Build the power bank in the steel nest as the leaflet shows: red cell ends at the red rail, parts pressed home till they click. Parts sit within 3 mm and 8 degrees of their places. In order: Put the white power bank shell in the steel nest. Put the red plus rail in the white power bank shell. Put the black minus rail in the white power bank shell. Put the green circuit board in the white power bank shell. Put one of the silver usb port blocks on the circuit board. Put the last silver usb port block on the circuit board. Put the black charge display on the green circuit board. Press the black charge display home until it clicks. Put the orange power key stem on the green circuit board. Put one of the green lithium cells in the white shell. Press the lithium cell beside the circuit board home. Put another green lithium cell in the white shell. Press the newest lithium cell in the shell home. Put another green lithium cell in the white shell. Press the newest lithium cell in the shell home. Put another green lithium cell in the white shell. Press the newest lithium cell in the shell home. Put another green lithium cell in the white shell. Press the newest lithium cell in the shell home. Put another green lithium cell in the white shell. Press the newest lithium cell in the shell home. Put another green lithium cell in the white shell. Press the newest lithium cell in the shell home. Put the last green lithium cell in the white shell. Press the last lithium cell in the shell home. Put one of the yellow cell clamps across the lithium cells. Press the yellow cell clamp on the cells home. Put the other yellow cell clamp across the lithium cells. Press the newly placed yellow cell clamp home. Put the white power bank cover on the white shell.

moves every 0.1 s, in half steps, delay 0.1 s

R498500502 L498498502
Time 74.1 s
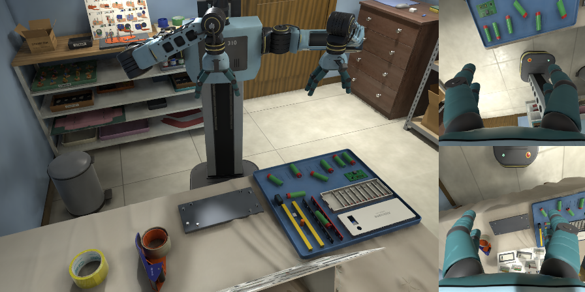C538 R497623479501600499600499506112t519434631i519566631m481566631r481434631e428600494 L591632490499600499400499495112t519566631i519434631m481434631r481566631e626609552

R498494502 L498494502
R498482502e500484500 L498482502e500484498
R496464503e500466500 L496464503e500466498
R496446503e500450500 L496446503e499450496
R496434503e502440500 L496432503e498442492
R498432502e504438499 L498430502e498440492
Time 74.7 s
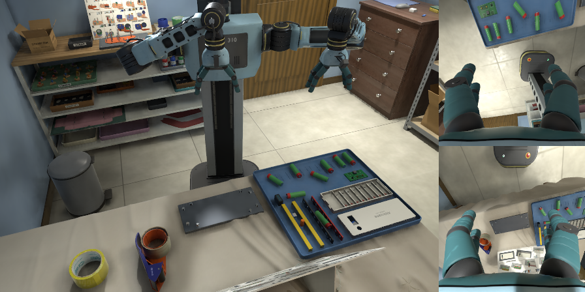C538 R497618479501600499600499506112t519434631i519566631m481566631r481434631e428595494 L591627490499600499400499495112t519566631i519434631m481434631r481566631e626605552

R498434502e502438500 L498434500e499440494
R498438502e502440500 L498438502e499440496
R498440502e500442500 L498440502e500442498
R496442503e500444500 L496442503e500444498
R496448503e498448500 L496448503e500446500
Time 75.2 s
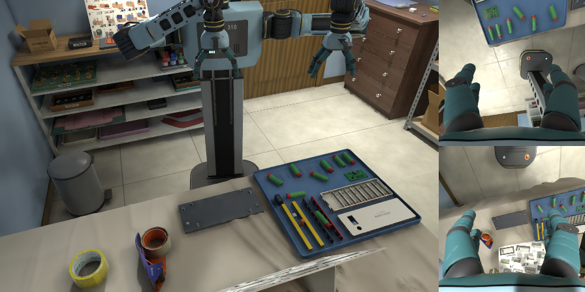C538 R497605479501600499600499506112t519434631i519566631m481566631r481434631e428583494 L591614490499600499400499495112t519566631i519434631m481434631r481566631e626593551

R496462503e496456499 L496460503e501452504
hold
hold
R498498502
L498498500
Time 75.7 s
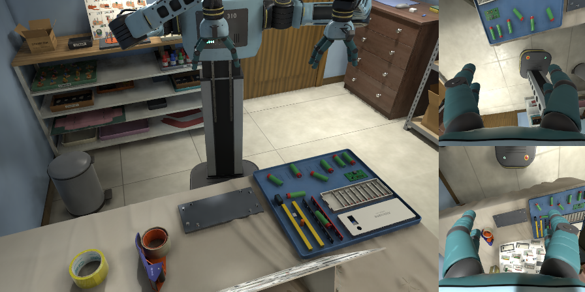C538 R497598479501600499600499506112t519434631i519566631m481566631r481434631e428575494 L591607490499600499400499495112t519566631i519434631m481434631r481566631e626584552

hold
hold
hold
B504499495
B513498485
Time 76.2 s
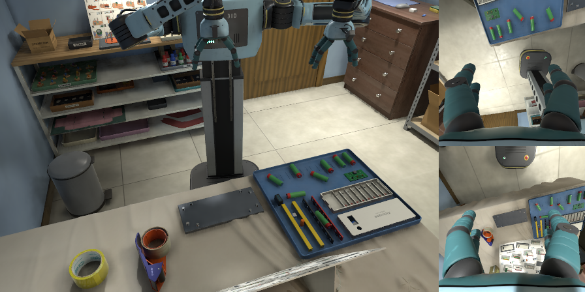C538 R497598479501600499600499506112t519434631i519566631m481566631r481434631e428575494 L591607490499600499400499495112t519566631i519434631m481434631r481566631e626584552

B525495471
B536493458
B544491448
B549490442
B551489440
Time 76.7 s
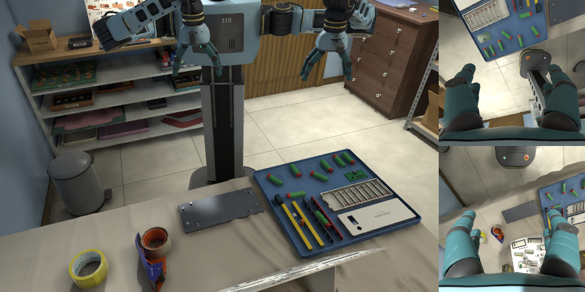C538 R481598464501600499600499493112t519434631i519566631m481566631r481434631e416575489 L575607462499600499400499509112t519566631i519434631m481434631r481566631e620584523

B549489441
B544490447
B537492457
B527495469
B514497483
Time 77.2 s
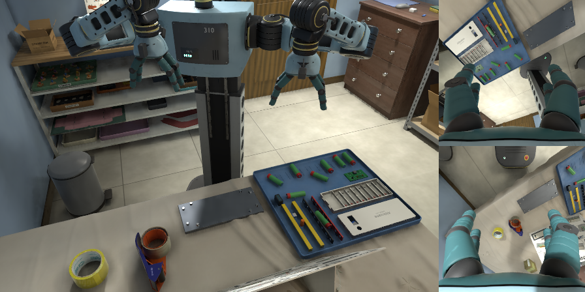C538 R454598446501600499597499475112t519434631i519566631m481566631r481434631e395575483 L547607428499600500404499527112t519566631i519434631m481434631r481566631e602584478

hold
hold
hold
hold
hold
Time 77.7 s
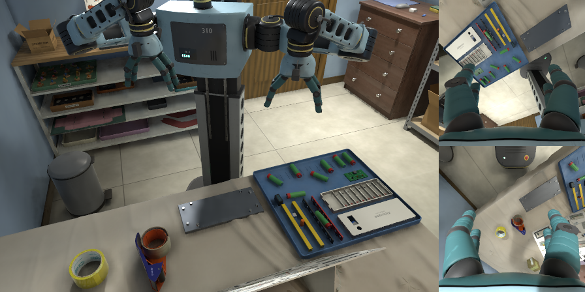C538 R453597446500600499596499473112t519434631i519566631m481566631r481434631e392575482 L545607426499600499404499528112t519566631i519434631m481434631r481566631e599584472

hold
hold
hold
R492504510500502500500 L516518507500508500500t500493500i500507500m500507500r500493500
R478512513500504500500e477498515 L534542505500516500500t500493502i500505502m500505502r500495502
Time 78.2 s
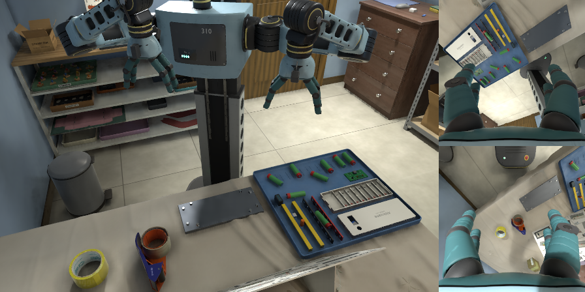C538 R452598446501600499596499473112t519434631i519566631m481566631r481434631e392575482 L545607425499600499404499529112t519566631i519434631m481434631r481566631e598584472

R457528521500508500500e452494534 L560574504500526500500t500488503i500519504m500519504r500481504
R439540533500512500500e432484555 L581592508500534500500t500497499i500504499m500504499r500496499
R421550545500516500500e416480576 L596606511498540500500i500500498m500500498r500500498
R405558554500518500500e409482594 L602614512498542498500t500501498i500497497m500497497r500503497
R390568559502520500500e406502607 L607618513498544498500t500497500i500504500m500504500r500496500
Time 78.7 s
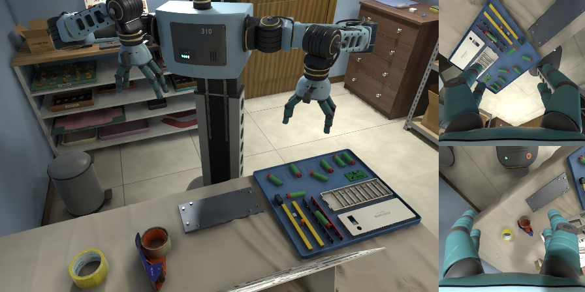C538 R442605450500600499594499466112t519434631i519566631m481566631r481434631e382573490 L558624426498600500412498548097t519557631i519443632m481443632r481557632e605584485

R378576564502524500500 L607620513498544498500t500484502i500524502m500524502r500476502
R371584567502524500500 L603618514498544498500t500495501i500507501m500507501r500493501
R367588570502526500500 L601618514498542498500t500503499i500496499m500496499r500504499
R369586570502526500500 L601618514498542498500
R373582569500526502500 L605620513498544500500
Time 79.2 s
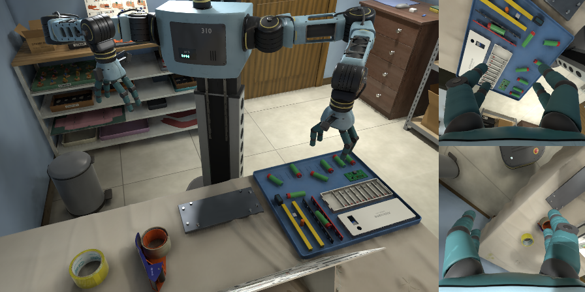C538 R417621463501600498587498451112t519434631i519566631m481566631r481434631e363578514 L579649429498600500431499572085t519552632i519451632m481451632r481549632e608579500

R381578565500524502500 L605622515498544500500i500496499m500496499r500504499
R388576560500522502500 L605624515498544498500
R399566553502520502500 L603622514498542498500e500522480
R412556547502516502500 L599618512498542498500
R434540536500512502500 L584602509498536498500
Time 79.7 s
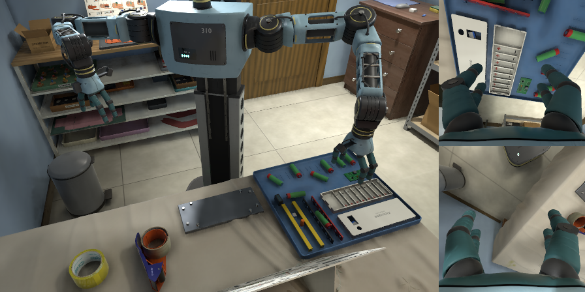C538 R394637474502600499578498438112t519434631i519566631m481566631r481434631e358585542 L600674432498600500456499590094t519555631i519445631m481445631r481555631e608580500

R454528526500508502500 L565580507498528498500
R475514515500506502500 L538550505500518498500
hold
R495502505
hold
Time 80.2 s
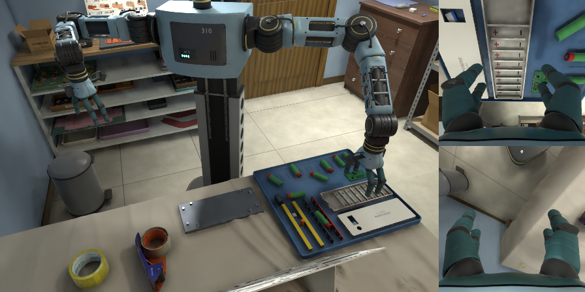C538 R387642478501600499575499434112t519434631i519566631m481566631r481434631e359586551 L611687434498600501471499596094t519555631i519445631m481445631r481555631e607584494

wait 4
L498498502
hold
hold
hold
L492514500
L485530497
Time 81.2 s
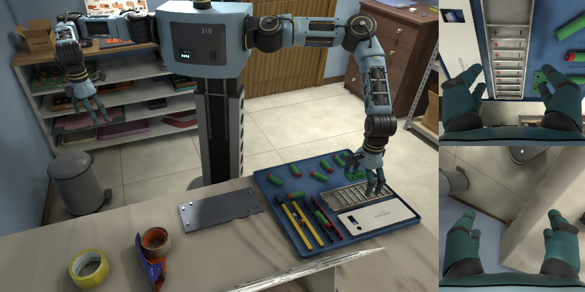C538 R386642478501600499575499433112t519434631i519566631m481566631r481434631e359586551 L610687434499600500471499596094t519555631i519445631m481445631r481555631e607584494

L481542498
L485544497
L490538500
L496532501
L498528502
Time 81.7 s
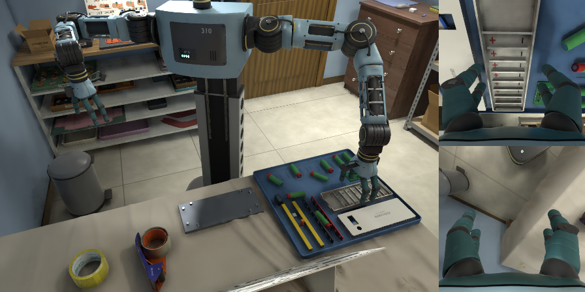C538 R386642478501600499575499434112t519434631i519566631m481566631r481434631e359586551 L608695433498600501471499596094t519555631i519445631m481445631r481555631e606587490

L498526502
L498518502
hold
Lm500501500
hold
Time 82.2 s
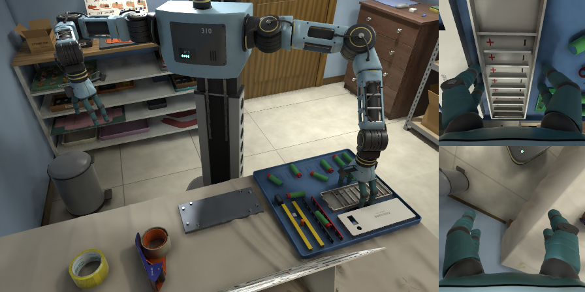C538 R386642478501600499575499433112t519434631i519566631m481566631r481434631e359586551 L607699433499600500471499596094t519555631i519444631m481444631r481555631e605589487

hold
Lt500495500i500505500r500495500
hold
Lt500495500i500505500r500495500
Lt500495500i500499500r500495500
Lt500495500r500495500
Lt500495500r500495500
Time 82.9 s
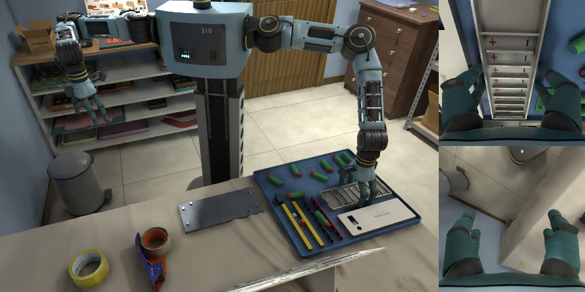C538 R386642478501600499575499433112t519434631i519566631m481566631r481434631e359586551 L607699433499600501471499596085t519549631i519448631m481445631r481550631e605589487

Lt500495500r500495500
Lt500495500r500495500
Lt500500501r500495500
Lt500501500r500495500
Lr500495500
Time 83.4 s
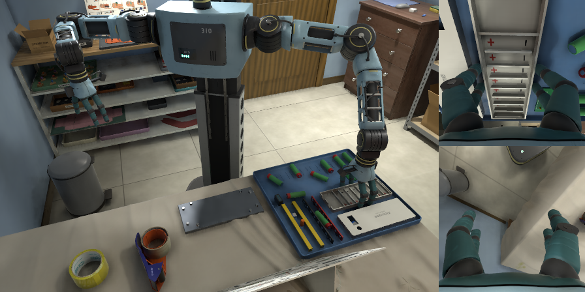C538 R386642478501600499575499433112t519434631i519566631m481566631r481434631e359586551 L607699433499600501471499596082t519544631i519446631m481445631r481542631e605589487

Lt500496500i500506501m500506501r500495500
Lt500490500i500515502m500515502r500487500
Lt500486499i500523501m500523501r500479498
Lt500487499i500523501m500523501r500478497
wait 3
L500474502
L492452502
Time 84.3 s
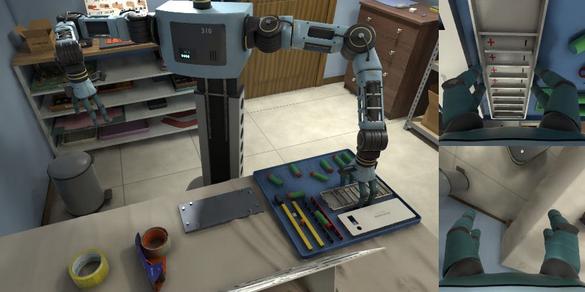C538 R386642478501600499575499433112t519434631i519566631m481566631r481434631e359586551 L607699433499600500471499596077t519541631i519448631m481447631r481540631e605589487

L460440494
R499498504 L422446487
L382466483
L358484482
L345494481
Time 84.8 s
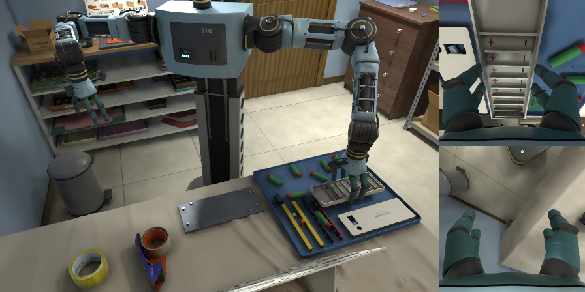C538 R386642479501600499575499433112t519434631i519566631m481566631r481434631e359586551 L595690431499600500471499596077t519541631i519448631m481447631r481540631e606586490

L339498480498500500500
L337498482
L334500485
L336498485
L336498485e451542418
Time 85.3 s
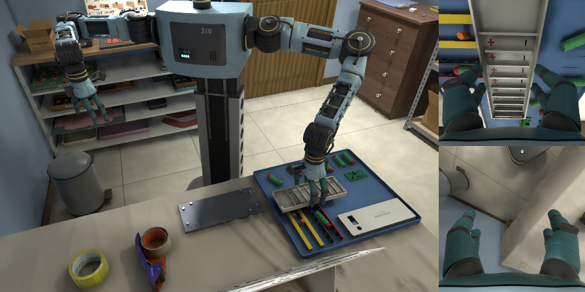C538 R386642478501600499575499434112t519434631i519566631m481566631r481434631e359586551 L562690427499600500471500596077t519541631i519448631m481447631r481540631e603592481

L337498482
L337498482
L337498482
L338498484
L337496482
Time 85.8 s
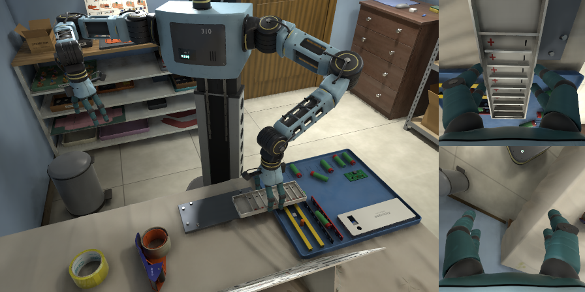C538 R386642478501600499575499434112t519434631i519566631m481566631r481434631e359586552 L528690423499600500471500596077t519541631i519448631m481447631r481540631e590601463

L338496484e385536428
R500500502 L340496484e377530435
L348500484e375526446
L381516488
L421530492
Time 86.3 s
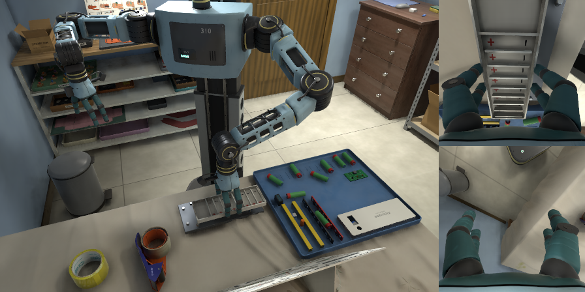C538 R386642478501600499575499433112t519434631i519566631m481566631r481434631e359586552 L496690419499600500471499596077t519541631i519448631m481447631r481540631e567609449

L461528498
hold
hold
hold
hold
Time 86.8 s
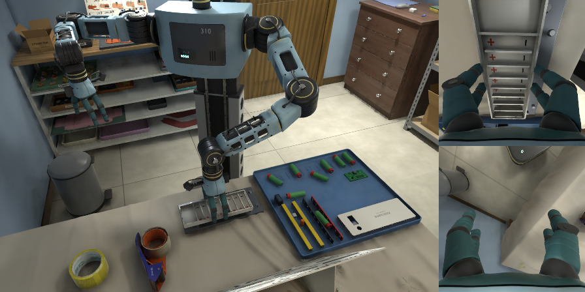C538 R386642479501600499575499434112t519434631i519566631m481566631r481434631e359586552 L488694418499600500471500596077t519541631i519448631m481447631r481540631e557612446

hold
hold
hold
L504498501
hold
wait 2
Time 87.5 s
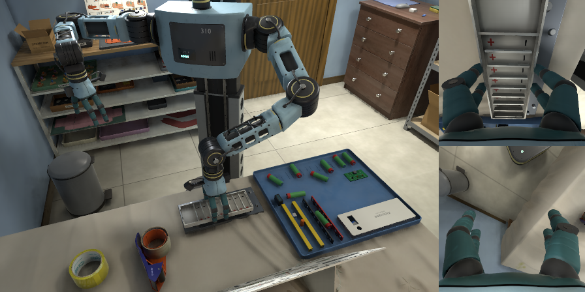C538 R386642478501600499575499433112t519434631i519566631m481566631r481434631e359586552 L489694418499600500471500596077t519541631i519448631m481447631r481540631e557612446

L507500513
L513502526500498500500
L517504535
L515508536
L513510526
L508510519502500500500
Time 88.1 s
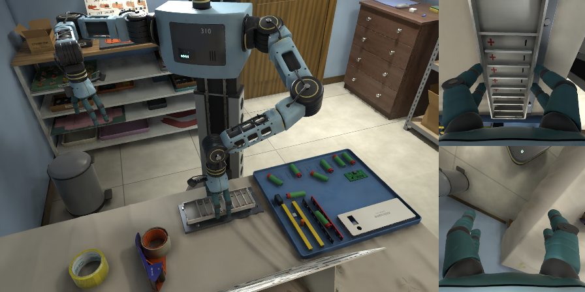C538 R386642479501600499575499433112t519434631i519566631m481566631r481434631e359586552 L491695423499600499470500596077t519541631i519448631m481447631r481540631e561613448

L506508509
L503506505
L503506504
L502506502
L502508502
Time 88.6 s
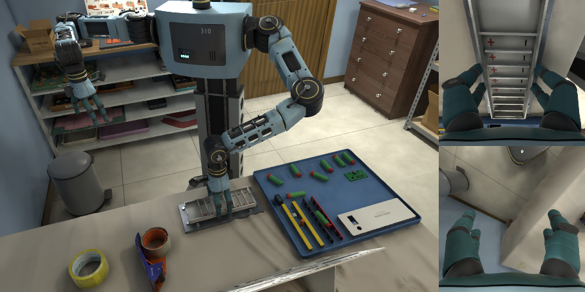C538 R386642478501600499575499434112t519434631i519566631m481566631r481434631e359586552 L491697425499600500470499596077t519541631i519448631m481447631r481540631e561613448

L500508502
L500510502
L500508502
L502506502
hold
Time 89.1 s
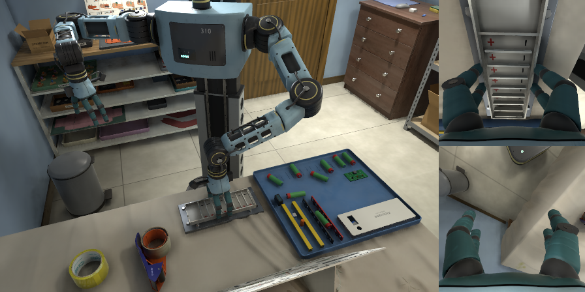C538 R386642478501600499575499433112t519434631i519566631m481566631r481434631e359586552 L491699425499600500470499596077t519541631i519448631m481447631r481540631e561614448

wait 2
Lt500491499i500516501m500516501r500484498
Lt500497500i500505501m500505501r500495500
Lt500501500i500499500m500499500r500501500
Lt500503500i500497500m500497500r500503500
Lt500505500i500495500m500495500r500505500
Lt500512500i500492500m500492500r500513500
Lt500510500i500495500m500495500r500511500
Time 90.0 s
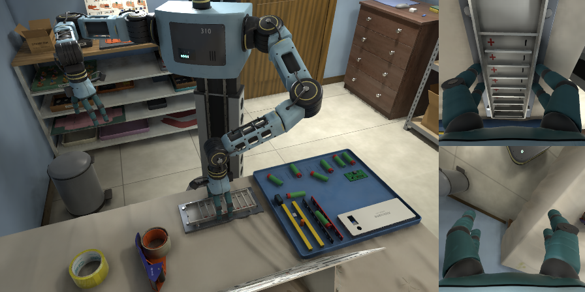C538 R386642478501600499575499433112t519434631i519566631m481566631r481434631e359586552 L492699425499600500470499596086t519546631i519443631m481443631r481545631e561615448

Lt500506500i500501500m500501500r500507500
Li500506500m500506500
Li500507500m500507500
L500494502
L500478500
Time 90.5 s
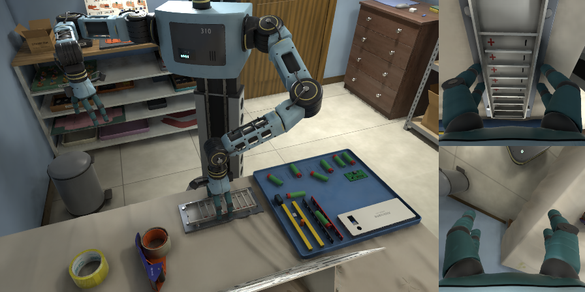C538 R386642478501600499575499433112t519434631i519566631m481566631r481434631e359586552 L492699425499600500470499596092t519554631i519445631m481445631r481553631e561614448

L500458500
L500444500
L502442502
L502458502e507480494
Le503486495
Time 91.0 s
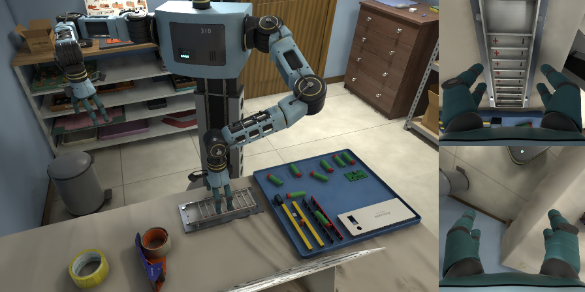C538 R386642479501600499575499433112t519434631i519566631m481566631r481434631e359586552 L491691424499600500470500596091t519554631i519447631m481446631r481553631e563612448

hold
hold
hold
L528500498500484500500t500495500i500505500m500505500r500495500
L558500496500466500500t500488500i500511500m500511500r500489500
L603500495500444500500i500511500m500511500
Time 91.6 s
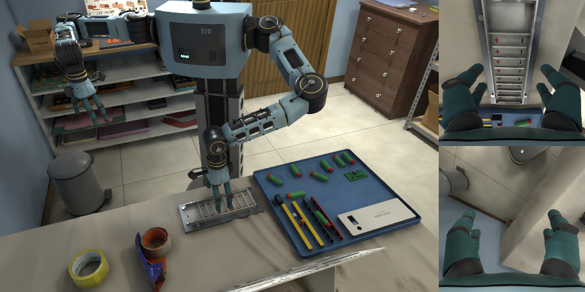C538 R386642478501600499575499434112t519434631i519566631m481566631r481434631e359586552 L492689424499600500469499595089t519553631i519447631m481447631r481553631e564610448

L636500497500428502500t500489500i500511500m500511500r500489500
L657500499500416500500t500489500i500511500m500511500r500489500
L663502497500410500500t500488500i500511500m500512500r500489500e604466569
L663500497500408500500t500488500i500511500m500512500r500489500e592458569
L662500495500408500500t500488500i500512500m500512500r500488500
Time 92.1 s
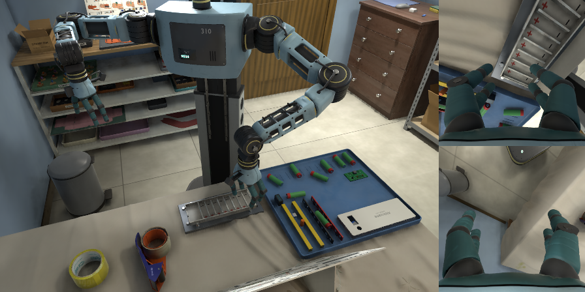C538 R386642479501600499575499433112t519434631i519566631m481566631r481434631e359586552 L518689422498600499428499569054t519534631i519464631m481463631r481537632e583606458

L662500495502408500500t500488500i500512500m500512500r500488500
L665500497502408500500t500488500i500513500m500513500r500487500
L667502497502408498500t500494500i500511500m500511500r500488500
L663502497500412498500t500496500i500506500m500506500r500493500
L640502498500426498500t500496499i500504499m500504499r500495499
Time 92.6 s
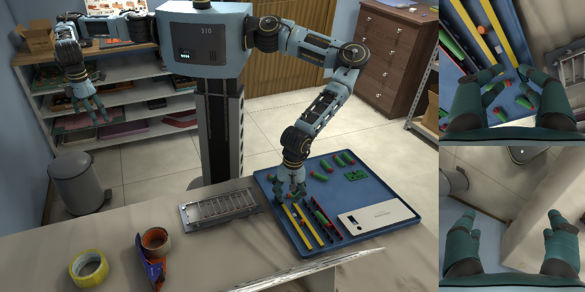C538 R386642478501600499575499433112t519434631i519566631m481566631r481434631e359586552 L552690420498600499401498510020t519517631i519481632m481481632r481520632e598597473

L610502500500442498500t500491497i500511496m500511496r500489496
L567500500500464498500t500499500i500502500m500502500r500499500
Lt500502501
Lr500504501
hold
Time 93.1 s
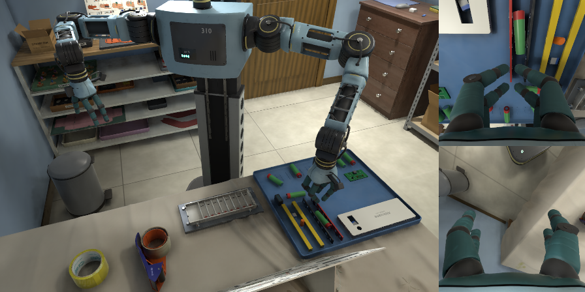C538 R386642478501600499575499433112t519434631i519566631m481566631r481434631e359586551 L574690420499600499404499472010t519513631i519487631m481487630r481513631e602593480

L500498502500500500500i500499500
Lm500499500
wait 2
L498500500
L498502500
L500516500
L502530500500502500500
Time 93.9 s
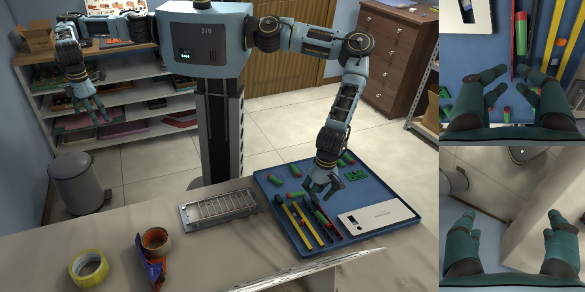C538 R386642478501600499575499433112t519434631i519566631m481566631r481434631e359586551 L574690420500600499404499471013t519515631i519485631m481485631r481515631e602593480

L502542498
L500542498
L498530500
hold
hold
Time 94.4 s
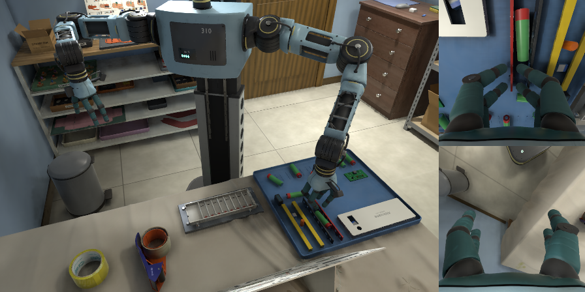C538 R386642478501600499575499434112t519434631i519566631m481566631r481434631e359586551 L574697419499600499404499472013t519515631i519485631m481485631r481515631e601596477

hold
hold
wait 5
Lt500494500i500505500m500505500r500496500
hold
Lt500494500i500505500m500505500r500496500
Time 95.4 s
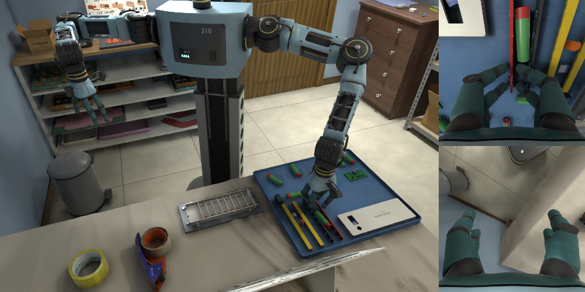C538 R386642478501600499575499433112t519434631i519566631m481566631r481434631e359586551 L574698419500600499404499472009t519512631i519487631m481487631r481514631e601596477

L498500502t500494500i500505500m500505500r500496500
Lt500495500i500505500m500505500r500496500
Lt500499500i500501500m500501500r500496501
Lt500500499r500496500
Lt500496499i500503499m500503499r500499500
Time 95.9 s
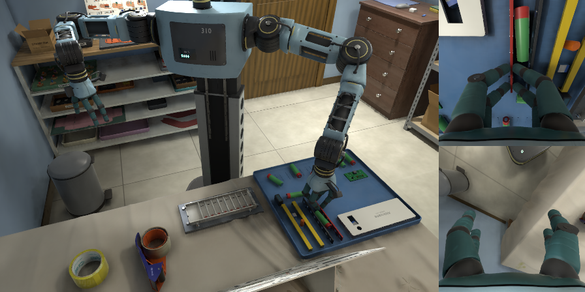C538 R386642478501600499575499433112t519434631i519566631m481566631r481434631e359586551 L574698419500600499404499472001t519508632i519490632m481490632r481509631e601596477

Lt500492497i500510496m500510496r500494497
Lt500488495i500517492m500517492r500487493
Lt500486493i500521490m500520490r500483491
Li500520490
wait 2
L500472500
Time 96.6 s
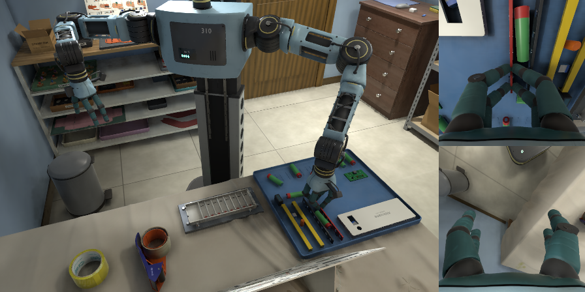C538 R386642478501600499575499434112t519434631i519566631m481566631r481434631e359586551 L574698419500600499404499472000t519506632i519492631m481492631r481507631e601596477

L494450499500506500500
L467440499498528500500
L433448500500554500500
L395466503500580500500
L370482504500596500500
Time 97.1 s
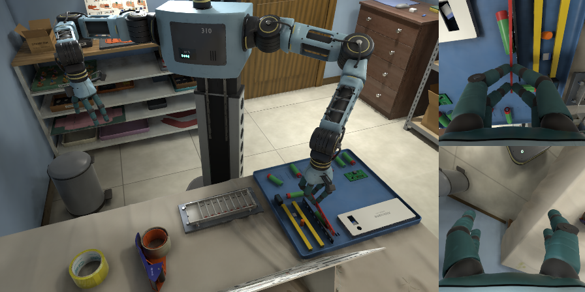C538 R386642479501600499575499433112t519434631i519566631m481566631r481434631e359586551 L568690419499600499401499489000t519506631i519492631m481492631r481507631e602594478

L358492503500604500500e462530443
L353498501500608500500
L353498499500610500500
L355498501500610500500
L357498501500608500500
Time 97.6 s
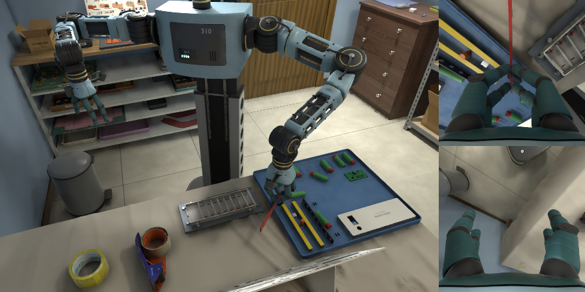C538 R386642478501600499575499434112t519434631i519566631m481566631r481434631e359586551 L537688420499600500420500560000t519506631i519492631m481492631r481507631e594600467

L365500501500602502500
L392512502500580502500e430524447
L427524503498556502500
L462522502498530502500
hold
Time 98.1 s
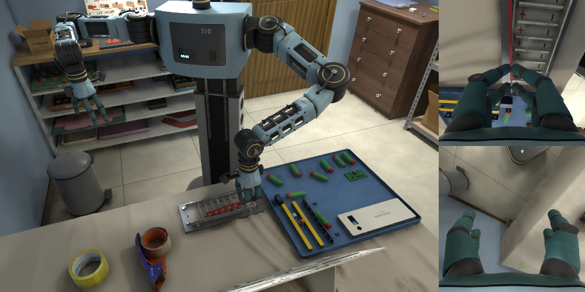C538 R386642478501600499575499434112t519434631i519566631m481566631r481434631e359586552 L514691421499600500467499595000t519506631i519492631m481492631r481507631e580606455

hold
hold
L500500502
hold
L500506502498502500500
L501514504494504499500
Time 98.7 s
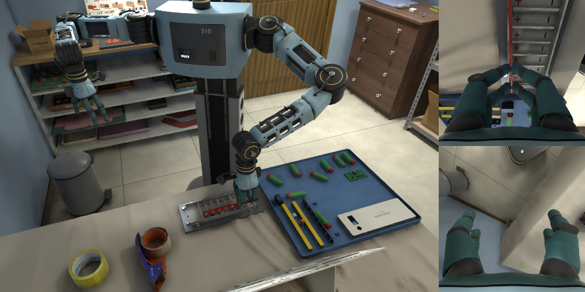C538 R386642478501600499575499433112t519434631i519566631m481566631r481434631e359586552 L513692421498600500471499596000t519506631i519492631m481492631r481507631e578607454

L501520504494506499500
L500520502
L500516500
L500512500498500500500
hold
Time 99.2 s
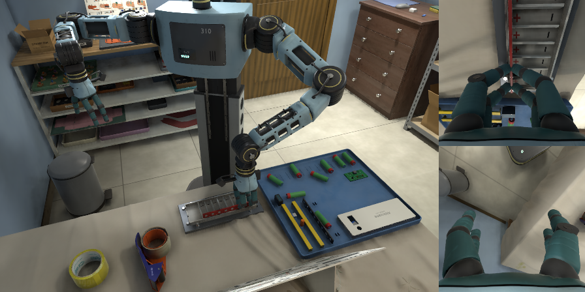C538 R386642478501600499575499433112t519434631i519566631m481566631r481434631e359586552 L512695421499600498473502596000t519506631i519492631m481492631r481507631e577609455

L502506500
L506506499
L508506498
L510506500
L512506500500500502500
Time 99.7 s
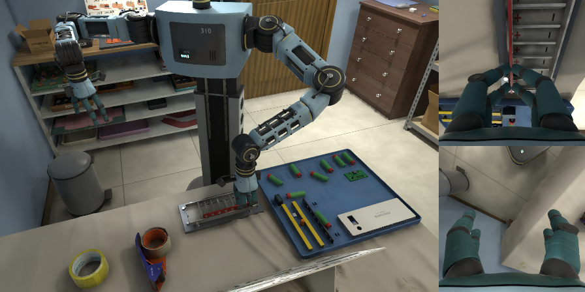C538 R386642479501600499575499433112t519434631i519566631m481566631r481434631e359586551 L513696421499600497473503596000t519506631i519492631m481492631r481507631e577609455

L511508502
hold
L509510504
L507510503500500498500
L507512503
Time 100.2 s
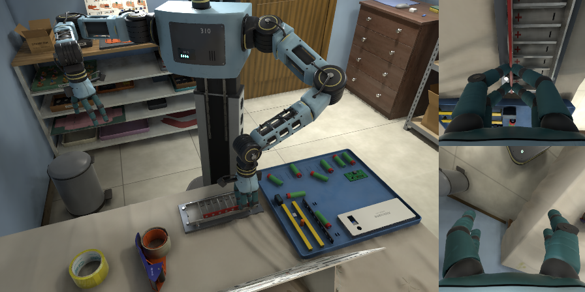C538 R386642479501600499575499433112t519434631i519566631m481566631r481434631e359586552 L513696420498600497473502596000t519506631i519491631m481492631r481507630e578609455

L505512503501500496500
L505512505
hold
Lt500488495m500518491r500484491
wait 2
L507506505
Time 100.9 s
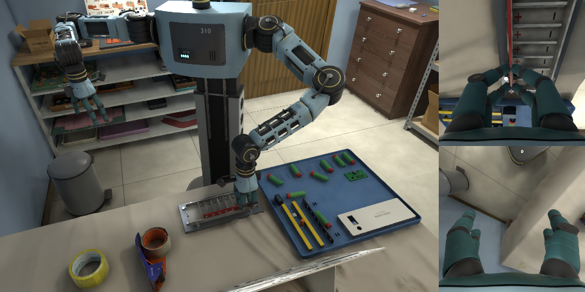C538 R386642479501600499575499434112t519434631i519566631m481566631r481434631e359586551 L513696421499600497474503596000t519505631i519491631m481492631r481507630e577609455

L507498505
L507492503
L505488503
L503482504
L500480502
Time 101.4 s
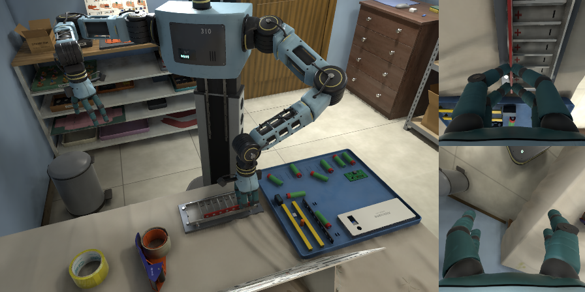C538 R386642478501600499575499434112t519434631i519566631m481566631r481434631e359586552 L514695421499600497473502596000t519506632i519491632m481492631r481507630e578608455

hold
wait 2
L502498502
hold
hold
L496502501504498491500
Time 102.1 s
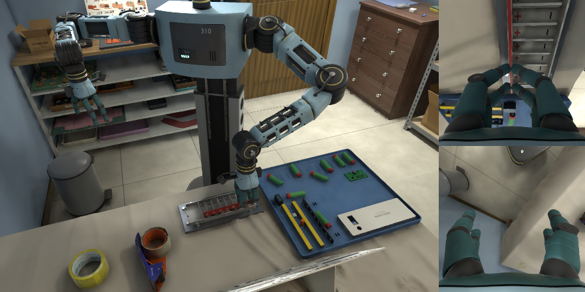C538 R386642478501600499575499434112t519434631i519566631m481566631r481434631e359586552 L514692421500600497473502596000t519506632i519491632m481492631r481507630e579608455

L492506500506498480500
L490508500510498471500
L490508500510498469500
L495512503508498478500
L496514503
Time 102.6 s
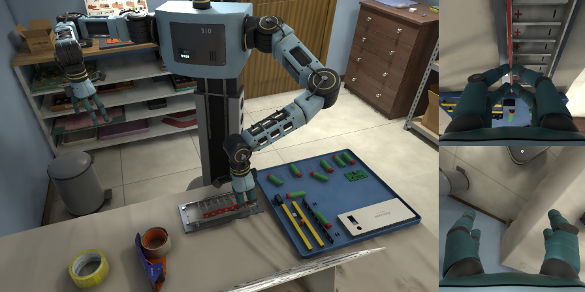C538 R386642478501600499575499433112t519434631i519566631m481566631r481434631e359586552 L513694421512599502473501596000t519506631i519491632m481492631r481507630e572609451

L500510502i500520489r500488494
L503508504
L502508502
L504508501i500515492
L508508498
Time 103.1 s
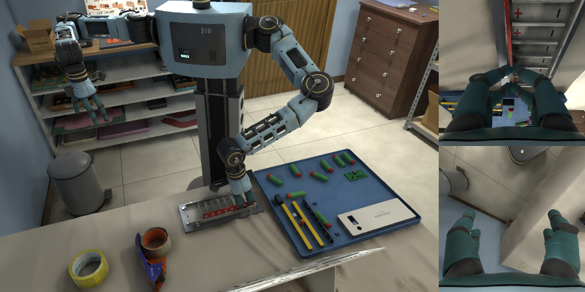C538 R386642479501600499575499433112t519434631i519566631m481566631r481434631e359586552 L512695421517598504472501596000t519503631i519495630m481494631r481505629e568611450

L514508499
L516508501
L517508503
hold
L513510502
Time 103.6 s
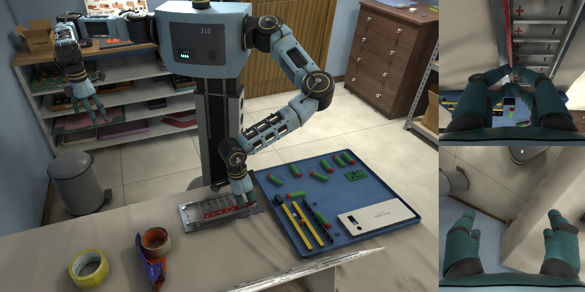C538 R386642479501600499575499433112t519434631i519566631m481566631r481434631e359586552 L513695421517599504472501596000t519505631i519494630m481494631r481505629e569610450

L511512502
L508512500502500498500
L506514501
L506514501501500496500
hold
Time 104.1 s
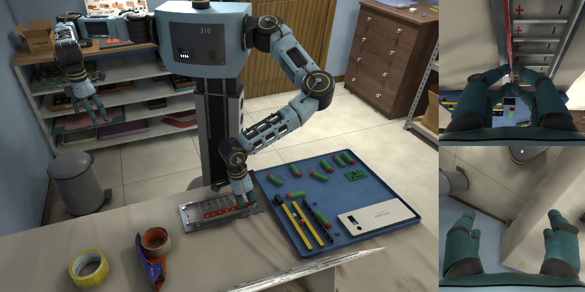C538 R386642479501600499575499433112t519434631i519566631m481566631r481434631e359586551 L513695421517599504473501596000t519506632i519492631m481494631r481504629e569610450

L507514503t499487493m500517491
hold
hold
hold
L507508503
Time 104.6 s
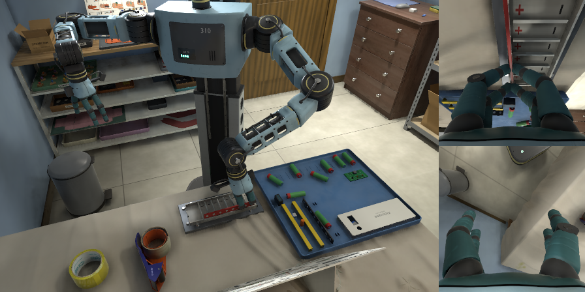C538 R386642479501600499575499434112t519434631i519566631m481566631r481434631e359586551 L513695421518598504473501596000t519506631i519492631m481494631r481504629e568611450

L507502503
L507496503
L507490503
L507484503
L505482503
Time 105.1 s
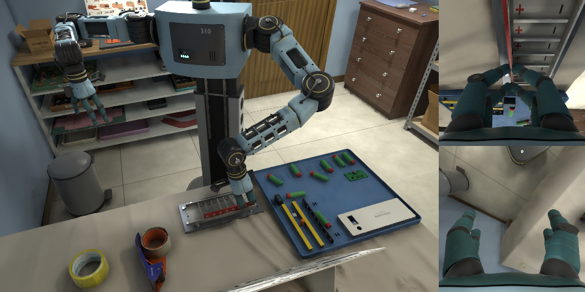C538 R386642478501600499575499433112t519434631i519566631m481566631r481434631e359586551 L513695420518598504473501596000t519506631i519492631m481494631r481505629e569610450

hold
L502492502
hold
hold
hold
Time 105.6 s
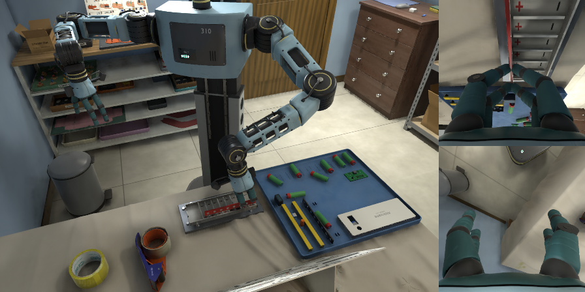C538 R386642478501600499575499434112t519434631i519566631m481566631r481434631e359586552 L514692421518598504472501596000t519506631i519492631m481494631r481505629e570609450

hold
L498506502500498502500
L498514502500496502500e491500496
L498520502
L500518502
L500514502
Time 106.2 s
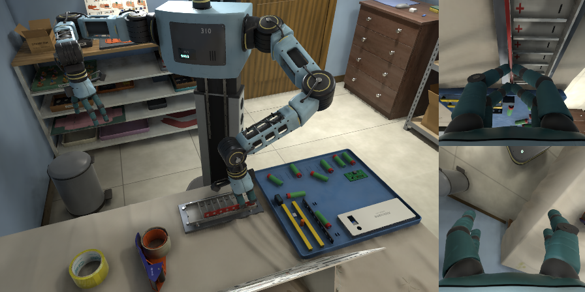C538 R386642478501600499575499433112t519434631i519566631m481566631r481434631e359586552 L513695421518598505471501596000t519506631i519492631m481494631r481505629e569609450

L500510502
hold
L504510499500500502500
L508510498
L514510499
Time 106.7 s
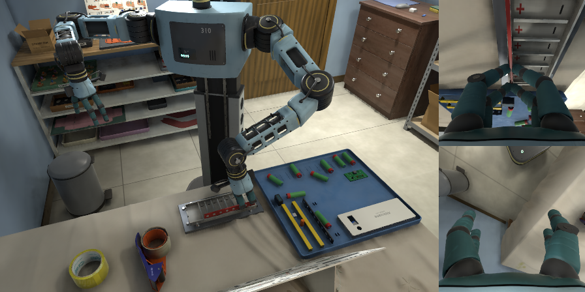C538 R386642479501600499575499434112t519434631i519566631m481566631r481434631e359586551 L513695421518598505471501596000t519506631i519492631m481494631r481504629e568610450

L516510501
L519510502
L517512505
hold
L511512504
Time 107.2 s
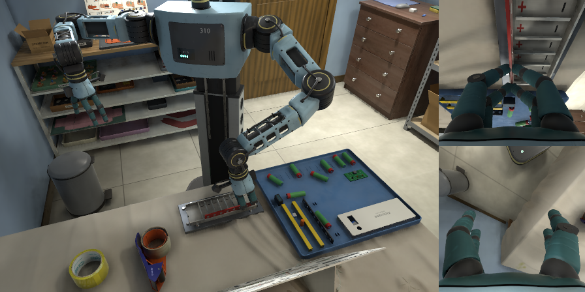C538 R385642479501600499575499433112t519434631i519566631m481566631r481434631e359586552 L514695420517598505471500596000t519506631i519491631m481495631r481503628e569609450

L509514504
L509514502502500498500
L509514502
hold
hold
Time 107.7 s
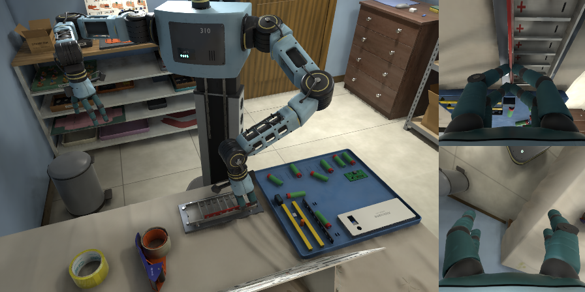C538 R386642479501600499575499433112t519434631i519566631m481566631r481434631e359586551 L514695420518598505471500596000t519506631i519491631m481493631r481502627e569610450

hold
L509510502
L504506501
hold
L502504500
hold
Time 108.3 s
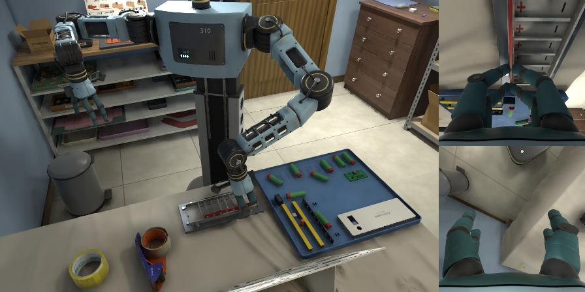C538 R386642479501600499575499434112t519434631i519566631m481566631r481434631e359586551 L514695420518598505471500596000t519506631i519492631m481493631r481503628e568610450

Lt500487494i500520490
L504504501
hold
hold
L504502501t500493498i500510496m500509496r500494498
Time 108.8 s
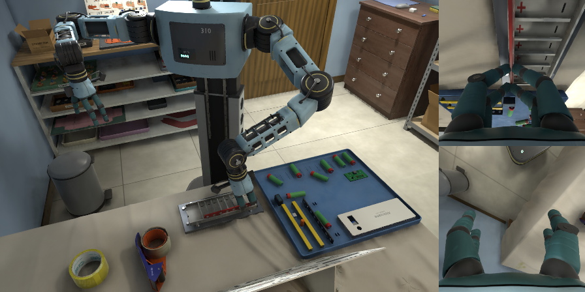C538 R386642479501600499575499434112t519434631i519566631m481566631r481434631e359586551 L514695420518598505471500596000t519506631i519492631m481493631r481503628e568610450

Lt499500500i500500499m500499500r500500499
Lt500502500i500498500m500498500r500502500
L502502502t500504499i500496499m500495500r500505500
L498502500497500507500r500502501
L490500500496500511500i500498500
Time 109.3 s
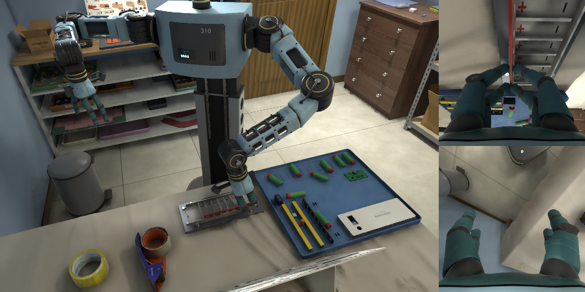C538 R386642478501600499575499434112t519434631i519566631m481566631r481434631e359586552 L514695420518598505471500596005t519509631i519488631m481490631r481505628e568610450

L481500496496500519500i500500501
L472500493495500524500
L465502489493500526500i500501500
L460504486493500524500
L458502486495500517500m500501500r500499499
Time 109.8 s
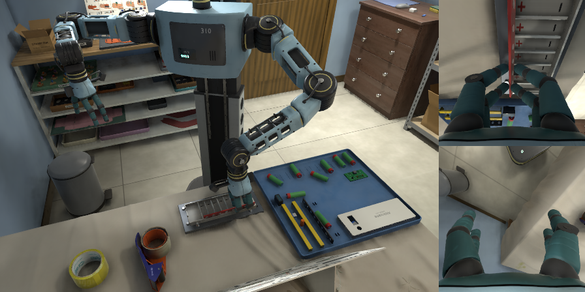C538 R386642478501600499575499433112t519434631i519566631m481566631r481434631e359586552 L508696419505600502471500596007t519511631i519487632m481487631r481506629e570610451

L459500488
L465498491
L472498493
hold
hold
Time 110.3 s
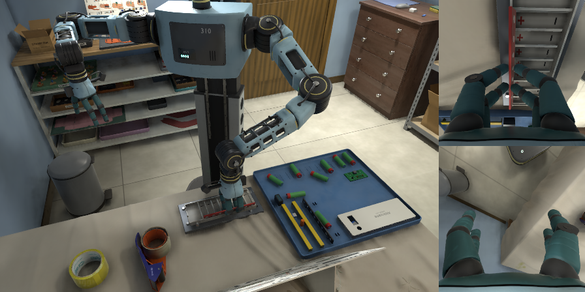C538 R386642478501600499575499434112t519434631i519566631m481566631r481434631e359586552 L501696416499600501471499596007t519511631i519488632m481487631r481506628e567612450

Lm500502499r500498499
L500500502
Li500501499
hold
hold
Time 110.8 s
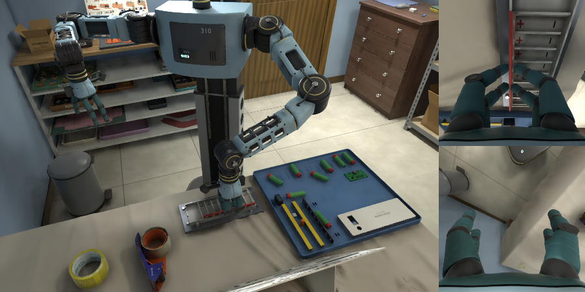C538 R386642478501600499575499433112t519434631i519566631m481566631r481434631e359586552 L500696416499600500471499596007t519511631i519488631m481488631r481505628e566612449

hold
L501500504m500502500
L503500505
L504500507
L503502505
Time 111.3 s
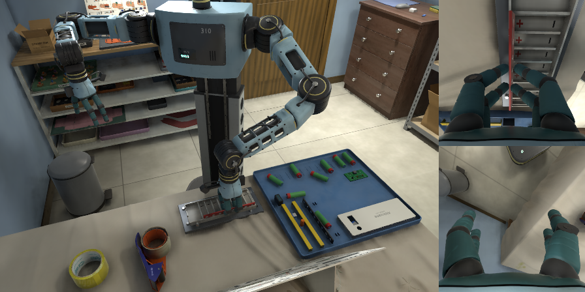C538 R386642478501600499575499433112t519434631i519566631m481566631r481434631e359586552 L500696416499600500471499596007t519511631i519488631m481488631r481505628e566612450

hold
L500504502m500502499r500497499
hold
Li500500501
L500500502
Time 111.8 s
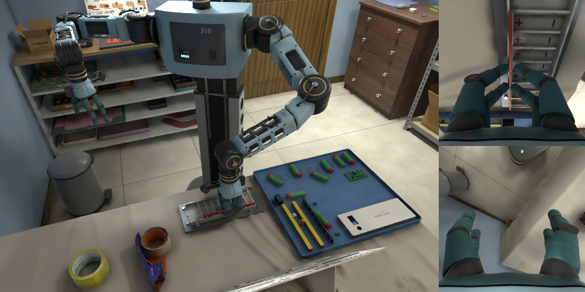C538 R386642478501600499575499433112t519434631i519566631m481566631r481434631e359586552 L500696417499600500471499596007t519511631i519488631m481488631r481505628e566612450

hold
Li500501500
hold
hold
Lt500505500i500496499m500498499r500505501
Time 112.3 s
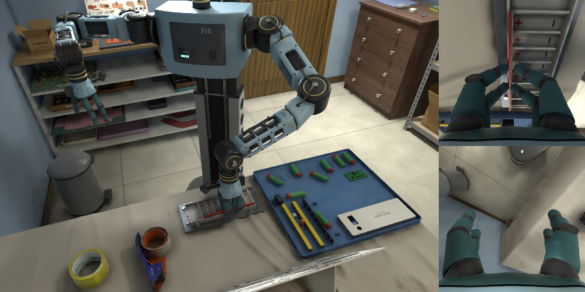C538 R386642478501600499575499433112t519434631i519566631m481566631r481434631e359586552 L500697417499600500471499596007t519511631i519487632m481488631r481505628e566613450

Lr500508502
Lm500497499r500510503
Li500499500m500498500r500507502
hold
hold
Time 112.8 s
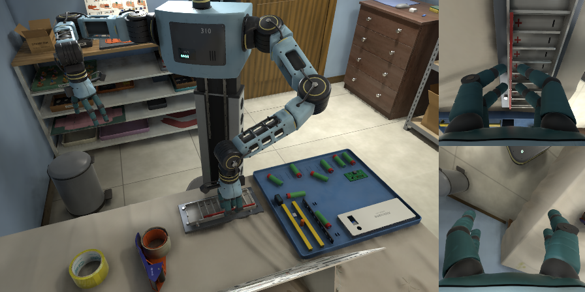C538 R386642478501600499575499433112t519434631i519566631m481566631r481434631e359586552 L500696417499600500471499596016t519516631i519484631m481485630r481515631e566613450

L504486501500498500500
L511462502500494500500
L542450504500474500500
L589460508500440500500e575470529
L633478510500408500500e600464549
L657492511500388500500
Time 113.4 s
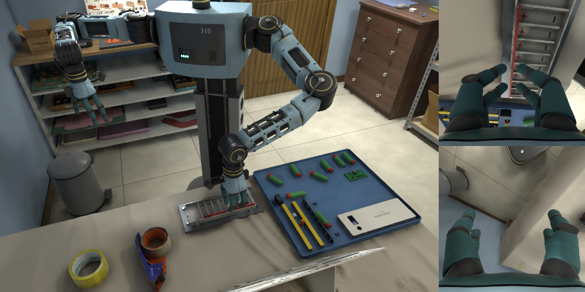C538 R386642478501600499575499434112t519434631i519566631m481566631r481434631e359586552 L505690417499600500459500591016t519516631i519484631m481485631r481515631e572609452

L667498509500380500500
L671500508502378500500
L671500508502378500500
L671500508502380500500
L657500509500390500500
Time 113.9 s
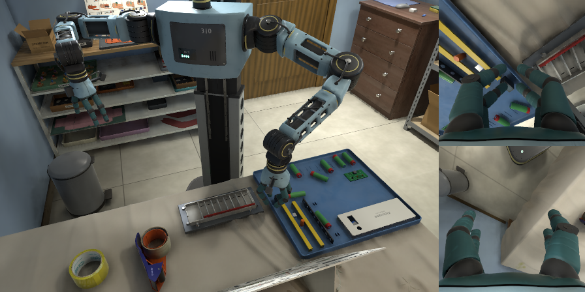C538 R386642478501600499575499433112t519434631i519566631m481566631r481434631e359586552 L540690417498600499405499532016t519516631i519484631m481485631r481515631e592602466

L632500506500408498500
L593498504500436498500
L551498502
L521498502500486500500
hold
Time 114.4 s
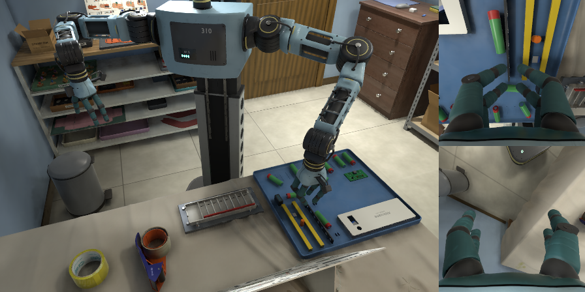C538 R386642478501600499575499433112t519434631i519566631m481566631r481434631e359586551 L566690417499600499404499473016t519516631i519484631m481485631r481515631e600595476

hold
hold
hold
L500518500
L502536500500502498500
L502550500
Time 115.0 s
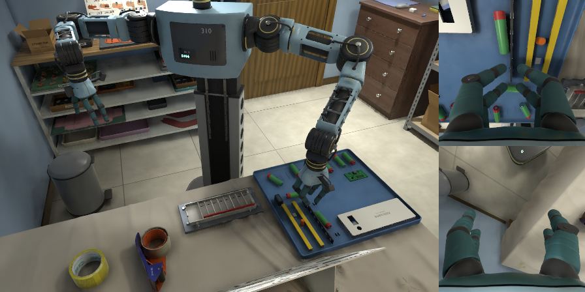C538 R386642478501600499575499434112t519434631i519566631m481566631r481434631e359586551 L566690417499600499404499471016t519516631i519484631m481485631r481515631e601595477

L502550500
L502536502
hold
hold
L500500502
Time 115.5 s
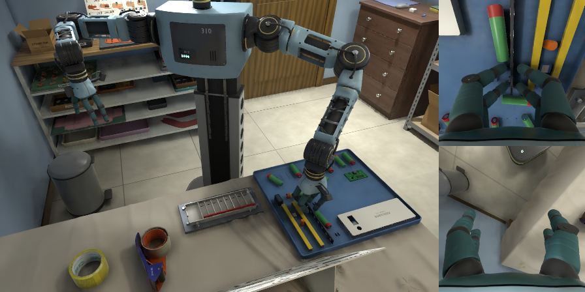C538 R386642478501600499575499434112t519434631i519566631m481566631r481434631e359586552 L567699417500600499404500472016t519516631i519484631m481485631r481515631e598599474

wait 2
Lt500496500i500505500m500504500r500496500
hold
Lt500496500i500505500r500496500
Lt500496500i500505500m500504500r500496500
Lt500496500i500505500r500496500
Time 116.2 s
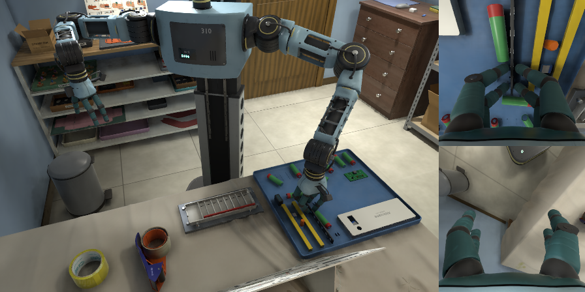C538 R386642478501600499575499433112t519434631i519566631m481566631r481434631e359586551 L567699417500600499404500472008t519512631i519488631m481488631r481512631e598599474

Lt500496501i500505500m500504501r500496501
Lt500496500i500501499m500504500r500496500
Lt500501500i500500499m500502500r500501500
Lt500496498i500509497m500506497r500493497
Lt500491495i500516493m500513493r500487493
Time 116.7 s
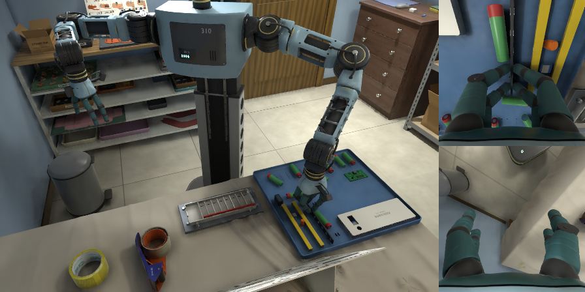C538 R386642478501600499575499433112t519434631i519566631m481566631r481434631e359586551 L567699417500600499404500472002t519509632i519490631m481491632r481509632e598599474

Lt500488494i500520491m500517491r500481491
Li500518491r500482491
Lm500515492
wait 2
L498474500
L493452504500506500500
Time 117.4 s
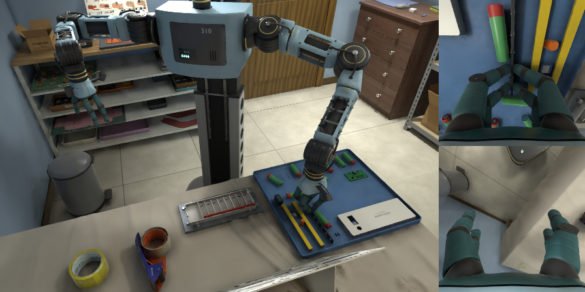C538 R386642478501600499575499433112t519434631i519566631m481566631r481434631e359586551 L567699417500600499404500472000t519508630i519493631m481493630r481508631e598599474

L466442511500528500500
L431450524500556500500
L397468533500582500500
L375484540502598500500e479514468
L366492542502608500500
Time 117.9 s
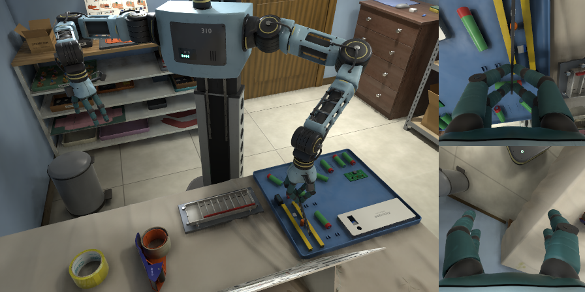C538 R386642479501600499575499433112t519434631i519566631m481566631r481434631e359586551 L555690421500600498400500503000t519508630i519493631m481493630r481507631e599597475

L364494542502610502500
L362494543500610502500
L362496545500610502500
L364500544500608502500
L372506543500604500500
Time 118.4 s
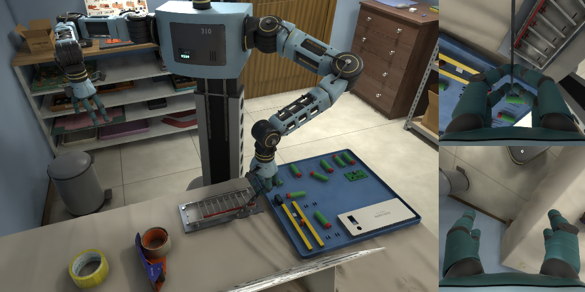C538 R386642478501600499575499434112t519434631i519566631m481566631r481434631e359586551 L525689430499600500431500572000t519508630i519493631m481493630r481507631e591603465

L401522535500580502500
L433536524500554502500e449528470
L468532513500528502500
hold
L498506502
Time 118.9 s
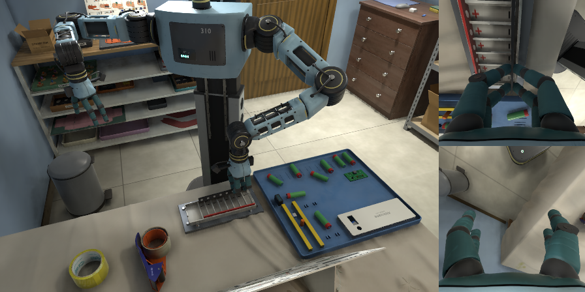C538 R386642478501600499575499434112t519434631i519566631m481566631r481434631e359586552 L508694436499600501471499596000t519508630i519493631m481493630r481507631e579610457

hold
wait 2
L500502502500498500500
L498506502500498502500
L499508504
hold
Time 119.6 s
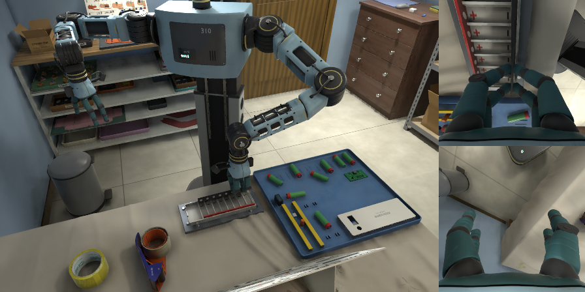C538 R386642478501600499575499433112t519434631i519566631m481566631r481434631e359586552 L508695436499600501471499596000t519508630i519493631m481493630r481507631e579610456

L501504506
L501502506
L502502508
L504500507
L506500507
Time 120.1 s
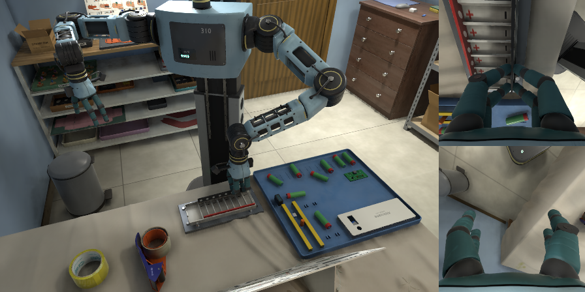C538 R386642478501600499575499433112t519434631i519566631m481566631r481434631e359586552 L508696437498600501471499596000t519508630i519493631m481493630r481507631e579611457

L507500507
hold
L503502505
L503502504502500498500
L500504502
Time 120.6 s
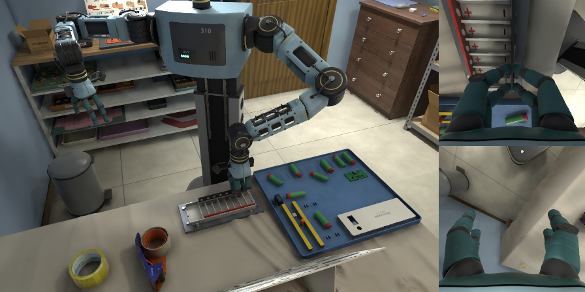C538 R386642478501600499575499433112t519434631i519566631m481566631r481434631e359586552 L509696438498600500471499596000t519507630i519493631m481492630r481507631e580611457

hold
L500502502502500498500
L500500502
hold
hold
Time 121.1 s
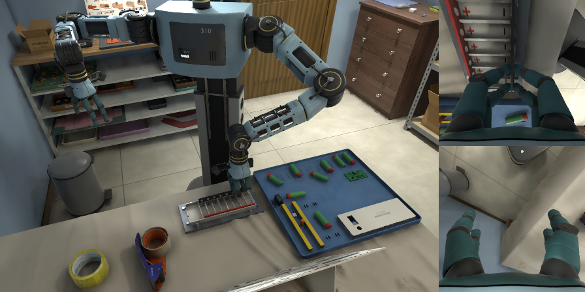C538 R386642478501600499575499433112t519434631i519566631m481566631r481434631e359586552 L509697438499600501471498596000t519507630i519493631m481492630r481507631e579611457

Lt500492497i500514493m500512494r500487494
Lt500497499i500505498m500504498r500496498
Lt500501500i500499500m500499500r500501500
Lt500503500i500497500m500497500r500503500
Lt500505500i500495500m500495500r500505500
Lt500506500i500493499m500494500r500507500
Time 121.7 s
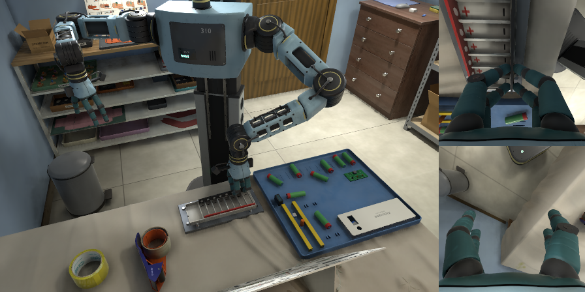C538 R386642478501600499575499433112t519434631i519566631m481566631r481434631e359586552 L508697438500600502471498596004t519510631i519490631m481490631r481510631e579611457

Lt500504500i500495499m500496500r500505500
Li500497500
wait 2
L502494500
L506470499500496500500
L516448491500486500500
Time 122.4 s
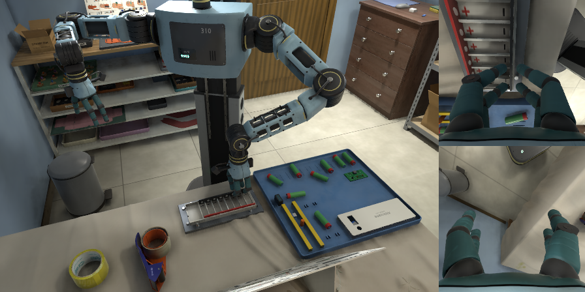C538 R386642478501600499575499434112t519434631i519566631m481566631r481434631e359586552 L509696438500600502471498596014t519515631i519484631m481485631r481515631e579611457

L550448467500456500500
L590466441500422500500
L621488422498396500500
L635500413498384500500
L641506412498380500500e541468532
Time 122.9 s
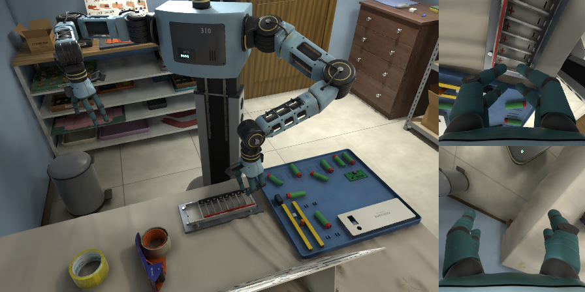C538 R386642479501600499575499434112t519434631i519566631m481566631r481434631e359586552 L520689429499600501440498580014t519515631i519484631m481485631r481515631e586606461

L645506409498380498500e530474525
L643502410498380498500
L638498415500384498500
L617496425498398498500
L594498440498420498500
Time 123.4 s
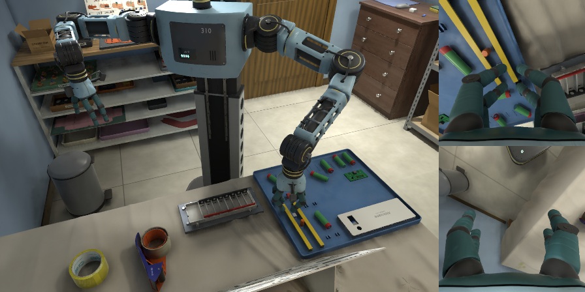C538 R386642478501600499575499433112t519434631i519566631m481566631r481434631e359586552 L550690409499600500400499507014t519515631i519484631m481485631r481515631e593601467

L558500464498450498500
hold
hold
hold
hold
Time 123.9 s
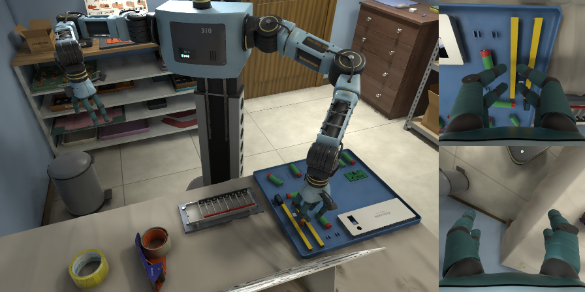C538 R386642478501600499575499433112t519434631i519566631m481566631r481434631e359586552 L563690401499600499404499471014t519515631i519484631m481485631r481515631e593601467

L500498502
L500500500t500503500i500498500m500497500r500503500
L498512498
L495526497500502500500i500498500
L496536499
L496536501
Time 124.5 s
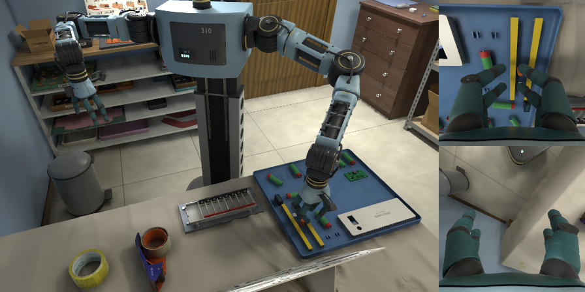C538 R386642478501600499575499433112t519434631i519566631m481566631r481434631e359586552 L563691401499600499404499471018t519517631i519483631m481483631r481518631e592602466

L498532500
L498528502
L498520502
L498510502
hold
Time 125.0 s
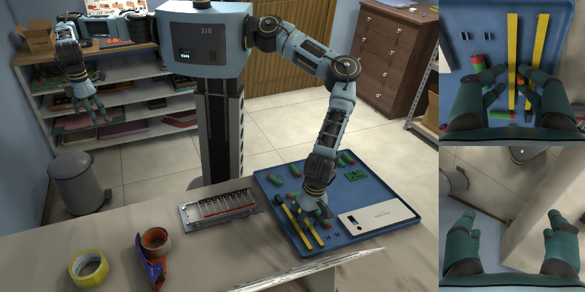C538 R386642478501600499575499434112t519434631i519566631m481566631r481434631e359586552 L562698401499600499404499472019t519518631i519482631m481482631r481518631e590605464

hold
hold
Lt500496500i500506500m500504500r500495500
hold
Lt500496500m500504500
Lt500496500i500506500m500504500r500495500
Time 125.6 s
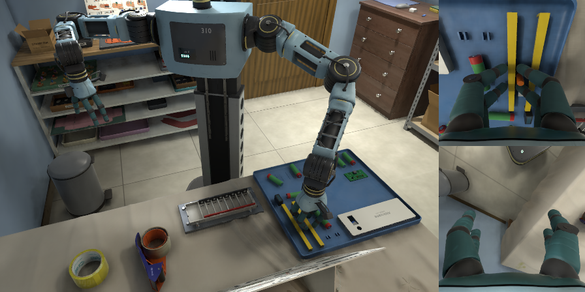C538 R386642478501600499575499433112t519434631i519566631m481566631r481434631e359586552 L562699401499600499404499472011t519514631i519487631m481485631r481514631e590605464

Lt500496500i500503499m500504500r500495500
Lt500501500i500501499m500504500r500499500
Lt500498499i500506498m500503499r500496498
Lt500494498i500511496m500508497r500491496
Lt500491496i500515494m500512494r500486494
hold
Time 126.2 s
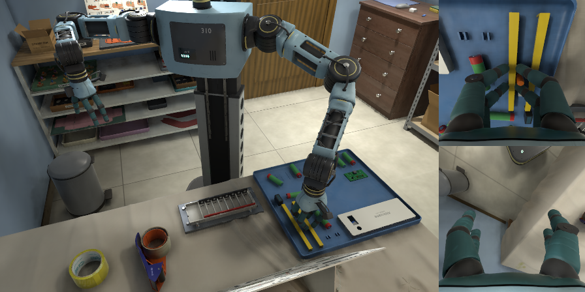C538 R386642478501600499575499433112t519434631i519566631m481566631r481434631e359586552 L562699401499600499404499472008t519513631i519489631m481488631r481512631e590605464

hold
hold
L502496502500502500500
L505494503500504500500
L511492504500508500500
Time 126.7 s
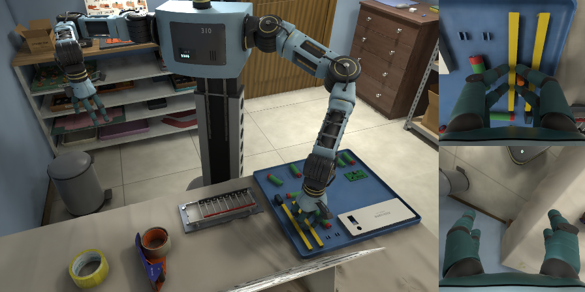C538 R386642478501600499575499434112t519434631i519566631m481566631r481434631e359586552 L562699401499600499404499472007t519512630i519489631m481488630r481512631e590605464

L515494505500510500500
L518496507500514500500
L520500506500516500500
L518502507500514500500
L511504506500510500500
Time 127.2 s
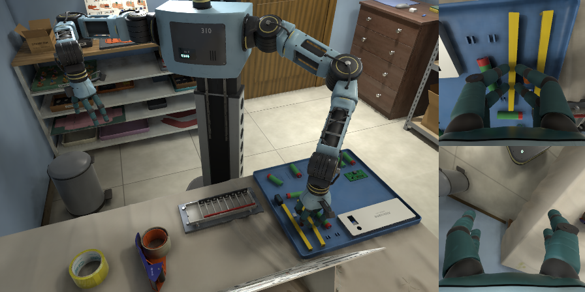C538 R386642478501600499575499433112t519434631i519566631m481566631r481434631e359586552 L565698401499600499402499480007t519512630i519489631m481488630r481512631e591605466

L507504503500506500500
hold
hold
hold
Lt500494498i500510496m500508497r500490496
Lt500498500i500504499m500503499r500497499
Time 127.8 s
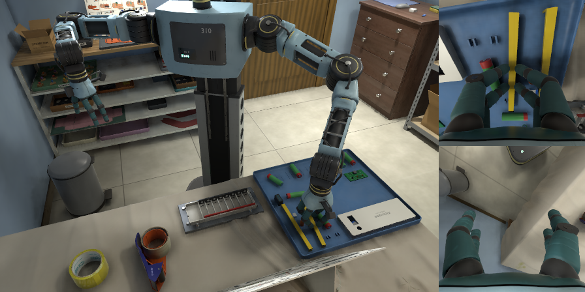C538 R386642478501600499575499433112t519434631i519566631m481566631r481434631e359586552 L566699402499600499401499484007t519512630i519489631m481488630r481512631e591605466

Lt500501500i500499500m500499500r500501500
Lt500503500i500497500m500497500r500503500
Li500497500m500497500r500503500
Lt500502500
Lt500500499
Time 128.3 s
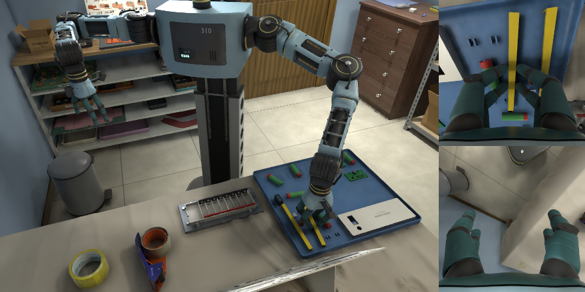C538 R386642478501600499575499433112t519434631i519566631m481566631r481434631e359586552 L566699402499600499401499484013t519515631i519486632m481486630r481515631e591605466

hold
hold
hold
L500496502t500500501m500498500
L500476502
L496456501
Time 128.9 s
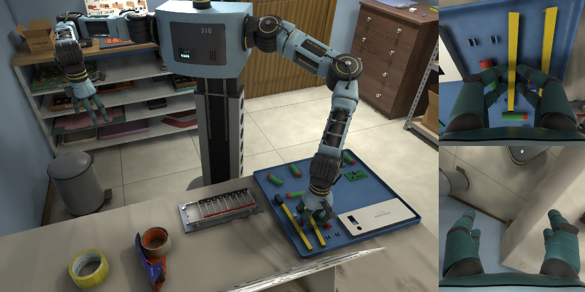C538 R386642478501600499575499433112t519434631i519566631m481566631r481434631e359586552 L566699402499600499401499484013t519515630i519485632m481485630r481515631e591605466

L472444493500492500500t500501500i500498499r500501500
L446448487500484500500
L429466480500480500500t500502501
L429484482500480500500i500499500r500501500e471506467
L449496488
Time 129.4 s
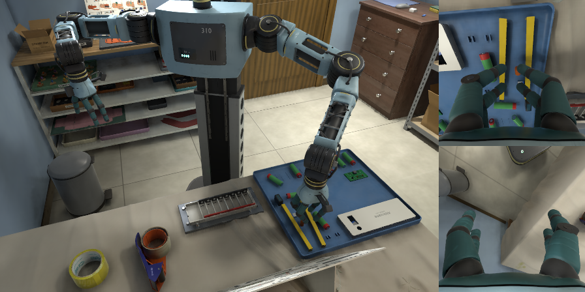C538 R386642479501600499575499433112t519434631i519566631m481566631r481434631e359586552 L560690400500600499403499478016t519516631i519484631m481483631r481516631e591603465

Lm500500501
L492498500
hold
hold
hold
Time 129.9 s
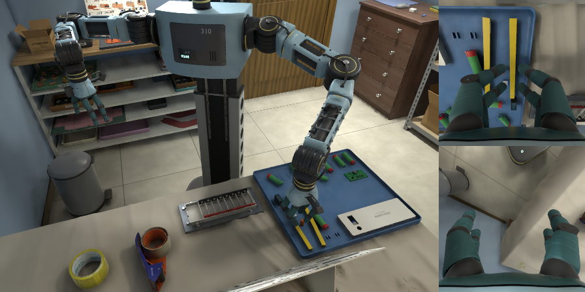C538 R386642478501600499575499434112t519434631i519566631m481566631r481434631e359586552 L554689398500600499404499472018t519517632i519483631m481483631r481517631e588603462

L498516502t500501500i500499500m500499500r500501500
L496532503
L496540503500498500500
L496538503
L498532502
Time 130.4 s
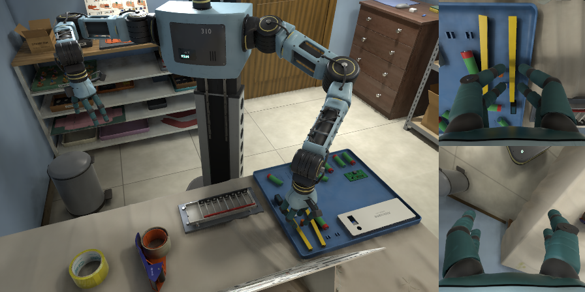C538 R386642478501600499575499433112t519434631i519566631m481566631r481434631e359586552 L553693398500600499404499472019t519518632i519482631m481482631r481517631e587605461

L501530504
hold
L502510502
hold
hold
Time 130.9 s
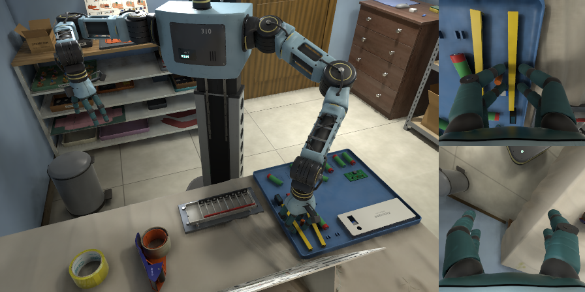C538 R386642478501600499575499433112t519434631i519566631m481566631r481434631e359586552 L553699398500600499404499471019t519518632i519482631m481482631r481518631e585607461

hold
Lt500494500i500505500m500506500r500495500
hold
Lt500494500i500505500m500506500r500495500
Lt500494500i500505500m500506500r500494500
Lt500499500i500501500m500501500r500497500
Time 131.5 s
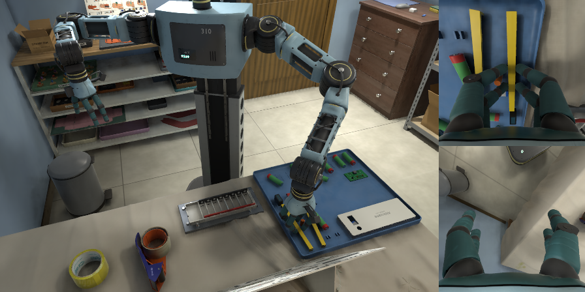C538 R386642478501600499575499433112t519434631i519566631m481566631r481434631e359586552 L553699398500600499404499471010t519513632i519486631m481487632r481514631e585607460

Lt500496498i500505498m500506497r500495498
Lt500493496i500510495m500512494r500490495
Lt500490496i500514494m500515493r500487494
Lt500491496r500487494
hold
hold
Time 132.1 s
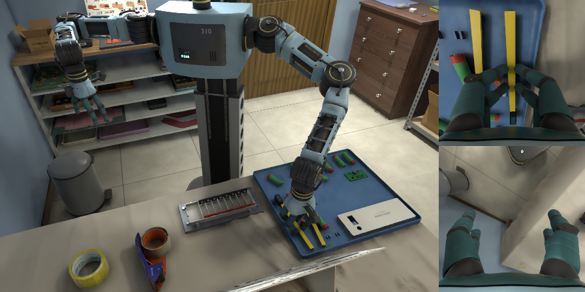C538 R386642478501600499575499434112t519434631i519566631m481566631r481434631e359586552 L553699398500600499404499471007t519511631i519487631m481489631r481512631e585607460

L503474504500502500500
L508452509500508500500
L528446529500532500500
L552460555500560500500
L573480575500584500500
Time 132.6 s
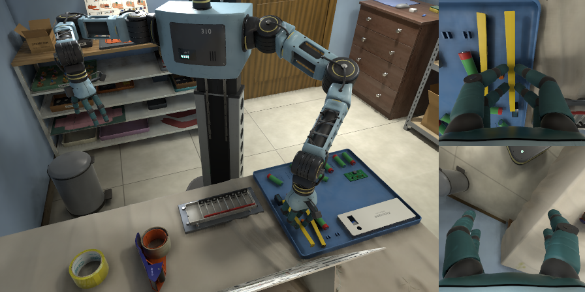C538 R386642478501600499575499433112t519434631i519566631m481566631r481434631e359586552 L554694399500600499403499476007t519510631i519487631m481489631r481512631e588605462

L581492587500596500500
L584498589500600500500
L584498589502602500500
L584498589502602500500
L584498589502602500500
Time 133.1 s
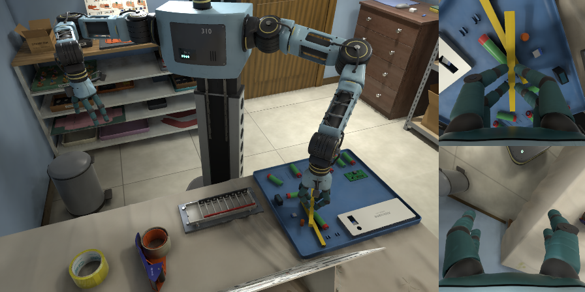C538 R386642478501600499575499433112t519434631i519566631m481566631r481434631e359586552 L568691416499600498408500539007t519510631i519487631m481489631r481512631e600596476

L584500591502600500500
L582504589502598500500
L571518577502586500500
L557532560502568500500
L536542536500544500500
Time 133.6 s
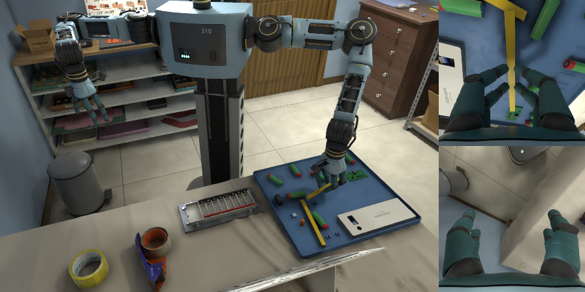C538 R386642479501600499575499433112t519434631i519566631m481566631r481434631e359586551 L584692435499600500454500589007t519510631i519487631m481489631r481512631e606585490

L520542518
L507528507
L503514504
hold
hold
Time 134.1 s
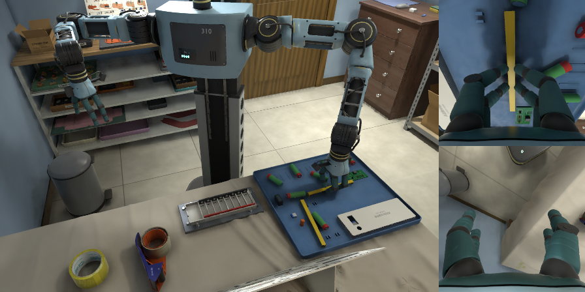C538 R386642478501600499575499434112t519434631i519566631m481566631r481434631e359586551 L589699440499600500472500596007t519510631i519487631m481489631r481512631e606586489

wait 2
Lt500496498i500507497m500507497r500493497
L500500502t500501500i500501500m500501500r500501500
Lt500502500i500498500m500498500r500502500
Lt500504500i500496500m500496500r500504500
Lt500506500i500494500m500494500r500505500
hold
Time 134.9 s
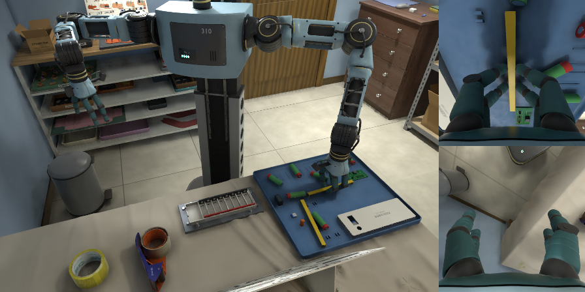C538 R386642478501600499575499434112t519434631i519566631m481566631r481434631e359586551 L589699440499600500472500596012t519513631i519485631m481486631r481514631e606586489

Lt500503500i500498500r500502500
hold
hold
hold
L498488502
L498470502
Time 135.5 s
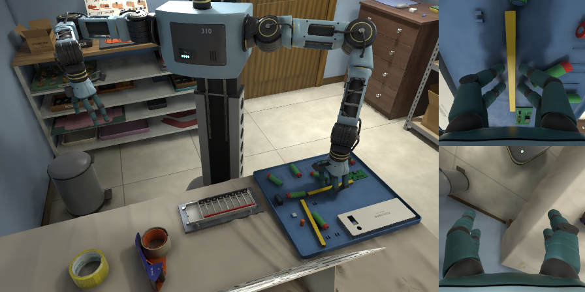C538 R386642478501600499575499433112t519434631i519566631m481566631r481434631e359586551 L589699440499600500472500596020t519518631i519481631m481482631r481518631e606586489

L498452502
L500444502
L500452502e505482525
L500468502
hold
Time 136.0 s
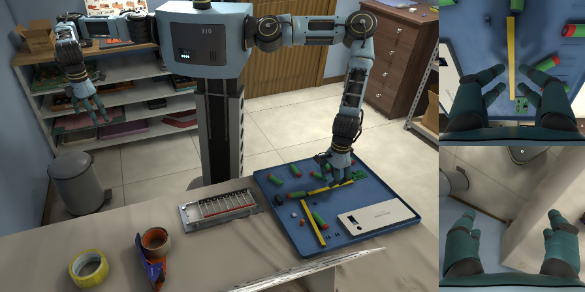C538 R386642478501600499575499433112t519434631i519566631m481566631r481434631e359586551 L589690440499600500472500596020t519518631i519481631m481482631r481518631e607582493

L500496502
hold
hold
L518498480t500506500i500495500m500494500r500506500
L538496457t500518500i500483500m500483500r500518500
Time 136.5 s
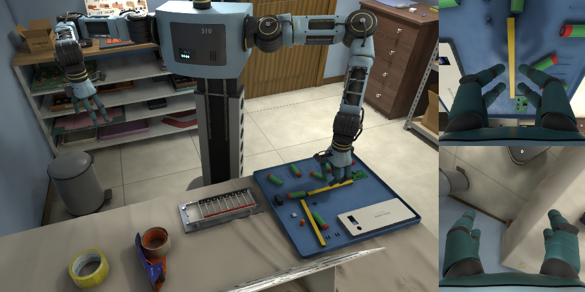C538 R386642478501600499575499434112t519434631i519566631m481566631r481434631e359586551 L589689440499600500472500596021t519518631i519481631m481481631r481518631e607581494

L566494423t500528500i500471500m500472500r500529500
L585494399t500530500i500468500m500469500r500532500
L597494384500498500500m500477499r500523499
L596494380
L583494397i500495499
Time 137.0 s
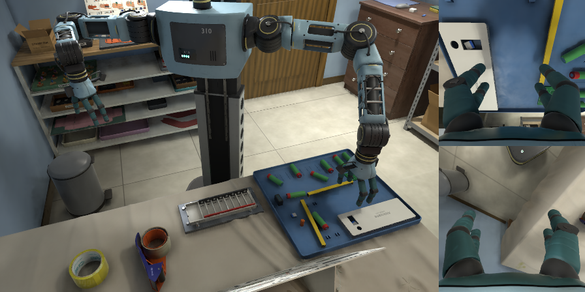C538 R386642478501600499575499433112t519434631i519566631m481566631r481434631e359586551 L604689422498600501472499596089t519553631i519448632m481448632r481552632e605588487

L566496421
L541496451
hold
hold
hold
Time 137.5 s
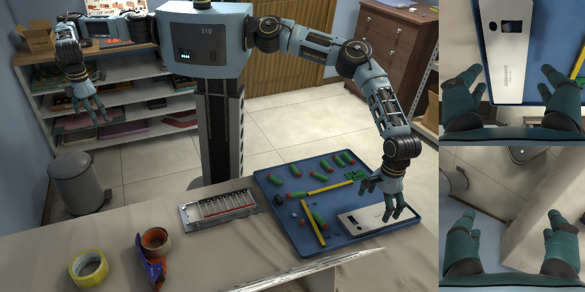C538 R386642478501600499575499434112t519434631i519566631m481566631r481434631e359586552 L614688409498600501471499596093t519554631i519445631m481445631r481555631e599597475

hold
hold
L500520500
L500538500
L500548500
L500542500
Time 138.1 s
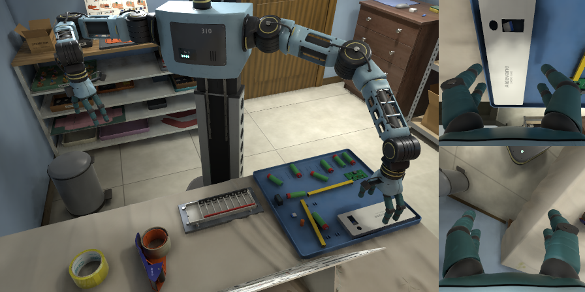C538 R386642478501600499575499433112t519434631i519566631m481566631r481434631e359586551 L615691409499600500471499596093t519555631i519445631m481445631r481555631e599598474

L500530500
L500520502
hold
L498504502
L499502504
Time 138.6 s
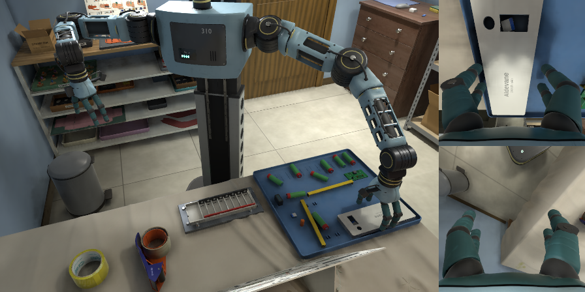C538 R386642478501600499575499434112t519434631i519566631m481566631r481434631e359586552 L615697409499600500471499596093t519555631i519445631m481445631r481555631e596602471

L498500509
L496500511
L496500511
L496500511
L497500513
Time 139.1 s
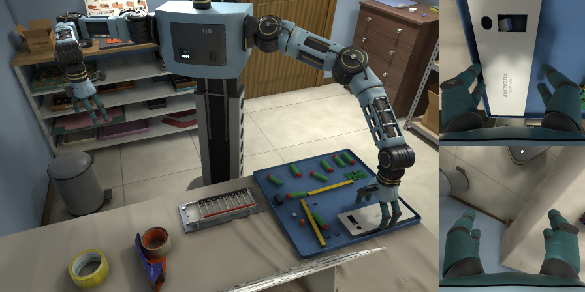C538 R386642478501600499575499433112t519434631i519566631m481566631r481434631e359586551 L614698410499600500471500596094t519555631i519444631m481444631r481555631e597601472

Li500502501
Lm500502501
L498502502
L500504500
L500508500
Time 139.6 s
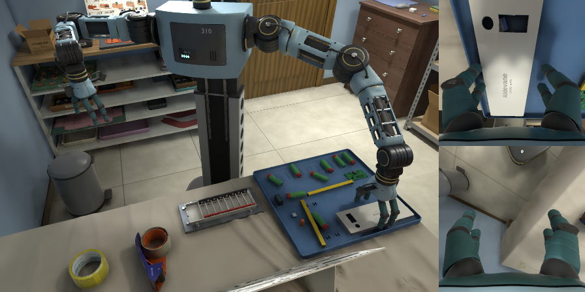C538 R386642478501600499575499433112t519434631i519566631m481566631r481434631e359586551 L614698411499600500471500596094t519555631i519444631m481444631r481555631e598601473

L502510500
Li500502500m500503501
Li500501500m500503500
hold
hold
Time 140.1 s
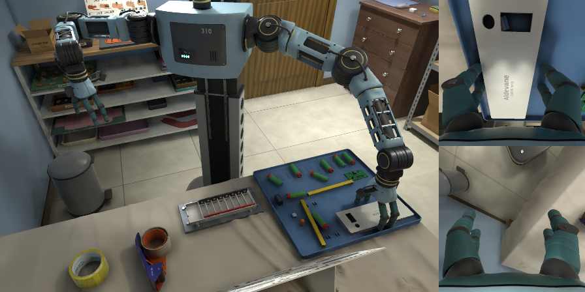C538 R386642478501600499575499434112t519434631i519566631m481566631r481434631e359586551 L614699411499600500471499596093t519555631i519445631m481445632r481555631e597602472

Li500499500m500501500
L498498500t500496500i500504500m500499500r500494500
hold
Lt500496500
Lt500496500i500504500r500494500
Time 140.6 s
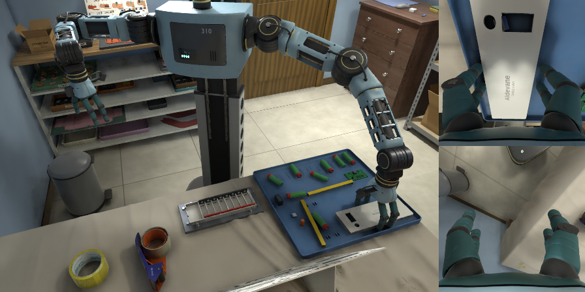C538 R386642478501600499575499433112t519434631i519566631m481566631r481434631e359586551 L614699411499600500471499596088t519552631i519447631m481446631r481551631e597602472

Lt500496500i500505500r500494500
Lt500496500r500494500
Lt500496500i500500499r500494500
Lt500495500i500499500r500499500
Lt500495500i500512501m500510501r500490500
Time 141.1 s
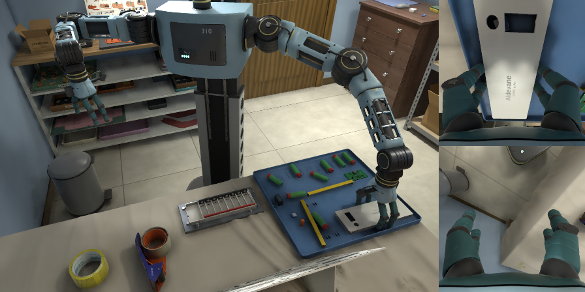C538 R386642478501600499575499434112t519434631i519566631m481566631r481434631e359586551 L614699410499600500471499596081t519547631i519450631m481445631r481545631e597602472

Lt500489500i500526500m500522501r500480499
Lt500483499i500535497m500530500r500470496
Lm500527500
Li500532497m500525500
hold
Li500531497
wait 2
L499476504
L497456513
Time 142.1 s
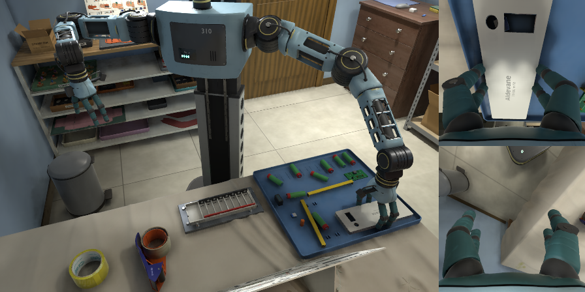C538 R386642478501600499575499433112t519434631i519566631m481566631r481434631e359586551 L614699410499600500471499596077t519544631i519451631m481450632r481543631e597602472

L487452546
L478468582
L473496597
L475518589
L481532559
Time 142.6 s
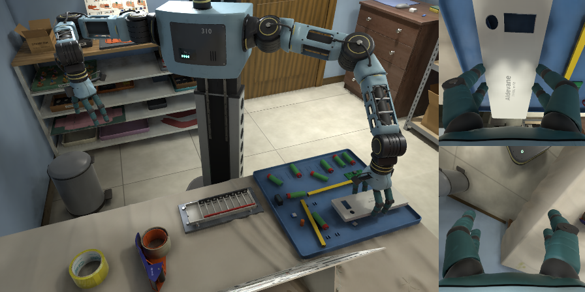C538 R386642478501600499575499434112t519434631i519566631m481566631r481434631e359586551 L611694420500600500472500596076t519544631i519451631m481450632r481543631e603592482

L490536533
L497528513
hold
hold
hold
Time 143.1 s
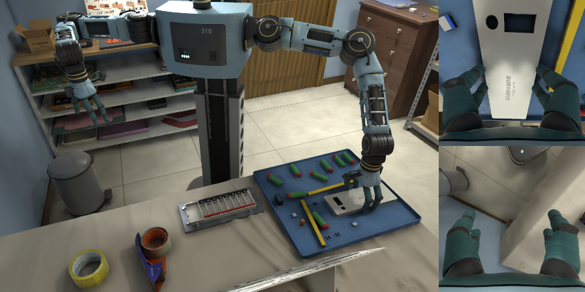C538 R386642478501600499575499434112t519434631i519566631m481566631r481434631e359586551 L609700427499600500471500596076t519544631i519451631m481450632r481543631e604592484

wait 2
Lt500491500i500516500m500513501r500485499
Lt500499500i500499500m500500499r500499500
L500500500t500502500i500498500m500498500r500502500
Lt500504500i500496500m500496500r500504500
Lt500509500i500494500m500493500r500511500
Lt500509500m500493500r500511500
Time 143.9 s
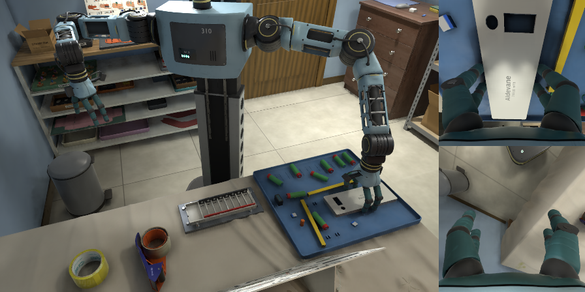C538 R386642478501600499575499433112t519434631i519566631m481566631r481434631e359586551 L609700427499600500471499596083t519547631i519448631m481447632r481546631e604592483

Lt500506500i500499500m500498500r500507500
Lt500501500m500503500r500502500
hold
hold
L500486502
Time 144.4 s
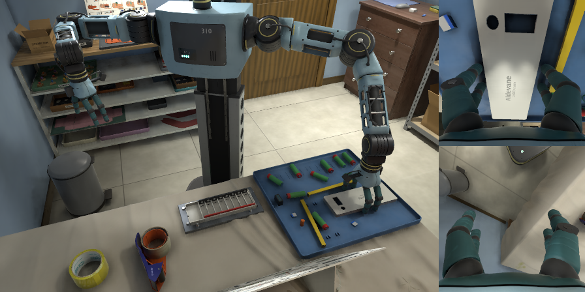C538 R386642478501600499575499434112t519434631i519566631m481566631r481434631e359586551 L609700427499600500471499596092t519554631i519446631m481445632r481555631e604592483

L500468502
L500450502
L498440502
L499448504
L500466502
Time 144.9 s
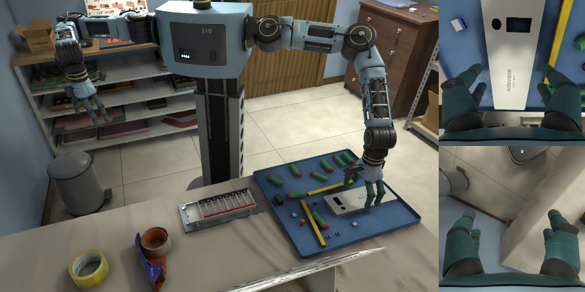C538 R386642478501600499575499433112t519434631i519566631m481566631r481434631e359586551 L609692427499600500471500596092t519554631i519446631m481446632r481555631e605588486

hold
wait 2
Lm500500499
hold
Lt500502500i500498500m500498500r500501500
Lt500506501i500494501m500494501r500505501
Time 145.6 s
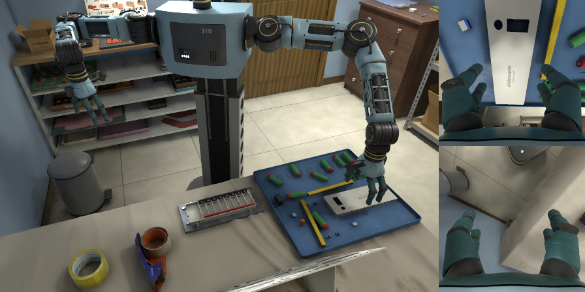C538 R386642478501600499575499434112t519434631i519566631m481566631r481434631e359586551 L609689427499600500471499596092t519554631i519446631m481446631r481555631e606586488

Lt500510500i500491500m500490500r500509500
Lt500509500i500491500m500490500r500510500
Lt500506499
Li500496500
Lt500501500
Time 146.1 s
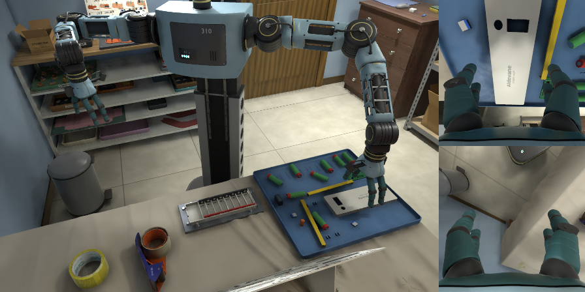C538 R386642478501600499575499433112t519434631i519566631m481566631r481434631e359586551 L609689427499600500471499596112t519566631i519434631m481434631r481566631e606586488

hold
L501500504500504500500t500494500i500506500m500506500r500494500
L502502512500518498500t500488500i500512500m500512500r500488500
L507504525501538496500t500488500r500489500
L510506541500566492500t500489499i500511499m500510499r500489499
L516508556500588490500t500489500i500511500m500510500r500489500e509480533
L517510564500602488500t500488494i500511498m500511499r500489498
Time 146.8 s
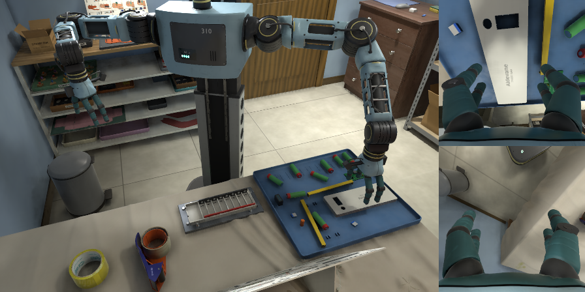C538 R386642478501600499575499433112t519434631i519566631m481566631r481434631e359586551 L610690430501600500489500599091t519553631i519446631m481446631r481554631e606585489

L518510568498608488500t500487488i500512492m500511493r500488491
L520510569496610489500t500483483i500513487m500512488r500487486
L520510569494612491500t500487485i500516483m500516482r500485483
L520510569492610491500t500490489i500513486m500514485r500487486
L520510567492606491500t500492494i500510489m500511489r500490490
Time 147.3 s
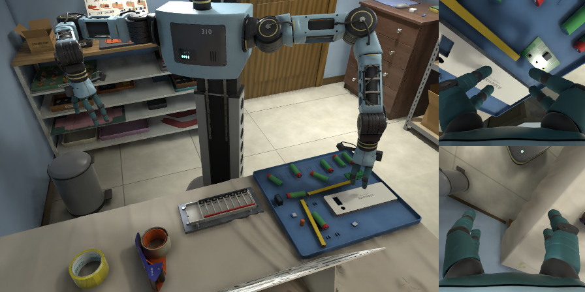C538 R386642478501600499575499433112t519434631i519566631m481566631r481434631e359587551 L615693445508600494560500580048t519530615i519465620m481464621r481535620e607579497

L516510558493590493500t500491497i500508493m500509493r500491494
L514508546493572495500t500496499i500508497m500508496r500491497e502490528
L508504529495544497500t500498499i500502499m500502499r500498499
L505500515498522498500t500493497i500508495m500508495r500492495
Lt500498499i500503498m500503498r500497498
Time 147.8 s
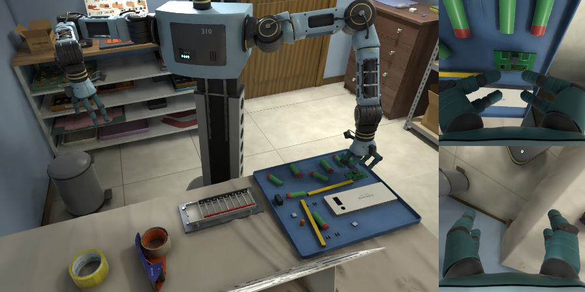C538 R386642478501600499575499434112t519434631i519566631m481566631r481434631e359587551 L620695455506599485595499532026t519520609i519478609m481478609r481521609e607575503

Lt500495498i500510495m500510495r500490495
Lt500502502i500500502m500500502r500501502
hold
L500506500r500504503
L500520498
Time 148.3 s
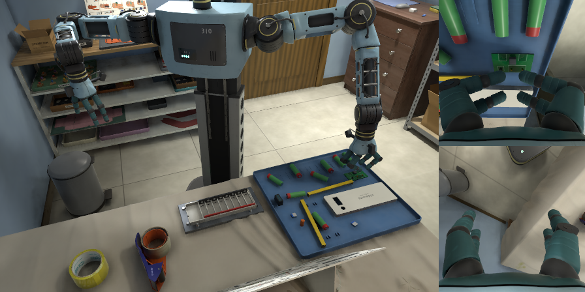C538 R386642478501600499575499433112t519434631i519566631m481566631r481434631e359586551 L620695456506599484596499529018t519517608i519483608m481483608r481517608e607575503

L500532498500502500500
L500538500
L500538500
L500536502
L502528502
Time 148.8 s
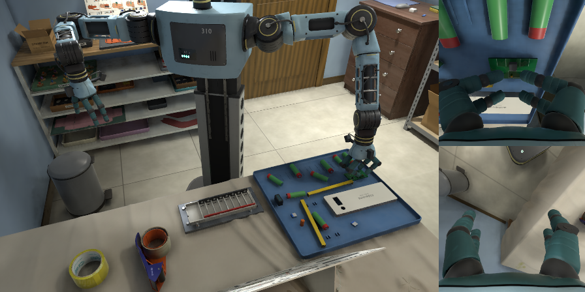C538 R386642478501600499575499434112t519434631i519566631m481566631r481434631e359586551 L620701455505599485596499528020t519518609i519482609m481482609r481518609e608579499

L500518502
hold
hold
Lt500501501
hold
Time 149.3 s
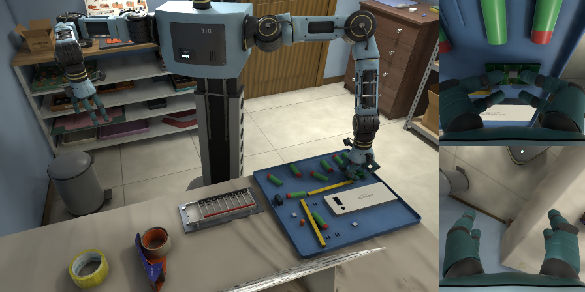C538 R386642479501600499575499433112t519434631i519566631m481566631r481434631e359586551 L620704455506599485596499528020t519518608i519482608m481482609r481518609e608581497

Lt500496501i500504501m500505500r500495500
hold
Lt500496501i500504501m500505500r500495500
Lt500495500i500504500m500505500r500495500
Li500504500m500505500r500495500
Lt500501501i500504501m500505500r500495500
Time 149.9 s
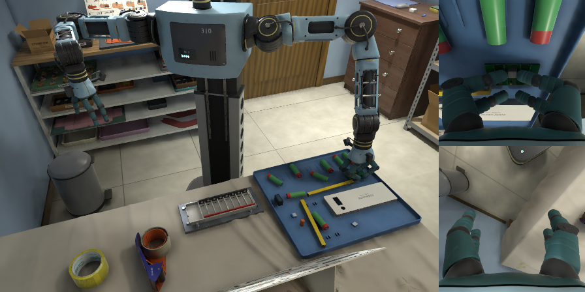C538 R386642479501600499575499434112t519434631i519566631m481566631r481434631e359586551 L620704456506599485596499528010t519513608i519487608m481488609r481512609e608581497

Li500499501m500505500r500495500
Lm500505500r500495500
Lt500500501i500500501m500503500r500497500
Lt500499499i500503499m500501498r500499498
Lt500497499i500505498m500503497r500497497
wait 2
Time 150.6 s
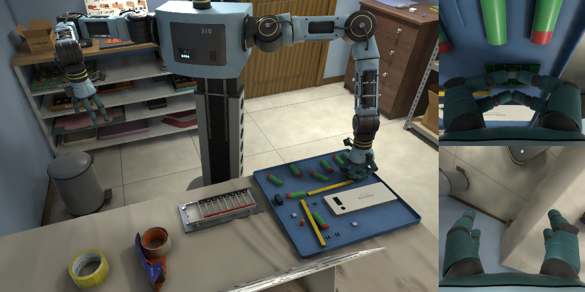C538 R386642479501600499575499433112t519434631i519566631m481566631r481434631e359586551 L620704456506599485596499528008t519513608i519489608m481494608r481506608e608581497

L498476500
L492452500500498500500
L462440494498488500500
L424446489498476500500
L388466480498466500500
L367482470496460501500e501512496
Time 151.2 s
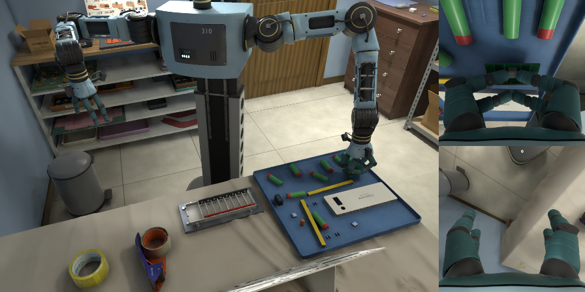C538 R386642478500600499575499433112t519434631i519566631m481566631r481434631e359586551 L615697455506599485594499533008t519513609i519489609m481494608r481506608e607575501

L358494464496456501500e502536481
L357498462494454501500
L357498462494452501500
L357498462494452499500
L355498462494454499500
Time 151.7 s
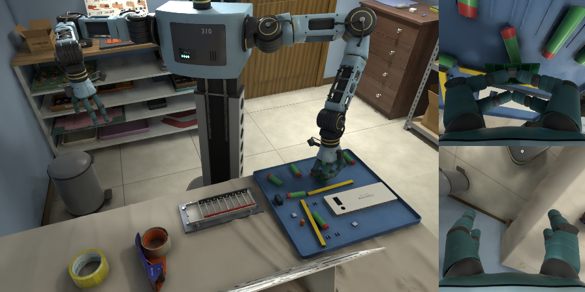C538 R386642478501600499575499433112t519434631i519566631m481566631r481434631e359587551 L587695448511598485580500560008t519513609i519489609m481494608r481506608e608581497

L354496465496454501500
L352496467496454501500
L352494465496454501500
L350496465496454499500e431574392
L350496465496454499500e414572391
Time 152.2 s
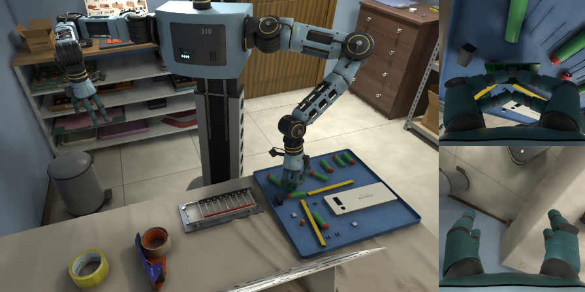C538 R386642478501600499575499434112t519434631i519566631m481566631r481434631e359587551 L557694439516598487557502582008t519513609i519489608m481494608r481506608e602595479

L348494466496454499500e401566394
L348494468496456499500e388562402
L351494469496456499500
L353494469498456498500
L355496468498454498500
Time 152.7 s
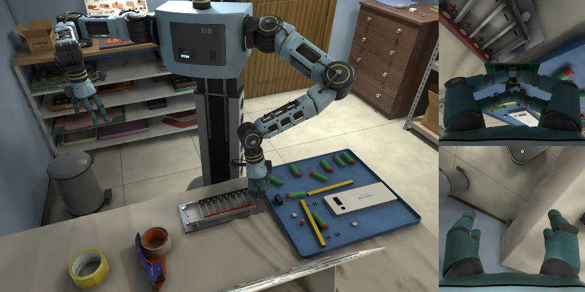C538 R386642478501600499575499434112t519434631i519566631m481566631r481434631e359586551 L526694431521597490528504596007t519513609i519489608m481494608r481506608e582609458

L354496467498454498500
L354496465496454499500
L354496465496456499500
L355496462495456497500e337514482
L364498463498458498500
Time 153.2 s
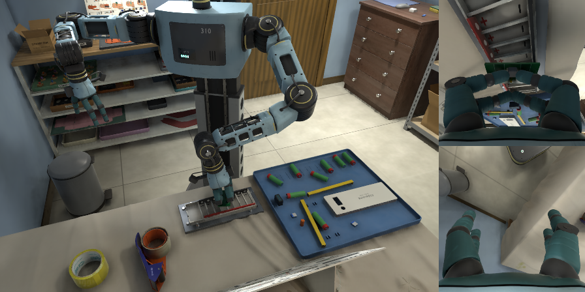C538 R386642478501600499575499433112t519434631i519566631m481566631r481434631e359586552 L496693424525597497495504600007t519513609i519489608m481494608r481506608e553618448

L392514469498466498500
L424530479496476501500
L461530488
hold
L500508498
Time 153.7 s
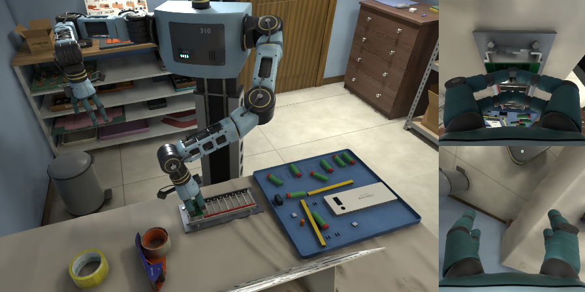C538 R386642478501600499575499433112t519434631i519566631m481566631r481434631e359586552 L474697418528596503472505596007t519513609i519489608m481494608r481506608e526620449

hold
hold
L502500500500500500500
hold
hold
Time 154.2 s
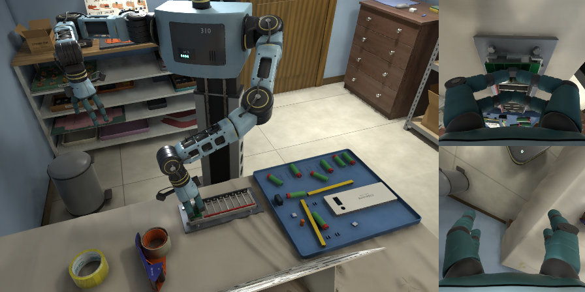C538 R386642478501600499575499434112t519434631i519566631m481566631r481434631e359586552 L474698417527596502472506596007t519513609i519489608m481494608r481506608e526620449

L502498502
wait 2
L507504503500498502500
L509508502501498504500
L509512502
L505510503
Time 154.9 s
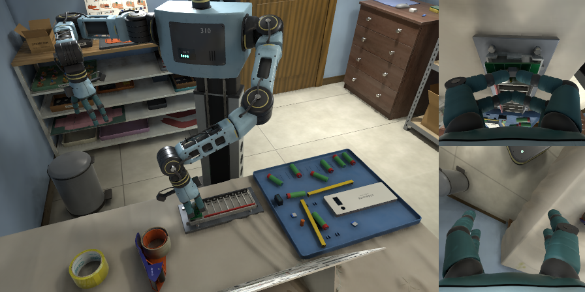C538 R386642478501600499575499433112t519434631i519566631m481566631r481434631e359586552 L474698417526596502471506596007t519513609i519489608m481494608r481506608e526620450

L499508504
L493504506500500502500
L495502505501500504500
L498504502504500507500
L500506502504500509500
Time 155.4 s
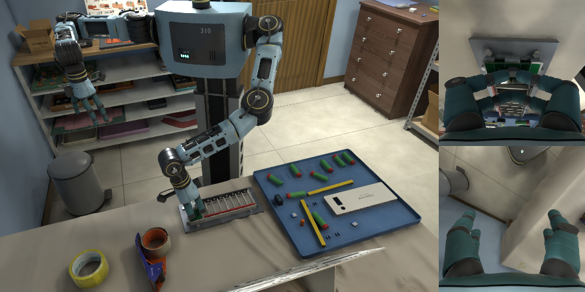C538 R386642478501600499575499434112t519434631i519566631m481566631r481434631e359586552 L474700418525597503471505596007t519513609i519489608m481494608r481506608e526621450

L500508502505500513500t500497498i500504498m500503498
L500508502505500513500
L502510502503500514500
L504510501502500512500
L504512501500500508500
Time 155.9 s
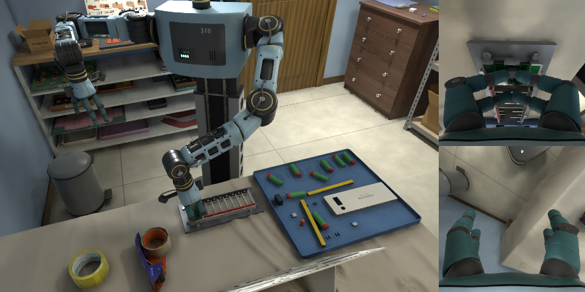C538 R386642478501600499575499434112t519434631i519566631m481566631r481434631e359586552 L473701418517598506471500596007t519512608i519489609m481494608r481506608e529622450

L502510502499502506500
L502510502t500498500
L504510501t500499500
L504512501500500500500
hold
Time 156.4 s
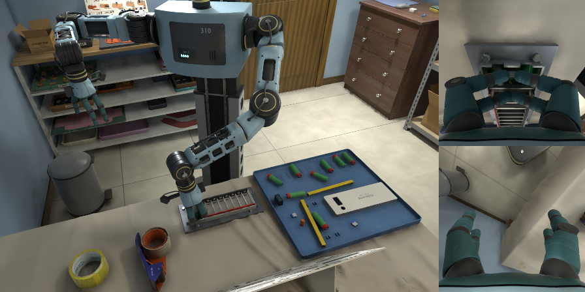C538 R386642479501600499575499433112t519434631i519566631m481566631r481434631e359586552 L473703418513599505471498596006t519511607i519489608m481494608r481506608e531623450

hold
L502508502
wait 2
L502502502i500503499
L502498502t500499500i500501499m500501499r500499499
L502496502t500501500i500499500m500499500r500501500
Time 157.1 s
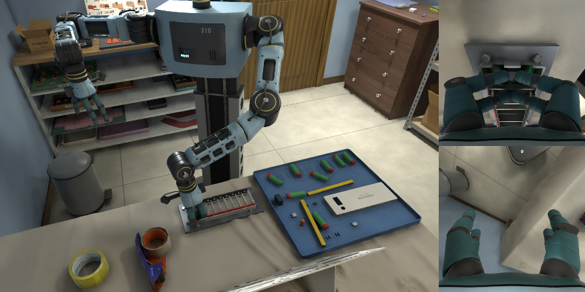C538 R386642479501600499575499434112t519434631i519566631m481566631r481434631e359586551 L473703418512599505471498596006t519511607i519489608m481494608r481506608e531623450

L502494502t500503500i500497500m500497500r500503500
L504472501t500506500i500495500m500495500r500505500
L513448502500494500500t500507501i500493500m500491500r500509500
L555444499500470500500t500503502i500496501m500492501r500508501e566482482
L604456499500442498500m500494501r500506501e606486490
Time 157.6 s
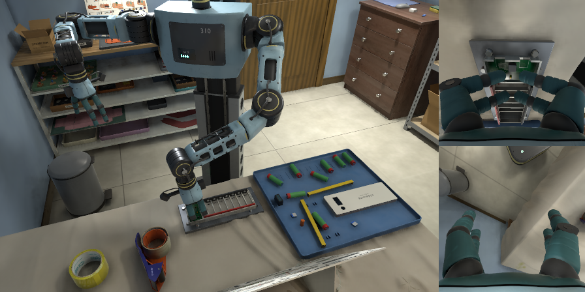C538 R386642478501600499575499433112t519434631i519566631m481566631r481434631e359586552 L474698418513599506470498595018t519518608i519483608m481487608r481513608e533622450

L649476498502418498500e638492504
L669488500502406498500m500498500e647494521
L678496500504400497500e648490535
L678500502504398497500e640484545
L678500502504398497500e634476554
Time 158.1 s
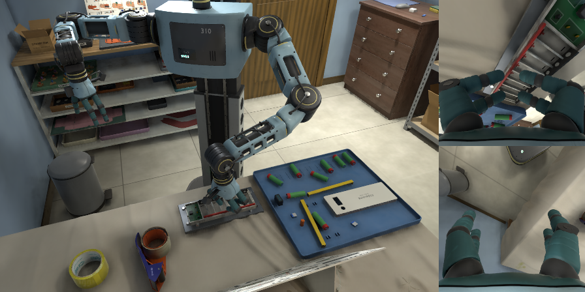C538 R386642478501600499575499434112t519434631i519566631m481566631r481434631e359586552 L503694416508599512423499563019t519517609i519482609m481483609r481517609e559620451

L678498502502400498500e625466560
L680498500502400498500e613458563
L673498499502404500500
L651500500502418500500
L618500500502436500500
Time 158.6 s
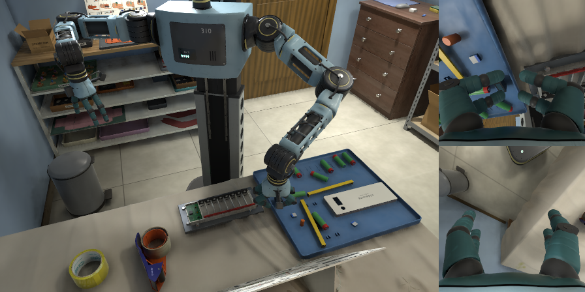C538 R386642478501600499575499433112t519434631i519566631m481566631r481434631e359586552 L540694415498599516400498498019t519517609i519482609m481482609r481517609e585613463

L571502500502460498500
L535500501
hold
L502500502500498500500
L500500502
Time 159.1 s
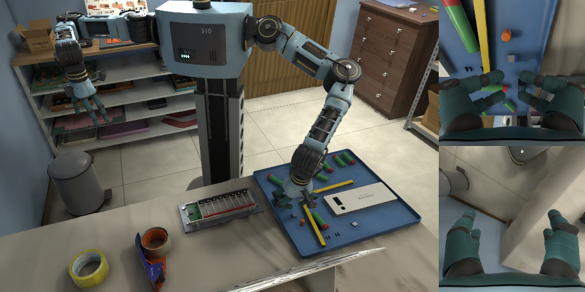C538 R386642478501600499575499433112t519434631i519566631m481566631r481434631e359586552 L552694415495599516403499475019t519517609i519482609m481482609r481517609e592609468

hold
hold
L500514498t500503500i500498500m500498500r500503500
L499528496500498500500
L497540496m500498500
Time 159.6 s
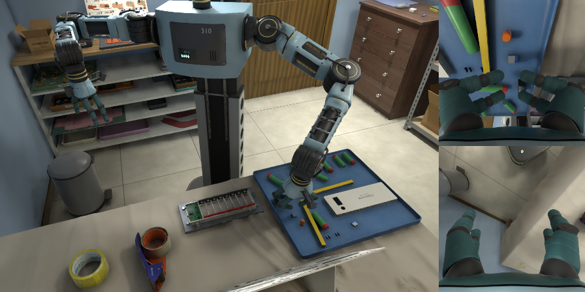C538 R386642478501600499575499433112t519434631i519566631m481566631r481434631e359586552 L553696415495599516403499474021t519519609i519482609m481482609r481518609e591609468

L498540498
L498538500
L498532502
L498522502
L500512502
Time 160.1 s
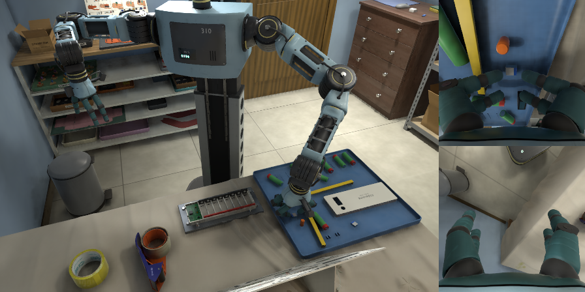C538 R386642478501600499575499434112t519434631i519566631m481566631r481434631e359586552 L552703414495599516404499474024t519520609i519480609m481480609r481520609e588613467

hold
hold
hold
Lt500495500i500505500m500505500r500495500
hold
Lt500495500i500505500m500505500r500495500
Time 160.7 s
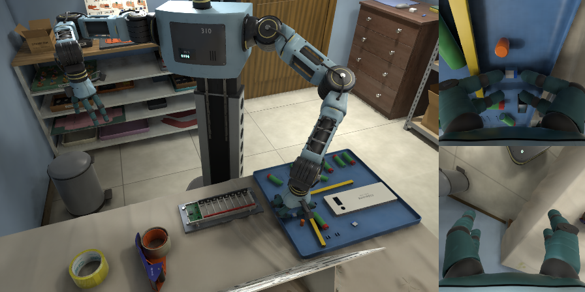C538 R386642478501600499575499433112t519434631i519566631m481566631r481434631e359586552 L552705414495599516404499474019t519518609i519482609m481482609r481518609e588614467

Lt500495500i500505500m500505500r500495500
Lt500495500i500505500m500505500r500495500
Lt500501500i500500501m500505500r500495500
Lt500501500i500499500m500505500r500495500
Lm500505500r500495500
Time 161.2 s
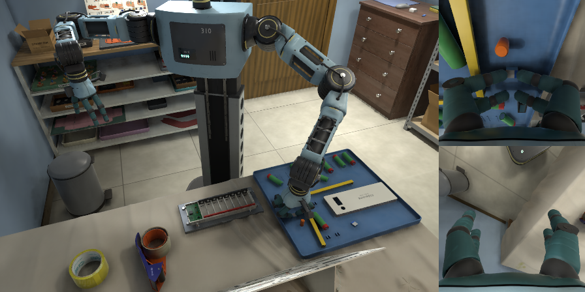C538 R386642478501600499575499433112t519434631i519566631m481566631r481434631e359586552 L552704414495599516404499474012t519514610i519486610m481489609r481511609e588614467

Lm500505500r500495500
Li500501500m500501500r500499500
Lt500498498i500504498m500501498r500499498
Lt500496497i500506496m500503496r500496496
Lt500495497i500507496m500505496r500495496
Lt500498499i500503498m500502498r500498498
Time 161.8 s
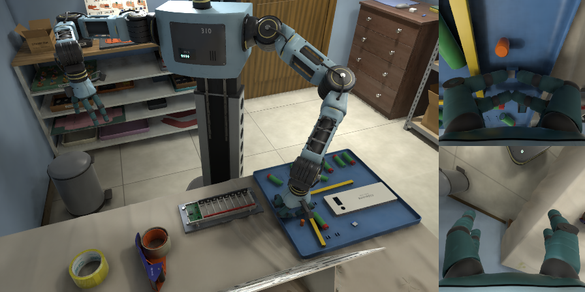C538 R386642478501600499575499434112t519434631i519566631m481566631r481434631e359586552 L552704414495599516404499474008t519513608i519488608m481493608r481506608e588614467

Li500501500m500502499r500498499
Lt500499501i500502500m500503499
Lt500498500i500503500m500504498r500496498
Li500503499r500496497
Lt500497499i500505498m500505497r500495497
hold
Lr500495497
L500488502
L498464500
L478446500
L445444503
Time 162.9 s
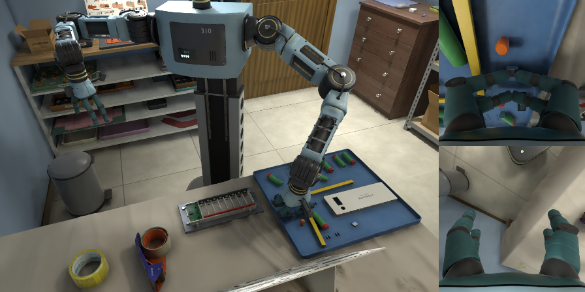C538 R386642478501600499575499433112t519434631i519566631m481566631r481434631e359586551 L552703414495599516404499474006t519511608i519489608m481494608r481506608e589613467

L409458504
L380476502
L364490501e436532456
L358496503500498500500e427532454
L360498504
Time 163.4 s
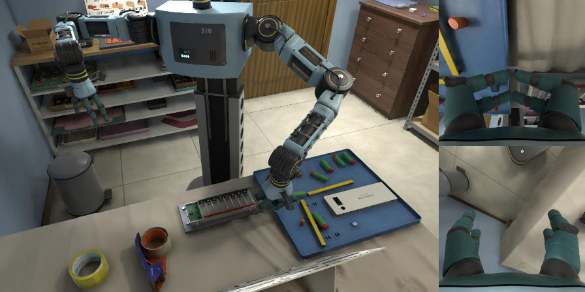C538 R386642478501600499575499433112t519434631i519566631m481566631r481434631e359586551 L534695414495599516404499474006t519511608i519489609m481494608r481506608e584615463

L360498504
L362500504
L362500502
L362502504500498500500
L362500502
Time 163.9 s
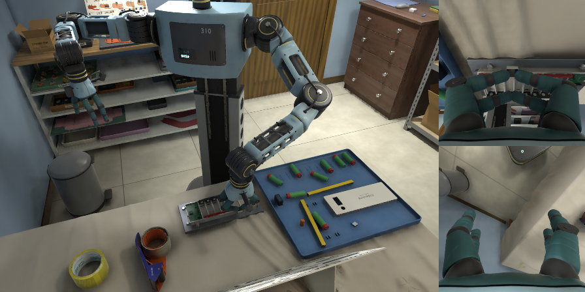C538 R386642478501600499575499433112t519434631i519566631m481566631r481434631e359586552 L506695415495599516404500473006t519511608i519489609m481494608r481506608e566622455

L362498504
L362498502e378500482
L376508503
L402524502
L439530502
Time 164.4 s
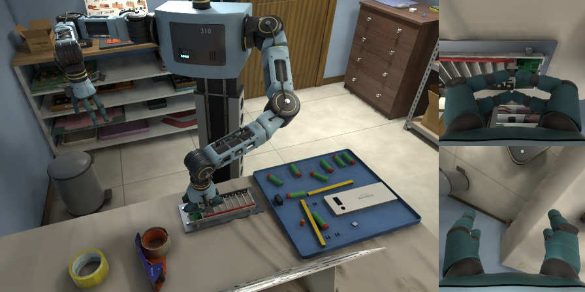C538 R386642478501600499575499433112t519434631i519566631m481566631r481434631e359586552 L477696415495598517404500472006t519511608i519489609m481494608r481506608e541624450

L470524502496498503500
hold
hold
hold
L502498502
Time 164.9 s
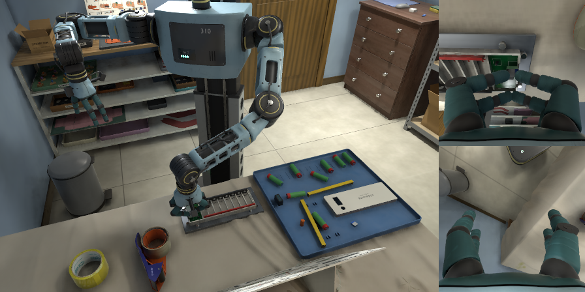C538 R386642478501600499575499434112t519434631i519566631m481566631r481434631e359586552 L469700415495599516404499471006t519511608i519489609m481494608r481506608e533625451

hold
hold
L504502501495502497500
L505506503493502493500
L503508504492502491500
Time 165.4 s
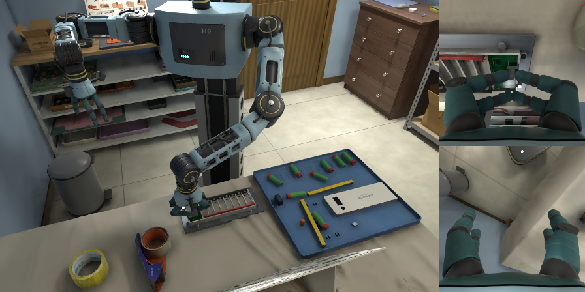C538 R386642478501600499575499433112t519434631i519566631m481566631r481434631e359586552 L469700415495599515404499471006t519511608i519489609m481494608r481506608e533625451

L503510504495502495500
L502508502
L502508502
hold
L500504500
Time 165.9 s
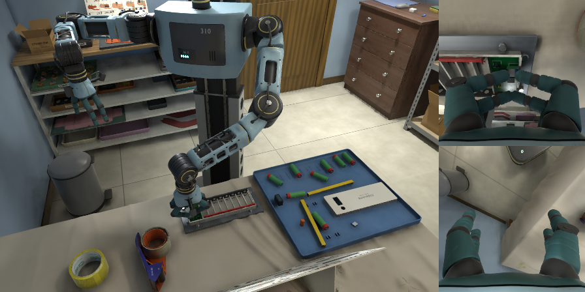C538 R386642478501600499575499433112t519434631i519566631m481566631r481434631e359586552 L470702415498599511404502473006t519511608i519489609m481494608r481506608e532625451

L498502500
hold
L498502500
L498504500
L498506500
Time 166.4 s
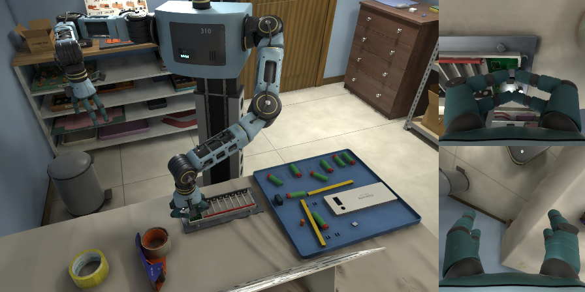C538 R386642479501600499575499434112t519434631i519566631m481566631r481434631e359586552 L469702415498599511404502473006t519511608i519489609m481494608r481506608e531625452

L500508500
L500508500
hold
hold
L500504502i500505498
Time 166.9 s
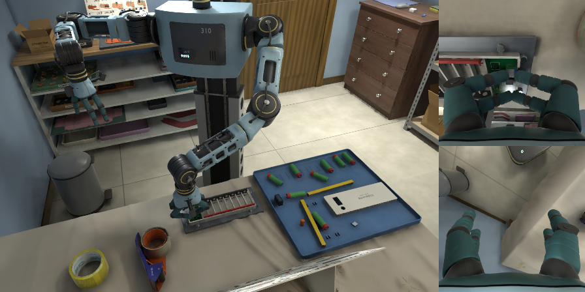C538 R386642479501600499575499433112t519434631i519566631m481566631r481434631e359586551 L469703414498599511404502473006t519511607i519488608m481494608r481506608e530625452

L500500502t500499500i500502499m500501499r500499499
Lt500501500i500499500m500499500r500501500
L500496502t500503500i500497500m500497500r500503500
L502474502
L511452502500508500500t500501500
L540448496500536500500i500501500m500495500r500505500
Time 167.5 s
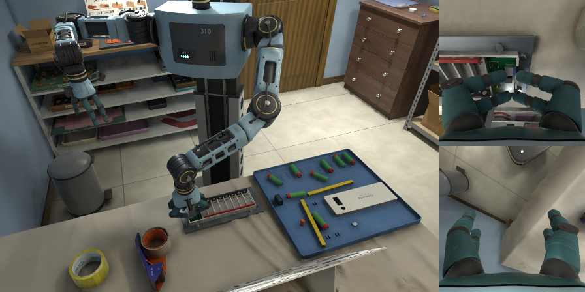C538 R386642478501600499575499433112t519434631i519566631m481566631r481434631e359586552 L469701414498599511404502473011t519513608i519486608m481492608r481509608e531625452

L571462489502570500500t500500501i500501501m500495501
L596480482502596500500r500504501e566476482
L607490482504610499500e571474488
L613494483502614500500e576474491
L616496487504614499500e579476498
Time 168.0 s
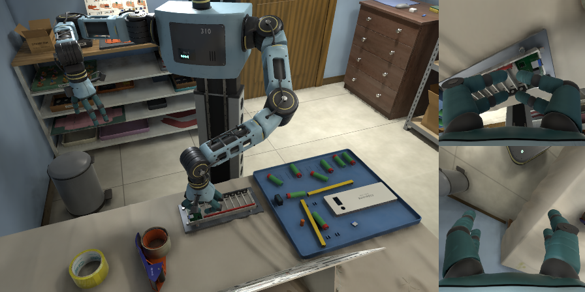C538 R386642478501600499575499434112t519434631i519566631m481566631r481434631e359586552 L483695412504599511404502526010t519513608i519486609m481487609r481513609e542621448

L616498487504614499500e580476502
L615500485504616499500e578474504
L615500485504616497500
L616500487502616498500
L618500488502616498500
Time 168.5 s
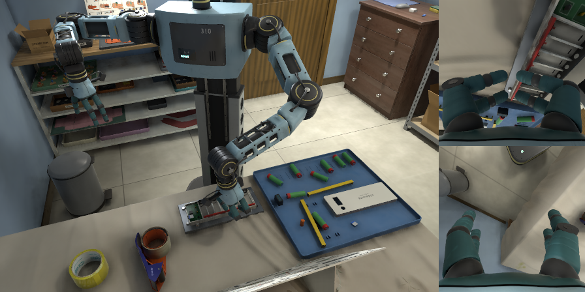C538 R386642478501600499575499433112t519434631i519566631m481566631r481434631e359586552 L505694410512599505453501588010t519513608i519487609m481487609r481513609e559616449

L620500488502616498500
L618500486502616498500
L617500484502616498500
L615500483502616498500e575460540
L613500483502614498500e570460541
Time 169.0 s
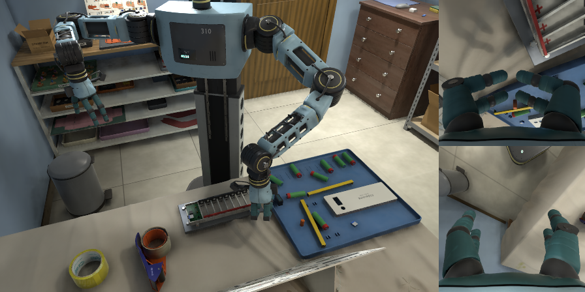C538 R386642478501600499575499433112t519434631i519566631m481566631r481434631e359586552 L530695408513599495533501594010t519513608i519487609m481487609r481513609e577610455

L613498485502614498500e564460542
L614500487500616498500
L614498487500616498500
L614498489498616498500
L616498487498616498500
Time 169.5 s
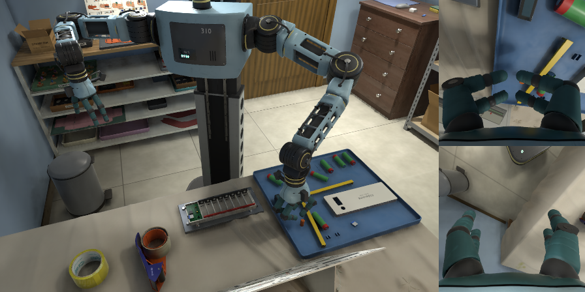C538 R386642478501600499575499433112t519434631i519566631m481566631r481434631e359586552 L554695406506599487591500541010t519513608i519487609m481487609r481513609e591602464

L618500486498616498500
L619500484498616498500
L621498481498616498500
L619498482498616500500
L613496483498612500500
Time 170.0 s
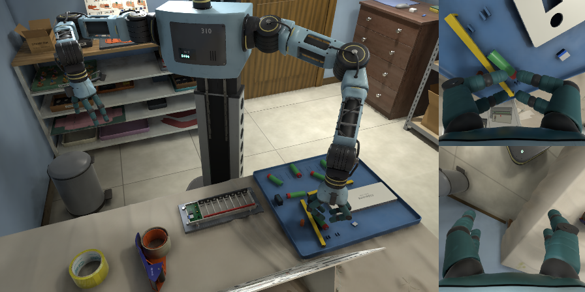C538 R386642478501600499575499433112t519434631i519566631m481566631r481434631e359586552 L580695402494599486592500461010t519513608i519487609m481487609r481513609e597598471

L593496487498596500500
L571496489498576500500
L542498495498548498500
hold
L506498501
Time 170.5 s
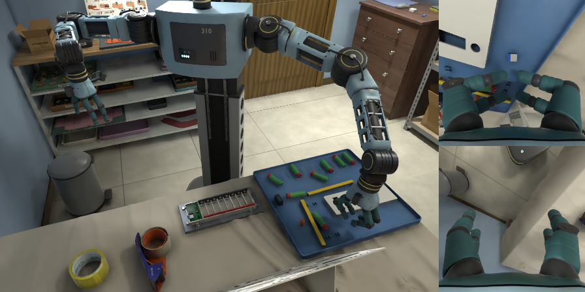C538 R386642478501600499575499433112t519434631i519566631m481566631r481434631e359586552 L596695398487599491557500418010t519513608i519487609m481487609r481513609e595601470

hold
hold
hold
L501514504t500507500i500493500m500493500r500507500
L501528506500498500500
L501538506
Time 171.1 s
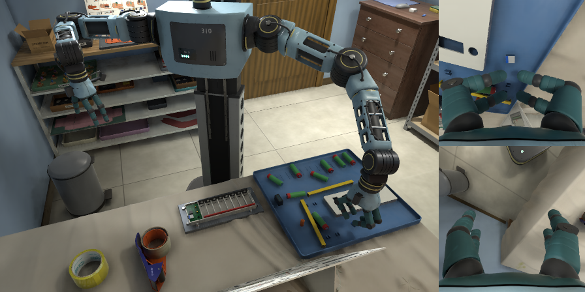C538 R386642478501600499575499433112t519434631i519566631m481566631r481434631e359586552 L597696398487599490555499417016t519516609i519484609m481484609r481516609e595601469

L501536506
L499534504
L499532504
L500522502
L500512502
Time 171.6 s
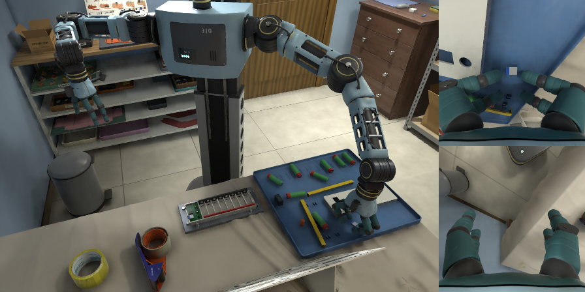C538 R386642478501600499575499433112t519434631i519566631m481566631r481434631e359586552 L597703399487599491556499417024t519520609i519480609m481480609r481520609e592605468

hold
hold
hold
Lt500496500i500505500m500505500r500495500
hold
Lt500496500i500505500m500505500r500495500
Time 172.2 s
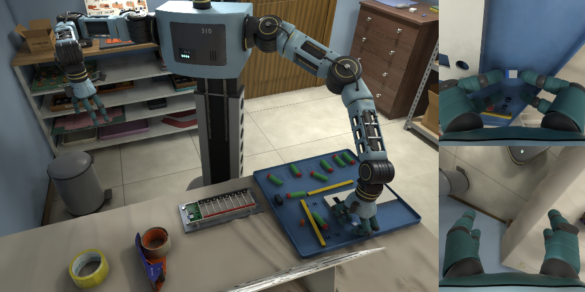C538 R386642478501600499575499433112t519434631i519566631m481566631r481434631e359586552 L597704399487599490556499417020t519518609i519482609m481482609r481518609e592607467

Lt500496500i500505500m500505500r500495500
Lt500496500i500505500m500505500r500495500
Lt500496500i500505500m500505500r500495500
Lt500499500i500500501m500505500r500495500
Lt500501500i500499500m500505500r500495500
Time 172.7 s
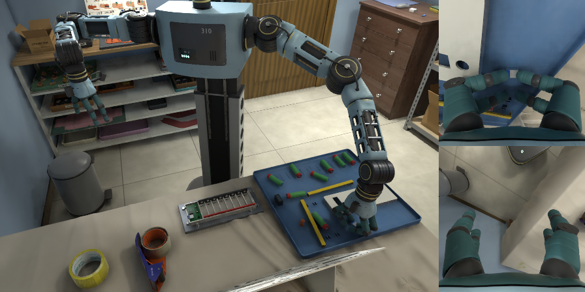C538 R386642478501600499575499433112t519434631i519566631m481566631r481434631e359586552 L597704399487599490556499417008t519513609i519488609m481489609r481511609e592607467

Lm500505500r500495500
Lm500505500r500495500
Lt500499500i500503499m500501499r500499499
Lt500497499i500505497m500502497r500498497
hold
Lt500497499i500504498
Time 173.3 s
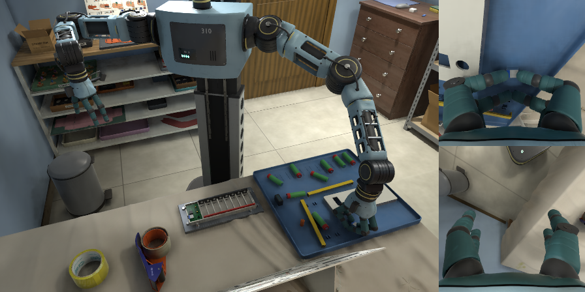C538 R386642478501600499575499434112t519434631i519566631m481566631r481434631e359586552 L597704399487599490556499417009t519513608i519488609m481493609r481507609e592607467

Lr500498498
Li500504498m500503498r500497498
Lt500498499r500496498
Lt500497499i500505498m500504498
Lt500497498i500505497m500505497r500495497
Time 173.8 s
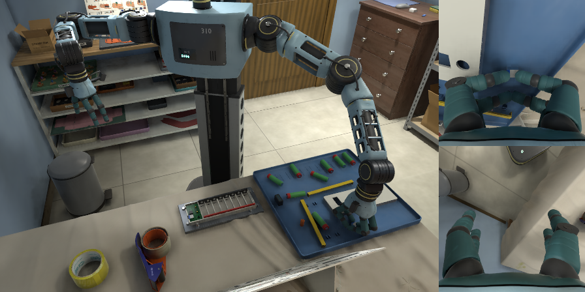C538 R386642478501600499575499433112t519434631i519566631m481566631r481434631e359586551 L597704399487599490556499417006t519512608i519490608m481494608r481506608e592606467

Li500506497
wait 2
L500474502e511478504
L495450503
L465438507498490500500i500505497m500504498r500496498
L429446514500480502500t500497498i500504497m500503498r500497498
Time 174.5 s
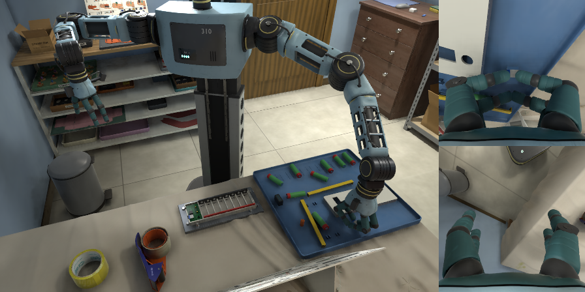C538 R386642478501600499575499433112t519434631i519566631m481566631r481434631e359586551 L596700399488599490556499417006t519512608i519490608m481494608r481506608e593604468

L394466520500470502500i500505497
L375482519500464502500t500496498i500506496m500504497r500496497
L365492517500462502500m500505497r500495497
L361494518500460502500
L359496521500460502500
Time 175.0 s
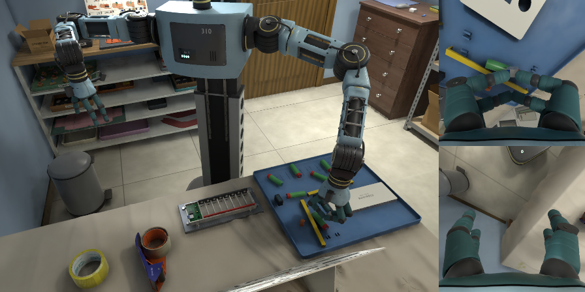C538 R386642478501600499575499433112t519434631i519566631m481566631r481434631e359586551 L574694402490599488573499432006t519512608i519490608m481494608r481506608e597598472

L360498523500460500500
L360500523500460500500e468516462
L362502522500460502500
L362502522500460502500
L364500522500460502500
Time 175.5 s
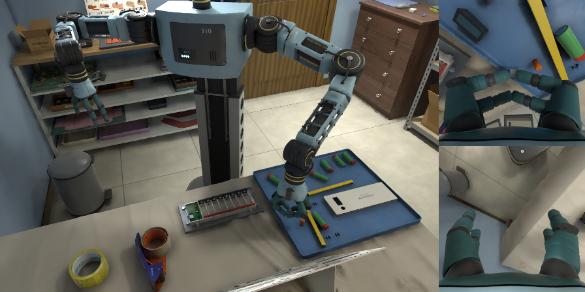C538 R386642478501600499575499433112t519434631i519566631m481566631r481434631e359586551 L546694407494599485589499455006t519512609i519490608m481494608r481506608e592601466

L362500522500460502500
L360500523498460502500
L358500523498460500500
L358498523498460500500e406538450
L362498522500460500500e398532451
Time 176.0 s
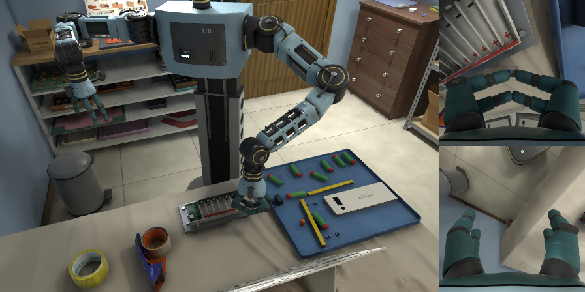C538 R386642478501600499575499433112t519434631i519566631m481566631r481434631e359586552 L517695411498599484598499481006t519512609i519490608m481494608r481506608e580608456

L363498520500462502500
L365498519500462502500
L364498522498462502500
L366496523498460500500
L370496523498462500500
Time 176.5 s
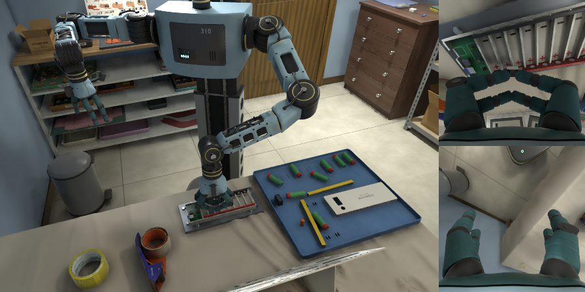C538 R386642478501600499575499433112t519434631i519566631m481566631r481434631e359586552 L488695415502599484600499509006t519512609i519490608m481494608r481506608e558615448

L393510518500468500500
L425526513500478502500
L459528508
L485518505498496502500
hold
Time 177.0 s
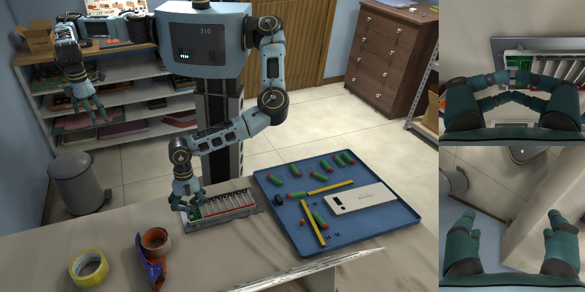C538 R386642478501600499575499433112t519434631i519566631m481566631r481434631e359586552 L469698418505599485596499527006t519512609i519490608m481494608r481506608e537620448

Lt500497499i500504497m500503498r500497498
Lt500499499i500503498m500501499r500499499
hold
hold
Lt500498499
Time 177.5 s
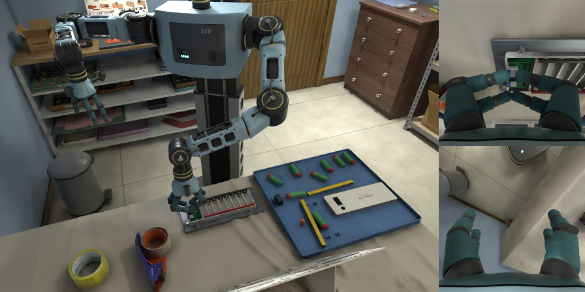C538 R386642478501600499575499433112t519434631i519566631m481566631r481434631e359586552 L469698418505599485596500527006t519512609i519490608m481494608r481506608e537621448

L504498499
hold
hold
L502500502
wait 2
L504506499504498497500
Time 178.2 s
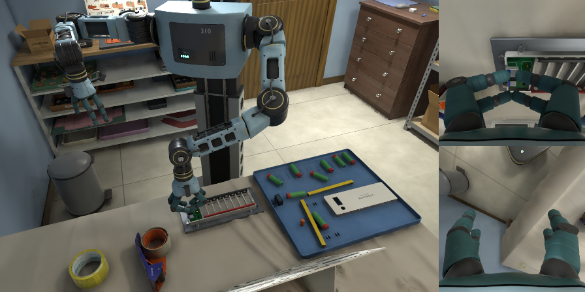C538 R386642478501600499575499433112t519434631i519566631m481566631r481434631e359586552 L470698418505599485596500527006t519512609i519490608m481494608r481506608e537621448

L505514497507496494500
L505518497
L504516499
L504512499502500500500
L502508502
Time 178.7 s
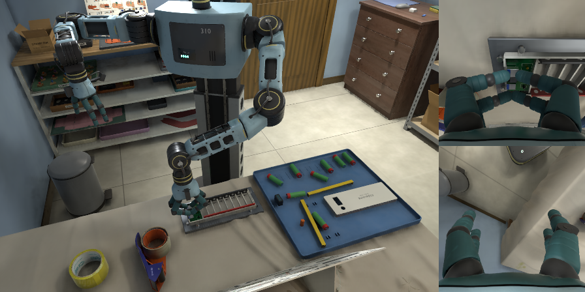C538 R386642478501600499575499433112t519434631i519566631m481566631r481434631e359586552 L470701418507599488596496529006t519512609i519490608m481494608r481506608e534621449

L500506500
L498504498
L496502499
L496500499
L498502498i500503498m500503498r500497498
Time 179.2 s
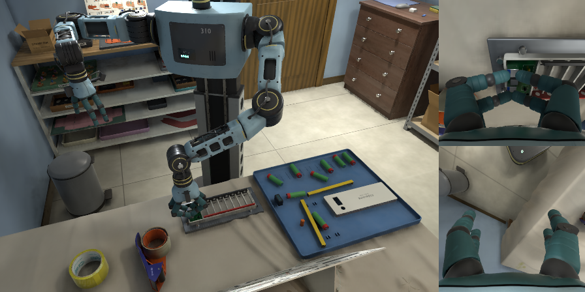C538 R386642479501600499575499434112t519434631i519566631m481566631r481434631e359586552 L470702417507599489596496528006t519512609i519490608m481494608r481506608e533622449

L500504498t500497499i500504498
L502506498t500496498i500504497m500504497r500496497
L502508498i500505497
Lm500505497r500495497
Lt500495498i500506497
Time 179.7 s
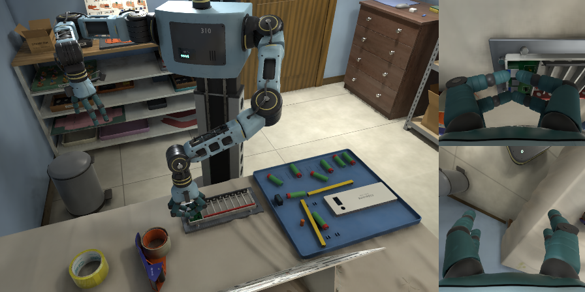C538 R386642479501600499575499434112t519434631i519566631m481566631r481434631e359586551 L469702417507599489596496528006t519512609i519490608m481494608r481506608e533622449

Lr500495497
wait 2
L504506497t500498499i500503498m500502498r500497498
L504502497t500501500i500500499m500500499r500501500
Lt500502500i500498500m500498500r500502500
L504498499t500503500i500497500m500498500r500503500
L504476501i500497501e508484490
L515454505498506500500
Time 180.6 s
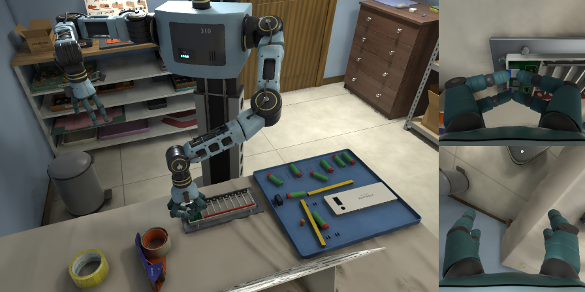C538 R386642478501600499575499433112t519434631i519566631m481566631r481434631e359586551 L469703417507599489596496528008t519514608i519489607m481492608r481508609e533622449

L551448508498532500500t500499501m500495500r500504500
L595460513498560500500t500498501i500499501
L634478517500584500500m500496501r500504501
L658490523500596502500
L666498525500602502500
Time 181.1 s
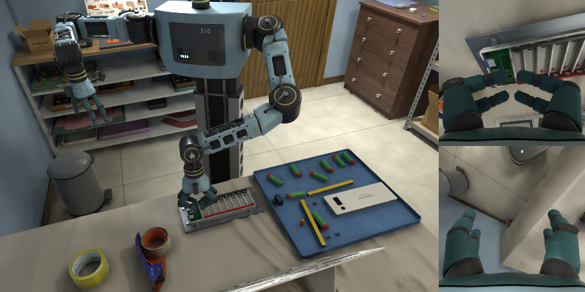C538 R386642478501600499575499434112t519434631i519566631m481566631r481434631e359586552 L481695418503599485600497503010t519514609i519487608m481488608r481512609e549617447

L666498525500606502500m500499500r500501500
L664500526500606500500
L662500524500606500500
L658502525500604502500
L652500524502600502500
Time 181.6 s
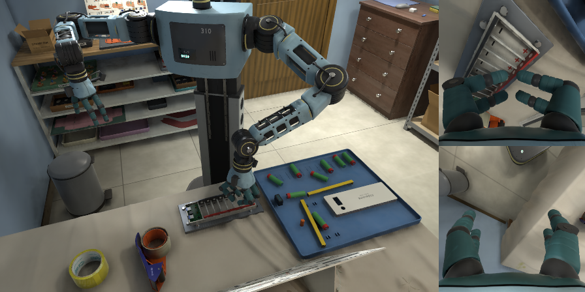C538 R386642479501600499575499433112t519434631i519566631m481566631r481434631e359586552 L515695422492599487576498435010t519514609i519487609m481487609r481514609e582607457

L631500522502584502500
L604498518500566502500
L564498511500542500500
L532500508500522500500
L511500504
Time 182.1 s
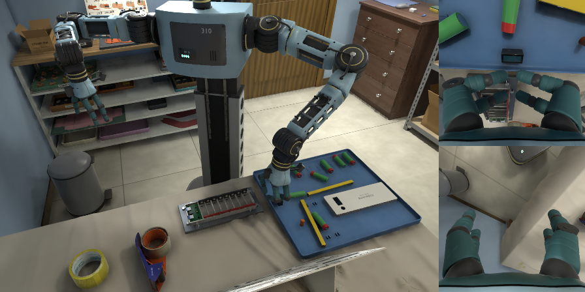C538 R386642478501600499575499433112t519434631i519566631m481566631r481434631e359586552 L540695425484599494530499405010t519514609i519487609m481486609r481514609e596598470

hold
hold
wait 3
L498498500
hold
hold
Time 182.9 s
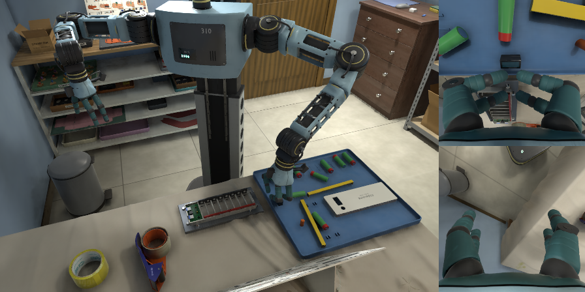C538 R386642478501600499575499433112t519434631i519566631m481566631r481434631e359586551 L541695425485599495527499404010t519514609i519487609m481486609r481514609e597598471

hold
L499512506500498500500t500506500i500493500m500494500r500506500
L500524508500494500500t500512501i500488501m500488501r500512501
L500534508
L501532504r500507500
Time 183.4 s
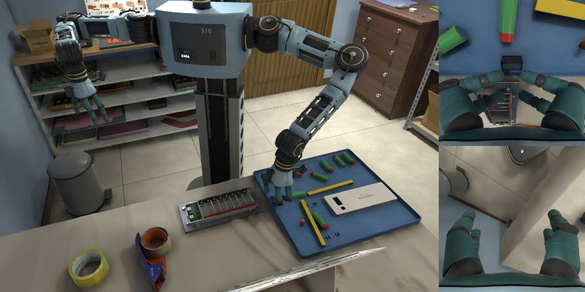C538 R386642478501600499575499434112t519434631i519566631m481566631r481434631e359586551 L541697426485599495528499404025t519521610i519480609m481479609r481521610e596599471

L500522502
hold
Li500499500
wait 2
Lt500496499i500504499m500504499r500495499
hold
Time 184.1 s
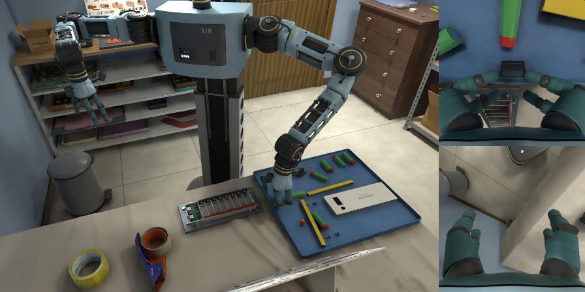C538 R386642478501600499575499433112t519434631i519566631m481566631r481434631e359586552 L541701426485599495529499404034t519525610i519475610m481475610r481525610e595600470

Lt500496499i500505499m500504499
Lt500495500i500505500m500505500r500495500
Lt500500499i500499500m500505500r500495500
Lt500501500i500499500m500505500r500495500
Lm500505500r500495500
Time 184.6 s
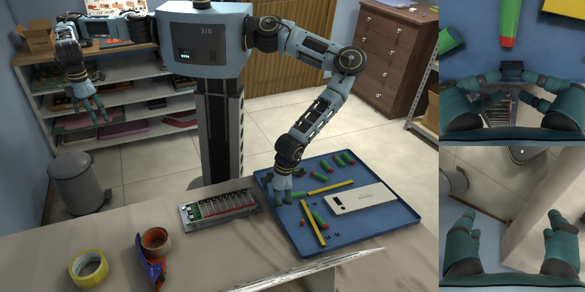C538 R386642478501600499575499433112t519434631i519566631m481566631r481434631e359586551 L541700426485599495529499404027t519521609i519478609m481481609r481518609e595600470

Lm500505500r500495500
Lm500505500r500495500
Lm500505500r500495500
Lm500505500r500495500
Lm500505500r500495500
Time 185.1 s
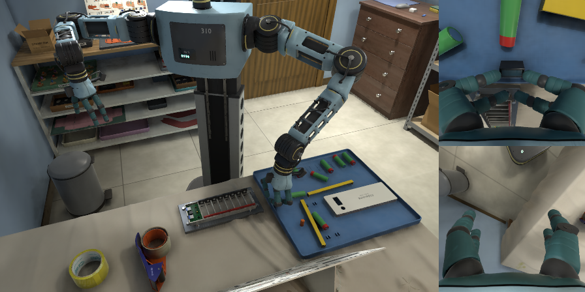C538 R386642478501600499575499434112t519434631i519566631m481566631r481434631e359586551 L541700426485599495529499404028t519522609i519478609m481488609r481511609e595600470

Lm500505500r500495500
Lm500505500r500495500
Lt500499499i500502499m500501499r500500499
Lt500497498i500505498m500502497r500498497
hold
Lt500498500i500503499r500498499
Lm500502499r500498499
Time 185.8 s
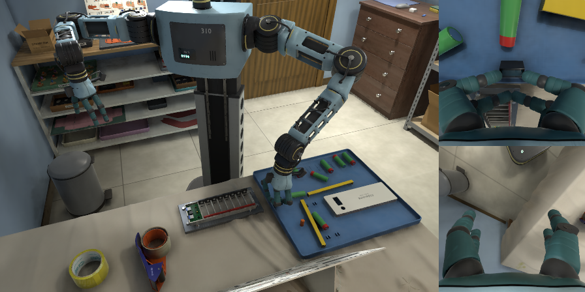C538 R386642478501600499575499433112t519434631i519566631m481566631r481434631e359586551 L541700426485599495529499404023t519520607i519480608m481493608r481506608e595600470

Lt500498500i500502499m500503499r500497499
Li500503499m500503498r500497498
Lt500498499i500504498m500504497r500496497
hold
Lt500497499i500505498m500505497r500495497
hold
Li500506498
Lm500505497r500495497
L500488502
L500466500
L483448497i500505497
L453442497t500498499i500502499m500503499r500498499e493486485
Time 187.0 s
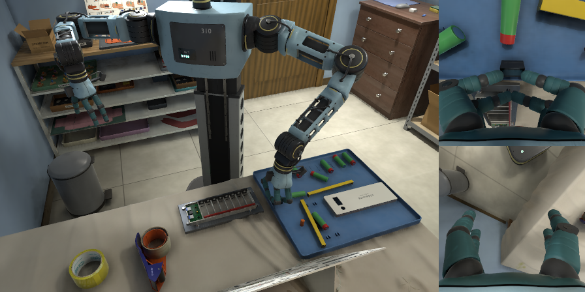C538 R386642478501600499575499433112t519434631i519566631m481566631r481434631e359586551 L541698426485599494529499404022t519520608i519481608m481494608r481505608e596600470

L415456495t500497499i500503498m500503498r500497498
L385474489t500498499m500503498
L370490484i500502499m500502499r500498499
L362498485
L362498485
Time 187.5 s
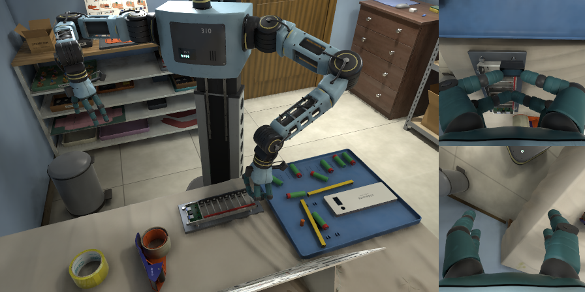C538 R386642478501600499575499433112t519434631i519566631m481566631r481434631e359586551 L522691423485599495529499404022t519519608i519481608m481493609r481506608e590601463

L362498485i500503498m500504498r500497498
L362496485t500498499i500504498m500504497r500496497e394526440
L360494484t500497499m500505497r500495497e387522446
L358494486t500497498i500505497m500505496r500495496e380520453
L356498487t500496498i500506497m500506496r500494496e374520463
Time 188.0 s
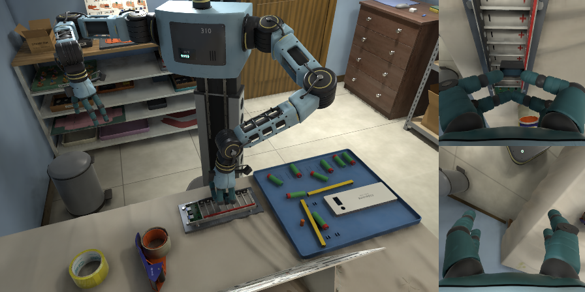C538 R386642478501600499575499433112t519434631i519566631m481566631r481434631e359586552 L493691420485599495529500404022t519519608i519481608m481494609r481506608e569607449

L373508489
L407524493
L444530497498502502500
L477524499i500506497
L496512501
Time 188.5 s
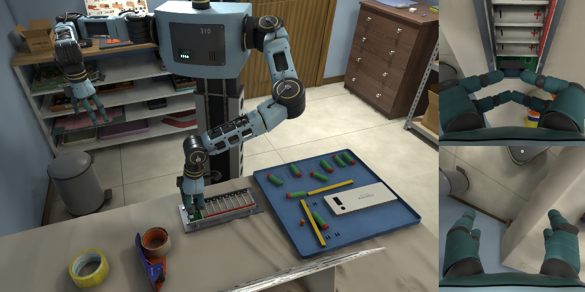C538 R386642478501600499575499434112t519434631i519566631m481566631r481434631e359586552 L472694418485599495529500404020t519518608i519482608m481494608r481505608e548612444

Lt500497499i500505498m500505497r500495497
Lt500498500i500502499m500503498r500497498
Lt500499500r500497499
Lt500499500
Lt500499500i500501500m500505498r500496498
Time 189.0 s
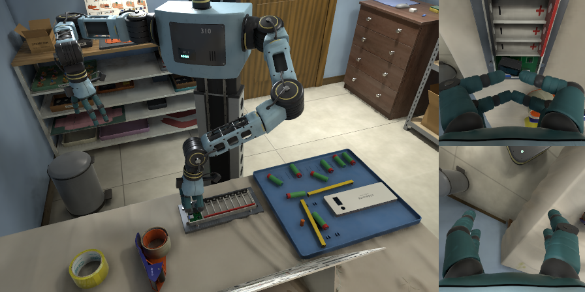C538 R386642478501600499575499433112t519434631i519566631m481566631r481434631e359586552 L472695418484599495528499404017t519517608i519484607m481494609r481506609e547613444

Lt500496501i500503502m500502500r500498500
hold
Lt500496501i500504502
Lt500495500i500505500r500498499
Lt500495500i500505500
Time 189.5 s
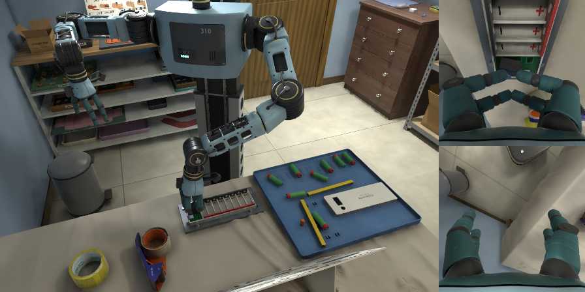C538 R386642478501600499575499433112t519434631i519566631m481566631r481434631e359586552 L472695418484599495528499404009t519512609i519487609m481493610r481506610e547613444

Lt500499500i500501500m500498499r500502499
L500500502501502496500t500514500i500487500m500483499r500517499
L498500502502506487500t500515501i500484501m500483500
L495500503501510477500t500513501m500485500r500516500
L491500506499514467500t500506500
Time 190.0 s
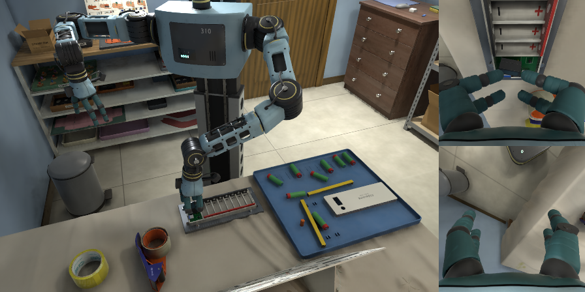C538 R386642478501600499575499433112t519434631i519566631m481566631r481434631e359586552 L472695418488599496526499404027t519522610i519479610m481480610r481519610e545613444

L489500506500516461500
L489500506498518460500
L489498506499516464500
L491498506498512470500
L497498505498508480500
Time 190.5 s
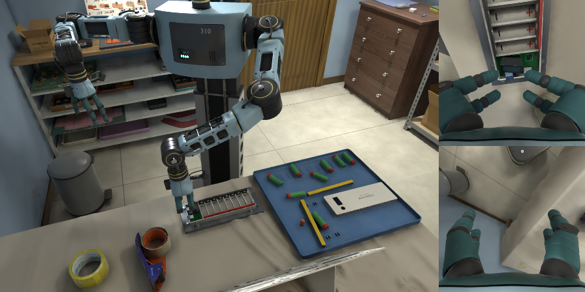C538 R386642478501600499575499433112t519434631i519566631m481566631r481434631e359586552 L470695418513599496515494401034t519525609i519475610m481475610r481525610e530612444

L498498502
hold
hold
hold
L504508501501500496500
L507516503501502494500
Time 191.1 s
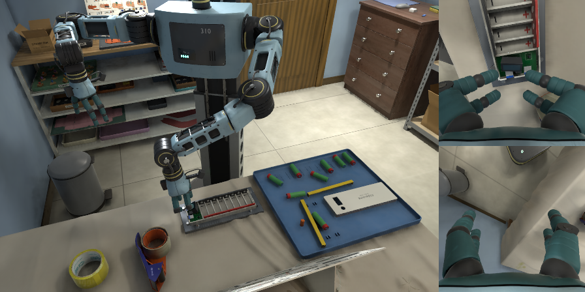C538 R386642478501600499575499434112t519434631i519566631m481566631r481434631e359586552 L470695418519598495512492401035t519525609i519474610m481475610r481526610e524611446

L509522502
L509522502
L506516501
L504510501500500500500
hold
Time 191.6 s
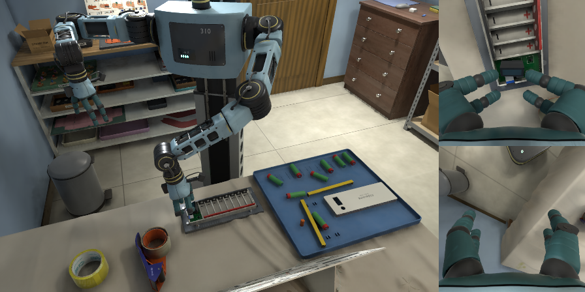C538 R386642478501600499575499433112t519434631i519566631m481566631r481434631e359586552 L471699418522597495511493401035t519525609i519474610m481475610r481526610e522613447

L502500502
hold
hold
Lt500495500i500504499m500504499r500496499
hold
hold
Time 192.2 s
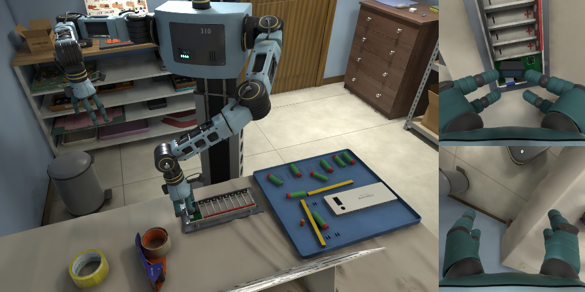C538 R386642478501600499575499433112t519434631i519566631m481566631r481434631e359586552 L471699418522597495511493401031t519523610i519476610m481476610r481524610e522614447

Lt500500499i500505500m500505500r500495500
Li500501500m500505500r500495500
Lm500505500r500495500
Lm500505500r500495500
Lm500505500r500495500
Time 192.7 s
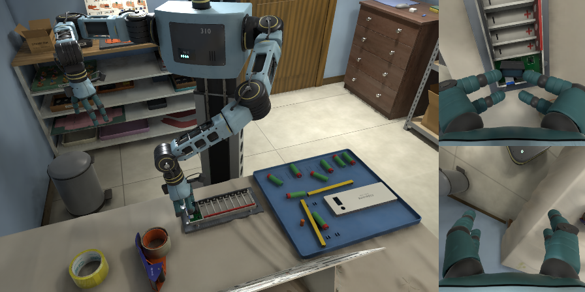C538 R386642479501600499575499433112t519434631i519566631m481566631r481434631e359586552 L471699418522597495511493401027t519522609i519479610m481483609r481518609e522614447

Lm500505500r500495500
Lm500505500r500495500
Lm500505500r500495500
Lm500505500r500495500
Lm500505500r500495500
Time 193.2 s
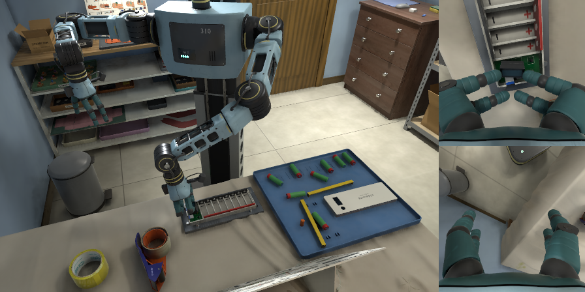C538 R386642478501600499575499434112t519434631i519566631m481566631r481434631e359586552 L471699418522597495511493401027t519522609i519479609m481490609r481510609e522614447

Lm500505500r500495500
Li500502499m500501499r500499499
Lt500498499i500505497m500502497r500498497
Lt500497499m500502497r500498497
Li500504498m500503498r500497498
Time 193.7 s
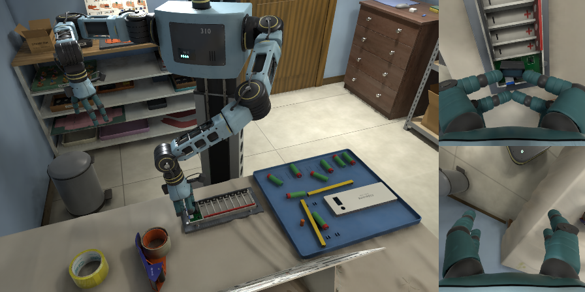C538 R386642478501600499575499433112t519434631i519566631m481566631r481434631e359586552 L471699418522597495511493401024t519521608i519481608m481493608r481507608e522614447

Lt500498499i500503499m500503498r500497498
Lt500497499i500504499m500504498r500496498
Li500505498m500504497
L504496499501498504500i500506497m500505497r500495497
L504492499500496510500t500497499
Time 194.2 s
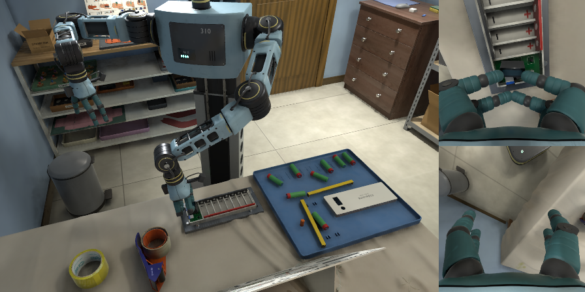C538 R386642479501600499575499433112t519434631i519566631m481566631r481434631e359586552 L471699418522597495511493401022t519520608i519481608m481494608r481506608e522614447

L508488498499490523500
L510484498499484535500t500496498i500506497m500505497
L512484498499480543500
L512484498499480547500e596496491
L512486498500482541500
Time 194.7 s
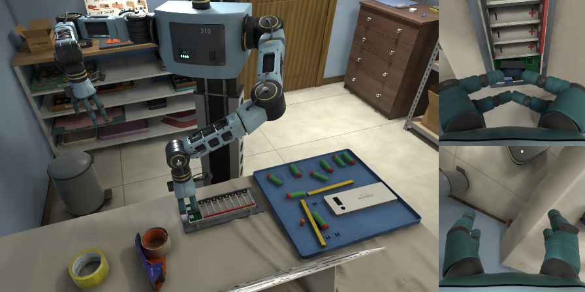C538 R386642478501600499575499434112t519434631i519566631m481566631r481434631e359586552 L471697418504600495520495402022t519520608i519482608m481494608r481506608e533613445

L510488498501486535500
L508492500500490522500
hold
hold
hold
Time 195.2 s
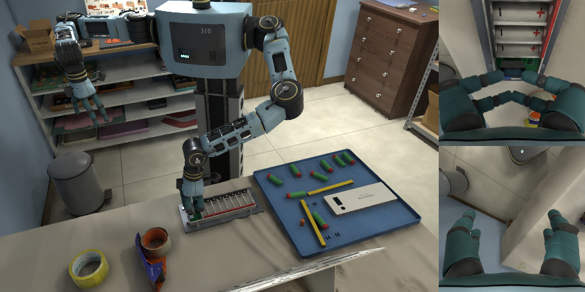C538 R386642478501600499575499433112t519434631i519566631m481566631r481434631e359586552 L472696418485599494529499404022t519520608i519482608m481494608r481506608e546613444

hold
L500502500501500496500
L498506500505500493500
L496508501
L498510502503500495500
L500508502
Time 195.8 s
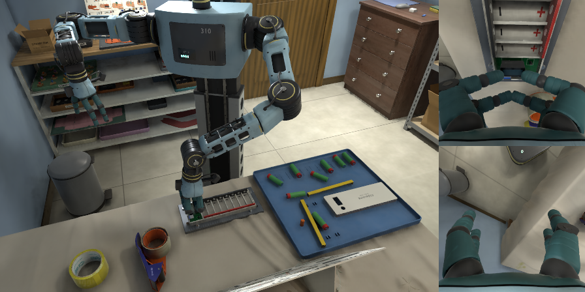C538 R386642478501600499575499433112t519434631i519566631m481566631r481434631e359586552 L472697418488599496529500404022t519520608i519482609m481494608r481506608e544613444

L503508504
L503510504
L502512502
L500508500
L502506500
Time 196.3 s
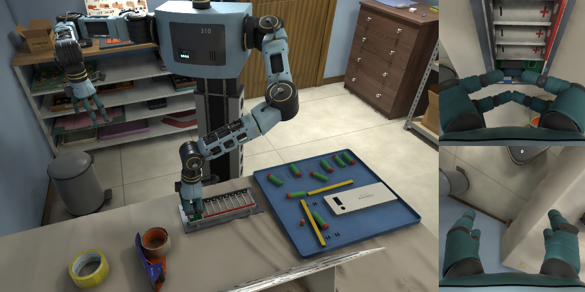C538 R386642478501600499575499433112t519434631i519566631m481566631r481434631e359586552 L472699418489599497529500404022t519520608i519482608m481494608r481506608e543614445

L502508500
L500510500
hold
hold
hold
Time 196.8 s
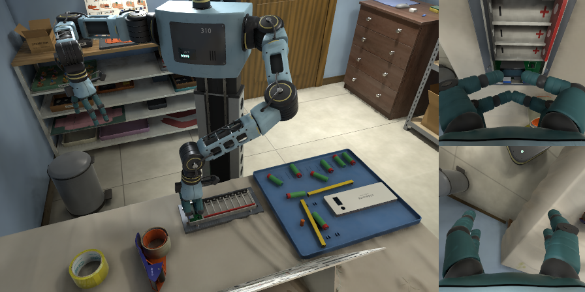C538 R386642479501600499575499434112t519434631i519566631m481566631r481434631e359586551 L472699418489599497529500404022t519520607i519481608m481494608r481506608e542614445

L502504502t500498500i500504499m500503499r500497499
L502500502t500500501i500500501m500499500r500499500
Lt500502500i500498500m500498500r500502500
L500496502t500504500i500496500m500496499r500504499
L500480502t500507503i500493502m500487499r500514499
L502460502i500493503m500484501r500516501
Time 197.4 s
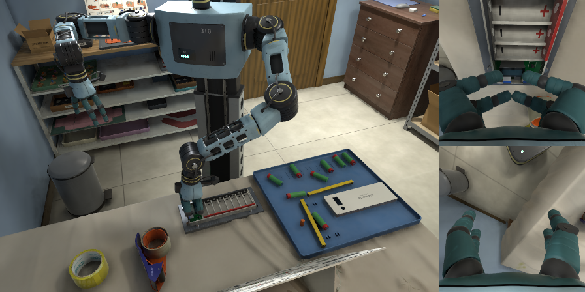C538 R386642478501600499575499433112t519434631i519566631m481566631r481434631e359586552 L471699418489599497529500404027t519522608i519479608m481491608r481509608e543614445

L502444502t500502501i500497501
L502442500t500499499
L502458500i500501499
Lt500499500i500501500r500502500
L502492502m500499500
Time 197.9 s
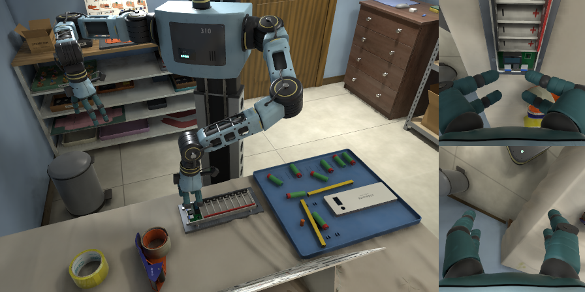C538 R386642479501600499575499433112t519434631i519566631m481566631r481434631e359586552 L471689418489599496529500404033t519525609i519475609m481477609r481523609e545610444

hold
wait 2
Lt500505507i500495507m500495507r500505507
Lt500517517i500482518m500482518r500518518
Lt500531520i500468521m500467521r500532521
Lt500533514i500468515m500468515r500532515
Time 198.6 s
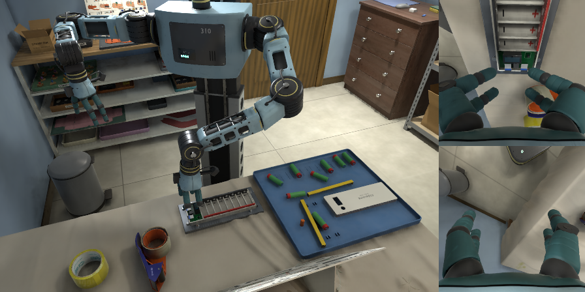C538 R386642478501600499575499433112t519434631i519566631m481566631r481434631e359586552 L472689418489599497529500404053t519535622i519466621m481466621r481534621e546610443

Lt500522506i500474506m500474506r500526506
hold
Lt500505500
hold
L506498501t500496500i500506500m500506500r500494500
L526500497t500489500i500512500m500512500r500488500
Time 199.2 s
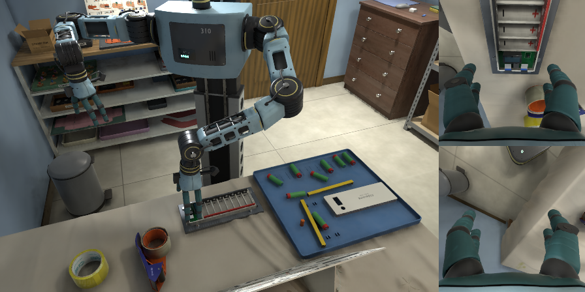C538 R386642478501600499575499433112t519434631i519566631m481566631r481434631e359586552 L472689418489599497529500404112t519566631i519434631m481434631r481566631e546610443

L553502491498498502500i500512500r500488500
L591502484499496504500t500490499i500511499m500511499r500489499
L622500477497496507500t500490500i500511500m500511500r500489500e604482518
L641498473497496507500t500489500i500511500m500511500r500488500
L651498469497496507500t500489500i500512500m500512500r500488500
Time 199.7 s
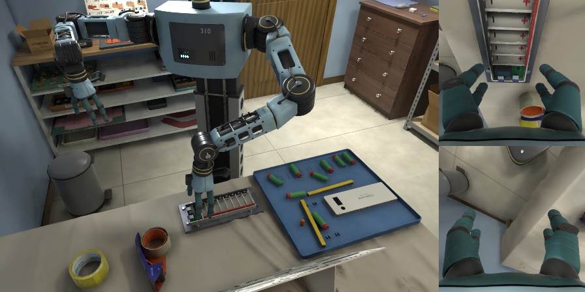C538 R386642478501600499575499434112t519434631i519566631m481566631r481434631e359586552 L483689415487599496531500405084t519550631i519450631m481450631r481550631e557609445

L653498469499494506500t500489500i500512500m500511500r500488500
L652498467499494504500t500489500i500512500m500511500r500488500
L652498467499494504500t500489500i500512500m500512500r500488500
L650500467497494505500t500488500i500512500m500512500r500488500
L653500469497494505500t500488500i500512500m500512500r500488500
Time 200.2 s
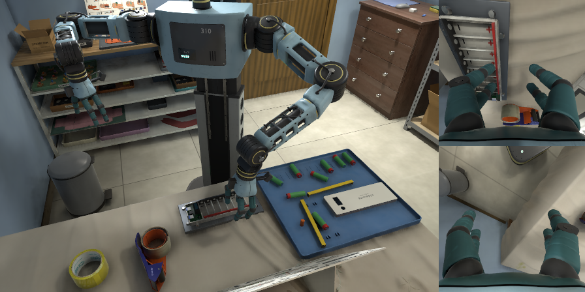C538 R386642478501600499575499433112t519434631i519566631m481566631r481434631e359586552 L514689409483598493534500406050t519533632i519467631m481466631r481533631e579604454

L653498471497494505500t500489500i500511500m500512500r500489500
L654500473497494505500t500492498i500511497m500512497r500489497
L648500474497494505500t500496500i500504500m500505500r500496500e543476542
L626500478497494505500t500492498i500511497m500511497r500489497
L598498482t500485495i500521492m500520492r500480492
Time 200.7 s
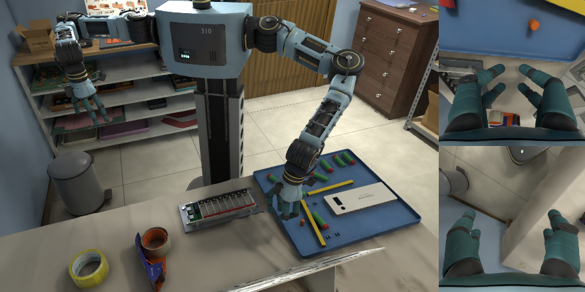C538 R386642478501600499575499433112t519434631i519566631m481566631r481434631e359586552 L544689403479597491538500407020t519519631i519482630m481482630r481518630e592600465

L559498490498498502500t500501500i500498501m500498501r500502501
L530498496
Lt500509503m500489504
hold
hold
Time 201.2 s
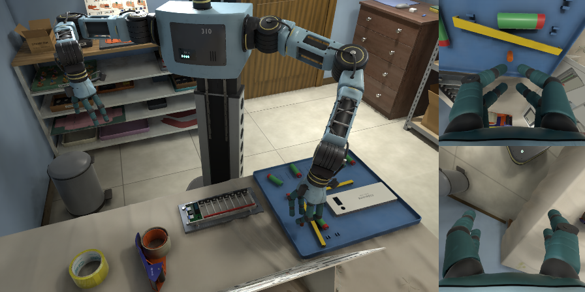C538 R386642478501600499575499433112t519434631i519566631m481566631r481434631e359586552 L557689400477597489539499408017t519517631i519484631m481484631r481516631e595598468

Li500499500
hold
L498500502
L496500503
hold
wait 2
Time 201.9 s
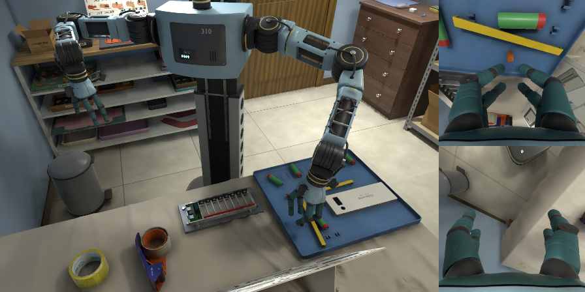C538 R386642478501600499575499433112t519434631i519566631m481566631r481434631e359586552 L557689400477597489539499408020t519518631i519481631m481482631r481518631e595598468

L499512504
L497528505
L497538507
L499538506
L501526504
hold
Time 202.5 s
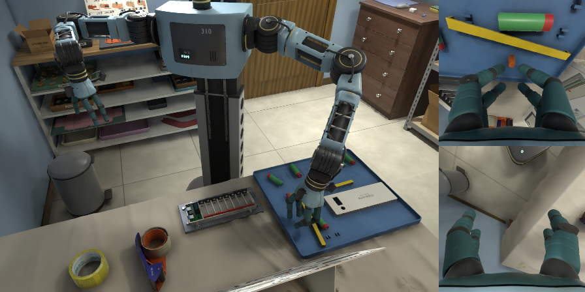C538 R386642478501600499575499433112t519434631i519566631m481566631r481434631e359586552 L556695401477597490539499408021t519518631i519481631m481482631r481518631e594600467

hold
hold
hold
Lt500495500i500505500m500505500r500495500
hold
Lt500495500i500505500m500505500r500495500
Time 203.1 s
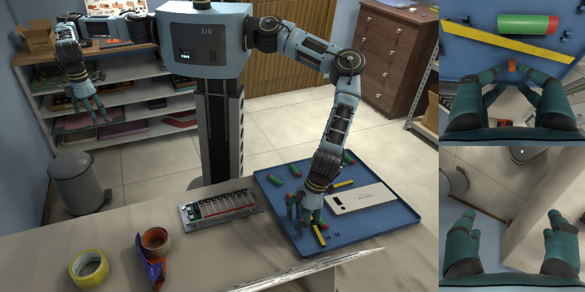C538 R386642478501600499575499433112t519434631i519566631m481566631r481434631e359586552 L556696401477597489539499408016t519516631i519483631m481484631r481517631e593601467

Lt500495500i500505500m500505500r500495500
Lt500495500i500505500m500505500r500495500
Lt500499500i500501500m500505500r500495500
Lt500501500m500505500r500495500
Li500500499m500505500r500495500
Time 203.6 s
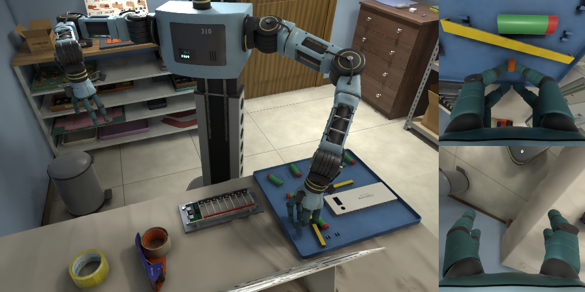C538 R386642478501600499575499433112t519434631i519566631m481566631r481434631e359586552 L556696401477597489539499408009t519512632i519486632m481491631r481510631e593601467

Lt500497499i500503499m500501499r500499499
Lt500495498i500506498m500503498r500497498
hold
Li500506498
hold
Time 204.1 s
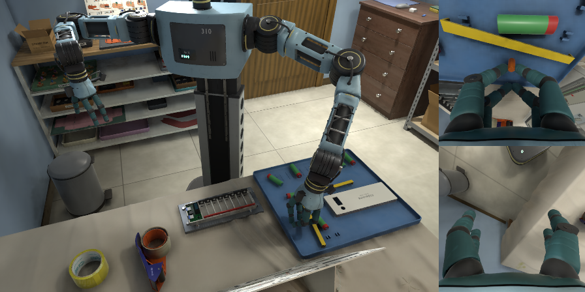C538 R386642478501600499575499434112t519434631i519566631m481566631r481434631e359586552 L556696401477597489539499408008t519511631i519487631m481493630r481507630e593601467

Lt500497499
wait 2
L501474504
L495452505500496500500
L465440507500480500500
L429448511500460500500
L387464515500438500500
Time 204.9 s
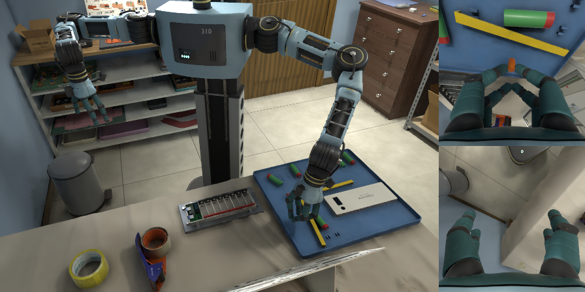C538 R386642478501600499575499433112t519434631i519566631m481566631r481434631e359586552 L554690402478597488544499410008t519511631i519487631m481493630r481507630e595599468

L362480516500424500500
L344492518500416500500e448520445
L340496516500414502500e429526433
L338498517498414502500
L340500516498412502500
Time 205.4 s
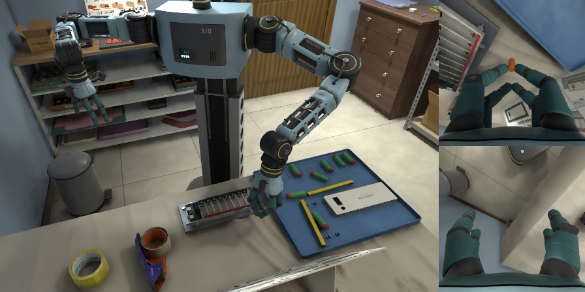C538 R386642478501600499575499433112t519434631i519566631m481566631r481434631e359586551 L525687405488597479584499445008t519511631i519487631m481493630r481507630e588601461

L340500516498412500500
L340500516498412500500
L342498516498414500500
L354502516498418502500
L386514513498436502500
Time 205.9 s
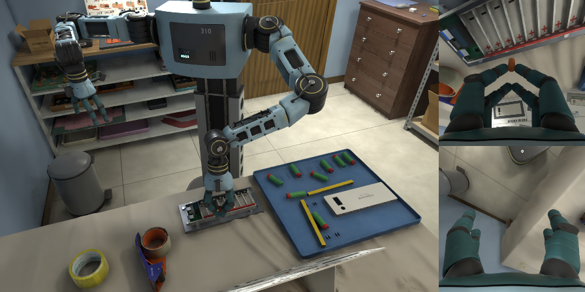C538 R386642478501600499575499433112t519434631i519566631m481566631r481434631e359586552 L492687408502597475600498503008t519511631i519487631m481493630r481507630e563610447

L424528509500456502500
L460526506500476502500
hold
L498506502
L502502502498500500500
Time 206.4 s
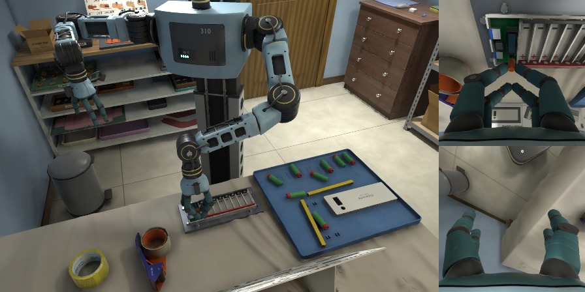C538 R386642478501600499575499433112t519434631i519566631m481566631r481434631e359586552 L478691410508597477596499529008t519511631i519487631m481493630r481507630e544616446

hold
hold
hold
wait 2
L506498499
Le499492496
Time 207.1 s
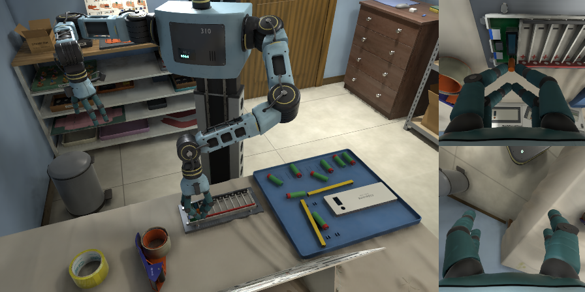C538 R386642478501600499575499433112t519434631i519566631m481566631r481434631e359586552 L479691410508597476596499529008t519511631i519487631m481493630r481507630e544616446

hold
hold
hold
hold
L502504502499500504500t500496499i500510497m500505498r500495498
L503510504498500511500t500495499i500510496
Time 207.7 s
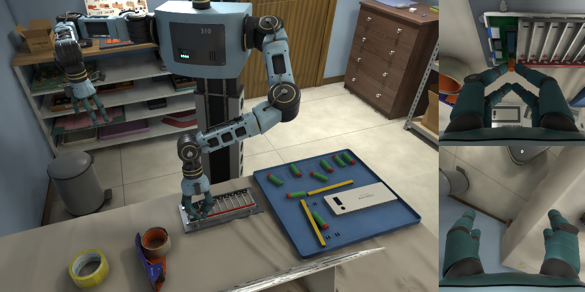C538 R386642478501600499575499434112t519434631i519566631m481566631r481434631e359586552 L479691409508597476596499529008t519511631i519487631m481493630r481507630e544615445

L503514504r500494498
L503512504t500494498m500505498
L500510502498500502500
L500508502
L500508502
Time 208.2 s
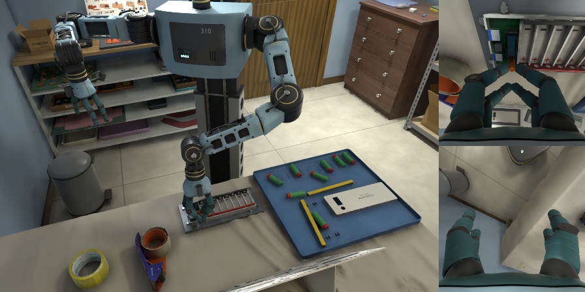C538 R386642478501600499575499433112t519434631i519566631m481566631r481434631e359586552 L479693410504597475596504529007t519512632i519488631m481494630r481506630e546616446

L502506502
L502506502
L502506502
L502506502
L503506504
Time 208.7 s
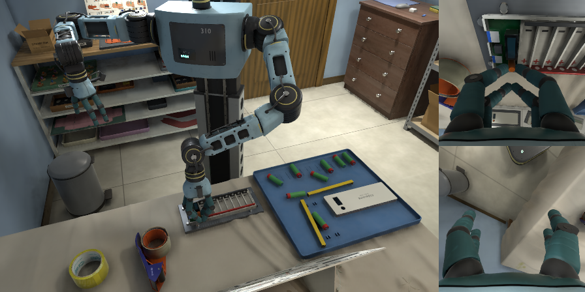C538 R386642479501600499575499434112t519434631i519566631m481566631r481434631e359586552 L479695410504597475596504529007t519512632i519488631m481494630r481506630e546617446

L503506504
hold
hold
L500500502t500498499i500505499m500503499r500497499
L500496502t500501500i500501500m500499500r500499500
Lt500502500i500498500m500498500r500502500
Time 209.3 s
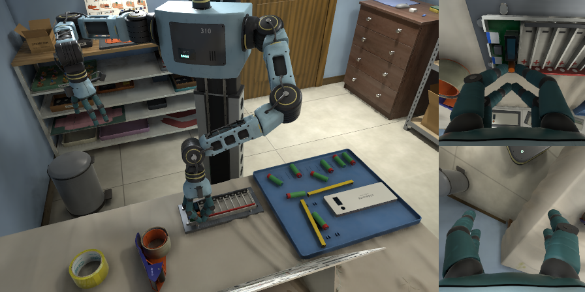C538 R386642479501600499575499433112t519434631i519566631m481566631r481434631e359586552 L479695410504597475596504529008t518511631i519487631m481493630r481506631e546617447

L503492504t500504500i500496500m500496500r500504500
L507474507t500507500i500492500m500491500r500510500
L519454514m500491501r500510501
L556454533504500501500t500503500i500498500
L597470556508500500500m500496500r500504500
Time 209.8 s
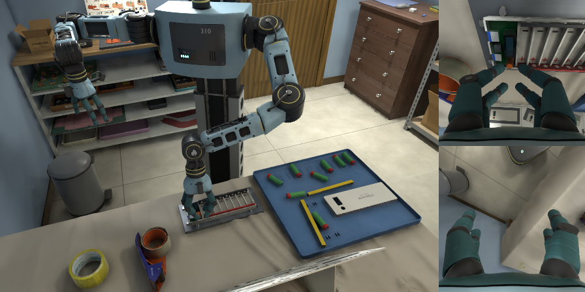C538 R386642478501600499575499434112t519434631i519566631m481566631r481434631e359586552 L480691411504597475596504529022t518519631i519480631m481485631r481515631e548616446

L627488574513500502500
L640500586515500501500
L641502590515500501500m500499500r500501500e631468553
L641504590514500499500
L643504589514500499500
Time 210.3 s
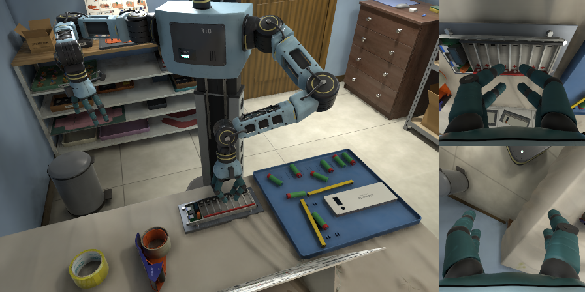C538 R386642479501600499575499433112t519434631i519566631m481566631r481434631e359586552 L505688426502598482596503529021t518519631i519481631m481482631r481518631e572612453

L645506589514500499500
L645506589515500501500
L645506591515500501500
L646504593515500501500
L644502593514500499500
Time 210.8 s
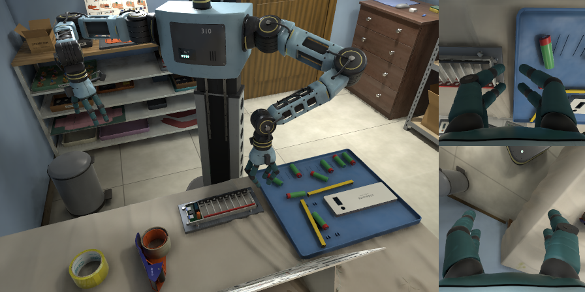C538 R386642478501600499575499433112t519434631i519566631m481566631r481434631e359586552 L533689444501600491596502528021t518519631i519481631m481482631r481518631e596601470

L641500592514500499500
L637500588514500499500
L618498576513498502500
L594498560
L559498539
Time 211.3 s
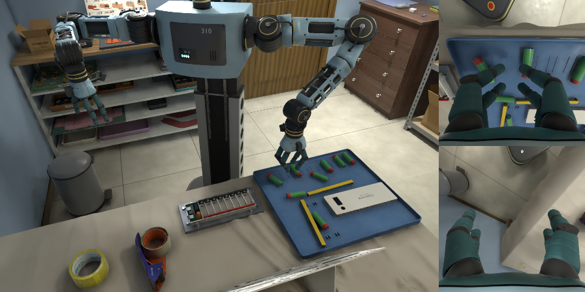C538 R386642479501600499575499433112t519434631i519566631m481566631r481434631e359586551 L560689462500600500596500529021t518519631i519481631m481482631r481518631e607584492

L531500520
hold
hold
hold
hold
hold
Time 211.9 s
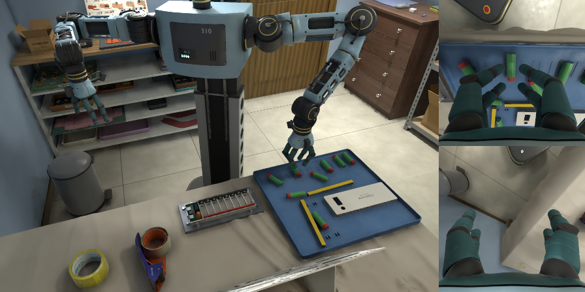C538 R386642478501600499575499434112t519434631i519566631m481566631r481434631e359586551 L566689466500600501596500529021t518519631i519481631m481482631r481518631e607579498

hold
L498500502
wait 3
L498514502502502500500t500503500i500497500m500497500r500503500
L498528502
L498538502m500497500
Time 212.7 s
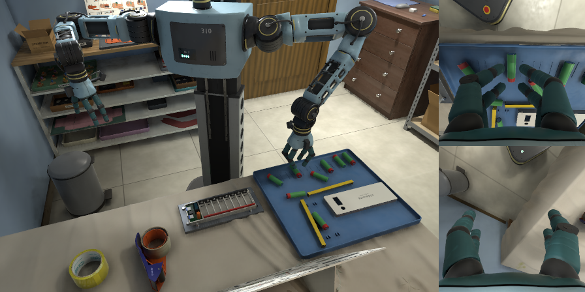C538 R386642478501600499575499433112t519434631i519566631m481566631r481434631e359586551 L566690466500600501596499529024t518520631i519480631m481481631r481520631e607579497

L498540502
L500536502
L501534504
L500522502
L500512502
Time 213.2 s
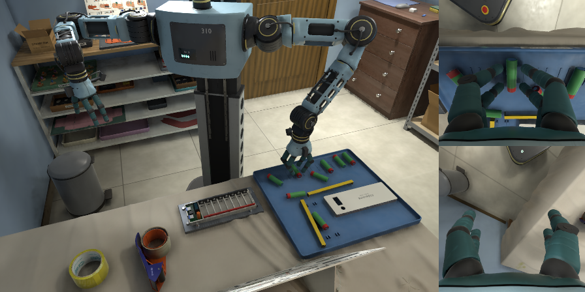C538 R386642478501600499575499433112t519434631i519566631m481566631r481434631e359586551 L565698466500600502596499528027t518522631i519479631m481478631r481521631e607584492

hold
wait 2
Lt500494500i500506500m500505500r500495500
hold
Lt500494500i500506500r500495500
Lt500494500i500506500m500505500r500495500
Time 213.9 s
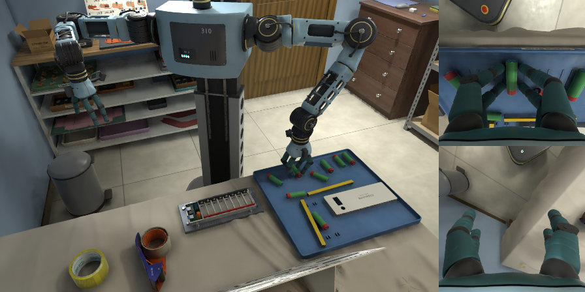C538 R386642478501600499575499433112t519434631i519566631m481566631r481434631e359586551 L565699466500600502596499528019t518518631i519482631m481481631r481518631e607585491

Lt500494500i500501500m500505500r500495500
Lt500500499m500502500r500498500
Lt500495498i500508497m500505498r500495498
Lt500492496i500515494m500511495r500490495
Lt500489496i500518493m500515494r500485494
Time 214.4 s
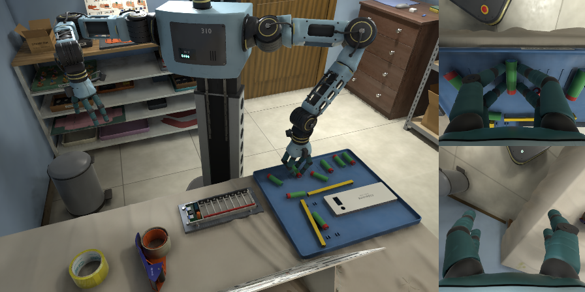C538 R386642478501600499575499434112t519434631i519566631m481566631r481434631e359586551 L565699466500600502596499528015t518515631i519483632m481484631r481515631e607585491

Lr500486494
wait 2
L500474502
L494450499e506476529
L466438484497500505500
L430448467496500509500
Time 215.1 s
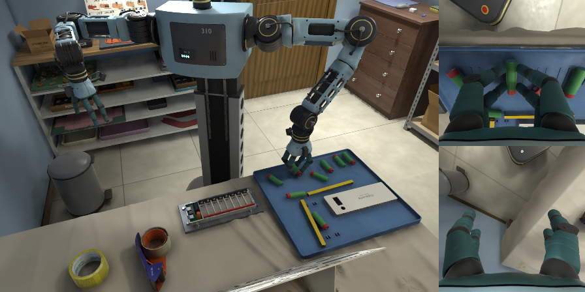C538 R386642478501600499575499434112t519434631i519566631m481566631r481434631e359586551 L565696466501600502596499528013t518514631i519485631m481485631r481514631e607583493

L395466448495500515500
L374482434495500517500
L362492426495500517500
L358496425494500520500
L356496425494500520500
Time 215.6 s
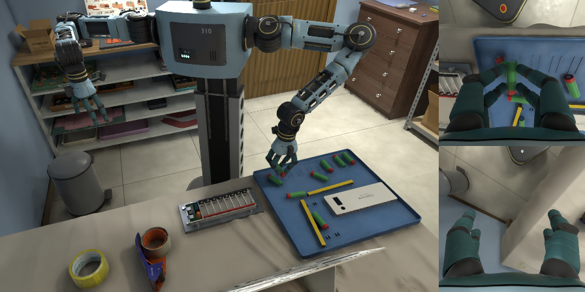C538 R386642478501600499575499433112t519434631i519566631m481566631r481434631e359586551 L546689455492600499596508528012t518514631i519485631m481485631r481514631e605590486

L354496426494500520500
L357496427494500520500e431558410
L358498427492500520500
L360498425492500520500
L360500423492500520500
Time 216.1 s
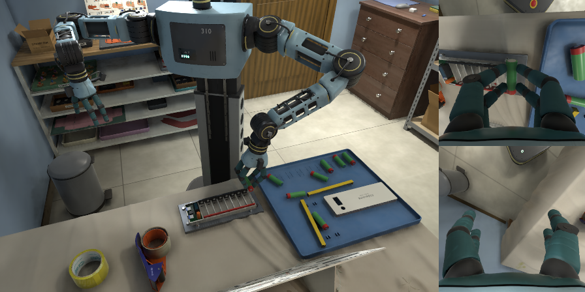C538 R386642478501600499575499434112t519434631i519566631m481566631r481434631e359586551 L516689440479598496594521528012t518514631i519485631m481485631r481514631e593603467

L358500423492500520500
L361502428494500520500
L389514445495498515500
L425526464496498511500
L464526483
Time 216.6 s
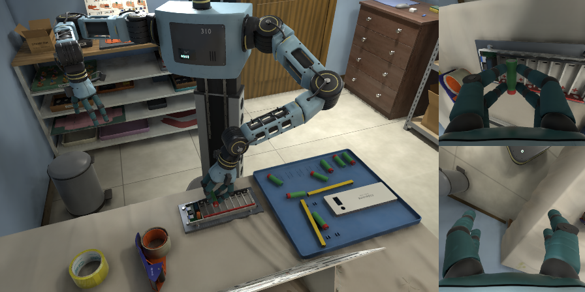C538 R386642478501600499575499433112t519434631i519566631m481566631r481434631e359586552 L487690424467594492590534527012t518514631i519485631m481485631r481514631e574613454

L488516492496500503500
L500506498
hold
hold
hold
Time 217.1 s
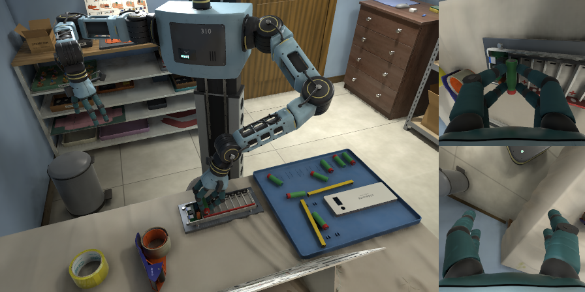C538 R386642479501600499575499433112t519434631i519566631m481566631r481434631e359586552 L482693422465593491589536527012t518514631i519485631m481485631r481514631e569615453

hold
hold
L504498501
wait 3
L503504504
L503508504
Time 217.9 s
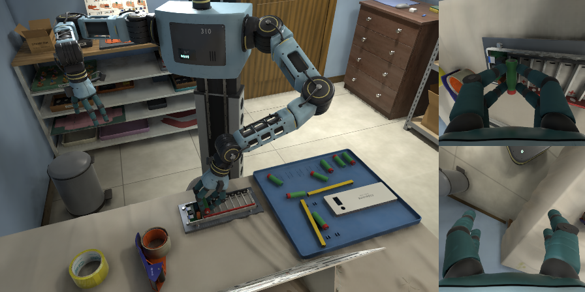C538 R386642478501600499575499433112t519434631i519566631m481566631r481434631e359586552 L483693422465593491589536527012t518514631i519485631m481485631r481514631e569615453

L503512505
L503514504
L503512504
L500510502
L500506502
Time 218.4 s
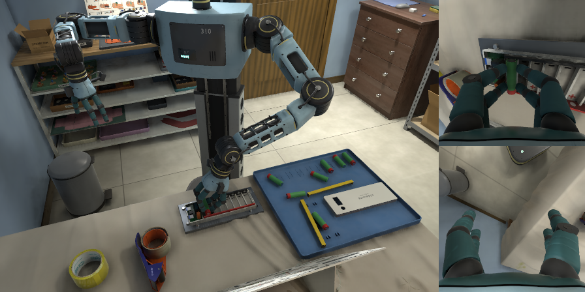C538 R386642478501600499575499433112t519434631i519566631m481566631r481434631e359586552 L483696422465593491589536527012t518514631i519485631m481485631r481514631e569616453

L500504502
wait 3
Lt500493497i500512495m500510496r500490496
Lt500498499i500504499m500504499r500497499
Lt500501500i500499500m500499500r500501500
Lt500503500i500497500m500497500r500503500
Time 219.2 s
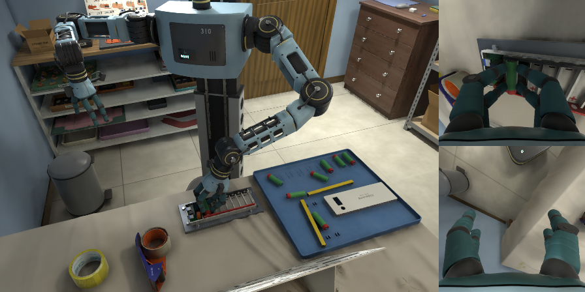C538 R386642478501600499575499433112t519434631i519566631m481566631r481434631e359586552 L483697422465593491589536527013t518514631i519485631m481485631r481514631e569617453

Lt500503500i500497500m500497500r500503500
hold
Lm500499500r500501500
L500500502i500498500
Li500497500m500501500
hold
L500498502
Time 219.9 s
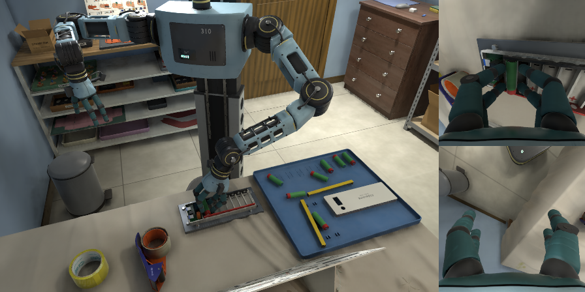C538 R386642478501600499575499433112t519434631i519566631m481566631r481434631e359586552 L483697422465593491589536527019t518518631i519483631m481482631r481518631e569617453

L500492500i500497501
L500486500i500496501
L498478500498500502500e503486495
L496474501
L485474497t500501500i500499500
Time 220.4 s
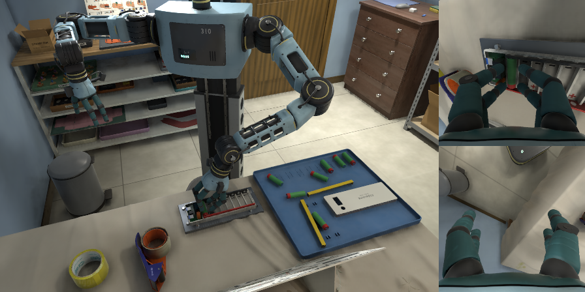C538 R386642478501600499575499433112t519434631i519566631m481566631r481434631e359586552 L482694422464593490589537526022t518518631i519480632m481483631r481518631e569616453

L476480493i500501500m500499500
L468488492i500502500r500501500
L470498492
L481504496
L491508498
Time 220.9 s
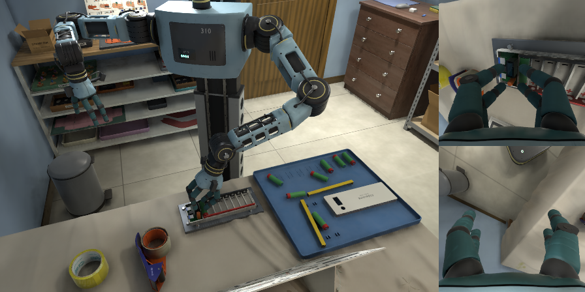C538 R386642478501600499575499433112t519434631i519566631m481566631r481434631e359586552 L477692421464593490589537526022t518519631i519481632m481482631r481518631e566615451

L498510500
L500510502
hold
L502506502
hold
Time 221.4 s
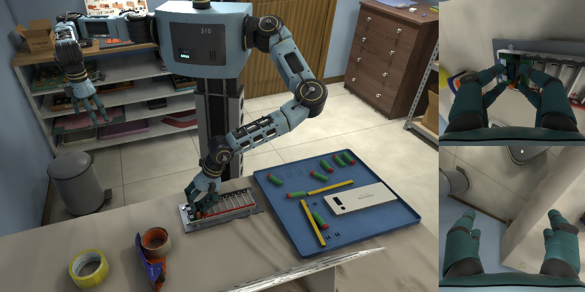C538 R386642478501600499575499433112t519434631i519566631m481566631r481434631e359586552 L476694420464593490589537526021t518518631i519481632m481482631r481518631e564616451

hold
hold
L507476503500502498500t500505501i500497500m500497500r500505501
L517456505500510498500t500506501r500506501
L557456509500532492500m500497500r500504500
L597474517502558487500t500501500r500501500
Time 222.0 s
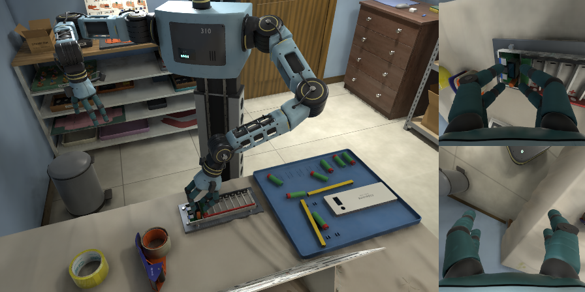C538 R386642478501600499575499433112t519434631i519566631m481566631r481434631e359586552 L477691421465593491590537525026t518521631i519479632m481480631r481521631e565615451

L633492522502578481500
L650500526500588480500
L657504527498592480500
L657504527496594480500
L657502531494594479500t500499500
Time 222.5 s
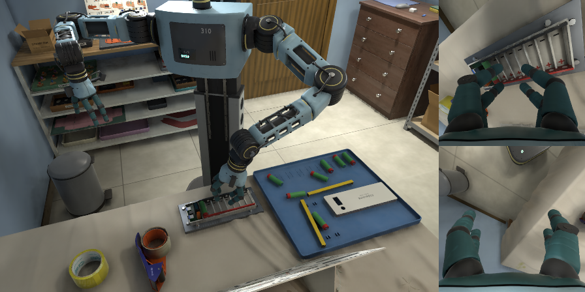C538 R386642478501600499575499433112t519434631i519566631m481566631r481434631e359586552 L503688425475597505594526479028t518522631i519478632m481478631r481522631e579608456

L658500533492594479500
L658500535488592480500
L658502533486592482500
L655502531485592487500
L649502529483588489500
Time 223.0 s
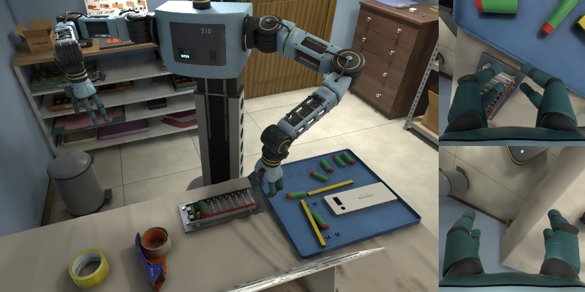C538 R386642478501600499575499433112t519434631i519566631m481566631r481434631e359586552 L536689430493599508564511424027t518521631i519478632m481478631r481522631e593600467

L626502527486576491500
L597502525488558492500
L559502517493536495500
hold
L509500504
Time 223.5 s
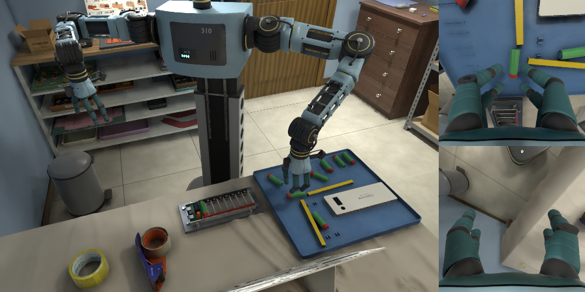C538 R386642479501600499575499433112t519434631i519566631m481566631r481434631e359586551 L561689433501600500520500402027t518521631i519478632m481478631r481522631e603592481

hold
hold
hold
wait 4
L502516502t500501500m500499500r500501500
L504530501498502500500
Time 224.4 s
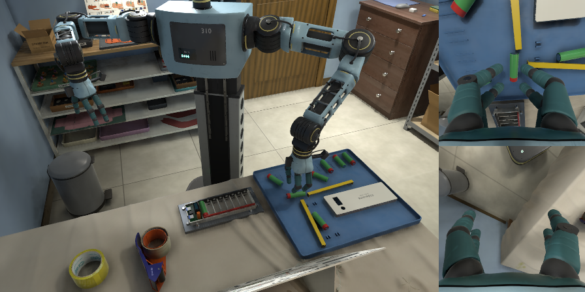C538 R386642478501600499575499433112t519434631i519566631m481566631r481434631e359586551 L562689434501600500517500401027t518521631i519478632m481478631r481522631e603592481

L505540503
L504538501
L502534502
L502530500
L500520502
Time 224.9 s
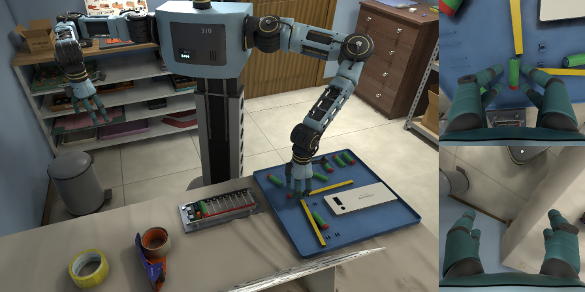C538 R386642478501600499575499434112t519434631i519566631m481566631r481434631e359586551 L562696434501600499516499401028t518522631i519478632m481478631r481523631e602594479

L500510502
hold
hold
Lt500494500i500506500m500505500r500495500
hold
Lt500494500i500506500m500505500r500495500
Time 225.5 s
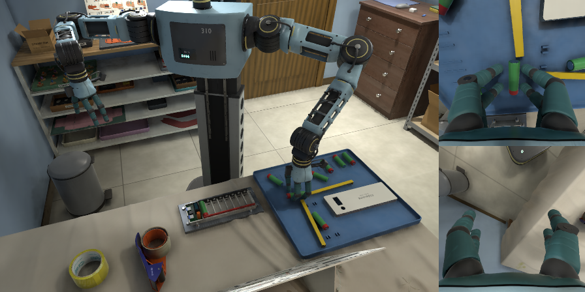C538 R386642478501600499575499433112t519434631i519566631m481566631r481434631e359586551 L562699434501600499516499401026t518521632i519479632m481478631r481522631e601595478

Lt500494500i500506500m500505500r500495500
Lt500494500i500506500m500505500r500495500
Lt500499499i500501499m500505500r500495500
Li500501499m500501500r500497500
Lt500493498i500509497m500506498r500495498
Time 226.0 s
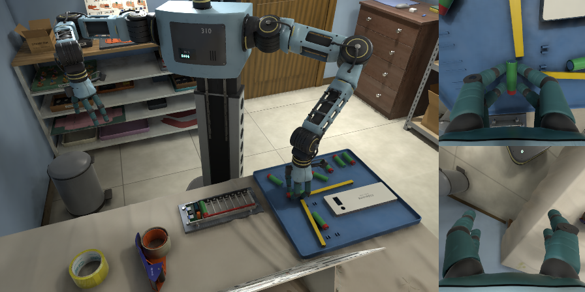C538 R386642478501600499575499433112t519434631i519566631m481566631r481434631e359586551 L562699434501600499516499401015t518515632i519484632m481484632r481515632e601595478

Lt500489496i500515494m500511495r500489495
Lt500487495i500519492m500516493r500485493
Lt500489496
hold
Li500518493
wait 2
L500476500
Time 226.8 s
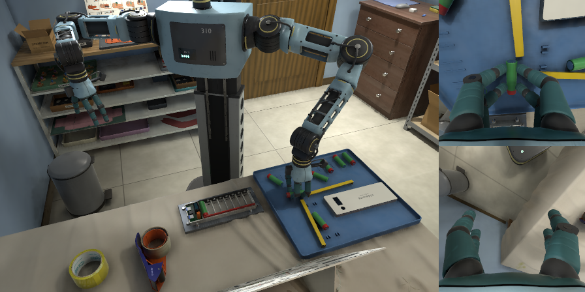C538 R386642478501600499575499434112t519434631i519566631m481566631r481434631e359586551 L562699434501600499516499401012t518513631i519485632m481486631r481514631e601595478

L496454499500496500500
L468442494504478501500
L433446491509454502500
L395462485513430505500e468520445
L371478479516414507500e455528428
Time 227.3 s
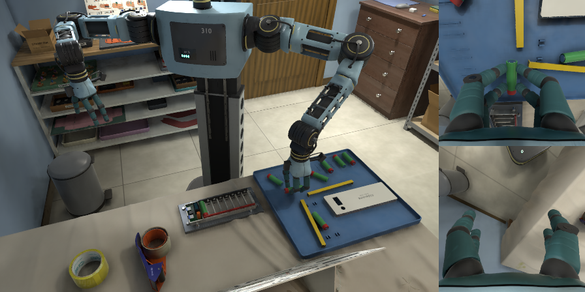C538 R386642479501600499575499433112t519434631i519566631m481566631r481434631e359586551 L559691433501600501526501403012t518513631i519486632m481486631r481514631e602594478

L358492474515404511500
L354498473515400513500
L354500475513398516500
L354500475509398516500
L352500477508398519500
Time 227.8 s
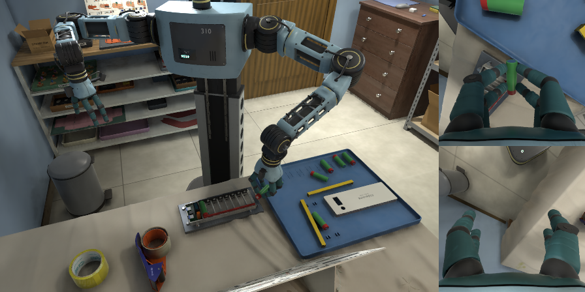C538 R386642478501600499575499434112t519434631i519566631m481566631r481434631e359586551 L530689429490599509579513440011t518513631i519486632m481486631r481514631e591601464

L351500479504400520500
L352500483502402520500
L360500486498406521500
L390512490497424517500e442534475
L423520493497448513500
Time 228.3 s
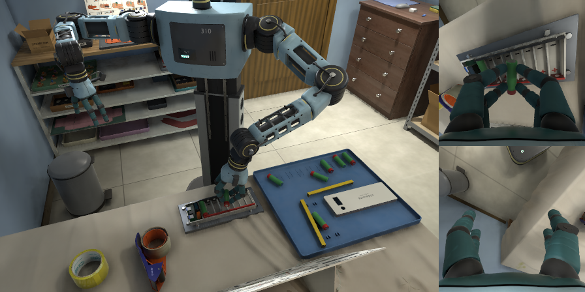C538 R386642478501600499575499433112t519434631i519566631m481566631r481434631e359586552 L498690426475597500597525505011t518513631i519486632m481486631r481513631e577609455

L460522496497472507500
hold
L498506500498496502500
hold
hold
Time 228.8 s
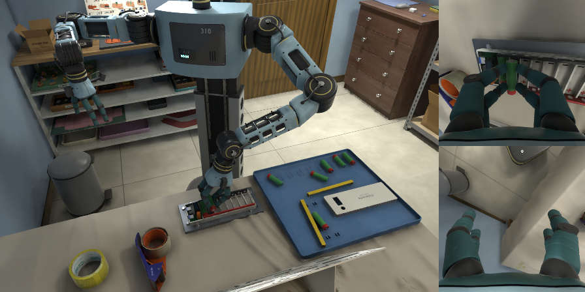C538 R386642478501600499575499434112t519434631i519566631m481566631r481434631e359586552 L487693424471595492592530527011t518513631i519486632m481486631r481513630e571613453

hold
L502504500
L502510498
L502514498
L500516498
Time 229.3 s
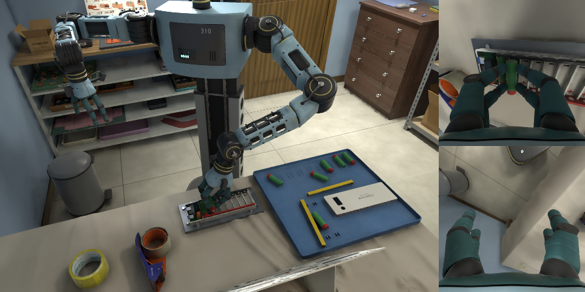C538 R386642478501600499575499433112t519434631i519566631m481566631r481434631e359586552 L487694424471595492591530527011t518513631i519486632m481486631r481513630e571613453

L500514500500498500500
L500512502
L502510502
L502508502
hold
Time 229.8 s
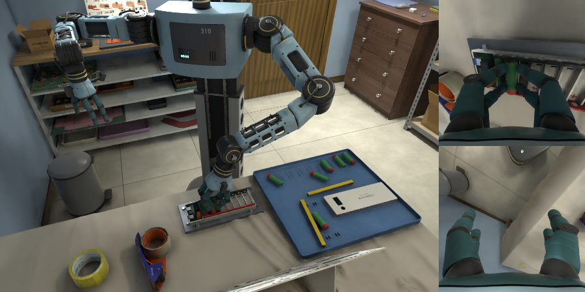C538 R386642478501600499575499434112t519434631i519566631m481566631r481434631e359586552 L487697424471595492591530528011t518513631i519486632m481486631r481513630e570615453

hold
L502500502
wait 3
Lt500492497i500513494m500511495r500490496
Lt500497499i500505499m500504499r500497499
Lt500501500i500499500m500499500r500501500
Lt500503500i500497500m500497500r500503500
Lt500504500i500496500m500496500r500504500
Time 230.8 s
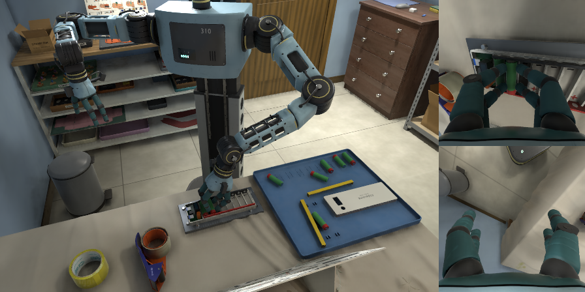C538 R386642478501600499575499433112t519434631i519566631m481566631r481434631e359586552 L487697424471595492591530528013t518514631i519484632m481484631r481514631e570615453

hold
Li500497500r500501500
Lm500500499
Li500497500m500501500
Li500497500
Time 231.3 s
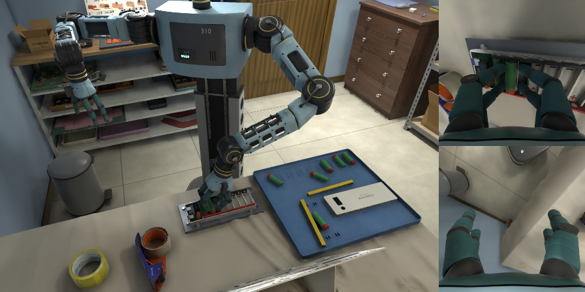C538 R386642478501600499575499434112t519434631i519566631m481566631r481434631e359586552 L487697424471595492591530528019t518518631i519482631m481481631r481517631e570615453

hold
L500492500
L500484500i500497501
L500476498t500501500
L498474498i500501500r500501500
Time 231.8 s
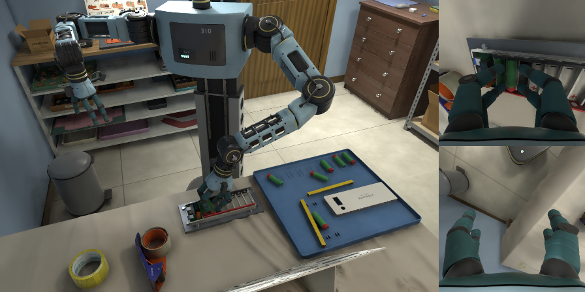C538 R386642478501600499575499434112t519434631i519566631m481566631r481434631e359586552 L487696423471595492591530528021t518518631i519480631m481482631r481517631e570615453

L487478497500502500500
L476482493m500499500
L471490490
L474498491
L483504495
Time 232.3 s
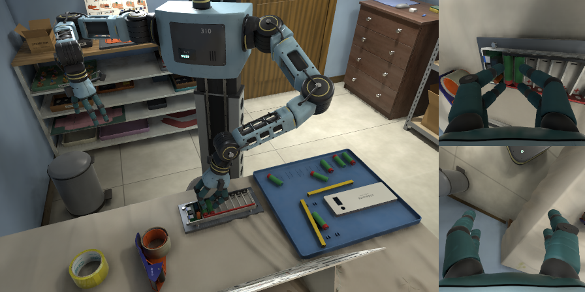C538 R386642478501600499575499433112t519434631i519566631m481566631r481434631e359586552 L484692422471595492591530527022t518519631i519481631m481482631r481518631e568614451

L492508500
L500508502
L504508501
L504506501
hold
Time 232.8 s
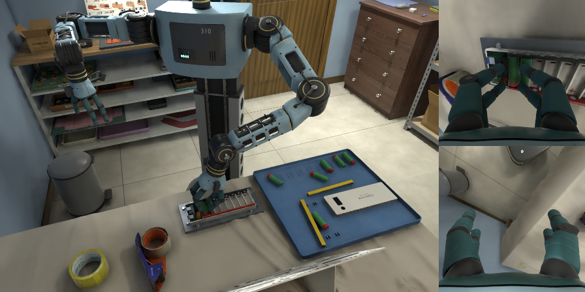C538 R386642478501600499575499434112t519434631i519566631m481566631r481434631e359586552 L482694421471595492591530527021t518518631i519481631m481481631r481518631e566615451

L502504502
Lr500501501
hold
Lt500502501
Lt500503501r500502501
hold
L504490501t500507501i500498500m500497500r500506501
L509468502t500508501r500507501
L536456515500500498500t500508501r500507501
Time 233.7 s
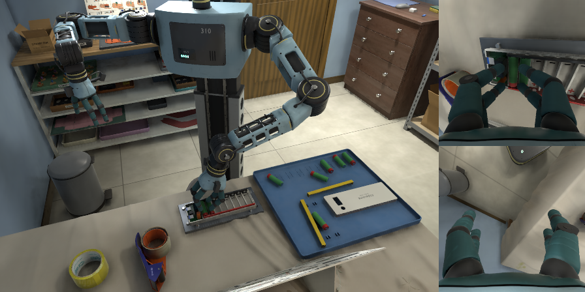C538 R386642478501600499575499433112t519434631i519566631m481566631r481434631e359586551 L482693422471595492591530527024t519520631i519480631m481480631r481519631e566615451

L576462533501500496500t500502500r500502500
L615480552502500491500t500498500r500499500
L637494560504500489500t500497499
L644502564504502489500e598452562
L646504566506502489500
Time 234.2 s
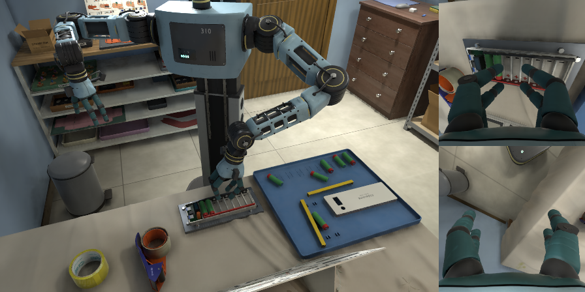C538 R386642479501600499575499433112t519434631i519566631m481566631r481434631e359586552 L500688429475597492593526527027t519522631i519479631m481478631r481522631e580609457

L649504568506502489500
L651504567506500489500
L651504567506500489500
L650504565505500487500
L648502564505500487500
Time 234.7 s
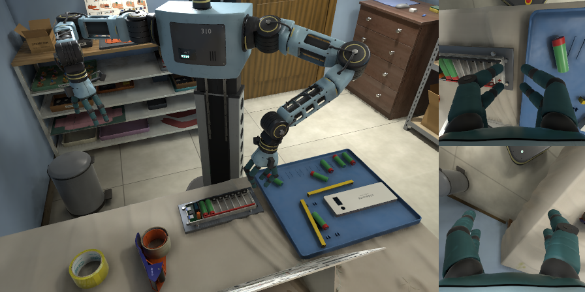C538 R386642478501600499575499433112t519434631i519566631m481566631r481434631e359586552 L530689442482598495594519527027t519522631i519479631m481478631r481522631e598598473

L647502562503500487500
L647502562503502487500
L646502564504502489500
L644502564506500489500
L644502564503500487500e505442575
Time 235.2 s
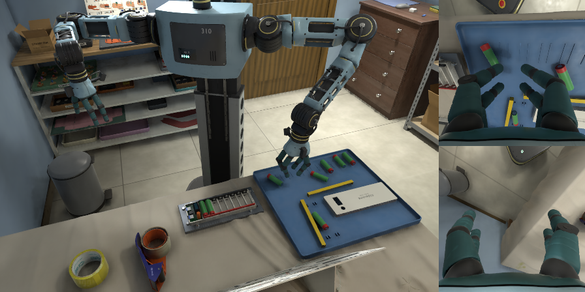C538 R386642478501600499575499433112t519434631i519566631m481566631r481434631e359586551 L560689455490599498596510527027t519522631i519479631m481478631r481522631e607584493

L643502563503500487500e500446567
L642502565503500487500e496450560
L629502559504500489500e493458546
L604502548504500491500
L572502534503500493500
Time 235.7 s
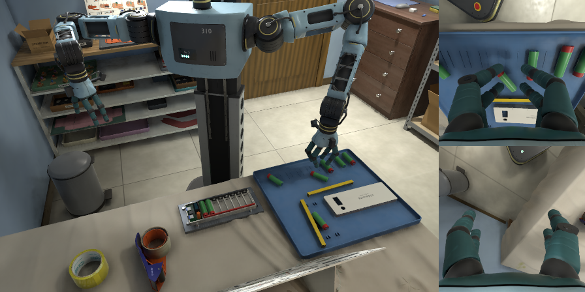C538 R386642478501600499575499433112t519434631i519566631m481566631r481434631e359586551 L589690467498600500596502527027t519522631i519479631m481478631r481522631e607572507

L540500518
hold
hold
hold
hold
L502512502
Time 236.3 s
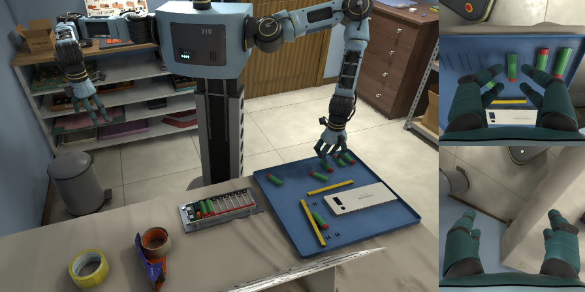C538 R386642478501600499575499433112t519434631i519566631m481566631r481434631e359587551 L596690470500600501596500527027t519522631i519479631m481478631r481522631e606570509

L505526503500498498500
L503536504
L500538502
L498534500
L498530502
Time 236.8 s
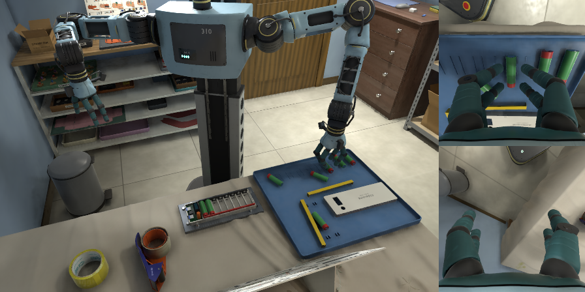C538 R386642478501600499575499434112t519434631i519566631m481566631r481434631e359587551 L596696471501600501596499528027t519522631i519479631m481478631r481522631e607573506

L500522502
hold
hold
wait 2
Lt500496500i500506499m500505500r500494499
hold
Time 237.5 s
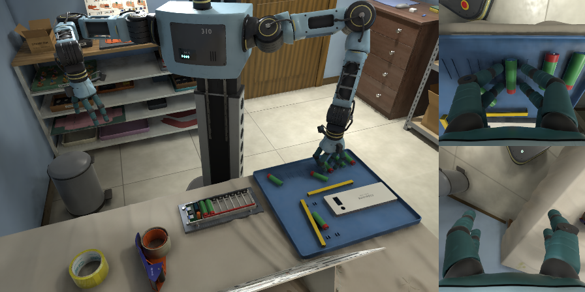C538 R386642478501600499575499433112t519434631i519566631m481566631r481434631e359587551 L596699471501600501596499528027t519522631i519479631m481478631r481522631e608576503

Lt500496500i500506500m500505500r500494500
Lt500496500i500505500m500505500r500495500
Lt500496500i500504500m500505500r500496500
Lt500496500i500499500m500505500r500501500
Lt500499500i500504499m500503499r500496499
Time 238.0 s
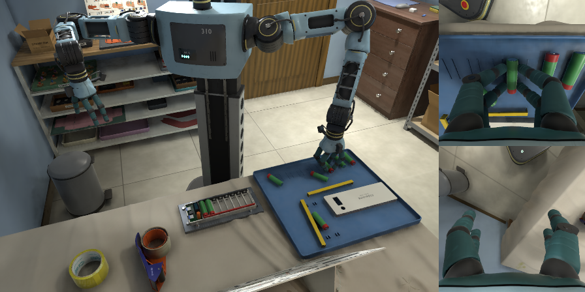C538 R386642478501600499575499433112t519434631i519566631m481566631r481434631e359587551 L596699471501600501596499528015t519516631i519485631m481484631r481516631e608576503

Lt500496498i500510496m500509496r500490496
Lt500492497i500516494m500514494r500484494
Lt500491496r500484493
Li500514494r500485494
hold
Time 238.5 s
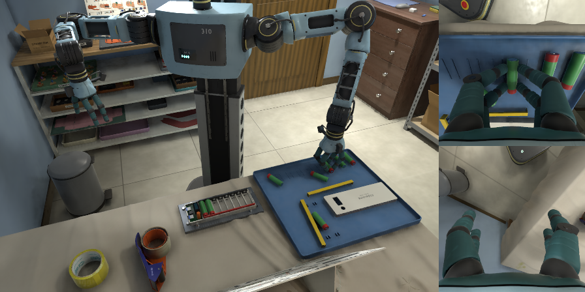C538 R386642478501600499575499433112t519434631i519566631m481566631r481434631e359587551 L596699471501600501596499528012t519515631i519487631m481486631r481515631e608576503

Lm500514494
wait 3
L500472500
L493450497
L460440484499500504500
L418452470498500509500e500494512
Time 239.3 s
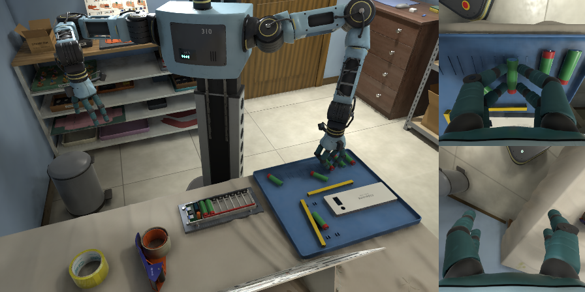C538 R386642478501600499575499433112t519434631i519566631m481566631r481434631e359587551 L596695470501600501596499528012t519515630i519487631m481486631r481514631e607573505

L382470451498500511500e505524485
L363486438497500513500
L354494434497500513500
L352494434495500513500
L348494435495500513500
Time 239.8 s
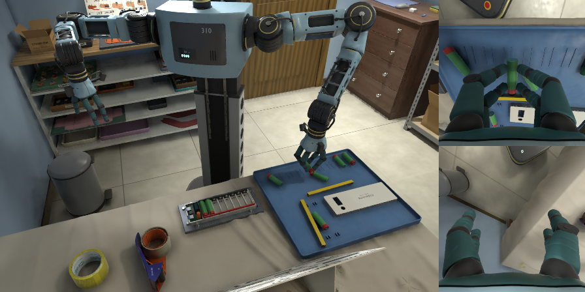C538 R386642478501600499575499433112t519434631i519566631m481566631r481434631e359586551 L571690459493600499596506528012t519515630i519487631m481486631r481514631e608577501

L346494436495500515500
L342494434495500515500
L341496432495500515500
L343496432495500513500
L345496432495500513500
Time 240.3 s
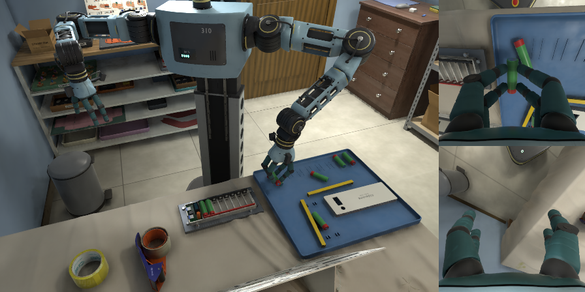C538 R386642478501600499575499433112t519434631i519566631m481566631r481434631e359586551 L539689445484599496595516528012t519515630i519487631m481486631r481514631e604591483

L345496432495500513500
L346498434495500515500e415558405
L343498432495500515500e404552409
L350500435495500513500e400546418
L377512450496500511500e410540439
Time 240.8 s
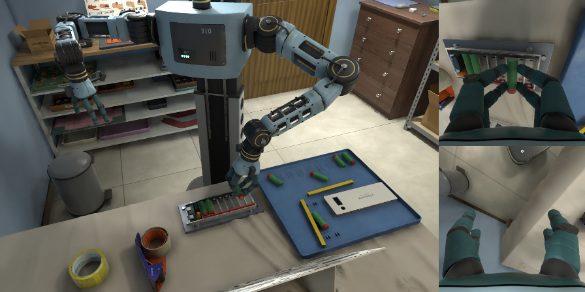C538 R386642478501600499575499434112t519434631i519566631m481566631r481434631e359586551 L507689431475597494593526527012t519515630i519487631m481486631r481514631e588605463

L413524465
L454524483497498505500
hold
hold
L502502500498500502500
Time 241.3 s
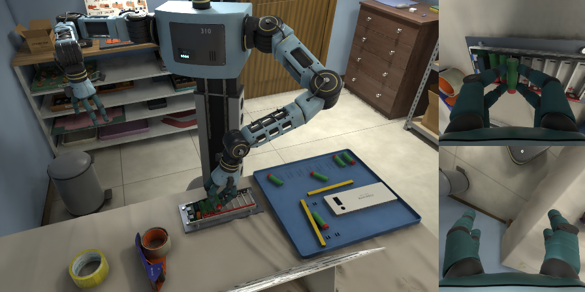C538 R386642478501600499575499434112t519434631i519566631m481566631r481434631e359586552 L492692425471596493591530528012t519515630i519487631m481486631r481514631e575611454

hold
L502500500
hold
L502502502
L505508503500498500500
L505514503
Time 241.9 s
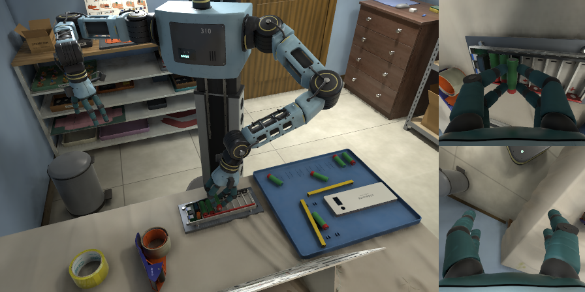C538 R386642478501600499575499433112t519434631i519566631m481566631r481434631e359586552 L492693424471595492591530527012t519515630i519487631m481486631r481514631e575611454

L502516502
L502516502
L501514504
L503512504
L501508504
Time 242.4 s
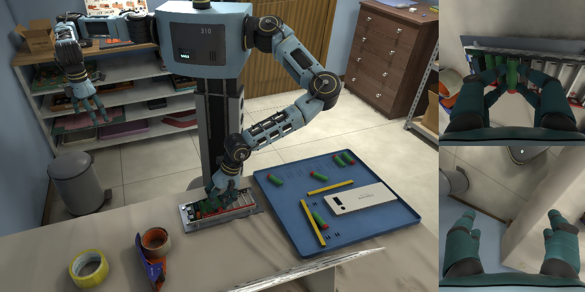C538 R386642478501600499575499433112t519434631i519566631m481566631r481434631e359586552 L493696424471595492591530528012t519515630i519487631m481486631r481514631e575613454

hold
L500502502
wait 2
Lt500495498i500510496m500511496r500489496
Lt500498500i500504499m500504499r500496499
Lt500501500i500499500m500499500r500501500
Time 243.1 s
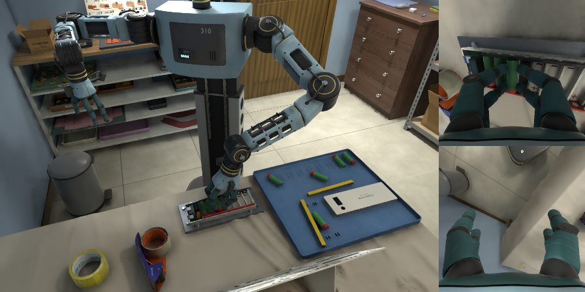C538 R386642479501600499575499433112t519434631i519566631m481566631r481434631e359586552 L492697425471595492591530528012t519515630i519487631m481486631r481514631e574613455

Lt500502500i500498500m500498500r500503500
hold
hold
hold
Lt500499500
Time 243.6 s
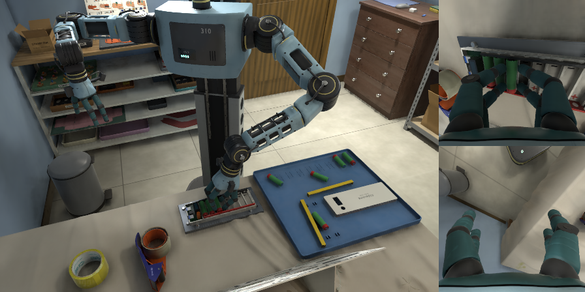C538 R386642478501600499575499434112t519434631i519566631m481566631r481434631e359586552 L493697425471595492591530528017t519517630i519484631m481483631r481517631e574613455

L502498502
L502492502m500500499
L502484502
L500478502
L496476503t500501500i500498500m500499500r500501500
L484480499500502500500t500502501m500498501
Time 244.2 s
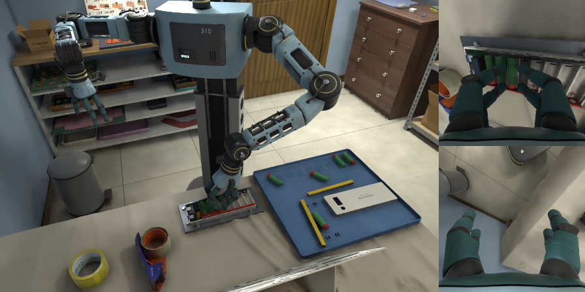C538 R386642478501600499575499434112t519434631i519566631m481566631r481434631e359586552 L493695425471595492591530528016t519516630i519484631m481483630r481517631e575612455

L473484495
L470492494
L474498493t500501500
L483504495
L493508497
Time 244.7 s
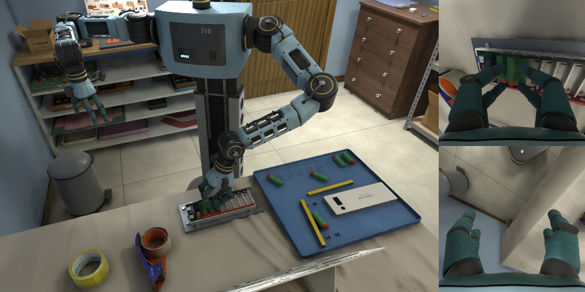C538 R386642478501600499575499433112t519434631i519566631m481566631r481434631e359586552 L488693424471595492591530527020t519518631i519482631m481482631r481518631e572613453

L498510500
L502508502
L502506502
L502506502
Lr500502501
Lt500502501
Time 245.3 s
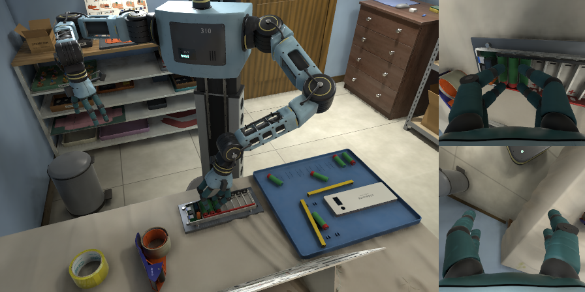C538 R386642479501600499575499433112t519434631i519566631m481566631r481434631e359586552 L487694423471595492591530527019t519517630i519482631m481482631r481517630e570614452

Lr500503501
Lt500503501
Lr500504501
Lt500504501
L507492503t500505502i500499500m500499500r500506502
L511468506t500506502
L540458518502500498500r500506501
L581464538501500496500t500502500i500499500r500502500
L619482555502500491500t500498499r500499499
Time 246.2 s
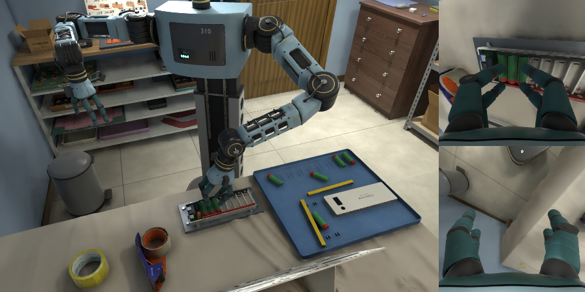C538 R386642478501600499575499434112t519434631i519566631m481566631r481434631e359586552 L490690425471596492592530527025t519522632i519481631m481481631r481522632e573612453

L644494566502500491500r500497499
L652498567504500489500t500498499
L654502566504500489500
L654502566506500489500
L655502568506500489500
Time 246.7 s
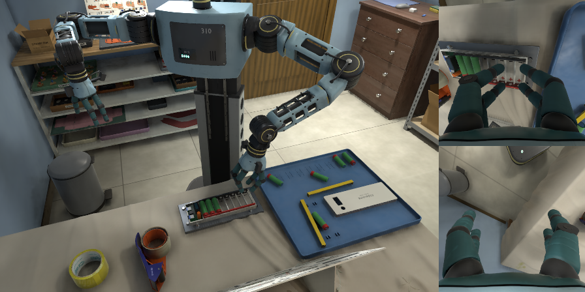C538 R386642478501600499575499433112t519434631i519566631m481566631r481434631e359586552 L519689437477597493593524528023t519520631i519480631m481481631r481520631e593603467

L655502568506500489500
L654502566504500489500
L656502564504500489500
L654502564504500489500e531428600
L655502568504500489500
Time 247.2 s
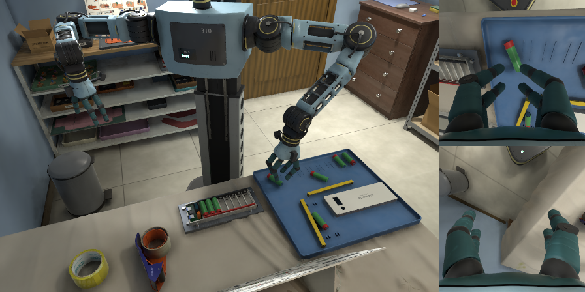C538 R386642478501600499575499433112t519434631i519566631m481566631r481434631e359586551 L550689450484599496594516529023t519520631i519480631m481481631r481520631e605588487

L653502571504500489500
L653502571504500489500
L654500566504500489500
L654500566504498489500
L652500567504498489500e491460547
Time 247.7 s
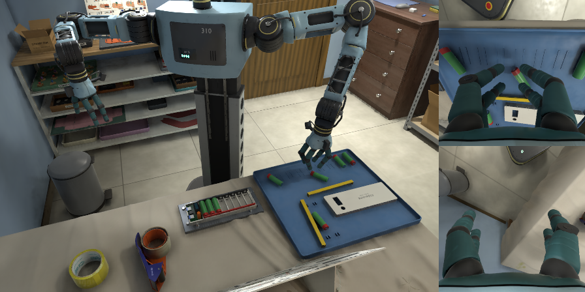C538 R386642478501600499575499433112t519434631i519566631m481566631r481434631e359586551 L582690464491600498595509529023t519520631i519480631m481481631r481520631e607574505

L649502568504500489500e492470542
L646502564504500489500e494480538
L632502559504500489500e496490529
L612500550502500489500
L579498537
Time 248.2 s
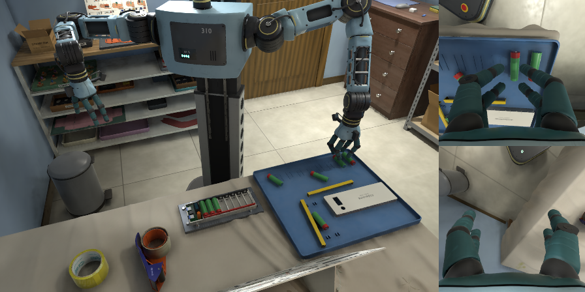C538 R386642479501600499575499434112t519434631i519566631m481566631r481434631e359586551 L611690477498600501595502530023t519520631i519480631m481481631r481520631e606568513

L545498521
hold
hold
hold
hold
L500512502t500502500i500498500m500498500r500502500
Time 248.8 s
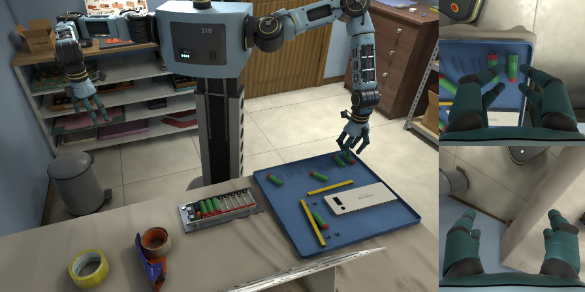C538 R386642478501600499575499433112t519434631i519566631m481566631r481434631e359586551 L619690481500600501596499529023t519520631i519480631m481481631r481520631e606568516

L502524502502502500500
L502532502
L504534499
L502534500
L502530502
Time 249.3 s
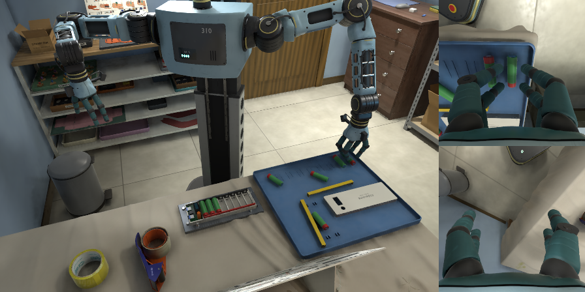C538 R386642478501600499575499434112t519434631i519566631m481566631r481434631e359586551 L620695481500600502596499529027t519522631i519479631m481479631r481522631e607571513

L502520502
hold
hold
hold
Lt500495500i500505500m500506500r500495500
hold
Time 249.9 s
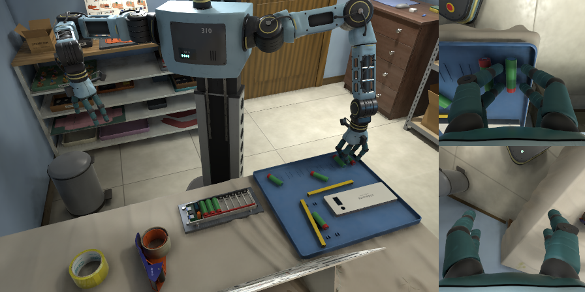C538 R386642478501600499575499433112t519434631i519566631m481566631r481434631e359586551 L620698481500600502596499529027t519522631i519479631m481479631r481522631e607574510

Lt500495500i500505500m500506500r500495500
Lt500495500i500505500m500506500r500495500
Lt500495500i500505500m500506500r500495500
Lt500495500i500505500m500501500r500495500
Lt500498499i500503499m500504498r500498499
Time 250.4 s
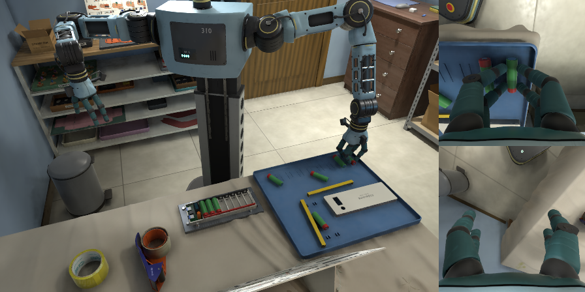C538 R386642478501600499575499433112t519434631i519566631m481566631r481434631e359586551 L620698480500600502596499529013t519515631i519485632m481486632r481515631e607574510

Lt500495498i500508497m500510496r500492497
Lt500492496i500514494m500516493r500487494
Lt500490496i500515493m500517493r500485494
Lt500491496m500516493
hold
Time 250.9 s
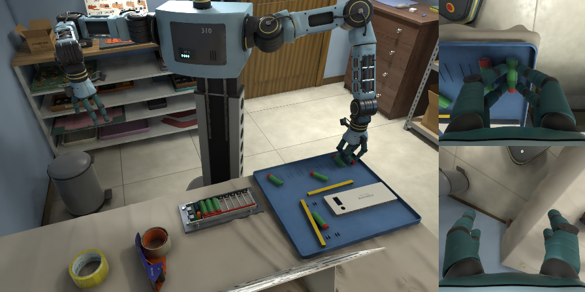C538 R386642478501600499575499433112t519434631i519566631m481566631r481434631e359586551 L620698480500600502596499529010t519513631i519487631m481487631r481514631e607574510

hold
Lt500496498i500507497m500508497r500493497
Lt500500501i500499500m500500501r500501500
Lt500502500i500498500m500498500r500502500
Lt500504500i500496500m500496500r500504500
hold
Lr500502500
Li500498500m500497500
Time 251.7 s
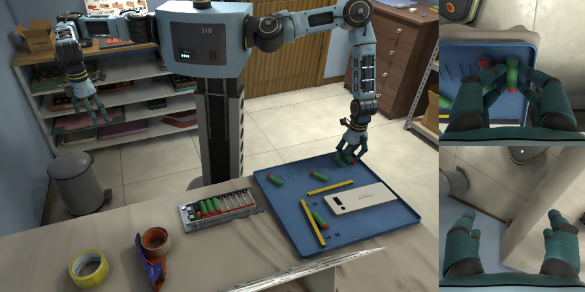C538 R386642478501600499575499433112t519434631i519566631m481566631r481434631e359586551 L620698481500600502596499529017t519517631i519483631m481484631r481518631e607574510

Lt500501500
hold
L498502500i500499500r500501500
L498504502
L500506502
L500506502
hold
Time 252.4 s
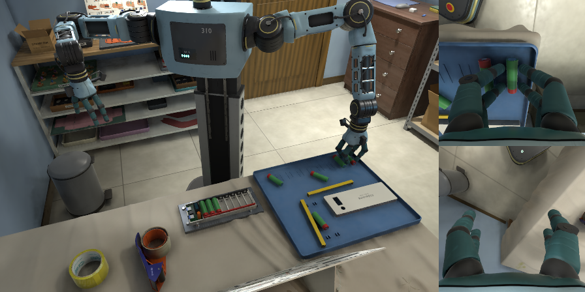C538 R386642478501600499575499433112t519434631i519566631m481566631r481434631e359586551 L620699481500600502596499529021t519519631i519481631m481481632r481519631e608574509

hold
hold
Lt500496500i500505500m500506499r500495500
hold
Li500505500m500506500r500495500
Lt500501500i500501500m500501500r500499500
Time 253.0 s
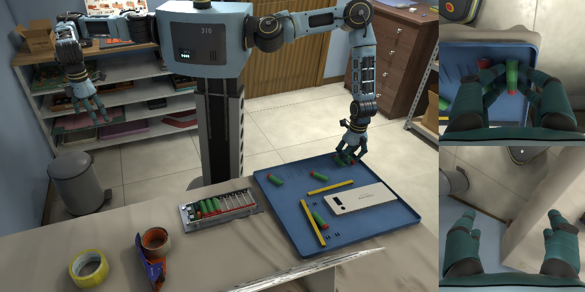C538 R386642478501600499575499433112t519434631i519566631m481566631r481434631e359586551 L620700481500600502596499529016t519516631i519484631m481484631r481517631e608575509

Lt500497499i500506498m500506498r500493498
Lt500493497i500512495m500512495r500488495
Lt500490497i500514494m500515494r500485494
Lt500491497
Lm500514494
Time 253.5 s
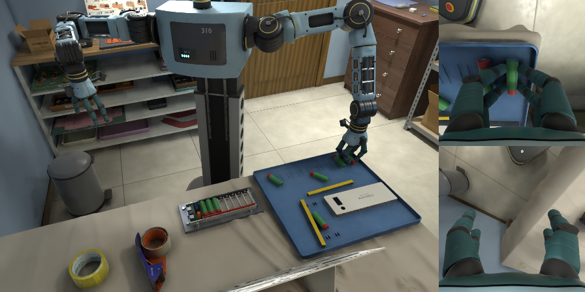C538 R386642478501600499575499433112t519434631i519566631m481566631r481434631e359586551 L620700481500600502596499529013t519515630i519486631m481486631r481515631e608575509

Lr500486494
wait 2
L500472502
L494450499
L465440487498500502500
L425448471497500505500
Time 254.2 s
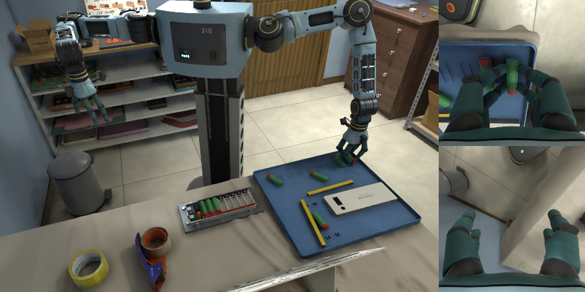C538 R386642478501600499575499433112t519434631i519566631m481566631r481434631e359586551 L620696480500600502596499529013t519515630i519486631m481486631r481515631e607573511

L389468455498500509500
L366486446496500511500e501500484
L355498440496500511500
L349502439496500511500
L348498437496500511500
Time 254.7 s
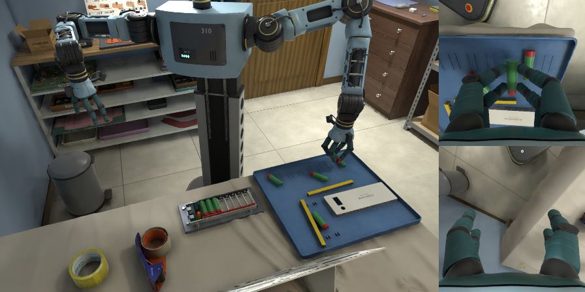C538 R386642478501600499575499433112t519434631i519566631m481566631r481434631e359586551 L599690472496600500596504529013t519515630i519486631m481486631r481515631e606569510

L348496437497500513500
L350494435497500513500
L352496434497500513500
L354496434496500511500
L352496434496500511500
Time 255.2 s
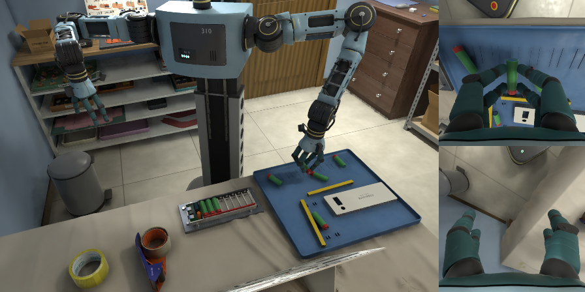C538 R386642478501600499575499434112t519434631i519566631m481566631r481434631e359586551 L568690458488599498595512528013t519515630i519486631m481486631r481515631e608578499

L350496437496500511500
L349496439495500513500
L351498439495500513500
L349498439495500513500e441568400
L349498439496500511500
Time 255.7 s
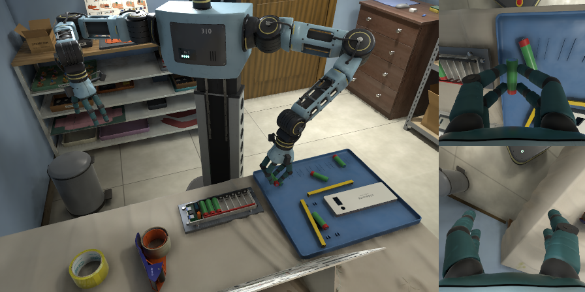C538 R386642478501600499575499434112t519434631i519566631m481566631r481434631e359586551 L538690444481598496594520528013t519515630i519486631m481486631r481515631e603593481

L349496439496500511500
L353496438496500511500
L361500441494500511500
L392516453
L426530468495500507500
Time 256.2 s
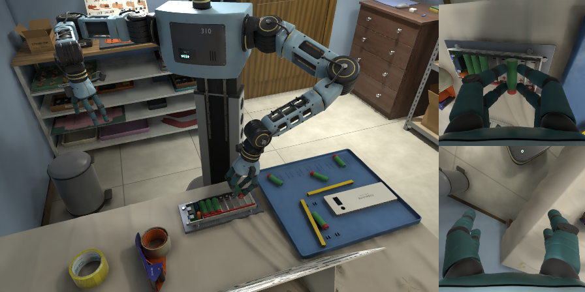C538 R386642478501600499575499433112t519434631i519566631m481566631r481434631e359586551 L507690431474596494592527528013t519515630i519486631m481486631r481515631e587606461

L464528485
hold
L500506500
hold
hold
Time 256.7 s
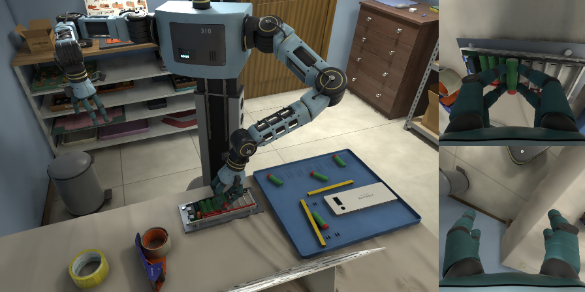C538 R386642478501600499575499434112t519434631i519566631m481566631r481434631e359586552 L497694427471595492591530527013t519515630i519486631m481486631r481515631e579611457

hold
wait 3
L504498501
hold
hold
L500500502
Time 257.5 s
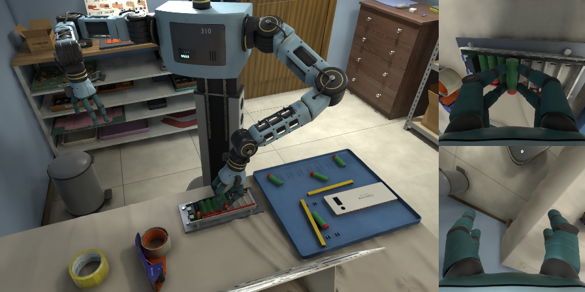C538 R386642478501600499575499433112t519434631i519566631m481566631r481434631e359586552 L498694427471595492591530527013t519515630i519486631m481486631r481515631e580611457

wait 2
L502502500502502500500
L504504499
L504508499
L504512499
L504512499
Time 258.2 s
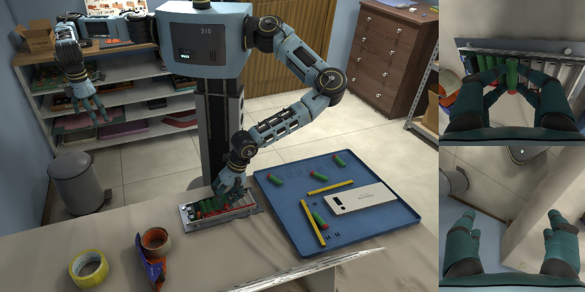C538 R386642478501600499575499434112t519434631i519566631m481566631r481434631e359586552 L498695427471595493592530527013t519515630i519486631m481486631r481515631e579611457

L502510500
L500508500
L500506502
L500504502
hold
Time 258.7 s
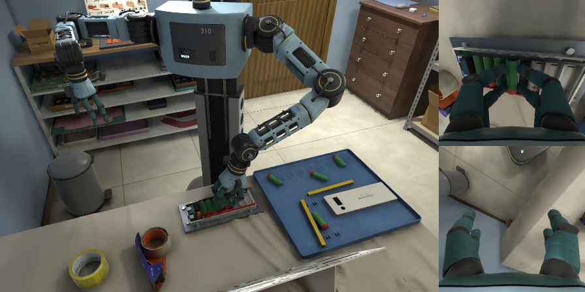C538 R386642478501600499575499433112t519434631i519566631m481566631r481434631e359586552 L498697426471595493592530527013t519515630i519486631m481486631r481515631e579612457

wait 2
Lt500496499i500506498m500507498r500493498
Lt500501500i500501500m500501500r500501500
Lt500502500i500498500m500498500r500502500
Lt500502500i500498500m500498500r500502500
L502500502
hold
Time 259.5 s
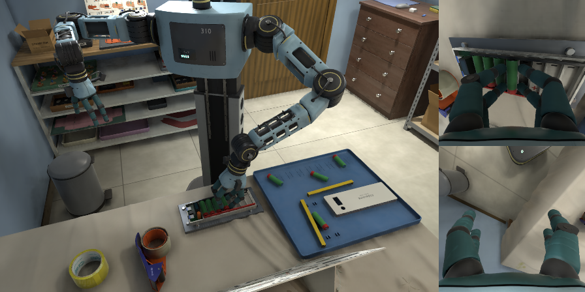C538 R386642478501600499575499433112t519434631i519566631m481566631r481434631e359586552 L498697426471595493592530527017t519517631i519484631m481484631r481517631e579612457

hold
hold
L500496502
L500488502
L500480502
L500474502m500499500
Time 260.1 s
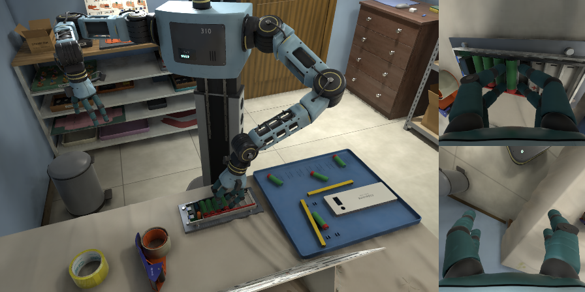C538 R386642478501600499575499433112t519434631i519566631m481566631r481434631e359586552 L498697426471595493592530527018t519517631i519483631m481483631r481517631e579612457

L492474500t500501500i500499500m500498500r500501500
L481478496498498500500
L472486493
L472494493i500499500
L478502494
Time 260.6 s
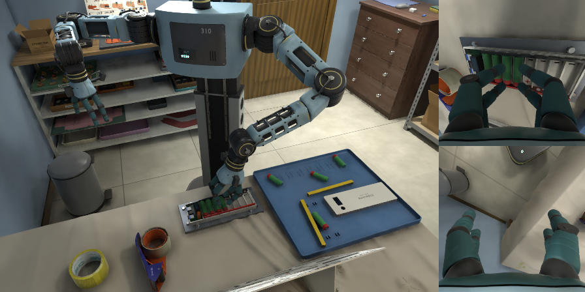C538 R386642478501600499575499433112t519434631i519566631m481566631r481434631e359586552 L496692426471595492591530527019t519518631i519482631m481482631r481518631e578611456

L489506496
L496508499
L500510500
hold
L500506502
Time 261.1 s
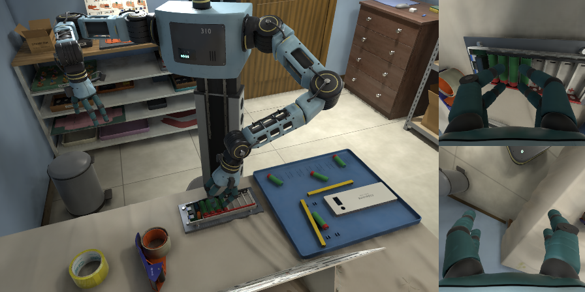C538 R386642478501600499575499434112t519434631i519566631m481566631r481434631e359586552 L493693425471595492591530527020t519518631i519482631m481481631r481518631e575612455

L500504502
Lt500501501
Lr500502501
hold
Lr500503501
Lt500503501
L502498502t500506501i500497500m500497500r500507501
L507478505500496500500t500507501
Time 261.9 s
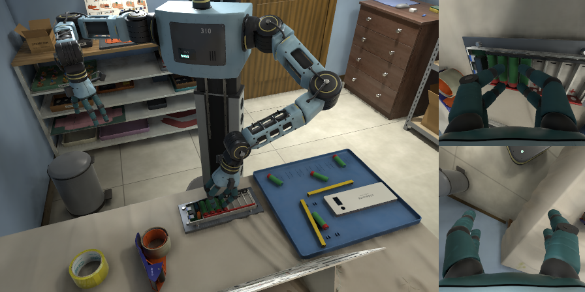C538 R386642479501600499575499433112t519434631i519566631m481566631r481434631e359586552 L493694425471595492591530527019t519517631i519482631m481481631r481517631e575613455

L520458510500486498500t500508501r500508501
L557458529501456496500t500505500r500505500
L596474550503426493500t500499500r500500499
L627494564507400493500
L643502569509388492500t500497500r500498500e584462571
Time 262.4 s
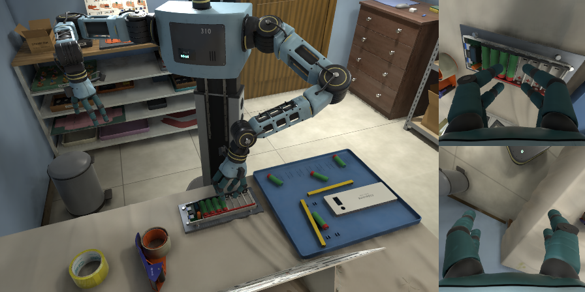C538 R386642478501600499575499434112t519434631i519566631m481566631r481434631e359586552 L502688429476596486582528550028t519524632i519479631m481479631r481524631e582609459

L649504568509384494500
L651506567511384494500
L651504569511384496500r500499500
L649502571513382495500
L649500571514382497500
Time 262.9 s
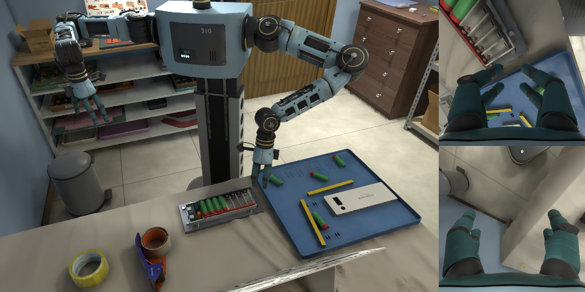C538 R386642478501600499575499433112t519434631i519566631m481566631r481434631e359586551 L531689442494598480521520596026t519521632i519479631m481478631r481522631e598600474

L649500571512382500500
L651500571513384502500
L653500571511384504500
L655500568511384506500e513418585
L654500566509384506500e507424584
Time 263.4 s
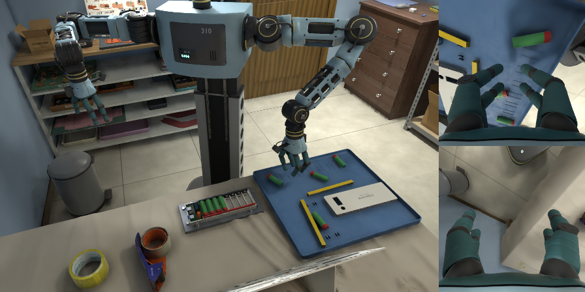C538 R386642478501600499575499433112t519434631i519566631m481566631r481434631e359586551 L561689454505599490443512581026t519521632i519479631m481478631r481522631e606584491

L652502563508384509500e500438578
L650502563506384509500
L649500561504386509500
L647496560502390510500
L625498554500406508500
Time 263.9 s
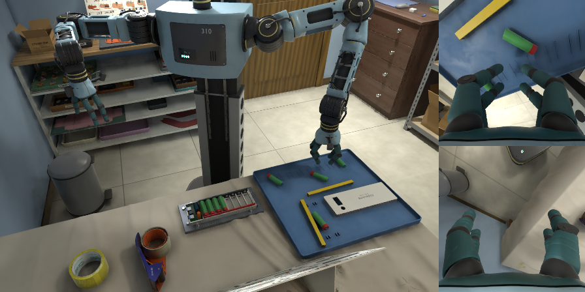C538 R386642478501600499575499433112t519434631i519566631m481566631r481434631e359587551 L593690466503600499401503513026t519521632i519479631m481478631r481522631e607570506

L599500543499426506500
L561500528498454502500
hold
L509500506500492500500
hold
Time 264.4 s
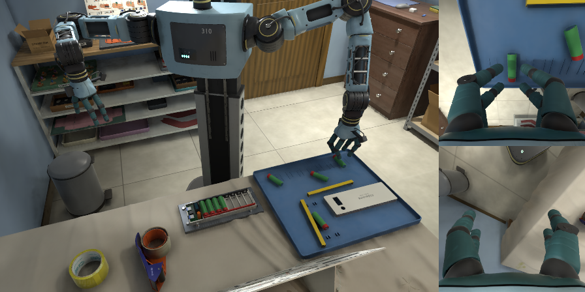C538 R386642479501600499575499433112t519434631i519566631m481566631r481434631e359587551 L610690473499600499404499472026t519521632i519479631m481478631r481522631e605566512

hold
hold
L498512500
L498526500
L498536500
L500536500
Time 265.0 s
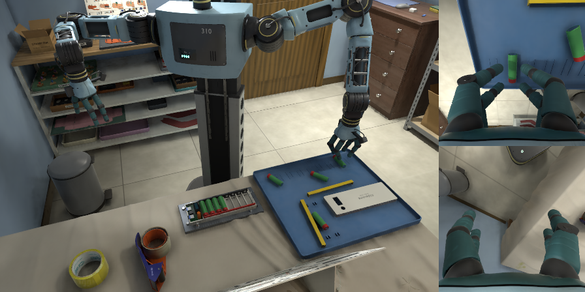C538 R386642479501600499575499434112t519434631i519566631m481566631r481434631e359587551 L610691473499600499404499472026t519521632i519479631m481478631r481522631e606568510

L500534500
L500530500
L500522500
hold
hold
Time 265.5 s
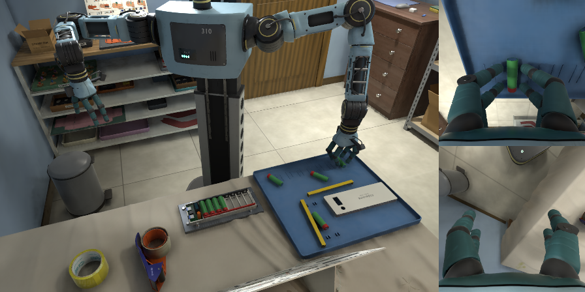C538 R386642478501600499575499433112t519434631i519566631m481566631r481434631e359587551 L610698473499600499404499472026t519521632i519479631m481478631r481522631e607572506

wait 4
L498500500
hold
hold
hold
L498498502t500494500i500505500m500506500r500495500
hold
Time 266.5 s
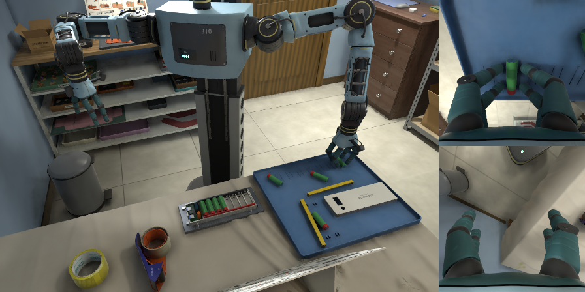C538 R386642478501600499575499433112t519434631i519566631m481566631r481434631e359587551 L610699472499600499404499472026t519521632i519479631m481478631r481522631e607573505

Lt500494500i500505500r500495500
Lt500494500i500505500m500506500r500495500
Lt500494500i500505500m500506500r500495500
Lt500499499i500501500m500501499r500495500
Lt500496498i500503499m500504498r500498499
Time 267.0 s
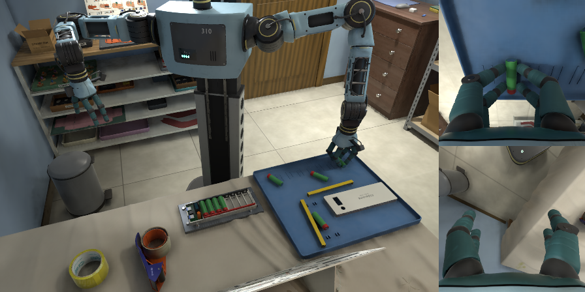C538 R386642478501600499575499434112t519434631i519566631m481566631r481434631e359587551 L610699472499600499404499472014t519514632i519484632m481484632r481515631e607573505

Lt500493497i500509496m500510496r500493497
Lt500489496i500515494m500516494r500488495
Lt500489496i500517493m500517493r500486494
hold
hold
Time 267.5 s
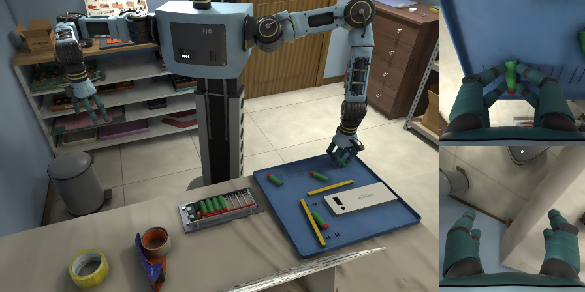C538 R386642478501600499575499433112t519434631i519566631m481566631r481434631e359587551 L610699473499600499404499472012t519513631i519485631m481486631r481514631e607573505

L500474502e497484527
L494448499500506498500
L460438484499532496500
L419448465501564494500
L383468448500594492500
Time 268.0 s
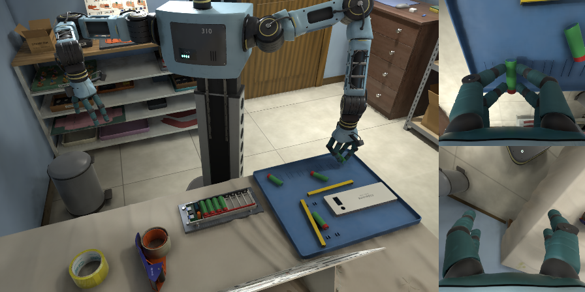C538 R386642479501600499575499433112t519434631i519566631m481566631r481434631e359586551 L607692471501600499402500480012t519513631i519485631m481486631r481514631e606569510

L365486438500610490500
L358496435498618488500
L357500437494620489500
L355500440492620491500
L357502441490620492500
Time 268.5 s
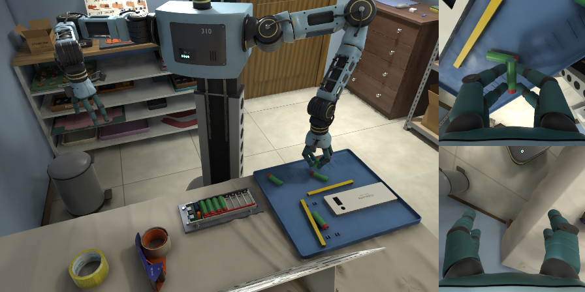C538 R386642478501600499575499434112t519434631i519566631m481566631r481434631e359586551 L578689459507600495417508555011t519512631i519485631m481487631r481513631e607573501

L357502441491620494500
L359502437489620496500
L360500437487620498500
L362500436486620501500
L364498436486620503500
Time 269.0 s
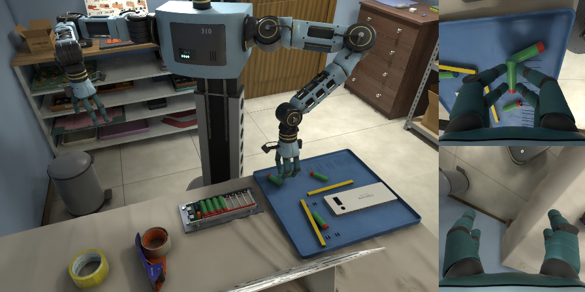C538 R386642478501600499575499433112t519434631i519566631m481566631r481434631e359586551 L549690448502599484487516598010t519512631i519486631m481487631r481513631e605588486

L366496435486620503500m500513495r500486494e460562433
L367494437489620504500
L365492440489622506500
L362494443490620510500
L366496444492616512500
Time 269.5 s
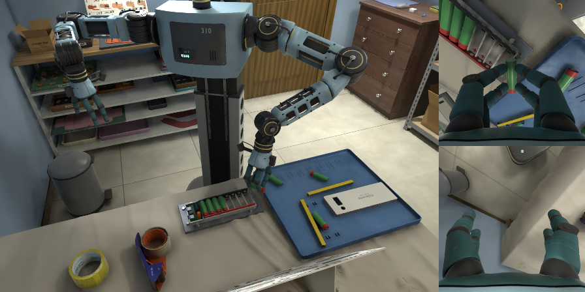C538 R386642478501600499575499434112t519434631i519566631m481566631r481434631e359586551 L521689436484597483564524573010t519512631i519486631m481487631r481513631e597602473

L390510453494594509500
L423524465495568507500
L460524482497538505500
L484516493
hold
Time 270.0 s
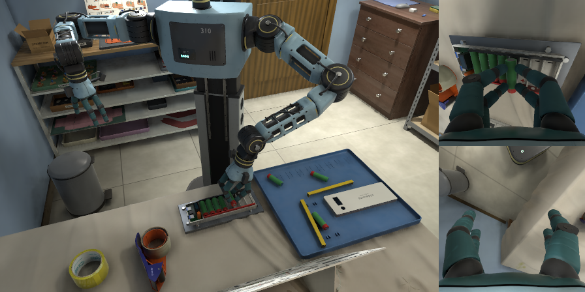C538 R386642478501600499575499434112t519434631i519566631m481566631r481434631e359586552 L503692428472596492591529528010t519512631i519486631m481487631r481513630e585610461

hold
hold
hold
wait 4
L502504502496502501500
L502510502494504499500
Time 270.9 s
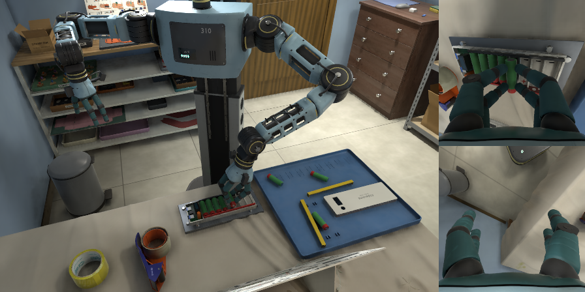C538 R386642478501600499575499433112t519434631i519566631m481566631r481434631e359586552 L504693428471595492592530527010t519512631i519486631m481487631r481513630e584610461

L502514502
L502514502
L502514502
L500512502
L500508502
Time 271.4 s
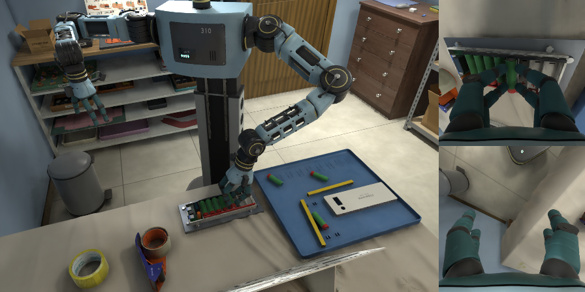C538 R386642478501600499575499433112t519434631i519566631m481566631r481434631e359586552 L504696428471595490592530525010t519512631i519486631m481487631r481513630e584611461

L500506502
hold
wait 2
Lt500493497i500512495m500510496r500490496
Lt500498499i500504499m500504499r500497499
Lt500501500i500499500m500499500r500501500
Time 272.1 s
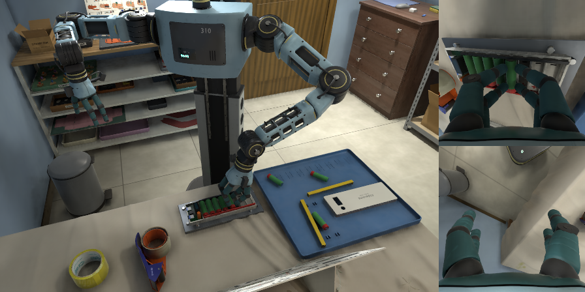C538 R386642478501600499575499433112t519434631i519566631m481566631r481434631e359586552 L504697428471595490592530525010t519512631i519486631m481487631r481513630e584612461

Lt500503500i500497500m500497500r500503500
Lt500505500i500496500m500496500r500505500
hold
Lr500502500
Lt500502500i500501499
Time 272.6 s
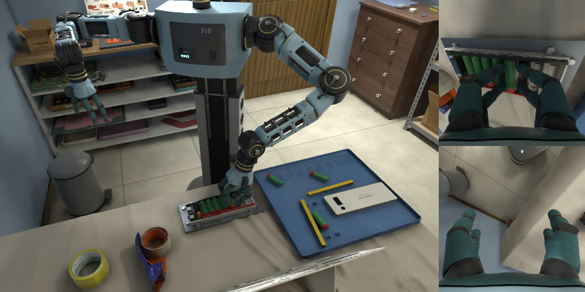C538 R386642478501600499575499434112t519434631i519566631m481566631r481434631e359586552 L504697428471595490592530525019t519516631i519481631m481482631r481517630e584612461

hold
Li500501500r500501501
L500498500
L500492500
L500486500
L500478500
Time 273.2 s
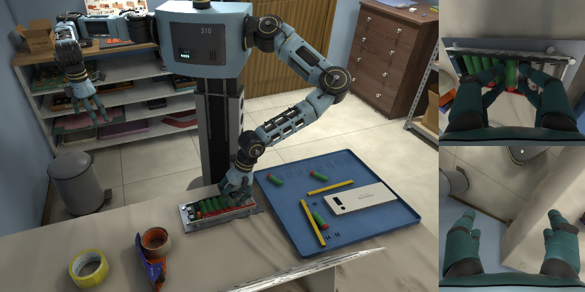C538 R386642478501600499575499433112t519434631i519566631m481566631r481434631e359586552 L504697428471595490592530525020t519518631i519481631m481481631r481519631e584612461

L496476499502498502500
L485478495504496501500
L474484491e480498480
L468492492504498501500
L472498493
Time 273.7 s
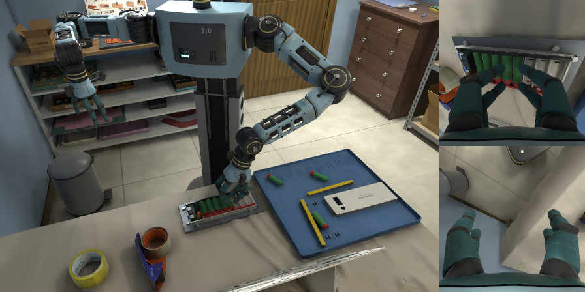C538 R386642479501600499575499433112t519434631i519566631m481566631r481434631e359586552 L501693427471595492591530527020t519518631i519482631m481481631r481519631e583611460

L481504498
L492506500
L498508500
L500508502
L500508502
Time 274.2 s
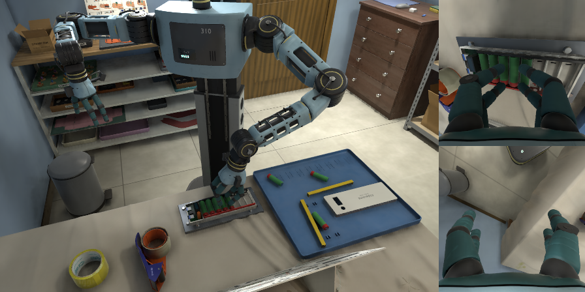C538 R386642478501600499575499434112t519434631i519566631m481566631r481434631e359586552 L498694426471595493591530527020t519518631i519482631m481481631r481519631e580612458

L500506502
L500506502
Lr500502500
Lt500502501
Lr500503500
Lt500503501
Lr500504501
L504490501500502500500t500507501i500497500m500497500r500507501
L505466503500506500500t500508501r500508501
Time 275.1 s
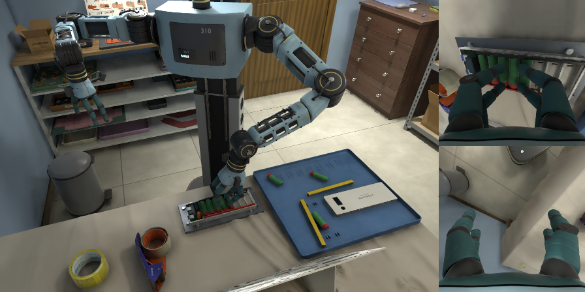C538 R386642479501600499575499433112t519434631i519566631m481566631r481434631e359586551 L497694427471595493591530527019t519517631i519482631m481481631r481517630e579612458

L518456511500526498500t500508501r500508501
L535464519499556494500t500502500r500503501
L553482528500586490500t500498500r500499500
L560494535500602488500r500497500
L564500536500610488500
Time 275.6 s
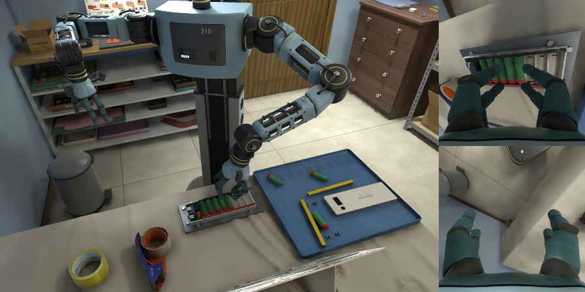C538 R386642479501600499575499434112t519434631i519566631m481566631r481434631e359586552 L502689429473596499596527504029t519524631i519479631m481479631r481524632e583608459

L565502540498612488500
L567502539495614487500
L570502541492614489500
L568502541490614490500e519482512
L568504543490614492500e524476516
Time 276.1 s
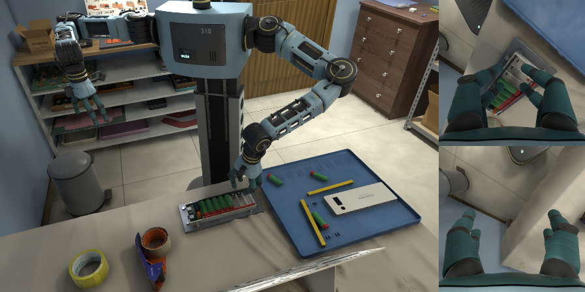C538 R386642478501600499575499434112t519434631i519566631m481566631r481434631e359586552 L517689436486598513572519434027t519522632i519479631m481478631r481522631e587605461

L566504544488612492500
L566502546489612494500
L566500546487612497500
L566498544488612500500
L568500541488610502500
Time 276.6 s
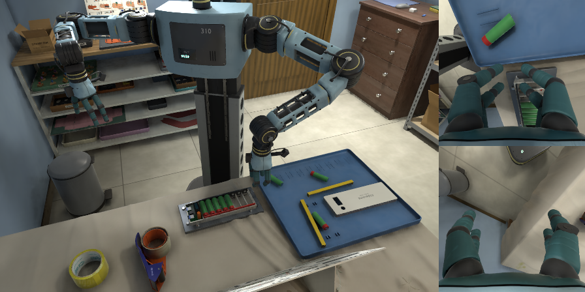C538 R386642478501600499575499433112t519434631i519566631m481566631r481434631e359586552 L532689443500600509503509400027t519522632i519479631m481478631r481522631e593600466

L567502539489610504500
L561504537491600504500
L549502531493582504500
L535500521495558503500
hold
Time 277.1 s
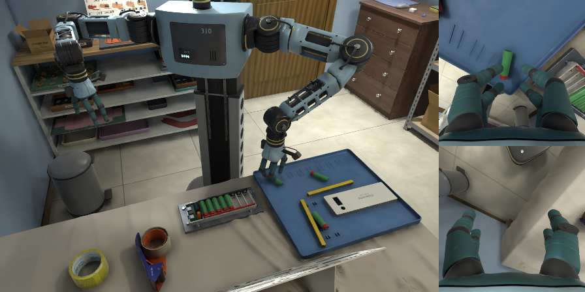C538 R386642479501600499575499433112t519434631i519566631m481566631r481434631e359586551 L543690449501600500435501424027t519522632i519479631m481478631r481522631e601595478

hold
L502500502500504500500
hold
hold
L500514502i500499500m500499500r500501500
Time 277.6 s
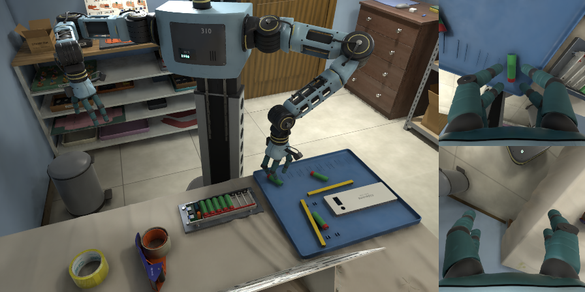C538 R386642478501600499575499433112t519434631i519566631m481566631r481434631e359586551 L546690450500600499425499434027t519522632i519479631m481478631r481522631e603593481

L500528502
L500536502
L500536502
L500534502
L499532504
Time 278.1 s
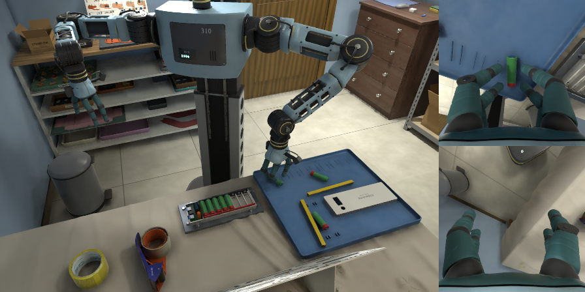C538 R386642478501600499575499433112t519434631i519566631m481566631r481434631e359586551 L546695450500600499425500434028t519522632i519478631m481478632r481522631e602595479

L500522502
hold
hold
hold
L500500502
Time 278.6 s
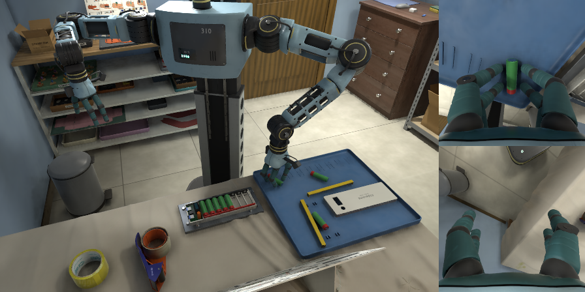C538 R386642478501600499575499433112t519434631i519566631m481566631r481434631e359586551 L546699450500600499425499434028t519522632i519478631m481478632r481522631e600597477

hold
Lt500494500i500505500m500506500r500494500
hold
Lt500494500i500505500m500506500r500494500
Lt500494500i500505500m500506500r500494500
Lt500494500i500505500m500506500r500494500
Lt500499500i500503500m500501500r500494500
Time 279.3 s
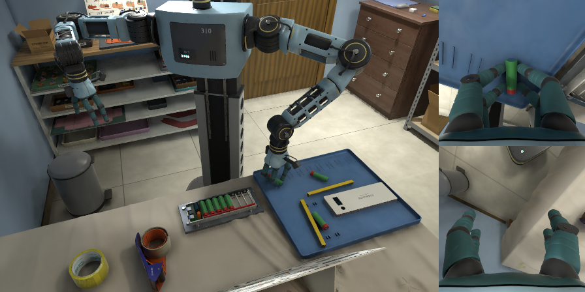C538 R386642478501600499575499433112t519434631i519566631m481566631r481434631e359586551 L545699450500600499425499434015t519515632i519483631m481484632r481516632e600597477

Lt500496498i500506498m500507497r500494498
Lt500492496i500512495m500513494r500489495
Lt500489495i500516493m500518492r500485493
Lm500516493r500485493
hold
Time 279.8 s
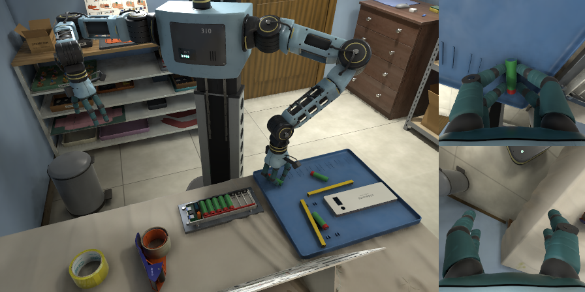C538 R386642478501600499575499433112t519434631i519566631m481566631r481434631e359586551 L545699450500600499425499434012t519513631i519484631m481485631r481514631e600597477

hold
L500474500
L498450498500496500500
L486440491502470498500
L472450483505438495500
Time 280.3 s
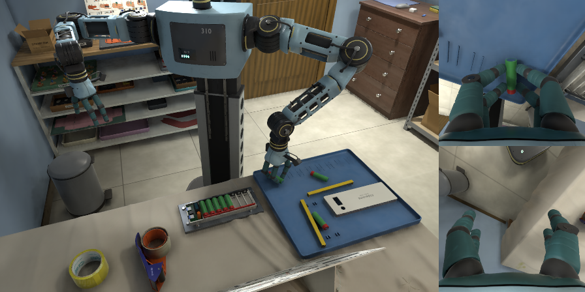C538 R386642478501600499575499434112t519434631i519566631m481566631r481434631e359586551 L545695450500600499426499433012t519513631i519484631m481485631r481514631e601596478

L458468474509410494500
L452482467511394496500
L448492466514386497500e464518446
L448496464514384497500e463518448
L448496464514382499500
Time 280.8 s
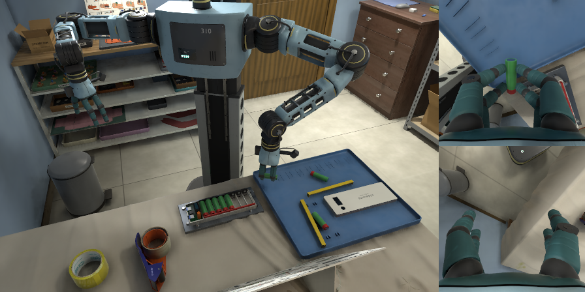C538 R386642478501600499575499434112t519434631i519566631m481566631r481434631e359586551 L538689445502600507482507402012t519513631i519484631m481485631r481514631e598598472

L450496463513382502500
L448498466513382505500
L448500466512384508500
L448500466510384510500
L448500468508384511500
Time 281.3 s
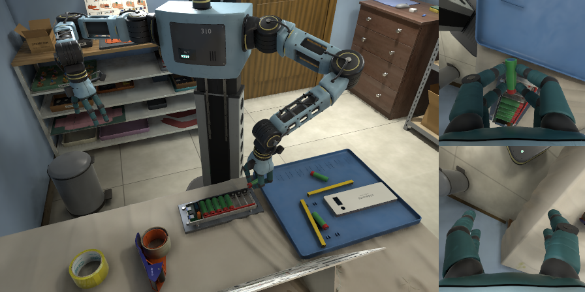C538 R386642478501600499575499434112t519434631i519566631m481566631r481434631e359586552 L527689439490599514560517422012t519513631i519485631m481485631r481514631e592601465

L451498469507382513500
L451498469505382513500
L450496467503384514500e495506497
L453498469501388514500
L460512475498410513500
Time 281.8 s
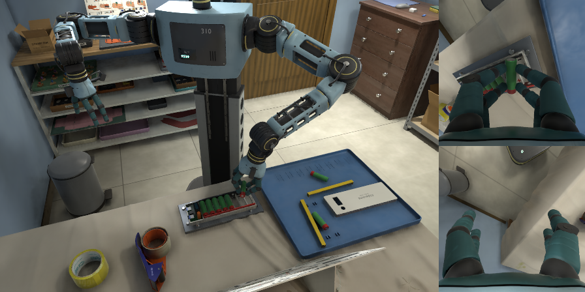C538 R386642478501600499575499433112t519434631i519566631m481566631r481434631e359586552 L515689433475597503596525491012t519512631i519485631m481485631r481514631e590604464

L472526485498436509500
L484524493499464506500
hold
L500504500498494502500t500492497i500515493m500516493
hold
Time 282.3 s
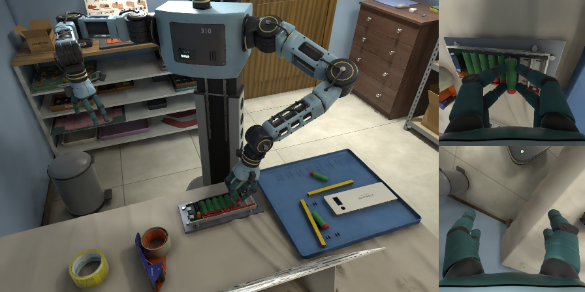C538 R386642478501600499575499434112t519434631i519566631m481566631r481434631e359586552 L509693430471595493591530527012t519512631i519485631m481485631r481514631e588607463

hold
hold
L502506502500502500500
L502512500500504500500
L502518500
L500518502
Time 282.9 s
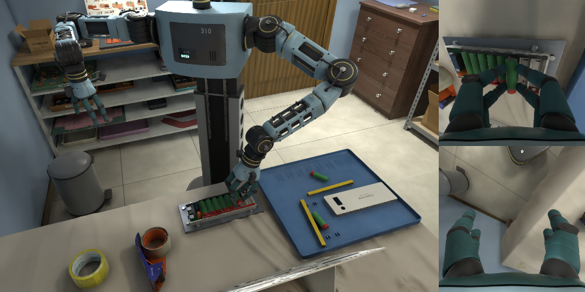C538 R386642478501600499575499433112t519434631i519566631m481566631r481434631e359586552 L509694430470595492591531526011t519513631i519485631m481485631r481514631e588607463

L500516502
L500512502
L500508502
L500506500
hold
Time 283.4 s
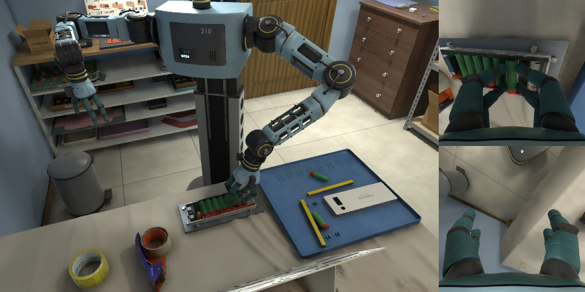C538 R386642478501600499575499434112t519434631i519566631m481566631r481434631e359586552 L509697430470595493592531525011t519513631i519485631m481485631r481514631e587609463

hold
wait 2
Lt500496499i500508497m500508497r500492497
Lt500501500i500501500m500501500r500501500
Lt500502500i500498500m500498500r500502500
Lt500504500i500497500m500497500r500504500
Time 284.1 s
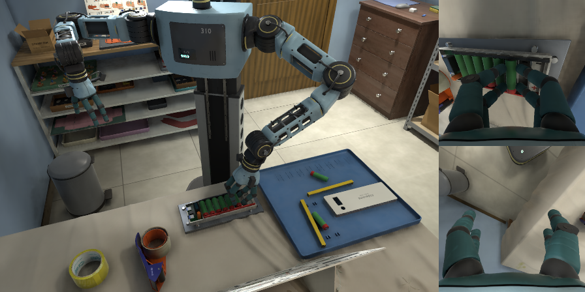C538 R386642478501600499575499433112t519434631i519566631m481566631r481434631e359586552 L509697430470595493592531525014t519514631i519484631m481484631r481515631e587609463

hold
Lt500502500m500498500r500502500
Li500499500m500498500
Li500501500
Lm500498500
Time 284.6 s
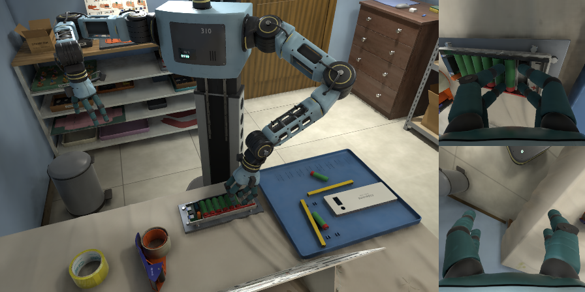C538 R386642478501600499575499434112t519434631i519566631m481566631r481434631e359586552 L509697430470595493592531526020t519517631i519481631m481482631r481518631e587609463

Lm500498500
L500496502
L500488502m500498500
L500480502t500501500m500499500r500501500
L498474502500498498500m500501500
L492474502t500501500
L481480496i500499500
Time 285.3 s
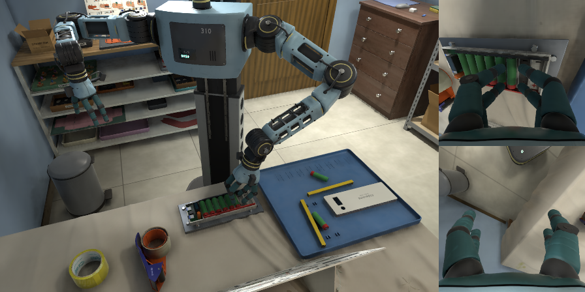C538 R386642478501600499575499433112t519434631i519566631m481566631r481434631e359586552 L509695430470595493592530526019t519518631i519482631m481480631r481518631e587608463

L472488493500498500500
L470498494
L478504494
L489508498
L496508501
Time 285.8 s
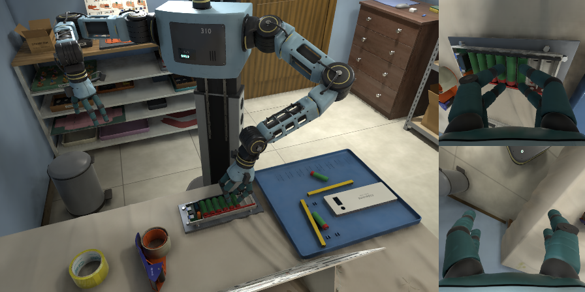C538 R386642478501600499575499433112t519434631i519566631m481566631r481434631e359586552 L504693429471595492592530527020t519518631i519481631m481482631r481519631e585609461

L500508502
L500508502
hold
L500506500t500501500
hold
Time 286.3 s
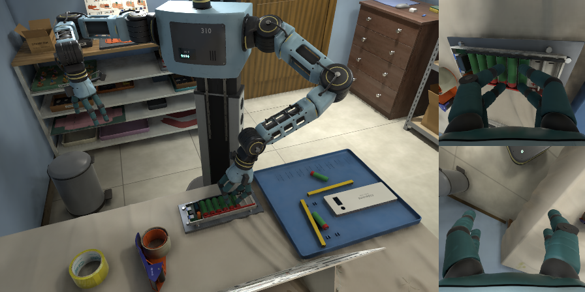C538 R386642479501600499575499433112t519434631i519566631m481566631r481434631e359586552 L504694429471595492592530527020t519517631i519481631m481482631r481518631e584610460

Lt500502501
Lr500502501
hold
Lt500502501
L500502500t500506501i500497500m500497500r500506501
L504482501t500507501r500507501
L516460507500496500500r500507501
L555458521501488496500
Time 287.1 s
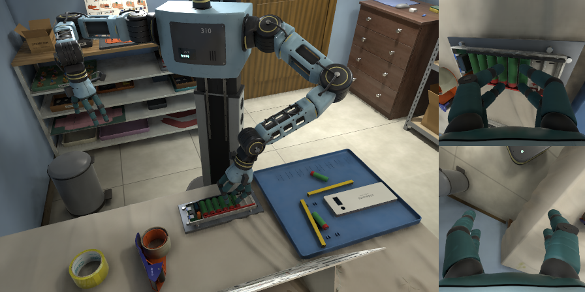C538 R386642478501600499575499433112t519434631i519566631m481566631r481434631e359586551 L504693428471596492592530527025t519520631i519480631m481480631r481520631e584610460

L598472539502478491500t500499500r500499500
L633488550505472487500
L648494553507468484500
L654498552509468484500
L654500552509468484500t500499500
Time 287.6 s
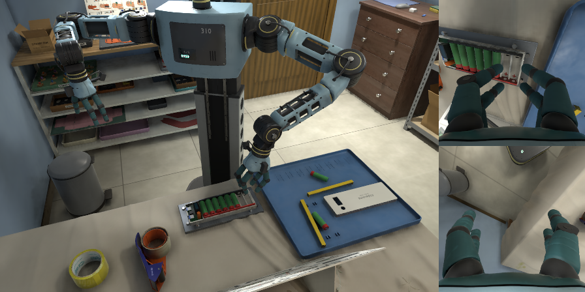C538 R386642479501600499575499433112t519434631i519566631m481566631r481434631e359586552 L522688435478597490588524540028t519523631i519478631m481479631r481522631e596601471

L654504556509468484500
L653504559511468485500
L652504557511468485500
L652504555511468485500e522444577
L652504553511468485500e515448572
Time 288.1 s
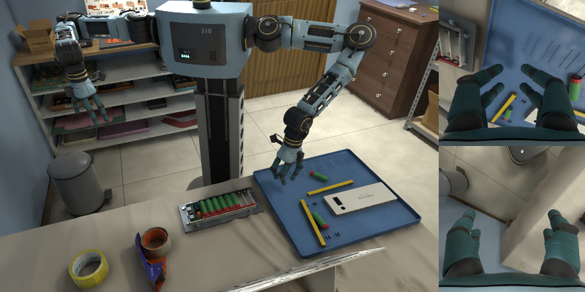C538 R386642478501600499575499433112t519434631i519566631m481566631r481434631e359586551 L553689446490599493579512560027t519522631i519478631m481479631r481522631e606587488

L646502554512468487500
L626502546510472490500
L599500535509478492500
L562500522
L531500510504494497500
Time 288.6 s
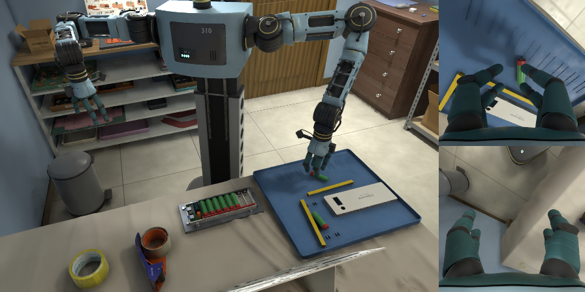C538 R386642478501600499575499433112t519434631i519566631m481566631r481434631e359586551 L580689456498600499565501576027t519522631i519478631m481479631r481522631e608577500

hold
hold
hold
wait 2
L498498502
hold
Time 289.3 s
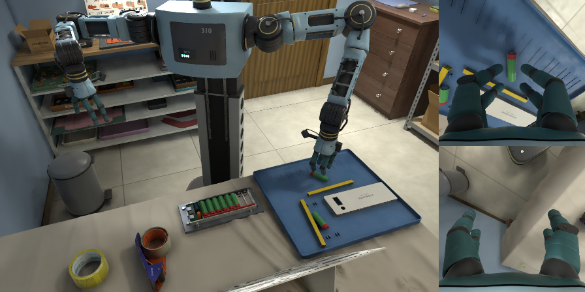C538 R386642478501600499575499433112t519434631i519566631m481566631r481434631e359586551 L584689457500600501563499578027t519522631i519478631m481479631r481522631e608576501

L498498502
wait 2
L500516502
L500530502500498500500
L500540502
L500540502
L500538502
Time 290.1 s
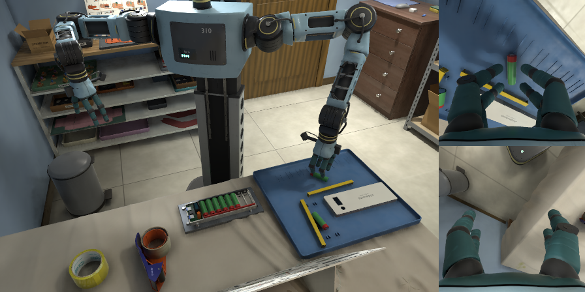C538 R386642478501600499575499433112t519434631i519566631m481566631r481434631e359586551 L584693457500600501562499578027t519522631i519478631m481479631r481522631e608578499

L500534502
L498524502
hold
hold
hold
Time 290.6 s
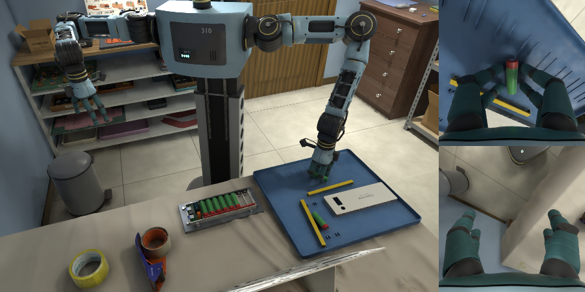C538 R386642478501600499575499433112t519434631i519566631m481566631r481434631e359586551 L584699457500600501562499578027t519522631i519478631m481479631r481522631e607582495

hold
Lt500494500i500505500m500504500r500494500
hold
Lt500494500m500504500r500494500
Lt500499499i500505500m500504500r500494499
Lt500499499i500505500m500504500r500494499
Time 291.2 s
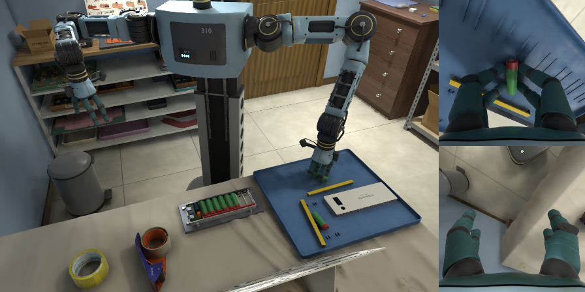C538 R386642478501600499575499433112t519434631i519566631m481566631r481434631e359586551 L584699457500600501562499578018t519517632i519483631m481482631r481516631e607582495

Li500505500m500504500r500499500
Lt500496499i500503499m500503499r500496499
Lt500493498i500507497m500508497r500490496
Lt500489496i500513494m500513494r500484493
Li500514494m500514494
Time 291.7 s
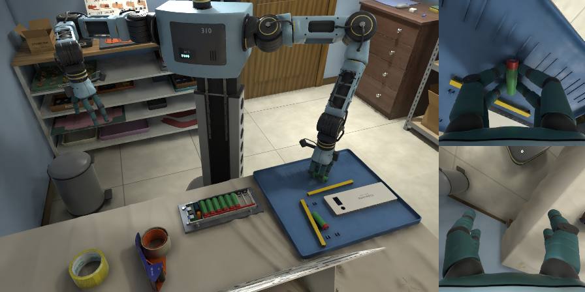C538 R386642478501600499575499433112t519434631i519566631m481566631r481434631e359586551 L584699457500600501562499578014t519515631i519485631m481484631r481514631e607582495

hold
Lt500492497
Li500514494
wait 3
L500474500
L496452499500496500500
L474440491502474498500
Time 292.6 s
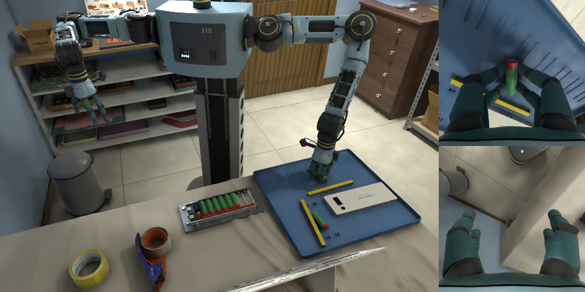C538 R386642478501600499575499433112t519434631i519566631m481566631r481434631e359586551 L584698457500600501562499578013t519515630i519485631m481485631r481514631e607582495

L445448481505446497500
L418466470509418496500
L401482463511400496500
L394492460514392497500
L394496460514390499500
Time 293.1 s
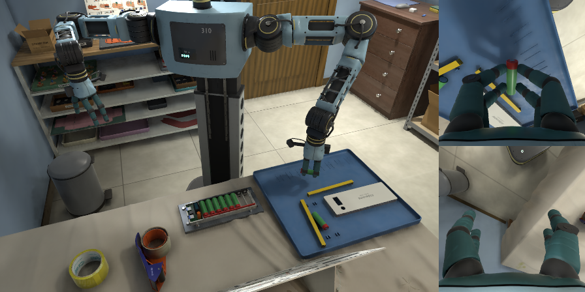C538 R386642478501600499575499433112t519434631i519566631m481566631r481434631e359586551 L570690451500600506521494598013t519515630i519486631m481485631r481514631e607582494

L394498462513390503500
L395498464513388505500
L395496464511388506500
L395496464510388508500
L394496462508388511500
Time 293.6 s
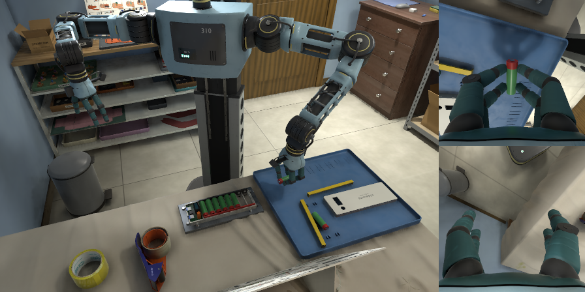C538 R386642478501600499575499434112t519434631i519566631m481566631r481434631e359586551 L548689441491599513446484583013t519514630i519486631m481485631r481513631e603593480

L394496462507388513500
L394494462507388513500e474524461
L395494464505388513500
L397496466501390514500
L402502469499396515500
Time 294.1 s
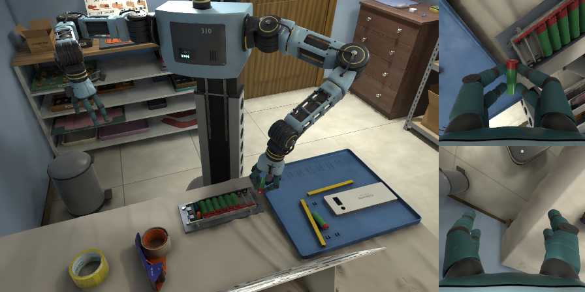C538 R386642478501600499575499433112t519434631i519566631m481566631r481434631e359586551 L527688432476597504405475520013t519514630i519486631m481485631r481513631e597599472

L420516478498416513500
L444528485498442511500e474542485
L470526492497468507500e485536497
hold
L498506500
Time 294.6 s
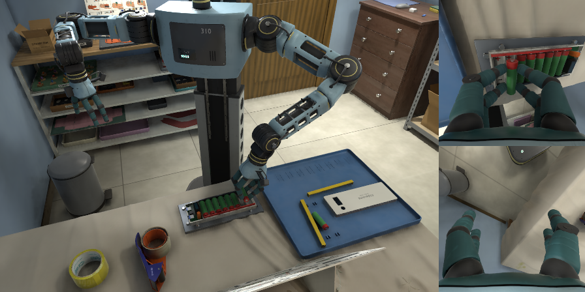C538 R386642478501600499575499434112t519434631i519566631m481566631r481434631e359586552 L514692427470595491409469474013t519514630i519486631m481485631r481513631e592606467

hold
hold
hold
Lt500493498i500515493m500514494r500487495
hold
L503498504
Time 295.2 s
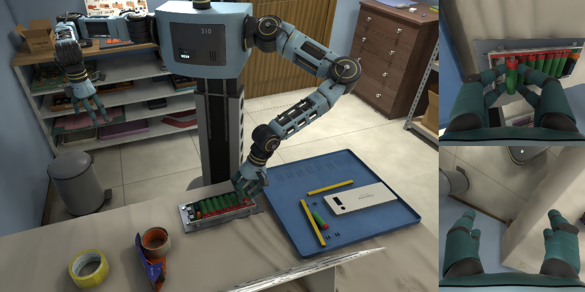C538 R386642478501600499575499433112t519434631i519566631m481566631r481434631e359586552 L514693426470595490409468473013t519515630i519486631m481485631r481514631e592607468

hold
hold
hold
L500506500502496500500
L500512498506494501500
L500518498
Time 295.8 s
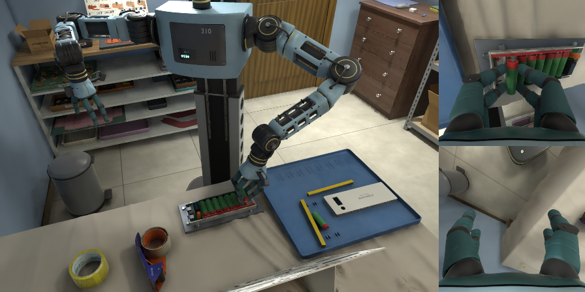C538 R386642478501600499575499433112t519434631i519566631m481566631r481434631e359586552 L514693427470595490409468473013t519515631i519486630m481485630r481514631e592607468

L500518500
L500516502
L501512504
L500510502
L500508502
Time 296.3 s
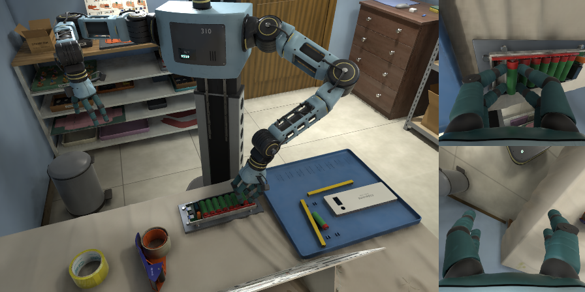C538 R386642478501600499575499434112t519434631i519566631m481566631r481434631e359586552 L514696426470595492410469470013t519515631i519486630m481485630r481514631e591609467

hold
hold
hold
Lt500494498i500510496m500510496r500489496
Lt500498500i500503499m500503499r500496499
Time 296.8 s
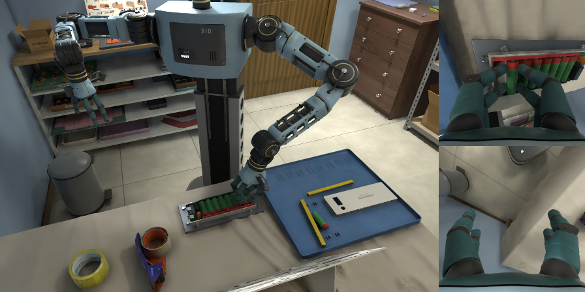C538 R386642478501600499575499433112t519434631i519566631m481566631r481434631e359586552 L514697426470595491410469470013t519515631i519487630m481485630r481514631e590609467

Lt500501500i500499500m500499500r500501500
Lt500502500i500497500m500497500r500502500
Li500498500m500498500
hold
Lt500501500m500501500
Lm500501500r500501500
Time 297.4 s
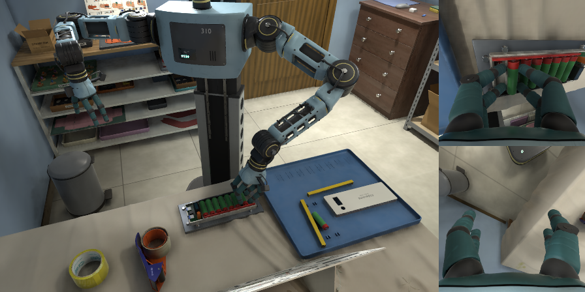C538 R386642478501600499575499434112t519434631i519566631m481566631r481434631e359586551 L514697426470595491410469470017t519517631i519484630m481483630r481516631e590609467

Lt500501500
L500494502
L500486502t500502500
L500476500498500498500
L498472498496502499500t500500501i500499500m500499500r500501500
L487476497t500499500e498506500
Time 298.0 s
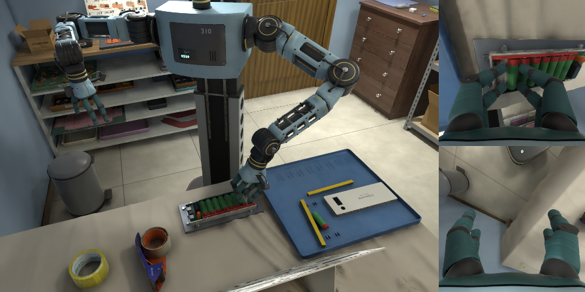C538 R386642478501600499575499433112t519434631i519566631m481566631r481434631e359586551 L514695426470595491410469470019t519519631i519484630m481484630r481517631e591609467

L476482495496504499500i500498500e490522500
L470492494m500499501r500501500e484534499
L473500495m500499501e482534500
L483506497t500501500
L492508500m500499500
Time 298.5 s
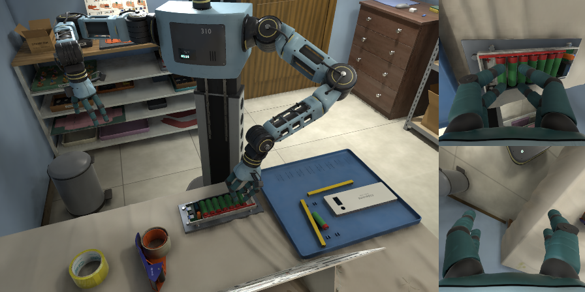C538 R386642478501600499575499433112t519434631i519566631m481566631r481434631e359586552 L509693425471595490409469473020t519518631i519482630m481482631r481518631e589612467

L496508501
L498508502
L500508502
Li500499501
Lm500498501
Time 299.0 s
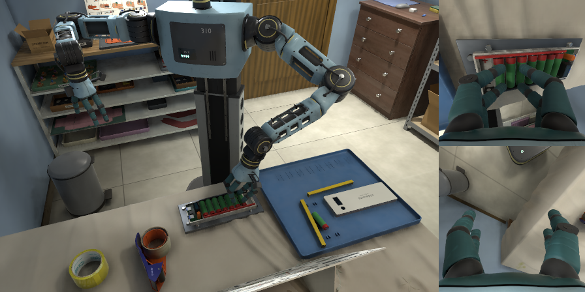C538 R386642479501600499575499434112t519434631i519566631m481566631r481434631e359586552 L509694425471595489409469473020t519519631i519483630m481483630r481518631e588614467

Lm500497501
hold
L500506500i500497502m500496502
hold
Li500496502m500495502
L502494500
L506472499i500495502m500495502
L532460496501502496500m500495502
L573462489504506489500i500499500m500499500
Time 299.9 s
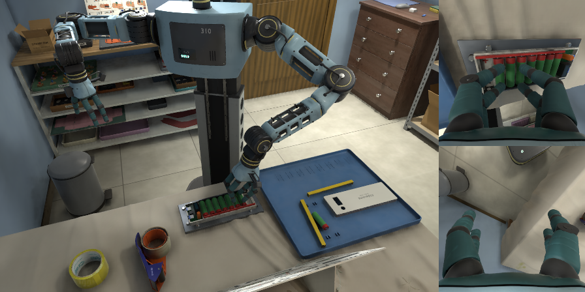C538 R386642478501600499575499433112t519434631i519566631m481566631r481434631e359586551 L509692425471595489409469473022t519519631i519480632m481480632r481518631e588614467

L615478485505510483500i500501499m500502499
L642494483506512478500i500502499
L653502481505512476500
L657504478507512476500
L652504477507512476500
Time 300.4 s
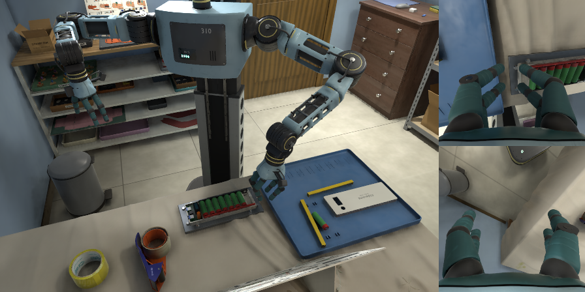C538 R386642478501600499575499433112t519434631i519566631m481566631r481434631e359586552 L533689422483598494404482478022t519519631i519481631m481481631r481518631e596605472

L647504478505512476500
L631502483503510477500
L607502486502508481500
L576500491501506485500
L542500495
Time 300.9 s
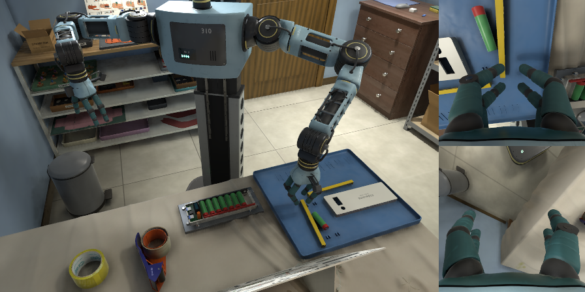C538 R386642478501600499575499433112t519434631i519566631m481566631r481434631e359586552 L561690418497600498401497485022t519519631i519481631m481481631r481518631e600598477

L518500498
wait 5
L498498502
hold
hold
hold
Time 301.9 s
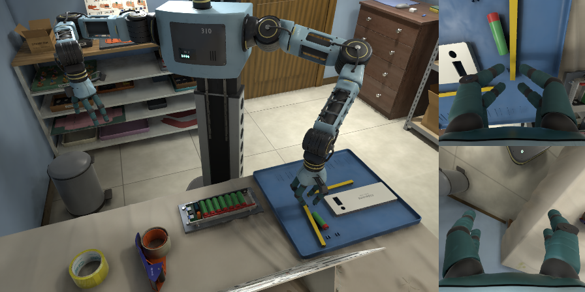C538 R386642478501600499575499433112t519434631i519566631m481566631r481434631e359586551 L564690417500600498401499486022t519519631i519481631m481481631r481518631e600598477

L496516501
L494530499
L494540501
L498536502
L498534502
L500530502
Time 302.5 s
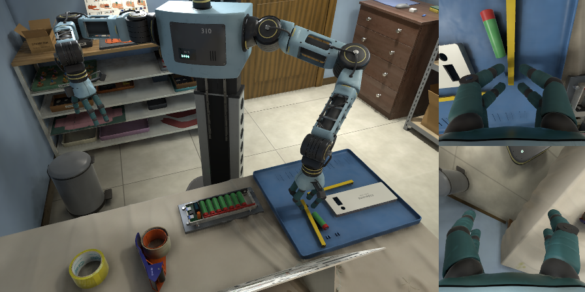C538 R386642478501600499575499433112t519434631i519566631m481566631r481434631e359586551 L564695417500600499401499486022t519519631i519481631m481481631r481518631e599601476

L500520502
hold
hold
L500500502
hold
hold
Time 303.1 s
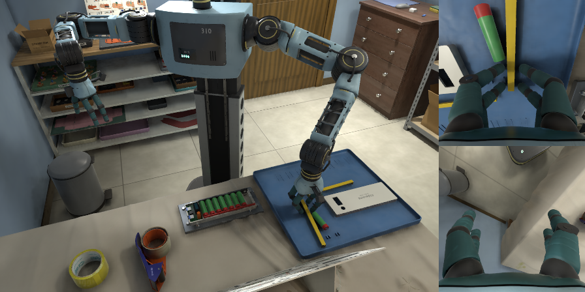C538 R386642478501600499575499433112t519434631i519566631m481566631r481434631e359586552 L564699417500600498401499486022t519519631i519481631m481481631r481518631e598603475

Lt500496500i500506500m500505500r500495500
hold
Lt500496500i500506500m500505500r500495500
Lt500496500i500506500m500506500r500495500
Lt500496500i500506500m500506500r500495500
Lt500496500i500503500m500506500r500495500
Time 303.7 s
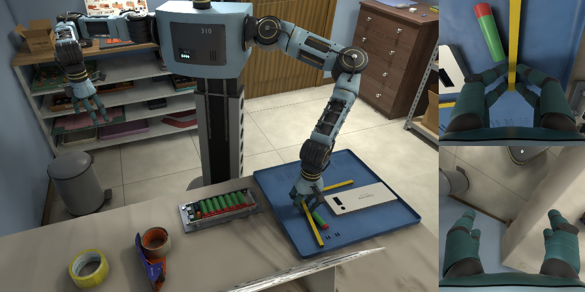C538 R386642478501600499575499434112t519434631i519566631m481566631r481434631e359586551 L564699417500600498401499486010t519514631i519488632m481486632r481513631e598603475

Lt500498499i500505498m500504498r500496498
Lt500495498i500510495m500509496r500492496
Lt500493496i500515492m500514493r500487493
Lt500495498i500510496m500509496r500491496
Li500509496
Li500508497
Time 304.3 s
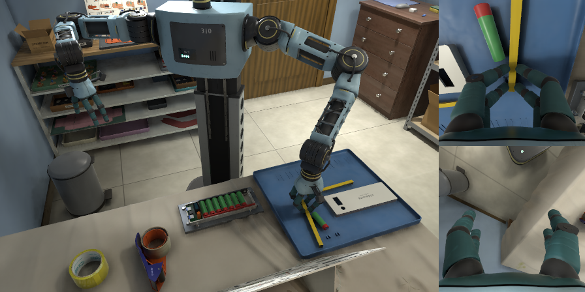C538 R386642478501600499575499434112t519434631i519566631m481566631r481434631e359586551 L564699417500600499401499486007t519513631i519489631m481488631r481512631e598603475

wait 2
L500496500500498500500
L498494498500496500500
L489492498500492500500
L481494498500490500500
L474496495500488500500
L473498495500486500500
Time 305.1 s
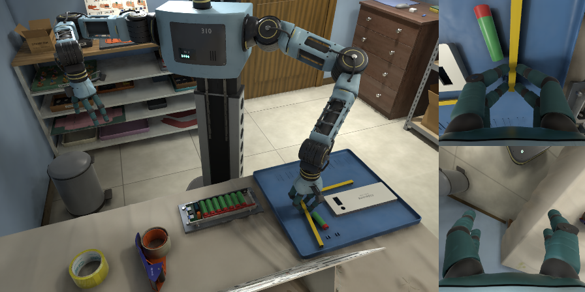C538 R386642478501600499575499433112t519434631i519566631m481566631r481434631e359586551 L562698416500600499401499483008t519513631i519489631m481488631r481512631e598603475

L476502495500488500500
L483504497500490500500
hold
L494502501
L498500502
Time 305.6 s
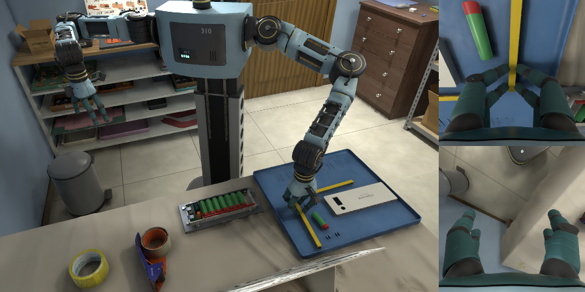C538 R386642478501600499575499433112t519434631i519566631m481566631r481434631e359586552 L558699415500600499403500475008t519513631i519489631m481488631r481512631e596605473

hold
hold
Lt500497499i500504498m500504498r500496498
Lt500499500i500499500m500501500r500501500
Lt500502500i500498500m500498500r500502500
Lt500505500i500496500m500496500r500504500
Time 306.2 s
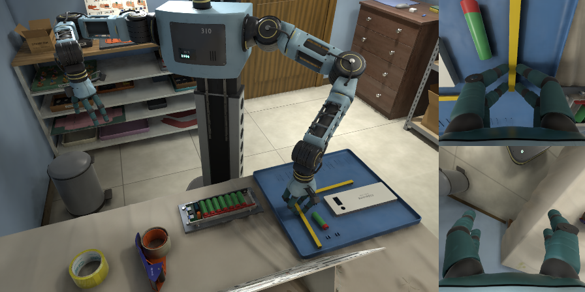C538 R386642478501600499575499433112t519434631i519566631m481566631r481434631e359586552 L558699415500600499403500475009t519513631i519488631m481487631r481513631e596605473

Lt500509500i500490500m500491500r500508500
Lt500506500r500508500
Li500494500m500495500
hold
Lr500501500
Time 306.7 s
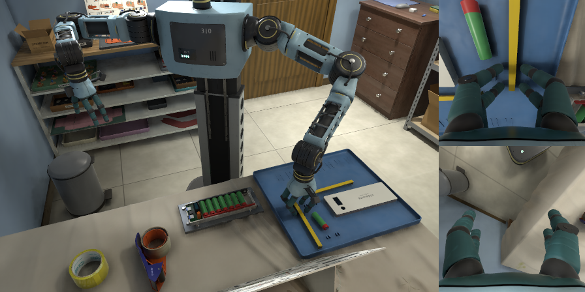C538 R386642478501600499575499433112t519434631i519566631m481566631r481434631e359586552 L558699415500600499403500475026t519521631i519479631m481479631r481522631e596605473

hold
L500486502
L500462500
L504446497500516500500
L509444494500544500500
L514458491500574500500
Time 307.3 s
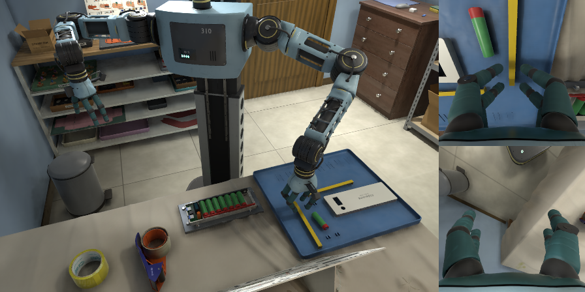C538 R386642478501600499575499433112t519434631i519566631m481566631r481434631e359586552 L558693415500600499402500479026t519521631i519478631m481479631r481522631e597603474

L516476487500596500500e501486496
L517490484500606500500
L519498484500612500500
L521500483500612500500
L522502485500614500500
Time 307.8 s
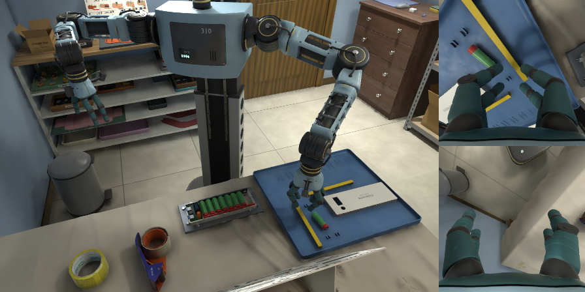C538 R386642478501600499575499433112t519434631i519566631m481566631r481434631e359586551 L560689413499600499411500545026t519521631i519478631m481479631r481522631e598600474

L522500485500614500500
L522500485500614500500
L521500483500614500500
L521500483500614500500
L521500483500614500500
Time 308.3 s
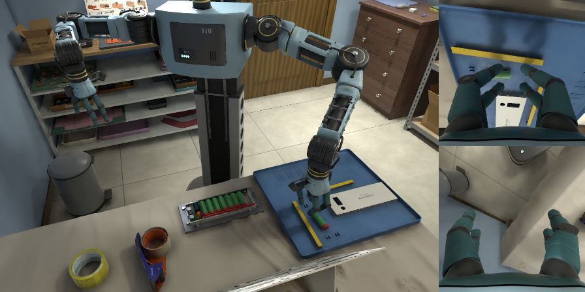C538 R386642478501600499575499433112t519434631i519566631m481566631r481434631e359586552 L564690411498600500471499596026t519521631i519478631m481479631r481522631e597601473

L519500484500614500500
L517500484500614500500
L517498484498614500500
L517498484498614498500e494500489
L520498486498612498500e496494493
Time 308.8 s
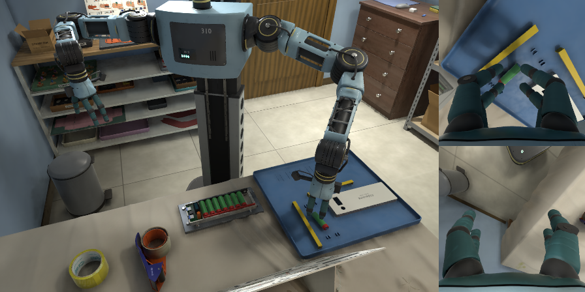C538 R386642478501600499575499433112t519434631i519566631m481566631r481434631e359586552 L568690409499600501549499587026t519521631i519478631m481479631r481522631e596602472

L518498486500602498500
L516498491500584500500
L511498494500560500500
L505498497
hold
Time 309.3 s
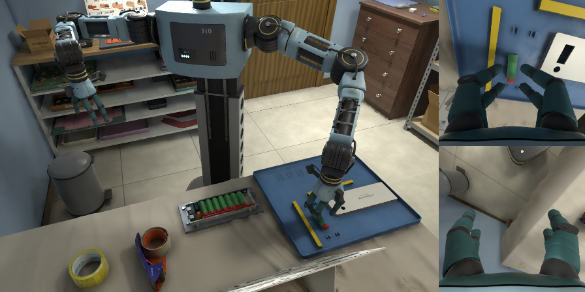C538 R386642478501600499575499433112t519434631i519566631m481566631r481434631e359586552 L573690407500600501591500542026t519521631i519478631m481479631r481522631e596601471

hold
hold
L500500502500500500500
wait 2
L498512502500502500500
L499526504
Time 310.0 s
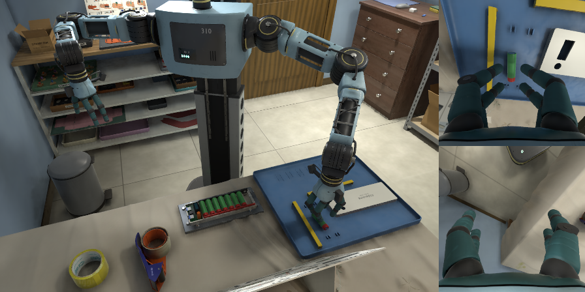C538 R386642478501600499575499433112t519434631i519566631m481566631r481434631e359586552 L573690407500600501592500539026t519521631i519478631m481479631r481522631e596602470

L499536504
L499536504
L500534502
L500530502
L500520502
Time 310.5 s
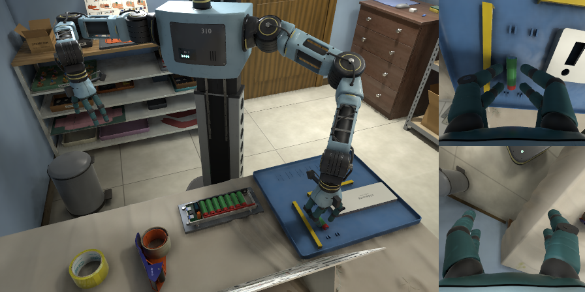C538 R386642478501600499575499434112t519434631i519566631m481566631r481434631e359586552 L573697407500600502592499539026t519521631i519478631m481479631r481522631e594604469

hold
hold
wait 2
Lt500496500i500506500m500505500r500495500
hold
Lt500496500i500506500m500505500r500495500
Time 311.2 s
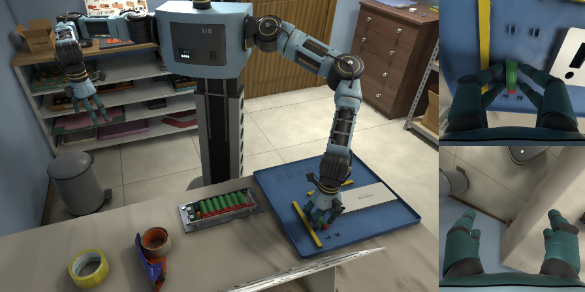C538 R386642478501600499575499433112t519434631i519566631m481566631r481434631e359586552 L573699407500600501592499539025t519520631i519479631m481479631r481521631e593606469

Lt500496500i500506500m500505500r500495500
Lt500496500i500506500m500505500r500495500
Lt500496500i500501499m500505500r500495500
L500500502t500498500i500505498m500504499r500496499
Lt500495498i500511495m500510496r500491496
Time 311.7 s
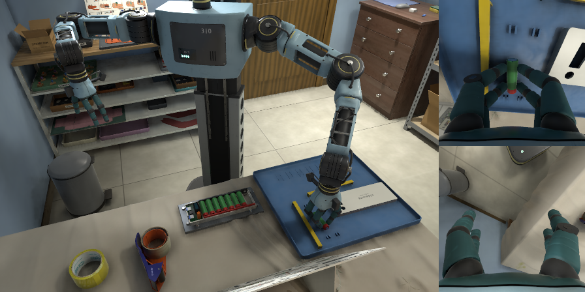C538 R386642478501600499575499433112t519434631i519566631m481566631r481434631e359586552 L573699407500600501592499539014t519515631i519485632m481485632r481515632e593606469

Lt500492496i500517493m500515493r500486494
Lt500491496m500515493r500485493
Lr500486494
hold
hold
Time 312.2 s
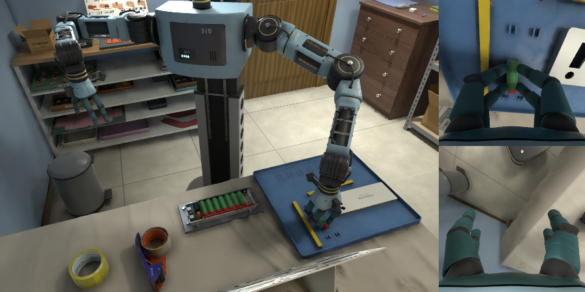C538 R386642478501600499575499434112t519434631i519566631m481566631r481434631e359586552 L573699407500600501592499539012t519515631i519487631m481486631r481514631e593606469

L498476502
L493454506
L468442515498502502500
L439446529498504502500
L405462544499506504500
L385478554497508507500
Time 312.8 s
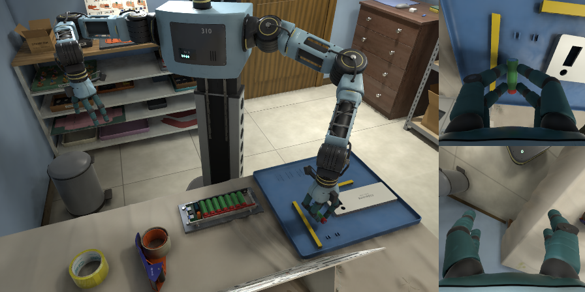C538 R386642478501600499575499433112t519434631i519566631m481566631r481434631e359586552 L569692409499600501593500538012t519515631i519487631m481486631r481514631e596602471

L372490563498508509500
L369494568498508511500
L365496568498506511500
L365498568498506511500
L365502567498506509500e470532473
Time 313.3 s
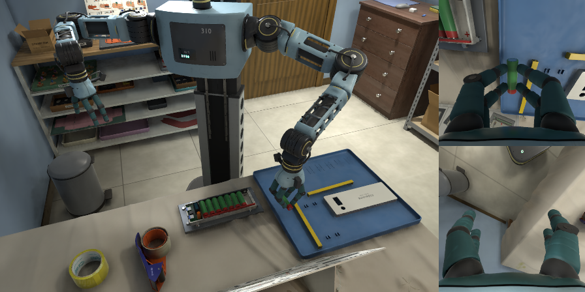C538 R386642478501600499575499433112t519434631i519566631m481566631r481434631e359586551 L544689420495600499594505533012t519515631i519487631m481487631r481514631e596603471

L374506563498508509500e465534470
L400516549
L432526536499504506500
L463522520
hold
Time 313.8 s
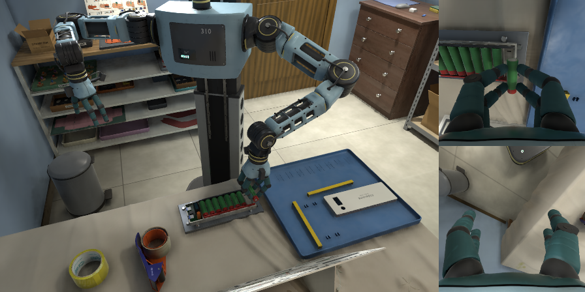C538 R386642478501600499575499434112t519434631i519566631m481566631r481434631e359586551 L520691431490599497595510529012t519515631i519487631m481487631r481514631e589610466

L497504505
hold
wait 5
L502498502
hold
hold
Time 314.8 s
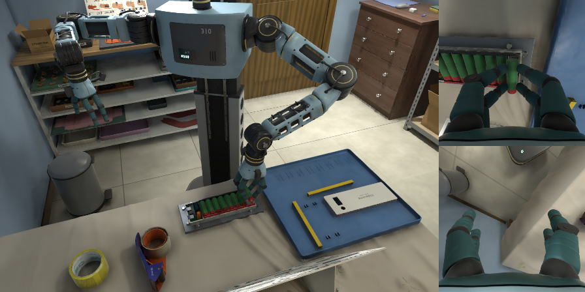C538 R386642478501600499575499433112t519434631i519566631m481566631r481434631e359586552 L518693433489599497595511529012t519515631i519487631m481487631r481514631e589611466

hold
L500504502
L501508504
L501512504
L500514502
L500512500
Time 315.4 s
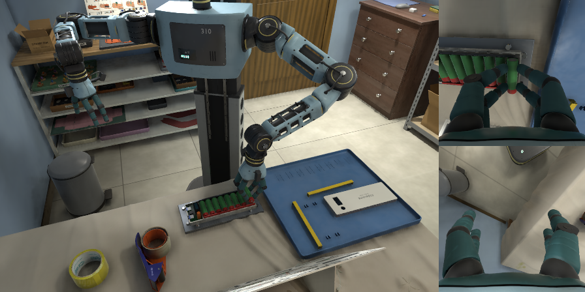C538 R386642478501600499575499433112t519434631i519566631m481566631r481434631e359586552 L518694433489599498595511529012t519515631i519487631m481487631r481514631e589611466

L500508500
Li500514494
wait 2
Lt500494498i500511496m500510496r500489496
Lt500498499i500504499m500504499r500496499
Lt500501500i500499500m500499500r500501500
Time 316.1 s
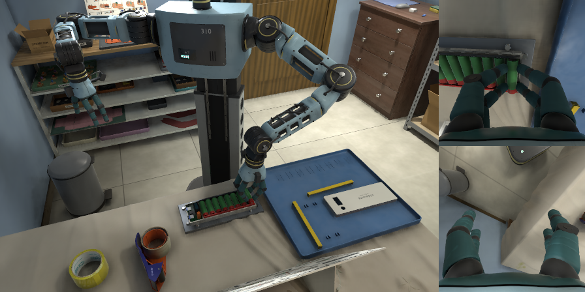C538 R386642478501600499575499433112t519434631i519566631m481566631r481434631e359586552 L518696433489599498595511529012t519515631i519487631m481486631r481515631e588612466

Lt500503500i500497500m500497500r500503500
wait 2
Li500497500m500498500r500501500
Lr500501500
hold
L500492502m500499500
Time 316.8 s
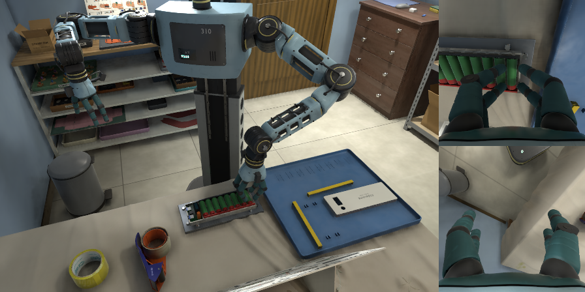C538 R386642478501600499575499433112t519434631i519566631m481566631r481434631e359586552 L518696433489599498595511529019t519518631i519483631m481483631r481518631e588612466

L500486500i500498500
L502482502496500511500
L502482502494500520500
L496484501491500528500
L485486497492500530500
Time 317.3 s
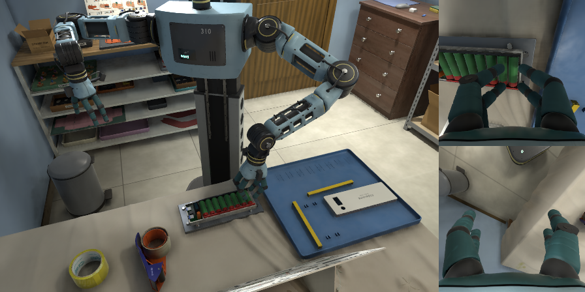C538 R386642478501600499575499434112t519434631i519566631m481566631r481434631e359586552 L518693433483598495594518528021t519518631i519481631m481482631r481518631e590610467

L478494494493502524500i500501500
L476500495
L483506497
L491508498
L498510500
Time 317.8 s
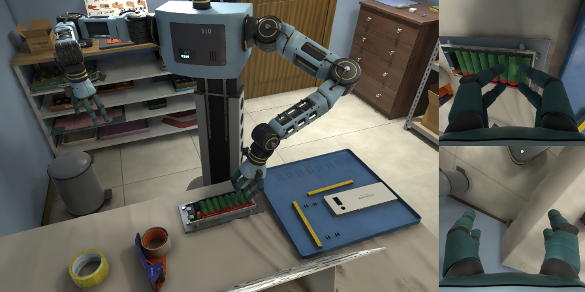C538 R386642478501600499575499433112t519434631i519566631m481566631r481434631e359586551 L514693431471595492591530527020t519518631i519482631m481482631r481518631e592609469

L502508502
L502506502
L500504502
hold
Lt500501501
Lr500502500
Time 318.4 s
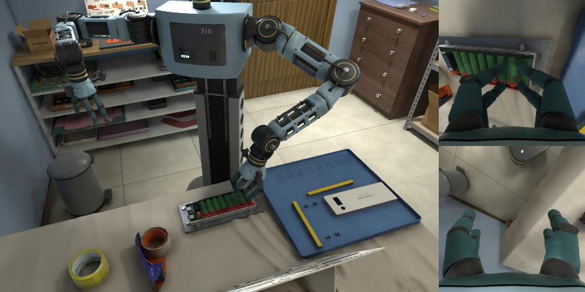C538 R386642479501600499575499434112t519434631i519566631m481566631r481434631e359586551 L514694431471595492591530527020t519518630i519482631m481482631r481517631e592610469

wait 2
L502480500
L509462494502500498500t500502501r500501501
L543458473502500491500t500501500
L582472453505502485500
L613490436506504480500r500499500
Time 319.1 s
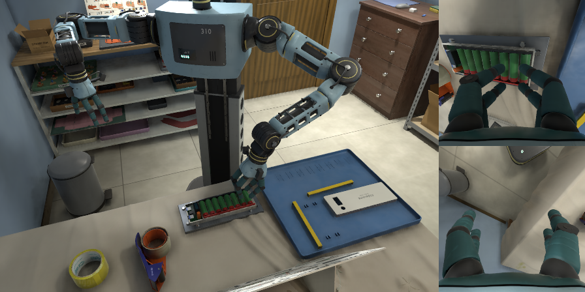C538 R386642478501600499575499433112t519434631i519566631m481566631r481434631e359586551 L516690430472596493592529527021t519519632i519482631m481482631r481519631e593608469

L626500429506504478500t500499500
L630504428505504476500
L630504428505504474500
L629502431505504474500
L623500434505504476500
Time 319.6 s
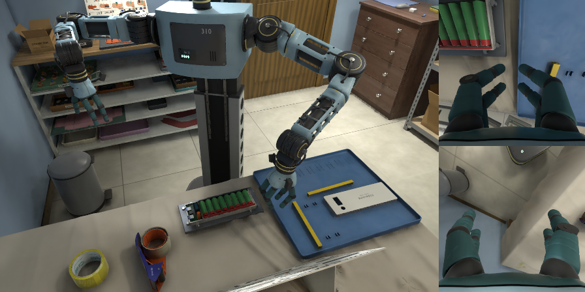C538 R386642478501600499575499433112t519434631i519566631m481566631r481434631e359586552 L541689416486599498596514525020t519518631i519482631m481482631r481519631e595604470

L605500444504502479500e486498480
L581502457503502483500
L550502473
L524500489501502494500
hold
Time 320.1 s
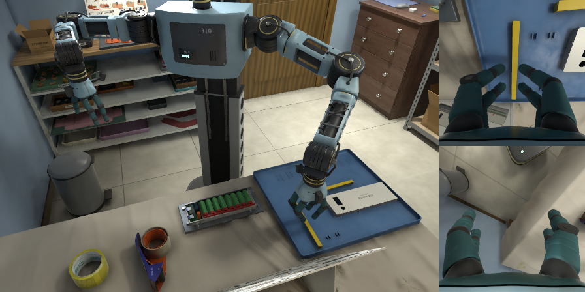C538 R386642478501600499575499434112t519434631i519566631m481566631r481434631e359586552 L561689405499600501597501524020t519518631i519482631m481482631r481519631e593604467

L502498502500500498500
hold
hold
L498514502
L498528502
L497536505
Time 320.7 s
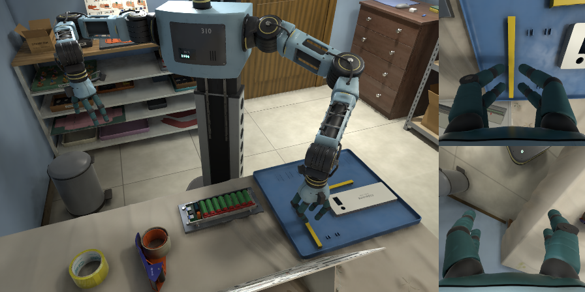C538 R386642478501600499575499433112t519434631i519566631m481566631r481434631e359586552 L562690405500600501597499523020t519518631i519482631m481482631r481519631e592604467

L497536505
L499536504
L501534504
L501524504
hold
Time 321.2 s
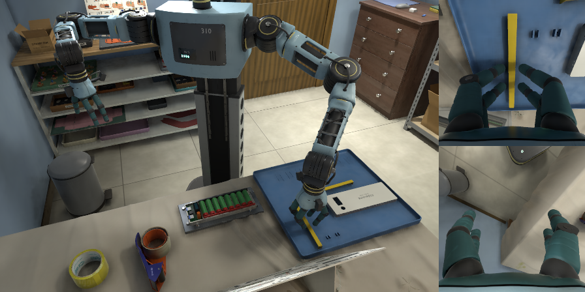C538 R386642478501600499575499434112t519434631i519566631m481566631r481434631e359586552 L562697405500600502597499523020t519518631i519482631m481482631r481519631e590607466

hold
hold
hold
Lt500494500i500505500m500505500r500494500
hold
Lt500494500i500505500m500505500
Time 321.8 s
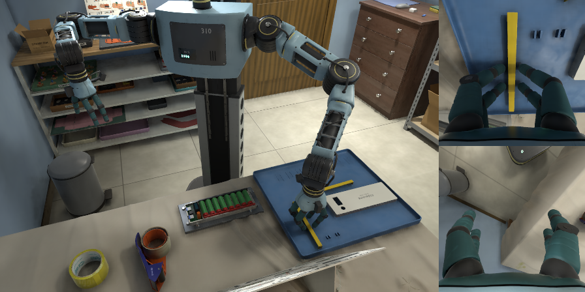C538 R386642478501600499575499433112t519434631i519566631m481566631r481434631e359586552 L562699405500600501597499523018t519517631i519483631m481482631r481518631e590608466

Lt500494500i500505500m500505500r500494500
Lt500499500i500505500m500505500r500494500
Lt500498499i500502499m500502499r500498499
Lt500495498i500507497m500507497r500494497
Lt500491497i500511495m500511495r500489495
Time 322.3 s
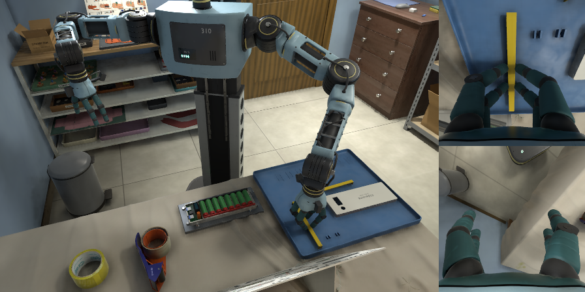C538 R386642478501600499575499433112t519434631i519566631m481566631r481434631e359586552 L562699405500600501597499523009t519512632i519487632m481487632r481512632e590608466

Lt500490496i500514494m500514494r500486494
Lr500487494
hold
hold
hold
hold
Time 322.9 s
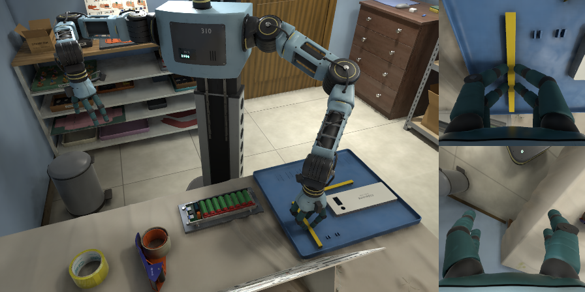C538 R386642478501600499575499433112t519434631i519566631m481566631r481434631e359586552 L562699405500600501597499523007t519510631i519487631m481488631r481511631e590608466

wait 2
L498474500
L490452502500504500500
L460442512500526500500
L425454523500552500500
L390472533500578500500
L371486539500592500500
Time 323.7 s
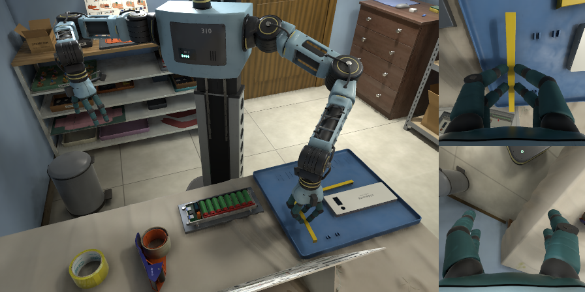C538 R386642478501600499575499433112t519434631i519566631m481566631r481434631e359586552 L557692407501600501599499512007t519510631i519487631m481488631r481511631e591605466

L362496543500598500500
L360502545500600500500e454522463
L359500547502600500500
L358496545500602500500
L361496547500600500500
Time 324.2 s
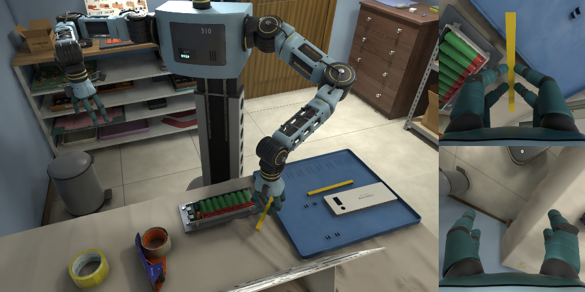C538 R386642478501600499575499434112t519434631i519566631m481566631r481434631e359586552 L531690414502600500585499447007t519510631i519487631m481488631r481511631e584609460

L368498543500596502500
L389500537500582502500
L414500528500564502500
L448500517500540502500
L475500509
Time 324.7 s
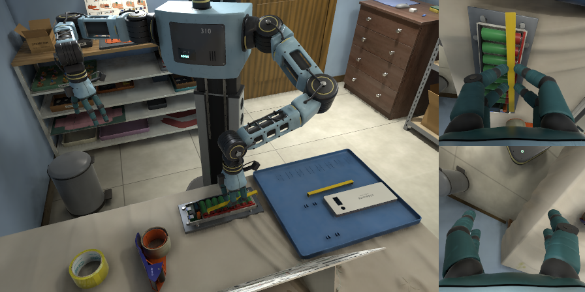C538 R386642478501600499575499434112t519434631i519566631m481566631r481434631e359586552 L506690420502600500537499407007t519510631i519487631m481488631r481511631e570614453

hold
L500500502
L500500502500500500500
hold
hold
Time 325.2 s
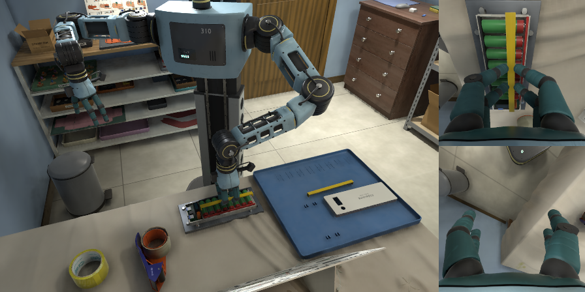C538 R386642478501600499575499433112t519434631i519566631m481566631r481434631e359586552 L503690421501600500529499404007t519510631i519487631m481488631r481511631e568615452

L500506500498502500500
L500512500
L500518500496502501500
L502518502498502500500
L503514504
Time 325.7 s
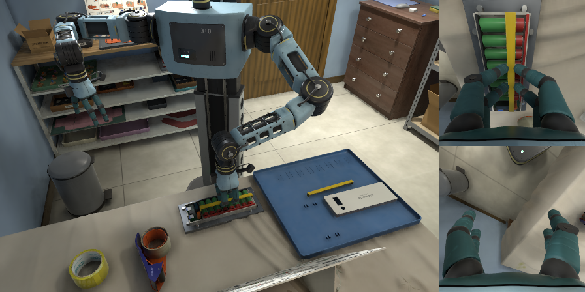C538 R386642478501600499575499433112t519434631i519566631m481566631r481434631e359586552 L503692421501600499528499404007t519510631i519487631m481488631r481511631e568615452

L503510504
L503506504
L500504502
L500502502
hold
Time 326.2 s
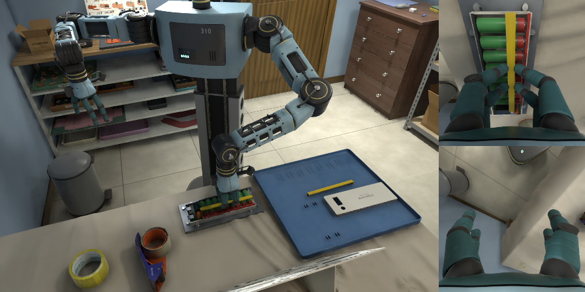C538 R386642478501600499575499433112t519434631i519566631m481566631r481434631e359586552 L503694421501600499527498404007t519510631i519487631m481488631r481511631e568616452

hold
Lt500494498i500511496m500510496r500491497
Lt500498499i500504499m500503499r500497499
Lt500501500i500499500m500499500r500501500
Lt500503500i500497500m500497500r500503500
Lt500505500i500495500m500495500r500505500
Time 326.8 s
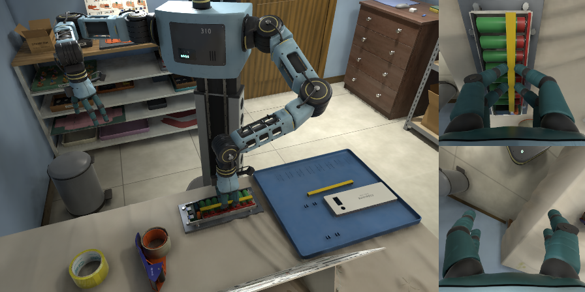C538 R386642478501600499575499433112t519434631i519566631m481566631r481434631e359586552 L503695421501600499527498404009t519511631i519486632m481487631r481512631e567616452

Lt500507500i500494500m500494500r500506500
Lt500505500i500497500m500497500r500504500
hold
Li500501500
hold
L502498502
L502494502
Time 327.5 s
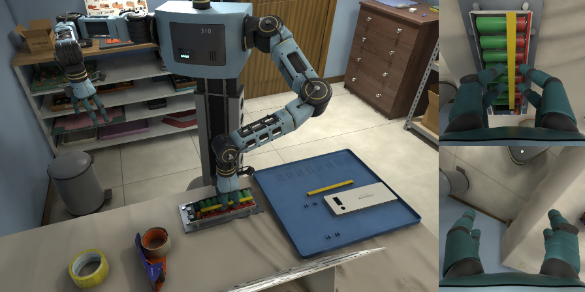C538 R386642478501600499575499433112t519434631i519566631m481566631r481434631e359586552 L503695421501600499527498404021t519519631i519482632m481481631r481518631e567616452

L502488502
L504484497
L503486493
L505490485
L506496480
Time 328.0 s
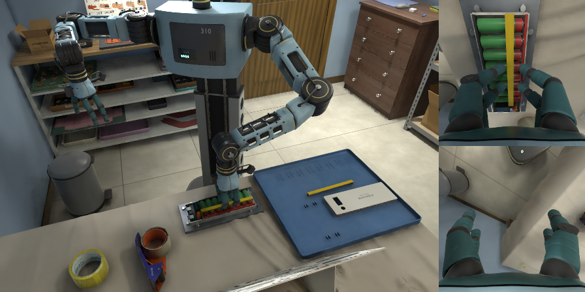C538 R386642478501600499575499433112t519434631i519566631m481566631r481434631e359586552 L503692420501600498527498404020t519519631i519482632m481481631r481518631e568616452

L506500480
L505504485
L502508491
L502510498
L500510500
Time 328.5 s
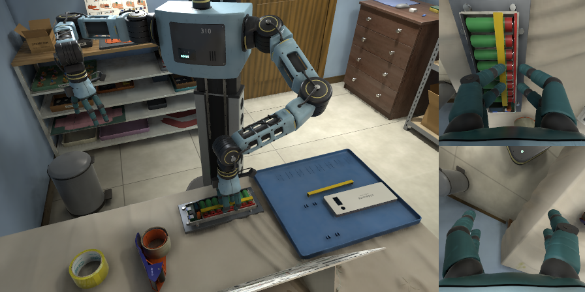C538 R386642478501600499575499434112t519434631i519566631m481566631r481434631e359586552 L504693417501600499527498404020t519519631i519482632m481481631r481518631e567615452

L502508502
L502508502
L504508501
Li500499500
Li500499500
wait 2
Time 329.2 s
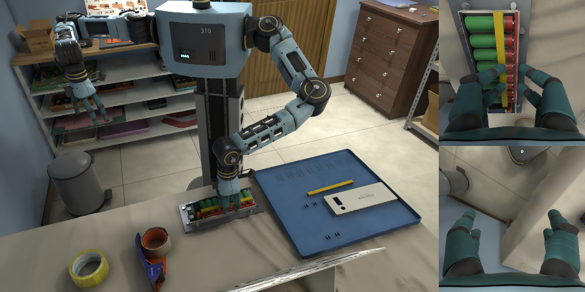C538 R386642479501600499575499433112t519434631i519566631m481566631r481434631e359586551 L504694417501600499527499404020t519519631i519482631m481482631r481518631e567616452

L515486501
L532466506
L575464515
L616476529500498500500
L649492539
L662500544
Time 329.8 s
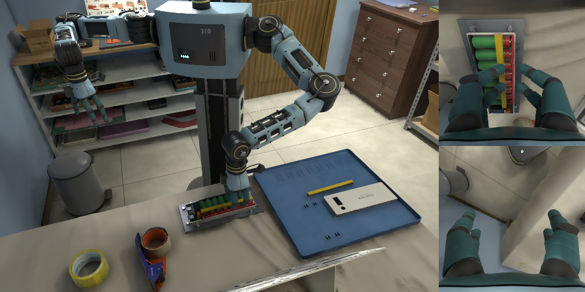C538 R386642478501600499575499434112t519434631i519566631m481566631r481434631e359586552 L513689419501600498527498404021t519519631i519482631m481482631r481518631e576612455

L666500544502498500500
L668500543
L668498543502496500500
L666496544
L666496544
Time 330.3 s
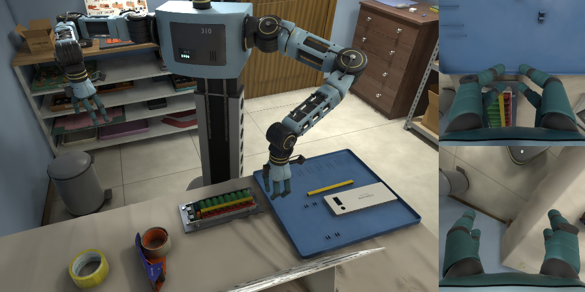C538 R386642478501600499575499433112t519434631i519566631m481566631r481434631e359586552 L546690427500600499529498404021t519519631i519482631m481482631r481518631e597600472

L668498543502498498500
L666500542502498498500
L657498541
L636498535e515456554
L606498531
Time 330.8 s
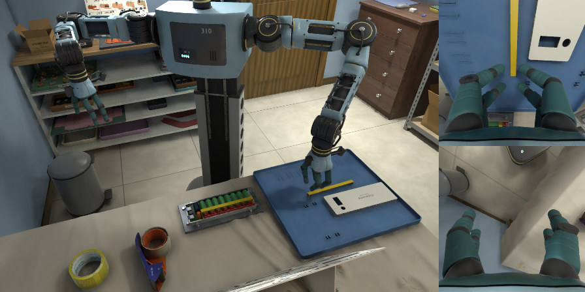C538 R386642478501600499575499433112t519434631i519566631m481566631r481434631e359586551 L580689436501600499530499405021t519519631i519482631m481482631r481518631e606585489

L567498519500498500500
hold
hold
hold
hold
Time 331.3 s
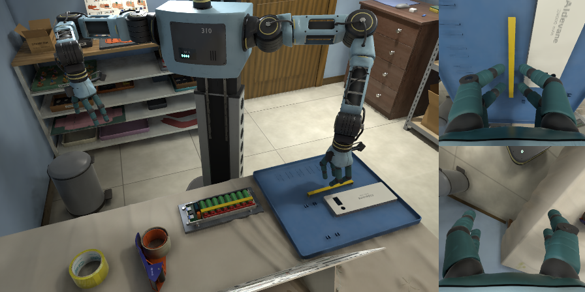C538 R386642478501600499575499433112t519434631i519566631m481566631r481434631e359586551 L594689440501600499531499405021t519519631i519482631m481482631r481518631e607581494

hold
hold
hold
L498500502
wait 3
L499514504
L497530505
L497540505
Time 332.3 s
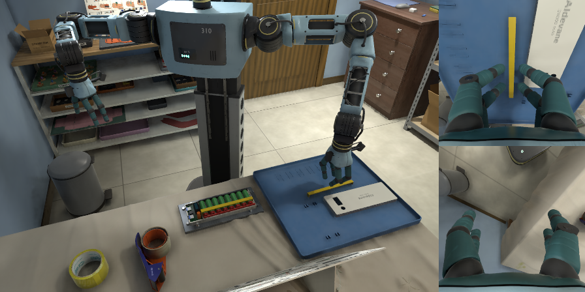C538 R386642478501600499575499434112t519434631i519566631m481566631r481434631e359586551 L594690440501600499531499405021t519519631i519482631m481482631r481518631e607581494

L498542502
L500538502
L501536504
L501524504500500498500
hold
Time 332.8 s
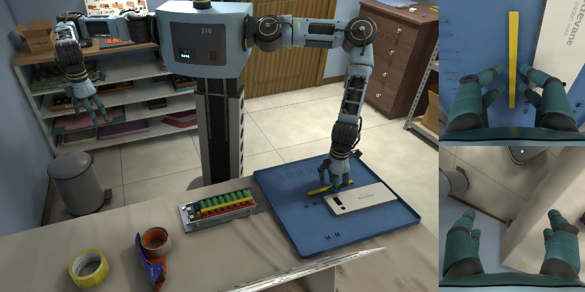C538 R386642478501600499575499434112t519434631i519566631m481566631r481434631e359586551 L593698440501600500531499405021t519519631i519482631m481482631r481518631e606585490

hold
hold
Lt500494500i500505500m500505500r500494500
hold
Lt500494500i500505500m500505500r500494500
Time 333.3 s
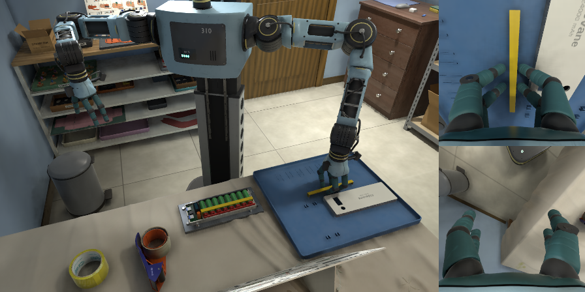C538 R386642478501600499575499433112t519434631i519566631m481566631r481434631e359586551 L593700440501600500531499405016t519516631i519484631m481484631r481516631e606586489

Lt500494500i500505500m500505500r500494500
Lt500494500i500505500m500505500r500494500
Lt500497498i500503498m500504498r500496498
Lt500495497i500509496m500509496r500491496
Lt500492495i500514493m500514493r500487493
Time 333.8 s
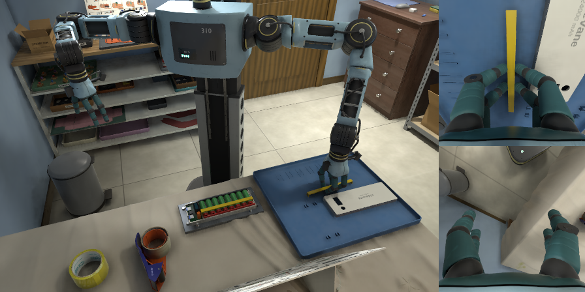C538 R386642478501600499575499434112t519434631i519566631m481566631r481434631e359586551 L593700440502600500531499405009t519511632i519486631m481487632r481511632e606586489

hold
Li500513495
Lt500493497
hold
hold
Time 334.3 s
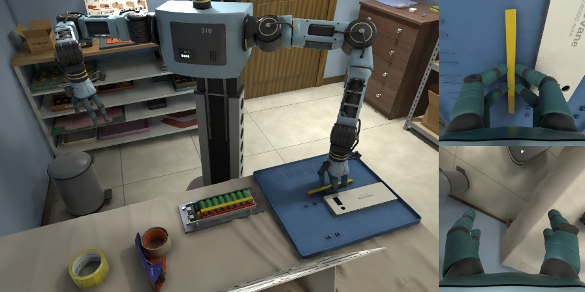C538 R386642478501600499575499434112t519434631i519566631m481566631r481434631e359586551 L593700440502600500531499405007t519510630i519487631m481488631r481510631e606586489

L500476502t500494498
L494454501m500507497
L462442495t500501503i500499503m500499503r500501503
L423450491t500500502
L383468485t500498502i500501502m500501502r500499502
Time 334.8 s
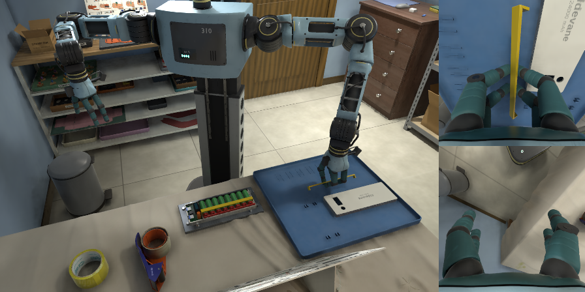C538 R386642478501600499575499433112t519434631i519566631m481566631r481434631e359586551 L591693440502600499531499405000t519507630i519493630m481493630r481506630e607584491

L359484482500502502500t500497500i500503500m500504500
L347494480t500496499i500506498m500505498r500494498
L345498483t500494496i500510495m500510495r500490495
L343500483t500490495i500515493m500514493r500485493
L343502483
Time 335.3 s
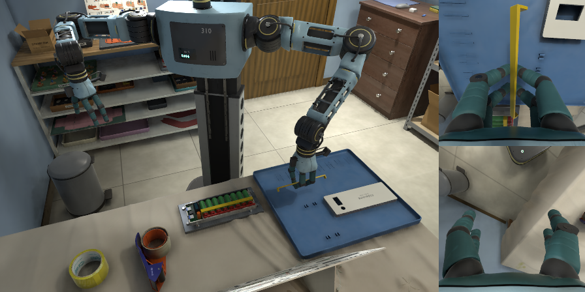C538 R386642478501600499575499434112t519434631i519566631m481566631r481434631e359586551 L562690436501600500530499405000t519504630i519495631m481495630r481504631e604590484

L341500480500502500500t500492497i500513494
L341500480e427570413
L341498480e414564411
L343498481
L345498481498502500500
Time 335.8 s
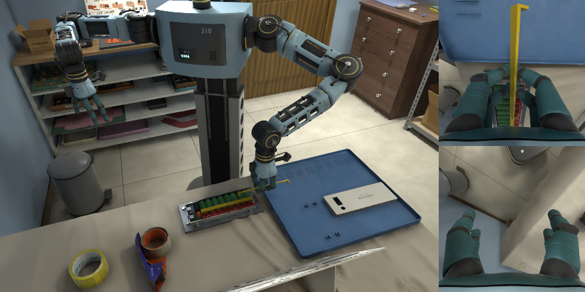C538 R386642478501600499575499434112t519434631i519566631m481566631r481434631e359586551 L530691431502600500530500404000t519504631i519495631m481495630r481503630e592605467

L349498480
L370500484
L400500488
L440500494r500488494
L471500498
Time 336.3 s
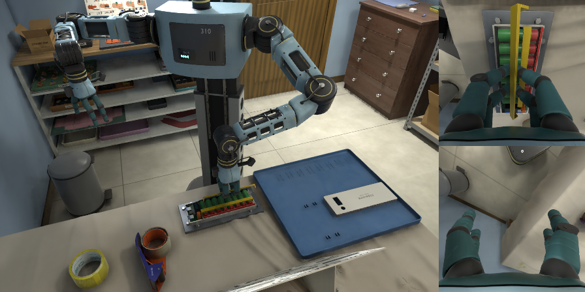C538 R386642478501600499575499434112t519434631i519566631m481566631r481434631e359586552 L503691427502600500529499404000t519504631i519495631m481495630r481503631e571615453

hold
hold
hold
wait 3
L504500499
hold
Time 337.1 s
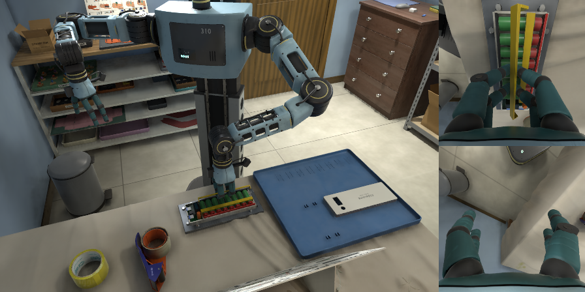C538 R386642478501600499575499433112t519434631i519566631m481566631r481434631e359586552 L500691427501600499529499404000t519504631i519495631m481495630r481503631e568616452

hold
L502498502
L502498502
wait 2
L521492502500492500500
L542484504500482500500
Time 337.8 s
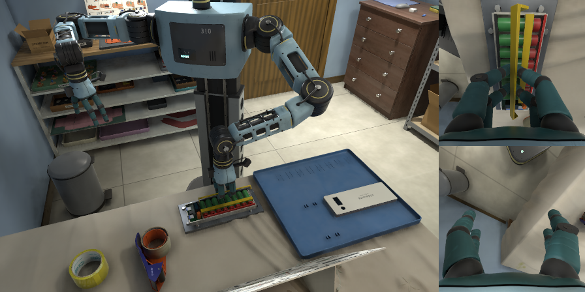C538 R386642478501600499575499433112t519434631i519566631m481566631r481434631e359586552 L501691427501600499529499404000t519504631i519495631m481495630r481503631e568616452

L573484506500468500500
L595490507500460500500
L609498506500454500500
L613502505500452500500
L613502505502450500500
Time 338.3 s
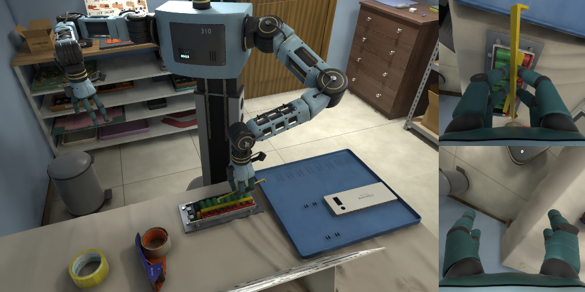C538 R386642479501600499575499433112t519434631i519566631m481566631r481434631e359586552 L517689428501600499551499414000t519504631i519495631m481495630r481503631e580612458

L615500505502450500500
L615498503500450500500
L615500505500450500500
L613498503500450500500
L613496503500450500500
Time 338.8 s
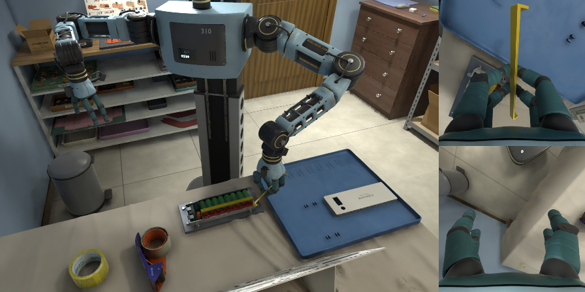C538 R386642478501600499575499433112t519434631i519566631m481566631r481434631e359586552 L540689430501600500578499437000t519504631i519495631m481495630r481503631e594604469

L611496504502450498500
L613496503502450498500
L611500504500450498500
L611502506500450500500
L609502506500450500500
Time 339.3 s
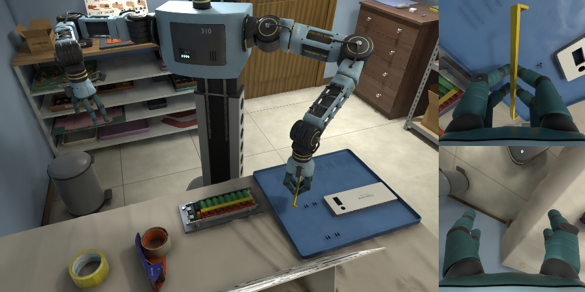C538 R386642478501600499575499433112t519434631i519566631m481566631r481434631e359586551 L562689431501600501595499468000t519504631i519495631m481495630r481503631e602595479

L611500506500450500500
L611500504500450498500
L613500503500450498500
L611500504500450498500
L607502503500452500500
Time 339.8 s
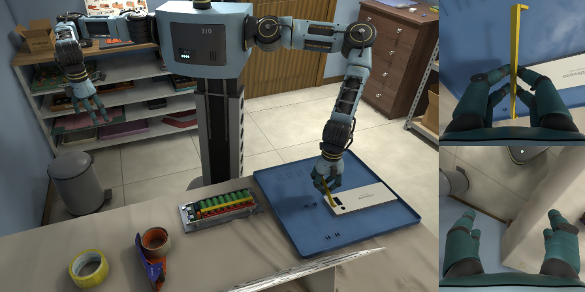C538 R386642478501600499575499433112t519434631i519566631m481566631r481434631e359586551 L584689432501600501600499503000t519504631i519495631m481495630r481504631e605587486

L588514502500460500500
L564524501500472500500
L535522501500484498500
L515514501
hold
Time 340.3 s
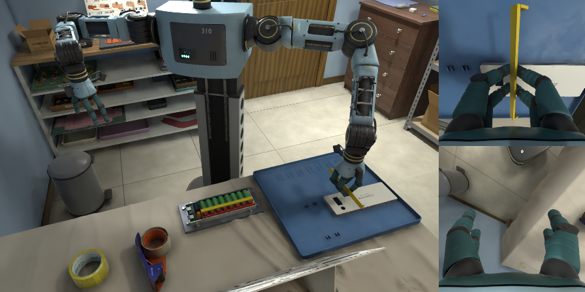C538 R386642478501600499575499433112t519434631i519566631m481566631r481434631e359586551 L598693432500600502597499526000t519504631i519495631m481495630r481504631e605586487

hold
L500498502498500500500
hold
hold
hold
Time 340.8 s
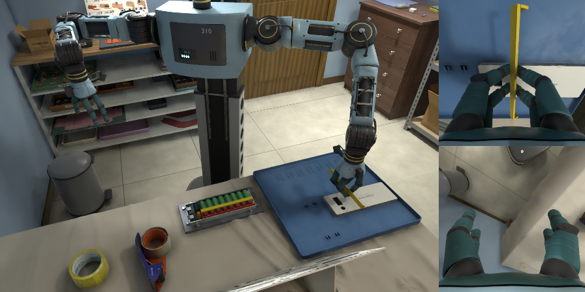C538 R386642478501600499575499433112t519434631i519566631m481566631r481434631e359586551 L598693432501600501596499527000t519504631i519495631m481495630r481504631e605587487

L499504504
L497510507
L497516507
L499514504
L499510504
hold
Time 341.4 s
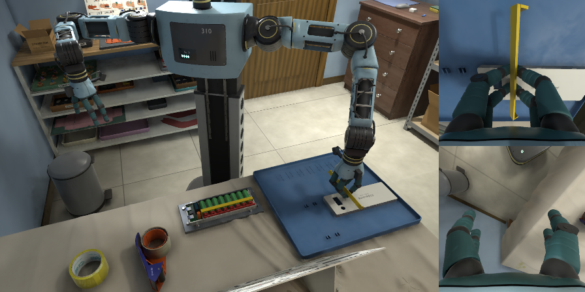C538 R386642478501600499575499433112t519434631i519566631m481566631r481434631e359586551 L598695433500600501596499527000t519504631i519495631m481495630r481504631e605587486

hold
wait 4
L498498500
hold
hold
hold
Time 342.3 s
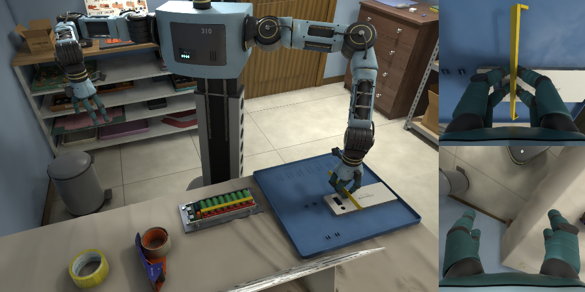C538 R386642478501600499575499433112t519434631i519566631m481566631r481434631e359586551 L598696433501600501596499527000t519504631i519495631m481495630r481504631e605588486

L498500502m500512494
Lt500496498i500508496m500508497r500492496
Lt500502499i500500498m500500499r500501498
Lt500506500i500495500m500495500r500506500
Lt500506500i500495500m500495500r500506500
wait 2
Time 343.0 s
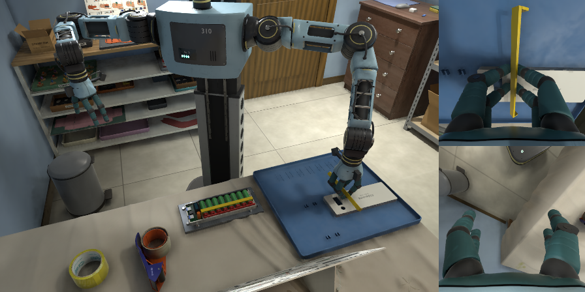C538 R386642478501600499575499433112t519434631i519566631m481566631r481434631e359586551 L598696433501600501596499527001t519509631i519491631m481491631r481508631e605588486

hold
hold
hold
hold
L503502504t500502500i500497500m500498500r500502500
L505504503
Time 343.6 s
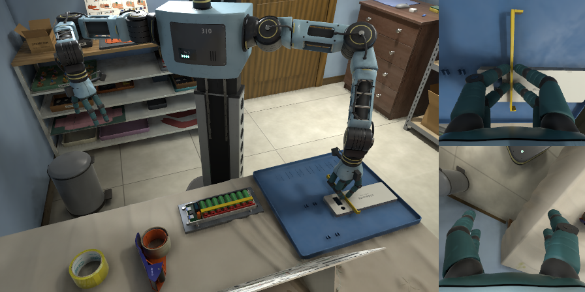C538 R386642478501600499575499433112t519434631i519566631m481566631r481434631e359586551 L598696433501600501596499527005t519511631i519490631m481489631r481511631e605588486

L507504505r500502500
L509502506
L511500506
L513500505
L511496504
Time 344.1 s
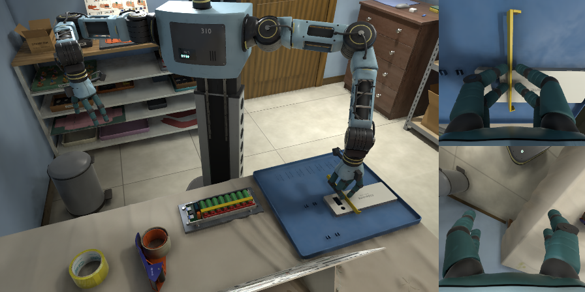C538 R386642478501600499575499433112t519434631i519566631m481566631r481434631e359586551 L599696433501600501596499527010t519513631i519487631m481486631r481512631e605588486

L509492504
L505490503
hold
hold
hold
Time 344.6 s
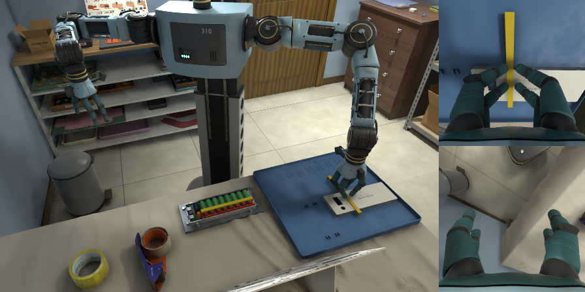C538 R386642478501600499575499434112t519434631i519566631m481566631r481434631e359586551 L601695434500600501596499527010t519513631i519487631m481487631r481513631e605587487

hold
L497496507t500505500i500495500m500495500r500505500
L495494515
L488494529
L482496542
L479498549r500501500
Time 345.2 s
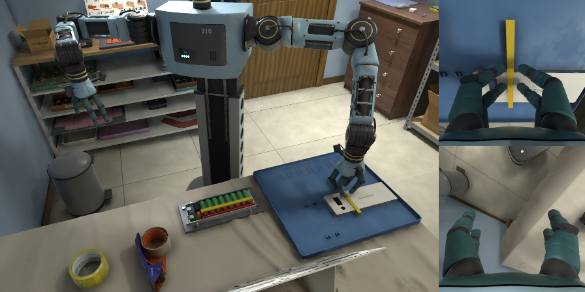C538 R386642478501600499575499433112t519434631i519566631m481566631r481434631e359586551 L599695436501600501596499527019t519518631i519482631m481483631r481517631e606585488

L479500547e506488521
L486500533e503492516
L491500518
hold
hold
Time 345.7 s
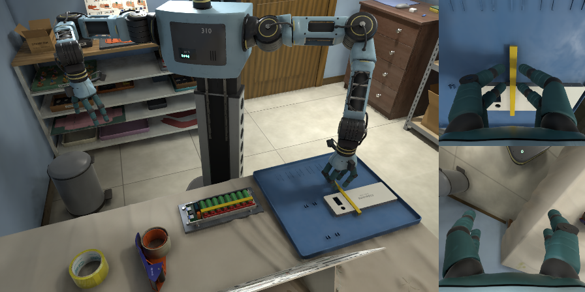C538 R386642478501600499575499433112t519434631i519566631m481566631r481434631e359586551 L596695443501600501596499527020t519518631i519482631m481482631r481518631e607582492

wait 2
L500506502
L502514500500498500500
L502518500
L504518499
hold
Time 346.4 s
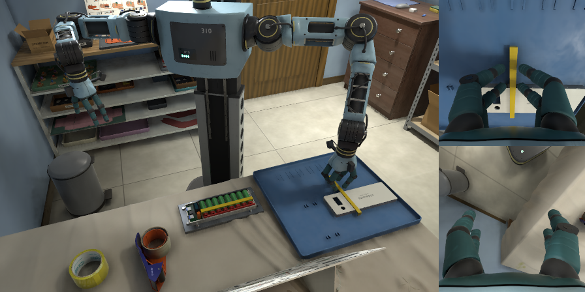C538 R386642478501600499575499433112t519434631i519566631m481566631r481434631e359586551 L596697443501600501596499527020t519518631i519482631m481482631r481518631e606583491

L500506502500500500500
L500500502
hold
L500498502
hold
Lt500495500i500505500m500505500r500495500
hold
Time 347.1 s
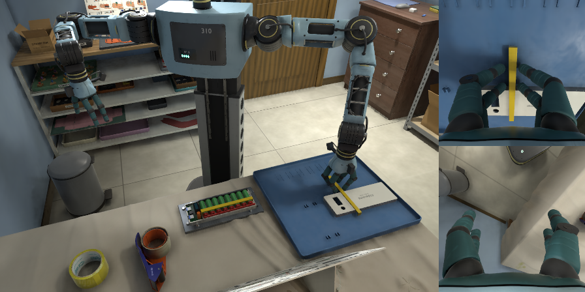C538 R386642478501600499575499433112t519434631i519566631m481566631r481434631e359586551 L597698443500600501596499527020t519518631i519482631m481482631r481518631e606584490

hold
Lt500495500i500505500m500505500r500495500
Li500505500m500505500r500495500
Lt500499500i500501500m500501500r500499500
Lt500497498i500506497m500506497r500494497
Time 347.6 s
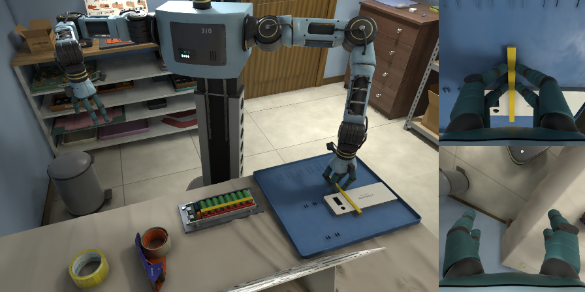C538 R386642478501600499575499433112t519434631i519566631m481566631r481434631e359586551 L597698443500600501596499528009t519512631i519487632m481487632r481513632e606584490

Lt500494497i500511495m500511495r500489495
Lt500492496i500513494m500513494r500487494
hold
hold
hold
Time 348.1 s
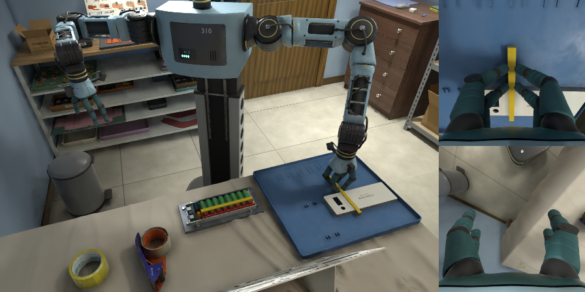C538 R386642478501600499575499433112t519434631i519566631m481566631r481434631e359586551 L597698443500600501596499528007t519511630i519488631m481488631r481512631e606584490

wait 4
L496472501
L486448501500506500500
L446444495500526500500
L400460490500552500500
L358480484500572500500
L337490482500582500500
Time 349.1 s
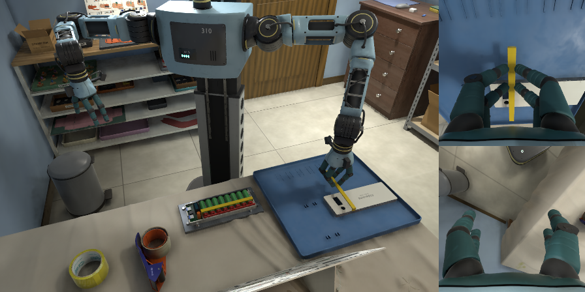C538 R386642479501600499575499433112t519434631i519566631m481566631r481434631e359586551 L590691442501600501599499516007t519511630i519488631m481488631r481512631e607581492

L329496482500584502500
L327498482500586502500
L331498482500586502500
L333496483500586500500
L333496483498586500500e438580417
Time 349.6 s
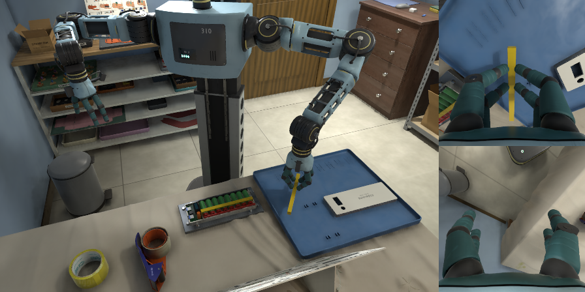C538 R386642478501600499575499434112t519434631i519566631m481566631r481434631e359586551 L558690437501600501591499458007t519511630i519488631m481488631r481511631e603593481

L330498486498586502500e423578414
L330500486498584502500e408572411
L336502487498582502500
L363506487498568500500
L396508491498552500500
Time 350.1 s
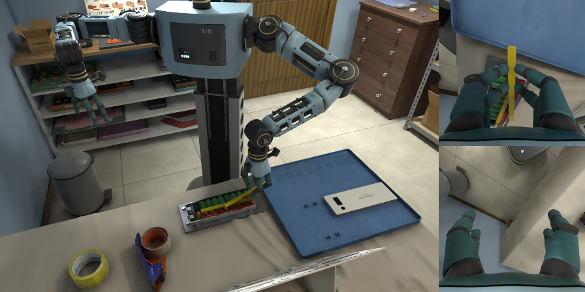C538 R386642478501600499575499434112t519434631i519566631m481566631r481434631e359586551 L524690433501600501551500414007t519511630i519488631m481488631r481511631e587609463

L440508496498532500500
L471504500
hold
hold
hold
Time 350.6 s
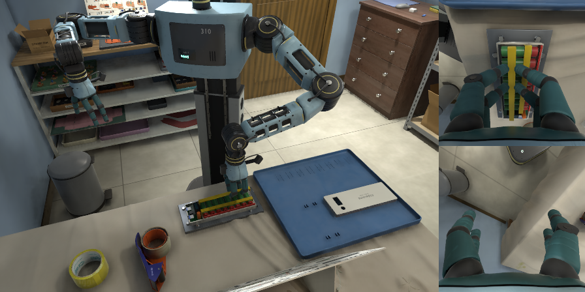C538 R386642478501600499575499434112t519434631i519566631m481566631r481434631e359586552 L510691431502600500529499404007t519511630i519488631m481488631r481511631e577615457

hold
hold
L502500502t500494498
L504500501
hold
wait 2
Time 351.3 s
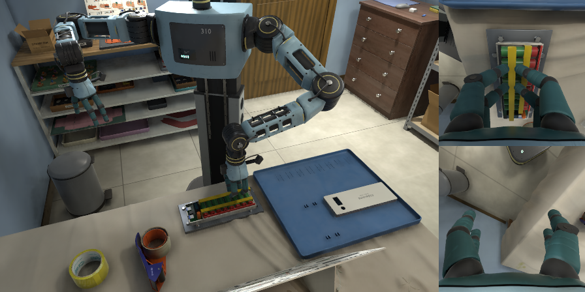C538 R386642478501600499575499433112t519434631i519566631m481566631r481434631e359586552 L510691430501600499529499404007t519512630i519488630m481488631r481512631e577614457

L500504502
L500506502
L500510500
L500512500
L500512500
L502508502498500500500
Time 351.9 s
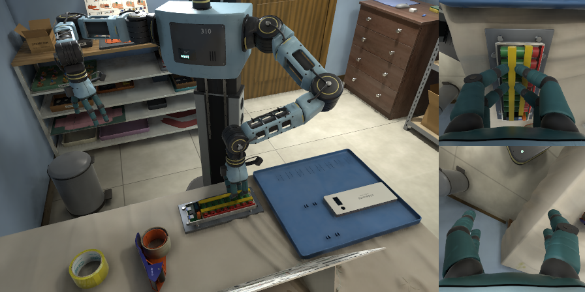C538 R386642478501600499575499433112t519434631i519566631m481566631r481434631e359586552 L510693430501600500529499404007t519512630i519488630m481488631r481512631e577615457

L502506502
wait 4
L500500502
hold
hold
Lt500497499i500506498m500506498r500494498
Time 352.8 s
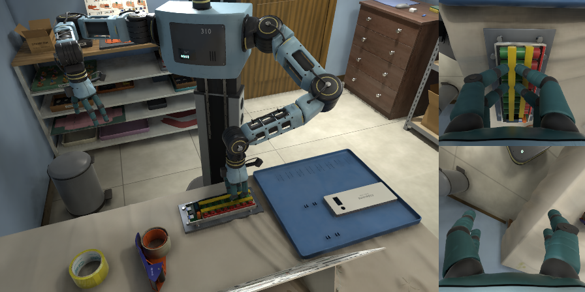C538 R386642478501600499575499433112t519434631i519566631m481566631r481434631e359586552 L510694430501600499529498404007t519512630i519488630m481488631r481512631e576616457

Lt500500499i500500501m500501500r500501500
Lt500502500i500498500m500498500r500502500
Lt500504500i500496500m500496500r500504500
hold
Lm500497500r500503500
Lt500502500i500498500m500498500
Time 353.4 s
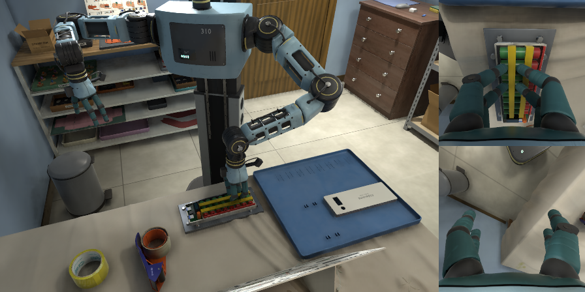C538 R386642478501600499575499433112t519434631i519566631m481566631r481434631e359586552 L510694430501600499529498404014t519515630i519485631m481485631r481515631e576616457

Lm500498500r500502500
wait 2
L502498502
L502492500
L494488501
L484486501
L469488506i500499500
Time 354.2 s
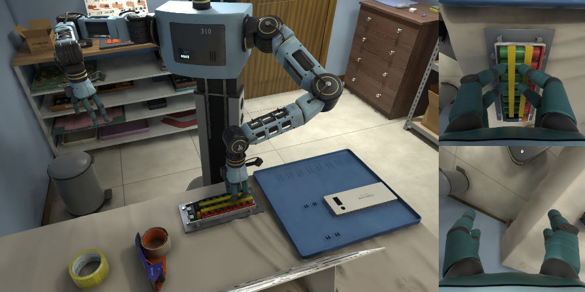C538 R386642478501600499575499433112t519434631i519566631m481566631r481434631e359586552 L510694430501600499529498404018t519517630i519483631m481482631r481517631e577615457

L453492510
L449496512t500501501
L455502511
L469506508
L485510505
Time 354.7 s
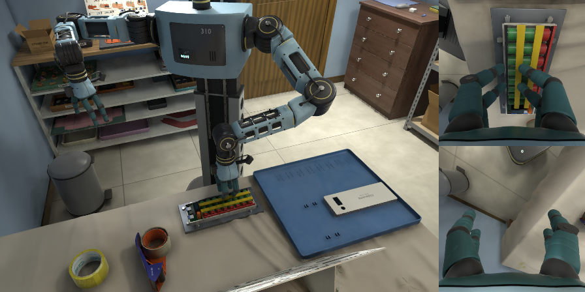C538 R386642478501600499575499433112t519434631i519566631m481566631r481434631e359586552 L502692432501600499529498404020t519518631i519482631m481482631r481518631e571618455

L495510503
L500510502
L500508502
L500510502
hold
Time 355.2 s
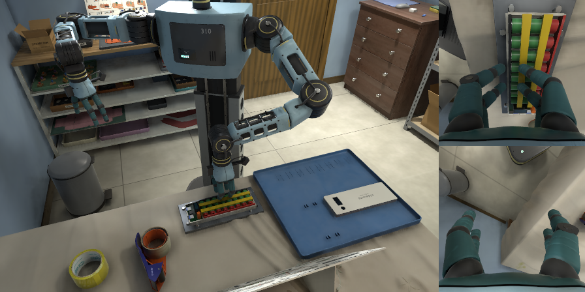C538 R386642479501600499575499433112t519434631i519566631m481566631r481434631e359586552 L500694432501600498529498404020t519518631i519482631m481482631r481518631e568619454

hold
hold
L511486502502496502500t500513500i500488500m500488500r500514500
L525466501502484502500t500529499i500476500m500476500r500530499
L564462495502454502500t500543497i500466500m500466500r500541498
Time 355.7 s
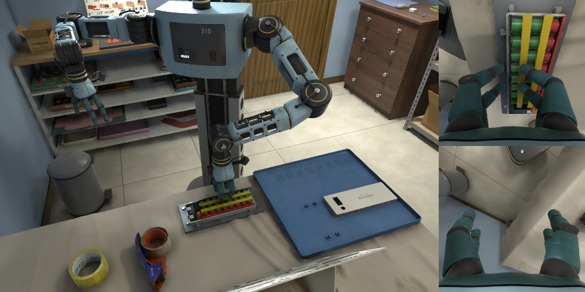C538 R386642478501600499575499433112t519434631i519566631m481566631r481434631e359586551 L500693432502600498530498405031t519524631i519477631m481477631r481523631e568619454

L605472495500424500500t500528499i500472500m500472500r500528499
L636488497500400500500t500511500m500482499r500514500
L648494496500390500500
L650498494502386500500
L647498492502386500500
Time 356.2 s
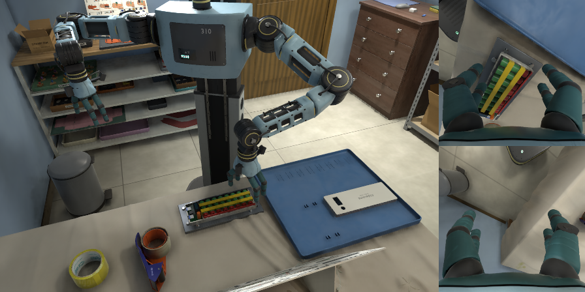C538 R386642479501600499575499433112t519434631i519566631m481566631r481434631e359586552 L522689432501600499577499437094t519556631i519446632m481446631r481555631e584612462

L644498493502386500500
L642496493500386500500
L644496495500386500500
L646498497500386498500
L646496497500386498500
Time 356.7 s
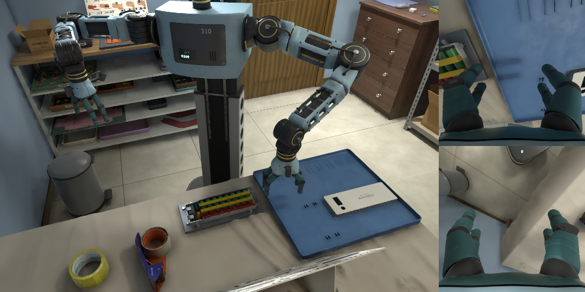C538 R386642478501600499575499434112t519434631i519566631m481566631r481434631e359586552 L550688432500600501599499513094t519555631i519445632m481445631r481555631e599600475

L644496495500386500500
L646496495500386500500
L645498493500386500500
L650498494500388500500
L651498491500388498500
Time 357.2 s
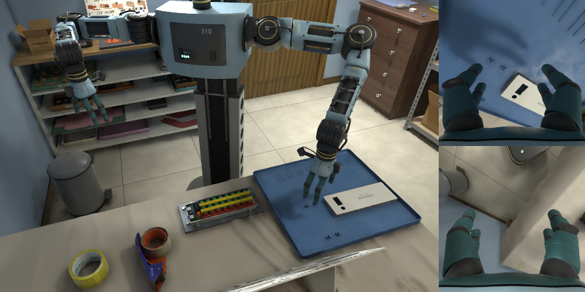C538 R386642478501600499575499433112t519434631i519566631m481566631r481434631e359586551 L578688430499600502559499581094t519555631i519445632m481445631r481555631e605588485

L650498494500388498500
L642498495500392498500
L620496498500406498500
L596494499500428498500
L559496500500456498500
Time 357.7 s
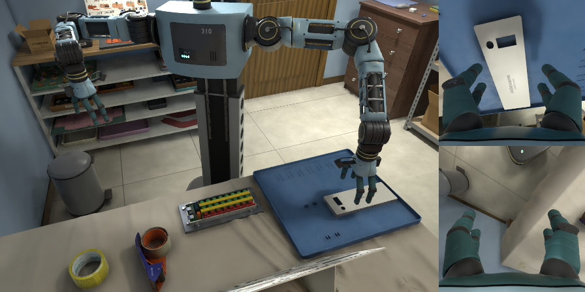C538 R386642478501600499575499433112t519434631i519566631m481566631r481434631e359586551 L605688427498600501488499599094t519555631i519445632m481445631r481555631e605585487

L529496502498478498500
L509498502
hold
hold
hold
hold
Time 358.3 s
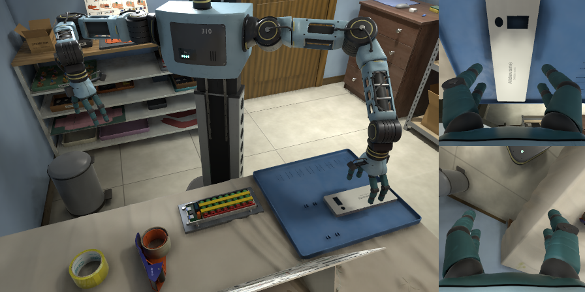C538 R386642478501600499575499433112t519434631i519566631m481566631r481434631e359586551 L611688427499600500473499596094t519555631i519445632m481445631r481555631e606585487

hold
L498498502
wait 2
L494516499
L491532498
L489544498
L492546500
L495544503500500500500
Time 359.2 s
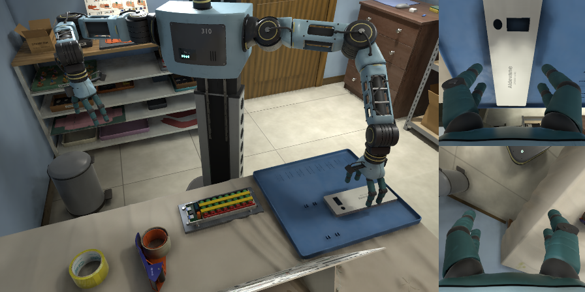C538 R386642478501600499575499433112t519434631i519566631m481566631r481434631e359586551 L610692427499600500474499596094t519555631i519445632m481445631r481555631e605587486

L496540503
L498528502
hold
hold
hold
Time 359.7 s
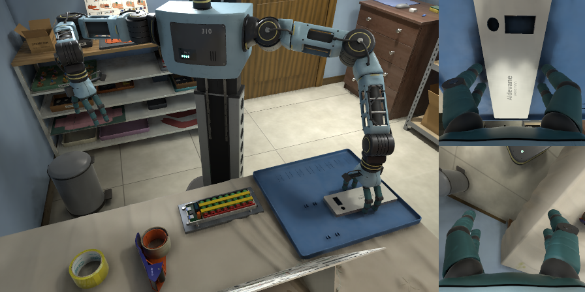C538 R386642478501600499575499434112t519434631i519566631m481566631r481434631e359586551 L609699427499600501474499596094t519555631i519445632m481445631r481555631e604592483

hold
Lt500495500i500504500m500505500r500495500
hold
Lt500495500m500505500r500495500
Lt500495500i500504500m500505500r500495500
Lt500494500i500504500m500505500r500495500
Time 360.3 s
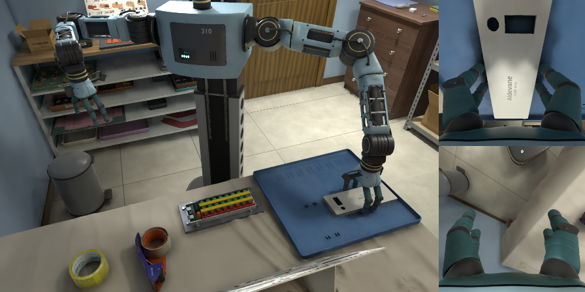C538 R386642478501600499575499433112t519434631i519566631m481566631r481434631e359586551 L609699427499600500474499596085t519550631i519448631m481450631r481551631e604592483

Lt500495500m500505500r500495500
Lt500499500i500504500m500501500r500495500
Lt500496500m500505500
Lt500489500i500515500m500517500r500485500
Lt500482499i500525498m500528498r500474498
Lt500480499i500529498m500532497r500471497
Lm500531497
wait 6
L500474502
L494450501
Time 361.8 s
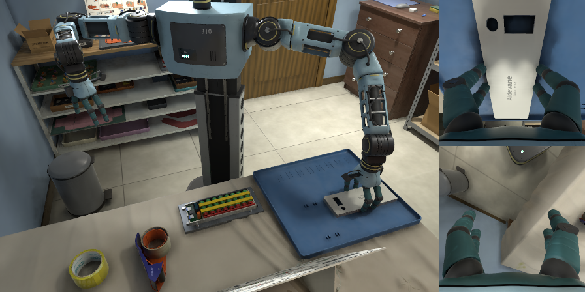C538 R386642478501600499575499433112t519434631i519566631m481566631r481434631e359586551 L609699427499600500474499596076t519545631i519453631m481453631r481545631e604592483

L457440501
L410450500
L368472494
L345488489
L334496487
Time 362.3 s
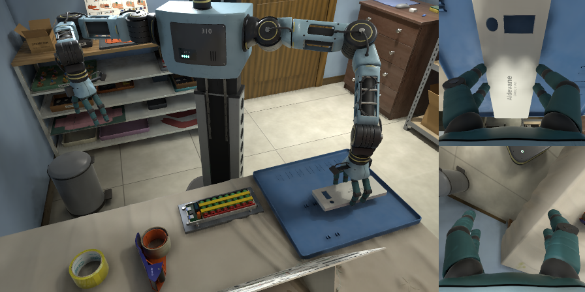C538 R386642479501600499575499433112t519434631i519566631m481566631r481434631e359586551 L595690426499600500474500596076t519545631i519453631m481453631r481545631e605587486

L331498490500498502500
L329498492e476552454
L327498493
L325496491
L327496491
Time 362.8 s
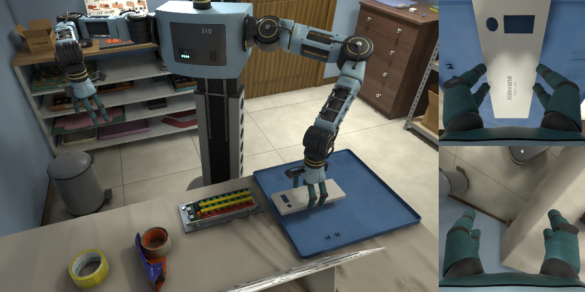C538 R386642478501600499575499434112t519434631i519566631m481566631r481434631e359586551 L560690423499600501473499596076t519545631i519453631m481453631r481545631e602595479

L328498488
L332498485
L334498485e409566427
L334498485e397558427
L334496489498498502500
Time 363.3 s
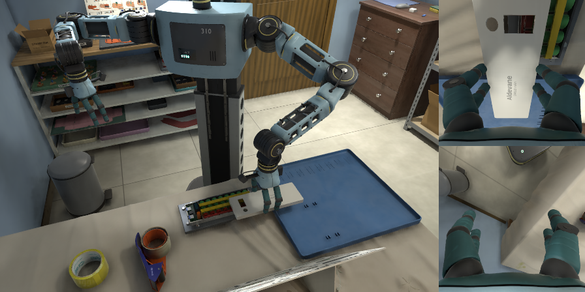C538 R386642478501600499575499434112t519434631i519566631m481566631r481434631e359586551 L526690420499600501472499596076t519545631i519453631m481453631r481545631e588610465

L341496492
L364496493
L393496495
L434498499
L467498501
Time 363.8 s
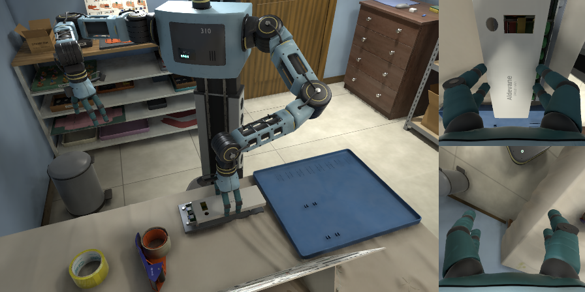C538 R386642478501600499575499433112t519434631i519566631m481566631r481434631e359586552 L497690418499600501472499596076t519545631i519453631m481453631r481545631e567619454

hold
L500498502500500500500
hold
hold
hold
hold
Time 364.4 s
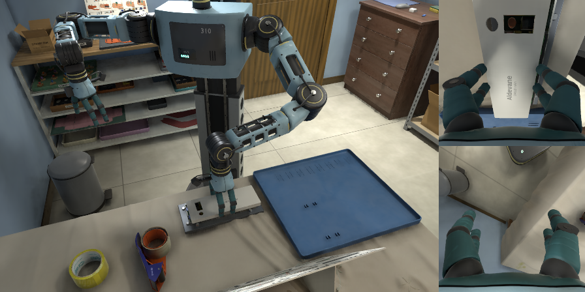C538 R386642478501600499575499433112t519434631i519566631m481566631r481434631e359586552 L494690418499600501472499596076t519545631i519453631m481453631r481545631e564620453

hold
L504500501
hold
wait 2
L495500513496500499500
L489500527491500496500
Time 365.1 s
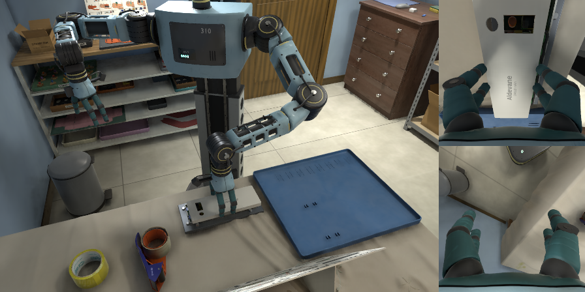C538 R386642478501600499575499433112t519434631i519566631m481566631r481434631e359586552 L495690418498600501472499596076t519545631i519453631m481453631r481545631e564620453

L486504533489500496500
L488508533489500496500
L493512526491500498500
L498516519
L500516510
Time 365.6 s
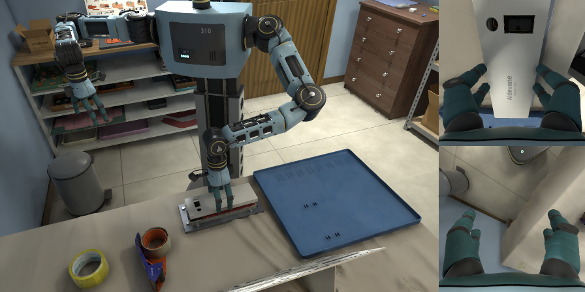C538 R386642479501600499575499433112t519434631i519566631m481566631r481434631e359586552 L492692423501600494472506596076t519545631i519453631m481453631r481545631e564621453

L499514506498500500500
L500510502
L500506502
L500502500
L500500498
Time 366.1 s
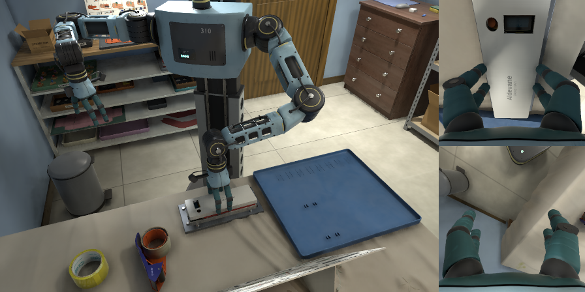C538 R386642478501600499575499434112t519434631i519566631m481566631r481434631e359586552 L492694424501600493472507596076t519545631i519453631m481453631r481545631e563622454

L499500496
L499500496
L499502496504500501500
L500502498509500502500
L500502500511500504500
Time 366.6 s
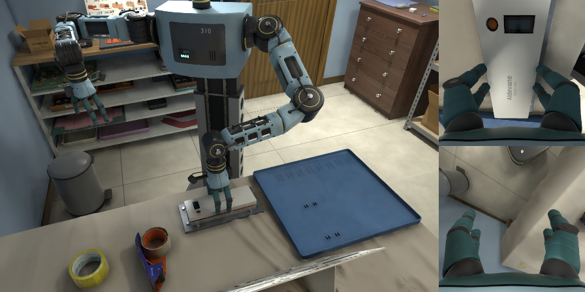C538 R386642479501600499575499433112t519434631i519566631m481566631r481434631e359586552 L492694423501600494472506596076t519545631i519453631m481453631r481545631e563623454

L500502502509500504500
L502504502507500503500
L503506504
L503506504
L503506504
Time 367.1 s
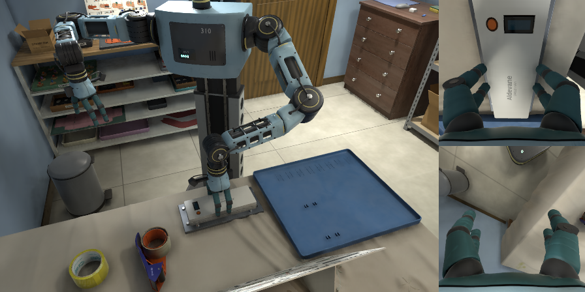C538 R386642478501600499575499434112t519434631i519566631m481566631r481434631e359586552 L491695423499600500472500596076t519545631i519453631m481453631r481545631e562623454

L502508502
L502508502
L502508502
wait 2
L502504502t500486500i500522500m500523499r500479499
L502502502t500495500i500507500m500508500r500493500
Lt500501500i500499500m500499500r500501500
L502496502t500503500i500497500m500497500r500503500
L503474504t500505500i500495500m500495500r500505500e507486493
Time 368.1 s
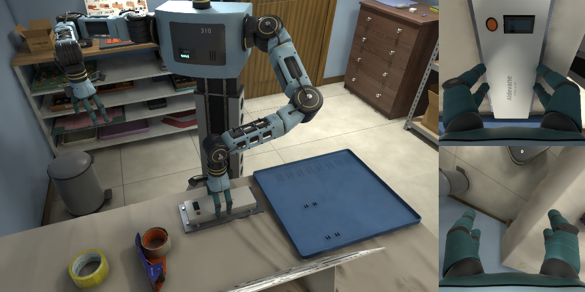C538 R386642478501600499575499433112t519434631i519566631m481566631r481434631e359586551 L491696423499600500472500596078t519546630i519451631m481452631r481547631e562623454

L506444507t500509500i500492500m500492500r500508500
L517416523t500507500i500495500m500495500r500506500
L531400543t500503500i500499500m500498500
L548394566r500501500
L559396578502500500500
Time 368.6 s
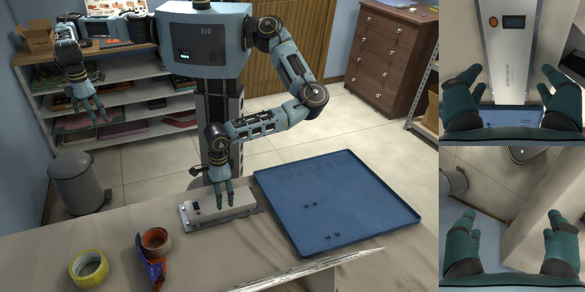C538 R386642478501600499575499434112t519434631i519566631m481566631r481434631e359586552 L493685426499600499472500596094t519555631i519445631m481445631r481554631e567619453

L561412577
L552430565
L535458542
L519478523
hold
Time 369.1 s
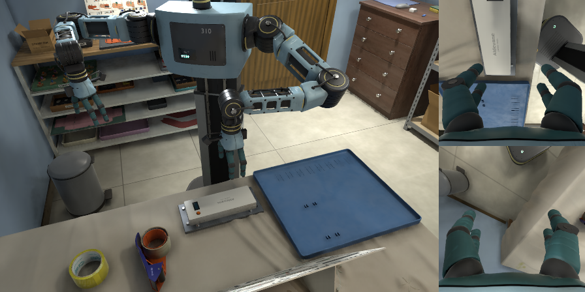C538 R386642479501600499575499433112t519434631i519566631m481566631r481434631e359586552 L503668440498600499472500596092t519554631i519446631m481445631r481554631e580611458

hold
hold
hold
hold
hold
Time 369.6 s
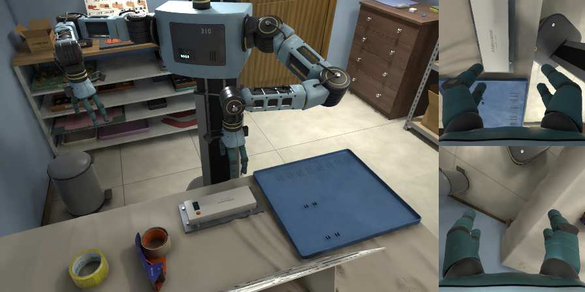C538 R386642478501600499575499434112t519434631i519566631m481566631r481434631e359586552 L504667440499600500472499596092t519554631i519446631m481445631r481554631e581611458

hold
hold
hold
hold
hold
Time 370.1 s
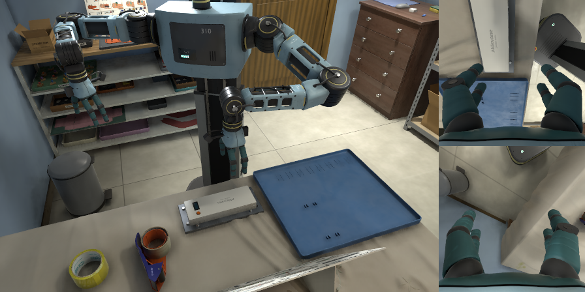C538 R386642478501600499575499433112t519434631i519566631m481566631r481434631e359586552 L504667440499600500472499596092t519554631i519446631m481445631r481554631e581611458

done
